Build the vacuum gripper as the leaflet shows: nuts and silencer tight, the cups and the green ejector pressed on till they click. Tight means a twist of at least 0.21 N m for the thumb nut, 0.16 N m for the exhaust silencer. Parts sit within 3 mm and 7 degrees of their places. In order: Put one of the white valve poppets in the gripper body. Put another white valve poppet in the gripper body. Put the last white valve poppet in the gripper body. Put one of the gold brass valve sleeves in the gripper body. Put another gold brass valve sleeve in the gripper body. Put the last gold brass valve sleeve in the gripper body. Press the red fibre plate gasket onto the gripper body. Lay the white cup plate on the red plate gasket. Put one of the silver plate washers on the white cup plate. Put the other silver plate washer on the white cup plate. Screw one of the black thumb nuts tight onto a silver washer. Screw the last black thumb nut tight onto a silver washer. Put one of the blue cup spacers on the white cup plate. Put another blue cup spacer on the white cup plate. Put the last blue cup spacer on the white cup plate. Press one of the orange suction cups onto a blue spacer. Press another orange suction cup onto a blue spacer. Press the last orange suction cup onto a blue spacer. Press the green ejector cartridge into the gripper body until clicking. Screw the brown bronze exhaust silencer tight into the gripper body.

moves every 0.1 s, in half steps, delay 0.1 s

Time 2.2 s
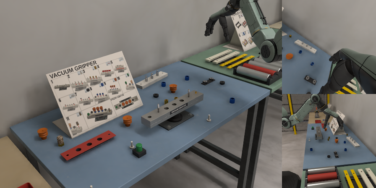C527 R598616644500600500439500579115t519487648i527625649m505626650r484626645e640609556

hold
Rm500498500
Ri497500500m500477498r500488501
Ri495500500m501448482r500451492
Ri493500499m502435455r502430465
Rm502453450r503440438
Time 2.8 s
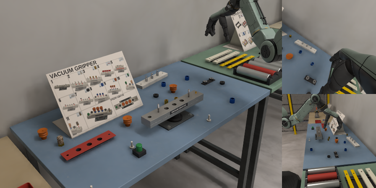C527 R597616644500600500439500579099t519487648i524624649m506586640r483592643e640609556

Rm502480464r504472444
hold
Rm500498492
Ri500501500m500499494
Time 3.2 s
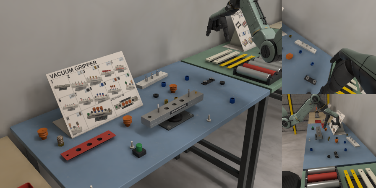C527 R598616644500600500439500579081t520487647i520621650m508553595r487549581e640609556

R497488497500498500500t500503501i500497500
R493470490500494500500t500507501i500494500
R478464470500490500500t500510501i500491500
R456466445500484500500t500511500i500490500
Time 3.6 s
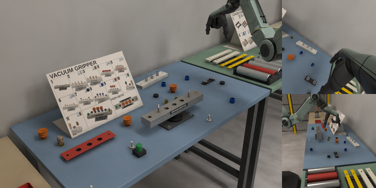C527 R596612642500600500436500577073t520492649i520616650m508552590r487549580e639608557

R441478428500480500500t500510500i500490500
R437494419501480502500t500510500i500489500
R436506417501480502500t500511500i500489500
R435512420498480501500t500511500i500489500
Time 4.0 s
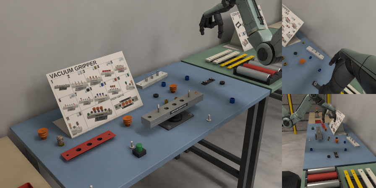C527 R583609626499600502426498567053t520505649i520602650m508552590r487549580e635610553

R435514420498482501500t500511500i500489500
R435516420498482501500t500510500i500489500
R434518418498482501500t500510500i500489500
R436516417501482502500t500510500i500489500
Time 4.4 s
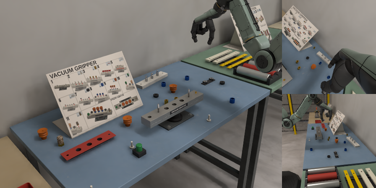C527 R569612608499600501417498556033t520518649i520588650m508552590r487549580e630615544

R437514419501482502500t500510500i500495500
R435516420498480501500t500510500i500495500
R435516420498480501500t500502499i500495499
R436516421499482503500t501512497i503483496m500500497r500500497
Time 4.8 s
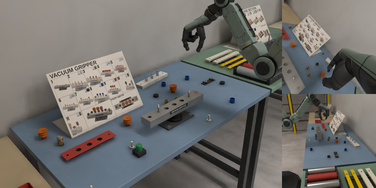C527 R555615590499600502410498544017t520530649i520580650m508552589r487549580e626618535

R437516419499482503500t500501500i500499500m500501500r499500500
R437516419499482503500t499502501
R437516419499482503500t500499501i499503501r500500501
R438516421499482503500t501512497i502488497m500500498r500500497
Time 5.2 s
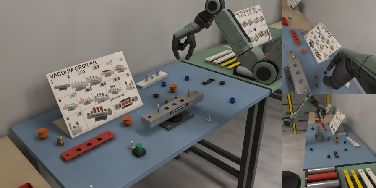C527 R540619572497600501405497531012t519533649i521577650m508553589r486549580e622619527

R436516421499482503500t500501500i500502500m500499500r501500500
R435516420499482503500i499506501r500500501
R435514420499482503500m500500502
R437516419501482502500
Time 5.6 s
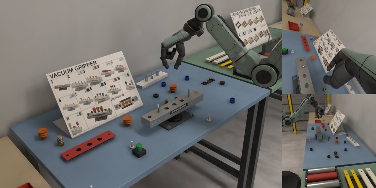C527 R526622554496600501402496517009t520536648i521577650m508552589r487549579e618619520

R438516421501482502500
R436514421499482503500
R436514421499482503500
R435516420499482503500
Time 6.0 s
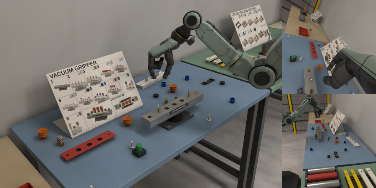C527 R512626536496600501400496504012t519534649i521578650m508553590r486549580e612618515

R435516420499482503500
R436518421499482503500
R439528424499482503500
R441538428499480503500
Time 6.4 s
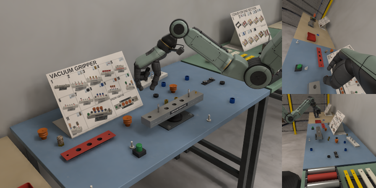C527 R498630518496600500401496489012t519534649i521578650m508553590r486549580e605615510

R446554434499480503500
R452568443498482505500
R462582456498482505500
R472590467499484503500
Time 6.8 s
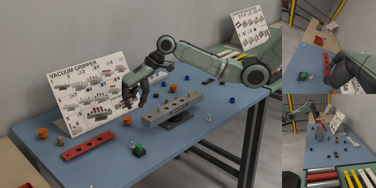C527 R486644504495600498403495475012t519534649i521578650m508553590r486549580e599612505

R482588480499486503500
R491580489499488503500
R496564495499492503500
R498546501
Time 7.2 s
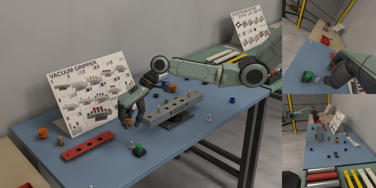C527 R483662499495600498407494465012t519534649i521578650m508553590r486549580e598611504

R499528503499498503500
R501514502
R501504502
hold
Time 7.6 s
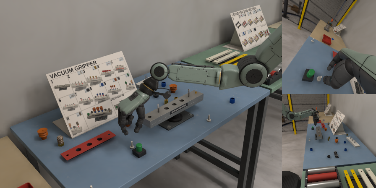C527 R482667499494600497407493463012t519534649i521578650m508553590r486549580e597610505

hold
R500516500
R501534497
R501542497
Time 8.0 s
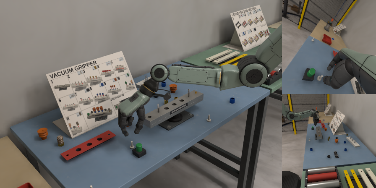C527 R483670499494600497407493463012t519534649i521578650m508553590r486549580e597611505

R499542498503500501500
R500534500
R500522500
R500512500
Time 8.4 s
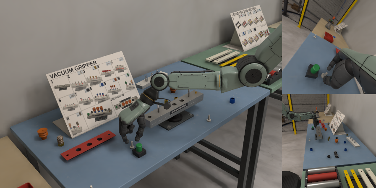C527 R482678499494600498407493463012t519534649i521578650m508553590r486549580e597610504

R500506500
hold
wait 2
R502502499t500504500i500497500
Rt500505500i500496500
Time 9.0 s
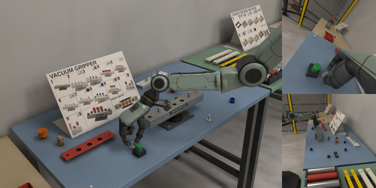C527 R482680499493600498407493463012t519534649i521578650m508553590r486549580e597610504

R501502497t500505500i500496500
Rt500504500i501495500
R500500500t500504500i501496500
Rt500504500i501495500
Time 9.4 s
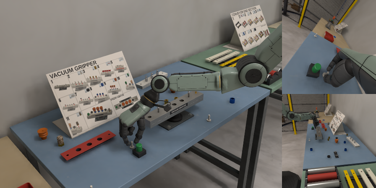C527 R483680498493600498407493463004t520540649i521574650m508553590r486549580e597610504

Rt500504500i500496500
Rt500504500i500496500
Rt500504500i500495500
Rt500501499i500498499
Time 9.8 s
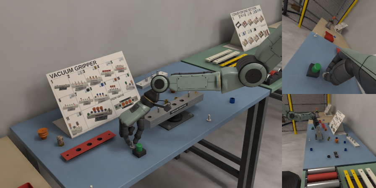C527 R483680499493600498407493463000t520544649i522569650m508553590r486549580e597610504

Rt500505498i501495498m500500497r500500498
Rt500506498i501495498m500499496r500500496
Ri501494498
R500498500m500500496r500500496
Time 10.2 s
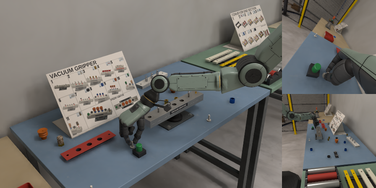C527 R483680499493600498407493463000t519545648i522568650m508553588r486549578e597610504

R500486500t501506498m500500496r500500497
R503474501500502500500m500500496r500500497
R516458506500508500500m500500496r500501497
R531448515500514500500
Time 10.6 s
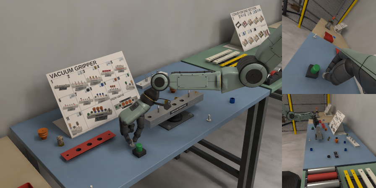C527 R483677499493600498407493464000t519545648i522567650m508552583r486549574e597611504

R547450522499520498500m500500497r500501497
R561458529499522498500
R575466534499522498500m500501498r500501498
R583472539500524496500
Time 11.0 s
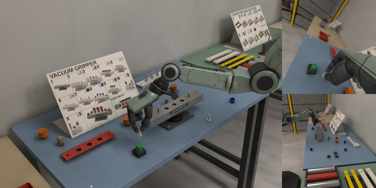C527 R492666503493600499403493477000t519545648i522567650m508552579r486550570e610618503

R587476542500524496500
R589480541500524496500
R590484543500524496500
R588486544501524497500
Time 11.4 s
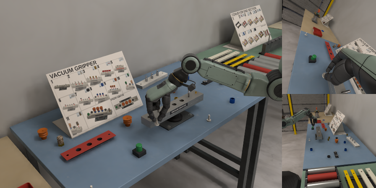C527 R511660512494600499400494495000t519545648i522567650m508553578r486551569e627625502

R576490538501520497500
R559494528500516496500
R535498519500510496500
hold
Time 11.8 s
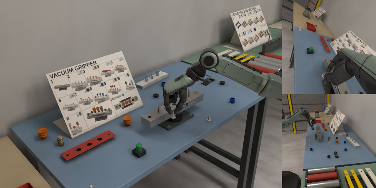C527 R528658520495600500401495511000t519545648i522567650m508553578r486551569e640629501

R501500502
hold
hold
B500500502
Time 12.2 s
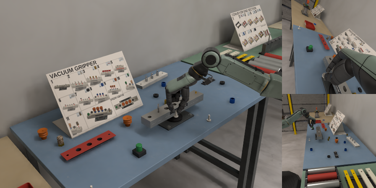C527 R529658521496600500401496512000t519545648i522567650m508553578r486551569e641629501

B501500507
B502500515
B503500522
B504500529
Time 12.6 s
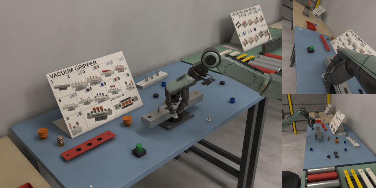C527 R529658518496600500401496510000t519545648i522567650m508553578r486551569e640629500

R499500498t502506499 B505500535
B505500541
B506500547
B507500552
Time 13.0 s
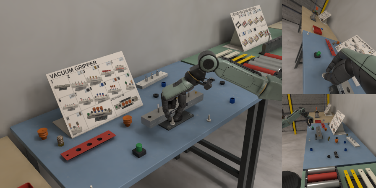C527 R524658504496600500400496499000t520545649i522567650m508553578r486551569e637629499

B508500556
B508500560
R499500498 B508501563
R501500497 B508501565
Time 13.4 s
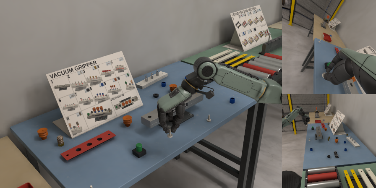C527 R520658482496600499402496482000t520545649i522567650m508553578r486551569e632629495

B509501566
B509501567
B509501567
B509501565
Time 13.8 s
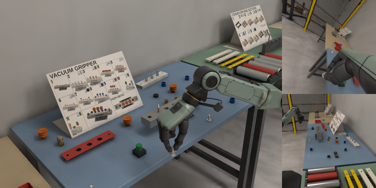C527 R520658454497600499407496463000t520545649i522567650m508553578r486551569e627629490

B508501563
B508501561
B508501558
B507501554
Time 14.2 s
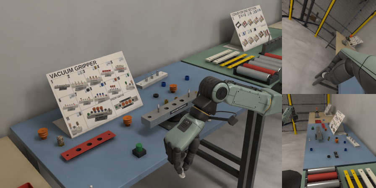C527 R526658427497600498416496445000t520545649i522567650m508553578r486551569e624629484

B506501549
B506500544
R501500502 B505500538
R499500503 B504500533
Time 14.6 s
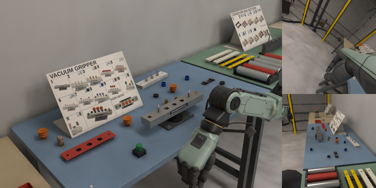C527 R534658408497600498426496433000t520545649i522567650m508553578r486551569e622629479

B503500526
B503500519
B502500512
R498500501
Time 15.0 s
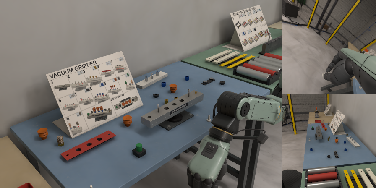C527 R539658399497600497432496427000t520545649i522567650m508553578r486551569e621629477

hold
hold
hold
R500482509500504500500
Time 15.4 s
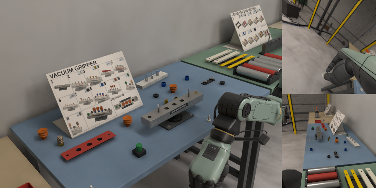C527 R539658398498600497432496426000t520545649i522567650m508553578r486551569e621629476

R499464522500510500500
R499460551502520499500
R497466580503526497500
R496476598503528497500
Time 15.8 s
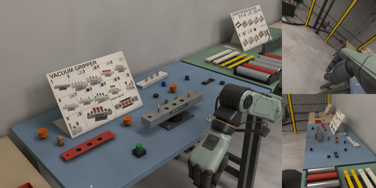C527 R539652403497600498426497432000t520545649i522567650m508553578r486551569e622629478

R497488605503528497500
R498498606503528497500
R496502607504528498500
R496504607504526498500
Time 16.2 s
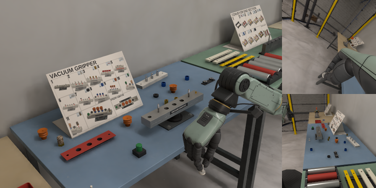C527 R538648426499600498414499449000t520545649i522567650m508553578r486551569e629630484

R498504606504526498500
R498502608504526498500
R498502608502526499500
R498502608503526501500
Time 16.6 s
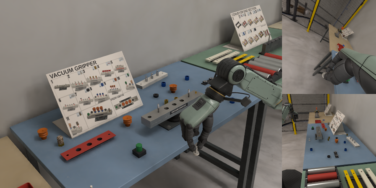C527 R538649449501600499405500467000t520545649i522567650m508553578r486551569e637630488

R498500608503526501500
R500500607503526501500
R500500607501526502500t501506498i501496499
R503500608502526504500
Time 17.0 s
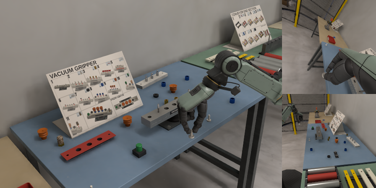C527 R538649473500600499401500486000t520545649i522567650m508553578r486551569e644630488

R503498608503524503500
R503498608503526503500
R502498607503526503500
R504498606503526503500
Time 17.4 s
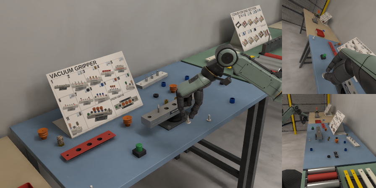C527 R538648497497600499400497506000t520546648i522568650m508553578r486551569e646630485

R505496608503526503500
R505496608503528501500
R505496608503528501500
R505496608504528500500
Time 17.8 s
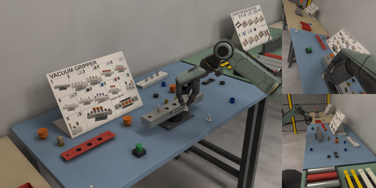C527 R539647520495600500403496525000t520546648i522568650m508553578r486551569e641630484

R506498609504528500500
R506504609503530501500
R506514605503530501500
R505526588504528500500
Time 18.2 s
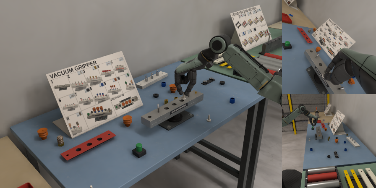C527 R541647544495600501411495545000t520546648i522568650m508553578r486551569e634630487

R504536568504524500500
R503538540503516501500
R500532520503510501500
R499522507503506501500
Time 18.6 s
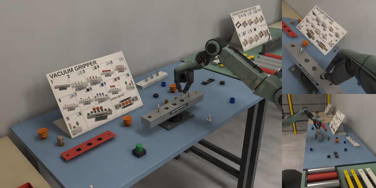C527 R541654559495600503420494560000t520546648i522568650m508553578r486551569e631630490

R501512502
hold
hold
hold
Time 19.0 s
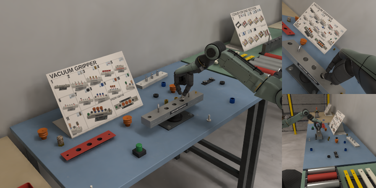C527 R541657560494600504422493562000t520546648i522568650m508553578r486551569e632630489

R499504498
R499510498
R500510500
R500508500
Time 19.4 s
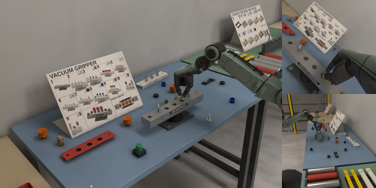C527 R541659560494600504422493562000t520546648i522568650m508553578r486551569e633630489

R500508500
R500510500
Ri500494498
R500506500
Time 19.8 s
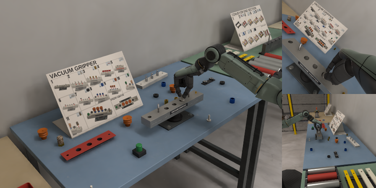C527 R541660560494600504422493562000t520546648i522568650m508553578r486551569e633630488

hold
hold
R501498502
R500492500
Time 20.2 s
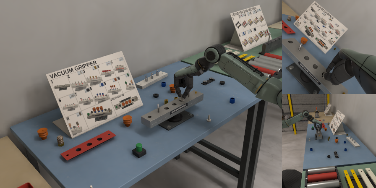C527 R541660560494600504422493562000t520546648i522568650m508553578r486551569e633630488

R499488498
R497488497
R497496499
R500502500
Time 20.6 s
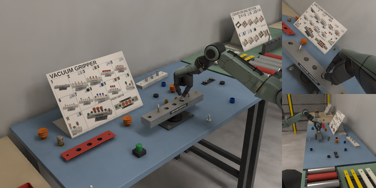C527 R541658559494600504422493562000t520545648i522568650m508553578r486551569e632630489

R500506500
R500508500
R500510500
R500510500
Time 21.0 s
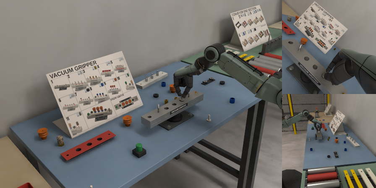C527 R541659559494600504422493562000t520545648i522568650m508553578r486551569e633630488

hold
R500502500
hold
hold
R500508500
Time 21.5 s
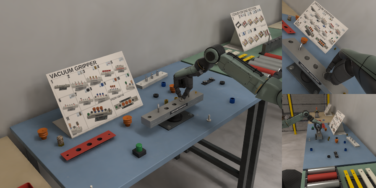C527 R541661559494600504422493562000t520545648i522568650m508553578r486551569e633630488

R500514500
R500516500
R500516500
R500510500
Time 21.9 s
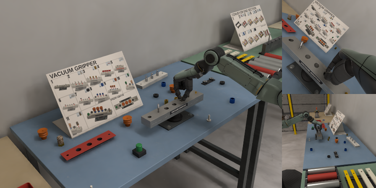C527 R541663560494600504422493562000t520545648i522568650m508553578r486551569e633630488

R501508497
hold
hold
R500502500t501503499i501496499
R500498500t500501500i500499500
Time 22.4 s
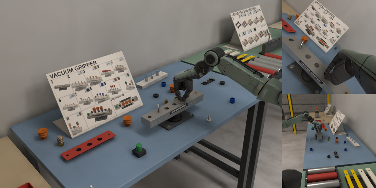C527 R541664559494600504422493562000t520546648i522568650m508553578r486551569e634630488

Rt500499500i500501500
R500498500
Rt500499500
Ri500501500
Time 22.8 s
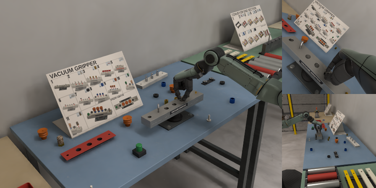C527 R541663559494600504422493562000t520544648i522569650m508553578r486551569e634630488

Rt500497500i499503500
R500498500t500493500i499507500m500500502r500499503
R500486500i499506500m500498505r500499506
R500470500m500498506r500499507
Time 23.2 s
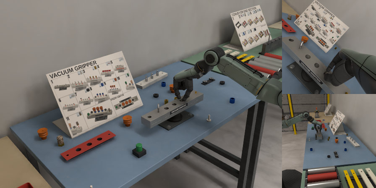C527 R541663559494600504422493562002t520541648i521572650m508553578r486550570e634630488

R504448498500494500500i500501500m500500503r500499506
R513438494500486500500t500499500m500500503r500499504
R540450482500478500500m500500503r500499503
R569474469499470498500m500500503
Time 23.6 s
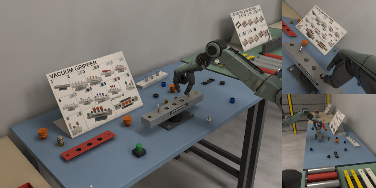C527 R542653559494600504419492558008t520537648i521576650m508552584r486549578e632630489

R587494459499468498500m500500503
R592510456500468500500m500500503
R589528460499468498500m500500503
R578542465499470498500m500501502
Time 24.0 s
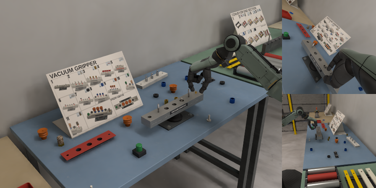C527 R559650551493600503408492538008t519537648i521576650m508552588r486548579e640630479

R550556475499474498500
R526566488499480498500
R509556496499488498500
R504538498499492498500
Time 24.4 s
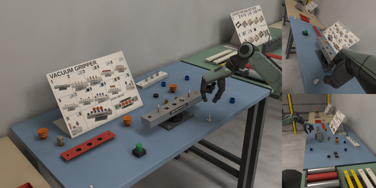C527 R571662545492600502402492519009t519537648i521576650m508552590r486548579e643628469

R502522499
R500510500
R500504500
hold
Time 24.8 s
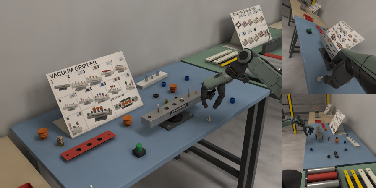C527 R571668545493600502401493515009t519537648i521576650m508552590r486548579e643628469

hold
hold
R500514500t500497500i500502500
R499532503
R499542503498498501500t500498500
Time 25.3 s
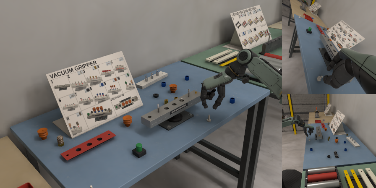C527 R571669545493600502401493515009t519536648i521576650m508553590r486548579e643628468

R500542500
R500534500
R499524498
R500514500
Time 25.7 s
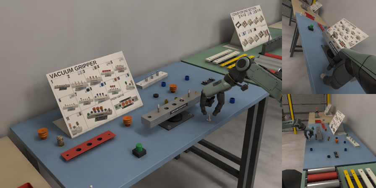C527 R571678545493600500401493514012t519534648i521578650m508553590r486548579e643628468

R500506500
hold
hold
R499502498t500502500i500498500
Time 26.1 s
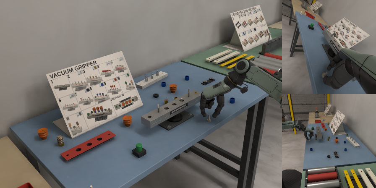C527 R571680545493600501401493514012t519534648i521578650m508553590r486548579e643628468

R499504498t500505500i500495500
Ri500495500
Rt500504500i500494500
Rt500504500i501494500
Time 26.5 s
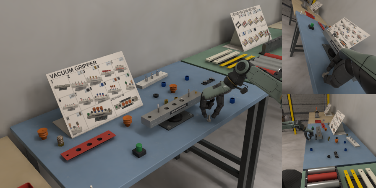C527 R571680545493600501401493514005t519538648i521573650m508553590r486548579e643628468

Rt500504500i501494500
Rt500504500i501494500
Rt500504500i501494500
Rt500499500i500496500
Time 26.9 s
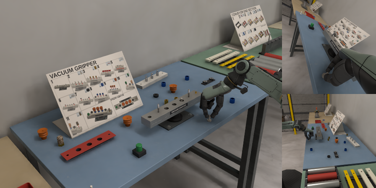C527 R571680545493600501401493514000t520542649i522567651m508553590r486548579e643628468

Rt500503499i500495498m500500498r500500499
Rt501506498i501494497m500499496r500500496
Rt501508498
Rt501509498i501494498m500500496r500500496
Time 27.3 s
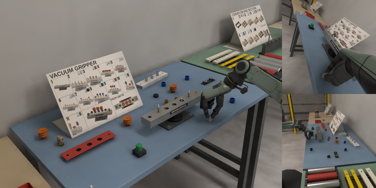C527 R571680545493600501401493514000t519542649i522565650m508552587r487548577e643628468

R500498500m500500496r500500497
R500486500i501492498m500500496r500500497
R500472500500502500500m500500496r500501497
R498454501500506500500
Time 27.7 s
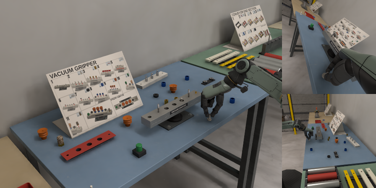C527 R571678545493600501401493515000t519544649i522566651m508552582r487548573e643628468

R496434500500510500500m500500497r500501498
R486418502500516500500
R473412503500520500500m500501498r500501498
R444430508500522500500
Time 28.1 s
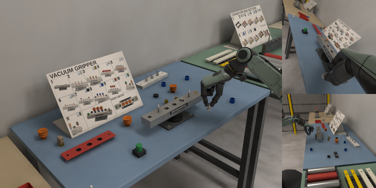C527 R569663545493600502403493524000t519543649i522565651m508552579r486550571e644628468

R418452513500524500500
R405464514500524500500
R404470515500526500500
R403474513500526500500
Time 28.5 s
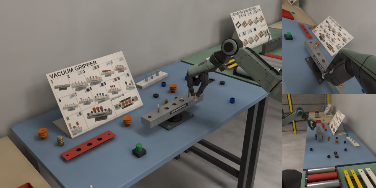C527 R551652548494600503409493542000t519543649i522565651m508553578r486550569e641630480

R406480512501524502500
R428506511501522502500
R453536508501520502500
R477542504501514502500
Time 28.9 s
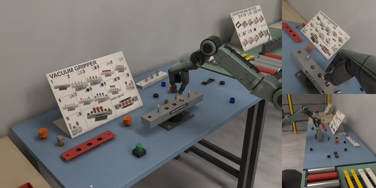C527 R533651551495600504419494558000t519543649i522565651m508553578r486550569e629630491

R494534501501506502500
R502522499501502502500
R502512499500502500500
hold
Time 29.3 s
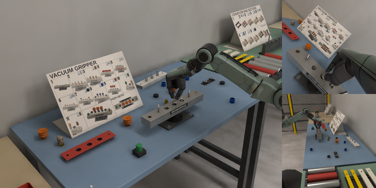C527 R531657551495600505422493562000t519543649i522565651m508553578r486550569e630630490

hold
R500500500501500502500
Rt502507498r500501500
R502500499500500500500
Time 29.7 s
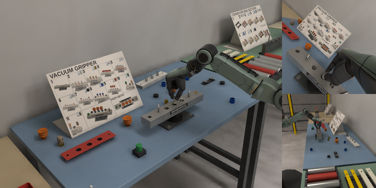C527 R531658551494600505422493562000t519543649i522565651m508553578r486550569e630630490

R501500502500500500500
R501502502503500507500
R500502500506500513500
R502502499502500510500
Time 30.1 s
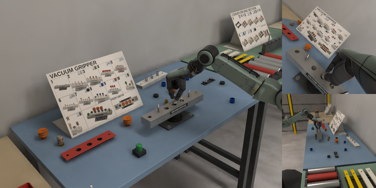C527 R531658551491599506422489562000t519543649i522565651m508553578r486551569e631630489

R500504500
R500508500
R500510500
R500510500
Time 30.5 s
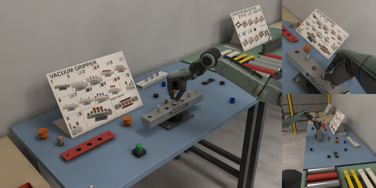C527 R531659551488599507423486562000t519543649i522565651m508553578r486551569e634630488

R500510500
hold
hold
hold
R500508500
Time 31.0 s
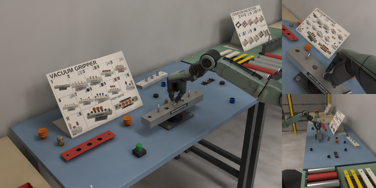C527 R531661551488599507423486562000t519543649i522565651m508553578r486551569e634630487

R502516499
R502518499
R500516500
R500510500
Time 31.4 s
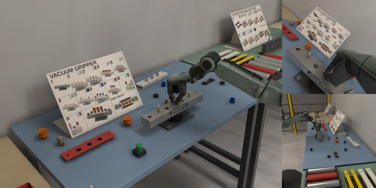C527 R531663551488599507423487562000t519543649i522565651m508553578r486551569e635630487

hold
R498510501
hold
Rt502505499i501494498
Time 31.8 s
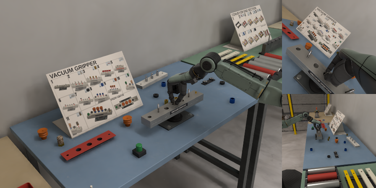C527 R531663551488599506423486562000t519544648i522566651m508553578r486551569e635630487

R500504500t501502500i500498500
R500498500t500499500i500501500
R500498500
R502498499t500499500i500500499
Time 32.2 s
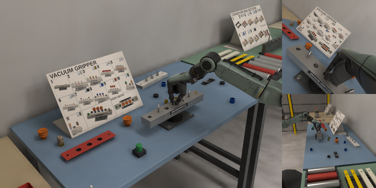C527 R531663551488599506423487562000t519543649i522567652m508553578r486551569e635630487

Rt500500499i499503500
Rt500498499i498510501
Rt501495499i499513498m500499503r500499503
R498498501t501492500i498517498m500499507r500498506
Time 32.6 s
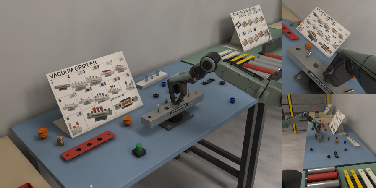C527 R532663551488599507423486562000t519540648i522565651m508553578r486551569e635630487

R500484500t501495501i499510498m500500507r500499506
R499468498t500499501i499503500m500500503r500499506
R493452490500496500500t500502500i500497501m500500503r500499505
R480440476499492498500t500503500
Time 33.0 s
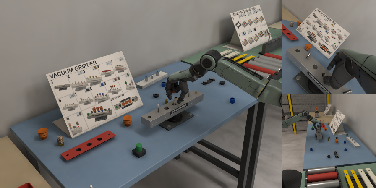C527 R531659551488599507423486562013t520534649i520580650m508552585r486550576e634630487

R462448449501488497500
R446464428501484497500m499500503
R440484415499484498500
R436494412497486499500
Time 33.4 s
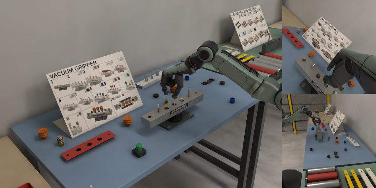C527 R524649541489599506418487555009t520536649i521576650m508552588r487548579e629630490

R436502412497486499500
R436502412497484499500
R436504412497484499500
R436504412498486501500
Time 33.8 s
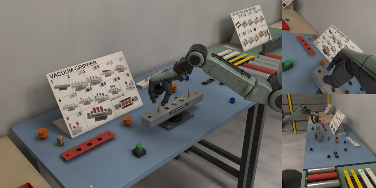C527 R510648521489599505412489546009t520536649i521576650m508552589r487548579e621630490

R437504414500486500500
R438504412499486498500
R438504412497486499500
R437504414498486501500
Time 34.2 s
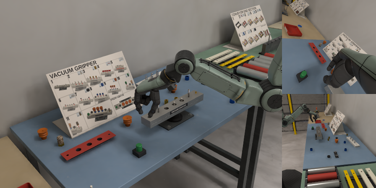C527 R496649502490599504407490536009t520536649i521576650m508552589r487548579e611628489

R437502414498486501500
R436502412497486499500
R436504412500484500500
R437504414500484500500
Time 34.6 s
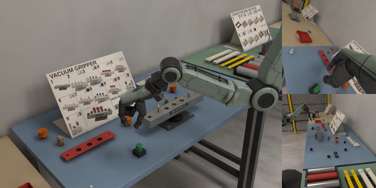C527 R482650482491600502404491526009t520536649i521576650m508552589r487548579e598624484

R437504414498486501500
R437502414498486501500
R437504414500486500500
R437508414500486500500
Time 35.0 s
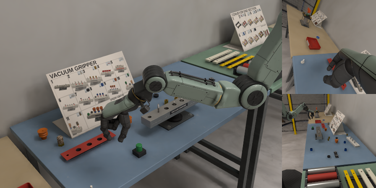C527 R468651463492600501401492515009t520536649i521576650m508552589r487548579e585617478

R439518418498486501500
R444528424498486501500
R455544439498486501500
R468556458498488501500
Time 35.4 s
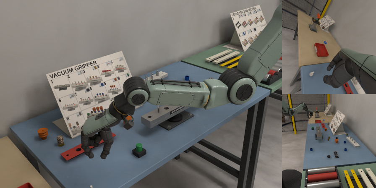C527 R455655444493600501400493505009t520536649i521576650m508552589r487548579e572607470

R481552478498492501500
R492538493499496503500
R498524501499498503500
R499514503
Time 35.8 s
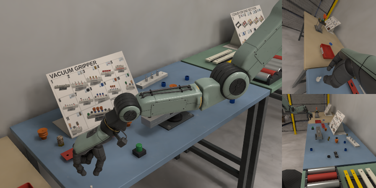C527 R450666437494600500400494498009t520536649i521576650m508552589r487548579e566602467

hold
hold
hold
hold
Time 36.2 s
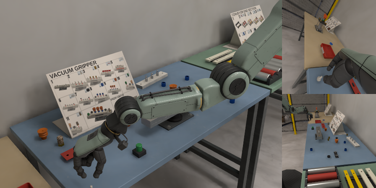C527 R450668438493600500400493498009t520536649i521576650m508552589r487548579e566602467

R500516500t500498500i500502500
R500532500
R500542500t500498500
R500542500
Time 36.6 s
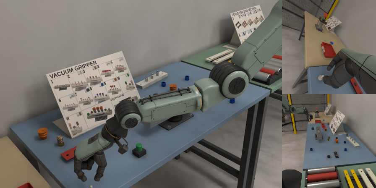C527 R450672438493600500400493498011t519535649i521577650m508552589r487548579e565601467

R500536500
R500524500
R500512500
R500506500
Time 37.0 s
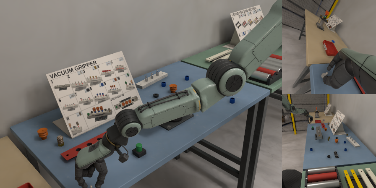C527 R450679438493600500400493498011t519534649i521578650m508552590r487548579e563598466

R500502500
hold
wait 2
R500502500t500505500i500496500
R500504500t500506500i500494500
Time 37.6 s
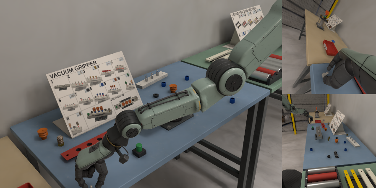C527 R450680438493600500400493498011t519534649i521578650m508552590r487548579e562598466

Rt500506500i500494500
Rt500505500i501494500
Rt500505500i501494500
Rt500505500i501494500
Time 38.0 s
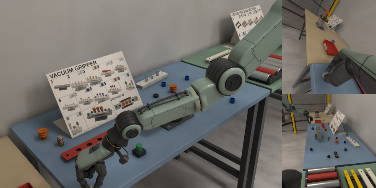C527 R450680438493600500400493498002t520541649i521571651m508552589r487548579e562598466

Rt500505500i501494500
Rt500502499i500497499
Rt501506498i501494498m500500498r500500498
Rt501507497i501493497m501500496r500500496
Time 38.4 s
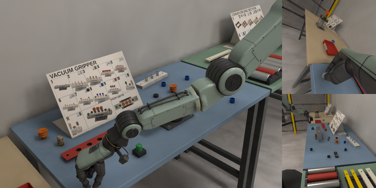C527 R450680438493600500400493498000t520544650i522567651m507552589r487548579e562598466

Rt500508498i501492498
Rm500500496r500500496
Rm500500496r500500497
R500498500i501492497m500500496r500500497
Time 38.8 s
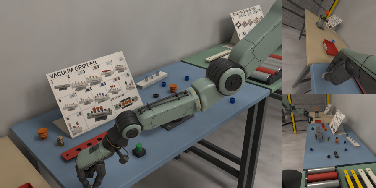C527 R450680438493600500400493498000t519544649i522566651m508552585r487549575e562598466

R500486500t501508498m500500496r500501497
R502472504
R508458514500504500500i501493498m500501497r500501498
R515448524500508500500
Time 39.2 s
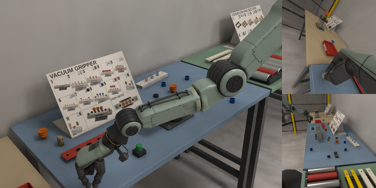C527 R450677438493600500400493498000t519544649i522566651m508552580r487549571e564600467

R524450538500508500500m500501498r500501498
R533460553499510498500
R541468567501512497500
R548474577501512497500
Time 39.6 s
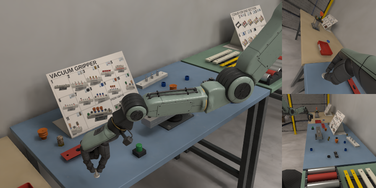C527 R455666446493600500400493504000t519545649i522567651m508554578r486550569e573608471

R554480585501512497500
R556482591501514497500
R557480593501514497500
R558478590501514497500
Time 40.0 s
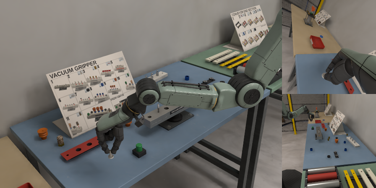C527 R467661464493600501401493514000t519545649i522567651m508554578r487551569e585617479

R558478590501514497500
R558476590501514497500
R557474588500516496500
R559472587500516496500
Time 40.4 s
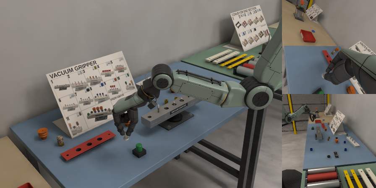C527 R480656484494600501403494524000t519545649i522567651m508554578r487551569e596623485

R559472587501514497500
R561474587501516497500
R561476587501516497500
R561478587501516497500
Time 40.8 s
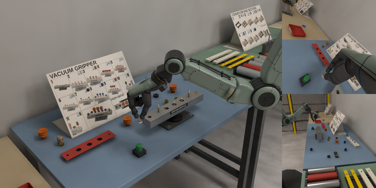C527 R493650503495600501407495535000t519545649i522567651m508554578r487551569e605626490

R562480588502516499500
R563480590502518499500
R564484588503518501500
R564500588503518501500
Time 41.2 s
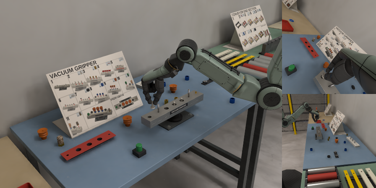C527 R507645522495600502412495546000t519545649i522567651m508554578r487551569e613628493

R562516584503520501500
R547538566503518501500
R531556545502514499500
R517554523502510499500
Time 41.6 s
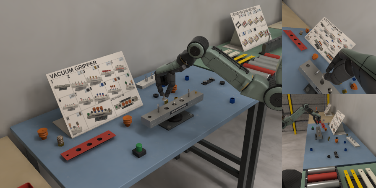C527 R519648539494600503419493558000t519545649i522567651m508554578r487551569e622629493

R506540508
R502524504
R503512501500502500500
R500504500
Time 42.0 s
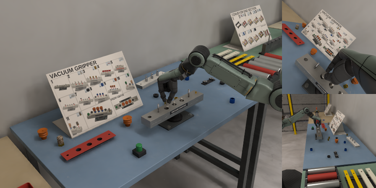C527 R522657542495600504421493561000t519545649i522567651m508554578r487551569e625630491

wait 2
R500500500
hold
R500504500
R498508501
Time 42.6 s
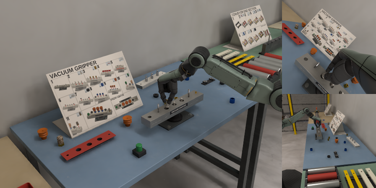C527 R522657542494600504422493562000t519545649i522567651m508554578r487551569e626630491

R498510501
R498508501
R500510500
R500510500
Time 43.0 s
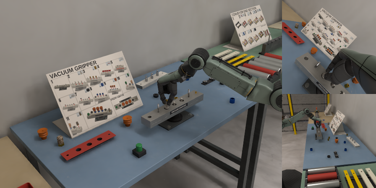C527 R521659543494600504422493562000t519545649i522567651m508554578r487551569e626630491

hold
hold
hold
R500508500
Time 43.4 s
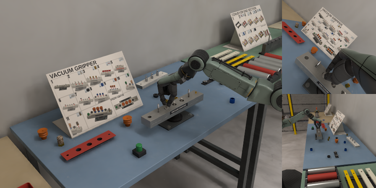C527 R521661543494600504422493562000t519545649i522567651m508554578r487551569e626630491

R500516500
R500518500
R500516500
hold
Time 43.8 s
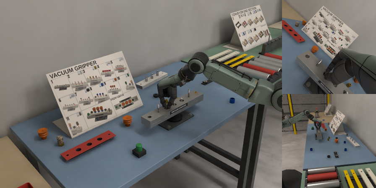C527 R521663543494600504422493562000t519545649i522567651m508554578r487551569e627630491

hold
R500508500
hold
Rt501505499i501494498
R500504500t500502499i500498499
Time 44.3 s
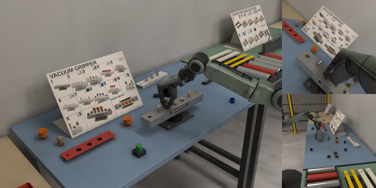C527 R521663543494600504422493562000t519545649i522567651m508554578r487551569e627630491

R500498500t500499500i500501500
hold
Rt500499500
Rt500499500i500501500
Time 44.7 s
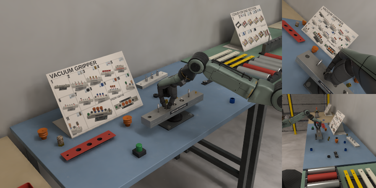C527 R521663543495600504422493562000t519544649i522569651m508554578r487551569e627630491

Rt500497500i499503500
Rt500494500i499507499m500500502r500499503
R500496500t500493500i499508499r500499506
R500486500t500495500i499505500m500497506r500498507
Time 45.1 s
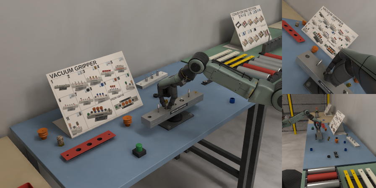C527 R521663543494600504422493562002t519541649i521571651m508554578r487550570e627630491

R500470500i500502500m500498506r500499506
R500450504m500500504r500499505
R500438515m500500503
R504450547498500496500m500500503
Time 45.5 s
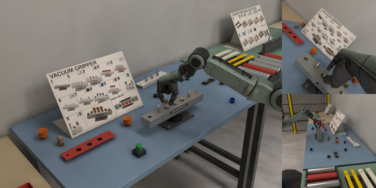C527 R521657543494600504422493562009t519536649i521576650m508552585r487548578e625630491

R505470579m500500503
R505492599497502497500m500500503
R508508604498502496500m500501502
R508512604498500496500m500501502
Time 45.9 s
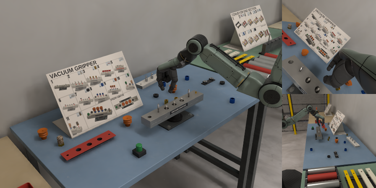C527 R522649558496600503422495562009t519536649i521576650m508552588r487548579e617628498

R508514600
R507526593499500498500
R507544583
R503558556501502497500
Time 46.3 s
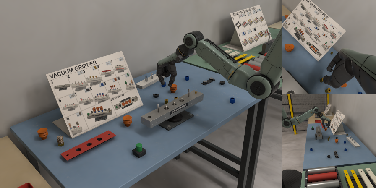C527 R524653580498600501421498562009t519536649i521576650m508553590r487548579e611625509

R501564526
R501554506
R502538499
R501522497
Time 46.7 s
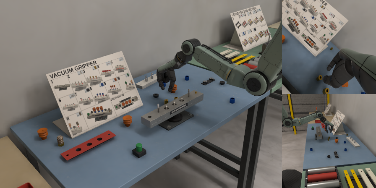C527 R525666588500600500422500562009t519536649i521576650m508553590r487548579e610624512

R500512500500500500500
hold
hold
hold
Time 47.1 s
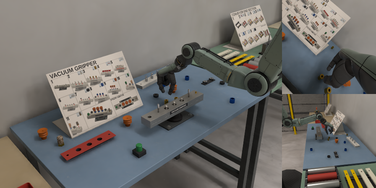C527 R525669589500600500422500562009t519536649i521576650m508553590r487548579e610625512

R501500497
hold
R499500498
R499500498
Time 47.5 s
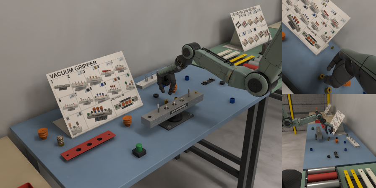C527 R525669588500600500422500562009t519536649i521576650m508553590r487548579e611625512

hold
hold
hold
R500516500t500498500i499503500
R501532502t500494500i499506500
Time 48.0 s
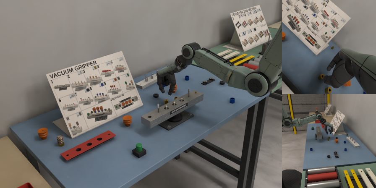C527 R525669588500600500422500562009t519536649i521576650m508553590r487548579e611625511

R500542500i499506500
R500542500
R500534500
R500524500
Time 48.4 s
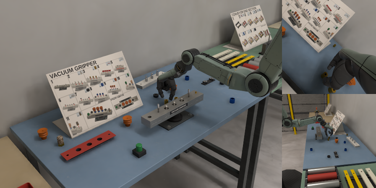C527 R525678588500600500422500562018t519530649i520582650m508553590r487548579e611625511

R500514500500500500500
R500506500
R500502500
hold
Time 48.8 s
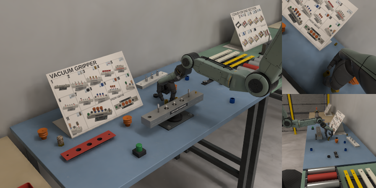C527 R525681588500600500422500562018t519530649i520582650m508553590r487548579e611625511

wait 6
R501500502t500506500i500496500
R502502504t501507500i501494500
Rt501507500i501494500
Rt500506500i501494500
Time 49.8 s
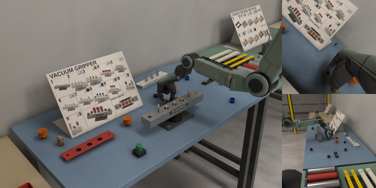C527 R525681589500600500422500562012t519534649i520579650m508553590r487548579e611625511

Rt500505500i501494500
Rt500505500i501494500
Rt500502499i500498499
R499498498t500506498i500494498m500500498r500500499
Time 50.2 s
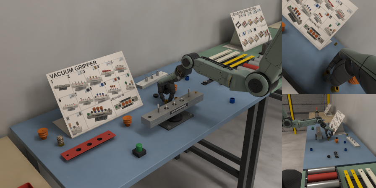C527 R525681589500600500422500562005t520539649i521574651m508553590r487548579e611625511

R499488498t501511496i501489496m500499496r500500496
R500474500t501513496i502487496
R502456499500502500500m500500496r500500496
R502438499500504500500i502487496m500500496r500500497
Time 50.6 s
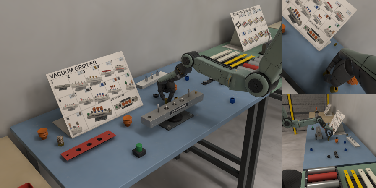C527 R525679588500600500422500562003t520541648i521573650m508552586r487548576e611625511

R504420494500506500500m500500496r500500497
R507412486500506500500m500500496r500501497
R517420466497506499500
R530434445497508499500t502513496m500500496r500501497
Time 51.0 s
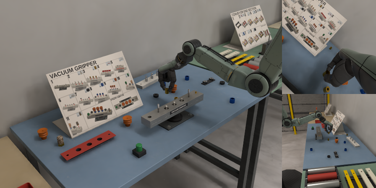C527 R526662587499600501424499566003t519541648i521573650m508552582r487548572e611625511

R539450430499508498500
R543460421499508498500m500500497r500501497
R544468419499508498500
R542478424499508498500m500501498r500501498
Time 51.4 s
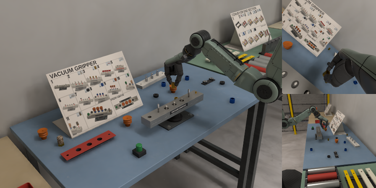C527 R534650573499600501429499570002t520541648i521573650m509552578r487550569e617628502

R530508445497508499500
R517536466497506499500
R508542483497504499500
R502532495
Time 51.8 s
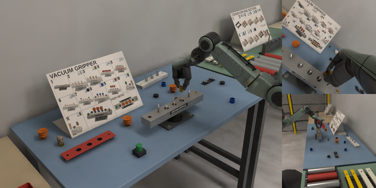C527 R541651560499600501433499574003t520541648i521573650m509553576r487551567e626630493

R502518499
R502508499
R500504500
hold
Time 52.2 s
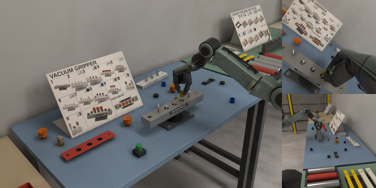C527 R541656560499600500434500575003t520541648i521573650m509553576r487551567e628630492

hold
hold
R502502499
R502506499
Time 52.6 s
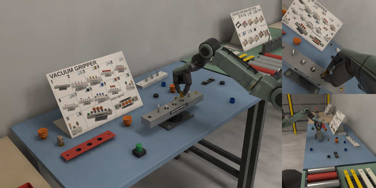C527 R541656560499600500434500575003t520541648i521573650m509553576r487551567e628630492

R500508500
R500508500
R500510500
R502510499
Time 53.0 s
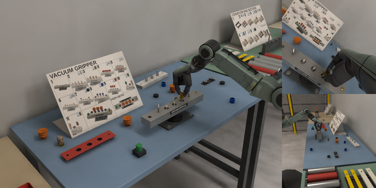C527 R541658560499600500433500575003t520541648i521573650m509553576r487551567e629630491

R502506499
hold
hold
R500508500
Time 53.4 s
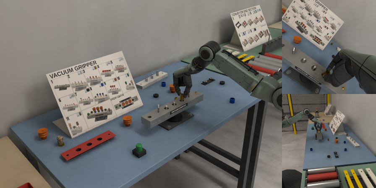C527 R541659560500600500434500575003t520541648i521573650m509553576r487551567e629630491

R500516500
R500520500
R500518500
hold
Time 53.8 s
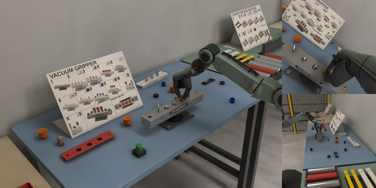C527 R541662560499600500433500575002t519542648i521573650m509553576r487551567e630630490

Rt502510497m500501500r500501500
hold
R500500500
Rt501508498i502490497
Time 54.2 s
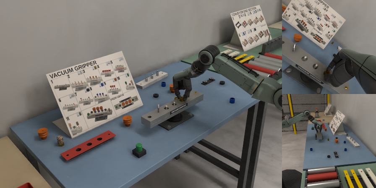C527 R541663560500600500434500575003t520541648i521573650m509554576r487551567e630630490

R500498500t500503499i500496499
Rt500499500i500501500
R500498500
Ri500501500
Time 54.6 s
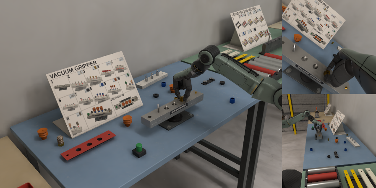C527 R541663560500600500434500575006t519540648i521575650m509554576r487552567e630630490

R500498500t500499500i500501500
Rt500497500i499503500
Rt500492500i499507499m500498503r500498503
R500498500t500492500m500499504r500499506
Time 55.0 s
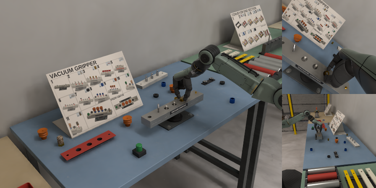C527 R541663560499600500434500575009t519538648i521577650m509554576r487551567e630630490

R500488500m499499509r500499506
R500474500i500501500m499499509r500499507
R498458505m500500507r500499506
R496448515m500499504r500499505
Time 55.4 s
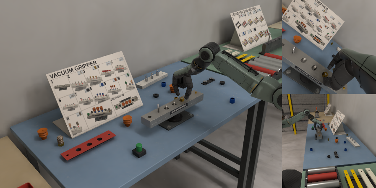C527 R541659560499600500434500575017t519531648i520583650m508552586r487549575e630630491

R487464543499502498500m500500503
R480488573
R487510587502502499500m500501501
R498524589503502501500r500500501
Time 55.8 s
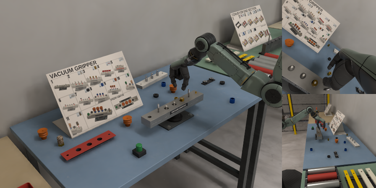C527 R538653571500600500434500575017t519531648i520582650m508552589r487549579e622629498

R504534586
R501538581
R499542562502500499500
R501546541
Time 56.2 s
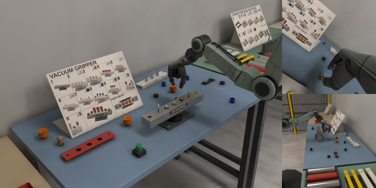C527 R538661590500600500435500576017t519531648i520582650m508552589r487549580e616627507

R500540520
R502528505
R502516499
R500510500500498500500
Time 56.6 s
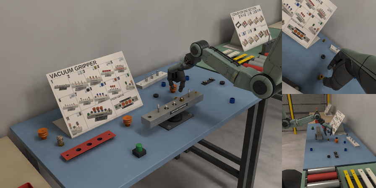C527 R538668594500600500435500576017t519531648i520582650m508552589r487549580e616626509

hold
hold
hold
hold
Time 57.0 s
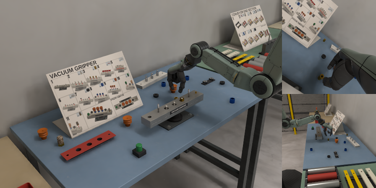C527 R538669594501600500434500575017t519531648i520582650m508552589r487549580e616626509

R501516497t500499500
R499534498
R500544500
R500542500501500502500
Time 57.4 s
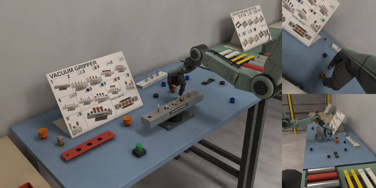C527 R538674594501600500434501575018t519530648i520582650m508552589r487549580e616626509

R502534499
R502524499
R500514500
R500508500
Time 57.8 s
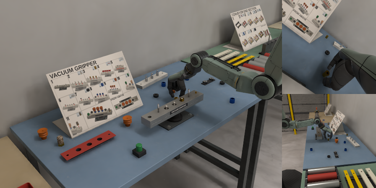C527 R538681594500600500434500575018t519530648i520582650m508552589r487549580e617627508

hold
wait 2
R500500500t500503500i500498500
R500502500t500504500i500497500
Rt500504500i500497500
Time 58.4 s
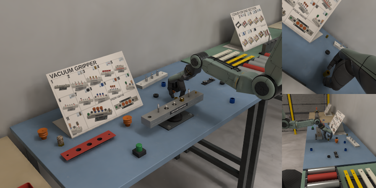C527 R538681594500600500434500575017t519531648i520582650m508552589r487549580e617627508

Rt500504500i500496500
Rt500503500
Rt500503500i500496500
Rt500503500i500496500
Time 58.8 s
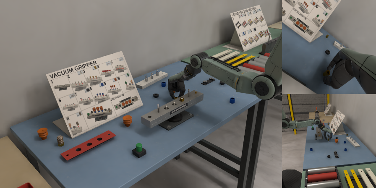C527 R538682594500600500434500575010t519536648i521578650m508552589r487549580e617627508

Rt500503500i500496500
Rt500503500i501496500
Rt500503500i500501500
Rt500501499i500498499
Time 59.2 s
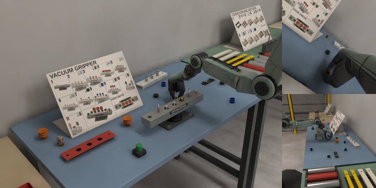C527 R538682594500600500434500575006t520538649i521574650m508552589r487549580e617627508

R500498500t501506498i501493498m500500498r500500498
R500486500t501510497i502488497m500500496r500500496
R500470500t501511497i502488497
R499448498i501490497m500500496r500500496
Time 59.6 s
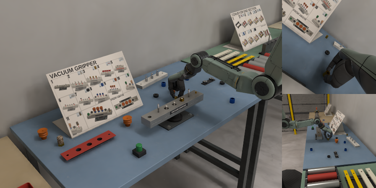C527 R538679594500600500434500575004t519539648i522572650m508553587r487549577e617627508

R498428495t501511497i501490497m500500496r500500497
R497410484t502512497m500500496r500500497
R495406469m500500496r500500497
R490424443
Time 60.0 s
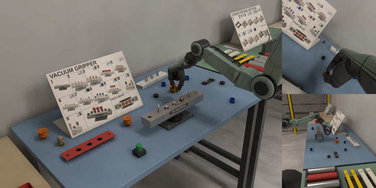C527 R538663591499600501434499575003t519540648i521572650m508553582r487549573e616627508

R486448416t503511497m500500496r500501497
R484462402
R483468398m500501497r500501497
R483470398
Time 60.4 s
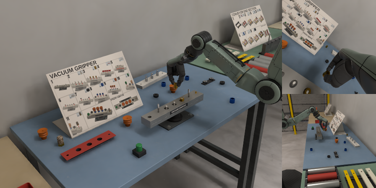C527 R535651573499600501434499575003t519540648i521572650m508553578r487550570e618628502

R484476402m500501498r500501498
R487504418
R490530439497500499500
R493540466
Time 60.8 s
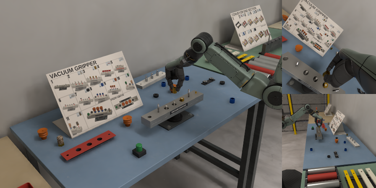C527 R532649554500600501434499575004t520540648i521572650m508554576r487551568e621629495

R497534488
R499524498
R500512500
hold
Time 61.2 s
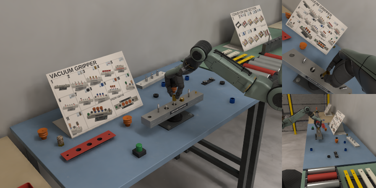C527 R531656551500600500434500575004t520540648i521572650m508554575r487551568e624630493

R501500497
hold
hold
R501502502
R501506502
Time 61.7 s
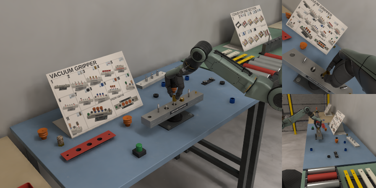C527 R531656551500600500434500575004t520540648i521572650m508554575r487551568e625630492

R500508500
R500508500
R502510499
R502510499
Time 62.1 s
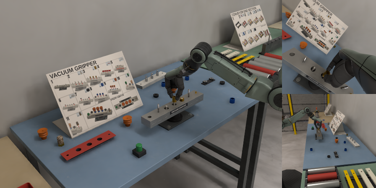C527 R531657551500600500434500575004t520540648i521572650m508554575r487551568e625630492

R500506500
hold
hold
R500498500
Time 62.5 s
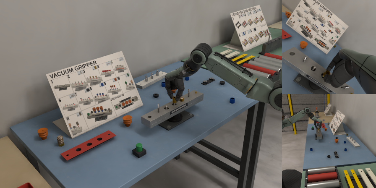C527 R531658551500600500434500575004t520540648i521572650m508554575r487551568e626630492

R500492500
R498490501
R499488503
R499494503
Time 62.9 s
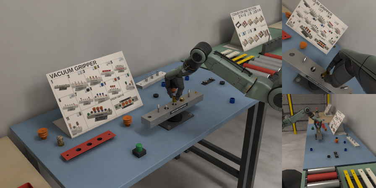C527 R531657551500600500434500575004t520540648i521572650m508554575r487551568e625630492

R500502500
R500506500
R500508500
R500510500
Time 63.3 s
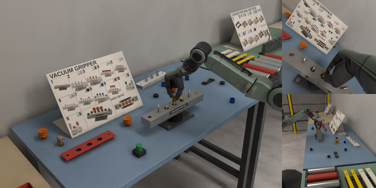C527 R531657551500600500434500575004t520540648i521572650m508554575r487551568e625630492

R500510500
hold
hold
hold
R500508500
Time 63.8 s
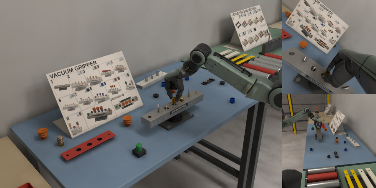C527 R531659551500600500434500575004t520540648i521572650m508554575r487551568e625630492

R500516500
R502520499
R502518499
R500512500
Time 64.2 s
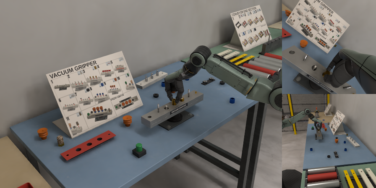C527 R531662551500600500434500575004t520540648i521572650m508554575r487551568e626630492

hold
hold
hold
R500498500t502506499i501495499
R500496500t500499500i500499500
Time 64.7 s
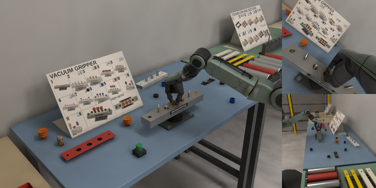C527 R531663551500600500434500575004t520540648i521572650m508554575r487551568e627630491

Ri500501500
hold
Rt500500499i500501500
Rt500499500i500501500
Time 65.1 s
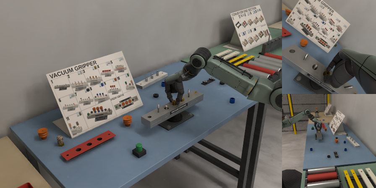C527 R531663551500600500434500575007t520538648i521574650m508554575r487551568e626630491

Rt500495500i499505500m500500501r500500501
R500498500t500493501i499507500m500500502r500498506
R500486500m500498509r500499506
R500470496500498500500m500499506r500499507
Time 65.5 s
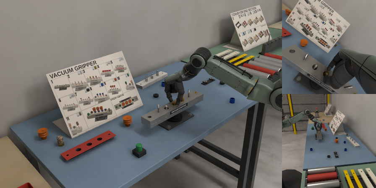C527 R531663551500600500434500575013t520534648i521578650m508554576r487550569e626630492

R497456475500488500500i500501500m500499509r500499506
R493450450500478500500t500499500m499500506r500499505
R490462424500472500500m499500506
R489476404499468498500r500500502
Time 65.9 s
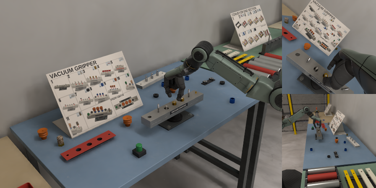C527 R530654546499600501428499569017t519531649i520582650m508552586r487548578e626630491

R487488394497466499500
R486498390498468501500
R486504390497470499500
R486504390497470499500
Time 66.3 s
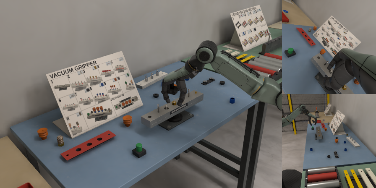C527 R527651523500600501413499550017t519531649i520582650m508552589r487548580e630630488

R486506390497468499500
R486506392497468499500
R486506392497468499500
R486506390497468499500
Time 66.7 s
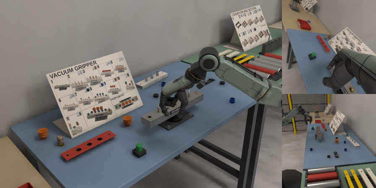C527 R524651500501600501404500528017t519531649i520582650m508552589r487548580e632630487

R486506390497470499500
R486506390497470499500
R484506391497468499500
R484506391497468499500
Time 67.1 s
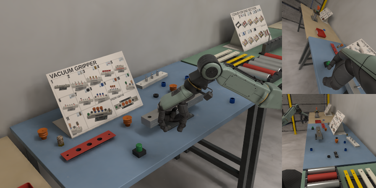C527 R521653476501600501400501505017t519531649i520582650m508552589r487548580e629630487

R486506392497470497500
R485506395497472497500
R487506414497476499500
R492504438498482501500
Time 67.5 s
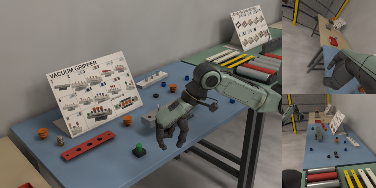C527 R518654452503600501402503483017t519531649i520582650m508552589r487548580e621630484

R496502467498490501500
hold
R500500500
hold
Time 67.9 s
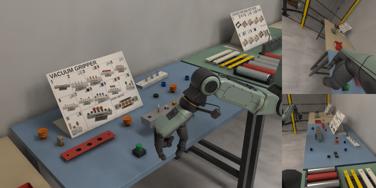C527 R517654443503600501403503474017t519531649i520582650m508552589r487548580e618629482

hold
B501500498
B502500493
B504500486
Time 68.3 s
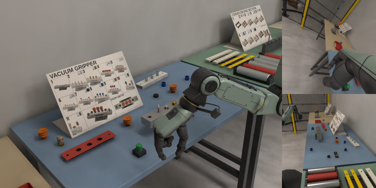C527 R517654444503600501403503474017t519531649i520582650m508552589r487548580e618629482

B505500480
B506500475
R498500501 B507500471
B509500466
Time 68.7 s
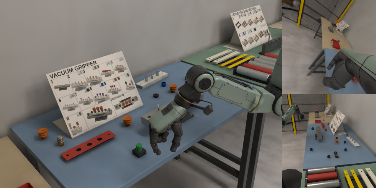C527 R513654451503600501402503480017t519531649i520582650m508552589r487548580e616629484

B511500461
R499500503 B512500456
B512499451
B513499448
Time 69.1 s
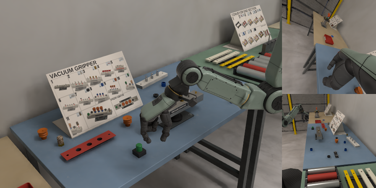C527 R505654469503600501400503491017t519531649i520582650m508552589r487548580e611629488

B515499445
B515499442
B516499439
B517499437
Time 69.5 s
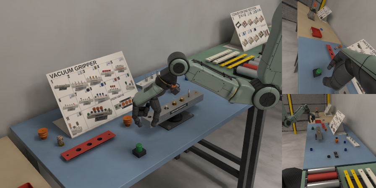C527 R497654495503600500400503509017t519531649i520582650m508552589r487548580e606629496

R501500502 B517499434
B517499433
B518499432
B518499431
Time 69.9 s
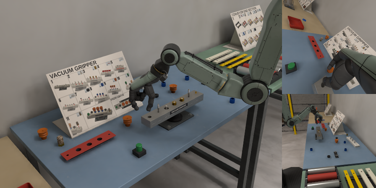C527 R494654527503600499404503528017t519531649i520582650m508552589r487548580e601629506

B518499431
B518499431
B518499432
B518499433
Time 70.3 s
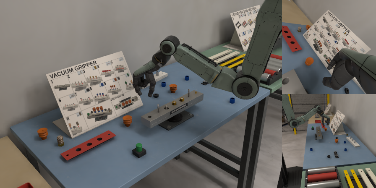C527 R498654560503600499412503548017t519531649i520582650m508552589r487548580e598629517

B517499434
B516499436
B516499439
B516499442
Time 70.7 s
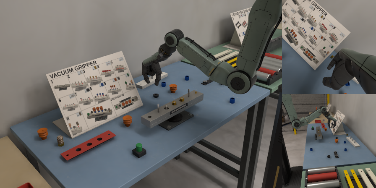C527 R508655591502600498424503565017t519531649i520582650m508552589r487548580e597629529

B515499445
B513499449
B512499453
B511499457
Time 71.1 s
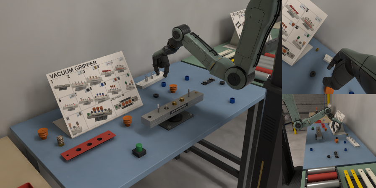C527 R522655615502600498436503577017t519531649i520582650m508552589r487548580e599629538

R499498498 B510499462
B509499466
B508499471
R499500498 B507499476
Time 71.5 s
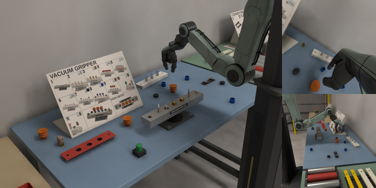C527 R533654630502600498446503584017t519531649i520582650m508552589r487548580e601629545

B505499482
R499500498 B503500487
B502500492
hold
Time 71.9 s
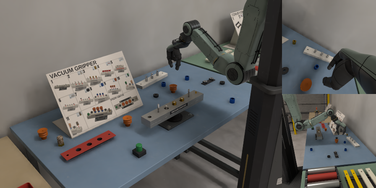C527 R540654637501600498451503587017t519531649i520582650m508552589r487548580e602629548

hold
R497480499500496500500
R488458497500490500500
R458452495500482500500
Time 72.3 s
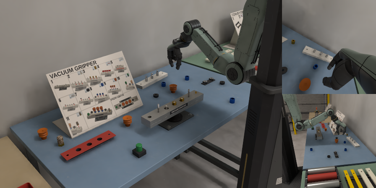C527 R540653637502600498450503587017t519531649i520582650m508552589r487548580e602629549

R428460491500476500500
R407482489500474500500
R398502487501474502500
R395512486501474502500
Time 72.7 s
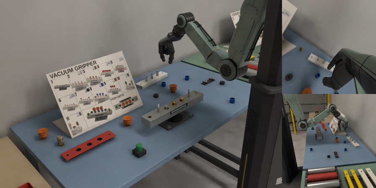C527 R526645635502600498437502578017t519531649i520582650m508552589r487548580e594627556

R395512486501474502500
R395512486500474504500
R394512484500474504500
R395512486501474502500
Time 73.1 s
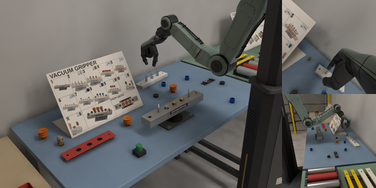C527 R503647632502600499423502563017t519531649i520582650m508552589r487548580e584623561

R395516486501474502500
R402532487502472504500
R416550490500472504500
R444564492500478504500
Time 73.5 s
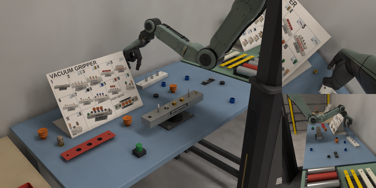C527 R480652629502600500411502546017t519531649i520582650m508552589r487548580e572617567

R472570497502484504500
R490560498502490504500
R497540499502494504500
R501524502
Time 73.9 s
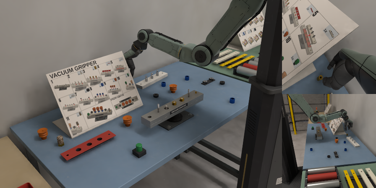C527 R471666628501600500406501533017t519531649i520582650m508552589r487548580e568614569

R503514501499498503500
hold
R501502502500500500500
R500500500
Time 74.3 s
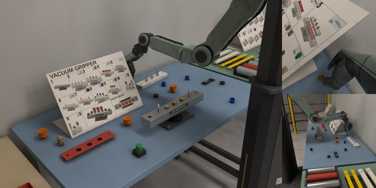C527 R471669628500600500405500532017t519531649i520582650m508552589r487548580e568614569

hold
hold
hold
R503500501
hold
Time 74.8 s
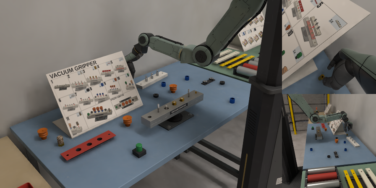C527 R471669628500600500405500532017t519531649i520582650m508552589r487548580e568614569

hold
hold
R501516502t500499500i499501500
R503532503
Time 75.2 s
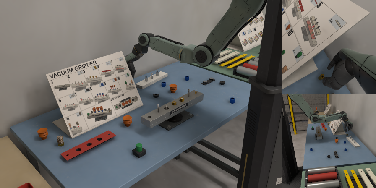C527 R471669628500600500405500532017t519531649i520582650m508552589r487548580e568614569

R503540503
R501542502
R500536500
R500524500
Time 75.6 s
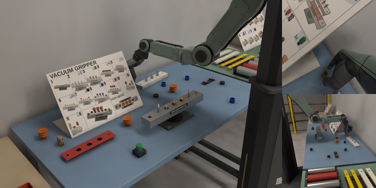C527 R472678629500600499405500532018t519530649i520583650m508552589r487548580e568614569

R500512500
R500506500
hold
hold
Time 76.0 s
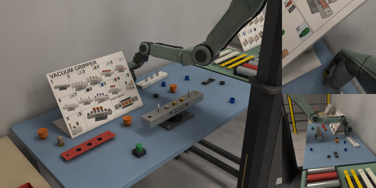C527 R472681629500600500405500532018t519530649i520583650m508552589r487548580e568614570

hold
Rt500504500i500496500
R501502497t500506500i501494500
hold
Rt500505500i501494500
Rt500504500i500494500
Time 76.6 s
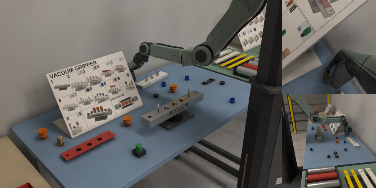C527 R472681628500600500405500532011t519535649i521578650m508552589r487548580e568614569

Rt500504500i500494500
Rt500504500i501494500
Rt500503499i500496499
Rt500508497i501492497m500500498r500500497
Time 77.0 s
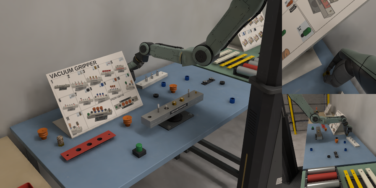C527 R472681628500600500405500532006t519538649i521573651m508552589r487548580e568614569

R500498500t501512496i502488495m501500496r500500496
R500488500t502513496
R502472499500502500500i502488497m500500496r500500496
R514456492500504500500t503513497i502489497m500500496
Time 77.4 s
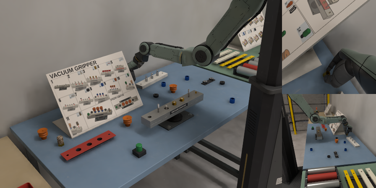C527 R472680628500600500405500532004t518539648i522571650m508552586r487548576e568614569

R528446479500506500500m500500496r500500497
R546450466503508501500m500500496r500501497
R561462455501510502500
R569474445500510500500i501488496m500500496r500501497
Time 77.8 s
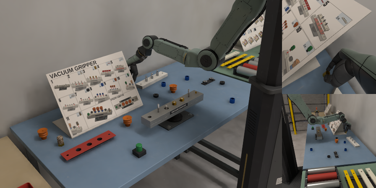C527 R478670624499600501407499536003t519539648i522572650m508553581r487549572e575619563

R575480438500510500500
R574484431499512498500m500501497r500501497
R569484425497510499500
R561482417497508497500
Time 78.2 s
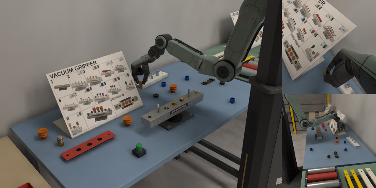C527 R494665611498600502410497544004t519539649i521572650m508553577r487550569e591627550

R553482413498508495500m500501499r500501499
R545482410498508495500
R539482406498508495500
R536482405498508495500
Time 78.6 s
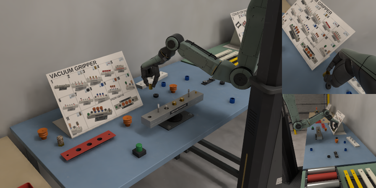C527 R506661592499600501413499550004t519539649i521572650m508554576r487551567e605630538

R533480404497506497500
R531478403497506499500
R529476404499506498500
R527478404499506498500t504512496
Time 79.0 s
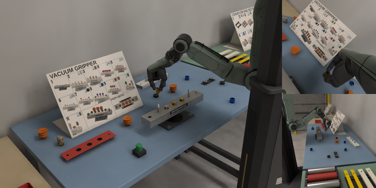C527 R513656571501600500416501555005t519539649i521572650m508555576r487551567e616630533

R524480408497508499500
R523486415498508501500
R521498425498506501500
R518512442498504501500
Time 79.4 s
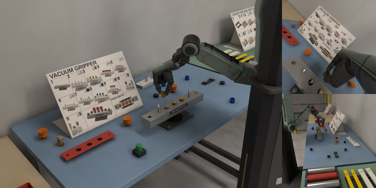C527 R519651551500600501420500560005t520539648i521571650m508555576r487551567e624630534

R509520465497504499500
R503522483
R499514494
R499508498
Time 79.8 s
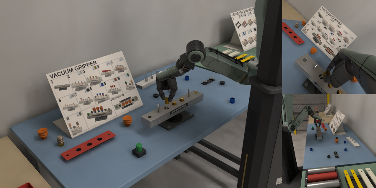C527 R521655543500600500422500563005t520539648i521571650m508555576r487551567e627629536

hold
hold
hold
R498502501
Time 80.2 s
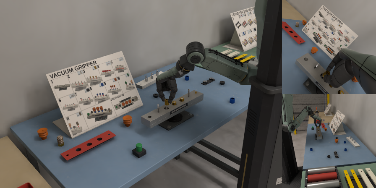C527 R521656542501600500422501562005t520539648i521571650m508555576r487551567e627629536

R498506501
R498508501
R500508500
R500508500
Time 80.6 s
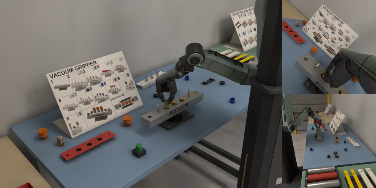C527 R521657542501600500422501562005t520539648i521571650m508555576r487551567e628629536

R500510500
hold
hold
R500498500
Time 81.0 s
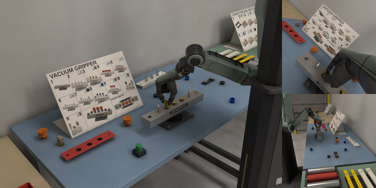C527 R521658542500600500422500562005t520539648i521571650m508555576r487551567e628629536

R500492500
R500488500
R498488501
R498496501
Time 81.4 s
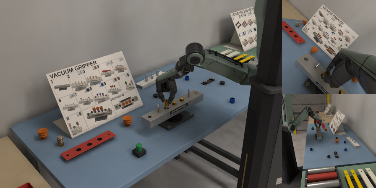C527 R521657542500600500422501562005t520539648i521571650m508555576r487551567e628629536

R500502500
R500506500
R500508500
R500510500
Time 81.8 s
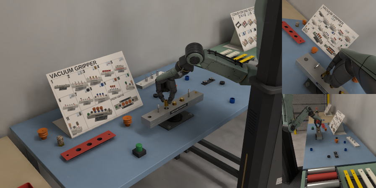C527 R521657543501600500422501562005t520539648i521571650m508555576r487551567e627629536

R500510500
hold
hold
R501498502
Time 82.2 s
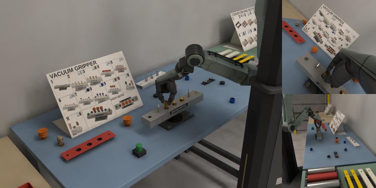C527 R521658542500600500422500562005t520539648i521571650m508555576r487551567e628629536

R501492502t502512497
R501488502
R499488503
R498496501
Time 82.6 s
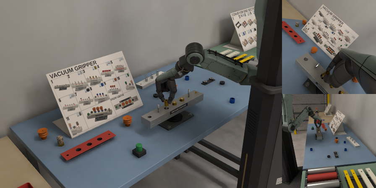C527 R521657543500600500422501562005t520539648i521571650m508555576r487551567e627629536

R500502500
R500506500
R501508502
R502510499
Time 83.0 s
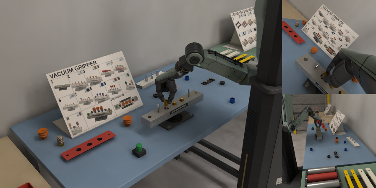C527 R521657543501600500422501562005t520539648i521571650m508555576r487551567e627629536

R502510499
R500506500
hold
hold
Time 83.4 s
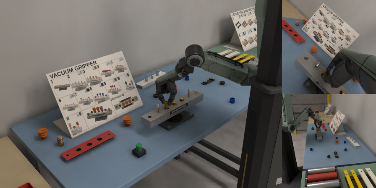C527 R521659543501600500422501562005t520539648i521571650m508555576r487551567e628629536

R500508500
R500516500
R500518500
R500516500501500502500
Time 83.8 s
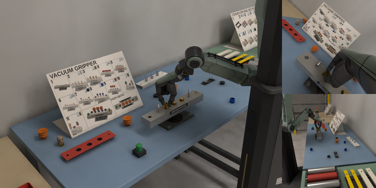C527 R521661543501600500422501562005t520539648i521571650m508555576r487551567e629629536

R500512500
R500504500
Rt501513496
hold
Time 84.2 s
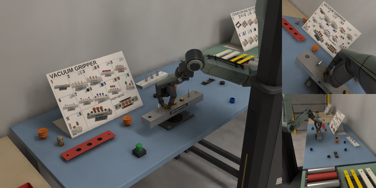C527 R521663543500600500422500562005t520539648i521571650m508555576r487551567e630629536

Rt501510497i501492497
Rt501503499i500497499
R500498500t501499500i500499500
Rt501499500i500501500
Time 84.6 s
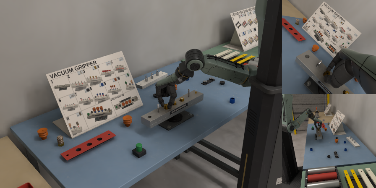C527 R521663543500600500422500562006t519538648i521572650m508555576r487551567e630629536

R500498500t501499500
hold
Rt500497500i499503500
Rt500493500i499508500m500498503r500499503
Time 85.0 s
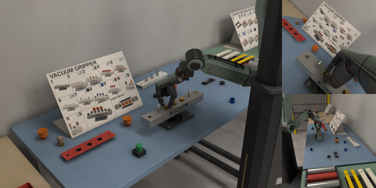C527 R521663543500600500422500562008t520537648i521573650m508555576r487551567e630629536

R500498500i499508500m500499504r500497507
R500488500t500496500m500499509r500498509
R500478500m500501506r500498507
R500472500i500501500m500500503r500500505
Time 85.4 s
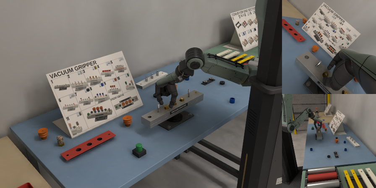C527 R521661543500600500422500562017t520530648i520581650m508553582r487549575e629629536

R500470500m500500503r500500503
R500480500r500500502
hold
Rm499500503
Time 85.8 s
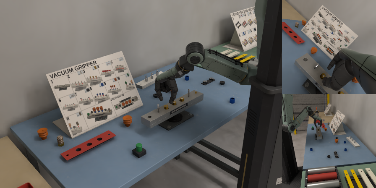C527 R521656543500600500422500562018t520530648i520582650m508553586r487548579e628629536

hold
hold
Rt499496501i500506501m500500505
Rt499483503i502518503m499503523
Rt500470501i505532501m498527549
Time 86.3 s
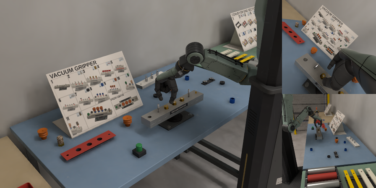C527 R521656543500600500422500562022t519528649i520586651m508552591r487548579e628629536

Rt501467499i508530499m498565554
Rt501473496i507522497m500562535
Rt500484497i506513497m502541512
Rm503519500
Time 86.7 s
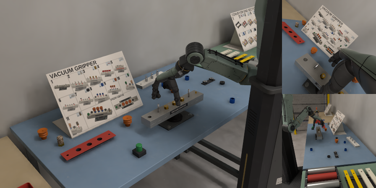C527 R521656543500600500422500562106t520492648i529621650m506613650r487548579e628629536

hold
Rt500504501i501500500m501500499
R497486499t500510501i500496500m500493500
R492466497500502500500t500512501i500493500m500489500
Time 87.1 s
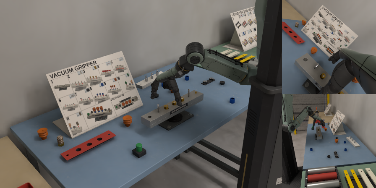C527 R521656543500600500422500562114t519489648i531623650m508622649r487548579e628629536

R471456485t500512500i500492499m500489500
R443456471502504499500t500511500i500493498m500489500
R421472461502506499500t500511500i500493499m500489500
R409494453500506500500i500492500m500495500
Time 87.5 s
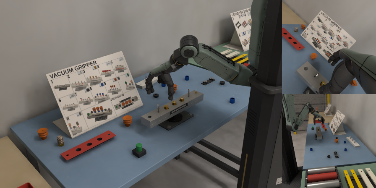C527 R512647539499600501424499564086t520504648i531612650m508608650r487548579e616630535

R406504452500504500500t500506500m500495500
R407506454500504500500i500494500m500496500
R407508454499504503500i500494500
R406508452499504503500t500502500i500498500m500499500
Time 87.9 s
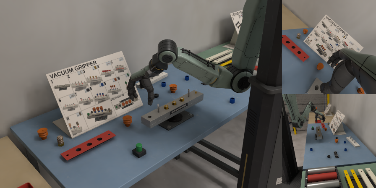C527 R491648528500600501426500567072t520512648i531604650m508601650r487548579e594629530

R406508452501504502500t500499500i500499500
R407510454501504502500t500500501i500499500
R407510454500504504500t500500501i500498500m500499500
R407508454500504504500t500501500
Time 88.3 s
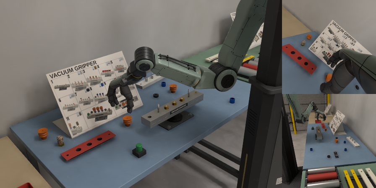C527 R470650518500600502429499570070t520512649i531601650m508601650r487548579e575623523

R409508453499504503500
R412510456499504503500
R424518462499504503500
R437530467499504503500
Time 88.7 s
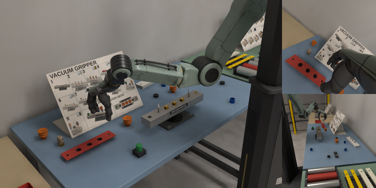C527 R451652508500600502431498572068t520513649i531600650m508600650r487548579e557613516

R446538472500504504500
R458550480
R470564487501502502500
R484562494
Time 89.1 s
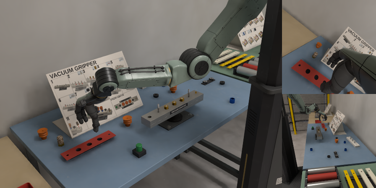C527 R440662502499600503433497574068t520513649i531600650m508600650r487548579e546603511

R495546498499502503500
R500528500
R501514502
hold
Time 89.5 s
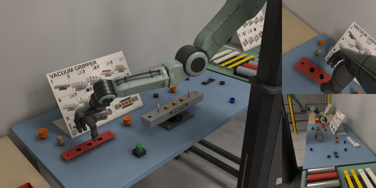C527 R438670501498600503434497575068t520513649i531600650m508600650r487548579e542599509

hold
hold
R500516500
R500534500
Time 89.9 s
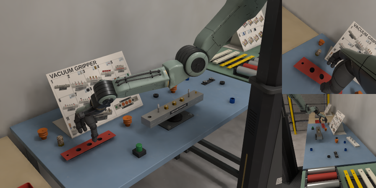C527 R438671502498600502434497575068t520513649i531600650m508600650r487548579e542600509

R500542500
R498544501498498501500
R500536500
R500522500
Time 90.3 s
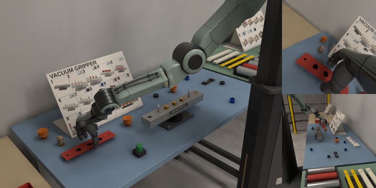C527 R438681502498600502433498575068t520513649i531600650m508600650r487548579e539596508

R502512499
R502506499
R500502500
hold
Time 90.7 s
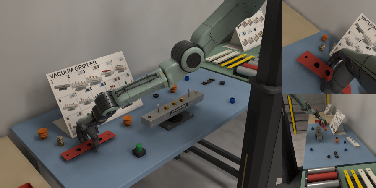C527 R438683501498600502433497574068t520513649i531600650m508600650r487548579e538595508

hold
hold
R500502500t500503500i500496500m500497500
Rt500505500i500495500m500495500
Ri500495500m500495500
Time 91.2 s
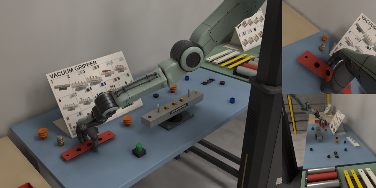C527 R438684502498600502433497574065t520514649i531598650m508598650r487548579e537594508

Rt500504500i500495500m500495500
Rt500504500i500495500m500495500
Rt500504500
Rt500502500i500499500m500499500
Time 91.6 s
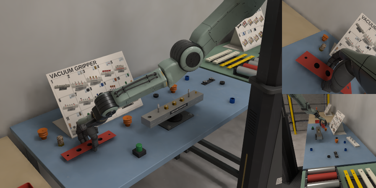C527 R438684502498600502433497574054t520519649i531592650m508592650r487548579e537594508

Rt500504500i500499500m500499500r500501497
Rr500500496
Rt500506500i500497500m500497500
Rt500505499r500500497
R500498500t500505499i500496499m500496499r500500497
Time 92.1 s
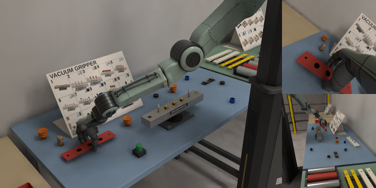C527 R438684502498600502433497574053t520520649i531592650m508592650r487548576e537594508

R500486500r500501497
R500472500i500497500m500497499
R503454501r500501498
R508442503
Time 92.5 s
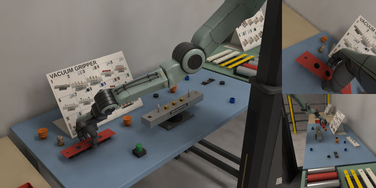C527 R438679501498600502433497574052t519519649i531591650m508591650r487549572e539596508

R514436507
R521436512
R526434514
R540444519
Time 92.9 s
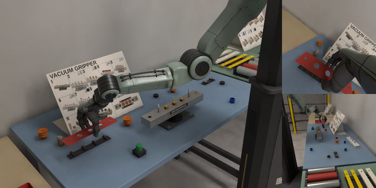C527 R441665503497600502433497574052t519519649i531591650m508591650r487550571e546604511

R552456527t501505500
R561464534r500500501
R573474540
R584484545m500498500
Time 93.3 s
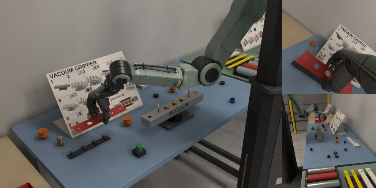C527 R453655510497600501433497574052t520519649i531591650m508591650r487550572e557613516

R590486549501502497500
R593486550t500504500r500500501
R595488549i499498499
R595488549r500500501
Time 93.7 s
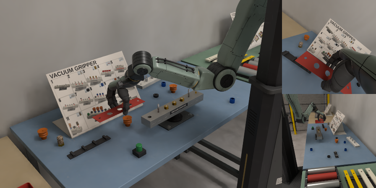C527 R473652520497600501434497575053t520519649i531591650m508591650r487550572e574623523

R593486550m500499500r500500501
R593486550t501505499i500498500m500498499
R593486550t501506499
R593486550i500497500r500500499
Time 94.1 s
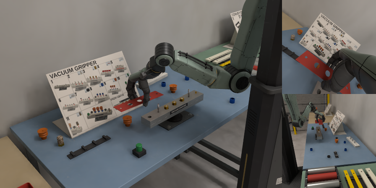C527 R494648531497600501434497575053t520519649i531591650m508591650r487550573e592628529

R593488550r500500498
R593488550t500505500m500497500
R593490550
R592498548
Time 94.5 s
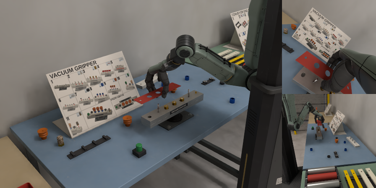C527 R514645542497600501434497575052t520519649i531591650m508591650r487550572e611630534

R580516541
R560532532
R537538518i500498500m500498499
R515534509t500505499
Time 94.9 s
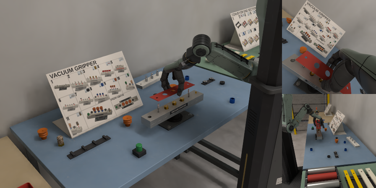C527 R530649550498600501434498575052t520519649i531591650m508591650r487550572e631628536

R503522503t499504499r500500501
R501512502
Rt500505500i500497500
Rt500506500
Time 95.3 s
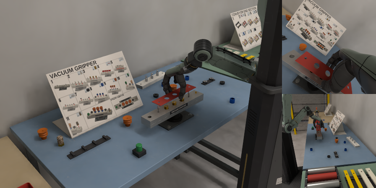C527 R531654551498600502434498575053t519519649i531591650m508591650r487550572e636627536

Rr500500499
hold
Rt501504500
R498504501501502502500r500500501
R496508502502502504500t501503500i500498500m500498500
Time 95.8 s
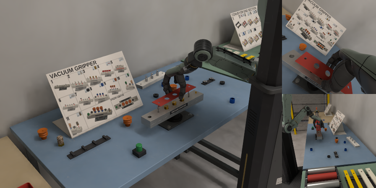C527 R531654551498600502434497575052t520519649i531591650m509591650r487550572e636627536

R498510501r500500502
R500510500
R500512500i499499499r500499502
R500512500t500503499m500499499
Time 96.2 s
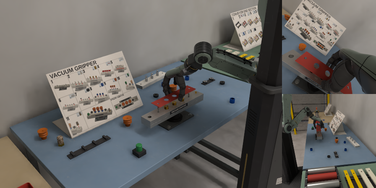C527 R531656551497600503435496576053t520519649i531591650m509591650r487550573e637627537

R500508500m500499500r500499502
Rt500505499i500498500r500500501
Rt500506500i500497500m499498500r500501499
Rm499497499r500501498
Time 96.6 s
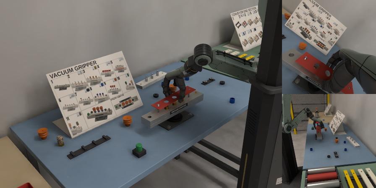C527 R531658551497600503435496575053t520519649i530591650m509591650r487549575e638627537

Rr500501497
R500496500
R500490500t500506499r500500498
R500486500
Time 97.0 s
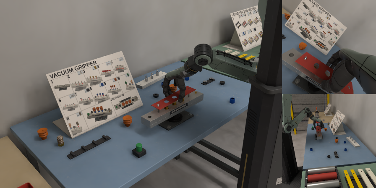C527 R531657551497600503435496575052t520519649i531591650m508591650r487550573e638627537

R500486500
R500486500
R500488500
R500492500
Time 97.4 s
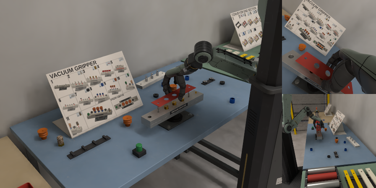C527 R531654551496600502435496576052t520520649i531591650m508591650r487550572e637627537

hold
hold
hold
R500506500499500503500
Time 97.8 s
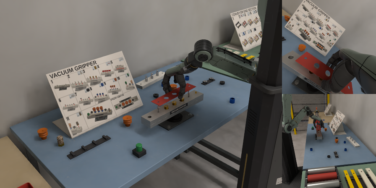C527 R531653551497600503435496575052t520520649i531591650m508591650r487550572e636627537

R500510500496500506500
R500508500
R501506502
R500508500
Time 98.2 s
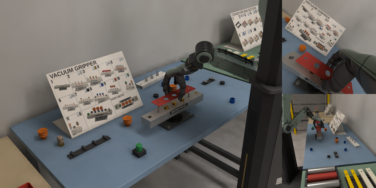C527 R530655551494600501435495575052t520520649i531591650m508591650r487550572e638627536

R500508500
R500510500
R500512500
R500508500
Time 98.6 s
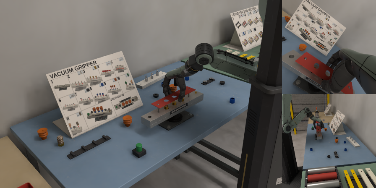C527 R530657551494600501435495576052t520520649i531591650m508591650r487550572e639626536

hold
hold
R500510500
R500518500
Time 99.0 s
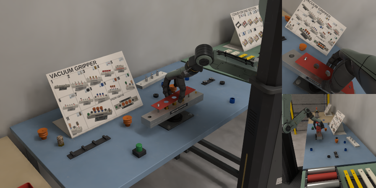C527 R530658551494600501435495576052t520520649i531591650m508591650r487550572e640626536

R501522502
R500520500
R500520500
R500520500
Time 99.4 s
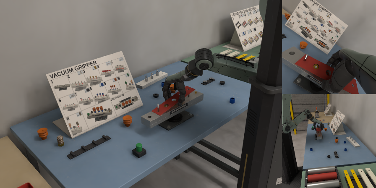C527 R530663551494600501435495576048t520522648i531591650m508589649r487550572e641626537

R500512500t499501500i500497500m500499500
Ri500501500m501501500r500500501
Rt500496501i500502500m501502501r500499507
hold
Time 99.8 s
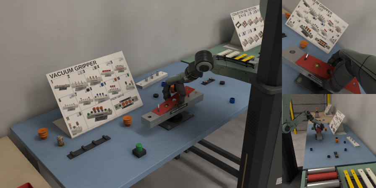C527 R531664551494600501435496576045t519525648i530589650m508589649r487550572e641626536

Rt500495501r500499506
R500500500t500495501
R501496497t500495501
R499490498498498496500
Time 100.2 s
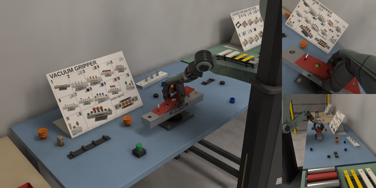C527 R530664551494600501435496576051t519521649i530590650m509591650r487548579e641626536

R500486500496498491500t500500499
R500484500497500493500t500502499
R502484499
R502486499
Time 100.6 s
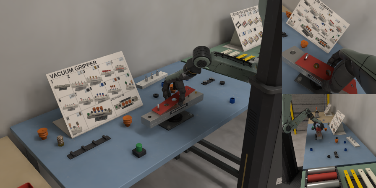C527 R531661551498600499434500575051t519520648i530591650m509591650r487548579e638627536

R500486500
Rt500501500
hold
Rt500502501
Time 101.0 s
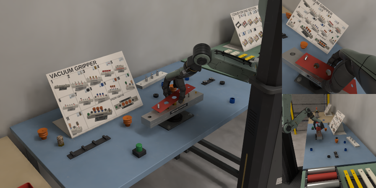C527 R531659551498600499434500575051t519520648i530591650m509591650r487548579e637627536

hold
hold
Ri501500501
hold
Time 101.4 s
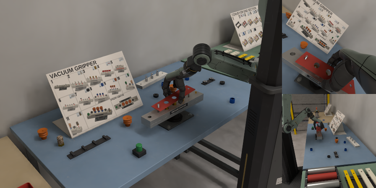C527 R531659551499600499434500575050t519521649i530591650m509591650r487548579e637627536

Rt500501499
hold
R500498500498500501500i500499499
R501494502495502502500
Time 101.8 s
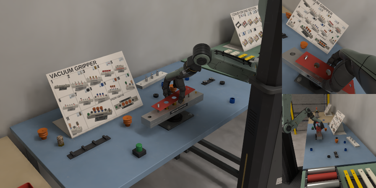C527 R531659551498600498434500575050t519522649i531592651m509591650r487548579e637627536

R503492503489502505500i499499499
R503494503488500508500
R501494502492500506500
R501496502
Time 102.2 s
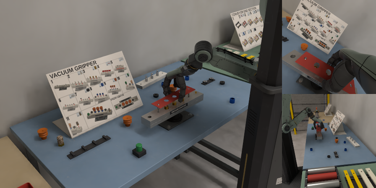C527 R531658551494599491435503576050t519522649i531591650m509591650r487548579e639626534

Ri500499500
hold
hold
R499502498505500496500
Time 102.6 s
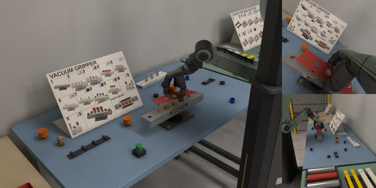C527 R531657551494599490435503576050t519522648i531591650m509591650r487548579e640626533

R497504497507500490500
R497504497507500490500
R497504499506500493500
R500504500506500493500
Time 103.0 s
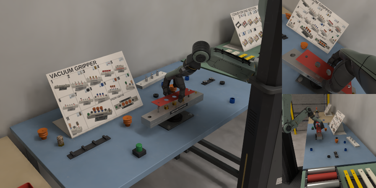C527 R531658551500600495435503576050t519522648i531591650m509591650r487548579e636627535

R499504498504500494500
R497506499505500496500
R498506501503500497500
R500504500
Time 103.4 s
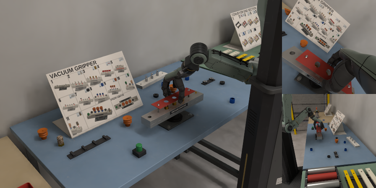C527 R531660551504600498435503576050t519522648i531591650m509591650r487548579e634628535

Rt500500501
Ri501500501
hold
hold
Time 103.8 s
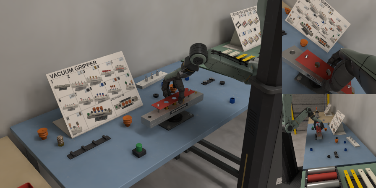C527 R531660551504600498435504576051t519521649i531591650m509591650r487548579e633628535

Ri499500500
Rt500501499i499500499
R500504500
R500510500
R500514500
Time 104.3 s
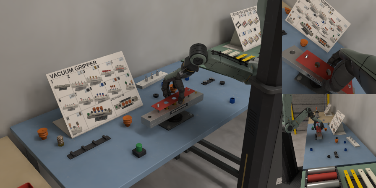C527 R531661551504600498435504576050t519522649i531591650m509591650r487548579e633628535

R500516500i500499500
R500514500
R499510498
hold
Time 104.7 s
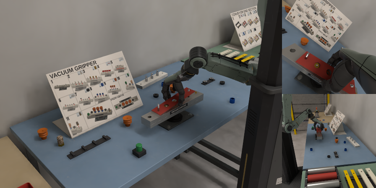C527 R531664551504600499435504576050t519522649i531591650m508590650r487548579e635628536

R502504499m500501500
hold
hold
Rt500499500
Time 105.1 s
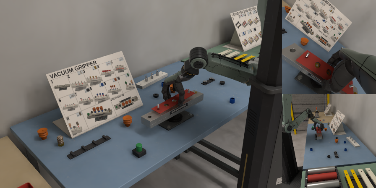C527 R531664551504600499435503576050t519522649i531591650m508591649r487548579e635628536

Rt500496500i500503500m500504501
Rt500493500i500507500m499508501
R500500500t500492500i500508500m499510500
Ri500506500m500505500
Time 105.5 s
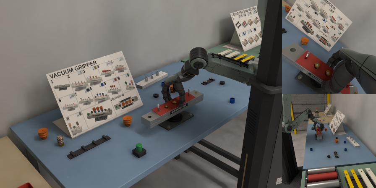C527 R531664551504600499435504576060t519517649i531595650m508596650r487548579e635628536

hold
Ri500501500
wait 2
R500494500
R500482500
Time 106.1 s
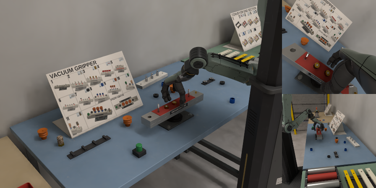C527 R531664551504600498435504576068t519513649i531599650m508600650r487548579e635628536

R499466507
R495450522
R492448541502498499500
R487464563502496499500
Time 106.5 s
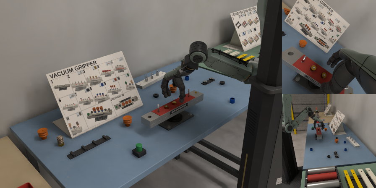C527 R530657553504600498435504576068t519512649i531599650m508600650r487548579e632628535

R483478580
R481492590501498502500
R481500594
R480504597503498501500
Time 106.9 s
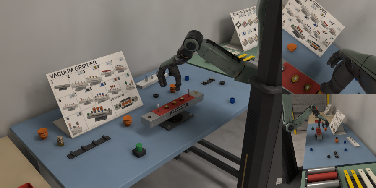C527 R527651569504600498433504574068t519512649i531599650m508600650r487548579e624630531

R480504601503496501500
R481506603
R479506604503498501500
R479506604503498503500
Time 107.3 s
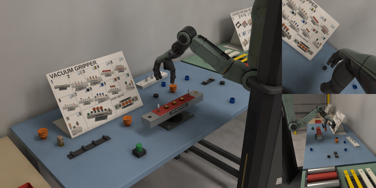C527 R523652592503600498431503573068t519512649i531599650m508600650r487548579e612630534

R479506604503498503500
R479506604503496501500
R479504604
R479504604501498502500
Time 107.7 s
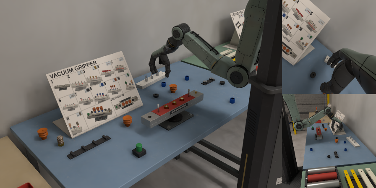C527 R518653615502600499429502571068t519512649i531599650m508600650r487548579e600629544

R478506602501498502500
R478506602503498503500
R478506602503496503500
R479518599
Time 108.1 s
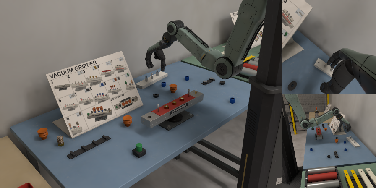C527 R514654638502600499428502569068t519512649i531599650m508600650r487548579e590625559

R479532595503498501500
R482548576503498501500
R488560551501498502500
R494556525502498504500
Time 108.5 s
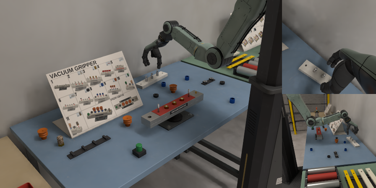C527 R509661658502600499426502568068t519512649i531599650m508600650r487548579e583619573

R497542508
R498528501503500501500
R499516498
R499508498
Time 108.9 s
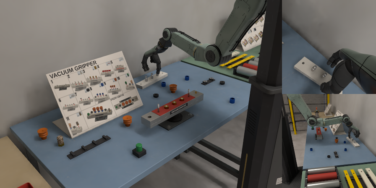C527 R509670662500600500426500567068t519512649i531599650m508600650r487548579e583618575

hold
hold
R499516498
R499532498t500498500i500502500m500502500
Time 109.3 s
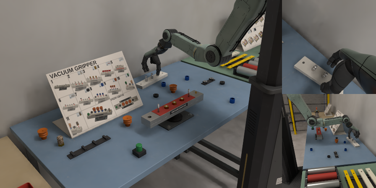C527 R509671662500600500426500567068t519512649i531599650m508600650r487548579e583618575

R500542500
R500542500
R500536500
R500524500
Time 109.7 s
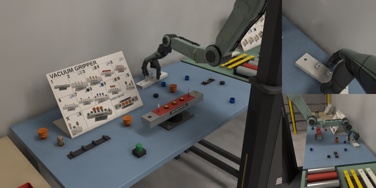C527 R508679662500600500426500567071t519511649i531601650m508601650r487548579e583618575

R500512500
R500506500
hold
hold
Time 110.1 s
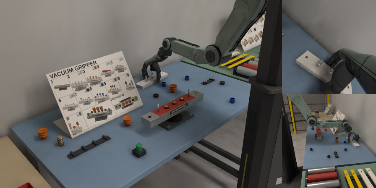C527 R508683662500600500426500567071t519511649i531601650m508601650r487548579e583618575

hold
R503502501t500504500i500496500m500496500
Rt500506500i500495500m500495500
Ri500495500m500495500
Rt500505500i500495500m500495500
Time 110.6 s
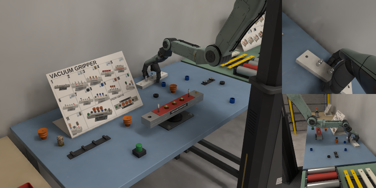C527 R509684662500600500426500567063t519515649i531597650m508598650r487548579e583618575

R500500500t500504500i500495500m500495500
Rt500504500i500495500m500495500
Rt500504500i500501500m500500499
Rt500504500i500502500m500501500
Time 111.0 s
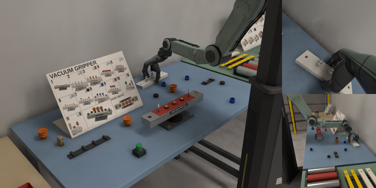C527 R509684662500600500426500567054t519519649i531593650m508593650r487548579e583618575

Rt500505500i500497500m500496500
Rt501516497i499489499m500490498r500501497
Rt502527494i499484498m499484496r500500496
Rt503531492i499484497m499484495
R500490500t503532492i499483497m499483496r500500497
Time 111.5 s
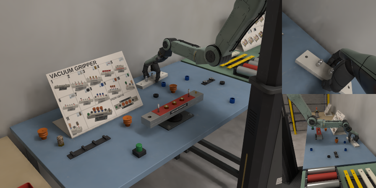C527 R509684662500600500426500567050t519522648i531591650m508592650r487549577e583618575

R501478497r500500497
R500462491501498502500r500500497
R500452480r500501497
R499450459500498500500r500501497
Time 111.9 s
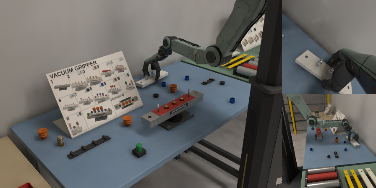C527 R509680661500600500425500566050t520522649i531591650m508591650r487549573e584619574

R500460441500496500500
R499474444500496500500r500501497
R498486457
R498494477
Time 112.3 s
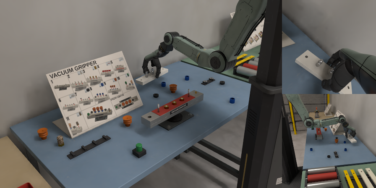C527 R509672650499600501424499565050t520522649i531591650m508591650r487550570e587622566

Rt502532492m500484495r500501499
hold
hold
R502496499
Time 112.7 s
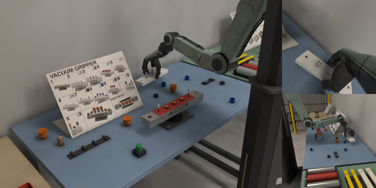C527 R508671648500600501424499565050t519522649i531591650m508591650r487551568e588623564

R502486499e499490503
R500472500e499474503
R500456500500498500500e499462503
R502448499e499458503
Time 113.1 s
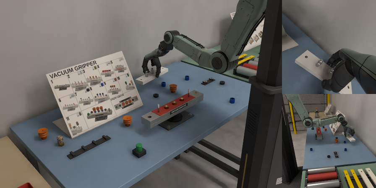C527 R508668648500600500424500565050t519522649i531591650m508591650r487551568e588621564

R500448500e498458501
R500454500e498458501
R500458500e500458500
R500464500e500458500
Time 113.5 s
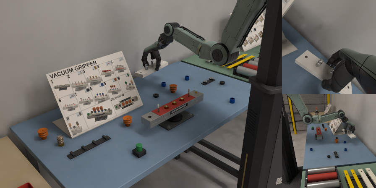C527 R509658648500600500423500564050t519522649i531591650m508591650r487551568e588611564

R500478500e500470500
hold
R502498499
hold
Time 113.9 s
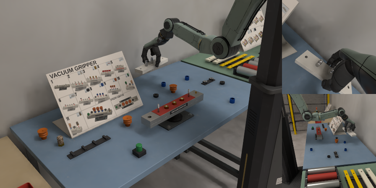C527 R508653648500600500423500564050t519522649i531591650m508591650r487551568e588605564

hold
hold
B495500495
B484500483
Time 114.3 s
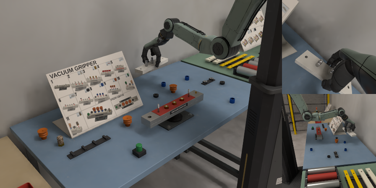C527 R509654648500600500423500564050t519522649i531591650m508591650r487551568e588605564

B471501469
R506492493 B460502458
B453502451
B450502449
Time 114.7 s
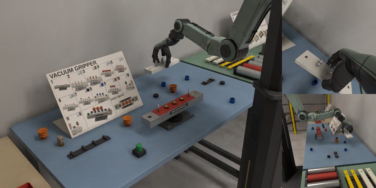C527 R527654645500600500430500572050t519522649i531591650m508591650r487551568e595605556

R500496500500502500500 B452502451
B459502457
B469501468
R497500503 B482501483
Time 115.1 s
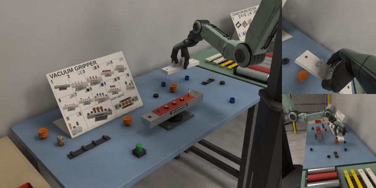C527 R550653636500600500442500581050t519522649i531591650m508591650r487551568e605605538

R495500502
hold
hold
hold
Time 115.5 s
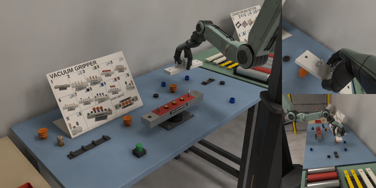C527 R552654635500600500443500582050t519522649i531591650m508591650r487551568e607605534

hold
R501472493t504532492i498484497
R497454488
R490442467500498500500
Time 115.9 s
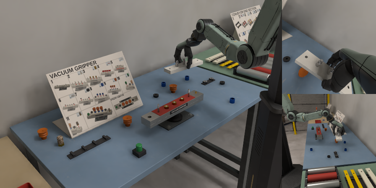C527 R552650634500600500443500582050t520522649i531591650m508591650r487551568e607605534

R484442439500496500500
R479456415500496500500
R476478399499496498500
R474492393497496499500
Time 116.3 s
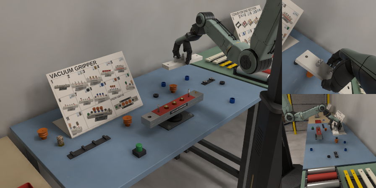C527 R549640620500600501442499581050t520522649i531591650m508591650r487551568e608608527

R475496395498496501500
R473496396498494501500
R475496395
R474496393498496501500
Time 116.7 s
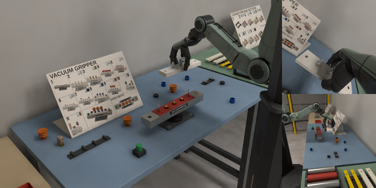C527 R543640597500600501439499579050t520522649i531591650m508591650r487551568e613612512

R474496393498496501500
R475496395498496501500t501532492
R475496395498496501500
R473500396497496499500
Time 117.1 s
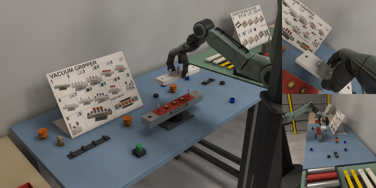C527 R537639573500600501437499578050t520522649i531591650m508591650r487551568e620613501

R474506400497494499500
R480524417
R485540439498496501500
R491542465
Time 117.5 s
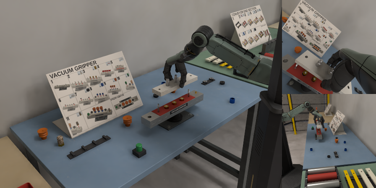C527 R532643553500600501435499576050t519522649i531591650m508591650r487551568e627612496

R496532486
R498520496
R499508498
R502500499
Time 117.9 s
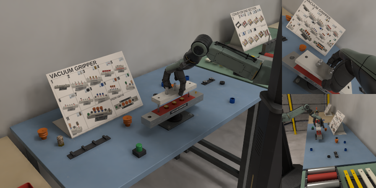C527 R531650550500600500434500575050t519522649i531591650m508591650r487551568e630612495

R502498499
hold
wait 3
R499496498
hold
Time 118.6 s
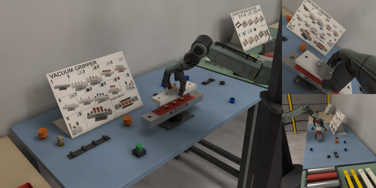C527 R531650550500600500434500575050t519522649i531591650m508591650r487551568e631612495

hold
hold
R497502503
R495504509499498498500
R496504506
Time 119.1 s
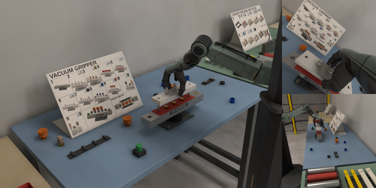C527 R531650550500600500434500575050t519522649i531591650m508591650r487551568e630612495

R499504503
R500504500
R502506499
R502508499
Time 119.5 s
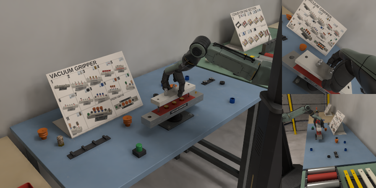C527 R530652551501600500433501575050t519522649i531591650m508591650r487551568e629612495

R500510500
R500506500
hold
hold
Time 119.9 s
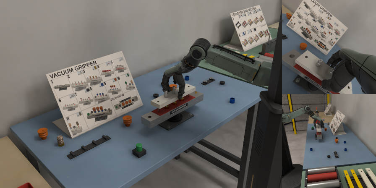C527 R530654551501600500433501575050t519522649i531591650m508591650r487551568e630612495

R500508500
R500520500
R500524500
R500522500
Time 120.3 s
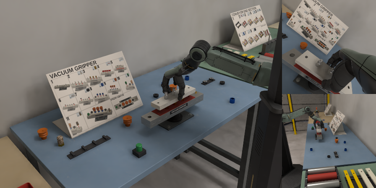C527 R530657551501600500433501575050t519522649i531591650m508591650r487551568e630612495

R502522499
R502520499
R500512500
hold
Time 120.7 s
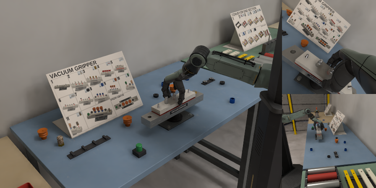C527 R531662551501600500433501575050t519522649i531591650m508591650r487551568e631612494

hold
Rt502525495i499488498m499488497
Rt500508499i500496500m500496499
Rt500499500i500501500m501500500
Rm500501500
Ri500501500
Rt500500499i500501500m500501500
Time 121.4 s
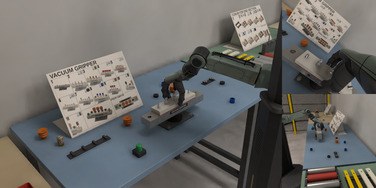C527 R530662551501600500433501575054t519519649i531593650m508593650r487551568e631612495

Rt500498500i500503500m500503500
R500498500t500493500i500506500m500507500r500499503
R500490500t500491500i500508500m500508500r500499506
R500482500t500494500i500505500m500504500r500499506
R500472500t500498500i500501500r500499507
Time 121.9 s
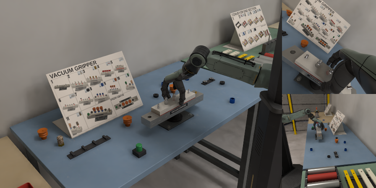C527 R530661551501600500433501575068t519512649i531600650m508600650r487550572e631612495

R500466500t500501500r500499506
R500468500r500499505
R500472500
R500482500
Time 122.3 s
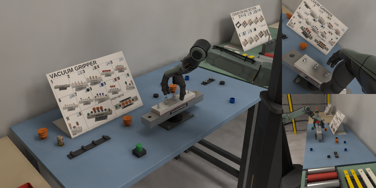C527 R530654551501600500433500575068t519512649i531600650m508600650r487549579e630612495

hold
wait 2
Rt500499500i499502500m500499499
Rt500494501i497508501m499487495
Rt500485501i494517501m498464476
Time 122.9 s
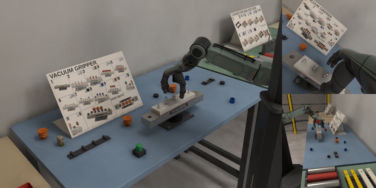C527 R530653551501600500433501575069t519512649i530601650m508599650r487549580e630612495

Rt500480500i492517500m499457455
Rt501482498i493516497m501469452
Ri495509497
Rt500495499
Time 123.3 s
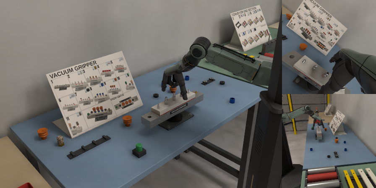C527 R530653551501600500433501575078t520490648i522622650m507553601r487549580e630612495

Rm500499493
Rm500500494
R502490504500502500500t500508501i499497501
R505472506500506500500t500511501i499493501
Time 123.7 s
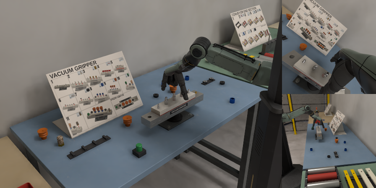C527 R531652551501600500433501575082t519487648i520625648m508552590r487549580e630612495

R514458522500512500500t500513501i500490502
R529456549500520500500t500511500i500490500
R541470571500524500500t500511500i500490500
R549490583500524500500t500510499i500490500
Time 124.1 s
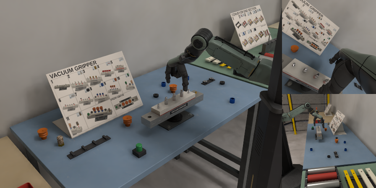C527 R535644559500600500442500582060t520503649i520612650m508552589r487549580e628612496

R553504588502524499500t500510493i500490498
R553508588502524499500t501512486i500489493
R553510588502524499500t502510484i501490487
R553512588502524499500t501506488i502491484
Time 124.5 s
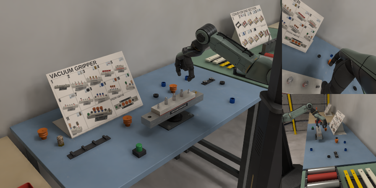C527 R547644578500600499458501591038t520518639i520598645m508552589r487549580e624613497

R554512590502524499500t501506493i502491488
R554512590502524499500t501508496i502491493
R553512588501524497500t501504498i501497498
R553512588503524497500t500500499i500497499
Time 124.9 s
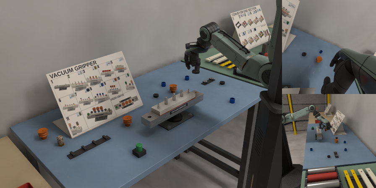C527 R558647598499600499475501597023t522527629i522586631m508552589r487549580e619613502

R551510589504522498500i500497500
R551510589502522499500t500501500
R553512588502524499500t500501500i500499500
R553512588502524499500t501505499i501497499m500500499r500500499
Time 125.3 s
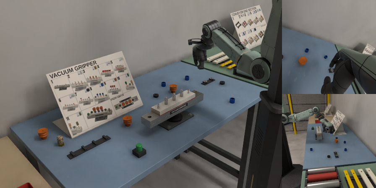C527 R570649617500600499492501600022t522527629i523583630m508552589r487549580e615612512

R553514588502524499500t500501500i500499500m500500501r500499500
R552520586502524499500
R547536580504524498500t500504499i500496499m500500499r500500499
R540558570504526498500t500501500i500501500m500501500r500500501
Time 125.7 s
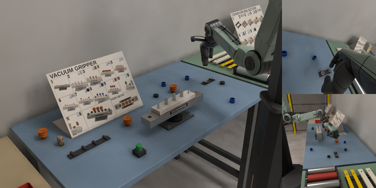C527 R582653636499600499511501599019t522529628i523582630m508552590r487548579e612609525

R529572550502522499500t500501500m499500500r500500501
R517574528502518499500m500500501r500500501
R508562512504512498500
R502544504502508499500
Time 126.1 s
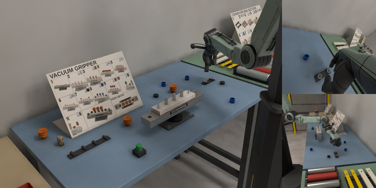C527 R587668646500600499526501597018t522530628i523582630m508553590r487548580e610606534

R500528500502504499500
R500516500
R500508500
hold
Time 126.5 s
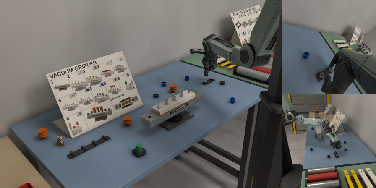C527 R588674646500600500528500596018t522530628i523582630m508553590r487548580e610606535

hold
R497516499500502500500
R496532500
R498542501
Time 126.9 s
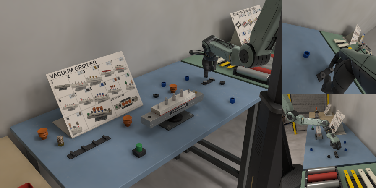C527 R587676646500600500529500596018t522530628i523582630m508553590r487548580e610605535

R498542501
R500534500
R500524500
R500514500
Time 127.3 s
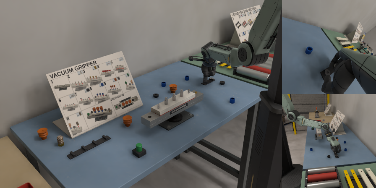C527 R587685647500600500529500596018t522530628i523582630m508553590r487548580e609604537

R500506500
hold
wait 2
R502502499t500503500i500497500
Rt500505500i501495500
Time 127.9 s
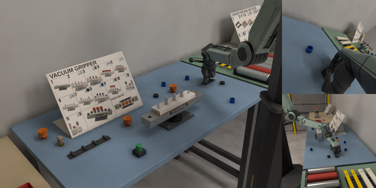C527 R587686647500600500529500596018t522530628i523582630m508553590r487548580e608604538

R502502499
Ri501495500
Ri500496500
Rt500501500i500496500
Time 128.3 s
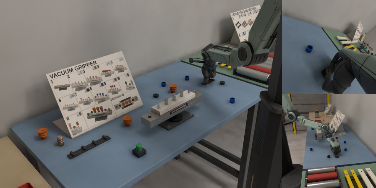C527 R587686646500600500529500596011t523535628i524577630m508553590r487548580e609604538

Rt500502500i500496500
Rt500503500i501495500
Rt500504500
Rt500500499i500499500
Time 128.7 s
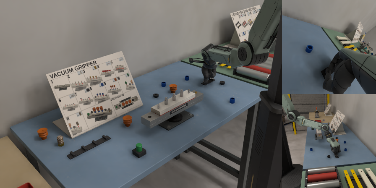C527 R587686646500600500529500596007t522537629i524573631m508552590r487548580e609604538

Rt500502498i500498498m500500498r500500498
Rm500499496r500500496
Rt500504499i500497499
Rm500500496r500500496
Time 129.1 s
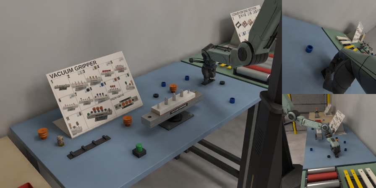C527 R587686646500600500529500596006t522537628i524572630m508552588r487548578e609604538

R500492500m500500496
R500486500r500501497
R500476500i501495498m500501497
R499466498500496500500
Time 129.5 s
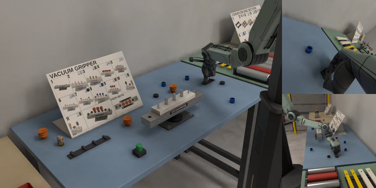C527 R587685646500600500529500596006t522537628i524572631m508552583r487549574e609604537

R498444496500488500500
R496424491498478501500
R491416480498470501500
R485416467500466500500
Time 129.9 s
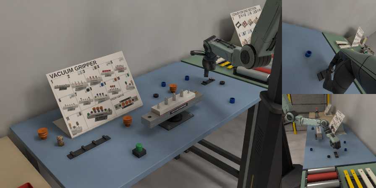C527 R587673645500600500520500598006t522537629i524572631m508553581r487549573e611606533

R476434452500464500500
R470454439498462501500
R465470428498462501500
R463480422498464501500
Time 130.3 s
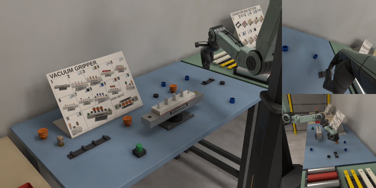C527 R582658635500600501493499600006t522537629i524572631m508553581r487549573e614610523

R462486421498464501500
R459488420498462501500
R459488420498462501500
R461488419498464501500
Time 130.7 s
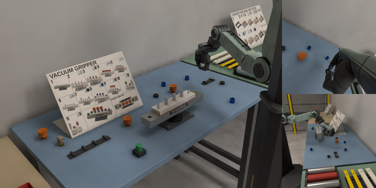C527 R573654618500600501466499594006t522537629i524572631m508553581r487549573e617612511

R461486419498464501500
R461486419498462501500
R461486419496462502500
R459488420496464502500
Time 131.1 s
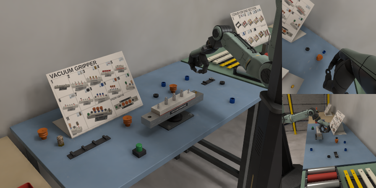C527 R565651600500600501441499581006t522537629i524572631m508553581r487549573e621613501

R460488421498464501500
R462488421498462501500
R463494422498462501500
R466504430498464501500
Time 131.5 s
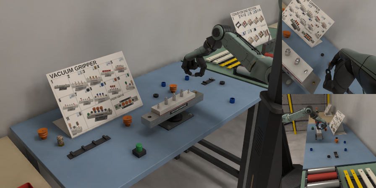C527 R556648582500600501421500562006t522537629i524572631m508553581r487549573e624613495

R473520444496468500500
R480534461496472502500
R487536477498480501500
R495532489498488501500
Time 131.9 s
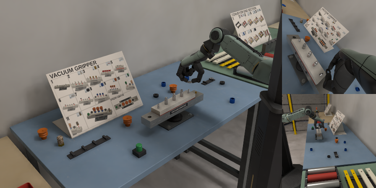C527 R550652570500600500409500540006t522537629i524572631m508553581r487549573e626612492

R498522496498492501500
R500510500
R500504500
hold
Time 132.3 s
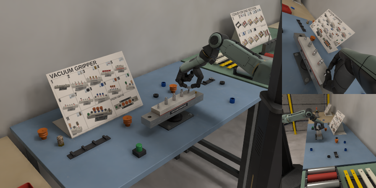C527 R550656568500600500406500534006t522537629i524572631m508553581r487549573e626612492

R500500500
Rt501504499r500501499
hold
R501502502
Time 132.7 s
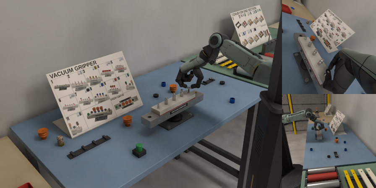C527 R550657568500600499406500534006t522537629i524572631m508553581r487550572e626612492

R503506501
R503508501
R500508500
R500510500
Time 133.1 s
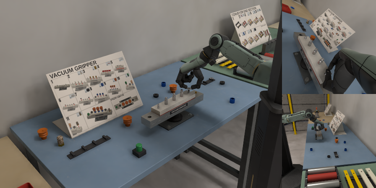C527 R550658569500600499406500534006t523537629i524571631m508553581r487550572e626612492

R500510500
hold
R502506499
hold
hold
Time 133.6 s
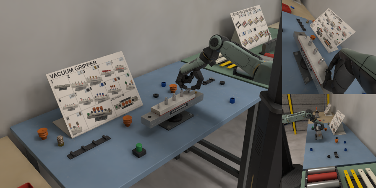C527 R550659569500600500406500534006t523537629i524571630m508553581r487550572e626612492

R502500499
R502494499
R501490502
R501490502
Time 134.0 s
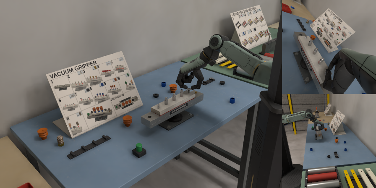C527 R550658569500600499406500534006t523537629i524571631m508553581r487550572e626612492

R500496500
R500504500
R500508500
R500508500
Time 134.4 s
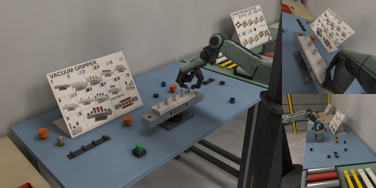C527 R550658569500600499406500534006t523537629i524571631m508553581r487550572e626612492

R500508500
R500510500
hold
hold
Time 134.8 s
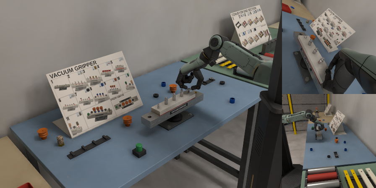C527 R550659569500600500406500534006t523536629i524571630m508553581r487550572e626612492

R500500500
R500494500
R501490502
R501490502
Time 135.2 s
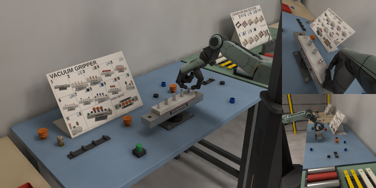C527 R550658569500600499406500534006t523537629i524571631m508553581r487550572e626612492

R501496502
R499502503
R499506503
R500508500
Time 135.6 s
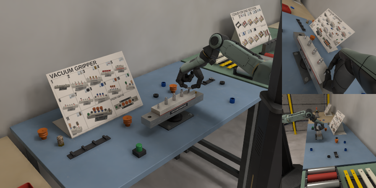C527 R550658569500600499406500534006t523537629i524571631m508553581r487550572e626612492

R500510500
R500510500
hold
R502502499
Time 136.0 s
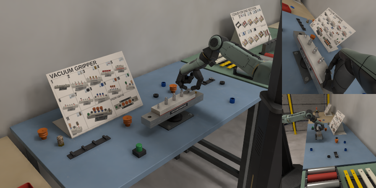C527 R550660569500600499406500534006t523537629i524571631m508553581r487550572e626612492

hold
hold
R500506500
R500514500
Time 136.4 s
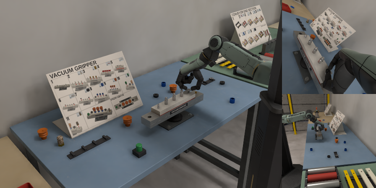C527 R550660569500600499406500534006t523537629i524572631m508553581r487550572e626612492

R500516500
R502516499
hold
hold
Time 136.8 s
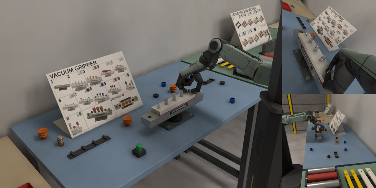C527 R550663569500600499406500534006t523537629i524572631m508553581r487550572e626612492

hold
hold
Rt500503499i500497499
Rt500501500i500499500
R500498500t500499500i500501500
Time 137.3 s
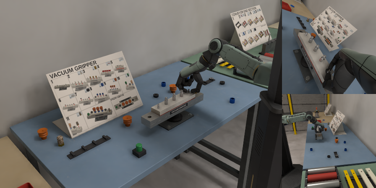C527 R550663569500600499406500534006t523537629i524572631m508553581r487550572e626612492

hold
Rt500498500i500501500
R500500500t500498500i500502500
Rt500495500i499506500m500499504r500499504
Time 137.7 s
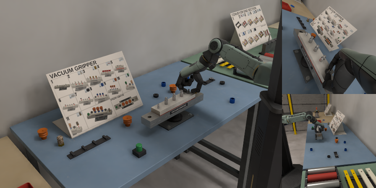C527 R550663569500600499406500534007t523536629i524573631m508553581r487550572e626612492

R500498500t500493500i499509499m500499506r500499506
R500484500m500500506r500499506
R501468502t499498500m500500504r500499504
R503450507500508500500m500500503
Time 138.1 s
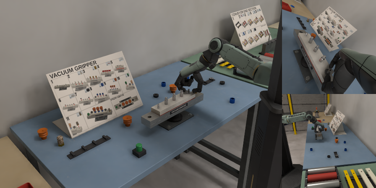C527 R550662569500600499406500534017t523530629i523581630m508552587r487549577e626612492

R510438517500518500500
R522446538500528500500
R533464560500534500500
R541484576500536500500
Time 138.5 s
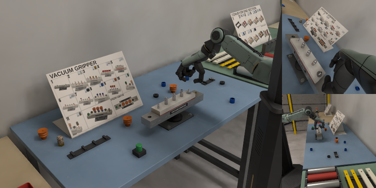C527 R553650574500600500411500546018t522530629i523582630m508552589r487548579e625612493

R547500584499538498500
R548508588501538497500
R548510588502538499500
R548510588502538499500
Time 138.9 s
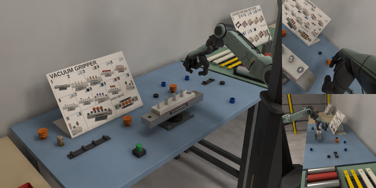C527 R563649592500600499428500569018t522530629i523582630m508552589r487548579e622613499

R548510588501538497500
R548510588501538497500
R548510588504538498500
R548510588504536498500
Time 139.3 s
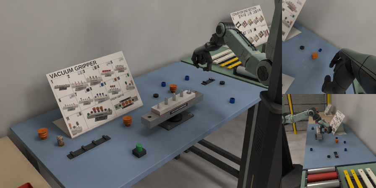C527 R573651611499600499451501587018t522530629i523582630m508552589r487548579e619612508

R550510587502536499500
R551510589502538499500
R548510588501538497500
R548510588501538497500
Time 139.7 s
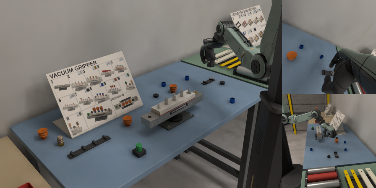C527 R584653630499600499477500597018t522530629i523582630m508552589r487548579e616610520

R545516585503538497500
R541532576504538498500
R535548563502536499500
R524564544502532499500
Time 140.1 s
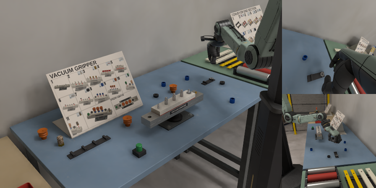C527 R594657649500600499506501600018t522530629i523582630m508552589r487548579e614606535

R515570528503528497500
R508560512503518497500
R502540504502510499500
R499526498502506499500
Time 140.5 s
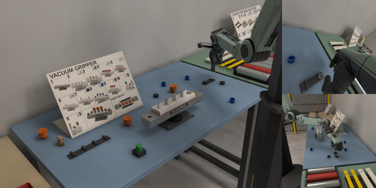C527 R599670656500600500526500597018t522530629i523582630m508552590r487548579e612603542

R499512498
R500506500
R500502500500500500500
hold
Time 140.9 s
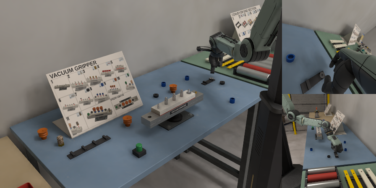C527 R599674656501600500529500596018t522530629i523582630m508552590r487548579e612602543

hold
R499516503
R500532504500502500500
R499542503
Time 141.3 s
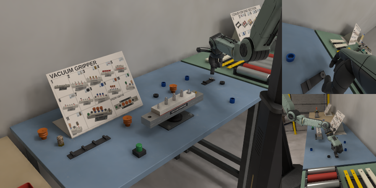C527 R598676656501600500529500596018t522530629i523582630m508552590r487548579e612602543

R500544500
R500536500
R500522500501500502500
R500512500
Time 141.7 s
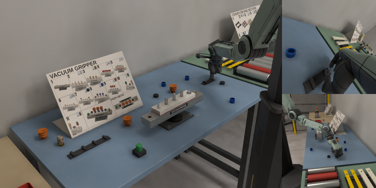C527 R598685657500600500529500596018t522530629i523582630m508552590r487548579e611601546

R502508499
hold
hold
hold
R499502498t500504500i500497500
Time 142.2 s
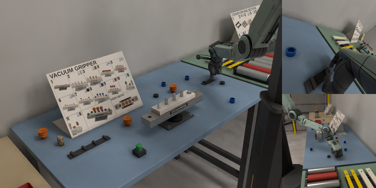C527 R598686657500600500530500596018t522530629i523582630m508552590r487548579e611600547

Rt500505500i500495500
R500502500
Ri500495500
Rt500502500i500495500
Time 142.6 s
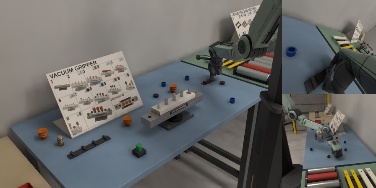C527 R598686657500600500530500596011t522534629i523578630m508552589r487548579e611600547

Ri501495500
Rt500502500i501495500
Rt500503500i501495500
Rt500500499i500499499
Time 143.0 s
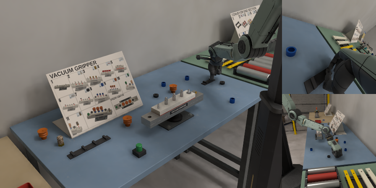C527 R598686657500600500530500596007t522536629i524572631m508552590r487548579e611600547

Rt500502498i500498498m500500498r500500499
Rm500500496r500500497
Rt501504499i501497499r500500496
Rm500500496
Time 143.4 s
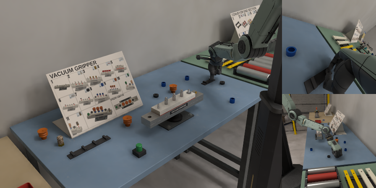C527 R598686657500600500530500596006t522537628i524572630m508552587r487548577e611600547

R502498499m500500496r500500497
R502494499t500503499i500496499r500501497
R500486500m500500498
R498474501
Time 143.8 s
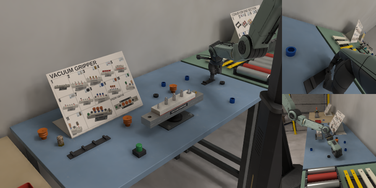C527 R599685656500600500530500596006t522537629i524572631m508552582r487549573e611600547

R497462499500496500500
R495442494500490500500
R491424484500484500500
R480418470500480500500
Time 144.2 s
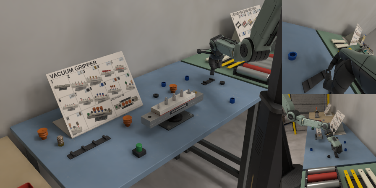C527 R598675655500600501525500597006t522537629i524572631m508552582r487549573e612602543

R467424456497476499500
R455440439497472499500
R445456426498472501500
R438472416498472501500
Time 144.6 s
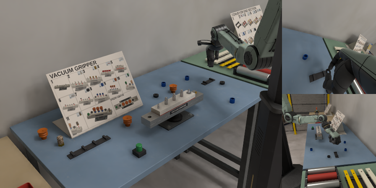C527 R590660644500600501506499600006t522537629i524572631m508552582r487549573e613607532

R436484412498472501500
R438490412498472501500
R438492412498472501500
R436492411498472501500
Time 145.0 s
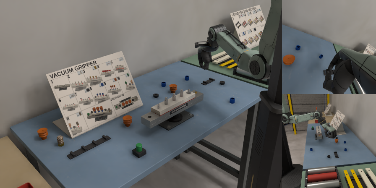C527 R576656625500600501485499599006t522537629i524572631m508552582r487549573e615611518

R435492413498472501500
R436492412498472501500
R436492411496472502500
R436492411496472502500
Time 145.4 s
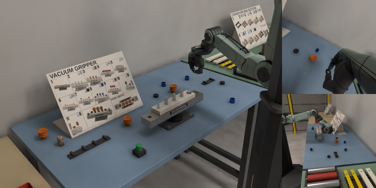C527 R562654606501600501465499594006t522537629i524572631m508552582r487549573e618612506

R436490412498472501500
R436490412498472501500
R436492411498472501500i501495498m500501499
R436492411498474501500
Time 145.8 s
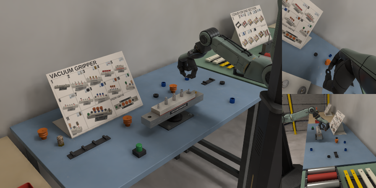C527 R548651586501600501446500584006t522537629i524572631m508552582r487549573e621613499

R436492411496474502500
R436492411496472502500
R436490412498472501500
R436490412498472501500
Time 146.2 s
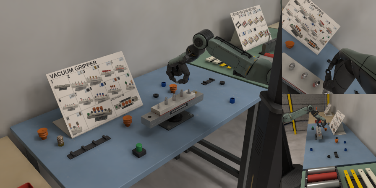C527 R535649567501600501430500572006t522537629i524571631m508553581r487549573e624613497

R436492411496472502500
R436498411496472502500
R436504412498470501500
R443516423498472501500
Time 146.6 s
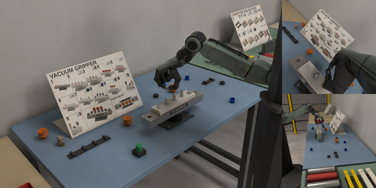C527 R521648548501600501417500556006t522537629i524571631m508553581r487549573e623613498

R452530436498474501500
R468536458496480502500
R484534479497488503500
R494526492499494503500
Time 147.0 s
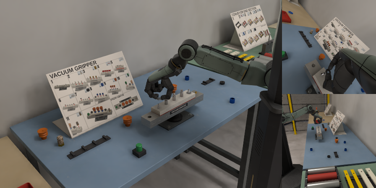C527 R512654536501600500409501541006t522537629i524571631m508553581r487549573e621613499

R498516496
hold
hold
hold
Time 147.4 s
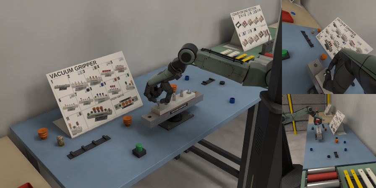C527 R511657535500600500408500539006t522537629i524571631m508553581r487549573e621613499

R503504501
R504506500
R502508499
R499508498
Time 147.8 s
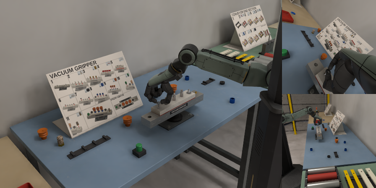C527 R512657535500600500408500539006t522537629i524571631m508553581r487549573e622613499

R500510500
R500510500
hold
hold
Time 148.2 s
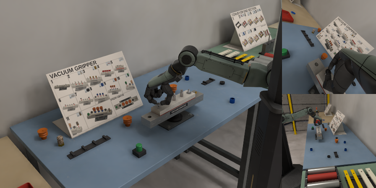C527 R512659535500600500408500539006t522537629i524571630m508553581r487549573e622613499

R500500500
R502494499
R501490502
R501490502
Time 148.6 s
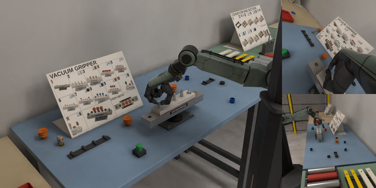C527 R512658535500600500408500539006t522537629i524571631m508553581r487549573e622613499

R500496500
R500502500
R498506501
R498508501
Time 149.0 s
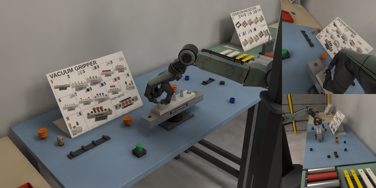C527 R512658535500600500408500539006t522537629i524571631m508553581r487549573e622613499

R500510500
R502510499
R502508499
hold
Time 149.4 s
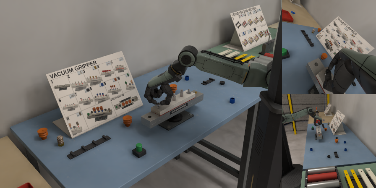C527 R511659535500600500408500539006t522537629i524571630m508553581r487549573e622613499

hold
hold
R502506499
R502514499
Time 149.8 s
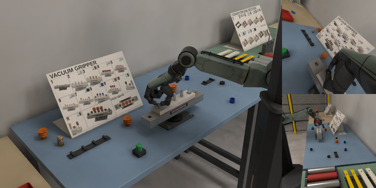C527 R512660535500600500408500539006t522537629i524571631m508553581r487549573e622613499

R502518499
R502516499
hold
R502502499
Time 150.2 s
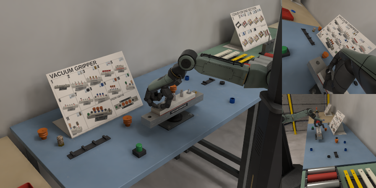C527 R512663535500600500408500539006t522537629i524571631m508553581r487549573e622613499

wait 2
Rt500502500i500498499
R502498499t500501500i500499500
Rt500499500i500501500
hold
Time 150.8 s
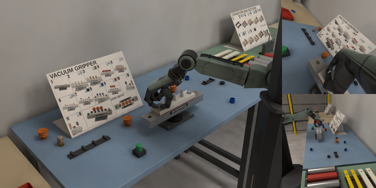C527 R512663535500600500408500539006t521537629i524571631m508553581r487549573e622613499

Rt500498500i500501500
Rt500498500i500502500
Rt500495500i499506500
R500498500t501492500i499511499m500499504r500499503
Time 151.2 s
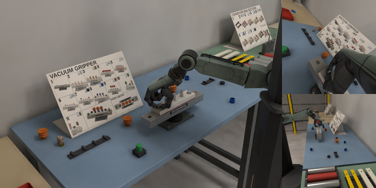C527 R512663535500600500408500539009t522535629i524573631m508553581r487549573e622613499

R500486500t501495500i499508499m500499506r500499505
R500472500t500499500m500500506r500499505
R500460500t500501500m500500504r500500504
R500458500t500501500m500500503
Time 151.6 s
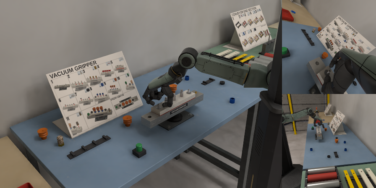C527 R512660535500600500408500539019t522529629i523582630m508552586r487548577e622613499

R500474500
R500492500
hold
hold
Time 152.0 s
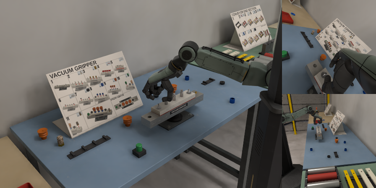C527 R512654535500600500408500539018t522530629i523582630m508552589r487548579e621613499

Rt500499501i499501503
Rt501493510i498510512
Rt501480519i497525519
Rt501466518i498534515
Rt498467509i499527506
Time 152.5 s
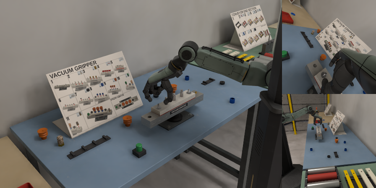C527 R512654535500600500408500539041t523517644i520602648m508552589r487548579e621613499

Rt497478500
Rt497490498i500506498
hold
Rt499498499
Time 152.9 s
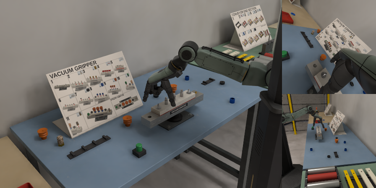C527 R512654535500600500408500539080t520488648i519622649m508552589r487548579e621613499

hold
hold
hold
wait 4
R500478504t500509501i500498500
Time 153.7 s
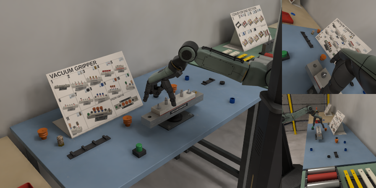C527 R512654535500600500408500539080t520487647i519621650m508552589r487548579e621613499

R500458515500502500500t500512501i500494500
R500452544500508500500t500514501i500492500
R498458573500512500500t500512501i500493499
R499478595500512500500t500511500i500493499
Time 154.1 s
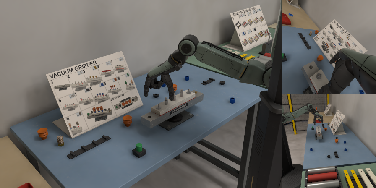C527 R512647540500600500409500542065t520499648i519613651m508552589r487548579e618613500

R499502606500512500500t500511500i500492500
R499518606500512500500t500511500i500490500
R499524604503512501500t500511500i500489500
R497532600503512501500t500510500i500489500
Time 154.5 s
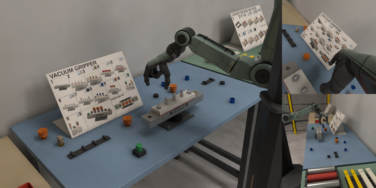C527 R512646562500600499413500550046t520512649i520603650m508552589r487548579e610612506

R499538599503510501500t500509500i500489500
R500540601503508501500t500499500i500498500
R500536601503508501500t500503499i501494499m500500498r500500499
R501534600503508501500t499500500i500497500m499500500r500500501
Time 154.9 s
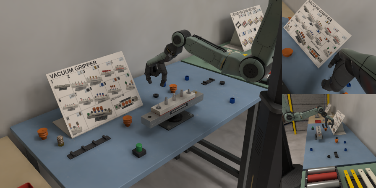C527 R511654584499600500417500556030t520522649i520591650m508552589r487548579e603610515

R504536597502506499500t500503500i500496500m500500501
R505544579502506499500t500501500i500499500m500500501r500500501
R504552557502506499500t500506499i500495499m500500499r500500498
R501550530t500502500i500499500m500501500r499500500
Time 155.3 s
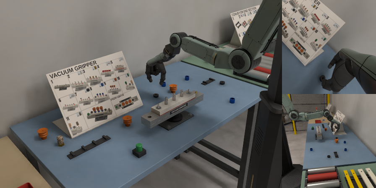C527 R512662605500600499420500560027t519523648i520588650m508552589r487548580e597606527

R500538511503502501500t500502500i500498500r500500499
R500524500t500499501i499502501m500500501r500500501
R499512498
hold
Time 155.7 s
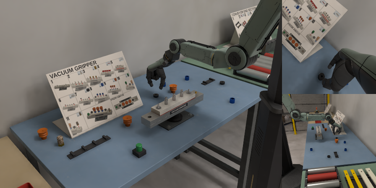C527 R512671609500600500421500562024t519526648i520586650m508553589r487548579e595604530

hold
hold
R500516500500502500500
R501532502
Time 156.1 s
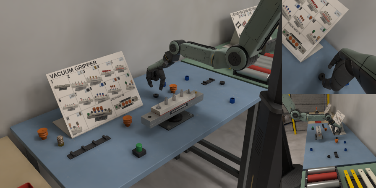C527 R512672609500600500421500562025t519525649i519588650m508552589r487548580e595604530

R501542502
R500544500500502500500
R500536500
R500522500
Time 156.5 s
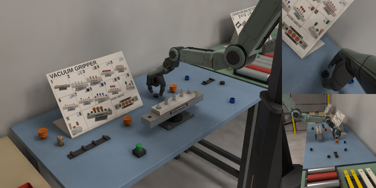C527 R512681609500600500422500563025t519525649i519588650m508552589r487548580e594604531

R500512500
R500508500
R500502500
hold
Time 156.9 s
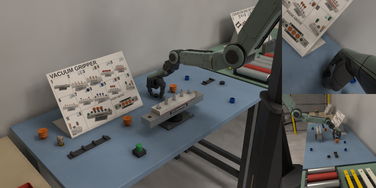C527 R512684610500600500422500563025t519525649i519588650m508552589r487548580e593603532

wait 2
R500502500t500504500i501494500
Rt500506500i501493500
Ri501493500
Rt500505500i501493500
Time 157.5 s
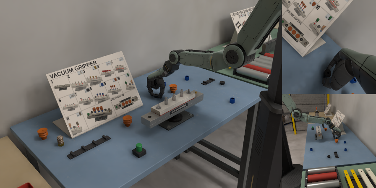C527 R512684609500600500422500563018t519530649i520582650m508552589r487548580e593603532

Rt500504500i501493500
Rt500505500i500493500
Rt500501499i500497499
R500498500t500509498i501490497m500500498r500500498
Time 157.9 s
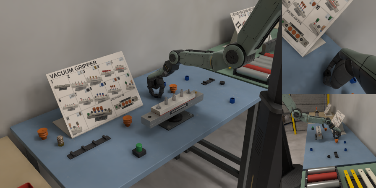C527 R512684609500600500422500563013t520533649i521577651m508552589r487548580e593603532

R502488499t501518495i503482494m500500496r500500496
R502474499500498500500t502524493i504478492
R502454499500494500500m500500496r500500496
R501436497500490500500t502524493i503477492m500500496r500500497
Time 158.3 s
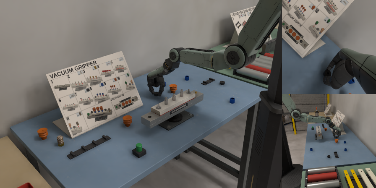C527 R512680609500600500421500562010t519534649i521575650m508552586r487548576e594604531

R504418494500488500500m500500496r500500497
R512410488499484498500m500500496r500501497
R525412473497480499500
R537422459498478501500i504477492m500500496r500501497
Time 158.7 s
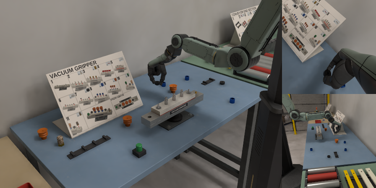C527 R514662607500600501415500553010t519534649i521575650m508553581r487549572e597605529

R551444444498478501500
R560462433497478499500m500501497r500501497
R564472427499476498500
R565472429499476498500
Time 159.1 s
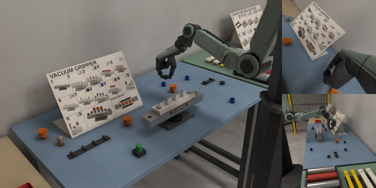C527 R526650594499600501408499538011t519534649i521575650m508553577r487550569e605609521

R565472429497478497500m500501499r500501499
R565474429497478497500
R565476429497476499500
R563484430497476499500
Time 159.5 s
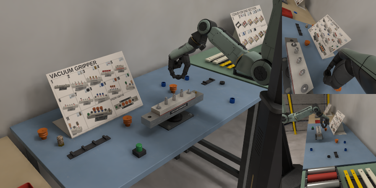C527 R540644579500600501402499522011t519534649i521575650m508554576r487551568e615612509

R550508445497478499500
R532534464497482499500
R516540482497486497500
R506532495
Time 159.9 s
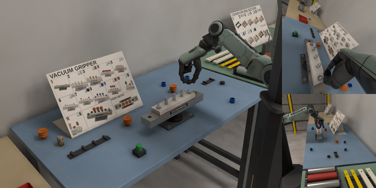C527 R550647568499600500400499507011t519534649i521575650m508554576r487551567e621613499

R502518499499498498500
R501510497500498500500
hold
hold
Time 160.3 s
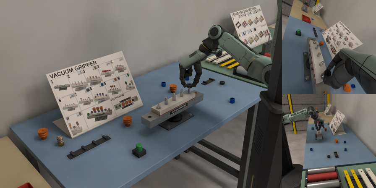C527 R550651568500600500400500505011t519534649i521575650m508554576r487551567e622613499

hold
hold
R497504503
R495506504
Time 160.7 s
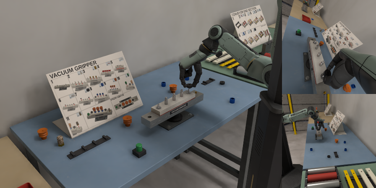C527 R550651568500600500400500505011t519534649i521575650m508554576r487551567e622613498

R496508502
R500508500
R502510499
R500510500
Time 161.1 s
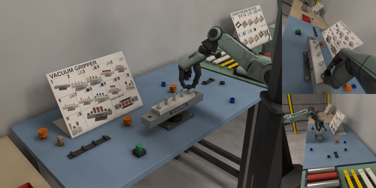C527 R549653568500600500400500505011t519534649i521575650m508554576r487551567e622613499

R500506500
hold
hold
R500510500
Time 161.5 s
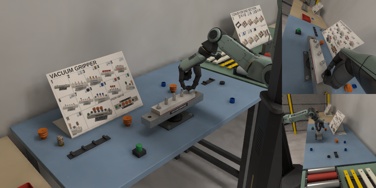C527 R549654568500600500400500505011t519534649i521575650m508554576r487551567e622613499

R500518500
R500514500
hold
hold
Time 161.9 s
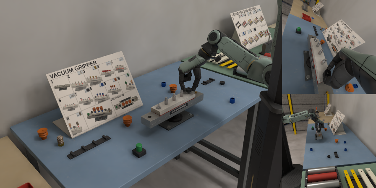C527 R549656568500600500400500505011t519534649i521575650m508554576r487551567e622613498

R500500500500530500500
R501500502500558500500
R501500502500564500500
R501500502502560499500
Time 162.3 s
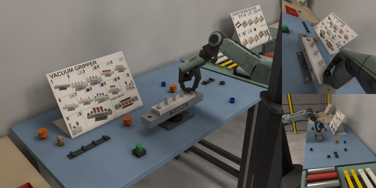C527 R550656568500600499405501532011t519534649i521575650m508554576r487551567e625612494

R501500502503556501500
R501500502503554501500
R501500502502550499500
R501500502500532500500
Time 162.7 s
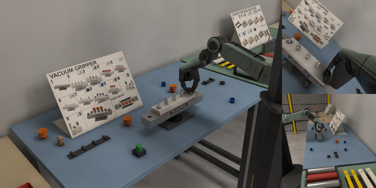C527 R550656568500600500427500568011t519534649i521575650m508554576r487551567e631612488

hold
hold
Rt503519494i503482494
Rt501507498i501493498
R500498500t499500500i500501500
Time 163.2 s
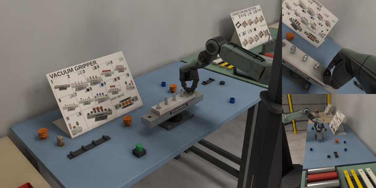C527 R550656569500600500434500575012t520533649i521575650m508554576r487551567e632611488

Rt499500500
Rt499500500i500501500
R502500499t500500499
R509500496t500498500i500502500
R517502490t500494500i499507500m500500502r500499503
R517502488t500493500i498510499m500499507r500499506
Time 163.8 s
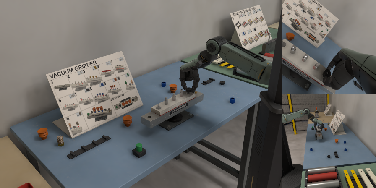C527 R550656568500600500434500575016t519532648i521579651m508554576r487551567e633611487

R513502490t500496500i498507498r500499506
Rm500500507r500499507
Rm500500506r500499506
Ri499497500m500499506r500499505
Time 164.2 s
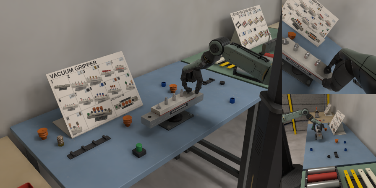C527 R553656566500600500434500575027t519526649i519591649m508553583r487550574e635611485

Ri499496500r500499503
Ri500495500
Ri500495500
R506500499i500494500
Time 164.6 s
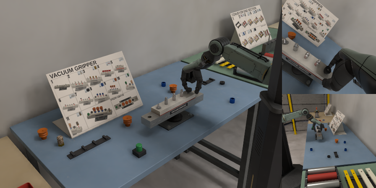C527 R553656566500600500434500575026t519526649i519590650m508552589r487548580e635611485

R515500500i500494500
R520500500i500493500
R514502498i500492499
R507502497i500491499
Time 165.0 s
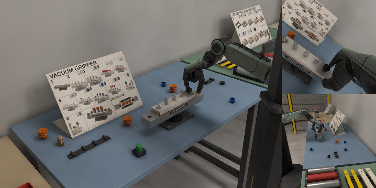C527 R555656567500600500434500575026t519526649i519590650m508552589r487548580e635611483

Ri501490499
hold
Ri501490499
Ri501490498
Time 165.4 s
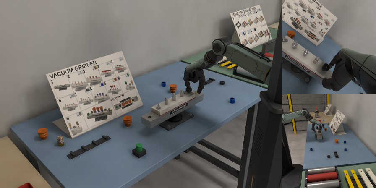C527 R556656567500600500434500575025t519526649i519588650m508552589r487548580e635610483

R498502496i501490498
R494502501i501490498
R486502502i501490498
R479500496
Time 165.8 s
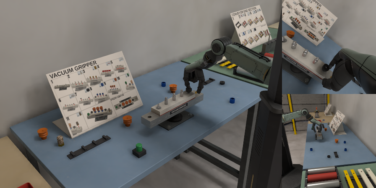C527 R555657568500600500434500575023t519526649i520585650m508552589r487548580e635611484

R479500492
R488500492i500494499
R496500495500498500500i500495499
Ri500495500
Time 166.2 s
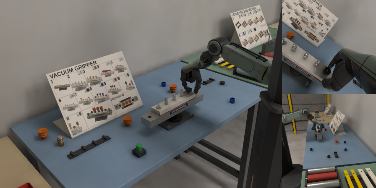C527 R552657568500600500434500575023t519526649i520584649m508552589r487548580e634611486

Ri500496500
R499500498 B499500500
R500502500
R500502504i500497499 B496500501
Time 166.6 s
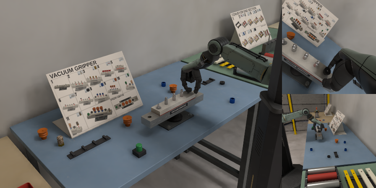C527 R552656568500600500434500575023t519526649i520584650m508552589r487548580e634611486

R500500509 B493500501
R499500513 B491500503
R498500516i500498500 B490500504
R498500521i500498500 B489500503
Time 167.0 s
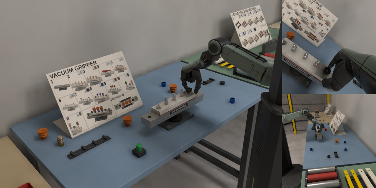C527 R552656568500600500434500575023t519526649i520584650m508552589r487548580e632611484

R497500523i500498500 B487500503
R499500527 B486500504
R499500527500498500500i500499500 B485500505
R497500528 B485500505
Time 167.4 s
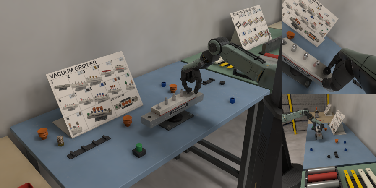C527 R552656568500600500434500575023t519526649i520585650m508552589r487548580e629612482

R500500529i500499500 B485500505
R500500529 B485500505
R499500527i500499500 B486499505
R500500524 B487499505
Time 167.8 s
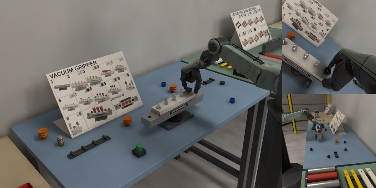C527 R552657567500600500433500575023t519526649i520585650m508552589r487548580e625613479

R500500524i500499499 B488499503
R502500523i500499499 B489499502
R504500518 B491499502
R502498514 B493499501
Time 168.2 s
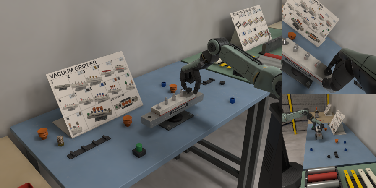C527 R551657567500600500433500574024t519526649i520586650m508552589r487548580e623613477

R503498512500502500500i500499500 B495499500
R503500507
R503502503
R503500503
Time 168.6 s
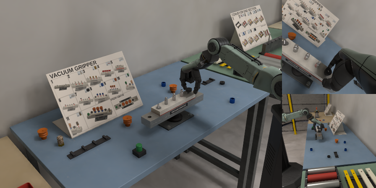C527 R551657567500600500433500574024t519526649i519586650m508552589r487548580e621613477

hold
R502500499
hold
hold
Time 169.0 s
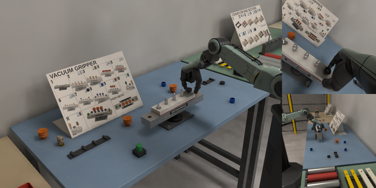C527 R552657567500600500433500575024t519526649i520586650m508552589r487548580e622613477

B500500500
R505500496
R507498492500502500500
R506500493i500498500
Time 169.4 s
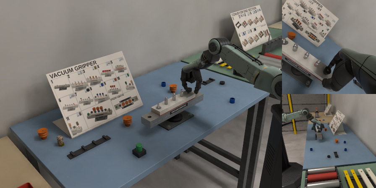C527 R552657567500600500434500575025t519526649i519588650m508552589r487548580e622613476

Ri500496500
R503500497i500494500
Ri500493500
R504500498
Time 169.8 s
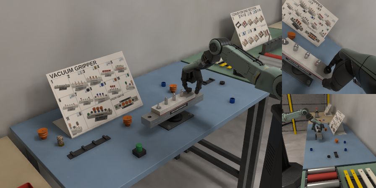C527 R553656566500600500434500575026t519526649i519590651m508552589r487548580e622613475

R511500500i501491499
R522502501i501491499
R528502498i501490498
R525502493i501489498
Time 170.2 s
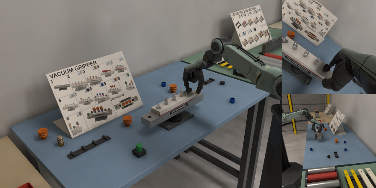C527 R555656567500600500434500575026t519526649i519590651m508552589r487548580e623613475

R524502485i501489498
R522500477i501490498
R518498472
R512500473i500497499
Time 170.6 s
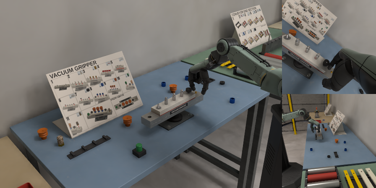C527 R561657563500600500434500575021t519526649i520580649m508552589r487548580e625612470

R502500479i499505501
R493502484i499507502
R484500490
R481498491
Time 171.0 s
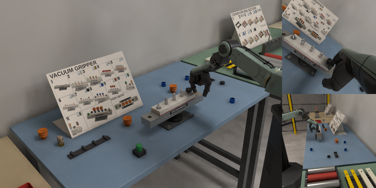C527 R560657559500600500434500575023t519526649i520584650m508552589r487548580e628612466

R479500492i500502500
R477500493
R476500495i499504500
R477502504i499505500
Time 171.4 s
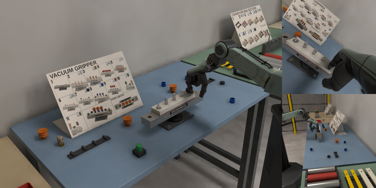C527 R556656557500600500434500575022t519526649i520583650m508552589r487548580e628612467

R476502511i499506500
R480500518
R483500525i499507501
R486500528i498508501
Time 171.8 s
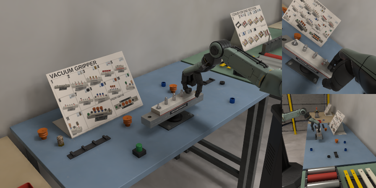C527 R551657559500600500434500575022t519526649i520583649m508552589r487548580e626612471

R496500526
R504500524i498506501
hold
R504500505i499501500
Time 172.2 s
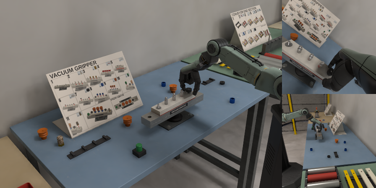C527 R550657564500600499434500575026t519526649i519591651m508552589r487548580e623613475

Ri499498500
Ri500497499
R503500501i500495499
R511500506i500495499
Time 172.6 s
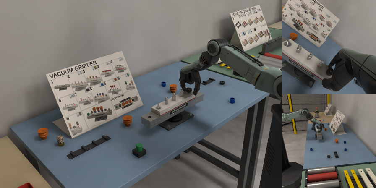C527 R550657564500600500434500575027t519526649i519591650m508552589r487548580e623613475

R522500510i500494499
R529500511i500493499
R532500508
R531500497i501490499
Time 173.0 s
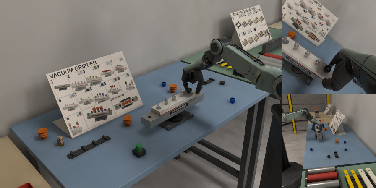C527 R555657566500600500434500575027t519526649i519592650m508552589r487548580e623613475

R527500488i501490499
R521502479i501490499
R514502474i501491499
R504500470
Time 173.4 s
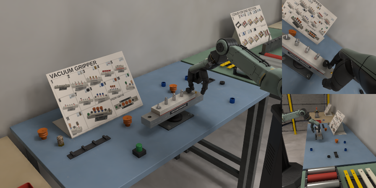C527 R560657564500600500434500575023t519526649i520585650m508552589r487548580e625612471

R493500470i500496500
R485502476i499500500
R480502480i499505501
R475500489i499506501
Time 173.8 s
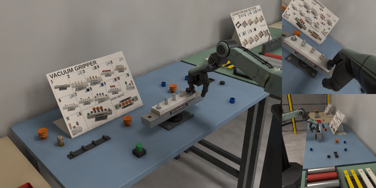C527 R558657558500600500434500575021t519526649i520580649m508552589r487548580e627612467

R472500497
R475500507i499505500
R476500515i499506500
R484500523i499507501
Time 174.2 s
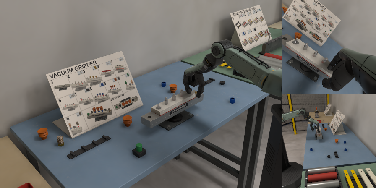C527 R553657558500600500434500575021t519526649i520581649m508552589r487548580e627612469

R492500530i499509501
R503502531i498510501
R515500533i497510501
R527500532i496508501
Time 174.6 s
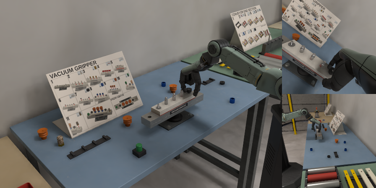C527 R550657562500600499433500574025t519526649i521588650m508552589r487548580e624613473

R532502523i497500500
R532502508i499496499
R529500496i500494499
R523500487i500494499
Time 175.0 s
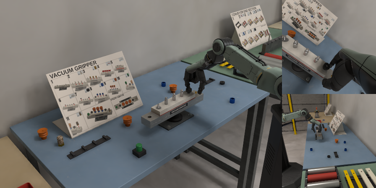C527 R557657566500600500434500575028t519526649i518593650m508552589r487548580e623613474

R518500481i500492499
R512500477i501491499
R503500472i501490499
R492500468i501491499
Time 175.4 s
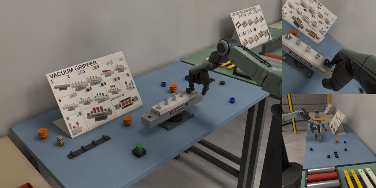C527 R561657563500600500435500576025t519526649i519589650m508552589r487548580e626612469

R482502471i500495500
R474502481
R472500491i499502501
R473500499i499504501
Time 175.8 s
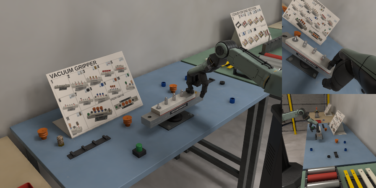C527 R556657557500600500434500575021t519526649i520581649m508552589r487548580e628612467

R476500506i499505500
R481500515i499506500
R485500524i499507500
R492500530i498509501
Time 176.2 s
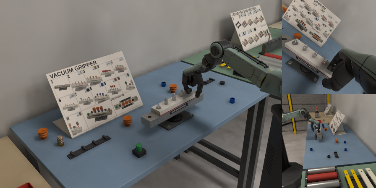C527 R552657558500600500434500575021t519526649i521580649m508552589r487548580e626612470

R504500533i498510501
R517500534i497511501
R527500532i496510501
R535502519
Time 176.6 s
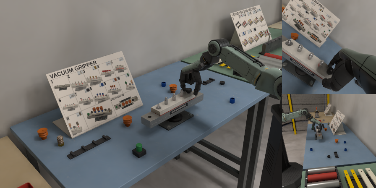C527 R552657564500600500433500574027t519526649i519593650m508552589r487548580e623613474

R532500508i499497500
R529500496i499494500
R523500487i500493500
R518502481i500492499
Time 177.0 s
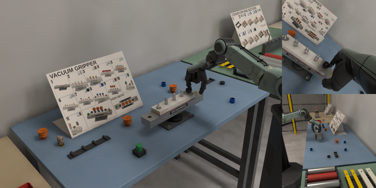C527 R559657566500600500434500575028t519526649i518593651m508552589r487548580e624613473

R509500476i501492499
R500500471i501492499
R490500469i500492499
R481502471i500496499
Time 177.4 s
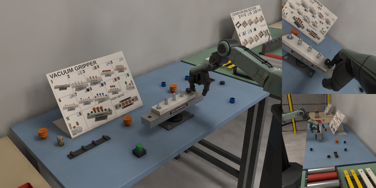C527 R560657561500600500435500576023t519526649i520584650m508552589r487548580e626612468

R474502481
R473502493i499502500
R473500499i499504501
R475500509i499506501
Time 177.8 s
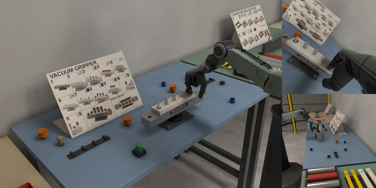C527 R555657557500600500434500575021t519526649i520581649m508552589r487548580e628612468

R479500516i499506501
R487500524i499507501
R494500531i498508501
R506500532i498508501
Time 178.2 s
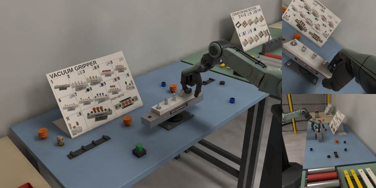C527 R551657560500600499434500575022t519526649i521582649m508552589r487548580e625613472

R517500532i497509501
R521502528i496507500
R517502514i497499500
Ri499496500
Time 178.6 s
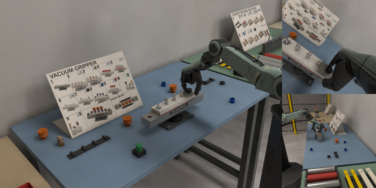C527 R553657565500600499434500575028t519526649i518594651m508552589r487548580e623613475

Ri499494500
Ri500493499
Ri500491499
R504500498i500490498
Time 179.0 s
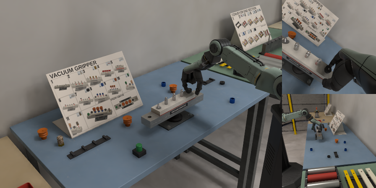C527 R553657566500600500434500575028t519526649i518593651m508552589r487548580e623613475

R511500500i500489498
R518500501i501488498
R522500499i501488498
R524500496i501487498
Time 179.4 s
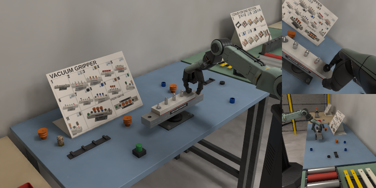C527 R555657567500600500434500575026t519526649i519591650m508552589r487548580e623613474

R524500489i501487498
R522500481i501488499
R519500474
R515500471
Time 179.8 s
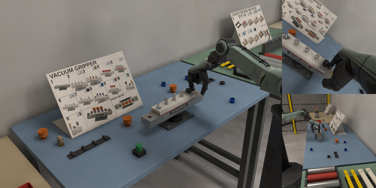C527 R560657564500600500434500575021t519526649i520580649m508552589r487548580e625613471

R507500477i499503501
R499500483i499507501
R492500488i499508501
R485500491
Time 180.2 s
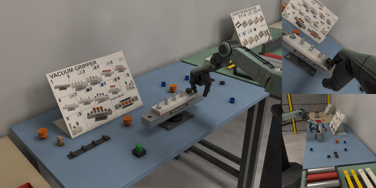C527 R561657559500600500434500575022t519526649i520582650m508552589r487548580e627612466

R481500491
R480500489
R480502494
R479502496i499504500
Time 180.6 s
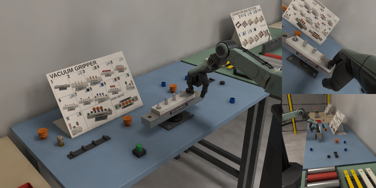C527 R557657557500600500434500575022t519526649i520583650m508552589r487548580e628612467

R478502501
R479502507i499506501
R478500514
R481500522i499507501
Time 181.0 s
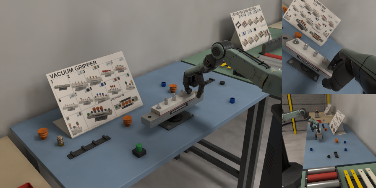C527 R553657557500600500434500575022t519526649i520583650m508552589r487548580e627612469

R486500526i499507501
R491502528i498507500
R500500524i498507500
R509500520
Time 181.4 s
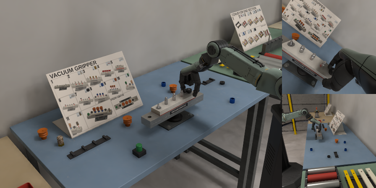C527 R550658562500600500434500575025t519526649i520588650m508552589r487548580e624613474

R516500515
R518500511i499499500
R515500509
R511500504i500495500
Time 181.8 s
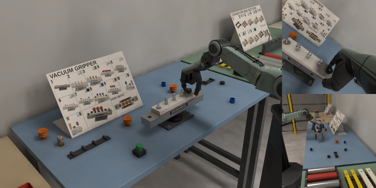C527 R552657565500600500434500575028t519526649i519593650m508552589r487548580e623613475

Ri500493500
R504500500i500492499
Ri501491499
Ri501490499
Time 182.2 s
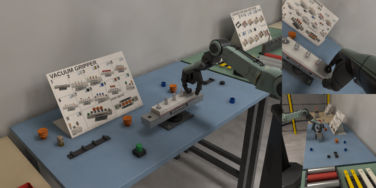C527 R553657566500600500434500575027t519526649i519592650m508552589r487548580e623613475

Ri501489499
R513500501i501488499
R525500502
R531500497i501487498
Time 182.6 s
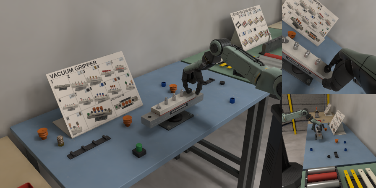C527 R554657566500600500434500575026t519526649i519591651m508552589r487548580e623613475

R531500486
R530502473i501488498
R524502465i501490498
R510500469
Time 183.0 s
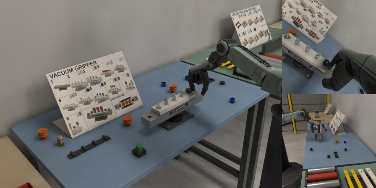C527 R561658563500600500434500575021t519526649i520580649m508552589r487548580e625612470

R496500477i499505501
R486500484i499508502
R477500488i499508501
R474500490
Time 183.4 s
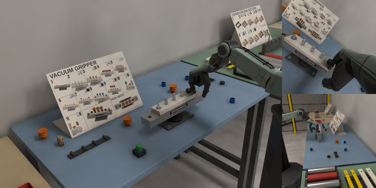C527 R559657558500600500434500575022t519526649i520583650m508552589r487548580e628612466

R474500492
R473502499i499505501
R474502510i499506501
R475500522i499506501
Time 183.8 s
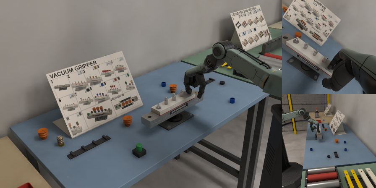C527 R554658557500600500434500575022t519526649i520583649m508552589r487548580e627612468

R478500530i499507501
R490500531i498508501
R502500528
R507500516i498505500
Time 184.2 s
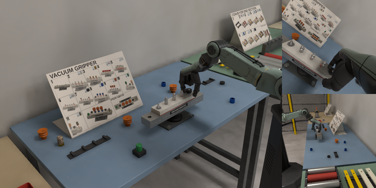C527 R550658562500600500434500575025t519526649i520588650m508552589r487548580e624613474

R505500506
Ri499500500
Ri499498500
R503500501i499497500
R511500506i500496500
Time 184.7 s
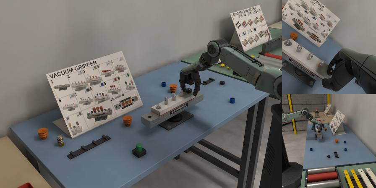C527 R550658564500600500434500575026t519526649i519591651m508552589r487548580e623613475

R520500511i500496499
R525500511i500494499
R527500507i500492499
R527500501i501491499
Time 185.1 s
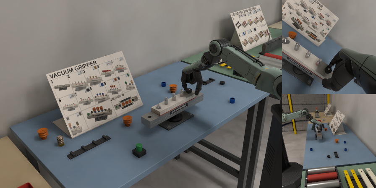C527 R553658566500600500434500575027t519526649i519592650m508552589r487548580e623613475

R528500494i501490499
R528500483i501490499
R525502473i501490499
R517502470
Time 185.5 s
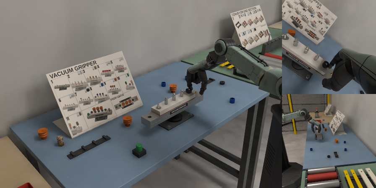C527 R559657565500600500434500575025t519526649i519588650m508552589r487548580e624613472

R508500470
R496500477i499503500
R486500484i499505500
R480500489
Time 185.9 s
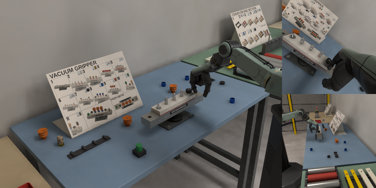C527 R561658559500600500434500575022t519526649i520581649m508552589r487548580e628612466

R478500490
R477500493
R474502496i499504501
R472502506i499505501
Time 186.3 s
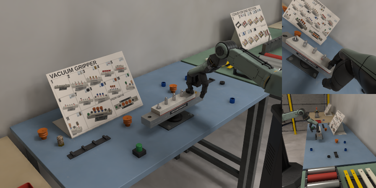C527 R557657557500600500434500575022t519526649i520582649m508552589r487548580e628612467

R473500514i499505501
R479500522i499507501
R483500530i499509501
R492500532i498512502
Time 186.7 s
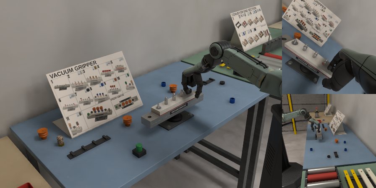C527 R551658559500600500434500575020t519526649i521579649m508552589r487548580e625612471

R502500530i497514502
R505500522i496514501
R507500516i496514501
Ri495515501
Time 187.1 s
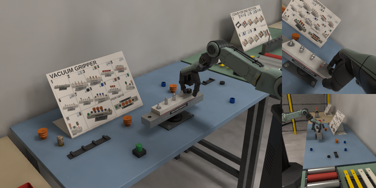C527 R549658562500600499433501574021t519526649i522581650m508552589r487548580e623613474

Ri494516501
Ri494516501
R504500509i494516500
R500500500i494517500
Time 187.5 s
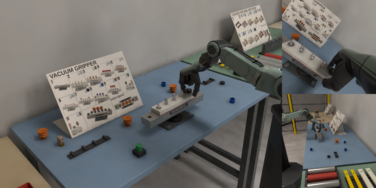C527 R550658562500600499433501574022t519526649i521583650m508552589r487548580e623613474

R500502491i496510500
R500500480i500493500
R492498497i501488500
R486500522i501489499
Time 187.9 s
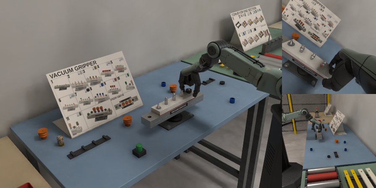C527 R550658561500600500434500575029t519526649i518597651m508552589r487548580e624613473

R503502536i501494499
R525502537
R524500524
hold
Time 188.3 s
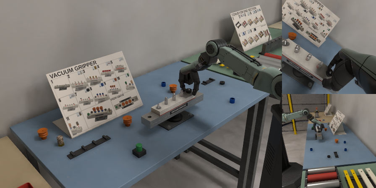C527 R551658567500600499434500575024t519526649i520586650m508552589r487548580e622613476

R501498497
hold
hold
R495500502500486500500
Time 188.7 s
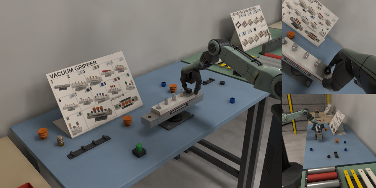C527 R552658567500600500434500575024t519526649i520586650m508552589r487548580e622613477

R490498502500470500500t501507499i501493499m500500499r500500499
R493496503500458500500t500502500i500498500m500500501r500500501
R496498502500448500500t500504500i500497500m499500500r500500499
R500500500500442500500t500510498i501490498m500500498r500501497
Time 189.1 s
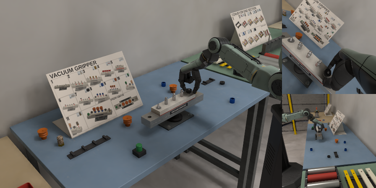C527 R550657568500600500420500560018t520530648i520582649m508552589r487548579e620613480

R501498502500436500500t501516496i502484496m500500496r500500496
R501498502498432501500t500497501i500503501m500500501r500500501
R500498500498426501500t499492501i499506501
R500498500498420501500t498490501i499507501r500500503
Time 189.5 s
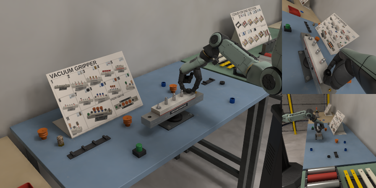C527 R550657568500600501401500516011t521536647i520579649m508552586r487548577e616612490

R500498500497426499500t499496500i499503500
R500498500499438498500i500499500
R500500500499460498500t500501500
R500500500497484499500i500499500
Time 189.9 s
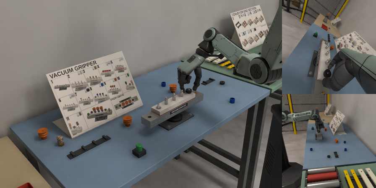C527 R550657568500600501407500462022t519527648i520585650m508552589r487548580e610608505

hold
R502498499500500500500
hold
hold
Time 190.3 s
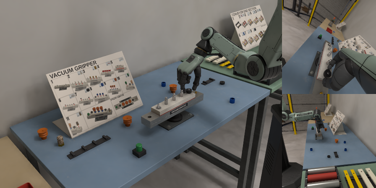C527 R550657568500600500410500455021t519528648i520584650m508552589r487548580e609607507

R498502501t500503500i500496500
Rt500504500i500495500
R500502500t500504500
Rt500504500i501495500
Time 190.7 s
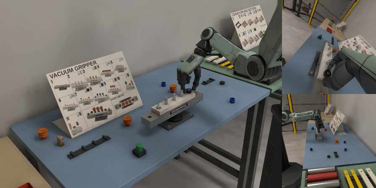C527 R550657568500600500410500456017t520530648i520581650m508552589r487548580e609607507

Rt500503500i501495500
Rt500503500i500499500
R500500500500514500500t500504500
R502500499500536500500t500508498i501490497r500500499
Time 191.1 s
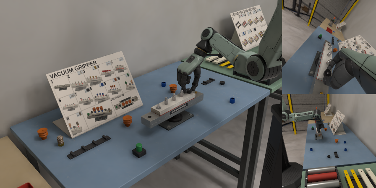C527 R550657568500600500410500456013t520534649i521578651m508552589r487548580e609607507

R502500499500554500500t502520494i504477493m500500497r500500497
R500500500500566500500t504531488i506465486m500500496r500500496
R500500500500550500500t507533487i506465485
R501498502503522501500m500500496r500500497
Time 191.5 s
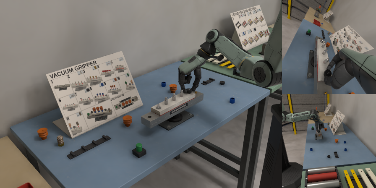C527 R550657568500600499400500492010t515535648i523577650m508552587r487549577e613610497

Rt512532488i504467486m500500496r500500497
Rm500500496r500500497
Rt512533487m500500496r500501497
R501500502500508500500m500500496r500501497
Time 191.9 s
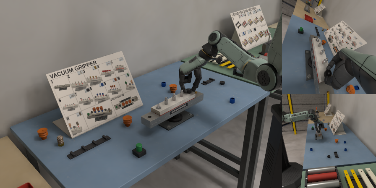C527 R550657568500600500400500501009t515536648i525576650m508552582r487549573e614611494

R502500499500518500500
R502500499500528500500t511532487m500501497r500501497
R501500502499534498500
R501498502501526497500t513532488i501467485m500501498r500501498
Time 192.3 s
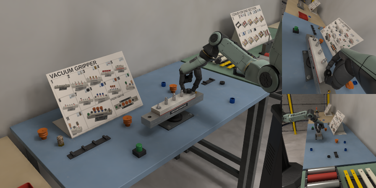C527 R550658567499600499401499514008t516537647i526576650m508553578r487550570e615612491

hold
Rr500501499
hold
hold
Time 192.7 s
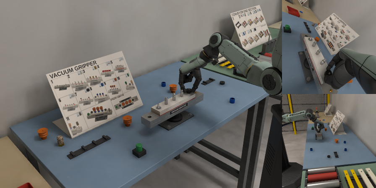C527 R550657567500600500403500524008t518537648i523576650m508554576r487551568e616612488

R503500507500508500500
R503500507500518500500t511531487i504468486
R504500505502528499500
R505500506502536499500
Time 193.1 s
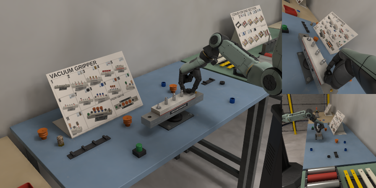C527 R550658567500600499404500530008t520537648i522576650m508554576r487551568e617612487

R506498508502530499500t508531488i506469487
hold
hold
Rt507529489i506470488
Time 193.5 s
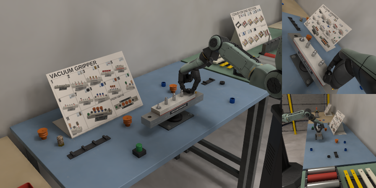C527 R549658567500600499411500546008t522537648i521576650m508554576r487551568e618612483

Rt503515496i502485496
R508496507t500501500i499500500
Rt500499500i499500500
Ri499500499
Rt499499499
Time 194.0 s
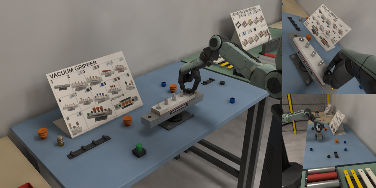C527 R550657567500600500411500546012t522536648i520579651m508554576r487551568e618612483

Ri500499499
Rt499494500i500503500m500500501r500499501
Rt499492501i500506500m500499506r500498506
Rt498494501i499507500m500498509r500497508
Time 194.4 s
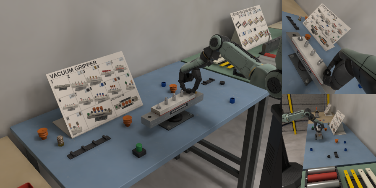C527 R550657568500600500412500547014t521534647i520581650m508554576r487551568e618612483

Ri500503500m500498509r500498508
Rm500500507r500499506
Ri500498500m500501504r500500504
Rt500502500m500501503r500500503
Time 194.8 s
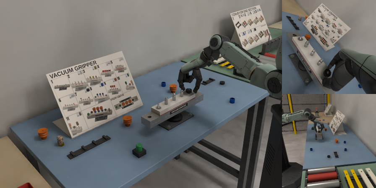C527 R550657568500600500412500547022t520528648i520586650m508551586r487548577e618612483

R500502500t500505500i500495500
Rt500504500i500495500
Rt500504500i501495500
R500500500t500503500i501495500
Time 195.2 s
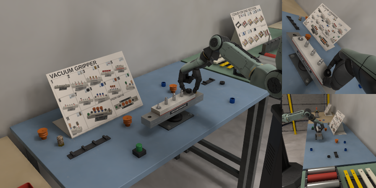C527 R550657568500600500412500547017t520531648i520582650m508552589r487548580e618612483

Rt500503500i501495500
R500500500500504500500t500503500i499500500
R502500499500520500500t499503500
R501500497500538500500t500499500i500497499
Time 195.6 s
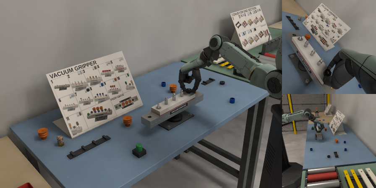C527 R550657568500600500412500548012t520534649i521580651m508552589r487548580e619612483

R499500498500548500500t501511497i503484496m500500499r500500498
R500500500500552500500t503524492i505472491m500500496r500500496
R502500499502544499500t504533487i506465485
R502498499502522499500i505466486m500500496r500500496
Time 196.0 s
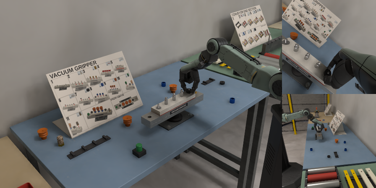C527 R550657568500600499433501575009t518536648i522578650m508552588r487548578e621613478

Rm500500496r500500497
Rt509532488m500500496r500500497
Rm500500496r500501497
R503500503500506500500
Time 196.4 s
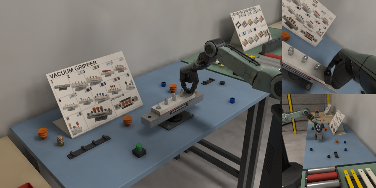C527 R550657568500600500441500580008t515537648i522577650m508553582r487548574e621613477

R504500500500516500500t510532487m500500496r500501497
R504500500500526500500
R504500500500534500500t512532487m500501497r500501497
R505500502499530498500
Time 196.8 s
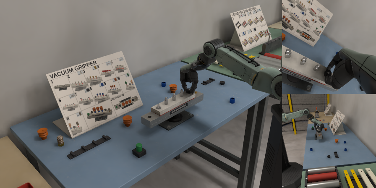C527 R550658568499600500449500586008t514537648i522577650m508553578r487549570e622613477

R505500502501516497500
Rt516533487m500501499r500502499
hold
Rt518533487
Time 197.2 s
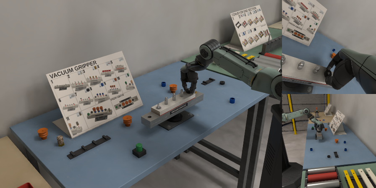C527 R549658568500600500461499592009t512537647i523576650m508554576r487551568e621613477

R507498501t510519495i501482494
Rt501502500i500498500r500499500
R507498501t500499500i500501500
hold
Rt501499500
Ri499500500
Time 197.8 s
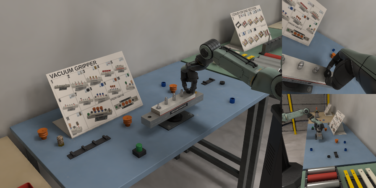C527 R550657568500600500461499592013t512535648i523579650m508554576r487551568e621613477

Rt500496499i499502499
Rt503492500i498506499m500499506r500498505
R499492498t505493501i497507499m500499507r500497508
R500478500t506496501i498505500m500500507r500498509
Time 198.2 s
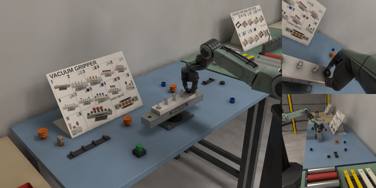C527 R550657568500600500462500592017t513531647i522582650m508554577r487550569e621613477

R504462505500502500500t504499501i499500500m500500507r500500507
R510446513m500499506r500500504
R523444531498504501500
R543458557498506501500t501500500r500500501
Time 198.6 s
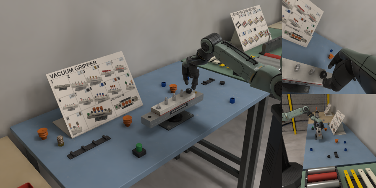C527 R551649569500600501463500593023t518527648i520586650m508553587r487549579e620613478

R560480574m500500502
R566498582500504500500
R567508581502506499500
R567510581501506497500
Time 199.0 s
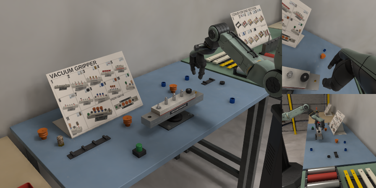C527 R563644584499600499466500594022t519527648i520585650m508552589r487549579e617612485

R566510582501506497500
R566512582502506499500
R567512581502506499500
R567510581502506499500
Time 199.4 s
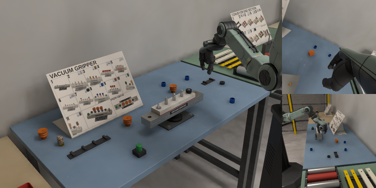C527 R578646602500600499470501595022t519527648i520585650m508552590r487549579e616611495

R565510580502506499500
R565512580502506499500
R566512582502506499500
R566514582502506499500
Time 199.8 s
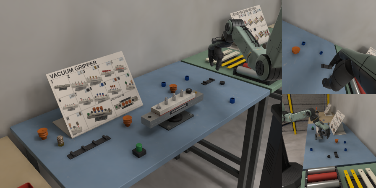C527 R593649620500600499474501596022t519527648i520585650m508552590r487549579e617607509

R561524578502506499500
R555546568502506499500
R541564552
R526572532502504499500
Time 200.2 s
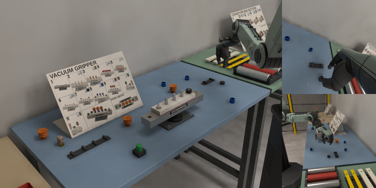C527 R607655637499600499478501598022t519527648i520585650m508552590r487549579e620601524

R512566517
R502550505504502498500
R497532499
R497518497
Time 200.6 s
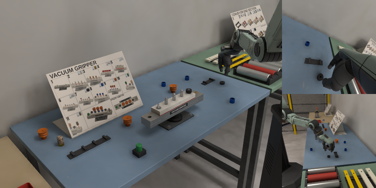C527 R611669642500600499480501598022t519527648i520585650m508552590r487549579e622598529

R497510499
hold
hold
hold
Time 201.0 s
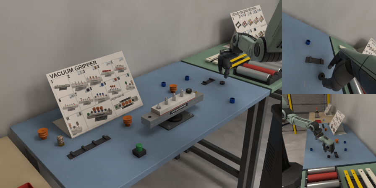C527 R610671642500600500480500598022t519527648i520585650m508552590r487549579e621598529

R499516498t500498500i500502500
R500532500500502500500
R498540501
R499542503
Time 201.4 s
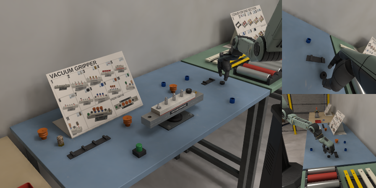C527 R610676642500600500481500598025t519526648i520587650m508552590r487549579e621598530

R500536500
R502524499
R500512500
R500504500
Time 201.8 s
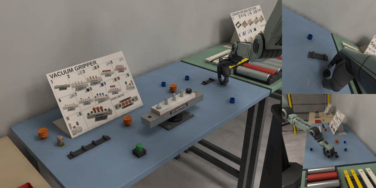C527 R610683642500600500481500598025t519525648i520587650m508552590r487549579e621596533

R500502500
hold
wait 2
R500500500t501504500i500498500
R500502500t500505500i500497500
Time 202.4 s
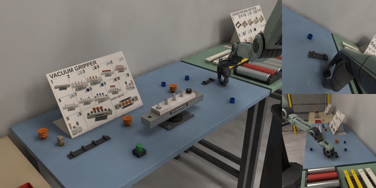C527 R610683642500600500481500598025t519525648i520587650m508552590r487549579e621596533

Rt500505500i500497500
Rt500504500i500497500
Rt500503500i500497500
Rt500503500i500497500
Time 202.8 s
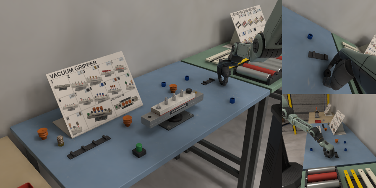C527 R610684642500600500481500598018t519531648i520584650m508552590r487549579e621595533

Rt500503500i500497500
Rt500504500i500497500
Rt500504500i500497500
R502498499t500500499i500501500
R502488499t500508498i501492498m500500498r500500499
R499472498500498500500t501516495i502483495m500499496r500500496
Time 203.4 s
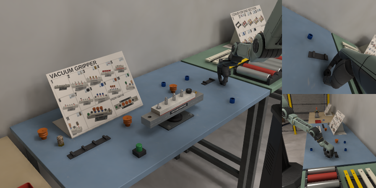C527 R610684642500600500481500598013t520534649i520581650m508552590r487549579e621596533

R488454488501490502500t502521494i503478494
R475444474501484502500i503480494m500500496r500500496
R458446455503478501500t502521494i503480494m500500496r500500497
R442452440504474500500m500500496r500500497
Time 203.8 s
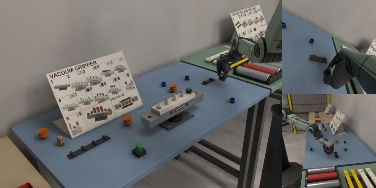C527 R608674640500600501474499597010t520536648i520579649m508552586r487549575e621599527

R431464430504472500500m500500496r500501497
R430474426503472501500m500500496r500501497
R427480425503474501500
R427482425503474501500m500500497r500501497
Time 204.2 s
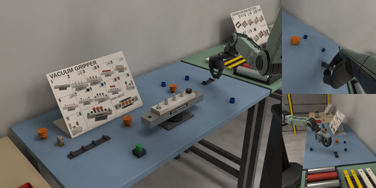C527 R594666625499600505456495589010t520536648i520579649m509552580r487549571e619606512

R427480425501472502500
R427478425501472502500m500501498r500501498
R428476427501472502500r500501498
R428474427498472501500
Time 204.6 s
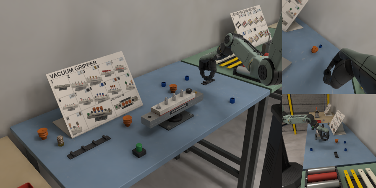C527 R578661609498600508439493579010t520537648i520579649m509552577r487551569e617610500

R429472429498472501500m500501499
R429470429498472501500
R429468429496472502500
R429468429496472500500
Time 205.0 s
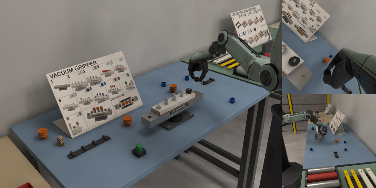C527 R562654593497600507424493564010t520537648i520579649m509554576r487551567e617611492

R429470429496472500500
R430472426496474500500
R431474424496474500500
R431478424496476500500
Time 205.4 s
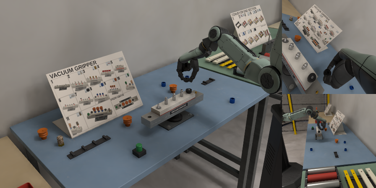C527 R547648577497600505412495548011t520537648i520579649m509554576r487551567e615612490

R432480423496476500500
R433482420497476499500
R433484420497478499500
R434490418495480498500
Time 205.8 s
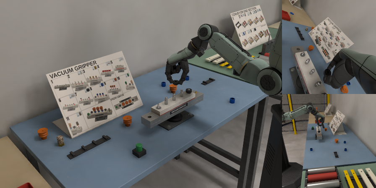C527 R532643560498600503405497531011t520537648i520579649m509554576r487551567e613612488

R434496418495480498500
R437506419497478499500
R447522432497478499500
R459534448497482499500
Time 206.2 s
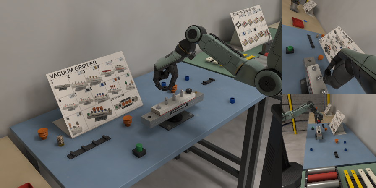C527 R518642542500600501401500516010t520537648i520579649m509554576r487551567e610611487

R475534469498488501500
R489530485499492503500
R498522495
R499510498498498501500
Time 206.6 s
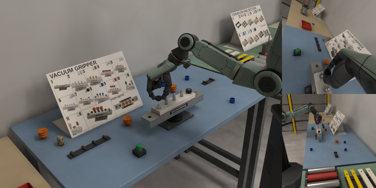C527 R512649534501600500400500506010t520537648i520579649m509554576r487551567e609611486

R502504499
hold
hold
hold
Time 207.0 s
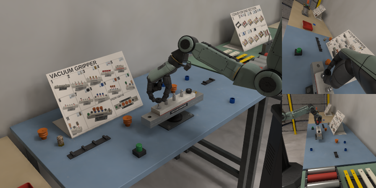C527 R512651534500600500400500505010t520537648i520579649m509554576r487551567e609611486

R499504503t500520494
R500508504
R501508502
R500508500
R500510500
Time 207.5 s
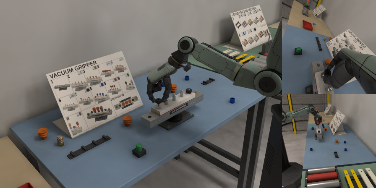C527 R512652535500600500400500505011t520536648i520579649m509554576r487551567e609611486

R500510500
hold
hold
hold
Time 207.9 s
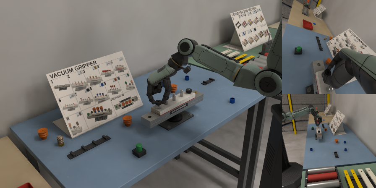C527 R512654534500600500400500505010t520537648i520579649m509554576r487551567e609611486

R500510500
R502518499
R502514499
hold
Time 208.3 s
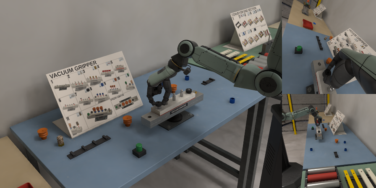C527 R512656534500600500400500505010t520537648i520579649m509554576r487551567e610612486

hold
R501502502500526500500
R501502502500552500500
R502500499500558500500
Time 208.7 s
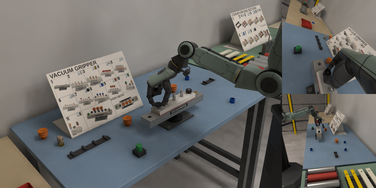C527 R512656534500600499401500513010t520537648i520579649m509554576r487551567e611612485

R502502499500556500500
R503502501502556499500
R503502501502556499500
R503502501502556499500
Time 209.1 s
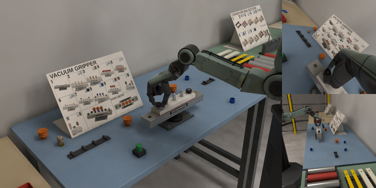C527 R512656534500600499415500553010t520537648i520579649m509554576r487551567e614612481

R503500501500540500500
hold
R501502502502504499500
hold
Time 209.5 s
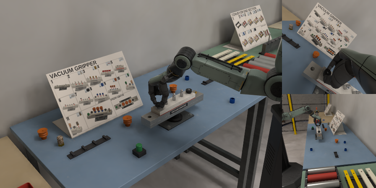C527 R512656534499600499433500575010t520537648i520579649m509554576r487551567e614612480

hold
R503500501t500518494i503481494
R503498501499500498500t500508498i501492498
Rt500499500i500499500
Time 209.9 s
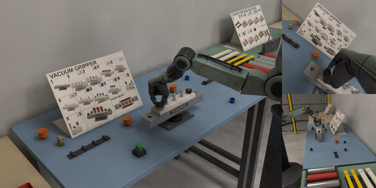C527 R512656534499600500434499575010t520537648i520579649m509554576r487551567e614612480

Ri500501500
Rt500499500
R503500501
R507502497t500498500i500501500
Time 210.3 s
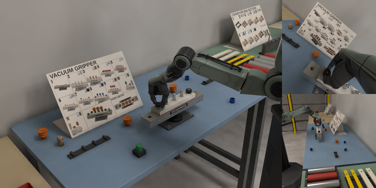C527 R512656534500600500434500575013t521535648i520581650m509554576r487551567e614612480

R513502494t499494500i499505500m500499502r500499502
R512502492t499492500i499506500m500499507r500498506
R511502491i499504499
R506500493i500502499m499500507r500499507
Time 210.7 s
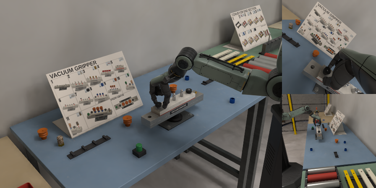C527 R514656533500600500434500575021t520530648i519588650m509553578r487550569e616612479

Rm499500507r500499507
Rt500499500i501498500
Ri501497500m500500504
Ri500496501r500500501
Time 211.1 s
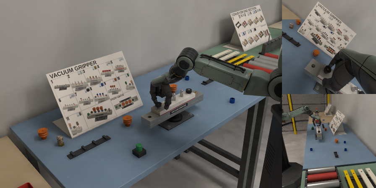C527 R515657532500600500434500575026t520527648i519592649m508552588r487548578e616613479

Rr500500501
Ri500495500
R502500499
R511500500i501494499
R522500499i501494500
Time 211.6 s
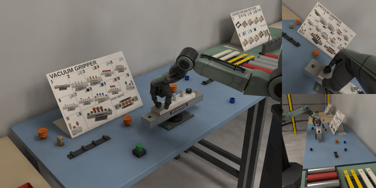C527 R515656533500600500434500575026t520527648i519591650m508552589r487548580e616613479

R526500499
R526500495i501492499
R525502487i501492499
R521502479
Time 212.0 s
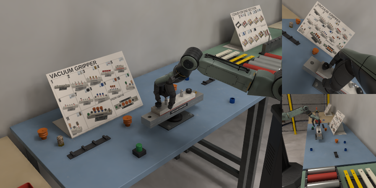C527 R519656533500600500434500575026t520527648i519590650m508552589r487548580e620613477

R519500474i501494499
R514500472
R503500477i500499500
R493500484i499503500
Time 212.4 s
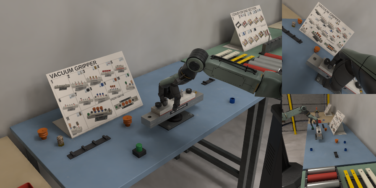C527 R524656528500600500434500575022t520526648i520584649m508552589r487548580e626613475

R484500490i499502501
R479500492
R478500490
R479500492i500503500
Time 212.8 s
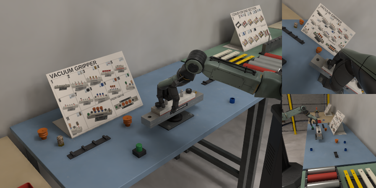C527 R521656525500600500434500575022t520526648i520583650m508552589r487548580e624613476

R477500497
R475502503i499505500
R476502511i499506501
R479502516i499508501
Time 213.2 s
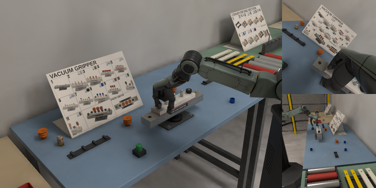C527 R516656523500600500434500575021t520526648i520582649m508552589r487548580e620613477

R482502523i498509501
R487502530i498509501
R495500528i498508501
R506500524
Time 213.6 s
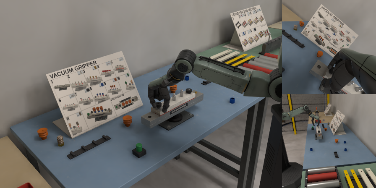C527 R512657527500600500433500575024t520526648i520586650m508553589r487548580e615612479

Ri498502500
R503500503i499498500
Ri500495499
Ri501494499
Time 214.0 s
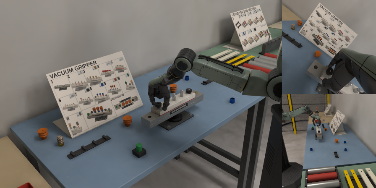C527 R513657530500600500434500575027t520526648i519592651m508553589r487548580e615612479

R503500501i501494499
R511500506i501494499
R522500510i500493499
R531500510
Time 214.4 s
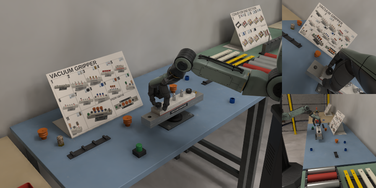C527 R513657531500600500434500575026t520526648i520590650m508552589r487548580e616612479

R534500507i500491499
R534500498i501488499
R530500489i501488499
R521500479
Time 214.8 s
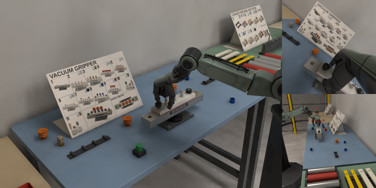C527 R519657533500600500434500575025t520526648i519589650m508552589r487548580e620613477

R513500475i501492499
R503502472i500495499
R495502474i500501500
R487500475i499506501
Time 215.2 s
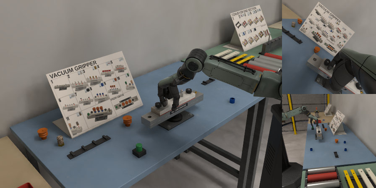C527 R522657528500600500434500575020t520526648i520579649m508552589r487548580e624613475

R480500480i499506501
R475500489i499506500
R472500497i499506500
R472500506i499507501
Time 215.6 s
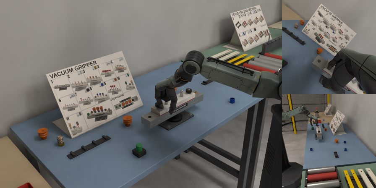C527 R518657524500600500434500575021t520526648i520581649m508553589r487548580e622613476

R476502515i499508501
R483502525i499508501
R492502530i498509501
R503500531i498509501
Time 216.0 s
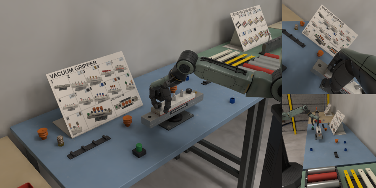C527 R513657525500600500434500575022t520526648i521583649m508553589r487548580e617613478

R516500535i497509501
R527502530
R531502519i498499500
R532500508i499496499
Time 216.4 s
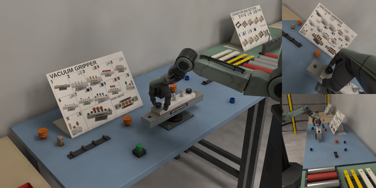C527 R514657531500600500433500575028t520526648i519594651m508553589r487548580e617613479

R530500498i500494499
R524502489500500500500i500493499
R519502483i500492500
R512500477i500491500
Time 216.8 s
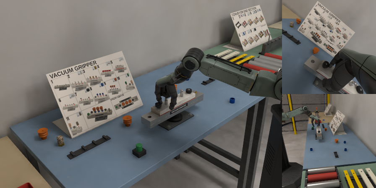C527 R521657532500600500434500575027t520526648i519593650m508552589r487548580e622613477

R503500472i500491499
R493500470i500492499
R483502472
R474502481
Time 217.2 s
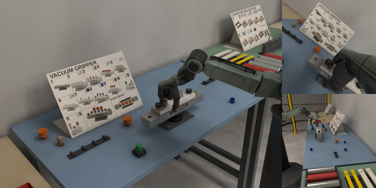C527 R522657526499600500434500575022t520526648i520583650m508552589r487548580e625613475

R472500491i499501500
R473500499i499504500
R475500507i499506500
R479500516i499507501
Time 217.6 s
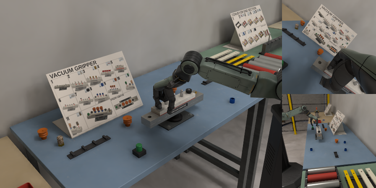C527 R516657523500600500434500575021t520526648i520580649m508552589r487548580e621613477

R484500523i498508501
R493502529i498510501
R504500533i497510501
R517500534i497511501
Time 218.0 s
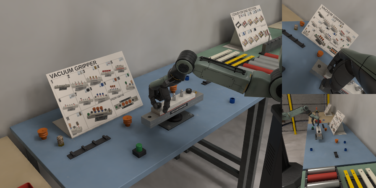C527 R512657526500600499433500574021t520526648i521580649m508553589r487548580e616613478

R530502533i496510501
R536502521i497501500
R534500507i498497500
R527500497i499495500
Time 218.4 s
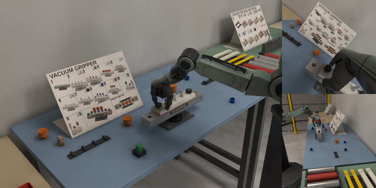C527 R517657533500600499433500575028t520526648i518594650m508553589r487548580e618613478

R521500488i501494499
R516500482i501492499
R512502477i501492499
R501502473i501492499
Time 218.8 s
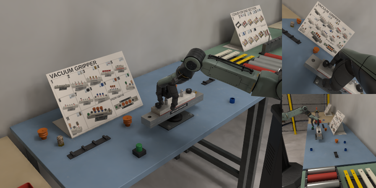C527 R522657531500600500434500575026t520526648i519591650m508552589r487548580e623613476

R490500469
R481500471i500496500
R474502481
R473502493i500500501
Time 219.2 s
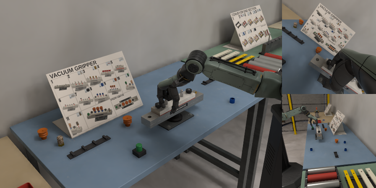C527 R521657525499600500434500575022t520526648i520583649m508552589r487548580e624613476

R471500500i500502500
R475500509i499505501
R479500516i499506500
R487500524i498507501
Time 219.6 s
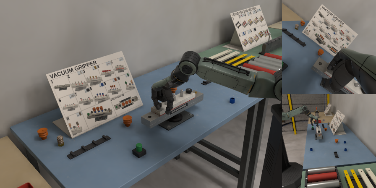C527 R515657524500600500434500575021t520526648i521580649m508552589r487548580e619613477

R496500530i498510501
R506500532i498510501
R517502534i497511501
R524502529i496510501
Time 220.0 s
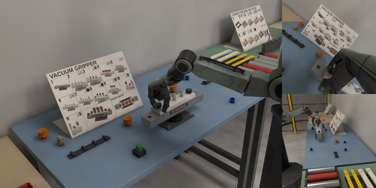C527 R512657528499600499433500574022t520526648i522582650m508553589r487548580e616613479

R521502517i496502500
Ri498498500
Ri499495499
Ri499494499
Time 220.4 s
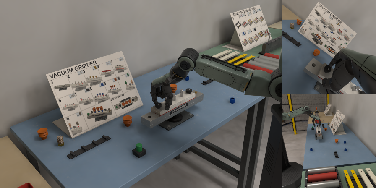C527 R515657532499600499433500575028t520526648i518594651m508553589r487548580e617613479

Ri500492499
Ri500491499
Ri500490499
Ri500490499
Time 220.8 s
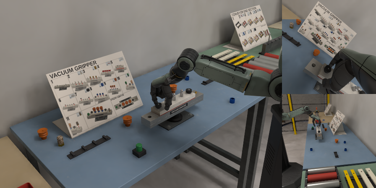C527 R515657532500600500434500575027t520526648i519592650m508552589r487548580e617613479

Ri500489499
R509500500i501488499
R518500501i501487498
R523500498i501487498
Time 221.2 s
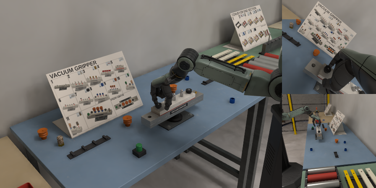C527 R515657533500600500434500575026t520526648i519591650m508552589r487548580e617613478

R524500496i501486498
R523500487
R522500481i501489498
R520500476
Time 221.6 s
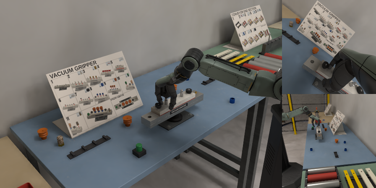C527 R520657532500600500434500575022t520526648i520583650m508552589r487548580e621613477

R514500474i499497499
R507500477i499506501
R501502482i499509501
R490500487i499508501
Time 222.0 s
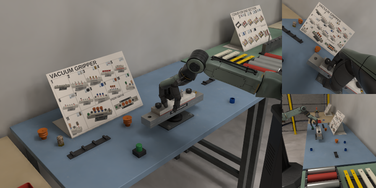C527 R523657527500600500434500575020t520526648i521578648m508552589r487548580e626613475

R484500490
R481500491
R481500491
R480500494i499503501
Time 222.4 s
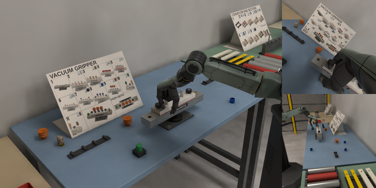C527 R521657524500600500434500575022t520526648i520584649m508552589r487548580e624613476

R477502497i499504501
R477502502i499505501
R479502507i499506501
R478500514i499507501
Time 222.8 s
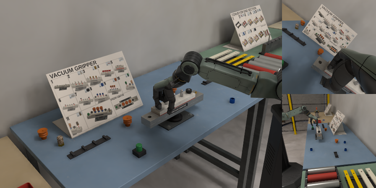C527 R517657523500600500434500575022t520526648i520582649m508552589r487548580e621613477

R479500522i499508501
R486500528i498508501
R491500528i498508501
R501502526
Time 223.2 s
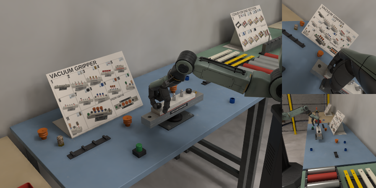C527 R512657526500600499433500575023t520526648i521584650m508553589r487548580e616613478

R509502520
R515500513i499500499
R518498510i500496499
R513500505i501494499
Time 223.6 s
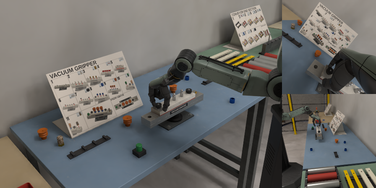C527 R513658531500600500434500575027t520526648i519592651m508553589r487548580e616613479

R508500503i501492499
R505500502i501491499
Ri500490499
Ri501489499
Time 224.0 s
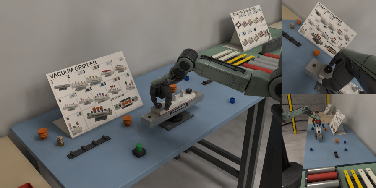C527 R515658532500600500434500575027t520526648i519592650m508553589r487548580e617613479

Ri501489499
Ri501488498
R513500499i501487498
R525500502i501487498
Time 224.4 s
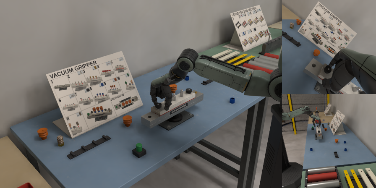C527 R515658532500600500434500575026t520526648i519591650m508552589r487548580e617613479

R533498496i502486498
R535498484i502486498
R529500472
R519500465
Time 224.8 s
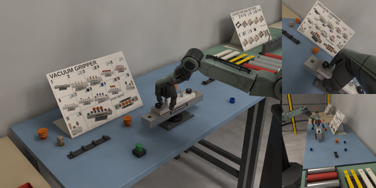C527 R521657532500600500434500575022t520526648i520583649m508552589r487548580e622613476

R504500470i499503501
R488502479i499508501
R478502486i499509501
R475500487i499506501
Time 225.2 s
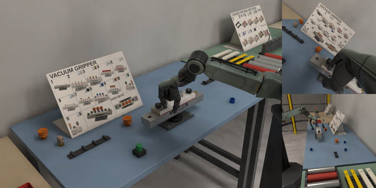C527 R522657525500600500434500575021t520526648i520580649m508553589r487548580e625613475

R472498491
R469500499i499505501
R468502512i499506501
R470502527i499507501
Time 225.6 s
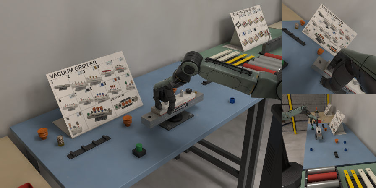C527 R517657523500600500434500575021t520526648i520582649m508552589r487548580e621613477

R481502535i499509501
R494500536i498510501
R505500526
Ri498504500
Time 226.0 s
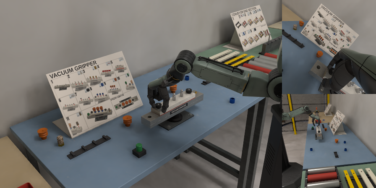C527 R512658529500600500433500574024t520526648i520587650m508553589r487548580e615612479

hold
Ri499498499
Ri499497499
R507500506i500495499
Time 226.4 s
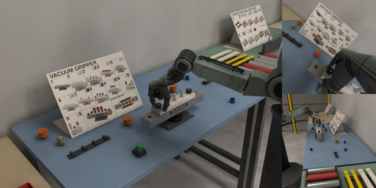C527 R513658530500600500434500575027t520526648i519592650m508553589r487548580e615612479

R520500511i500495500
R529498511i500494500
R532500508i500493500
R532500499i501490499
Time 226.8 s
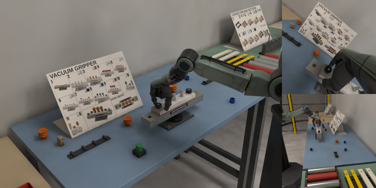C527 R516657532499600500434500575027t520526648i519593650m508553589r487548580e618613478

R533500485i501490499
R528502474i501489499
R520502467
R506500469i500493499
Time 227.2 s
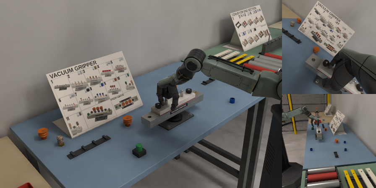C527 R522658530500600500434500575024t520526648i519586650m508552589r487548580e624613476

R487500477i500502500
R476500485i499504500
R473500488i499505500
R473500493
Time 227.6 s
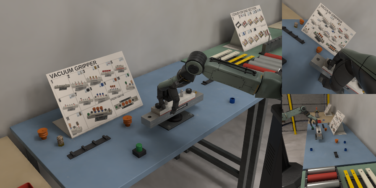C527 R521658525500600500434500575022t520526648i520583650m508553589r487548580e624613476

R469500499i499506501
R468500512i499507501
R470502527i499508501
R481502535
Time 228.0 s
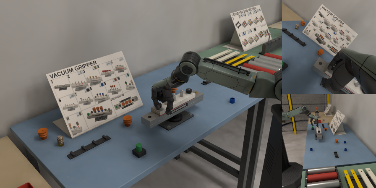C527 R515657524500600500434500575021t520526648i520581649m508553589r487548580e619613477

R497500537i498512502
R506500528i497512501
Ri496514502
R509500516i495515501
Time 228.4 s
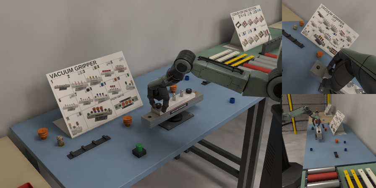C527 R511658528500600499433500574021t520526648i522580649m508553589r487548580e615612479

Ri495516501
Ri494516501
R505500511i494516501
R502500504i493517501
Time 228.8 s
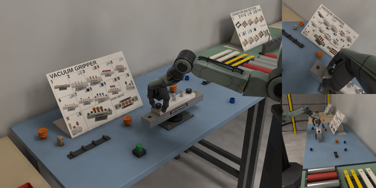C527 R512658528499600499432500574022t520526648i522582650m508553589r487548580e615612479

R500502496
R499502483i498501499
R494500492i501490499
R487498515i502489499
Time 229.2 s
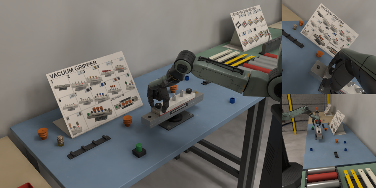C527 R512658527500600499434500575030t520526648i518598651m508553589r487548580e615612479

R497500532i501492499
R520500539
R526500528i500498500
R517498512
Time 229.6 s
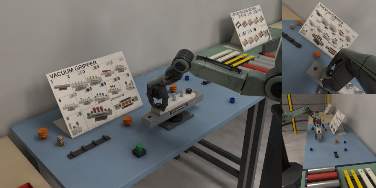C527 R512658532500600500434500575024t520526648i520587650m508552589r487548580e614612480

hold
hold
R497502499
hold
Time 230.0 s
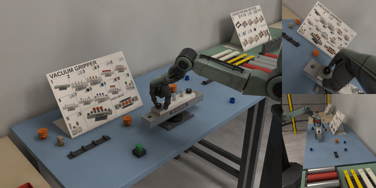C527 R514657534500600500434500575024t520526648i520587650m508552589r487548580e615612479

hold
R501500502
hold
hold
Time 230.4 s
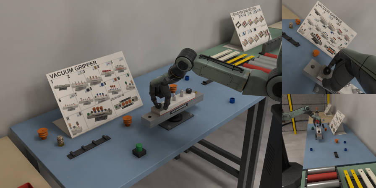C527 R514658534500600500434500575024t520526648i520587650m508552589r487548580e615612479

R500500500500498500500t500499500
R494500501500484500500t500502500i500497500
R490498502500468500500t500505499i500495499m500500499r500500499
R493498503500456500500t500500501i500499500m500500501r500500501
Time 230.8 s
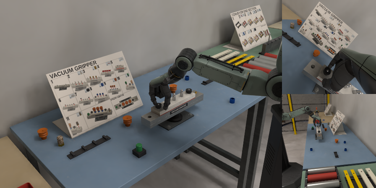C527 R513658534500600500430500571024t520526648i520586650m508552589r487548580e615612480

R496498502500448500500t500501500i500498500r500500501
R500498500501446502500t500508499i501492499m500500498r500500498
R502500499499444503500t500501500i500499500m500501500r500500499
R502500499498444501500
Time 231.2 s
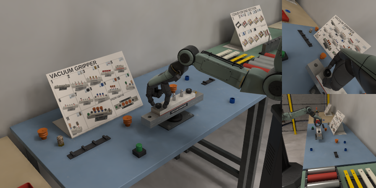C527 R512657534500600500409500540018t520530648i520582650m508552589r487548580e614612481

R501498502500442500500m500500502r500500501
R499500503500438500500
R500500500499436498500
R500498500499432498500
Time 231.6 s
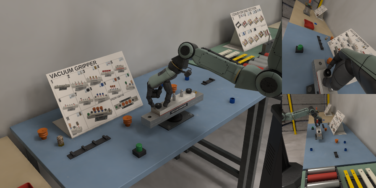C527 R512658534499600500400499496020t519529649i520583650m508552590r487548579e609611487

R500498500500426500500
R500500500499426498500
R501500502499434498500
R500500504499454498500
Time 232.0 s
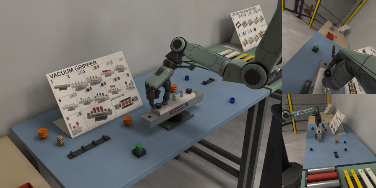C527 R512657534499600501417500445019t522529649i520584650m508552590r487548579e599608497

R498502505497478499500t495497500
R500504504t495496500
Rt496495500
Rt497494500
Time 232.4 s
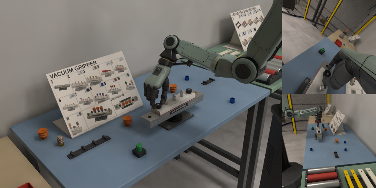C527 R512657534499600500430499428016t520532648i520584650m508552590r487548579e593605502

Rt500501500i500498500
R503506503t501503501i500496500
hold
R503506501t501497501i500496500
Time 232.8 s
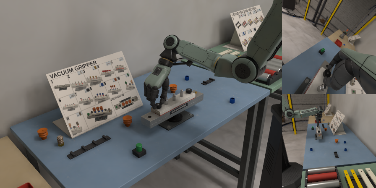C527 R512657534499600500430500428014t518534648i520582650m508552590r487548579e593605502

Rt501499500i500499500
Rt502511497i502488497m500500498r500500499
R504504498499512498500t503525492i504476492m500499496r500500496
R504504498500532500500t505534487i506468487
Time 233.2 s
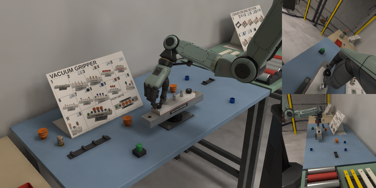C527 R512657534499600500430499428012t519535648i520579650m508552590r487548579e593605503

R502504499500550500500m500500496r500500496
R504502498502566499500i504469488m500500496r500500497
R503502497502556499500m500500496r500500497
R501502497500528500500t509530488m500500496r500501497
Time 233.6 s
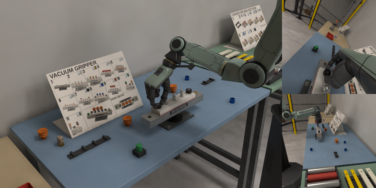C527 R512657535500600500410500457007t515539647i526578649m508552584r487548574e601609495

Rt513531488m500500496r500501497
Rt516531488m500500496r500501497
hold
R502502504502508499500t516532488m500501497r500501497
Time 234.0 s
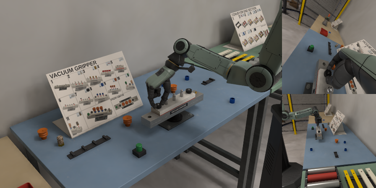C527 R512657534500600500405499467007t512538647i522577649m508552579r487550570e603610493

R502502504502518499500
R500502504500526500500
R502502504500534500500t517532487m500501499r500501499
R502502504500532500500
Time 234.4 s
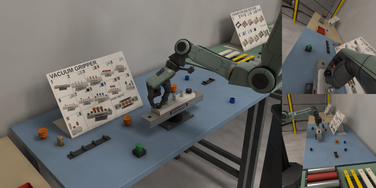C527 R512657534500600500403500477007t512538647i523577649m508553576r487550568e605610491

hold
R502502504502506499500t518532487
hold
Rt519532487
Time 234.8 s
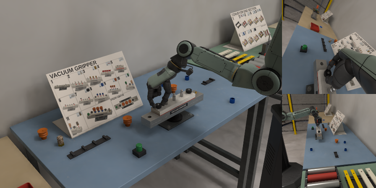C527 R512657534500600500400500490007t512539647i523577649m508554576r487551567e608611488

R502502504500508500500
R501502502500518500500
R501502502502528499500t519533487i503471489
R501502502502536499500
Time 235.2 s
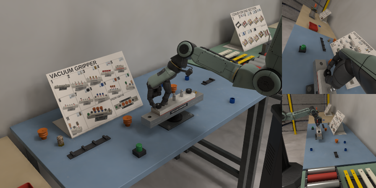C527 R512657534499600500400499495008t514538647i523577649m508554576r487551567e609611487

R503502501500532500500
hold
Rt520533486
hold
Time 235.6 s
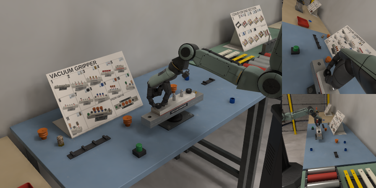C527 R512657534499600500401499514008t514539647i523577649m508554576r487551567e611612484

hold
Rt511517495i501484495
R502500499t499500500i500499500
Rt500499500i500501500
hold
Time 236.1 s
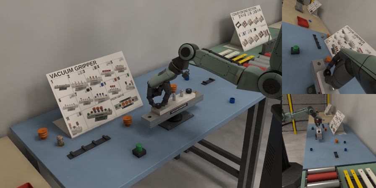C527 R512657534499600500401499514009t514538647i523578650m508554576r487551567e611612484

R501500502t502499500
Rt501499500i499500500
R501500502500502500500t501495500i499504500m500500501r500500501
R500498500t504489501i498508500m500499506r500498506
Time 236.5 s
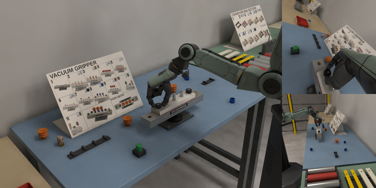C527 R512657534500600500401500515012t514536647i523581650m508554576r487551567e612612484

R500486500t504491501i497508500m500498509
R503470501t504495501i498504500m500498509r500499506
R511454506500506500500t502500500i499499500m500500507r500499507
R528446514499514498500m500501505r500499506
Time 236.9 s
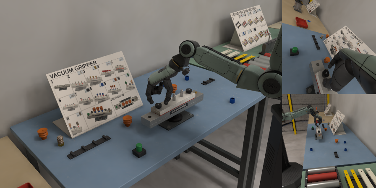C527 R513653535499600500401499516024t518527649i520588650m508551585r487549574e611612484

R557454525499520498500i500497500
R580470536499526498500r500500502
R593486541499528498500
R594498543498526496500
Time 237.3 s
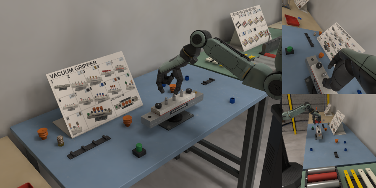C527 R526644541500600500405500533022t519528648i520585650m508552589r487548579e616612481

R594506543498524496500m500500501
R592510544501524497500i499500500
R591512547501522497500
R592514548502520499500
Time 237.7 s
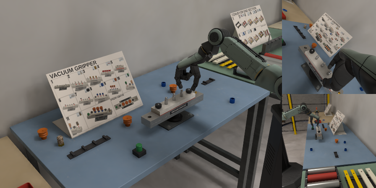C527 R547645550500600499413501550022t519528648i520585650m508552590r487549580e623613474

R592518553503518501500
R588522555504516500500
R586524555504514498500
R586524555504516498500
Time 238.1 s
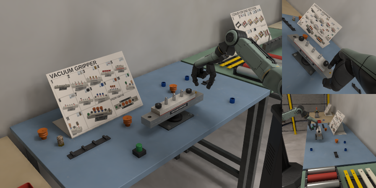C527 R567649562499600500420499560022t519528648i520585650m508552590r487549580e624612470

R586524555504518498500
R587526553502518499500
R589526552499518498500
R589526552499520498500
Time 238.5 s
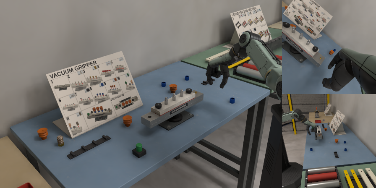C527 R586654574498600501429498570022t519528648i520585650m508552590r487549580e622613471

R587530551501522497500
R583538548500522496500
R568544539498520496500
R551548530499518498500
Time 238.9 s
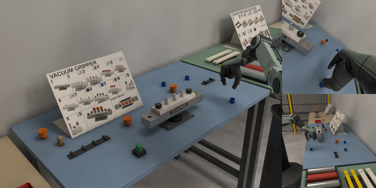C527 R604661584499600500441499581022t519528648i520585650m508552590r487549580e622613476

R530544517501512497500
R512532508501506497500
R503520503501504497500
R500510500
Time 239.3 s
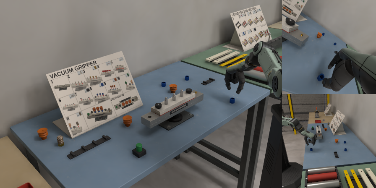C527 R610670587500600500447500585022t519528648i520585650m508552590r487549580e622613479

R499506498
hold
hold
hold
R500514500t501499500
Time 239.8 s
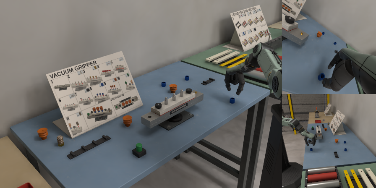C527 R610671587500600500448500585022t519528648i520585650m508552590r487549580e622613479

R502532499
R502542499
R500542500
R500534500
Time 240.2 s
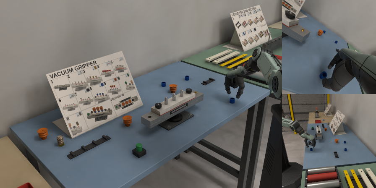C527 R610677587500600500448500585023t520527648i520585650m508552590r487549580e622613479

R500522500
R500512500
R502508499501500502500
hold
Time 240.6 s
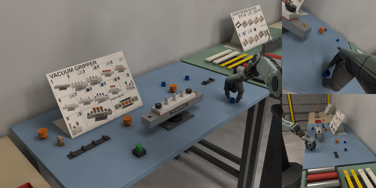C527 R610682587500600500448500585023t520527648i520585650m508552590r487549580e622613479

R500500500
hold
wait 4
R499498498
hold
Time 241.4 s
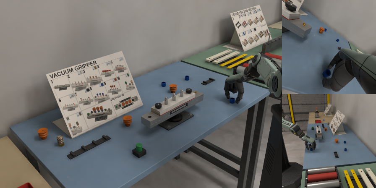C527 R610683587499600500448499585023t520527648i520585650m508552590r487549580e622613479

hold
hold
R501502502t500503500i501496500
R501504502t500504500i501495500
Ri501495500
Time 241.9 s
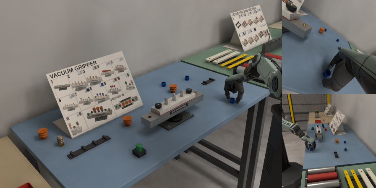C527 R610683587499600500448500585022t520527648i520585650m508552590r487549580e622613479

Rt499503500i500495500
Rt500503500i500495500
Ri500495500
Rt500503500i500495500
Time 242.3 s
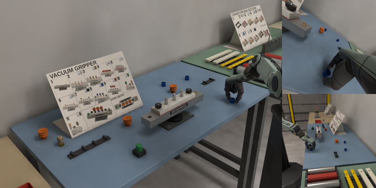C527 R610683587499600500448499585015t519532648i521578650m508552590r487549580e622613479

Rt500503500i501495500
Rt500503500i501495500
R499498498t500501500i500497499
R499488498t501506499i501493498m500500498r500500498
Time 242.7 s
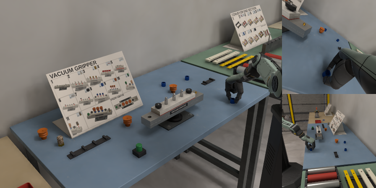C527 R610683587499600500448499585010t520534649i521574651m508552590r487549580e622613479

R500472500t501511497i502489496m500499496r500500496
R498450501t501513496i502489496
R495430498500498500500t501514497i502488497m500500496r500500496
R489414496499496498500t501513497m500500496r500500497
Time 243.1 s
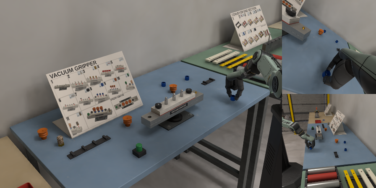C527 R610677587499600501448499585008t520534648i522572650m508552587r487549576e622613478

R479406492497496499500m500500496r500500497
R460410485498494501500i501487496m500500496r500501497
R442422478500494500500
R422444469498494501500m500500496r500501497
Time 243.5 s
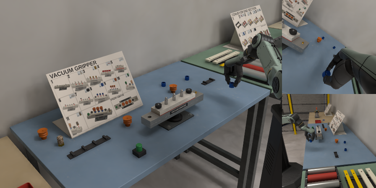C527 R605657585500600501445500583008t520535648i521573651m508552582r487549573e622613477

R409464464498494501500
R404472462498494501500m500500497r500501497
R404474462
R407474463499494503500m500501498r500501498
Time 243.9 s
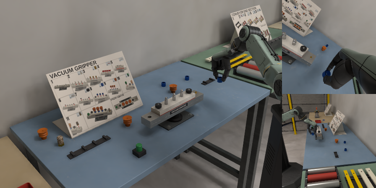C527 R586647578501600500442500581008t520535648i521573650m508552578r487550569e622613474

R407474463501494502500
R407474463500494500500
R406474461498494501500
R404476462499494503500
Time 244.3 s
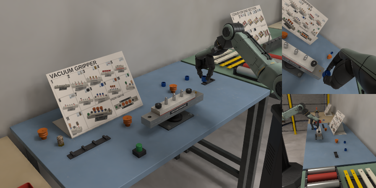C527 R565642569501600501439500579009t519535648i521573650m508553576r487551567e622613475

R407484465499494503500
R423506471499494503500
R444528477498494501500
R469536485
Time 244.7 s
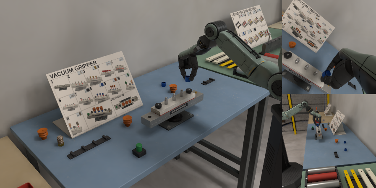C527 R546639562501600500435500576009t519535648i521573650m508553576r487551567e619613479

R489532494
R497522499
R500512500501498502500
hold
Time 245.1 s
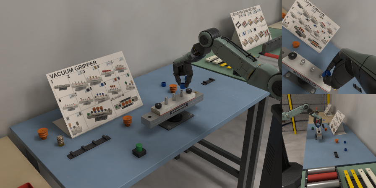C527 R541646560501600500434501575009t520535648i521573650m508553576r487551567e619613479

hold
hold
R495500504
R493502508
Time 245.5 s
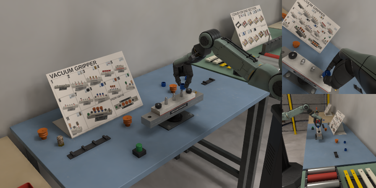C527 R541646560501600500434500575009t520535648i521573650m508553576r487551567e620613479

R494504505
R496506502
R500506500
R502506499
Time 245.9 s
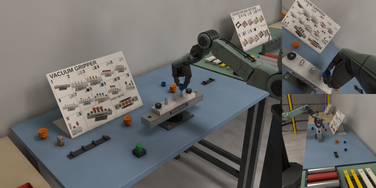C527 R540647561501600500434500575009t520535648i521573650m508553576r487551567e619613480

R502508499
R500510500
R500508500
hold
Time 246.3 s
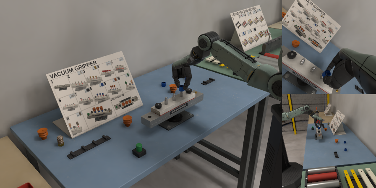C527 R540649561501600500434500575009t520535648i521573650m508553576r487551567e619613479

hold
hold
R500508500
R500518500
R500524500
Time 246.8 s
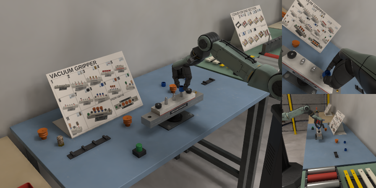C527 R540650561500600500434500575009t520535648i521573650m508553576r487551567e619613479

R500524500
R500524500t502512497m500501500r500501500
R500520500
R500512500
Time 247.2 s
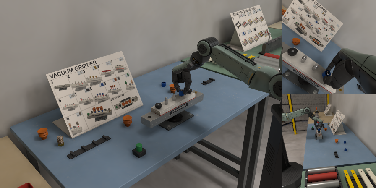C527 R540655561501600500434501575009t520535648i521573650m508553576r487551567e620613478

hold
hold
Rt501509498i501490497
R500498500t500503499i500497499
Rt500499500i500501500
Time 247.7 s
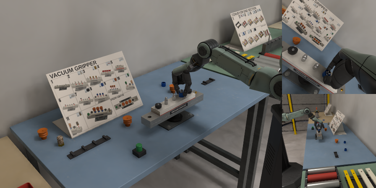C527 R540657561500600500434500575009t520535648i521573650m508554576r487552567e620613478

hold
Rt500499500i500501500
hold
Rt500497500i499503500
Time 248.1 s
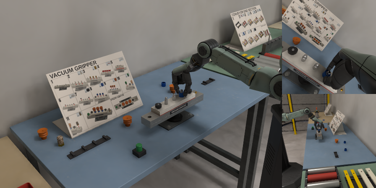C527 R540657561500600500434500575012t520533648i521575651m508554576r487552567e620613478

R500498500t500493500i499508499m500499503r500498503
R500484500t500493500i499509499m500498505r500499506
R499470503t500496500m500499509r500499506
R497454517500502500500t500500501m499501506r500499507
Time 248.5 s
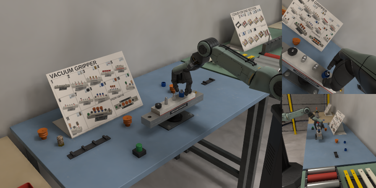C527 R540654561500600500434500575022t519527648i520583650m508552580r487550572e620613478

R494450536500504500500t500502500m499500507r500499506
R488478565i500499500m500499504r500498505
R481514590500502500500m500499504
R477532600501504502500
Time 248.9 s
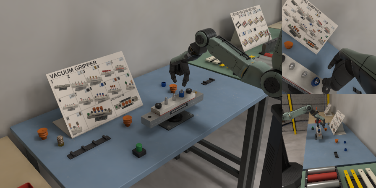C527 R538648571500600500435500576021t520528649i520584650m508552588r487549579e615612485

R477534596501504502500m500501502
R480526577502504499500
R483516556502504499500
R491508528
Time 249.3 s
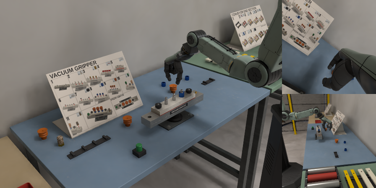C527 R533654590500600499437501578021t520528648i520584650m508552589r487548579e606609499

R499502507
hold
hold
hold
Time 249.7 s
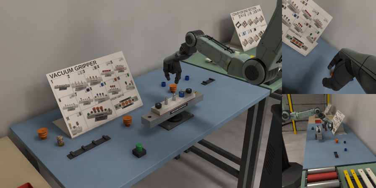C527 R533655592500600500438500578021t520528648i520584650m508552590r487548579e604608502

B509500500
B522500500
B535500500
R500506511 B541500500
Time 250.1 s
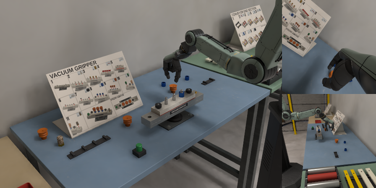C527 R533654598500600501438499578021t520528648i520584650m508552590r487548579e604608506

B541500501
B533500501
B520500500
hold
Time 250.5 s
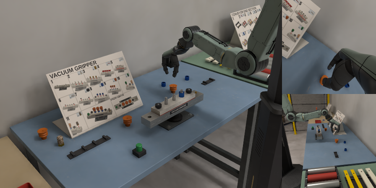C527 R532655616500600500438500578021t520528648i520584650m508552590r487548579e604608523

hold
hold
hold
hold
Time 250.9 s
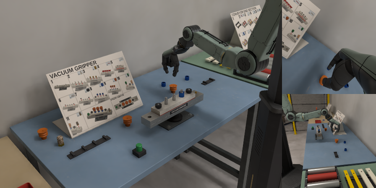C527 R532655615500600500438500578021t520528648i520584650m508552590r487548579e604608525

hold
hold
hold
R500478500
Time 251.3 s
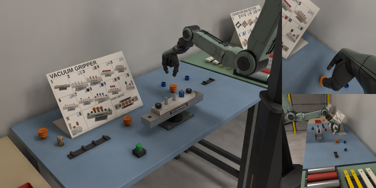C527 R532655615500600500438500578021t520528648i520584650m508552590r487548579e604608525

R498460510500502500500
R491458535500506500500
R483472560500506500500
R476496583500506500500
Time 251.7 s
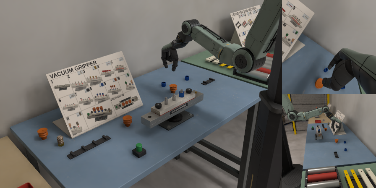C527 R531647620500600500440500580021t520528648i520584650m508552590r487548579e602607528

R474520593500508500500
R479540584500508500500
R482554567500508500500
R488564543503506501500
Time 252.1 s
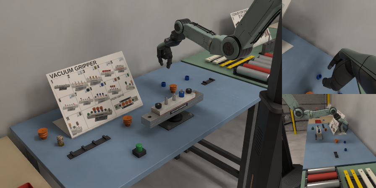C527 R526653639501600499444501583021t520528648i520584650m508552590r487548579e594599543

R496572520504504500500
R501564506503504501500
R501546502
R500528500
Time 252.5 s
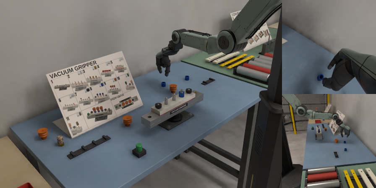C527 R525667643500600499447501585021t520528648i520584650m508552590r487548579e590594549

R502516499
hold
R499502498
hold
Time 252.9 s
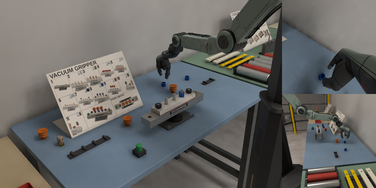C527 R525670644500600500447500585021t520528648i520584650m508552590r487548579e590594550

R500500500
Rt500498500i500502500
R503512501
R502528504t500499500
R502540504
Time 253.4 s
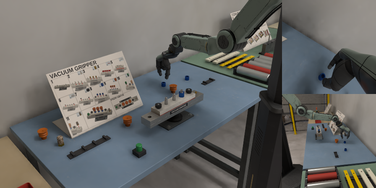C527 R525671644500600500447500585023t519527648i520585650m508553590r487548579e589593550

R501544502
R500538500
R500528500
R500516500
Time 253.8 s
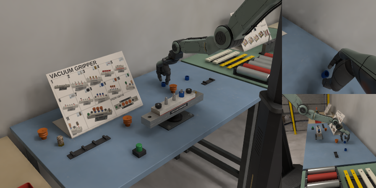C527 R525680644500600499447501585023t519527648i520586650m508553590r487548579e587590554

R500508500
hold
R500500500
hold
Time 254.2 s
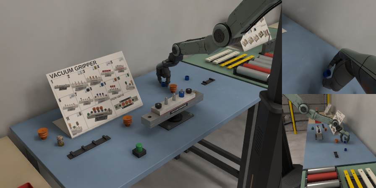C527 R525683644500600500447500585023t519527648i520586650m508553590r487548579e586589555

hold
Rt500502500i500499500
R503502501t500505500i500496500
hold
Rt500504500i500496500
Rt500504500i500496500
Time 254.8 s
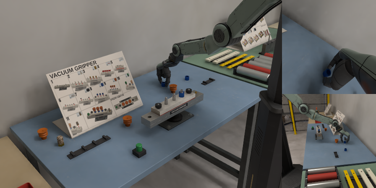C527 R525683644500600500447500585017t520531648i520582650m508553590r487548579e586589555

Ri500496500
Rt500503500i500496500
Rt500504500i501496500
Ri501496500
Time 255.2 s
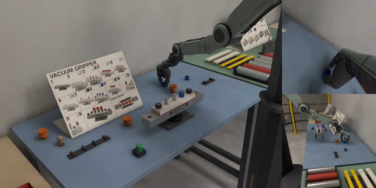C527 R525683644500600500447500585012t520535649i520578650m508553590r487548579e586589555

Rt500501500i500498500
Rt500505498i500494498m500500498r500500498
R500498500t501510497i501489497m500499496r500500496
R500486500t501512497i502489497
R499470498t501512497i502489497m500500496r500500496
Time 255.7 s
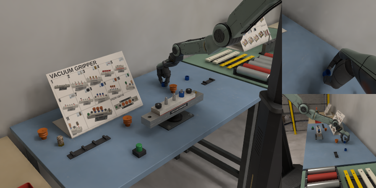C527 R525683644500600500447500585009t520536648i521576650m508553588r487548577e586589555

R500450496t501512497m500500496r500500497
R501432493m500500496r500500497
R501424487500498500500m500500496r500501497
R502422479500496500500
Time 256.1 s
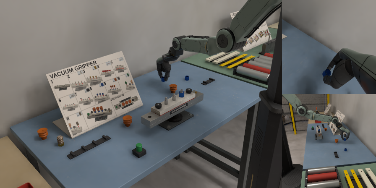C527 R525672643500600500447500585009t520536648i521576650m508552583r487548573e590594550

R501424469m500500496r500501497
R502432451499496498500
R504442432499494498500m500500497r500501497
R505456414
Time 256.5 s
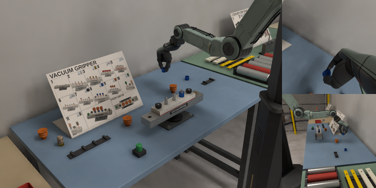C527 R526656636500600501445499583009t520536648i521576650m508552578r487549570e594600541

R506470401497496499500m500501498r500502499
R506478392497494499500
R506480392497494499500
R506480392497494499500
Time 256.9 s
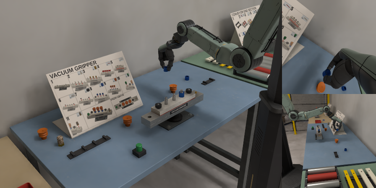C527 R527648615500600501442499581009t520536648i521576650m508553576r487551568e601607526

R508480391
R508480391497496499500
R506480392497494499500
R507480394497494499500
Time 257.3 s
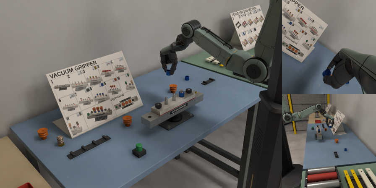C527 R529643592500600501439499580009t520536648i521576650m508553576r487552568e609611512

R507480394497494499500
R506482392
R506488392497496499500
R506508405498494501500
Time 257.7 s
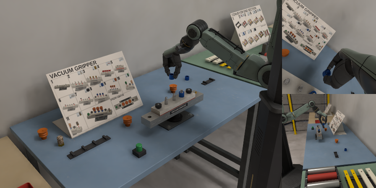C527 R530638568500600501437499577009t520536648i521576650m508553576r487552568e619613501

R504528426498494501500t502512497m500501500r499500499
R503536453497496499500
R500536480
R499526494
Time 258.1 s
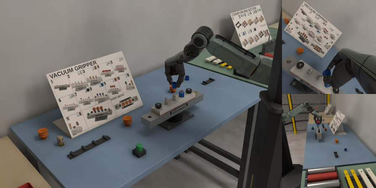C527 R531642552500600501434499575009t520536648i521576650m508554576r486552567e628612496

R499512498
hold
R500502500
hold
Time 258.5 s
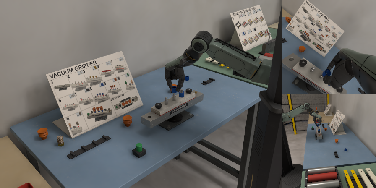C527 R531646551500600500434500575009t520536648i521576650m508554576r486552567e630612496

R500500500
hold
R499502503
R497506503
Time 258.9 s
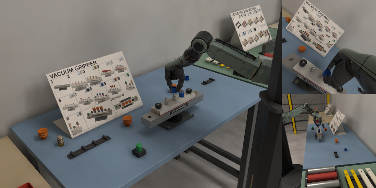C527 R531646551500600500434500575009t520536648i521576650m508554576r486552567e630612496

R497508503
R499508503
R500510500
R502510499
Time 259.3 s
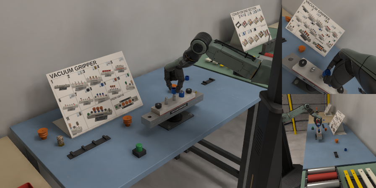C527 R531648552500600500434500575009t520536648i521576650m508554576r486552567e629612496

R500506500
R500502500
hold
hold
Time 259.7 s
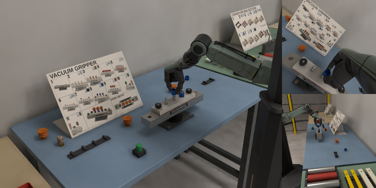C527 R531649551500600500434500575009t520536648i521576650m508554576r486552567e630612495

R500510500
R500520500t503512497i501489497
R500522500
R500522500
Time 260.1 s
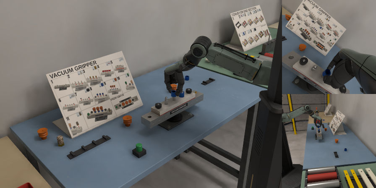C527 R531652551500600500434500575009t521536648i521576650m508554576r486552567e630612495

R500524500
R502522499
R500512500
R500504500
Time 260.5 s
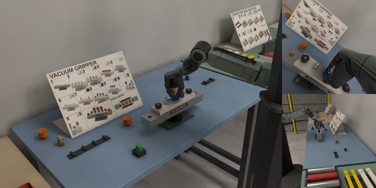C527 R531657551500600500434500575009t522536648i521576650m508554576r486552567e631612495

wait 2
R500498500t500506499i501494499
Rt499500500i500499500
R500498500t500499500i500501500
hold
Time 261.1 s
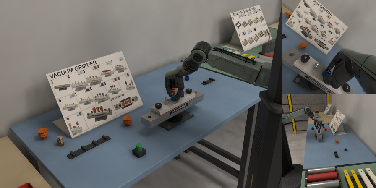C527 R531657551500600500434500575010t522536649i521577650m508554576r486552567e631612495

Rt501499500i500501500
Rt500499500
Rt500495500i499505500m500500501r500500501
R500498500t499495500m500501504r500498506
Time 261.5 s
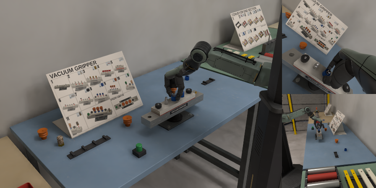C527 R531657551500600500434500575013t522534649i521578650m508554576r486552567e631612495

R500486500t498496500m500498508r501497508
R501470502m500500507r501497508
R502452510500502500500t499499500m499499508r501499506
R506442524500506500500m499500506r500500504
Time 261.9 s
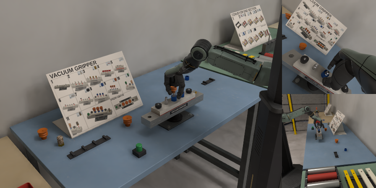C527 R531653552500600501434499575019t520529649i520583650m508553583r487549575e631612495

R515448553500508500500m500499505r500500503
R521466580499512498500m500500502
R526486596499514498500m500500501
R527500600500512500500m500500501
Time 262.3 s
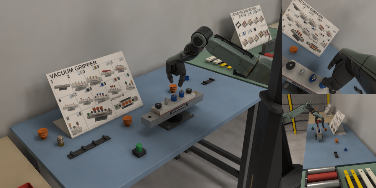C527 R534643562500600500439500579020t520529649i520584650m508552589r487548579e625613497

R527506600502512499500
R527508600502512499500
R527510600502512499500
R527510600502512499500
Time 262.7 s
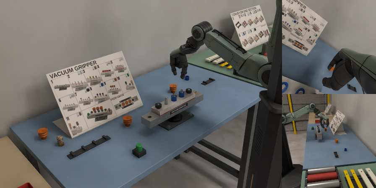C527 R540643585500600499446500584020t520529649i520584650m508552589r487548579e617613503

R528510601502512499500
R527510600502512499500
R529510599502512499500
R527508600503512501500
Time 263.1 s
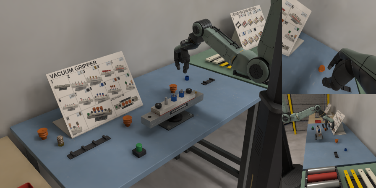C527 R546646607500600499454501589020t520529649i520584650m508552590r487548579e611611514

R527510600503512501500
R527510600502512499500
R527510600502512499500
R526510600504512498500
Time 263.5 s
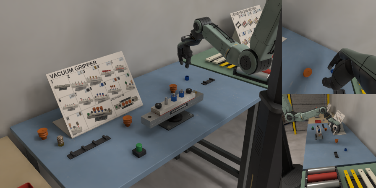C527 R553648629500600499462501593020t520529649i520584650m508552590r487548579e607607528

R527514598502512499500
R526520596502512499500
R523536584503512501500
R519554571503512501500
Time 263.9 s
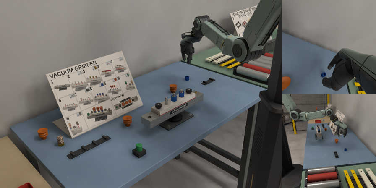C527 R559651651500600499470501596020t520529649i520584650m508552590r487548579e604601544

R513566549504510498500
R507568530504508498500
R501558513503506501500
R499540503503504501500
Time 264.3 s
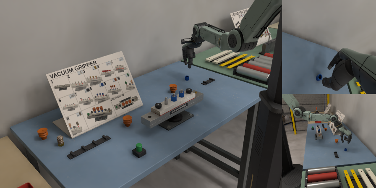C527 R562664663500600499478501597020t520529649i520584650m508552590r487548579e602594555

R500524500
R499514498
hold
hold
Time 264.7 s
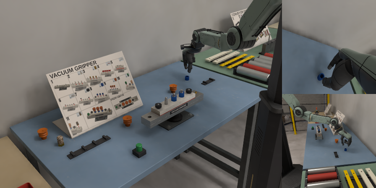C527 R562670663500600500479500598020t520529649i520584650m508552590r487548579e601593556

hold
R499516498t500498500i500502500
R497534499500502500500
R498544501
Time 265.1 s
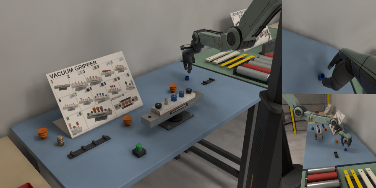C527 R562672663500600500479500598020t520529649i520584650m508552590r487548579e601593556

R500542500
R500534500502500499500
R500524500
R500512500
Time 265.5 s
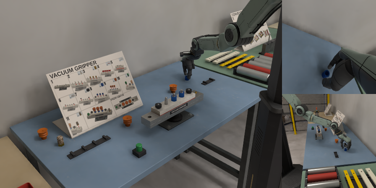C527 R562681663500600500480500598023t520527649i520585650m508552590r487548579e599590560

R499508498
hold
R500500500
hold
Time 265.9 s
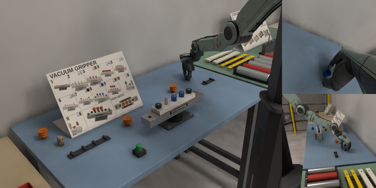C527 R562683663500600500480500598023t520527649i520585650m508552590r487548579e599589561

hold
R503500501t500502500i500497500
R503502501t499505500i500494500
R503500501t500505500
Rt500505500i501494500
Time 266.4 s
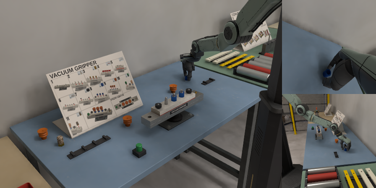C527 R562683663500600500480500598018t519530649i520582650m508552590r487548579e599589561

Rt500504500i501494500
Rt500504500i501494500
Rt500504500i501494500
Rt500502499i500497499
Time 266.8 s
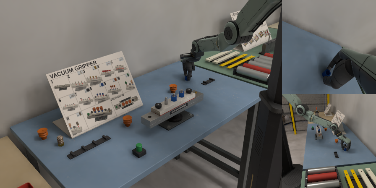C527 R562683663500600500480500598011t520534649i521576651m508552590r487548579e599589561

Rt501507498i501492497m500500497r500501498
Rt501512497i502488496m500499496r500500496
R500488500t501513497
R500470500t501513497i502488497m500500496r500500497
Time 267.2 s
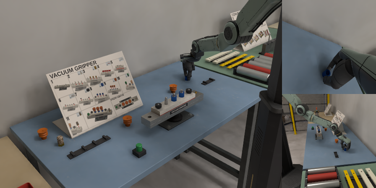C527 R562683663500600500480500598009t520535649i521574650m508552587r487549577e599589561

R498450496500498500500m500500496r500500497
R499432492500496500500m500500496r500500497
R494426483499494498500m500500496r500500497
R491426475499492498500m500500496r500501497
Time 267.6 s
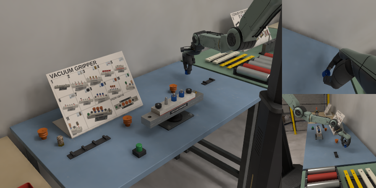C527 R562670662500600501478499598009t519535649i522574650m508552582r487548573e601594555

R489428466498492501500
R481434447498490501500m500500497r500501497
R475442430497490499500
R471458417497490499500t502513497m500501498r500501498
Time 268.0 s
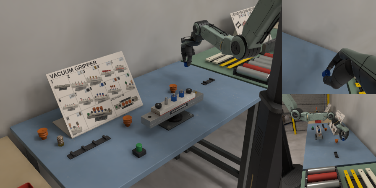C527 R559655653500600501472499596009t519535649i522574650m508552578r487550570e603600546

R468472405498488501500
R466482399497488499500m500502499r500502499
R466486399497488499500
R466486401498488501500
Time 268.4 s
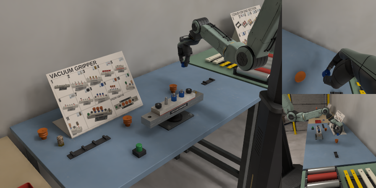C527 R552649632500600501464499593009t519535649i522574650m508554576r487551568e605606531

R466486399498490501500
R466486399497490499500
R464486400497488499500
R464486400497488499500
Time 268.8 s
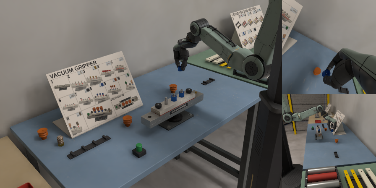C527 R544645610500600501457499590010t519535649i522574650m508554576r487552568e609610517

R466486399497490499500
R466486399498490501500
R466486399496488502500
R466486399496488500500
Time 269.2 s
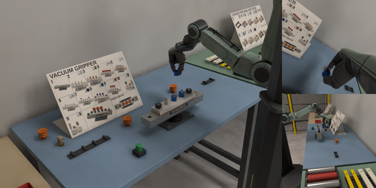C527 R537642587500600501450499586010t519535649i522574650m508554576r487552568e614612507

R466486399497488499500
R464486400498488501500t503512496i501488496
R464488400498490501500
R466492399498490501500
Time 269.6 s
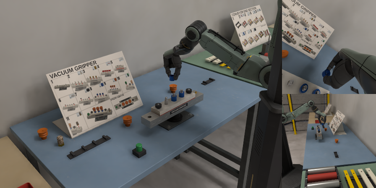C527 R529638565500600501443499582010t520535648i521574650m508554576r487552568e618613501

R466502401497488499500
R471518417497488499500
R477532436498490501500
R485536463498492501500
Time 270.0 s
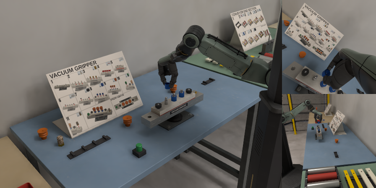C527 R523640546501600501436500577010t521535648i521574650m508554576r487552568e621613499

R493530484
R498520495
R499512498498498501500t500508499i501492498
Rt500505499i500496499
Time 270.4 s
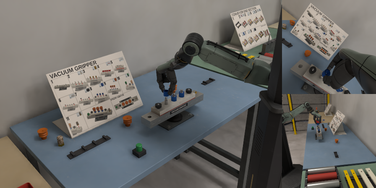C527 R521646542500600500434500575010t521535648i521574650m508554576r487552568e624613499

Rm500499501r500499501
Rm500499502
Ri501495499r500499502
R501500502
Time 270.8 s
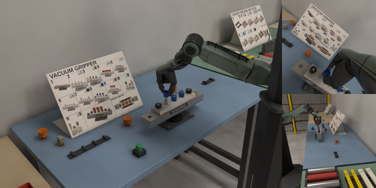C527 R521646542500600500434500575010t520535648i521575650m508553577r487551568e624613499

R500500504
R499502507
R498504505
R499504503
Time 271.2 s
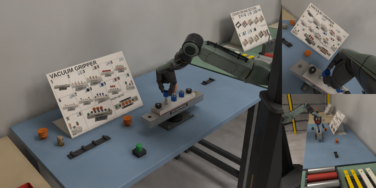C527 R521647543500600500434500575010t520535648i521575650m508553578r487551570e624613499

R500506500
R500508500
R500510500
R500510500
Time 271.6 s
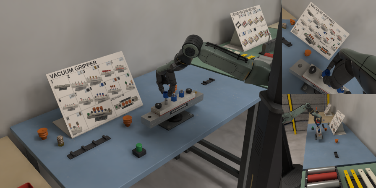C527 R521648543500600500434500575010t520535648i521575650m508553578r487551570e624613499

hold
hold
R500500500
R500510500
R500518500
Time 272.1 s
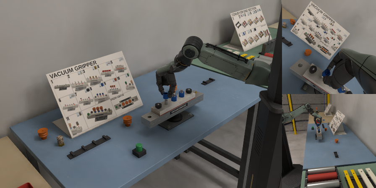C527 R521649543500600500434500575010t520535648i521575650m508553578r487551570e624613499

R502522499
R502524499
R500524500
R500520500
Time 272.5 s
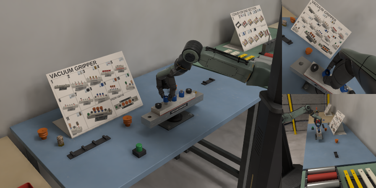C527 R521654543500600500434500575010t520535648i521575650m508553578r487551570e625613498

R500512500
hold
hold
hold
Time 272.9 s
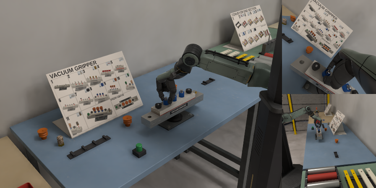C527 R521657543500600500434500575010t520535648i521575650m508553578r487551570e626613498

Rt499505499i500494498m500500501
Rt499502500i500497499
R500498500t501500500i501500500m500500499
Rt501500500i500501500m500500499
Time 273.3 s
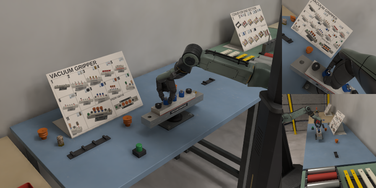C527 R521657543500600500434500575010t519534648i521575650m508553578r487551570e626613498

Rt501500500i500501500
Rt500499500i499501500
Ri500502500
Rt500495500i499505500m500500501
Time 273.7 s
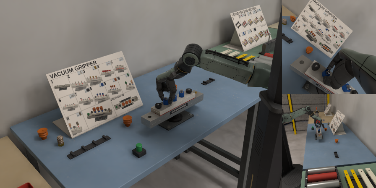C527 R521657543500600500434500575012t520533649i521577650m508553577r487551570e626613498

Rt500494500i499507500m500499506r500499505
R500492500m500499505r500499506
R500478500t500499500r500498507
R496458500500498500500m500499504r500499505
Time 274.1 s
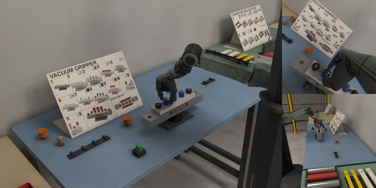C527 R521656543500600500434500575021t520528649i520583650m508552582r487550574e625613498

R491440500500494500500m500499504r500499504
R469442499500490500500t499501500m500499504
R433466497499486498500m499500503
R406492496499484498500
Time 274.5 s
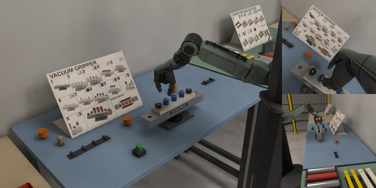C527 R518645543500600500431499572020t520528649i520584650m509551586r487548579e621613500

R395512497500482500500m500501502
R394520498500482500500
R397520496499484503500
R405530494499484503500m500501501
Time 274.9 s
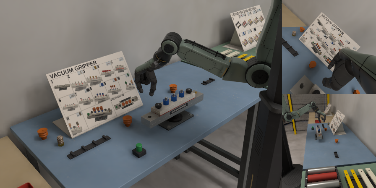C527 R496646543501600500422501562020t519529649i520585650m508551588r487548580e602611505

R419552495501484502500
R440568499501484502500
R469576499500488504500
R489566500500492504500
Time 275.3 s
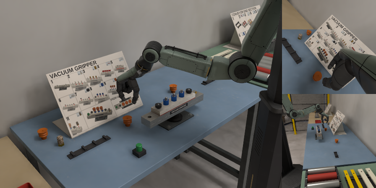C527 R478656541502600500415502552020t519529649i520585650m508552589r487548580e588607508

R500550500
R503532501499498503500
R502518499
R502508499
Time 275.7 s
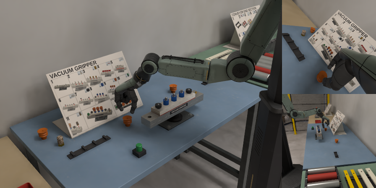C527 R476667541500600500412501548020t519529649i520585650m508552589r487548580e587606509

hold
hold
R500500500
hold
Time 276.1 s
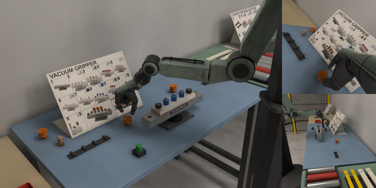C527 R476669541500600500412500548020t519529649i520585650m508552589r487548580e588607509

R500508500t500497500i500502499
R500524500502498499500t500493500i499506499
R501538502t500490500i499509500
R500542500t500493500
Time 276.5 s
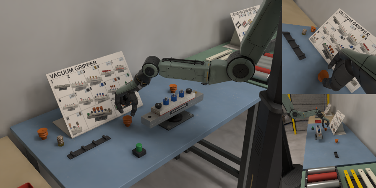C527 R476671541500600500412500548024t519526649i520586650m508552589r487548580e588607509

R502540499501500502500i500503500
R500530500
R500518500
R500508500
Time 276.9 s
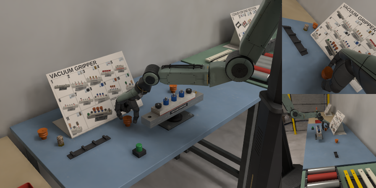C527 R476680541500600501412500547034t519519649i519593650m508552589r487548580e587606509

R500504500
hold
hold
R500500500t500503500i500499500
Rt500506500i500495500
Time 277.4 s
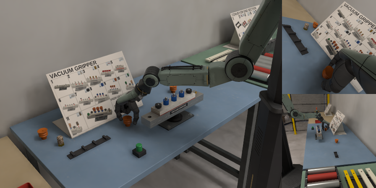C527 R476681541500600501412500547034t519519649i519593650m508552589r487548580e586606509

hold
R500500500t500505500i500495500
Rt500504500i500496500
Ri500496500
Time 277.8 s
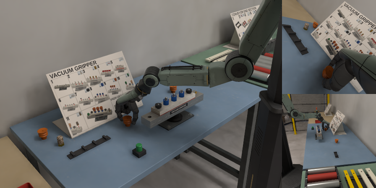C527 R476681541500600501412500547025t519526649i519588650m508552589r487548580e586606509

Rt500504500i500496500
Rt500504500i500496500
Rt501500500i500499500
Rt501509498i501491498m500500498r500500499
Rt502518495i503482495m500500496r500500496
Rt502525493i504476493
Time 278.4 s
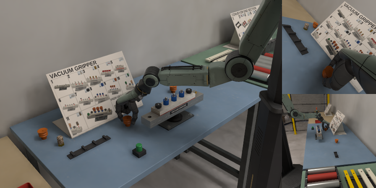C527 R476681541500600501412500547021t520529649i520584650m508552589r487548579e586606509

R502488499m500500496r500500496
R502472499i503477494m500500496r500500497
R502454499500502500500t502522494m500500496r500500497
R503438501500504500500m500500496r500500497
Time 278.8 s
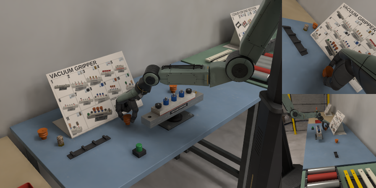C527 R476678541500600501412499547014t519533648i521580649m508552584r487548574e587606509

R510420502499506498500t503522494i503481494m500500496r500501497
R518408505499508498500
R531408510500510500500t504523493i503479494m500500497r500501497
R549418515499510498500
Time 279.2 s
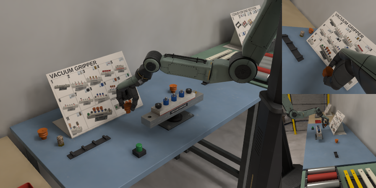C527 R478661542499600501414499551012t519534648i521578649m508552579r487549571e590607508

R571440521499510498500m500501498r500501498
R585460523499512498500
R593472526499512498500m500501499r499502499
R596474527499510498500
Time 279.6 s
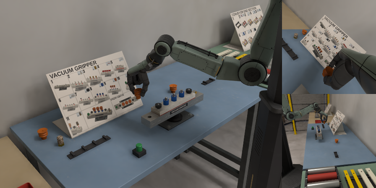C527 R493647546499600500419499558011t519535648i521578649m508553576r487550568e600610506

R596474527499510498500
R593474526501512497500
R593474526501512497500
R596476527498512496500
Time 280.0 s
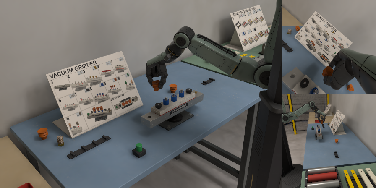C527 R513641552499600500424499565011t519535648i521578649m509554576r486552568e614612503

R596478527498512496500
R591486527501512497500
R573510522501510497500
R550534515501508497500
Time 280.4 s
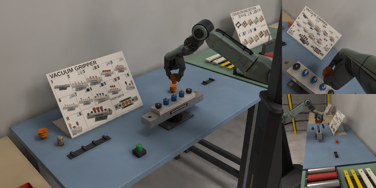C527 R534636557499600500430500571011t519535648i521578649m509554576r486552568e626613497

R527538507501506497500t505521493
R510530502
R501520502500502500500
R500510500500502500500
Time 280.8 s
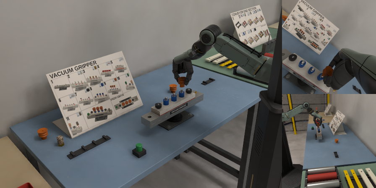C527 R541643559500600500433500574012t520535648i520578649m509554576r486552568e631612492

R500502500
hold
hold
R501506502
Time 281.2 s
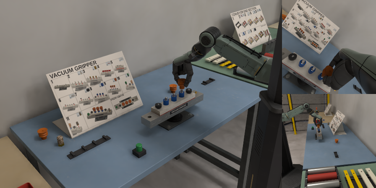C527 R541644559500600500434500575014t521534648i520579650m509554576r486552568e631612492

R500510504
R499510503
R500508500
R500510500
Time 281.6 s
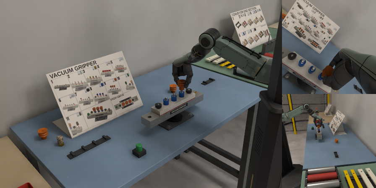C527 R541646560500600500434500575015t521533648i520581650m509554576r486552568e631612492

R500510500t501524493i504476492
hold
hold
hold
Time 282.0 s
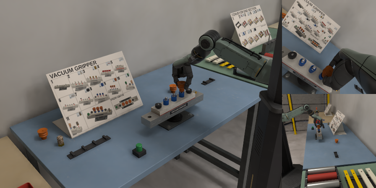C527 R541648560500600500434500575017t521531648i520581650m509554576r486552568e632612492

R500506500t503533489i506468488
R500512500t503535488i506466487
R500514500
R500512500
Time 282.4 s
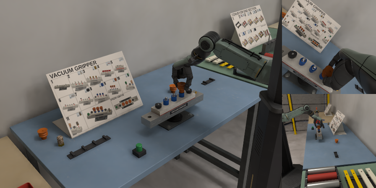C527 R541649560500600500434500575018t520531648i521582650m509554576r486552568e632612492

R502516499
R503522501
R503526501
R501530502
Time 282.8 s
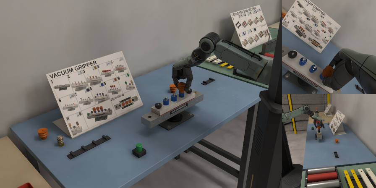C527 R540650560499600500434499575018t520530649i520582650m509554576r486552568e632612491

hold
hold
hold
R503520501
R503514501
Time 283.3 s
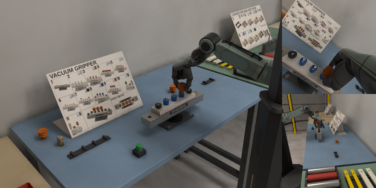C527 R540650560499600500434499575019t520530648i520581650m509554576r486552568e632612492

R503506501
R503500501
R503498501
R503496501
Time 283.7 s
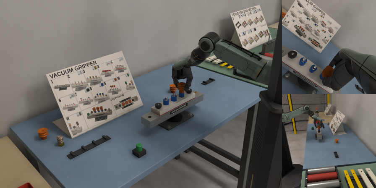C527 R540650560500600500434500575019t520530649i520582650m509554576r486552568e632612492

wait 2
Rt501519495i503482495
R502498499t499500500i500499500
Rt500499500i500501500
hold
Rt500499500i500500499
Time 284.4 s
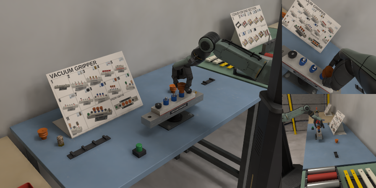C527 R541649560500600500434500575022t520528649i520584650m509554576r486552568e632612492

hold
Rt500495500i500503500m500500501r500500501
R501498502t499492499i499508500m500499506r500498505
R500486500t499493500i499510500m500500507r501497508
R500470500i500505500m500500507r501497508
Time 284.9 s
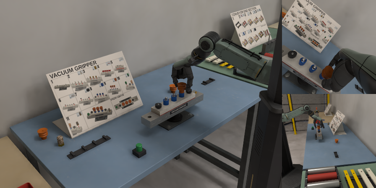C527 R541649560500600500434500575030t520522648i520590650m509553579r486550571e632612492

R499448503t500499500i500500501m499500507r500499506
R499434512i500498500m499499506r500500504
R497444543
R497464576m500500502
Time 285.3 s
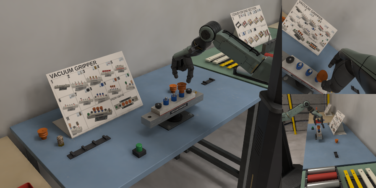C527 R541637562499600500434499575033t519520648i519592650m508552588r486549578e629612494

R495492596r500500501
R494514604
R494522604
R494522604
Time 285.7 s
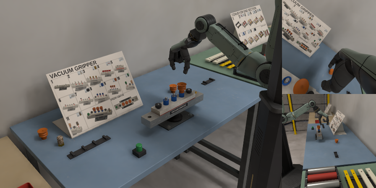C527 R539637583500600499434501575033t520520648i519592650m508552589r487549580e617613504

R494524604
R493526602
R493528602
R495536596
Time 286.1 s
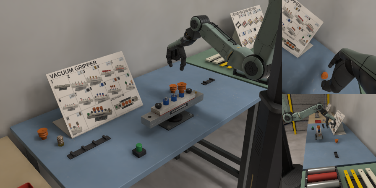C527 R538642606500600499434501575033t520520648i519592650m508552589r487549580e609610518

R497560576
R497582552
R497586528
R499578513
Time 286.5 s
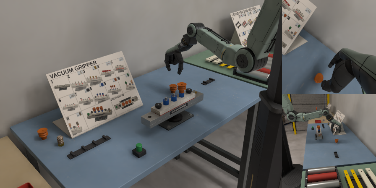C527 R537656621500600499434501575033t520520648i519592650m508552589r487549580e604607528

R500562504
R499542498
R498524496
R501512497
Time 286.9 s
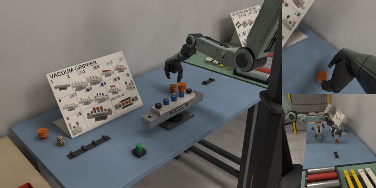C527 R537668623500600499434501575033t520520648i519592650m508552589r487549580e604607529

hold
R500502500
hold
hold
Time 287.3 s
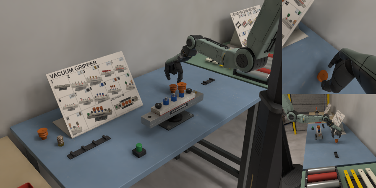C527 R537669622500600500434500575033t520520648i519592650m508552589r487549580e604607529

R500516500t500499500i500501500
R497532499
R497542499500502500500
R500542500
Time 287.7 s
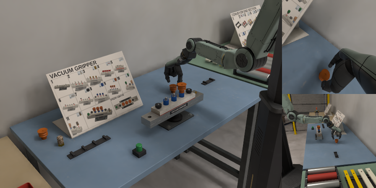C527 R537673622500600500434500575034t519519648i519593650m508552589r487549580e604607529

R502534499
R500522500
R500512500
R500508500
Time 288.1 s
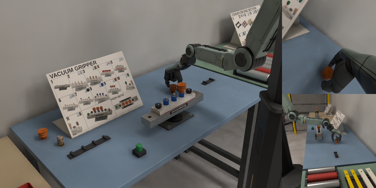C527 R537680622500600500434500576034t519519648i519593650m508553589r487549580e603606530

hold
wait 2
Rt500503500i500497500
R502502499t500505500i500496500
Ri500496500
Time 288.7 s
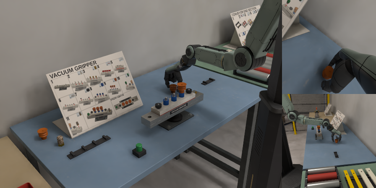C527 R537681623500600500434500576034t519519648i519593650m508553589r487549580e603606530

Rt500504500i500496500
Rt500503500i500496500
Rt500503500i500496500
Rt500503500i500496500
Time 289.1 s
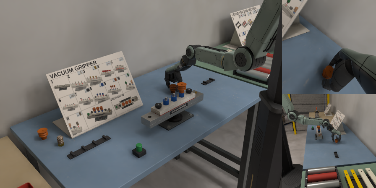C527 R537681622500600500434500576026t520525648i520588650m508552589r487549580e603606530

Rt500503500i500496500
Rt500503500i500496500
Rt500504500i500499500
Ri500496499
Rt501513497i502486497m500500497r500500497
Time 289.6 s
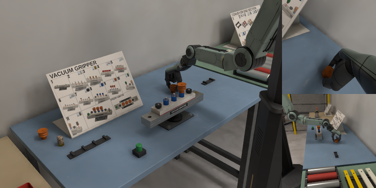C527 R537681622500600500434500576021t520528649i520585650m508552589r487549580e603606530

Rt501521494i503477494m500500496r500500496
R500498500t502524493i504476493
R500486500t502524493i504475493m500500496r500500497
R501470502m500500496r500500497
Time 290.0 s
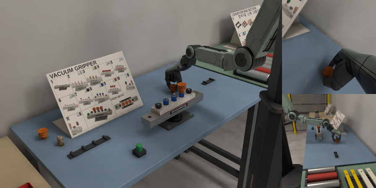C527 R537681622500600500434500576017t520531648i520581649m508553585r487549576e603606530

R507448506500504500500m500500496r500500497
R518432511499508498500i503479494m500500496r500501497
R538424520497508497500m500500496r500501497
R554424533494508496500
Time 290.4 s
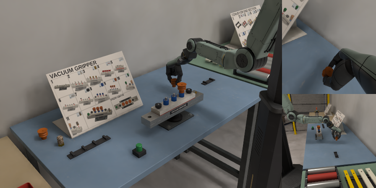C527 R539670624500600500437500577013t520533647i521578649m508553581r487549573e604607529

R567432542494510496500i503480493m500501497r500501497
R576442547494510496500
R579446550495512498500
R578446552497514499500r500501498
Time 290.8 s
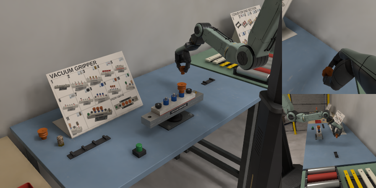C527 R553656632502600496442504582012t521534647i521577649m508553577r487550569e607606533

R577448553499520498500
R576448556502524499500
R576450556504526500500
R572456553506528499500
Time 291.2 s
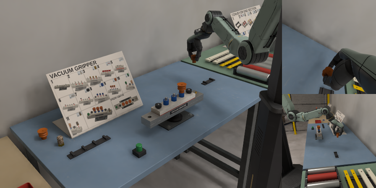C527 R570644644501600496455504589012t521534647i521577649m508554576r487551567e610603540

R563468542506524499500
R546480530504516500500
R524490515
hold
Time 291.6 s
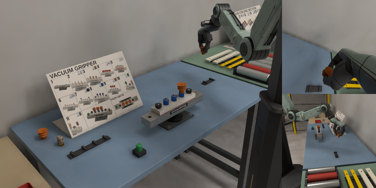C527 R584637653500600499471501596012t521534647i521577649m508554576r487551567e613602545

R500500500
hold
hold
B496500505
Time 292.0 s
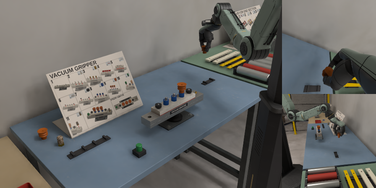C527 R585636654500600499471501596012t521534647i521577649m508554576r487551567e613602545

B489500513
B480500523
B472499532
R497496493 B465499541
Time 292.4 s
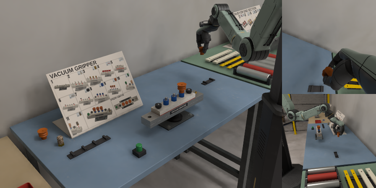C527 R578637648500600499468501595012t521534647i521577649m508554576r487551567e611602540

B459498546
B454498552
R499498498 B450497557
B446497561
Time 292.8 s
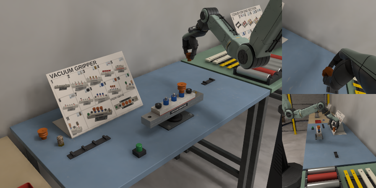C527 R556636622501600499454501589012t521534647i521577649m508554576r487551567e603602520

B444497562
B444497563
B445497564
B447497561
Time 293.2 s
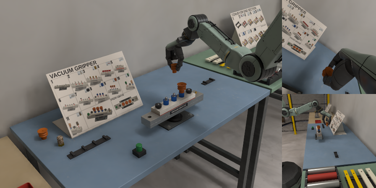C527 R532636582501600500438501579012t521534647i521577649m508554576r487551567e599602492

B450497557
B454497552
B459498546
B465498538
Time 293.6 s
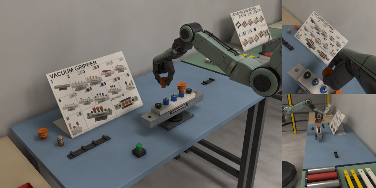C527 R517636542501600500425501566012t521534647i521577649m508554576r487551567e599602465

R502502505 B473499530
B481499521
B488499513
R500502504
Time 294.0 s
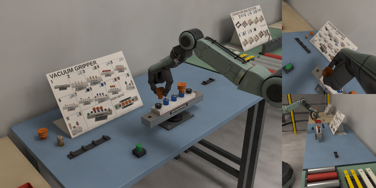C527 R513636519501600500419500559012t521534647i521577649m508554576r487551567e602602451

hold
hold
hold
R500500500
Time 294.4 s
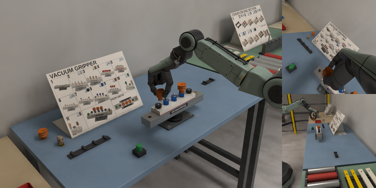C527 R513636518501600500419501558012t521534647i521577649m508554576r487551567e602602449

hold
hold
hold
R501482502500502500500 B500500500
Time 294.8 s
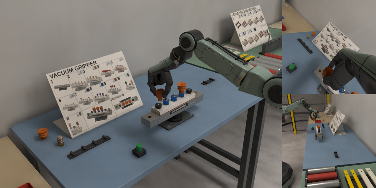C527 R513636518501600500418501558012t521534647i521577649m508554576r487551567e602602449

R502462505500504500500
R513452523500506500500
R525454546500510500500
R537476567500512500500
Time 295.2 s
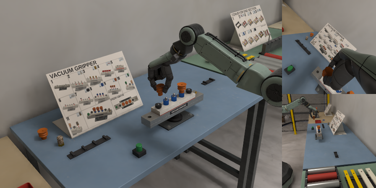C527 R514630520500600500420500560012t521534647i521577649m508554576r487551567e601601451

R545500581500512500500
R548510586500512500500
R547514584500512500500
R542528573500512500500
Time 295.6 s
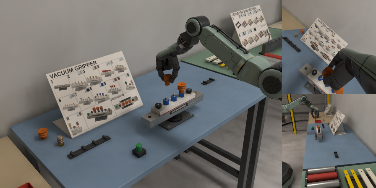C527 R523628537500600500426500567012t521534647i521577649m508554576r487551567e602598459

R534542561502512499500
R522554538502510499500
R510558517503508501500
R502548505
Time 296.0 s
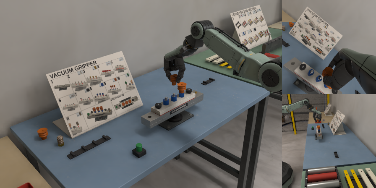C527 R531636550500600499432501573012t521534647i521577649m508554576r487551567e604596464

R500532500
R501518497502502499500
R501510497
hold
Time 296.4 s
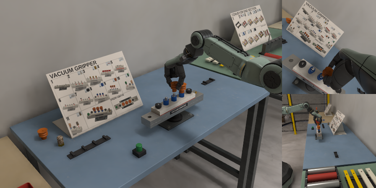C527 R531644551500600500434500575012t521534647i521577649m508554576r487551567e605597462

hold
hold
R498504501
R496508502
R496508502
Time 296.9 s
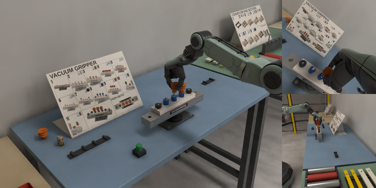C527 R531645551500600500434500575012t521534647i521577649m508554576r487551567e605597462

R498508501
R500510500
R500510500
R500506500
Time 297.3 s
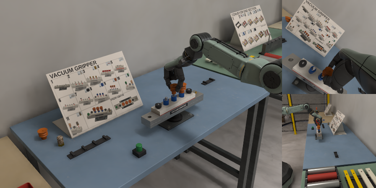C527 R530647551500600500434500575012t521534647i521577649m508554576r487551567e604597462

hold
hold
R500498500
R500492500
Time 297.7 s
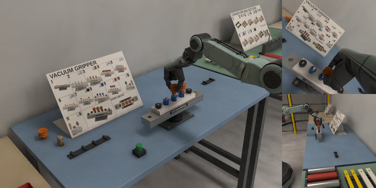C527 R530647551500600500434500575012t521534647i521577649m508554576r487551567e604597463

R500488500
R500488500
Rt503520495
R500502500
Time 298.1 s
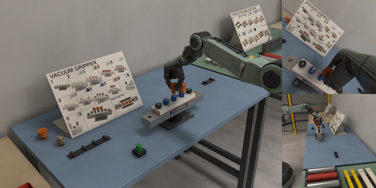C527 R530645551500600500434500575012t521534647i521577649m508554576r487551567e604597463

R500506500
R500508500
R500510500
R500510500
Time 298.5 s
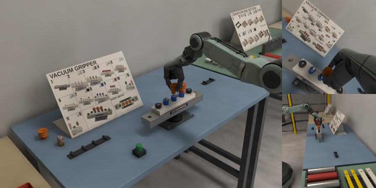C527 R530646551500600500434500575012t522534648i521577649m508554576r487551567e604597463

R500506500
hold
hold
R500498500
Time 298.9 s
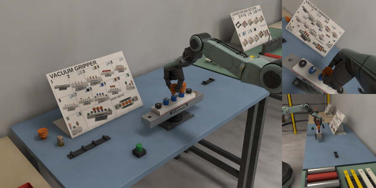C527 R530647551500600500434500575012t522534648i521577649m508554576r487551567e604597463

R502492499t501520494
R501490502
R502490504
hold
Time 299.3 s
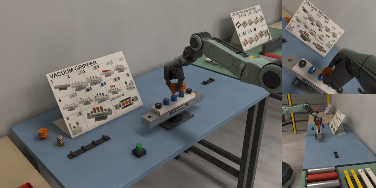C527 R530646552500600500434500575012t522534648i521577649m508554576r487551567e604597463

R501502502
R500508500
R500508500
R500508500
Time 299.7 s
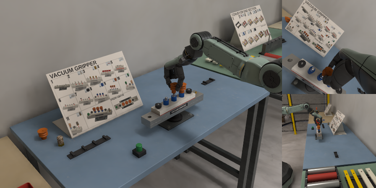C527 R531646552500600500434500575012t522534648i521577649m508554576r487551567e604597463

R500510500
Rt500520494
hold
hold
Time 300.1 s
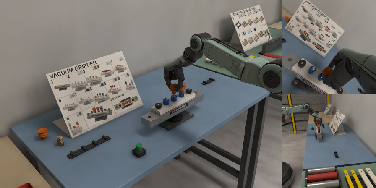C527 R531647552500600500434500575012t522534648i521577649m508554576r487551567e604597463

R500498500
R502492499
R501490497
R499490494
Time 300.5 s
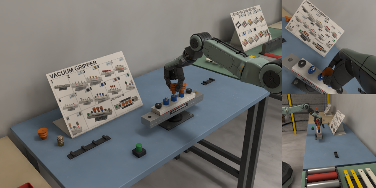C527 R531646552500600500434500575012t521534648i521577649m508554576r487551567e604597463

R499496494
R499502498
R500508500
R501508502
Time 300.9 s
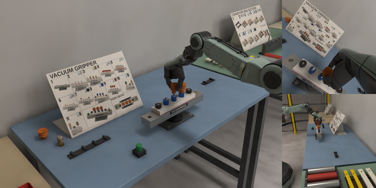C527 R531645551500600500434500575012t521534648i521577649m508554576r487551567e604597462

R500510500
R500508500
R500506500
hold
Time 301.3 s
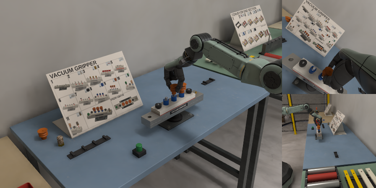C527 R531647551500600500434500575012t521534648i521577649m508554576r487551567e605597462

hold
R500498500
R502492499
R503488501
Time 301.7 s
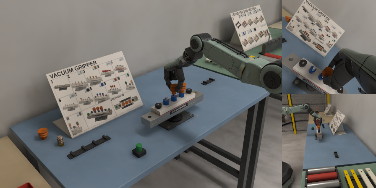C527 R531647551500600500434500575012t521534648i521577649m508554576r487551567e604597462

R503488503
R501494502
R500502500
R500508500
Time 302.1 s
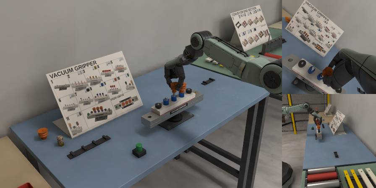C527 R531645552500600500434500575012t521534648i521577649m508554576r487551567e605597463

R500510500
R500510500
R500508500
R500506500
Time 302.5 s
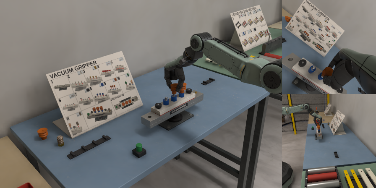C527 R531647552500600500434500575012t521534648i521577649m508554576r487551567e605597463

hold
hold
R500498500
R500492500
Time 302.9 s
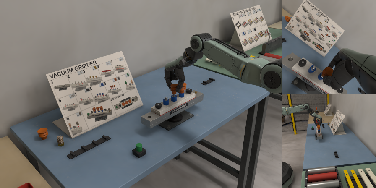C527 R531647552500600500434500575012t521534648i521577649m508554576r487551567e605597463

R498488501
R496488500
R496496500
R497504499
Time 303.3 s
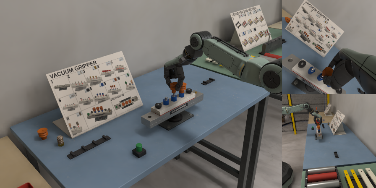C527 R530645552500600500434500575012t521534648i521577649m508554576r487551567e604597463

R500506500
R500508500
R500510500
R500510500
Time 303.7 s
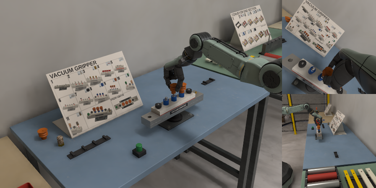C527 R530647552500600500434500575012t521534648i521577649m508554576r487551567e604597463

hold
hold
R500500500
R502494499
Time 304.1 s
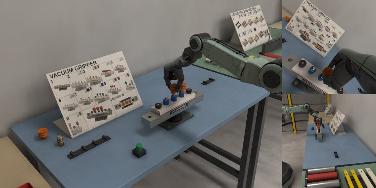C527 R530647552500600500434500575012t521534648i521577649m508554576r487551567e604597463

R503490501
R505490502
R505496502
R503502501
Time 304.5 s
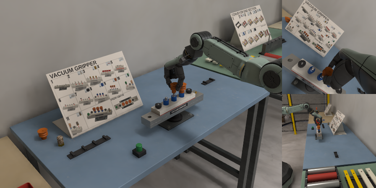C527 R531645552500600500434500575012t521534648i521577649m508554576r487551567e604597463

R500506500
R500508500
R500510500
R500510500
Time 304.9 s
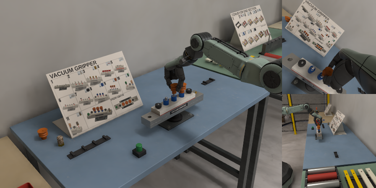C527 R531647552500600500434500575012t521534648i521577649m508554576r487551567e605597463

hold
hold
R500500500
R499494498
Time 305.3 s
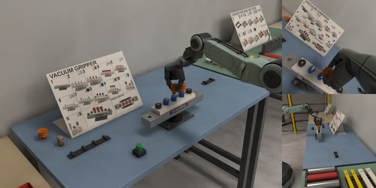C527 R531647552500600500434500575012t521534648i521577649m508554576r487551567e604597463

R497490497
R494488496
R496494495
R499502498
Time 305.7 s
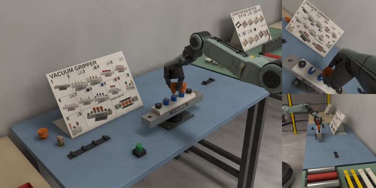C527 R530645551500600500434500575012t521534648i521577649m508554576r487551567e604597463

R500508500
R500508500
R500510500
R500510500
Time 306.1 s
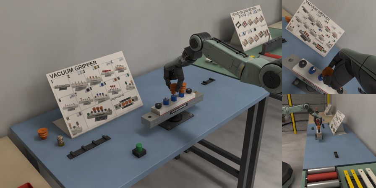C527 R530647551500600500434500575012t521534648i521577649m508554576r487551567e604597463

hold
Rt500520494
hold
hold
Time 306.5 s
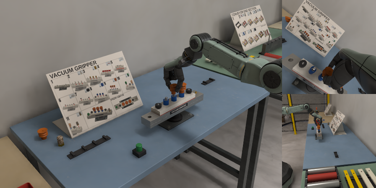C527 R530647551500600500434500575011t521534648i521577649m508554576r487551567e604597463

R502500499
R500494500
R500490504
R501488506
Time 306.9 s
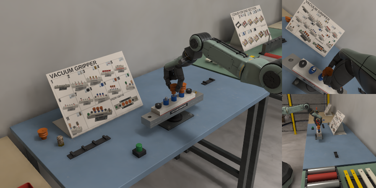C527 R530646551500600500434500575012t520535648i521577649m508554576r487551567e604597463

R502496504
R501502502
R501506502
R500508500
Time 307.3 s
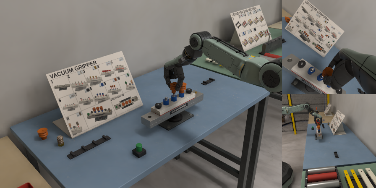C527 R530646552500600500434500575012t520535648i521577649m508554576r487551567e604596463

R500510500
R500510500
hold
hold
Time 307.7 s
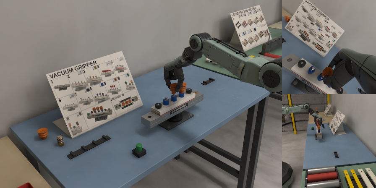C527 R530647552500600500434500575011t520535648i521577649m508554576r487551567e604596463

R500500500
R500494500
R503490497
R506488493
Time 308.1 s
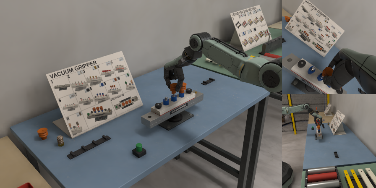C527 R530646552500600500434500575011t520535648i521577649m508554576r487551567e604596463

R506496493
R501502497
R500506500
R499508503
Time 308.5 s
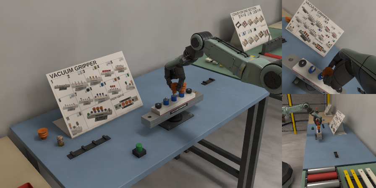C527 R531646551500600500434500575011t520535648i521577649m508554576r487551567e605597462

R500510500
R500508500
hold
R502506499
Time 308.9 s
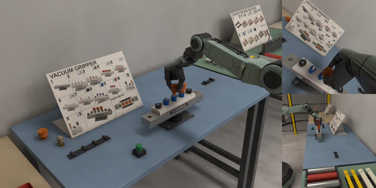C527 R531647551500600500434500575011t520535648i521577649m508554576r487551567e605597462

hold
hold
R499498498
R499492498
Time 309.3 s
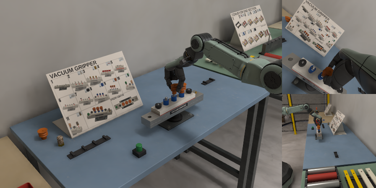C527 R531647551500600500434500575011t520535648i521577649m508554576r487551567e605597462

R497490499
R497494497
R497500497
R499506498t502520494i503482494
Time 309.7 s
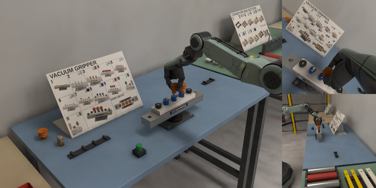C527 R531646551500600500434500575011t520535648i521577649m508554576r487551567e605597462

R500510500
R500512500
hold
hold
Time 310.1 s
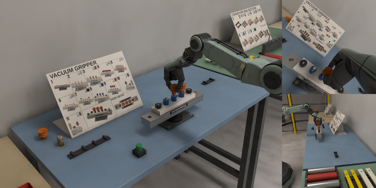C527 R531647551500600500434500575012t520535648i521577649m508554576r487551567e605597462

R500502500t502515495i502486496
R500496500t501512496i501489497
R500494500t501510498i501491498
R500494500t501508498i501493498
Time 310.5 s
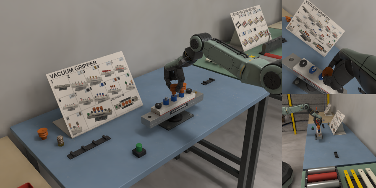C527 R531646551500600500434500575012t521534647i521578649m508554576r487551567e605597462

Rt501507498i501494498
Rt500507498
Rt500506499i500494499
Rt500506499
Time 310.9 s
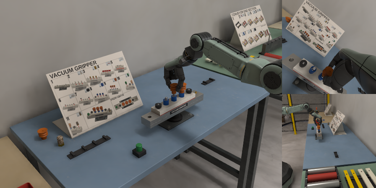C527 R531646551500600500434500575014t521533648i521579649m508554576r487551567e605597462

Rt500507499i501493499
hold
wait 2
R501500502
R501502502
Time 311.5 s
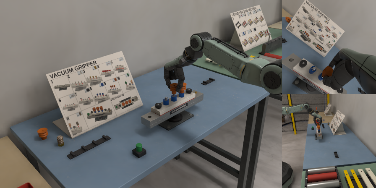C527 R531646551500600500434500575015t521532648i520580650m508554576r487551567e604597462

R500504500
R500508500
R500508500
R500506500
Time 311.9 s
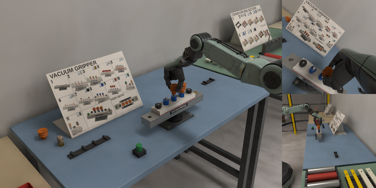C527 R531647551500600500434500575015t521532648i520580650m508554576r487551567e605597462

hold
hold
R500502500t500506499i501494499
R500498500t500505499i501495499r500500501
R500496500t499504499i500496499m500500502r500500502
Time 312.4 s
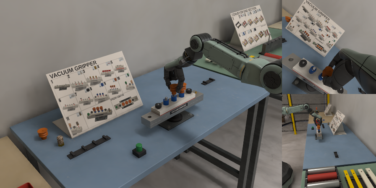C527 R530647551500600500434500575015t521532648i520580650m508554576r487551567e604597462

R500496500t499503499i500497499m500500503r500499503
Rt500503500m500499504r500499503
Rt500503500i500497500m500499503r500499503
Rm500500503r500499503
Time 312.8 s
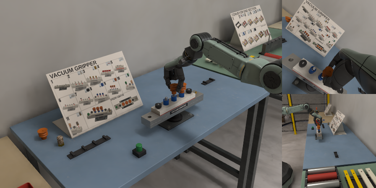C527 R531646551500600500434500575016t520531648i520581650m508553579r487550570e604597462

Rt500503500m500500503
Rt500502499r500499502
Rm500500502
hold
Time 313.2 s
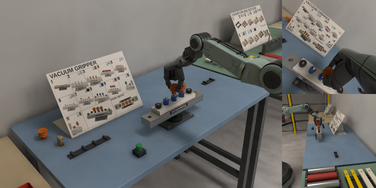C527 R530646551500600500434500575017t520531649i520582650m508552582r487549573e604597462

R502500499r500500501
R502504499m500500501
R500506500t501503500
R500506500
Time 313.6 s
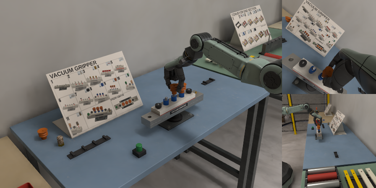C527 R531647551500600500434500575017t520530648i520582650m508553583r487549574e605597462

hold
R500504500
hold
hold
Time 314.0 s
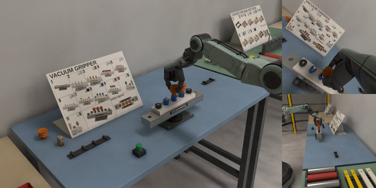C527 R531648551500600500434500575018t520530649i520582650m508552584r487549574e605597462

R501504497t500506499i501494499m500500501r500500501
R501510497t501517496i503484496m499500500r500501500
R500514500t502529491i505472490m500500498r500501498
R500514500t503535487i506465486m500500496r500500497
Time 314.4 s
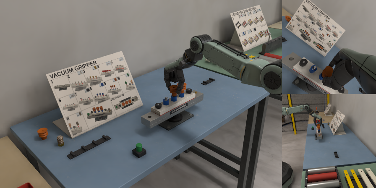C527 R531649551500600500434500575017t520531649i520582650m508552584r487549575e605597462

R500514500r500501497
R500520500m500500496r500501497
R499526498m500500497r500501497
R501530497m500501497r500501497
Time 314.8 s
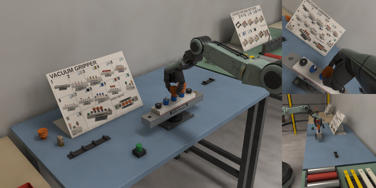C527 R531650551500600501434499575017t520530648i522581650m508552580r487551571e605597462

hold
hold
Rm500501498r500500499
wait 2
R501520497
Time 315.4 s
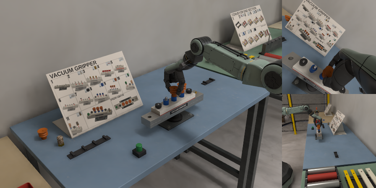C527 R531650551500600501434499575019t519530648i522581650m508554575r487551568e605597462

R501512497
R499506498
R499500498
R499496498
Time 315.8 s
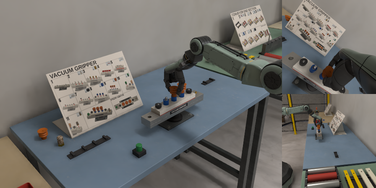C527 R531650551500600500434500575019t519530648i522581650m508554575r487551568e605597462

R499494498
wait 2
R499496498t502519495i502481495
Rt500499500i500499500
R499498498i500501500
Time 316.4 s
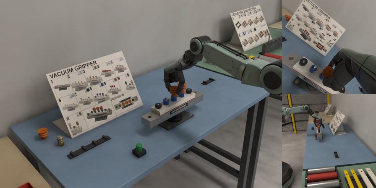C527 R531650551500600500434500575019t519529648i521582650m508554575r487551568e605597462

hold
Rt501500500i500500499
Rt500499500
Rt500495500i500504500m500500501r500500501
R500496500t500492500i499508500m500499506r500498505
R502486499i499509500m500499507r500499506
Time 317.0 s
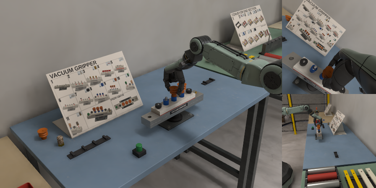C527 R531649551500600500434500575024t519526649i521585650m508554575r487551568e605597462

R502472499i499504500m500500507r500499506
R502454499500502500500t500499500m500500507r500499506
R503442497500506500500i499499500m500500506r500499505
R519442483500514500500m500499505r500499504
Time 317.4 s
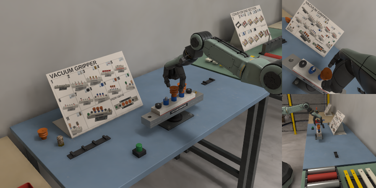C527 R531643551500600500435500576034t519520649i520593650m508553584r487550575e605597462

R533452470500522500500
R538484472498522501500
R534514483498516501500r500500501
R522520495499508498500
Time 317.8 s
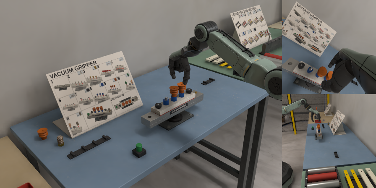C527 R536634546499600501445499584033t519520649i519592650m508552589r487549579e607601457

hold
hold
hold
R499500498
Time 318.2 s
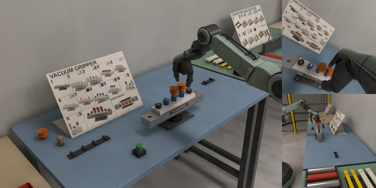C527 R539636546500600500449499586033t519520649i519592650m508552589r487549580e609602455

hold
B502500501
B507500506
B514500513
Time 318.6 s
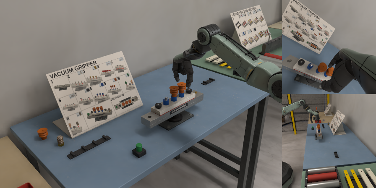C527 R539636545500600500448499586033t519520649i519592650m508552589r487549580e609602456

B522500519
B530501525
R496504502 B536501531
R496502500 B542501535
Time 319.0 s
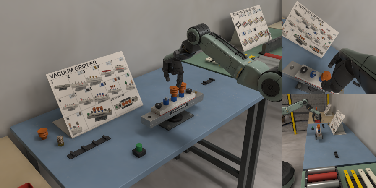C527 R525636546499600501444499583033t519520649i519592650m508552589r487549580e600602460

B548502539
B552502544
B556502546
B559503549
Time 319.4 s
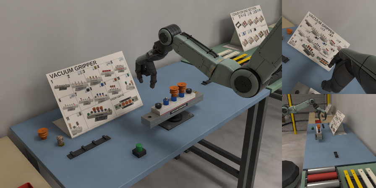C527 R495636545499600500434499575033t519520649i519592650m508552589r487549580e579602469

R497502499 B561503552
B562503551
B562503551
B561503551
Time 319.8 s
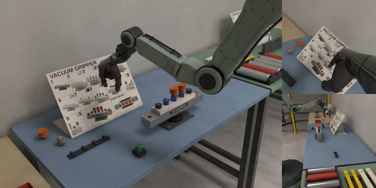C527 R456636539500600500423500564033t519520649i519592650m508552589r487549580e552602477

B559503549
B557503547
B553503543
B548502539
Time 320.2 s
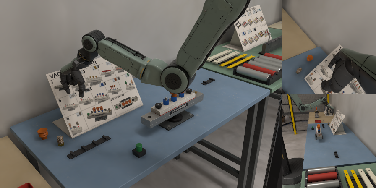C527 R419637527500600500414500551033t519520649i519592650m508552589r487549580e523602480

B543502534
R504498500 B537502531
B531501525
R503498501 B523501517
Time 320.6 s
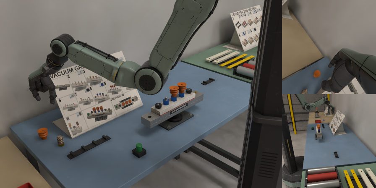C527 R393637514500600500409500541033t519520649i519592650m508552589r487549580e502602480

R503496503 B516501513
B508501508
hold
hold
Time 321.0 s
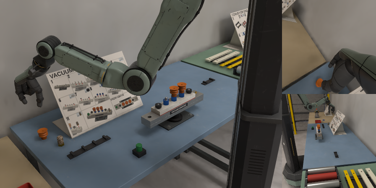C527 R384637510500600500407500537033t519520649i519592650m508552589r487549580e494602480

hold
hold
hold
hold
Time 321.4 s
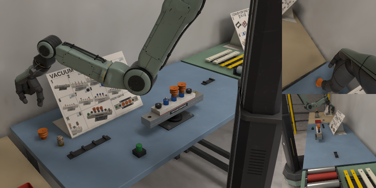C527 R385636510499600500407499537033t519520649i519592650m508552589r487549580e494602480

hold
hold
R500478500500502500500
R500462504500506500500
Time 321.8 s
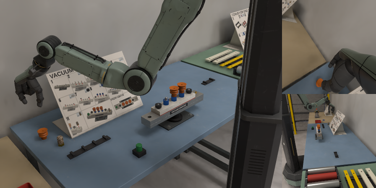C527 R385636509500600500407500537033t519520649i519592650m508552589r487549580e494602479

R499480522500514500500
R498512540500520500500
R498550549500520500500
R498580549500518500500
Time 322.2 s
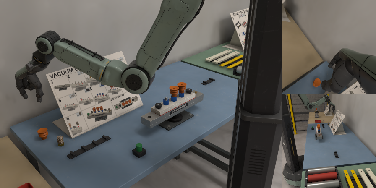C527 R384633514499600500411499546033t519520649i519592650m508552589r487549580e493601481

R500598533500518500500
R500602515502516499500
R502596504503512501500
R500582500501508502500
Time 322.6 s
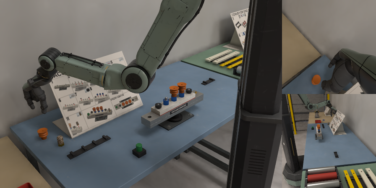C527 R384653522501600500418501557033t519520649i519592650m508552589r487549580e493601482

R502562499501506502500
R500540500501504502500
R500522500
R500510500500502500500
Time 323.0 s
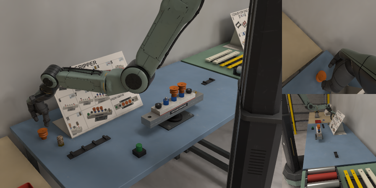C527 R384667522500600500421500561033t519520649i519592650m508552589r487549580e492601481

hold
hold
hold
R501518497t500499500i500501500
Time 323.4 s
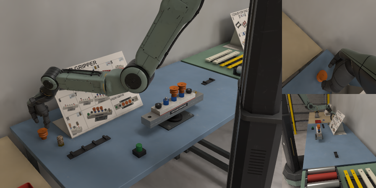C527 R384668522500600500422500562033t519520649i519592650m508552589r487549580e492600481

R500534496
R498542496501500502500
R499544498
R501536497
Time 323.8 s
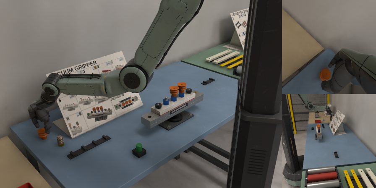C527 R384676521500600500422500562034t519519649i519593650m508552589r487549580e491600481

R500524500
R500512500
R500506500
hold
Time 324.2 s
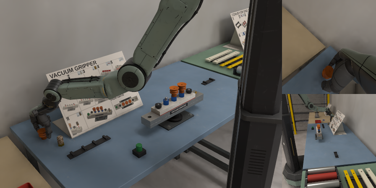C527 R384681521499600500422500562034t519519649i519593650m508552589r487549580e490599482

hold
R500500500
hold
Rt500502500i500498500
R500502500t500505500i500495500
hold
Rt500505500i500495500
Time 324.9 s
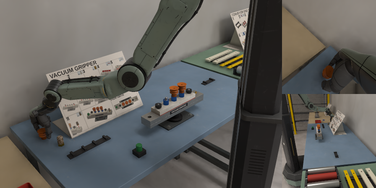C527 R384681521499600500422500562032t519521649i519591650m508552589r487549580e490599482

R500500500t500504500i500495500
Rt500504500i500495500
Rt500504500i500495500
Rt500504500i500495500
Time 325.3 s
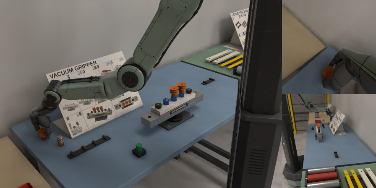C527 R384681521499600500422500562023t519526649i520585650m508552589r487549580e490599482

Rt501500500i500499500
Rt501503499i501496499m500500499r500500499
Rt501504499i501494499m500500496r500500496
Rt500506499
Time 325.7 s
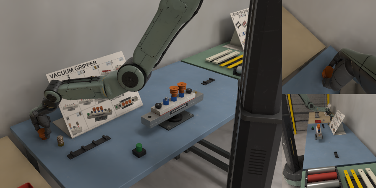C527 R384681521499600500422500562021t520527649i520583650m508552589r487549579e490599482

Rm500500496r500500496
Rm500500496r500500497
R500498500m500500496r500500497
R500486500m500500497r500501497
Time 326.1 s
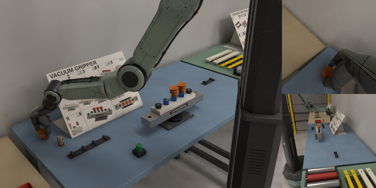C527 R384681521499600500422500562020t519529648i520582650m508552583r487549574e490599482

R500470500
R503446501502502499500
R504426500i500495499m500501499r500501499
R506408499499502498500
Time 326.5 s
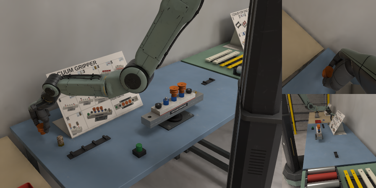C527 R384672521499600501422499563019t519529648i520582650m508552581r487550572e492600481

R511398500
R522396499499502498500
R537402499
R558420498498502496500
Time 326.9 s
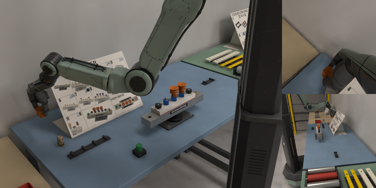C527 R388650521499600501423499564019t519529648i520581650m508553580r487550571e496602480

R576446499498502495500
R574474499
R559494500
R533502500
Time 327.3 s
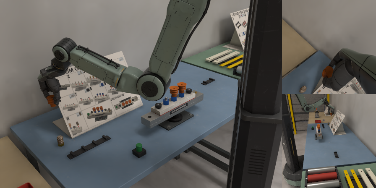C527 R403640520500600500424500565019t519529648i520581650m508553580r487550571e506607478

hold
hold
hold
R500500500499500498500 B500500500
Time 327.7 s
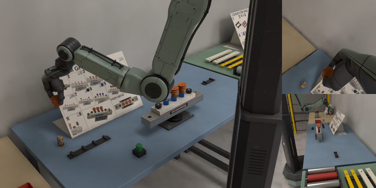C527 R406640520501600500424501565019t519529648i520581650m508553580r487550571e509608477

B493500499
B480500497
B467500502
B457499507
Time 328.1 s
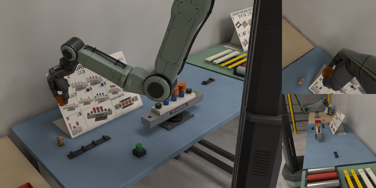C527 R412641523503600499426503567019t519529648i520581650m508553580r487550571e512607478

B452499506
B452499504
B456498503
B465498503
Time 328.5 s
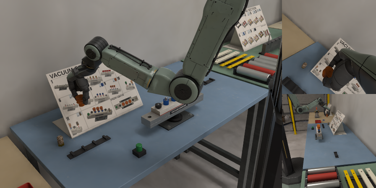C527 R434640518502600499426502567019t519529648i520581650m508553580r487550571e532607473

B478498502
hold
hold
hold
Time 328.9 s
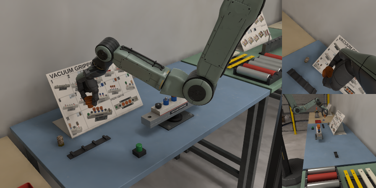C527 R441640515502600499425502567019t519529648i520581650m508553580r487550571e542608469

hold
hold
hold
hold
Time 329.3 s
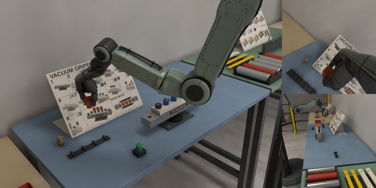C527 R440640515502600499426502567019t519529648i520581650m508553580r487550571e542607469

hold
hold
hold
R507478501 B500500500
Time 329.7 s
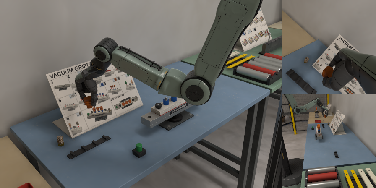C527 R440641516502600499426502567019t519529648i520581650m508553580r487550571e542607470

R515458504
R536450512500502500500
R564454521500504500500
R587472529500504500500
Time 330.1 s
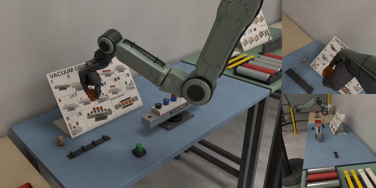C527 R446632517501600499426501568019t519529648i520581650m508553580r487550571e543608470

R598492533500504500500
R603502533
R603504533499504498500
R601504534
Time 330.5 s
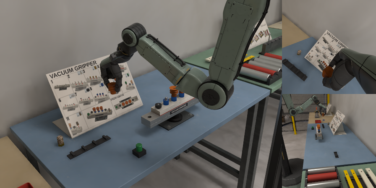C527 R468630524500600499428501570019t519529648i520581650m508553580r487550571e556611467

R599504534502504499500
R601504534502504499500
R603504533499504498500
R601502534499504498500
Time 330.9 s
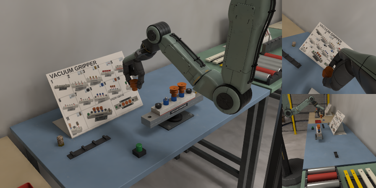C527 R490630532500600500430500572019t519529648i520581650m508553580r487550571e568613461

R601504534502504499500
R598512533502504499500
R593520531
R572538524499504498500
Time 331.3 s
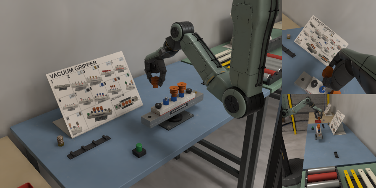C527 R512632539499600500432500573019t519529648i520581650m508553580r487550571e574613454

R549552517
R526550508502502499500
R508538503502502499500
R502522499
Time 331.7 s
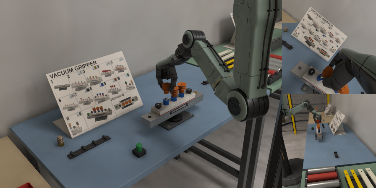C527 R521642542499600500433500575019t519529648i520581650m508553580r487550571e576612448

R500510500
Rt501505499
hold
hold
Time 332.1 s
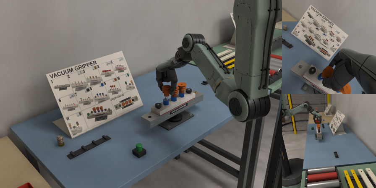C527 R521644542500600500434500575020t519528648i520582650m508553580r487550571e576612447

R498504501
R496508502
R497510503
R499510503
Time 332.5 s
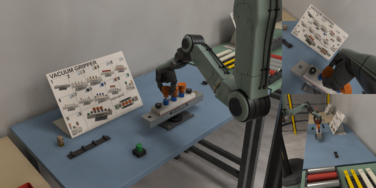C527 R521645543500600500434500575021t520528648i520582650m508553580r487550571e576612447

R500510500
R502508499
R500506500
R500502500
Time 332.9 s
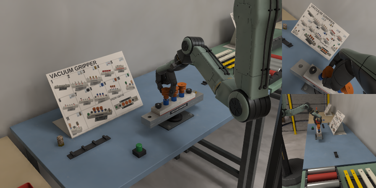C527 R521647543500600500434500575021t520528648i520583650m508553580r487550571e576612447

hold
hold
hold
hold
hold
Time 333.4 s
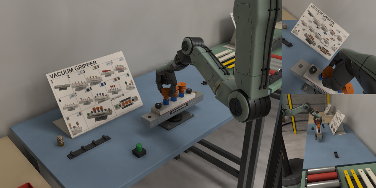C527 R521648543500600500434500575021t520528648i520583650m508553580r487550571e576612447

R500506500
R500512500t501514498i502486497m500500501r500499501
R500514500t502526493i504475492
R499512498t504536488i506465487m500500499r500500499
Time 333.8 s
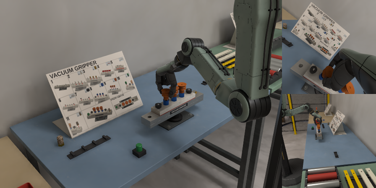C527 R521649543500600500434500575020t520528648i520582650m508553580r487550571e577612446

R500514500m500500497r500501497
R500518500
R500522500m500501497r500501497
R500528500
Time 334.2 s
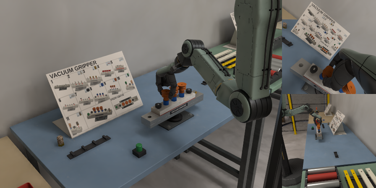C527 R521650543499600500434499575018t520530648i520581650m508553578r487551569e577612446

hold
hold
hold
R500518500
R500512500
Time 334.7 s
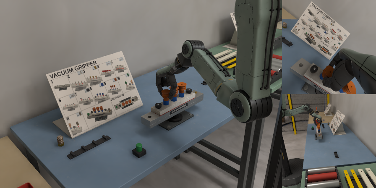C527 R521650543499600501434499575019t520529648i520581650m508554576r487551568e577612446

R500506500
R500500500
R500496500
R500494500
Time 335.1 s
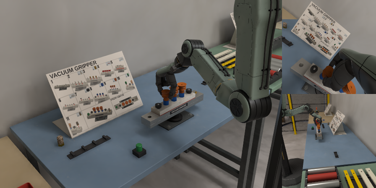C527 R521650543500600500434500575019t520529648i520581650m508554576r487551568e577612446

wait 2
R500496500t502518496i503482496
R500498500t500501500i500499500
Rt500499500i500501500
hold
Rt500500499i500500499
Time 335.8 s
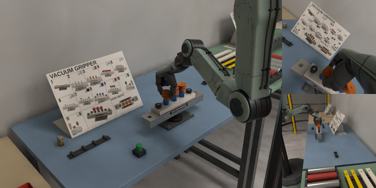C527 R521650543500600500434500575022t520527649i520583650m508554576r487551568e577612446

Rt500500499i500500499
Rt500496500i499504500m500500501r500500501
R500498500t500492500i499509500m500499506r500498506
R500486500m500498509r500499506
R499468498t500496500i500505500m500498509r500499506
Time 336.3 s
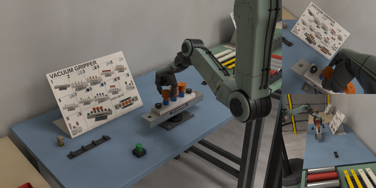C527 R521649543500600500434500575031t520521648i519590650m508553580r487550571e577612446

R496446495500504500500t500500501m499500507r500499506
R491434489499510498500r500499506
R472454471499514498500r500499504
R454482453497516499500m500500501
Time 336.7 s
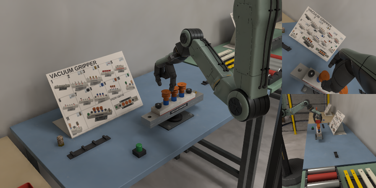C527 R519637541500600500438500578034t519520649i519593650m508553588r487549579e576612448

R448502442497518497500
R448516442497518497500m500500501
R448526442497516499500
R452532443499516498500
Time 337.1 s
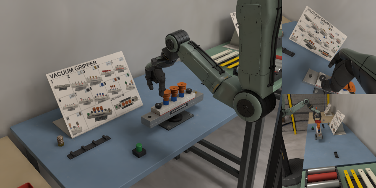C527 R508639528502600498449503586033t520520649i519593650m508553589r487548579e581612448

R457534443498518496500
R458534442499520498500
R463532438500522500500
R469530431500522500500
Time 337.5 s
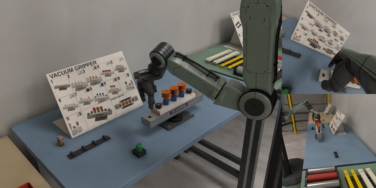C527 R498646515504600498462503593033t520520649i519593650m508553589r487548579e584612451

R474528428501524502500
R478526427501524502500
R481524423502524504500
R484536430500524504500
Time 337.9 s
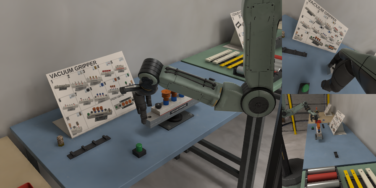C527 R493652499502600500480500598033t520520649i519593650m508553589r487548579e585612455

R487552442499524503500
R492552462498518501500
R496542482498510501500
R499526494496506502500
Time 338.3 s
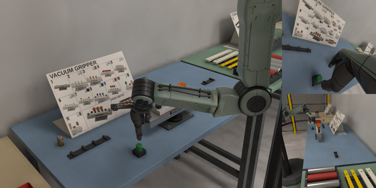C527 R490662488500600501495499600033t520520649i519593650m508553589r487548579e582612458

R500514500
R501506502
R500502500499500498500
hold
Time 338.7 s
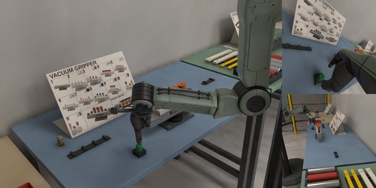C527 R490665488500600500497500600033t520520649i519593650m508553589r487548579e581612458

hold
R499516498t500501499
R498532496t500505499i500496500
R499540498501500502500t500505500i500495500
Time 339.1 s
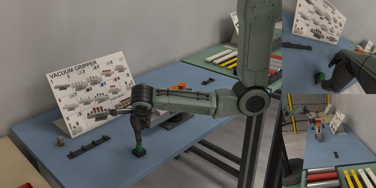C527 R490667488501600500497500600033t520521649i519593650m508553589r487548579e581612458

R499542498
R502536499t500503500i500496500
R502524499t500506499i501493499m500500499r500500499
R500514500t499500500i500499500m500500501r500500501
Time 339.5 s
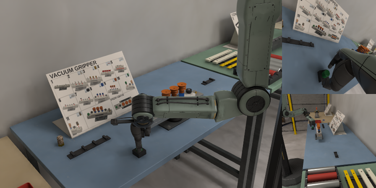C527 R490676487500600500497500600025t520526649i520587650m508553589r487548579e581612458

R500506500t500501500i500498500m500500501r500500501
Rt501509498i501490498m500500498r500500498
Rt500499500i499500500m501500500r500500499
Rt500498501m500500501r500500501
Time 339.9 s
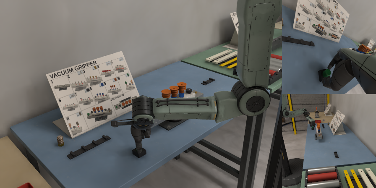C527 R490677487500600500498500600015t520532648i521580649m508552588r487548579e581612458

Rm500500502r500500502
Rt500500501i500500501r500500501
R500502500t500505500i500496501
R498504501t500507500i501495500
Rt500507500i501493500
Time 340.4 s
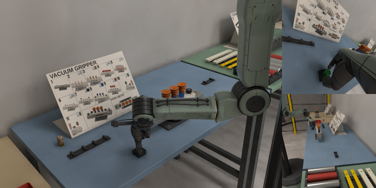C527 R490677487500600500498500600020t520529649i520584650m508552590r487548580e581612458

Rt500505500i501493500
Rt500505500
Rt500505500i501493500
Rt500505498i501494498
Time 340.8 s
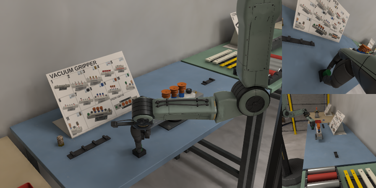C527 R490678488500600500498500600010t520536649i521577651m508552590r487548580e581612458

Rt501515495i502484495m500500497r500500497
Rt503525491i504475490m500499496r500500496
R500498500t503528490i504473489
R500486500i505472489m500500496r500500496
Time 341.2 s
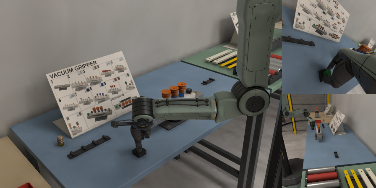C527 R490678488500600500498500600007t519538648i521575650m508552587r487548578e581612458

R500472500i505473490m500500496
R500454500500492500500m500500496r500500497
R501438502500484500500t504527490m500500496r500501497
R500426511499476498500
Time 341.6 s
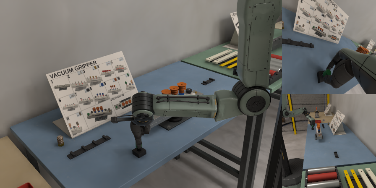C527 R490671488499600500495500600006t518538648i523574650m508552583r487548574e582612458

R496422521498468496500t506527490i503473489m500500496r500501497
R493438538498464496500
R491460552498462496500m500501497r500501497
R495472562498462496500
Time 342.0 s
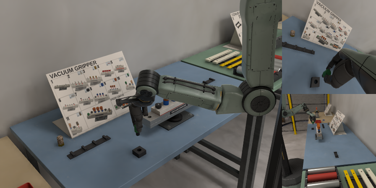C527 R489656492502600499472501596006t518538648i524575650m508552578r487550570e585612457

R501474565497464499500
R506472563498464501500t506526491m500501499r500501499
R513470558501464502500
R522472554502464504500
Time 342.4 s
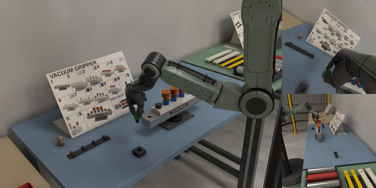C527 R489650506504600497446505584006t519539648i524575650m508553577r487551568e584612453

R527474549502464504500
R532478547502464504500t507527490
R535484543502464504500
R534500537503464503500
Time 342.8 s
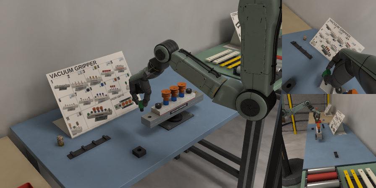C527 R495644517502600498425503566007t519538648i524575650m508554576r487551568e582612449

R528518529503464503500
R520536520503468501500
R512546512502472499500
R505544506500480500500
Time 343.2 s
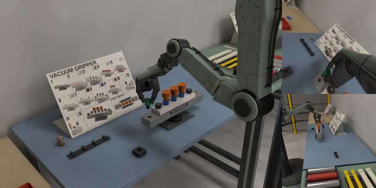C527 R501647524500600500410500544007t520538648i524575650m508554576r487551568e579612448

R502534504500486500500
R501520502
R502510499500498500500t507527490
R502504499500498500500
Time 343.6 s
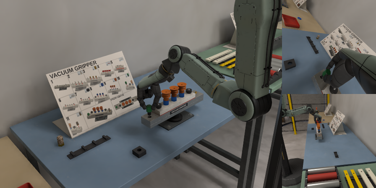C527 R501655525500600500406500533007t520538648i524575650m508554576r487551568e578612449

hold
hold
hold
R499502503
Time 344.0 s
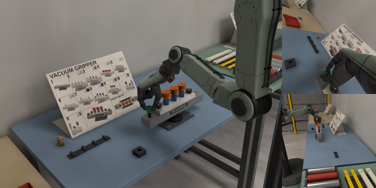C527 R502655525500600500405500532007t523538648i524575650m508554576r487551568e578612449

R500506504
R499508503
R498508501
R500510500
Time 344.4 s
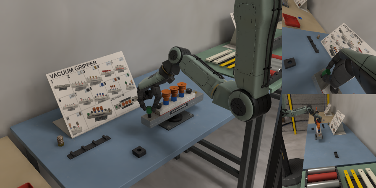C527 R502657526500600500405500532007t523538648i524575650m508554576r487551568e577612449

R500510500
hold
R500502500
hold
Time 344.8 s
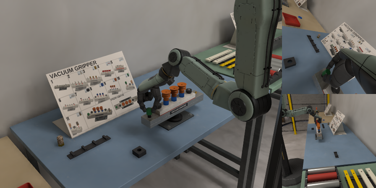C527 R501658526500600500405500532007t523538648i524575650m508554576r487551568e578612449

hold
R499504498t504530488i502469487
R499510498t505533487i503467485
R500514500t505533486i502466484
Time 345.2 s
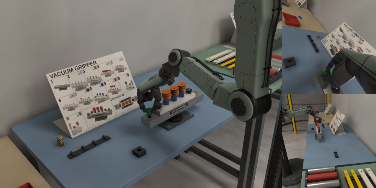C527 R501659526500600500405500532007t523538648i525575651m508554576r487551568e578612449

R502516499i501465484
R500520500t506533486i504466485
R500518500
R502520499
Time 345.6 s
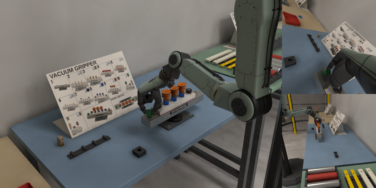C527 R501661526500600500405500532007t523538648i522574650m508554576r487551568e578612449

R499524498
R499528498t500533487
R500528500
R500524500
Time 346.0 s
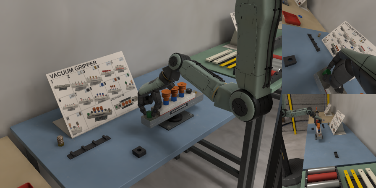C527 R501663526499600501405499532007t524538648i522574650m508554576r487551568e578612448

R500524500
hold
hold
R500518500
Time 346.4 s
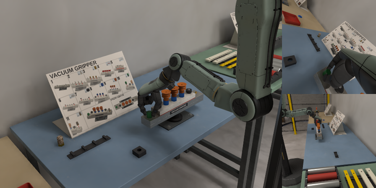C527 R501663526499600501405499532007t523538648i522574650m508554576r487551568e578612448

R500512500
R500506500
R500500500
R500498500
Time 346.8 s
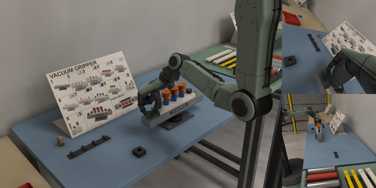C527 R501662526500600500405499532007t523538648i522574650m508554576r487551568e578612448

R500496500
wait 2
Rt500518495i502482494
Rt500501500i500499500
Rt500499500i500501500
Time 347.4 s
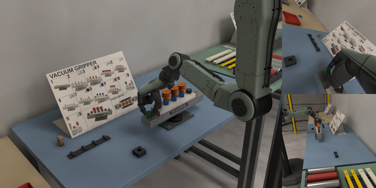C527 R501662525500600500405500532008t522537649i521575650m508554576r487551568e578612448

R501498502
Rt500500499i500500499
Ri500501500
Rt500496500i500504500m500500501r500500501
Rt498492500i499508500m500500502r500498506
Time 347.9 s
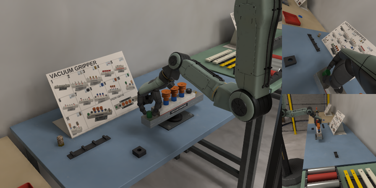C527 R502662526500600500405500532011t523535648i521577650m508554576r487551568e578612448

Ri499506499m500500507r500499506
Rt498496500i499503500m500500507r500499506
Rm500500507r500499506
Rt499501500m500500504r500499505
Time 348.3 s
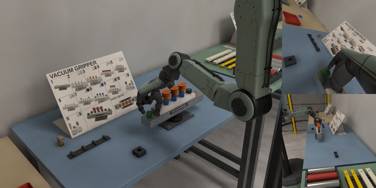C527 R502662526500600500405500532022t521528648i520584650m508553582r487550574e578612448

Rr500499504
Rm500500503
hold
hold
Rm500500502
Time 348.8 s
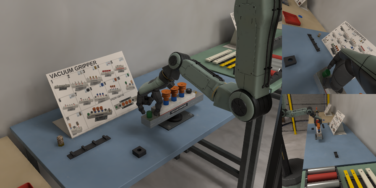C527 R502662526500600500405500532021t520529648i520584650m508553588r487548579e578612448

Rm500499502
R500492500
R500480500
R496460500
R488442497
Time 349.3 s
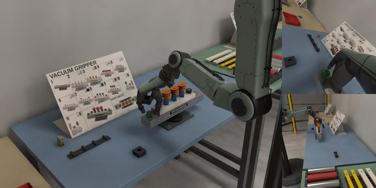C527 R502660526500600500405500532020t520529648i520584650m508552590r487548579e578612448

R466440493
R433452488
R409470482
R399492480
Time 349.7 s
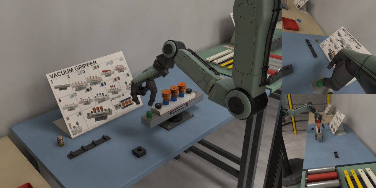C527 R494648524500600501405500532020t520529648i520584650m508552590r487548579e575613454

R397502481
R397506481
R397506481
R397506481
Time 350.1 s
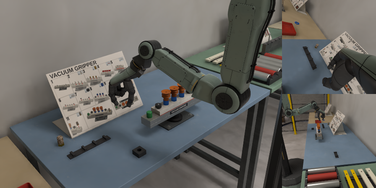C527 R471647520501600500405501532020t520529648i520584650m508552590r487548579e565612463

R397506481
R396506479
R397506481
R397506481
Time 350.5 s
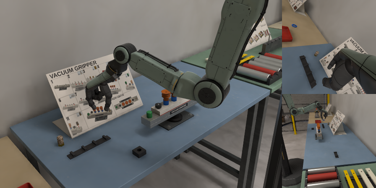C527 R448648515501600500405501532020t520529648i520584650m508552590r487548579e551610469

R397506481
R398508483
R400516484
R407528483
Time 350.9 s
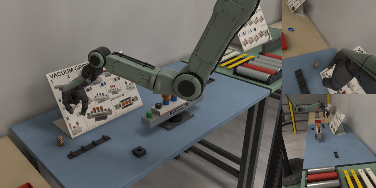C527 R425650511501600500405501532020t520529648i520584650m508552590r487548579e533604474

R423542484
R448558491
R472560497
R489548500
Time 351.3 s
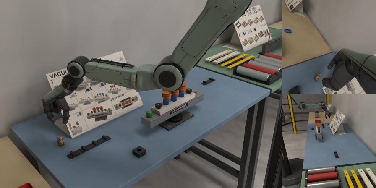C527 R408659507501600500405501532020t520529648i520584650m508552590r487548579e519596475

R498532501
R503520501
R503510501
R501504502500500500500
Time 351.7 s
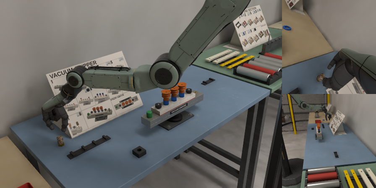C527 R406666507500600500405500532020t520529648i520584650m508552590r487548579e517595476

hold
hold
hold
R502516499t499498500i499502499
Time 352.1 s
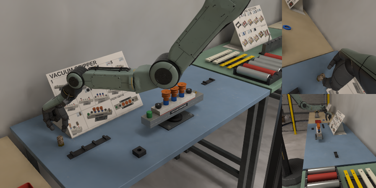C527 R406667507500600500405500532020t520529648i520584650m508552590r487548579e517595476

R502532499
R502542499i499501500
R501542502t500499500
R501534502
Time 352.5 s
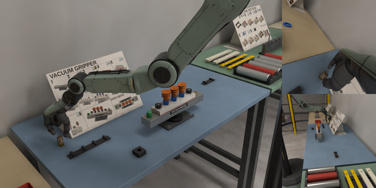C527 R406674507501600500405501532023t519527648i520586650m508552590r487548579e516594476

R500524500
R500514500
R500506500
hold
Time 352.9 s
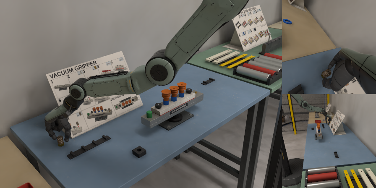C527 R406679507500600500405500532023t519527648i519586650m508552590r487548579e513592477

hold
R500502500t500501500i500497500
Rt500505500i501494500
hold
Ri501494500
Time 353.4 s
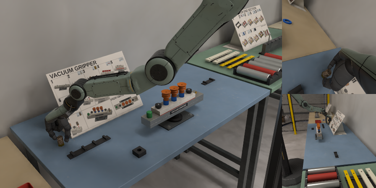C527 R406679507500600500405500532020t519528648i520583650m508552590r487548579e513592477

Rt500503500i500494500
Rt500503500i500494500
Rt500504500i501494500
Rt500504500i501494500
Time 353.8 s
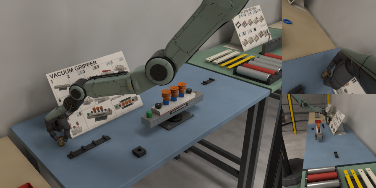C527 R406679507500600500405500532012t520533648i521576650m508552590r487548579e513592477

Rt500501500i500497499
Rt500508498i501490497m500500498r500500499
R502488499t502517495i503482493m500499496r500500496
R504474500500498500500t502523493i504478492
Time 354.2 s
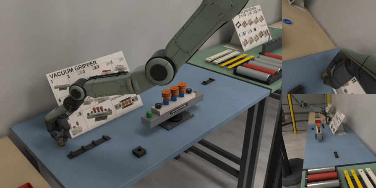C527 R406679507500600500405500532010t519534649i521573650m508552589r487548579e513592477

R518456510m500500496r500500496
R538448520498498501500t503523493i504478492m500500496r500500497
R559450535497496499500m500500496r500500497
R577460544498494496500m500500496r500501497
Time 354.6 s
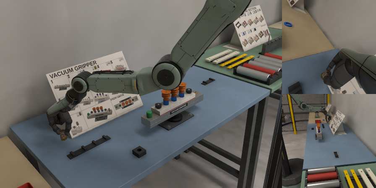C527 R411671509500600500405500531008t519535648i522572650m508552584r487549574e521597476

R588470548
R591476551498496496500m500500496r500501497
R591480551498496496500
R589480552499496498500t504522493m500501497r500501497
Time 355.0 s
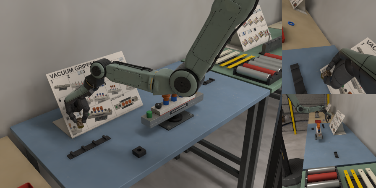C527 R429663520501600499404501527007t519535648i523572650m508552580r487550571e535604477

R590482554499496498500
R588482555498496496500
R588482555497496497500t505522493m500501499r500501499
R588480555
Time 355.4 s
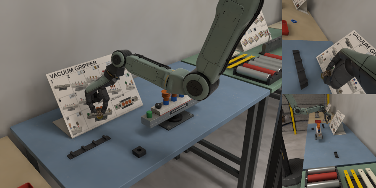C527 R449659531502600499403502524008t519536648i523572650m508553577r487550568e546608477

R589482556499498498500
R587480557499498498500
R587480557499498498500
R586480560499498498500
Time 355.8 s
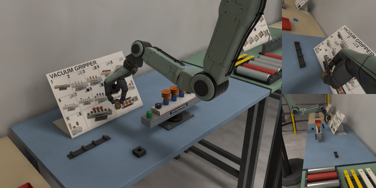C527 R468654543502600498403502522008t520536648i523572650m508554576r487551567e554609478

R588480559499498498500
R589480556500498500500
R590480554500498500500
R591480551500496500500
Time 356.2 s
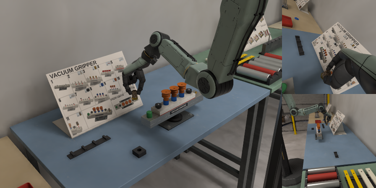C527 R487650555501600498402501521008t520536648i523572650m508554576r487551567e559609481

R594482548t505522493
R595484545499496498500
R597484540499494498500
R599484534500494500500
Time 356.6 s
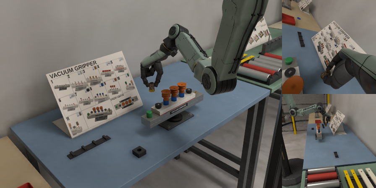C527 R508646565500600498402501518008t520536648i523572650m508554576r487551567e563608486

R602484531500496500500
R604486526502494499500
R604488521501492497500
R603494519499492498500
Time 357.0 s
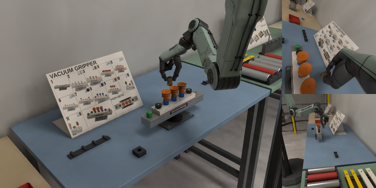C527 R530643572499600499401499513008t521536648i523572650m508554576r487551567e569607491

R603504519500492500500
R600518518502492499500
R581532514501494497500
R556544508499496498500
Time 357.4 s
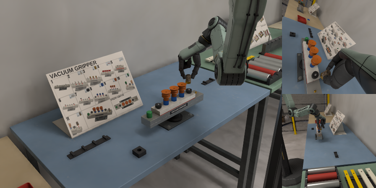C527 R552644576499600500400499507008t521536648i523572650m508554576r487551567e575605495

R531544506499496498500
R512534503
R503520501
R502510499t505522493i502478492
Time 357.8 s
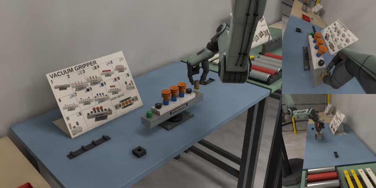C527 R560653577499600499400499504008t521536648i523572650m508554576r487551567e578605497

hold
hold
hold
R496502502
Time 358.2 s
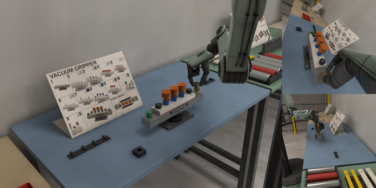C527 R561654577500600499400500504008t523536648i521573650m508554576r487551567e578605497

R497506503
R499508503
R498508501
R499508498t501522493
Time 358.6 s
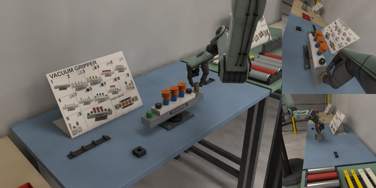C527 R560655578500600499400500504008t523536648i521573650m508554576r487551567e578605497

R499510498
R500506500
hold
hold
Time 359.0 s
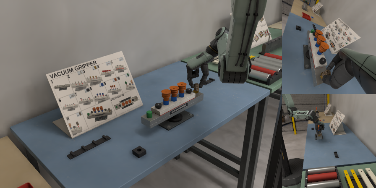C527 R560656577500600499400500504008t523536648i521573650m508554576r487551567e578605497

R500498500
R500492500
R498488501
R498488501
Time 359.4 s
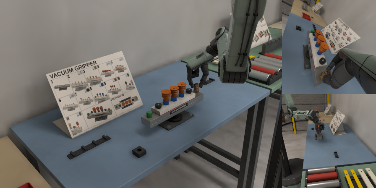C527 R560656577500600499400500504008t522536648i521573650m508554576r487551567e578605497

R498496501
R500502500
R500506500
R500508500t501522493
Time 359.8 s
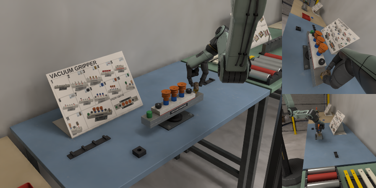C527 R560655578500600499400500504008t522536648i521573650m508554576r487551567e578605497

R499510498
R499508498
R500504500
R500502500
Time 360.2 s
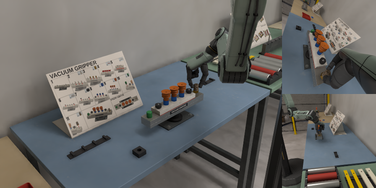C527 R560657578500600499400500504008t522536648i521573650m508554576r487551567e578605497

hold
hold
R500502500
R500504500
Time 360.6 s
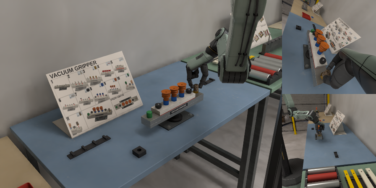C527 R560657578500600499400500504008t522536648i521573650m508554576r487551567e578605497

R500504500t500522493
hold
hold
R501502502500530500500
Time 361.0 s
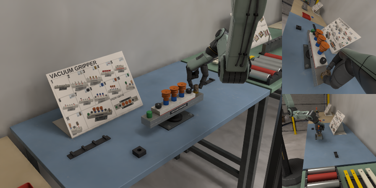C527 R560658577500600499400500504008t522536648i521573650m508554576r487551567e578605497

R501502502500560500500
R501502502502570499500
R503502501502570499500
R503502501502570499500
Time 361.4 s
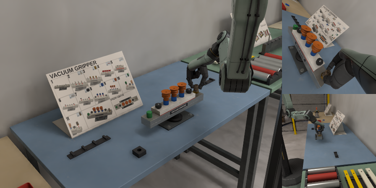C527 R560658577499600499410500545008t520536648i522573650m508554576r487551567e576608487

R503502503502566499500
R503502501502540499500
R503502501502514499500
hold
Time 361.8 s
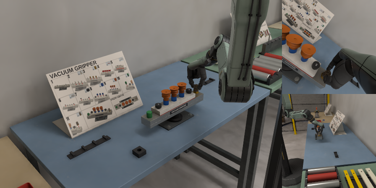C527 R560658577499600500433499574008t520536648i522573650m508554576r487551567e574611474

hold
Rt501511497i501488496
R501500502t499500500i500499500
Rt500499500i500501500
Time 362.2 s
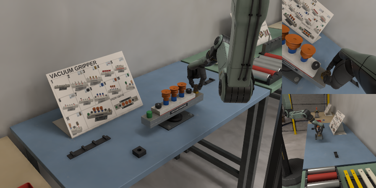C527 R560658578499600500434499575009t520535648i521573650m508554576r487551567e574611473

hold
Rt500500499i500501500
R504500498i500501500
R511498491t499496500i499505500m500500501r500500501
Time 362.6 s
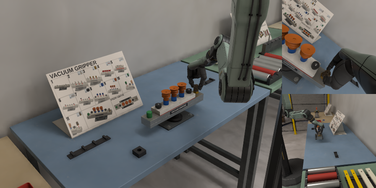C527 R560658578500600500434499575012t520533648i521575651m508554576r487551567e574611474

R519494485t499492501i498511499m500500502r500498506
R519496485t500491501i498512498m500499508r500499506
R512498488t500495501m500498509r500499506
R506498493t500499500m500499509r500499506
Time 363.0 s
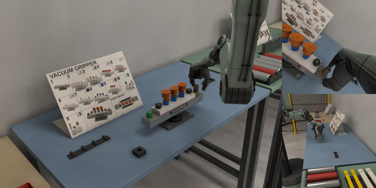C527 R563657575500600501434499575027t519526649i519591650m508553581r487550573e574612472

Ri500498499m499500506r500499506
Ri500496499r500499504
Ri500494500
Ri500493500m500500501
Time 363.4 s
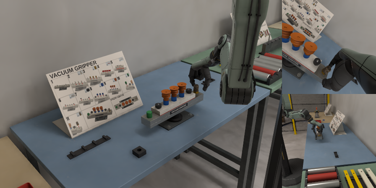C527 R564657575500600500434500575027t519526649i519592649m507552589r487549579e574612471

Ri500492500
Ri501491500
R504500498i501490500
R512500497i501490499
R518502496i501489499
R520502495i501488499
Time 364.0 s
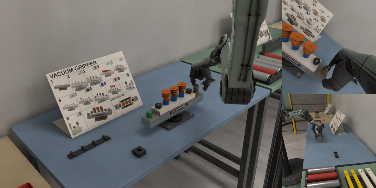C527 R565657575500600501433499575027t519526649i519591650m508552589r487549579e574612471

R520500491i501487499
R521502484i502486498
R519502478i502486498
R512500473
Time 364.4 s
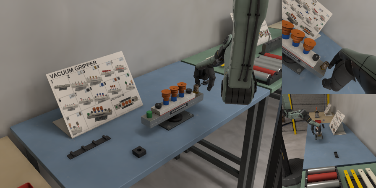C527 R570657574500600501434499575023t519526649i520584650m508552589r487549579e575612471

R506500475i500497499
R500500485i499506501
R491500491i499509501
R486502493
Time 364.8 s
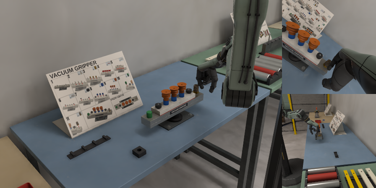C527 R570657569500600501434499575021t519526649i520580649m508552589r487549579e574612467

R484502494
R481500491498500501500i499505501
R477502493i499506501
R477502497i499507501
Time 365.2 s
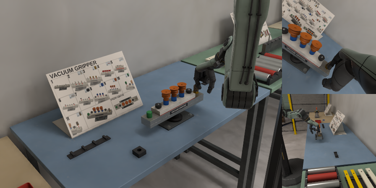C527 R567657567499600500434499575022t519526649i520581649m508552589r487549579e573612465

R479502503i499508501
R483502510i499509501
R483502516i498510501
R486500522i498511501
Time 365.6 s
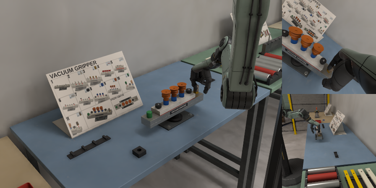C527 R563657568499600500433500575022t519526649i521582649m508552589r487549579e573612465

R489500525i498510501
R497500523i498507501
R504500518
Ri500495500
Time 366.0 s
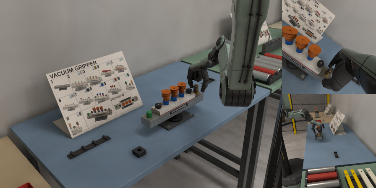C527 R561657572500600500433500575028t519526649i519593651m508552589r487549579e573612468

R503498501i501493499
hold
Ri501494499
Ri500493499
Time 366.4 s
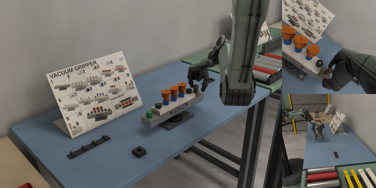C527 R561657573499600500434500575026t519526649i519591650m508552589r487549579e573612469

R502500499i500493499
R504500500i500492499
R513498505i501492499
R521500508i501491499
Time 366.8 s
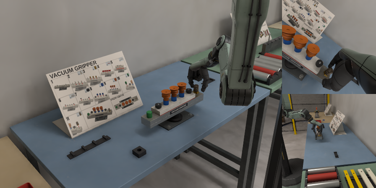C527 R562657573499600500433500575026t519526649i519590650m508552589r487549579e573612469

R524500509i500490499
R525500506i500488498
R524500500i500487498
R522500495i501486498
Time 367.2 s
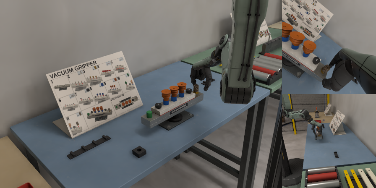C527 R566657575499600500433499575026t519526649i519590650m508552589r487549579e574612472

R517500488
R511500486i501488498
R508500483
R503500481i500496499
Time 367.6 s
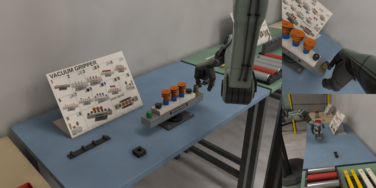C527 R570657574499600500434499575021t519526649i520579649m508552589r487549579e575612471

R498500481i499501500
R496500482i499507501
R493502484i498508502
R489502485i499508502
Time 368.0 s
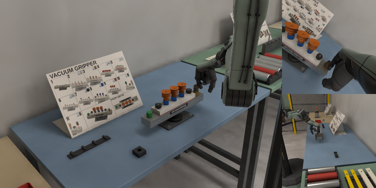C527 R569657570499600500434500575021t519526649i520579649m508552589r487549579e574612468

R483502488i499509501
R479502492i499509501
R477502497i499509501
R478502505i498510501
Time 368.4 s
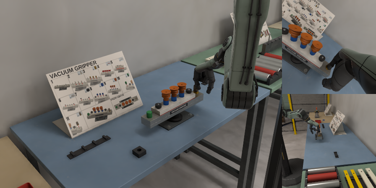C527 R566657567499600500434500575021t519526649i520581649m508552589r487549579e573612465

R480502514i498511501
R480502520i498512501
R484500527i498514501
R491500528
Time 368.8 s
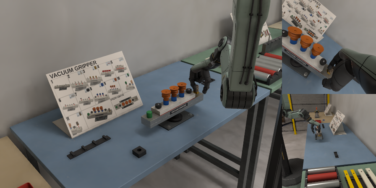C527 R562657569499600500433500574023t519526649i520585650m508552589r487549579e573612465

R503500525
R509500516i499499500
R513498509i500493500
R516498506i501492500
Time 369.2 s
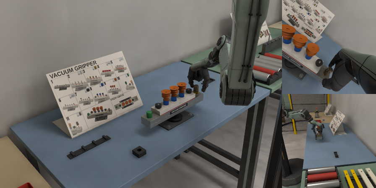C527 R562658573499600500434500575028t519526649i519594650m508552589r487549579e574612470

R517500508i501491499
R520500506i501490499
R523500503i501489499
R521500497i501488499
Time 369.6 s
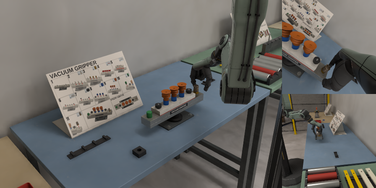C527 R566657575499600500434500575027t519526649i519592650m508552589r487549579e574612472

R516500491i501488498
R511500486i501489498
R508500483i501490498
R504502480
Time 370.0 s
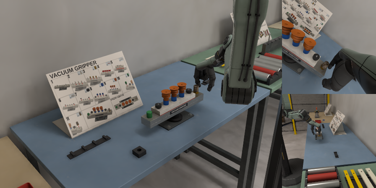C527 R569657574499600500434499575023t519526649i520584649m508552589r487549579e575612471

R499502478
R493502479i500499500
R490500483i499502501
R487502486i499504501
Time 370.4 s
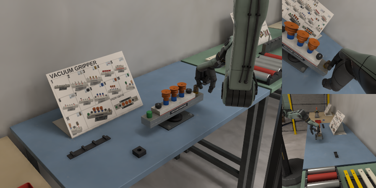C527 R569657570499600500434499575020t519526649i521578648m508552589r487549579e574612468

R484502490i499505501
R481502493i499506501
R481502497i498507501
R479502503i498509502
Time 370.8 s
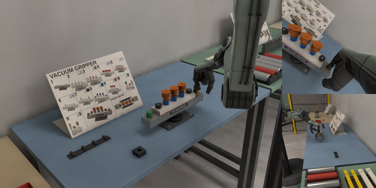C527 R566657567499600500434500575020t519526649i520579649m508552589r487549579e573612465

R480502509i498510502
R481500517i498511501
R486500526i498512501
R492500530i498512501
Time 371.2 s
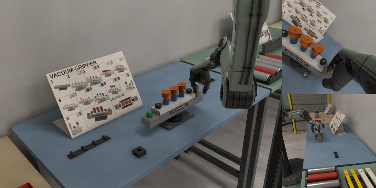C527 R562658568499600500433500575022t519526649i520582650m508552589r487549579e573612465

R501500526
R511500519i498506500
R516500510i499498499
R514498507i500494499
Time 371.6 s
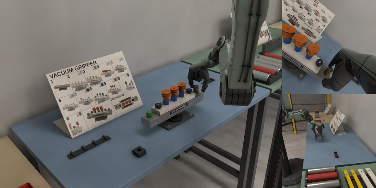C527 R562658573499600500433500575028t519526649i519594651m508552589r487549579e574612469

R508498503i501492499
R505500502i501491499
Ri501489499
Ri501489499
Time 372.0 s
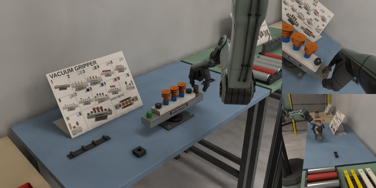C527 R564658574499600500433500575027t519526649i519593650m508552589r487549579e574612471

Ri501488499
Ri501487499
R507498497i501486498
R515498500i501485498
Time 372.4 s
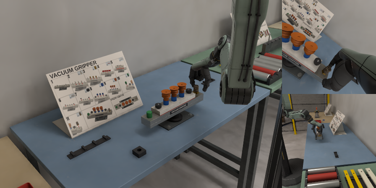C527 R564658575499600500434500575027t519526649i519591651m508552589r487549579e574612471

R523500498
R526500490i502484497
R526500480i502483497
R521500469
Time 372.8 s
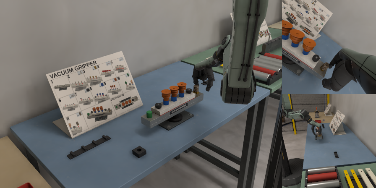C527 R568658575499600500434499575025t519526649i519587650m508552589r487549579e575612472

R509500467
R496500477i499505501
R486500489i498510502
R481500491i498510502
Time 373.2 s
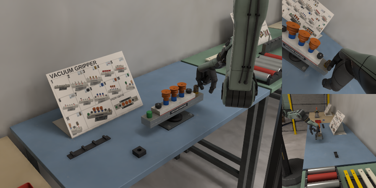C527 R570658569499600500434499575020t519526649i521577648m508552589r487549579e574612467

R479500492i499506501
R475502494i499507501
R472502502i499508501
R473502514i499509501
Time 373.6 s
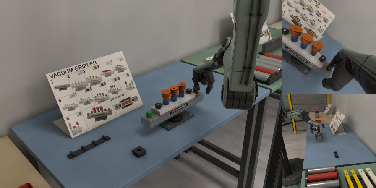C527 R565657567499600500434500575021t519526649i520580649m508552589r487549579e573612464

R478502523i498510501
R489502529i498511501
R497500528i498510501
R504498518
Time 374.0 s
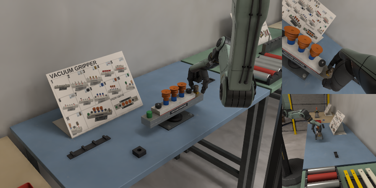C527 R561658571499600500433500574025t519526649i520588650m508552589r487549579e573612467

R506500508
Ri500496500
Ri500494499
Ri500493499
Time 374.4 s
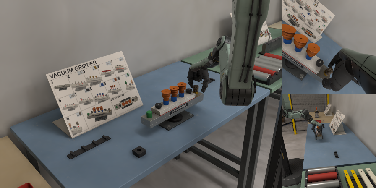C527 R562658573499600500434500575027t519526649i519592651m508552589r487549579e573612469

Ri500492499
R500500504500490500500t500502500i500497500
R496502520500464500500t500504500i500498500
R493504527500442500500t500501500i500498500
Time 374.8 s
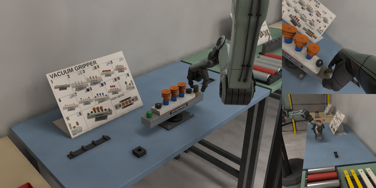C527 R561658574500600500429500570025t519527649i519589650m508552589r487549579e574612470

R494502520500434500500t500507499i501491499m500500499r500500499
R497500508500434500500t501515497i502482497m500500496r500500496
R500496500500434500500t500501500i500498500m500501501r500500501
R501496497500444500500i500502501
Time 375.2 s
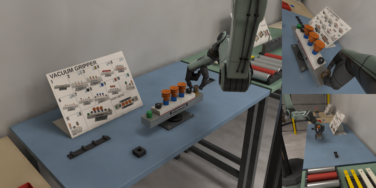C527 R560659577500600500404500528009t520536647i521577649m508552587r487549577e577608487

R500498500500470500500
Rm500500501
hold
R499498498
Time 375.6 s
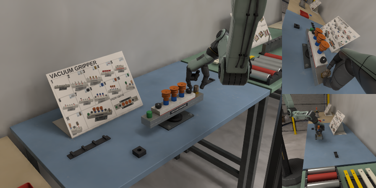C527 R560658577500600501400500508018t519530649i520583650m508553590r487549580e578606495

Rt500503500i500496500
R499502498t500505500i500494500
R500504500i500494500
Rt500504500i500494500
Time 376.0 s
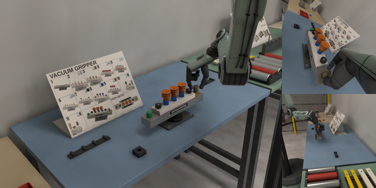C527 R560658577500600500400500508013t519533649i520579650m508552590r487549580e578606495

R500500500t500504500i501494500
Rt500501500i500499499
R500500500500504500500t501509497i502488496m500500499r500500499
R500500500500518500500t502522493i504476491m500499496r500500496
R500500500500536500500t504534487i507465485
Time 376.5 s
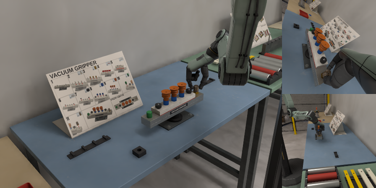C527 R560659577500600500400500509009t519536649i521576650m508553590r487549580e578606495

R502498499500556500500m500500496r500500496
R502498499500570500500m500500496r500500497
R502500499502576499500m500500496r500500497
R502500499502574499500t505533487m500500496r500500497
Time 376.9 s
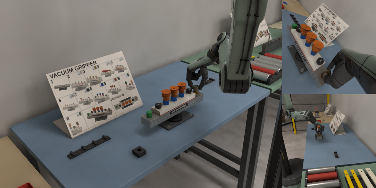C527 R560659577500600499412500547007t519537648i521574650m508552585r487549575e576609483

R502500499502570499500m500500496r500501497
R502500499502566499500
R501498497502562499500m500500496r500501497
R501498497500560500500
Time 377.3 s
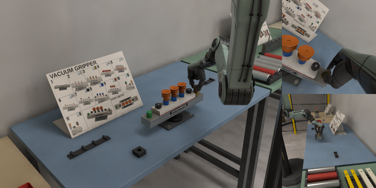C527 R560659577500600500449500586007t519537648i521574650m508552580r487549571e573612469

R502500499499556498500m500501497r500501497
R502498499501554497500
R504498498501544497500t510533487i506467486m500502499r500502498
R504498498502522499500
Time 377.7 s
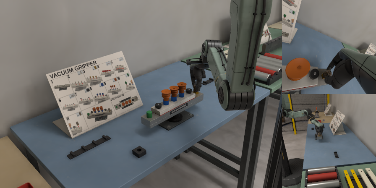C527 R560659577500600500490500599006t514538648i521574650m508553576r487551568e572613462

hold
R504498498t513533487
hold
R502498499499506498500
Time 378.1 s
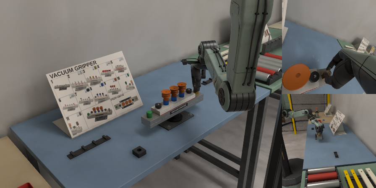C527 R560659577499600501499499600007t514538648i523573650m508554576r487552567e572613461

R504498498497516499500t514533487
R504498498497524499500
R503500497499532498500
R503498497499530498500t516534486i504469486
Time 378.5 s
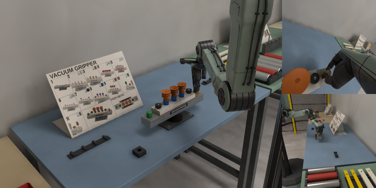C527 R560659577500600500510500600007t514537648i523573650m508554576r487552567e571613462

R503498497499516498500
hold
hold
R503498497497518499500t518534486i506470487
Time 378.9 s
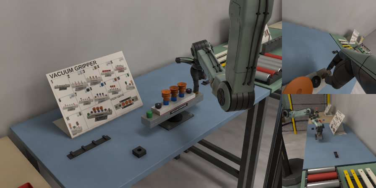C527 R560659577500600501522499597007t514537648i521573650m508554576r487552567e571613462

R503498497497532499500
R503498497499524498500
hold
Rt520534486
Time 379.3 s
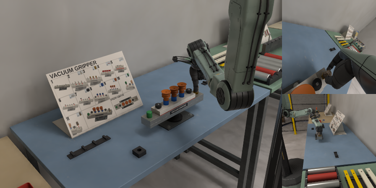C527 R560659578500600500536500593007t513537648i521572650m508554576r487552567e571613464

R505498496
Rt515526491i504477491
Rt506509498i501492498
R503496497t500499500i500501500
hold
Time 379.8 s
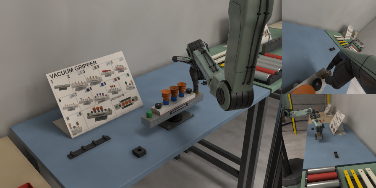C527 R560659577500600500536500593008t513537648i522573650m508554576r487552567e571613464

R503498497t500499500
Ri500500499
Rt500497499i500501499
Rt502494500i499505499m500498503r500498504
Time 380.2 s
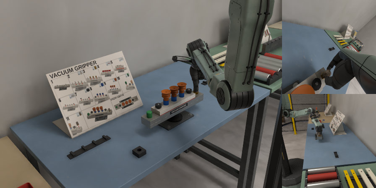C527 R560658577500600500537500593011t513535648i521576650m508554576r487552567e571613464

R500496500t504492501i498510500m500499504r500497507
R500484500t505490501i498513500m500499509r500497509
R500468500t504492501m500499509r500499507
R500446500500496500500i500504500m500499508r500500505
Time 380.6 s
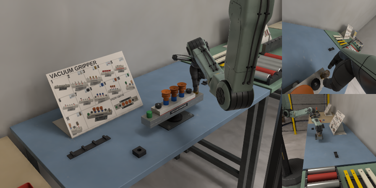C527 R560656577501600500537500593025t517526648i519588650m508553583r487549575e570613464

R501424497500490500500m500500505r500500503
R506406493498484501500
R513400485498478501500t501500500r500500501
R532416464500474500500r500500501
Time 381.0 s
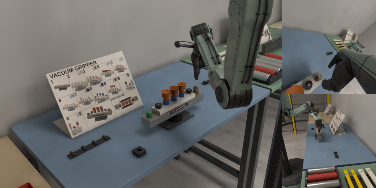C527 R561638576500600500529500596030t519522649i520590650m508552589r487549579e570612466

R551444444500470500500
R548484446498470501500
R535518460498474501500
R520536480499484498500
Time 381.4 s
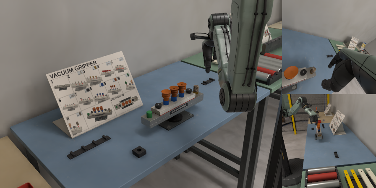C527 R570629565500600500507500600029t519523649i520590650m508552589r487549580e572613460

R506536495499492498500
R500524500498496501500
R500512500500498500500
hold
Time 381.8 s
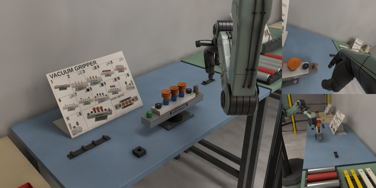C527 R572636564500600500501500600029t519523649i520590650m508552589r487549580e572613455

R499502498
hold
hold
hold
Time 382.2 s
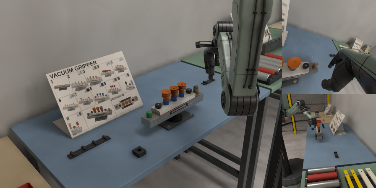C527 R572636564500600500501500600029t519523649i520590650m508552589r487549580e572613455

hold
hold
hold
hold
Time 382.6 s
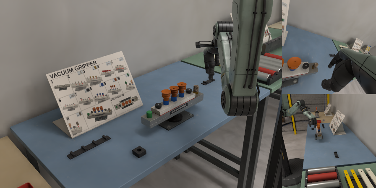C527 R572636564500600500501500600029t519523649i520590650m508552589r487549580e572613455

hold
hold
hold
hold
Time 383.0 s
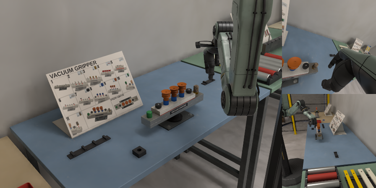C527 R572636564500600500501500600029t519523649i520590650m508552589r487549580e572613455

done
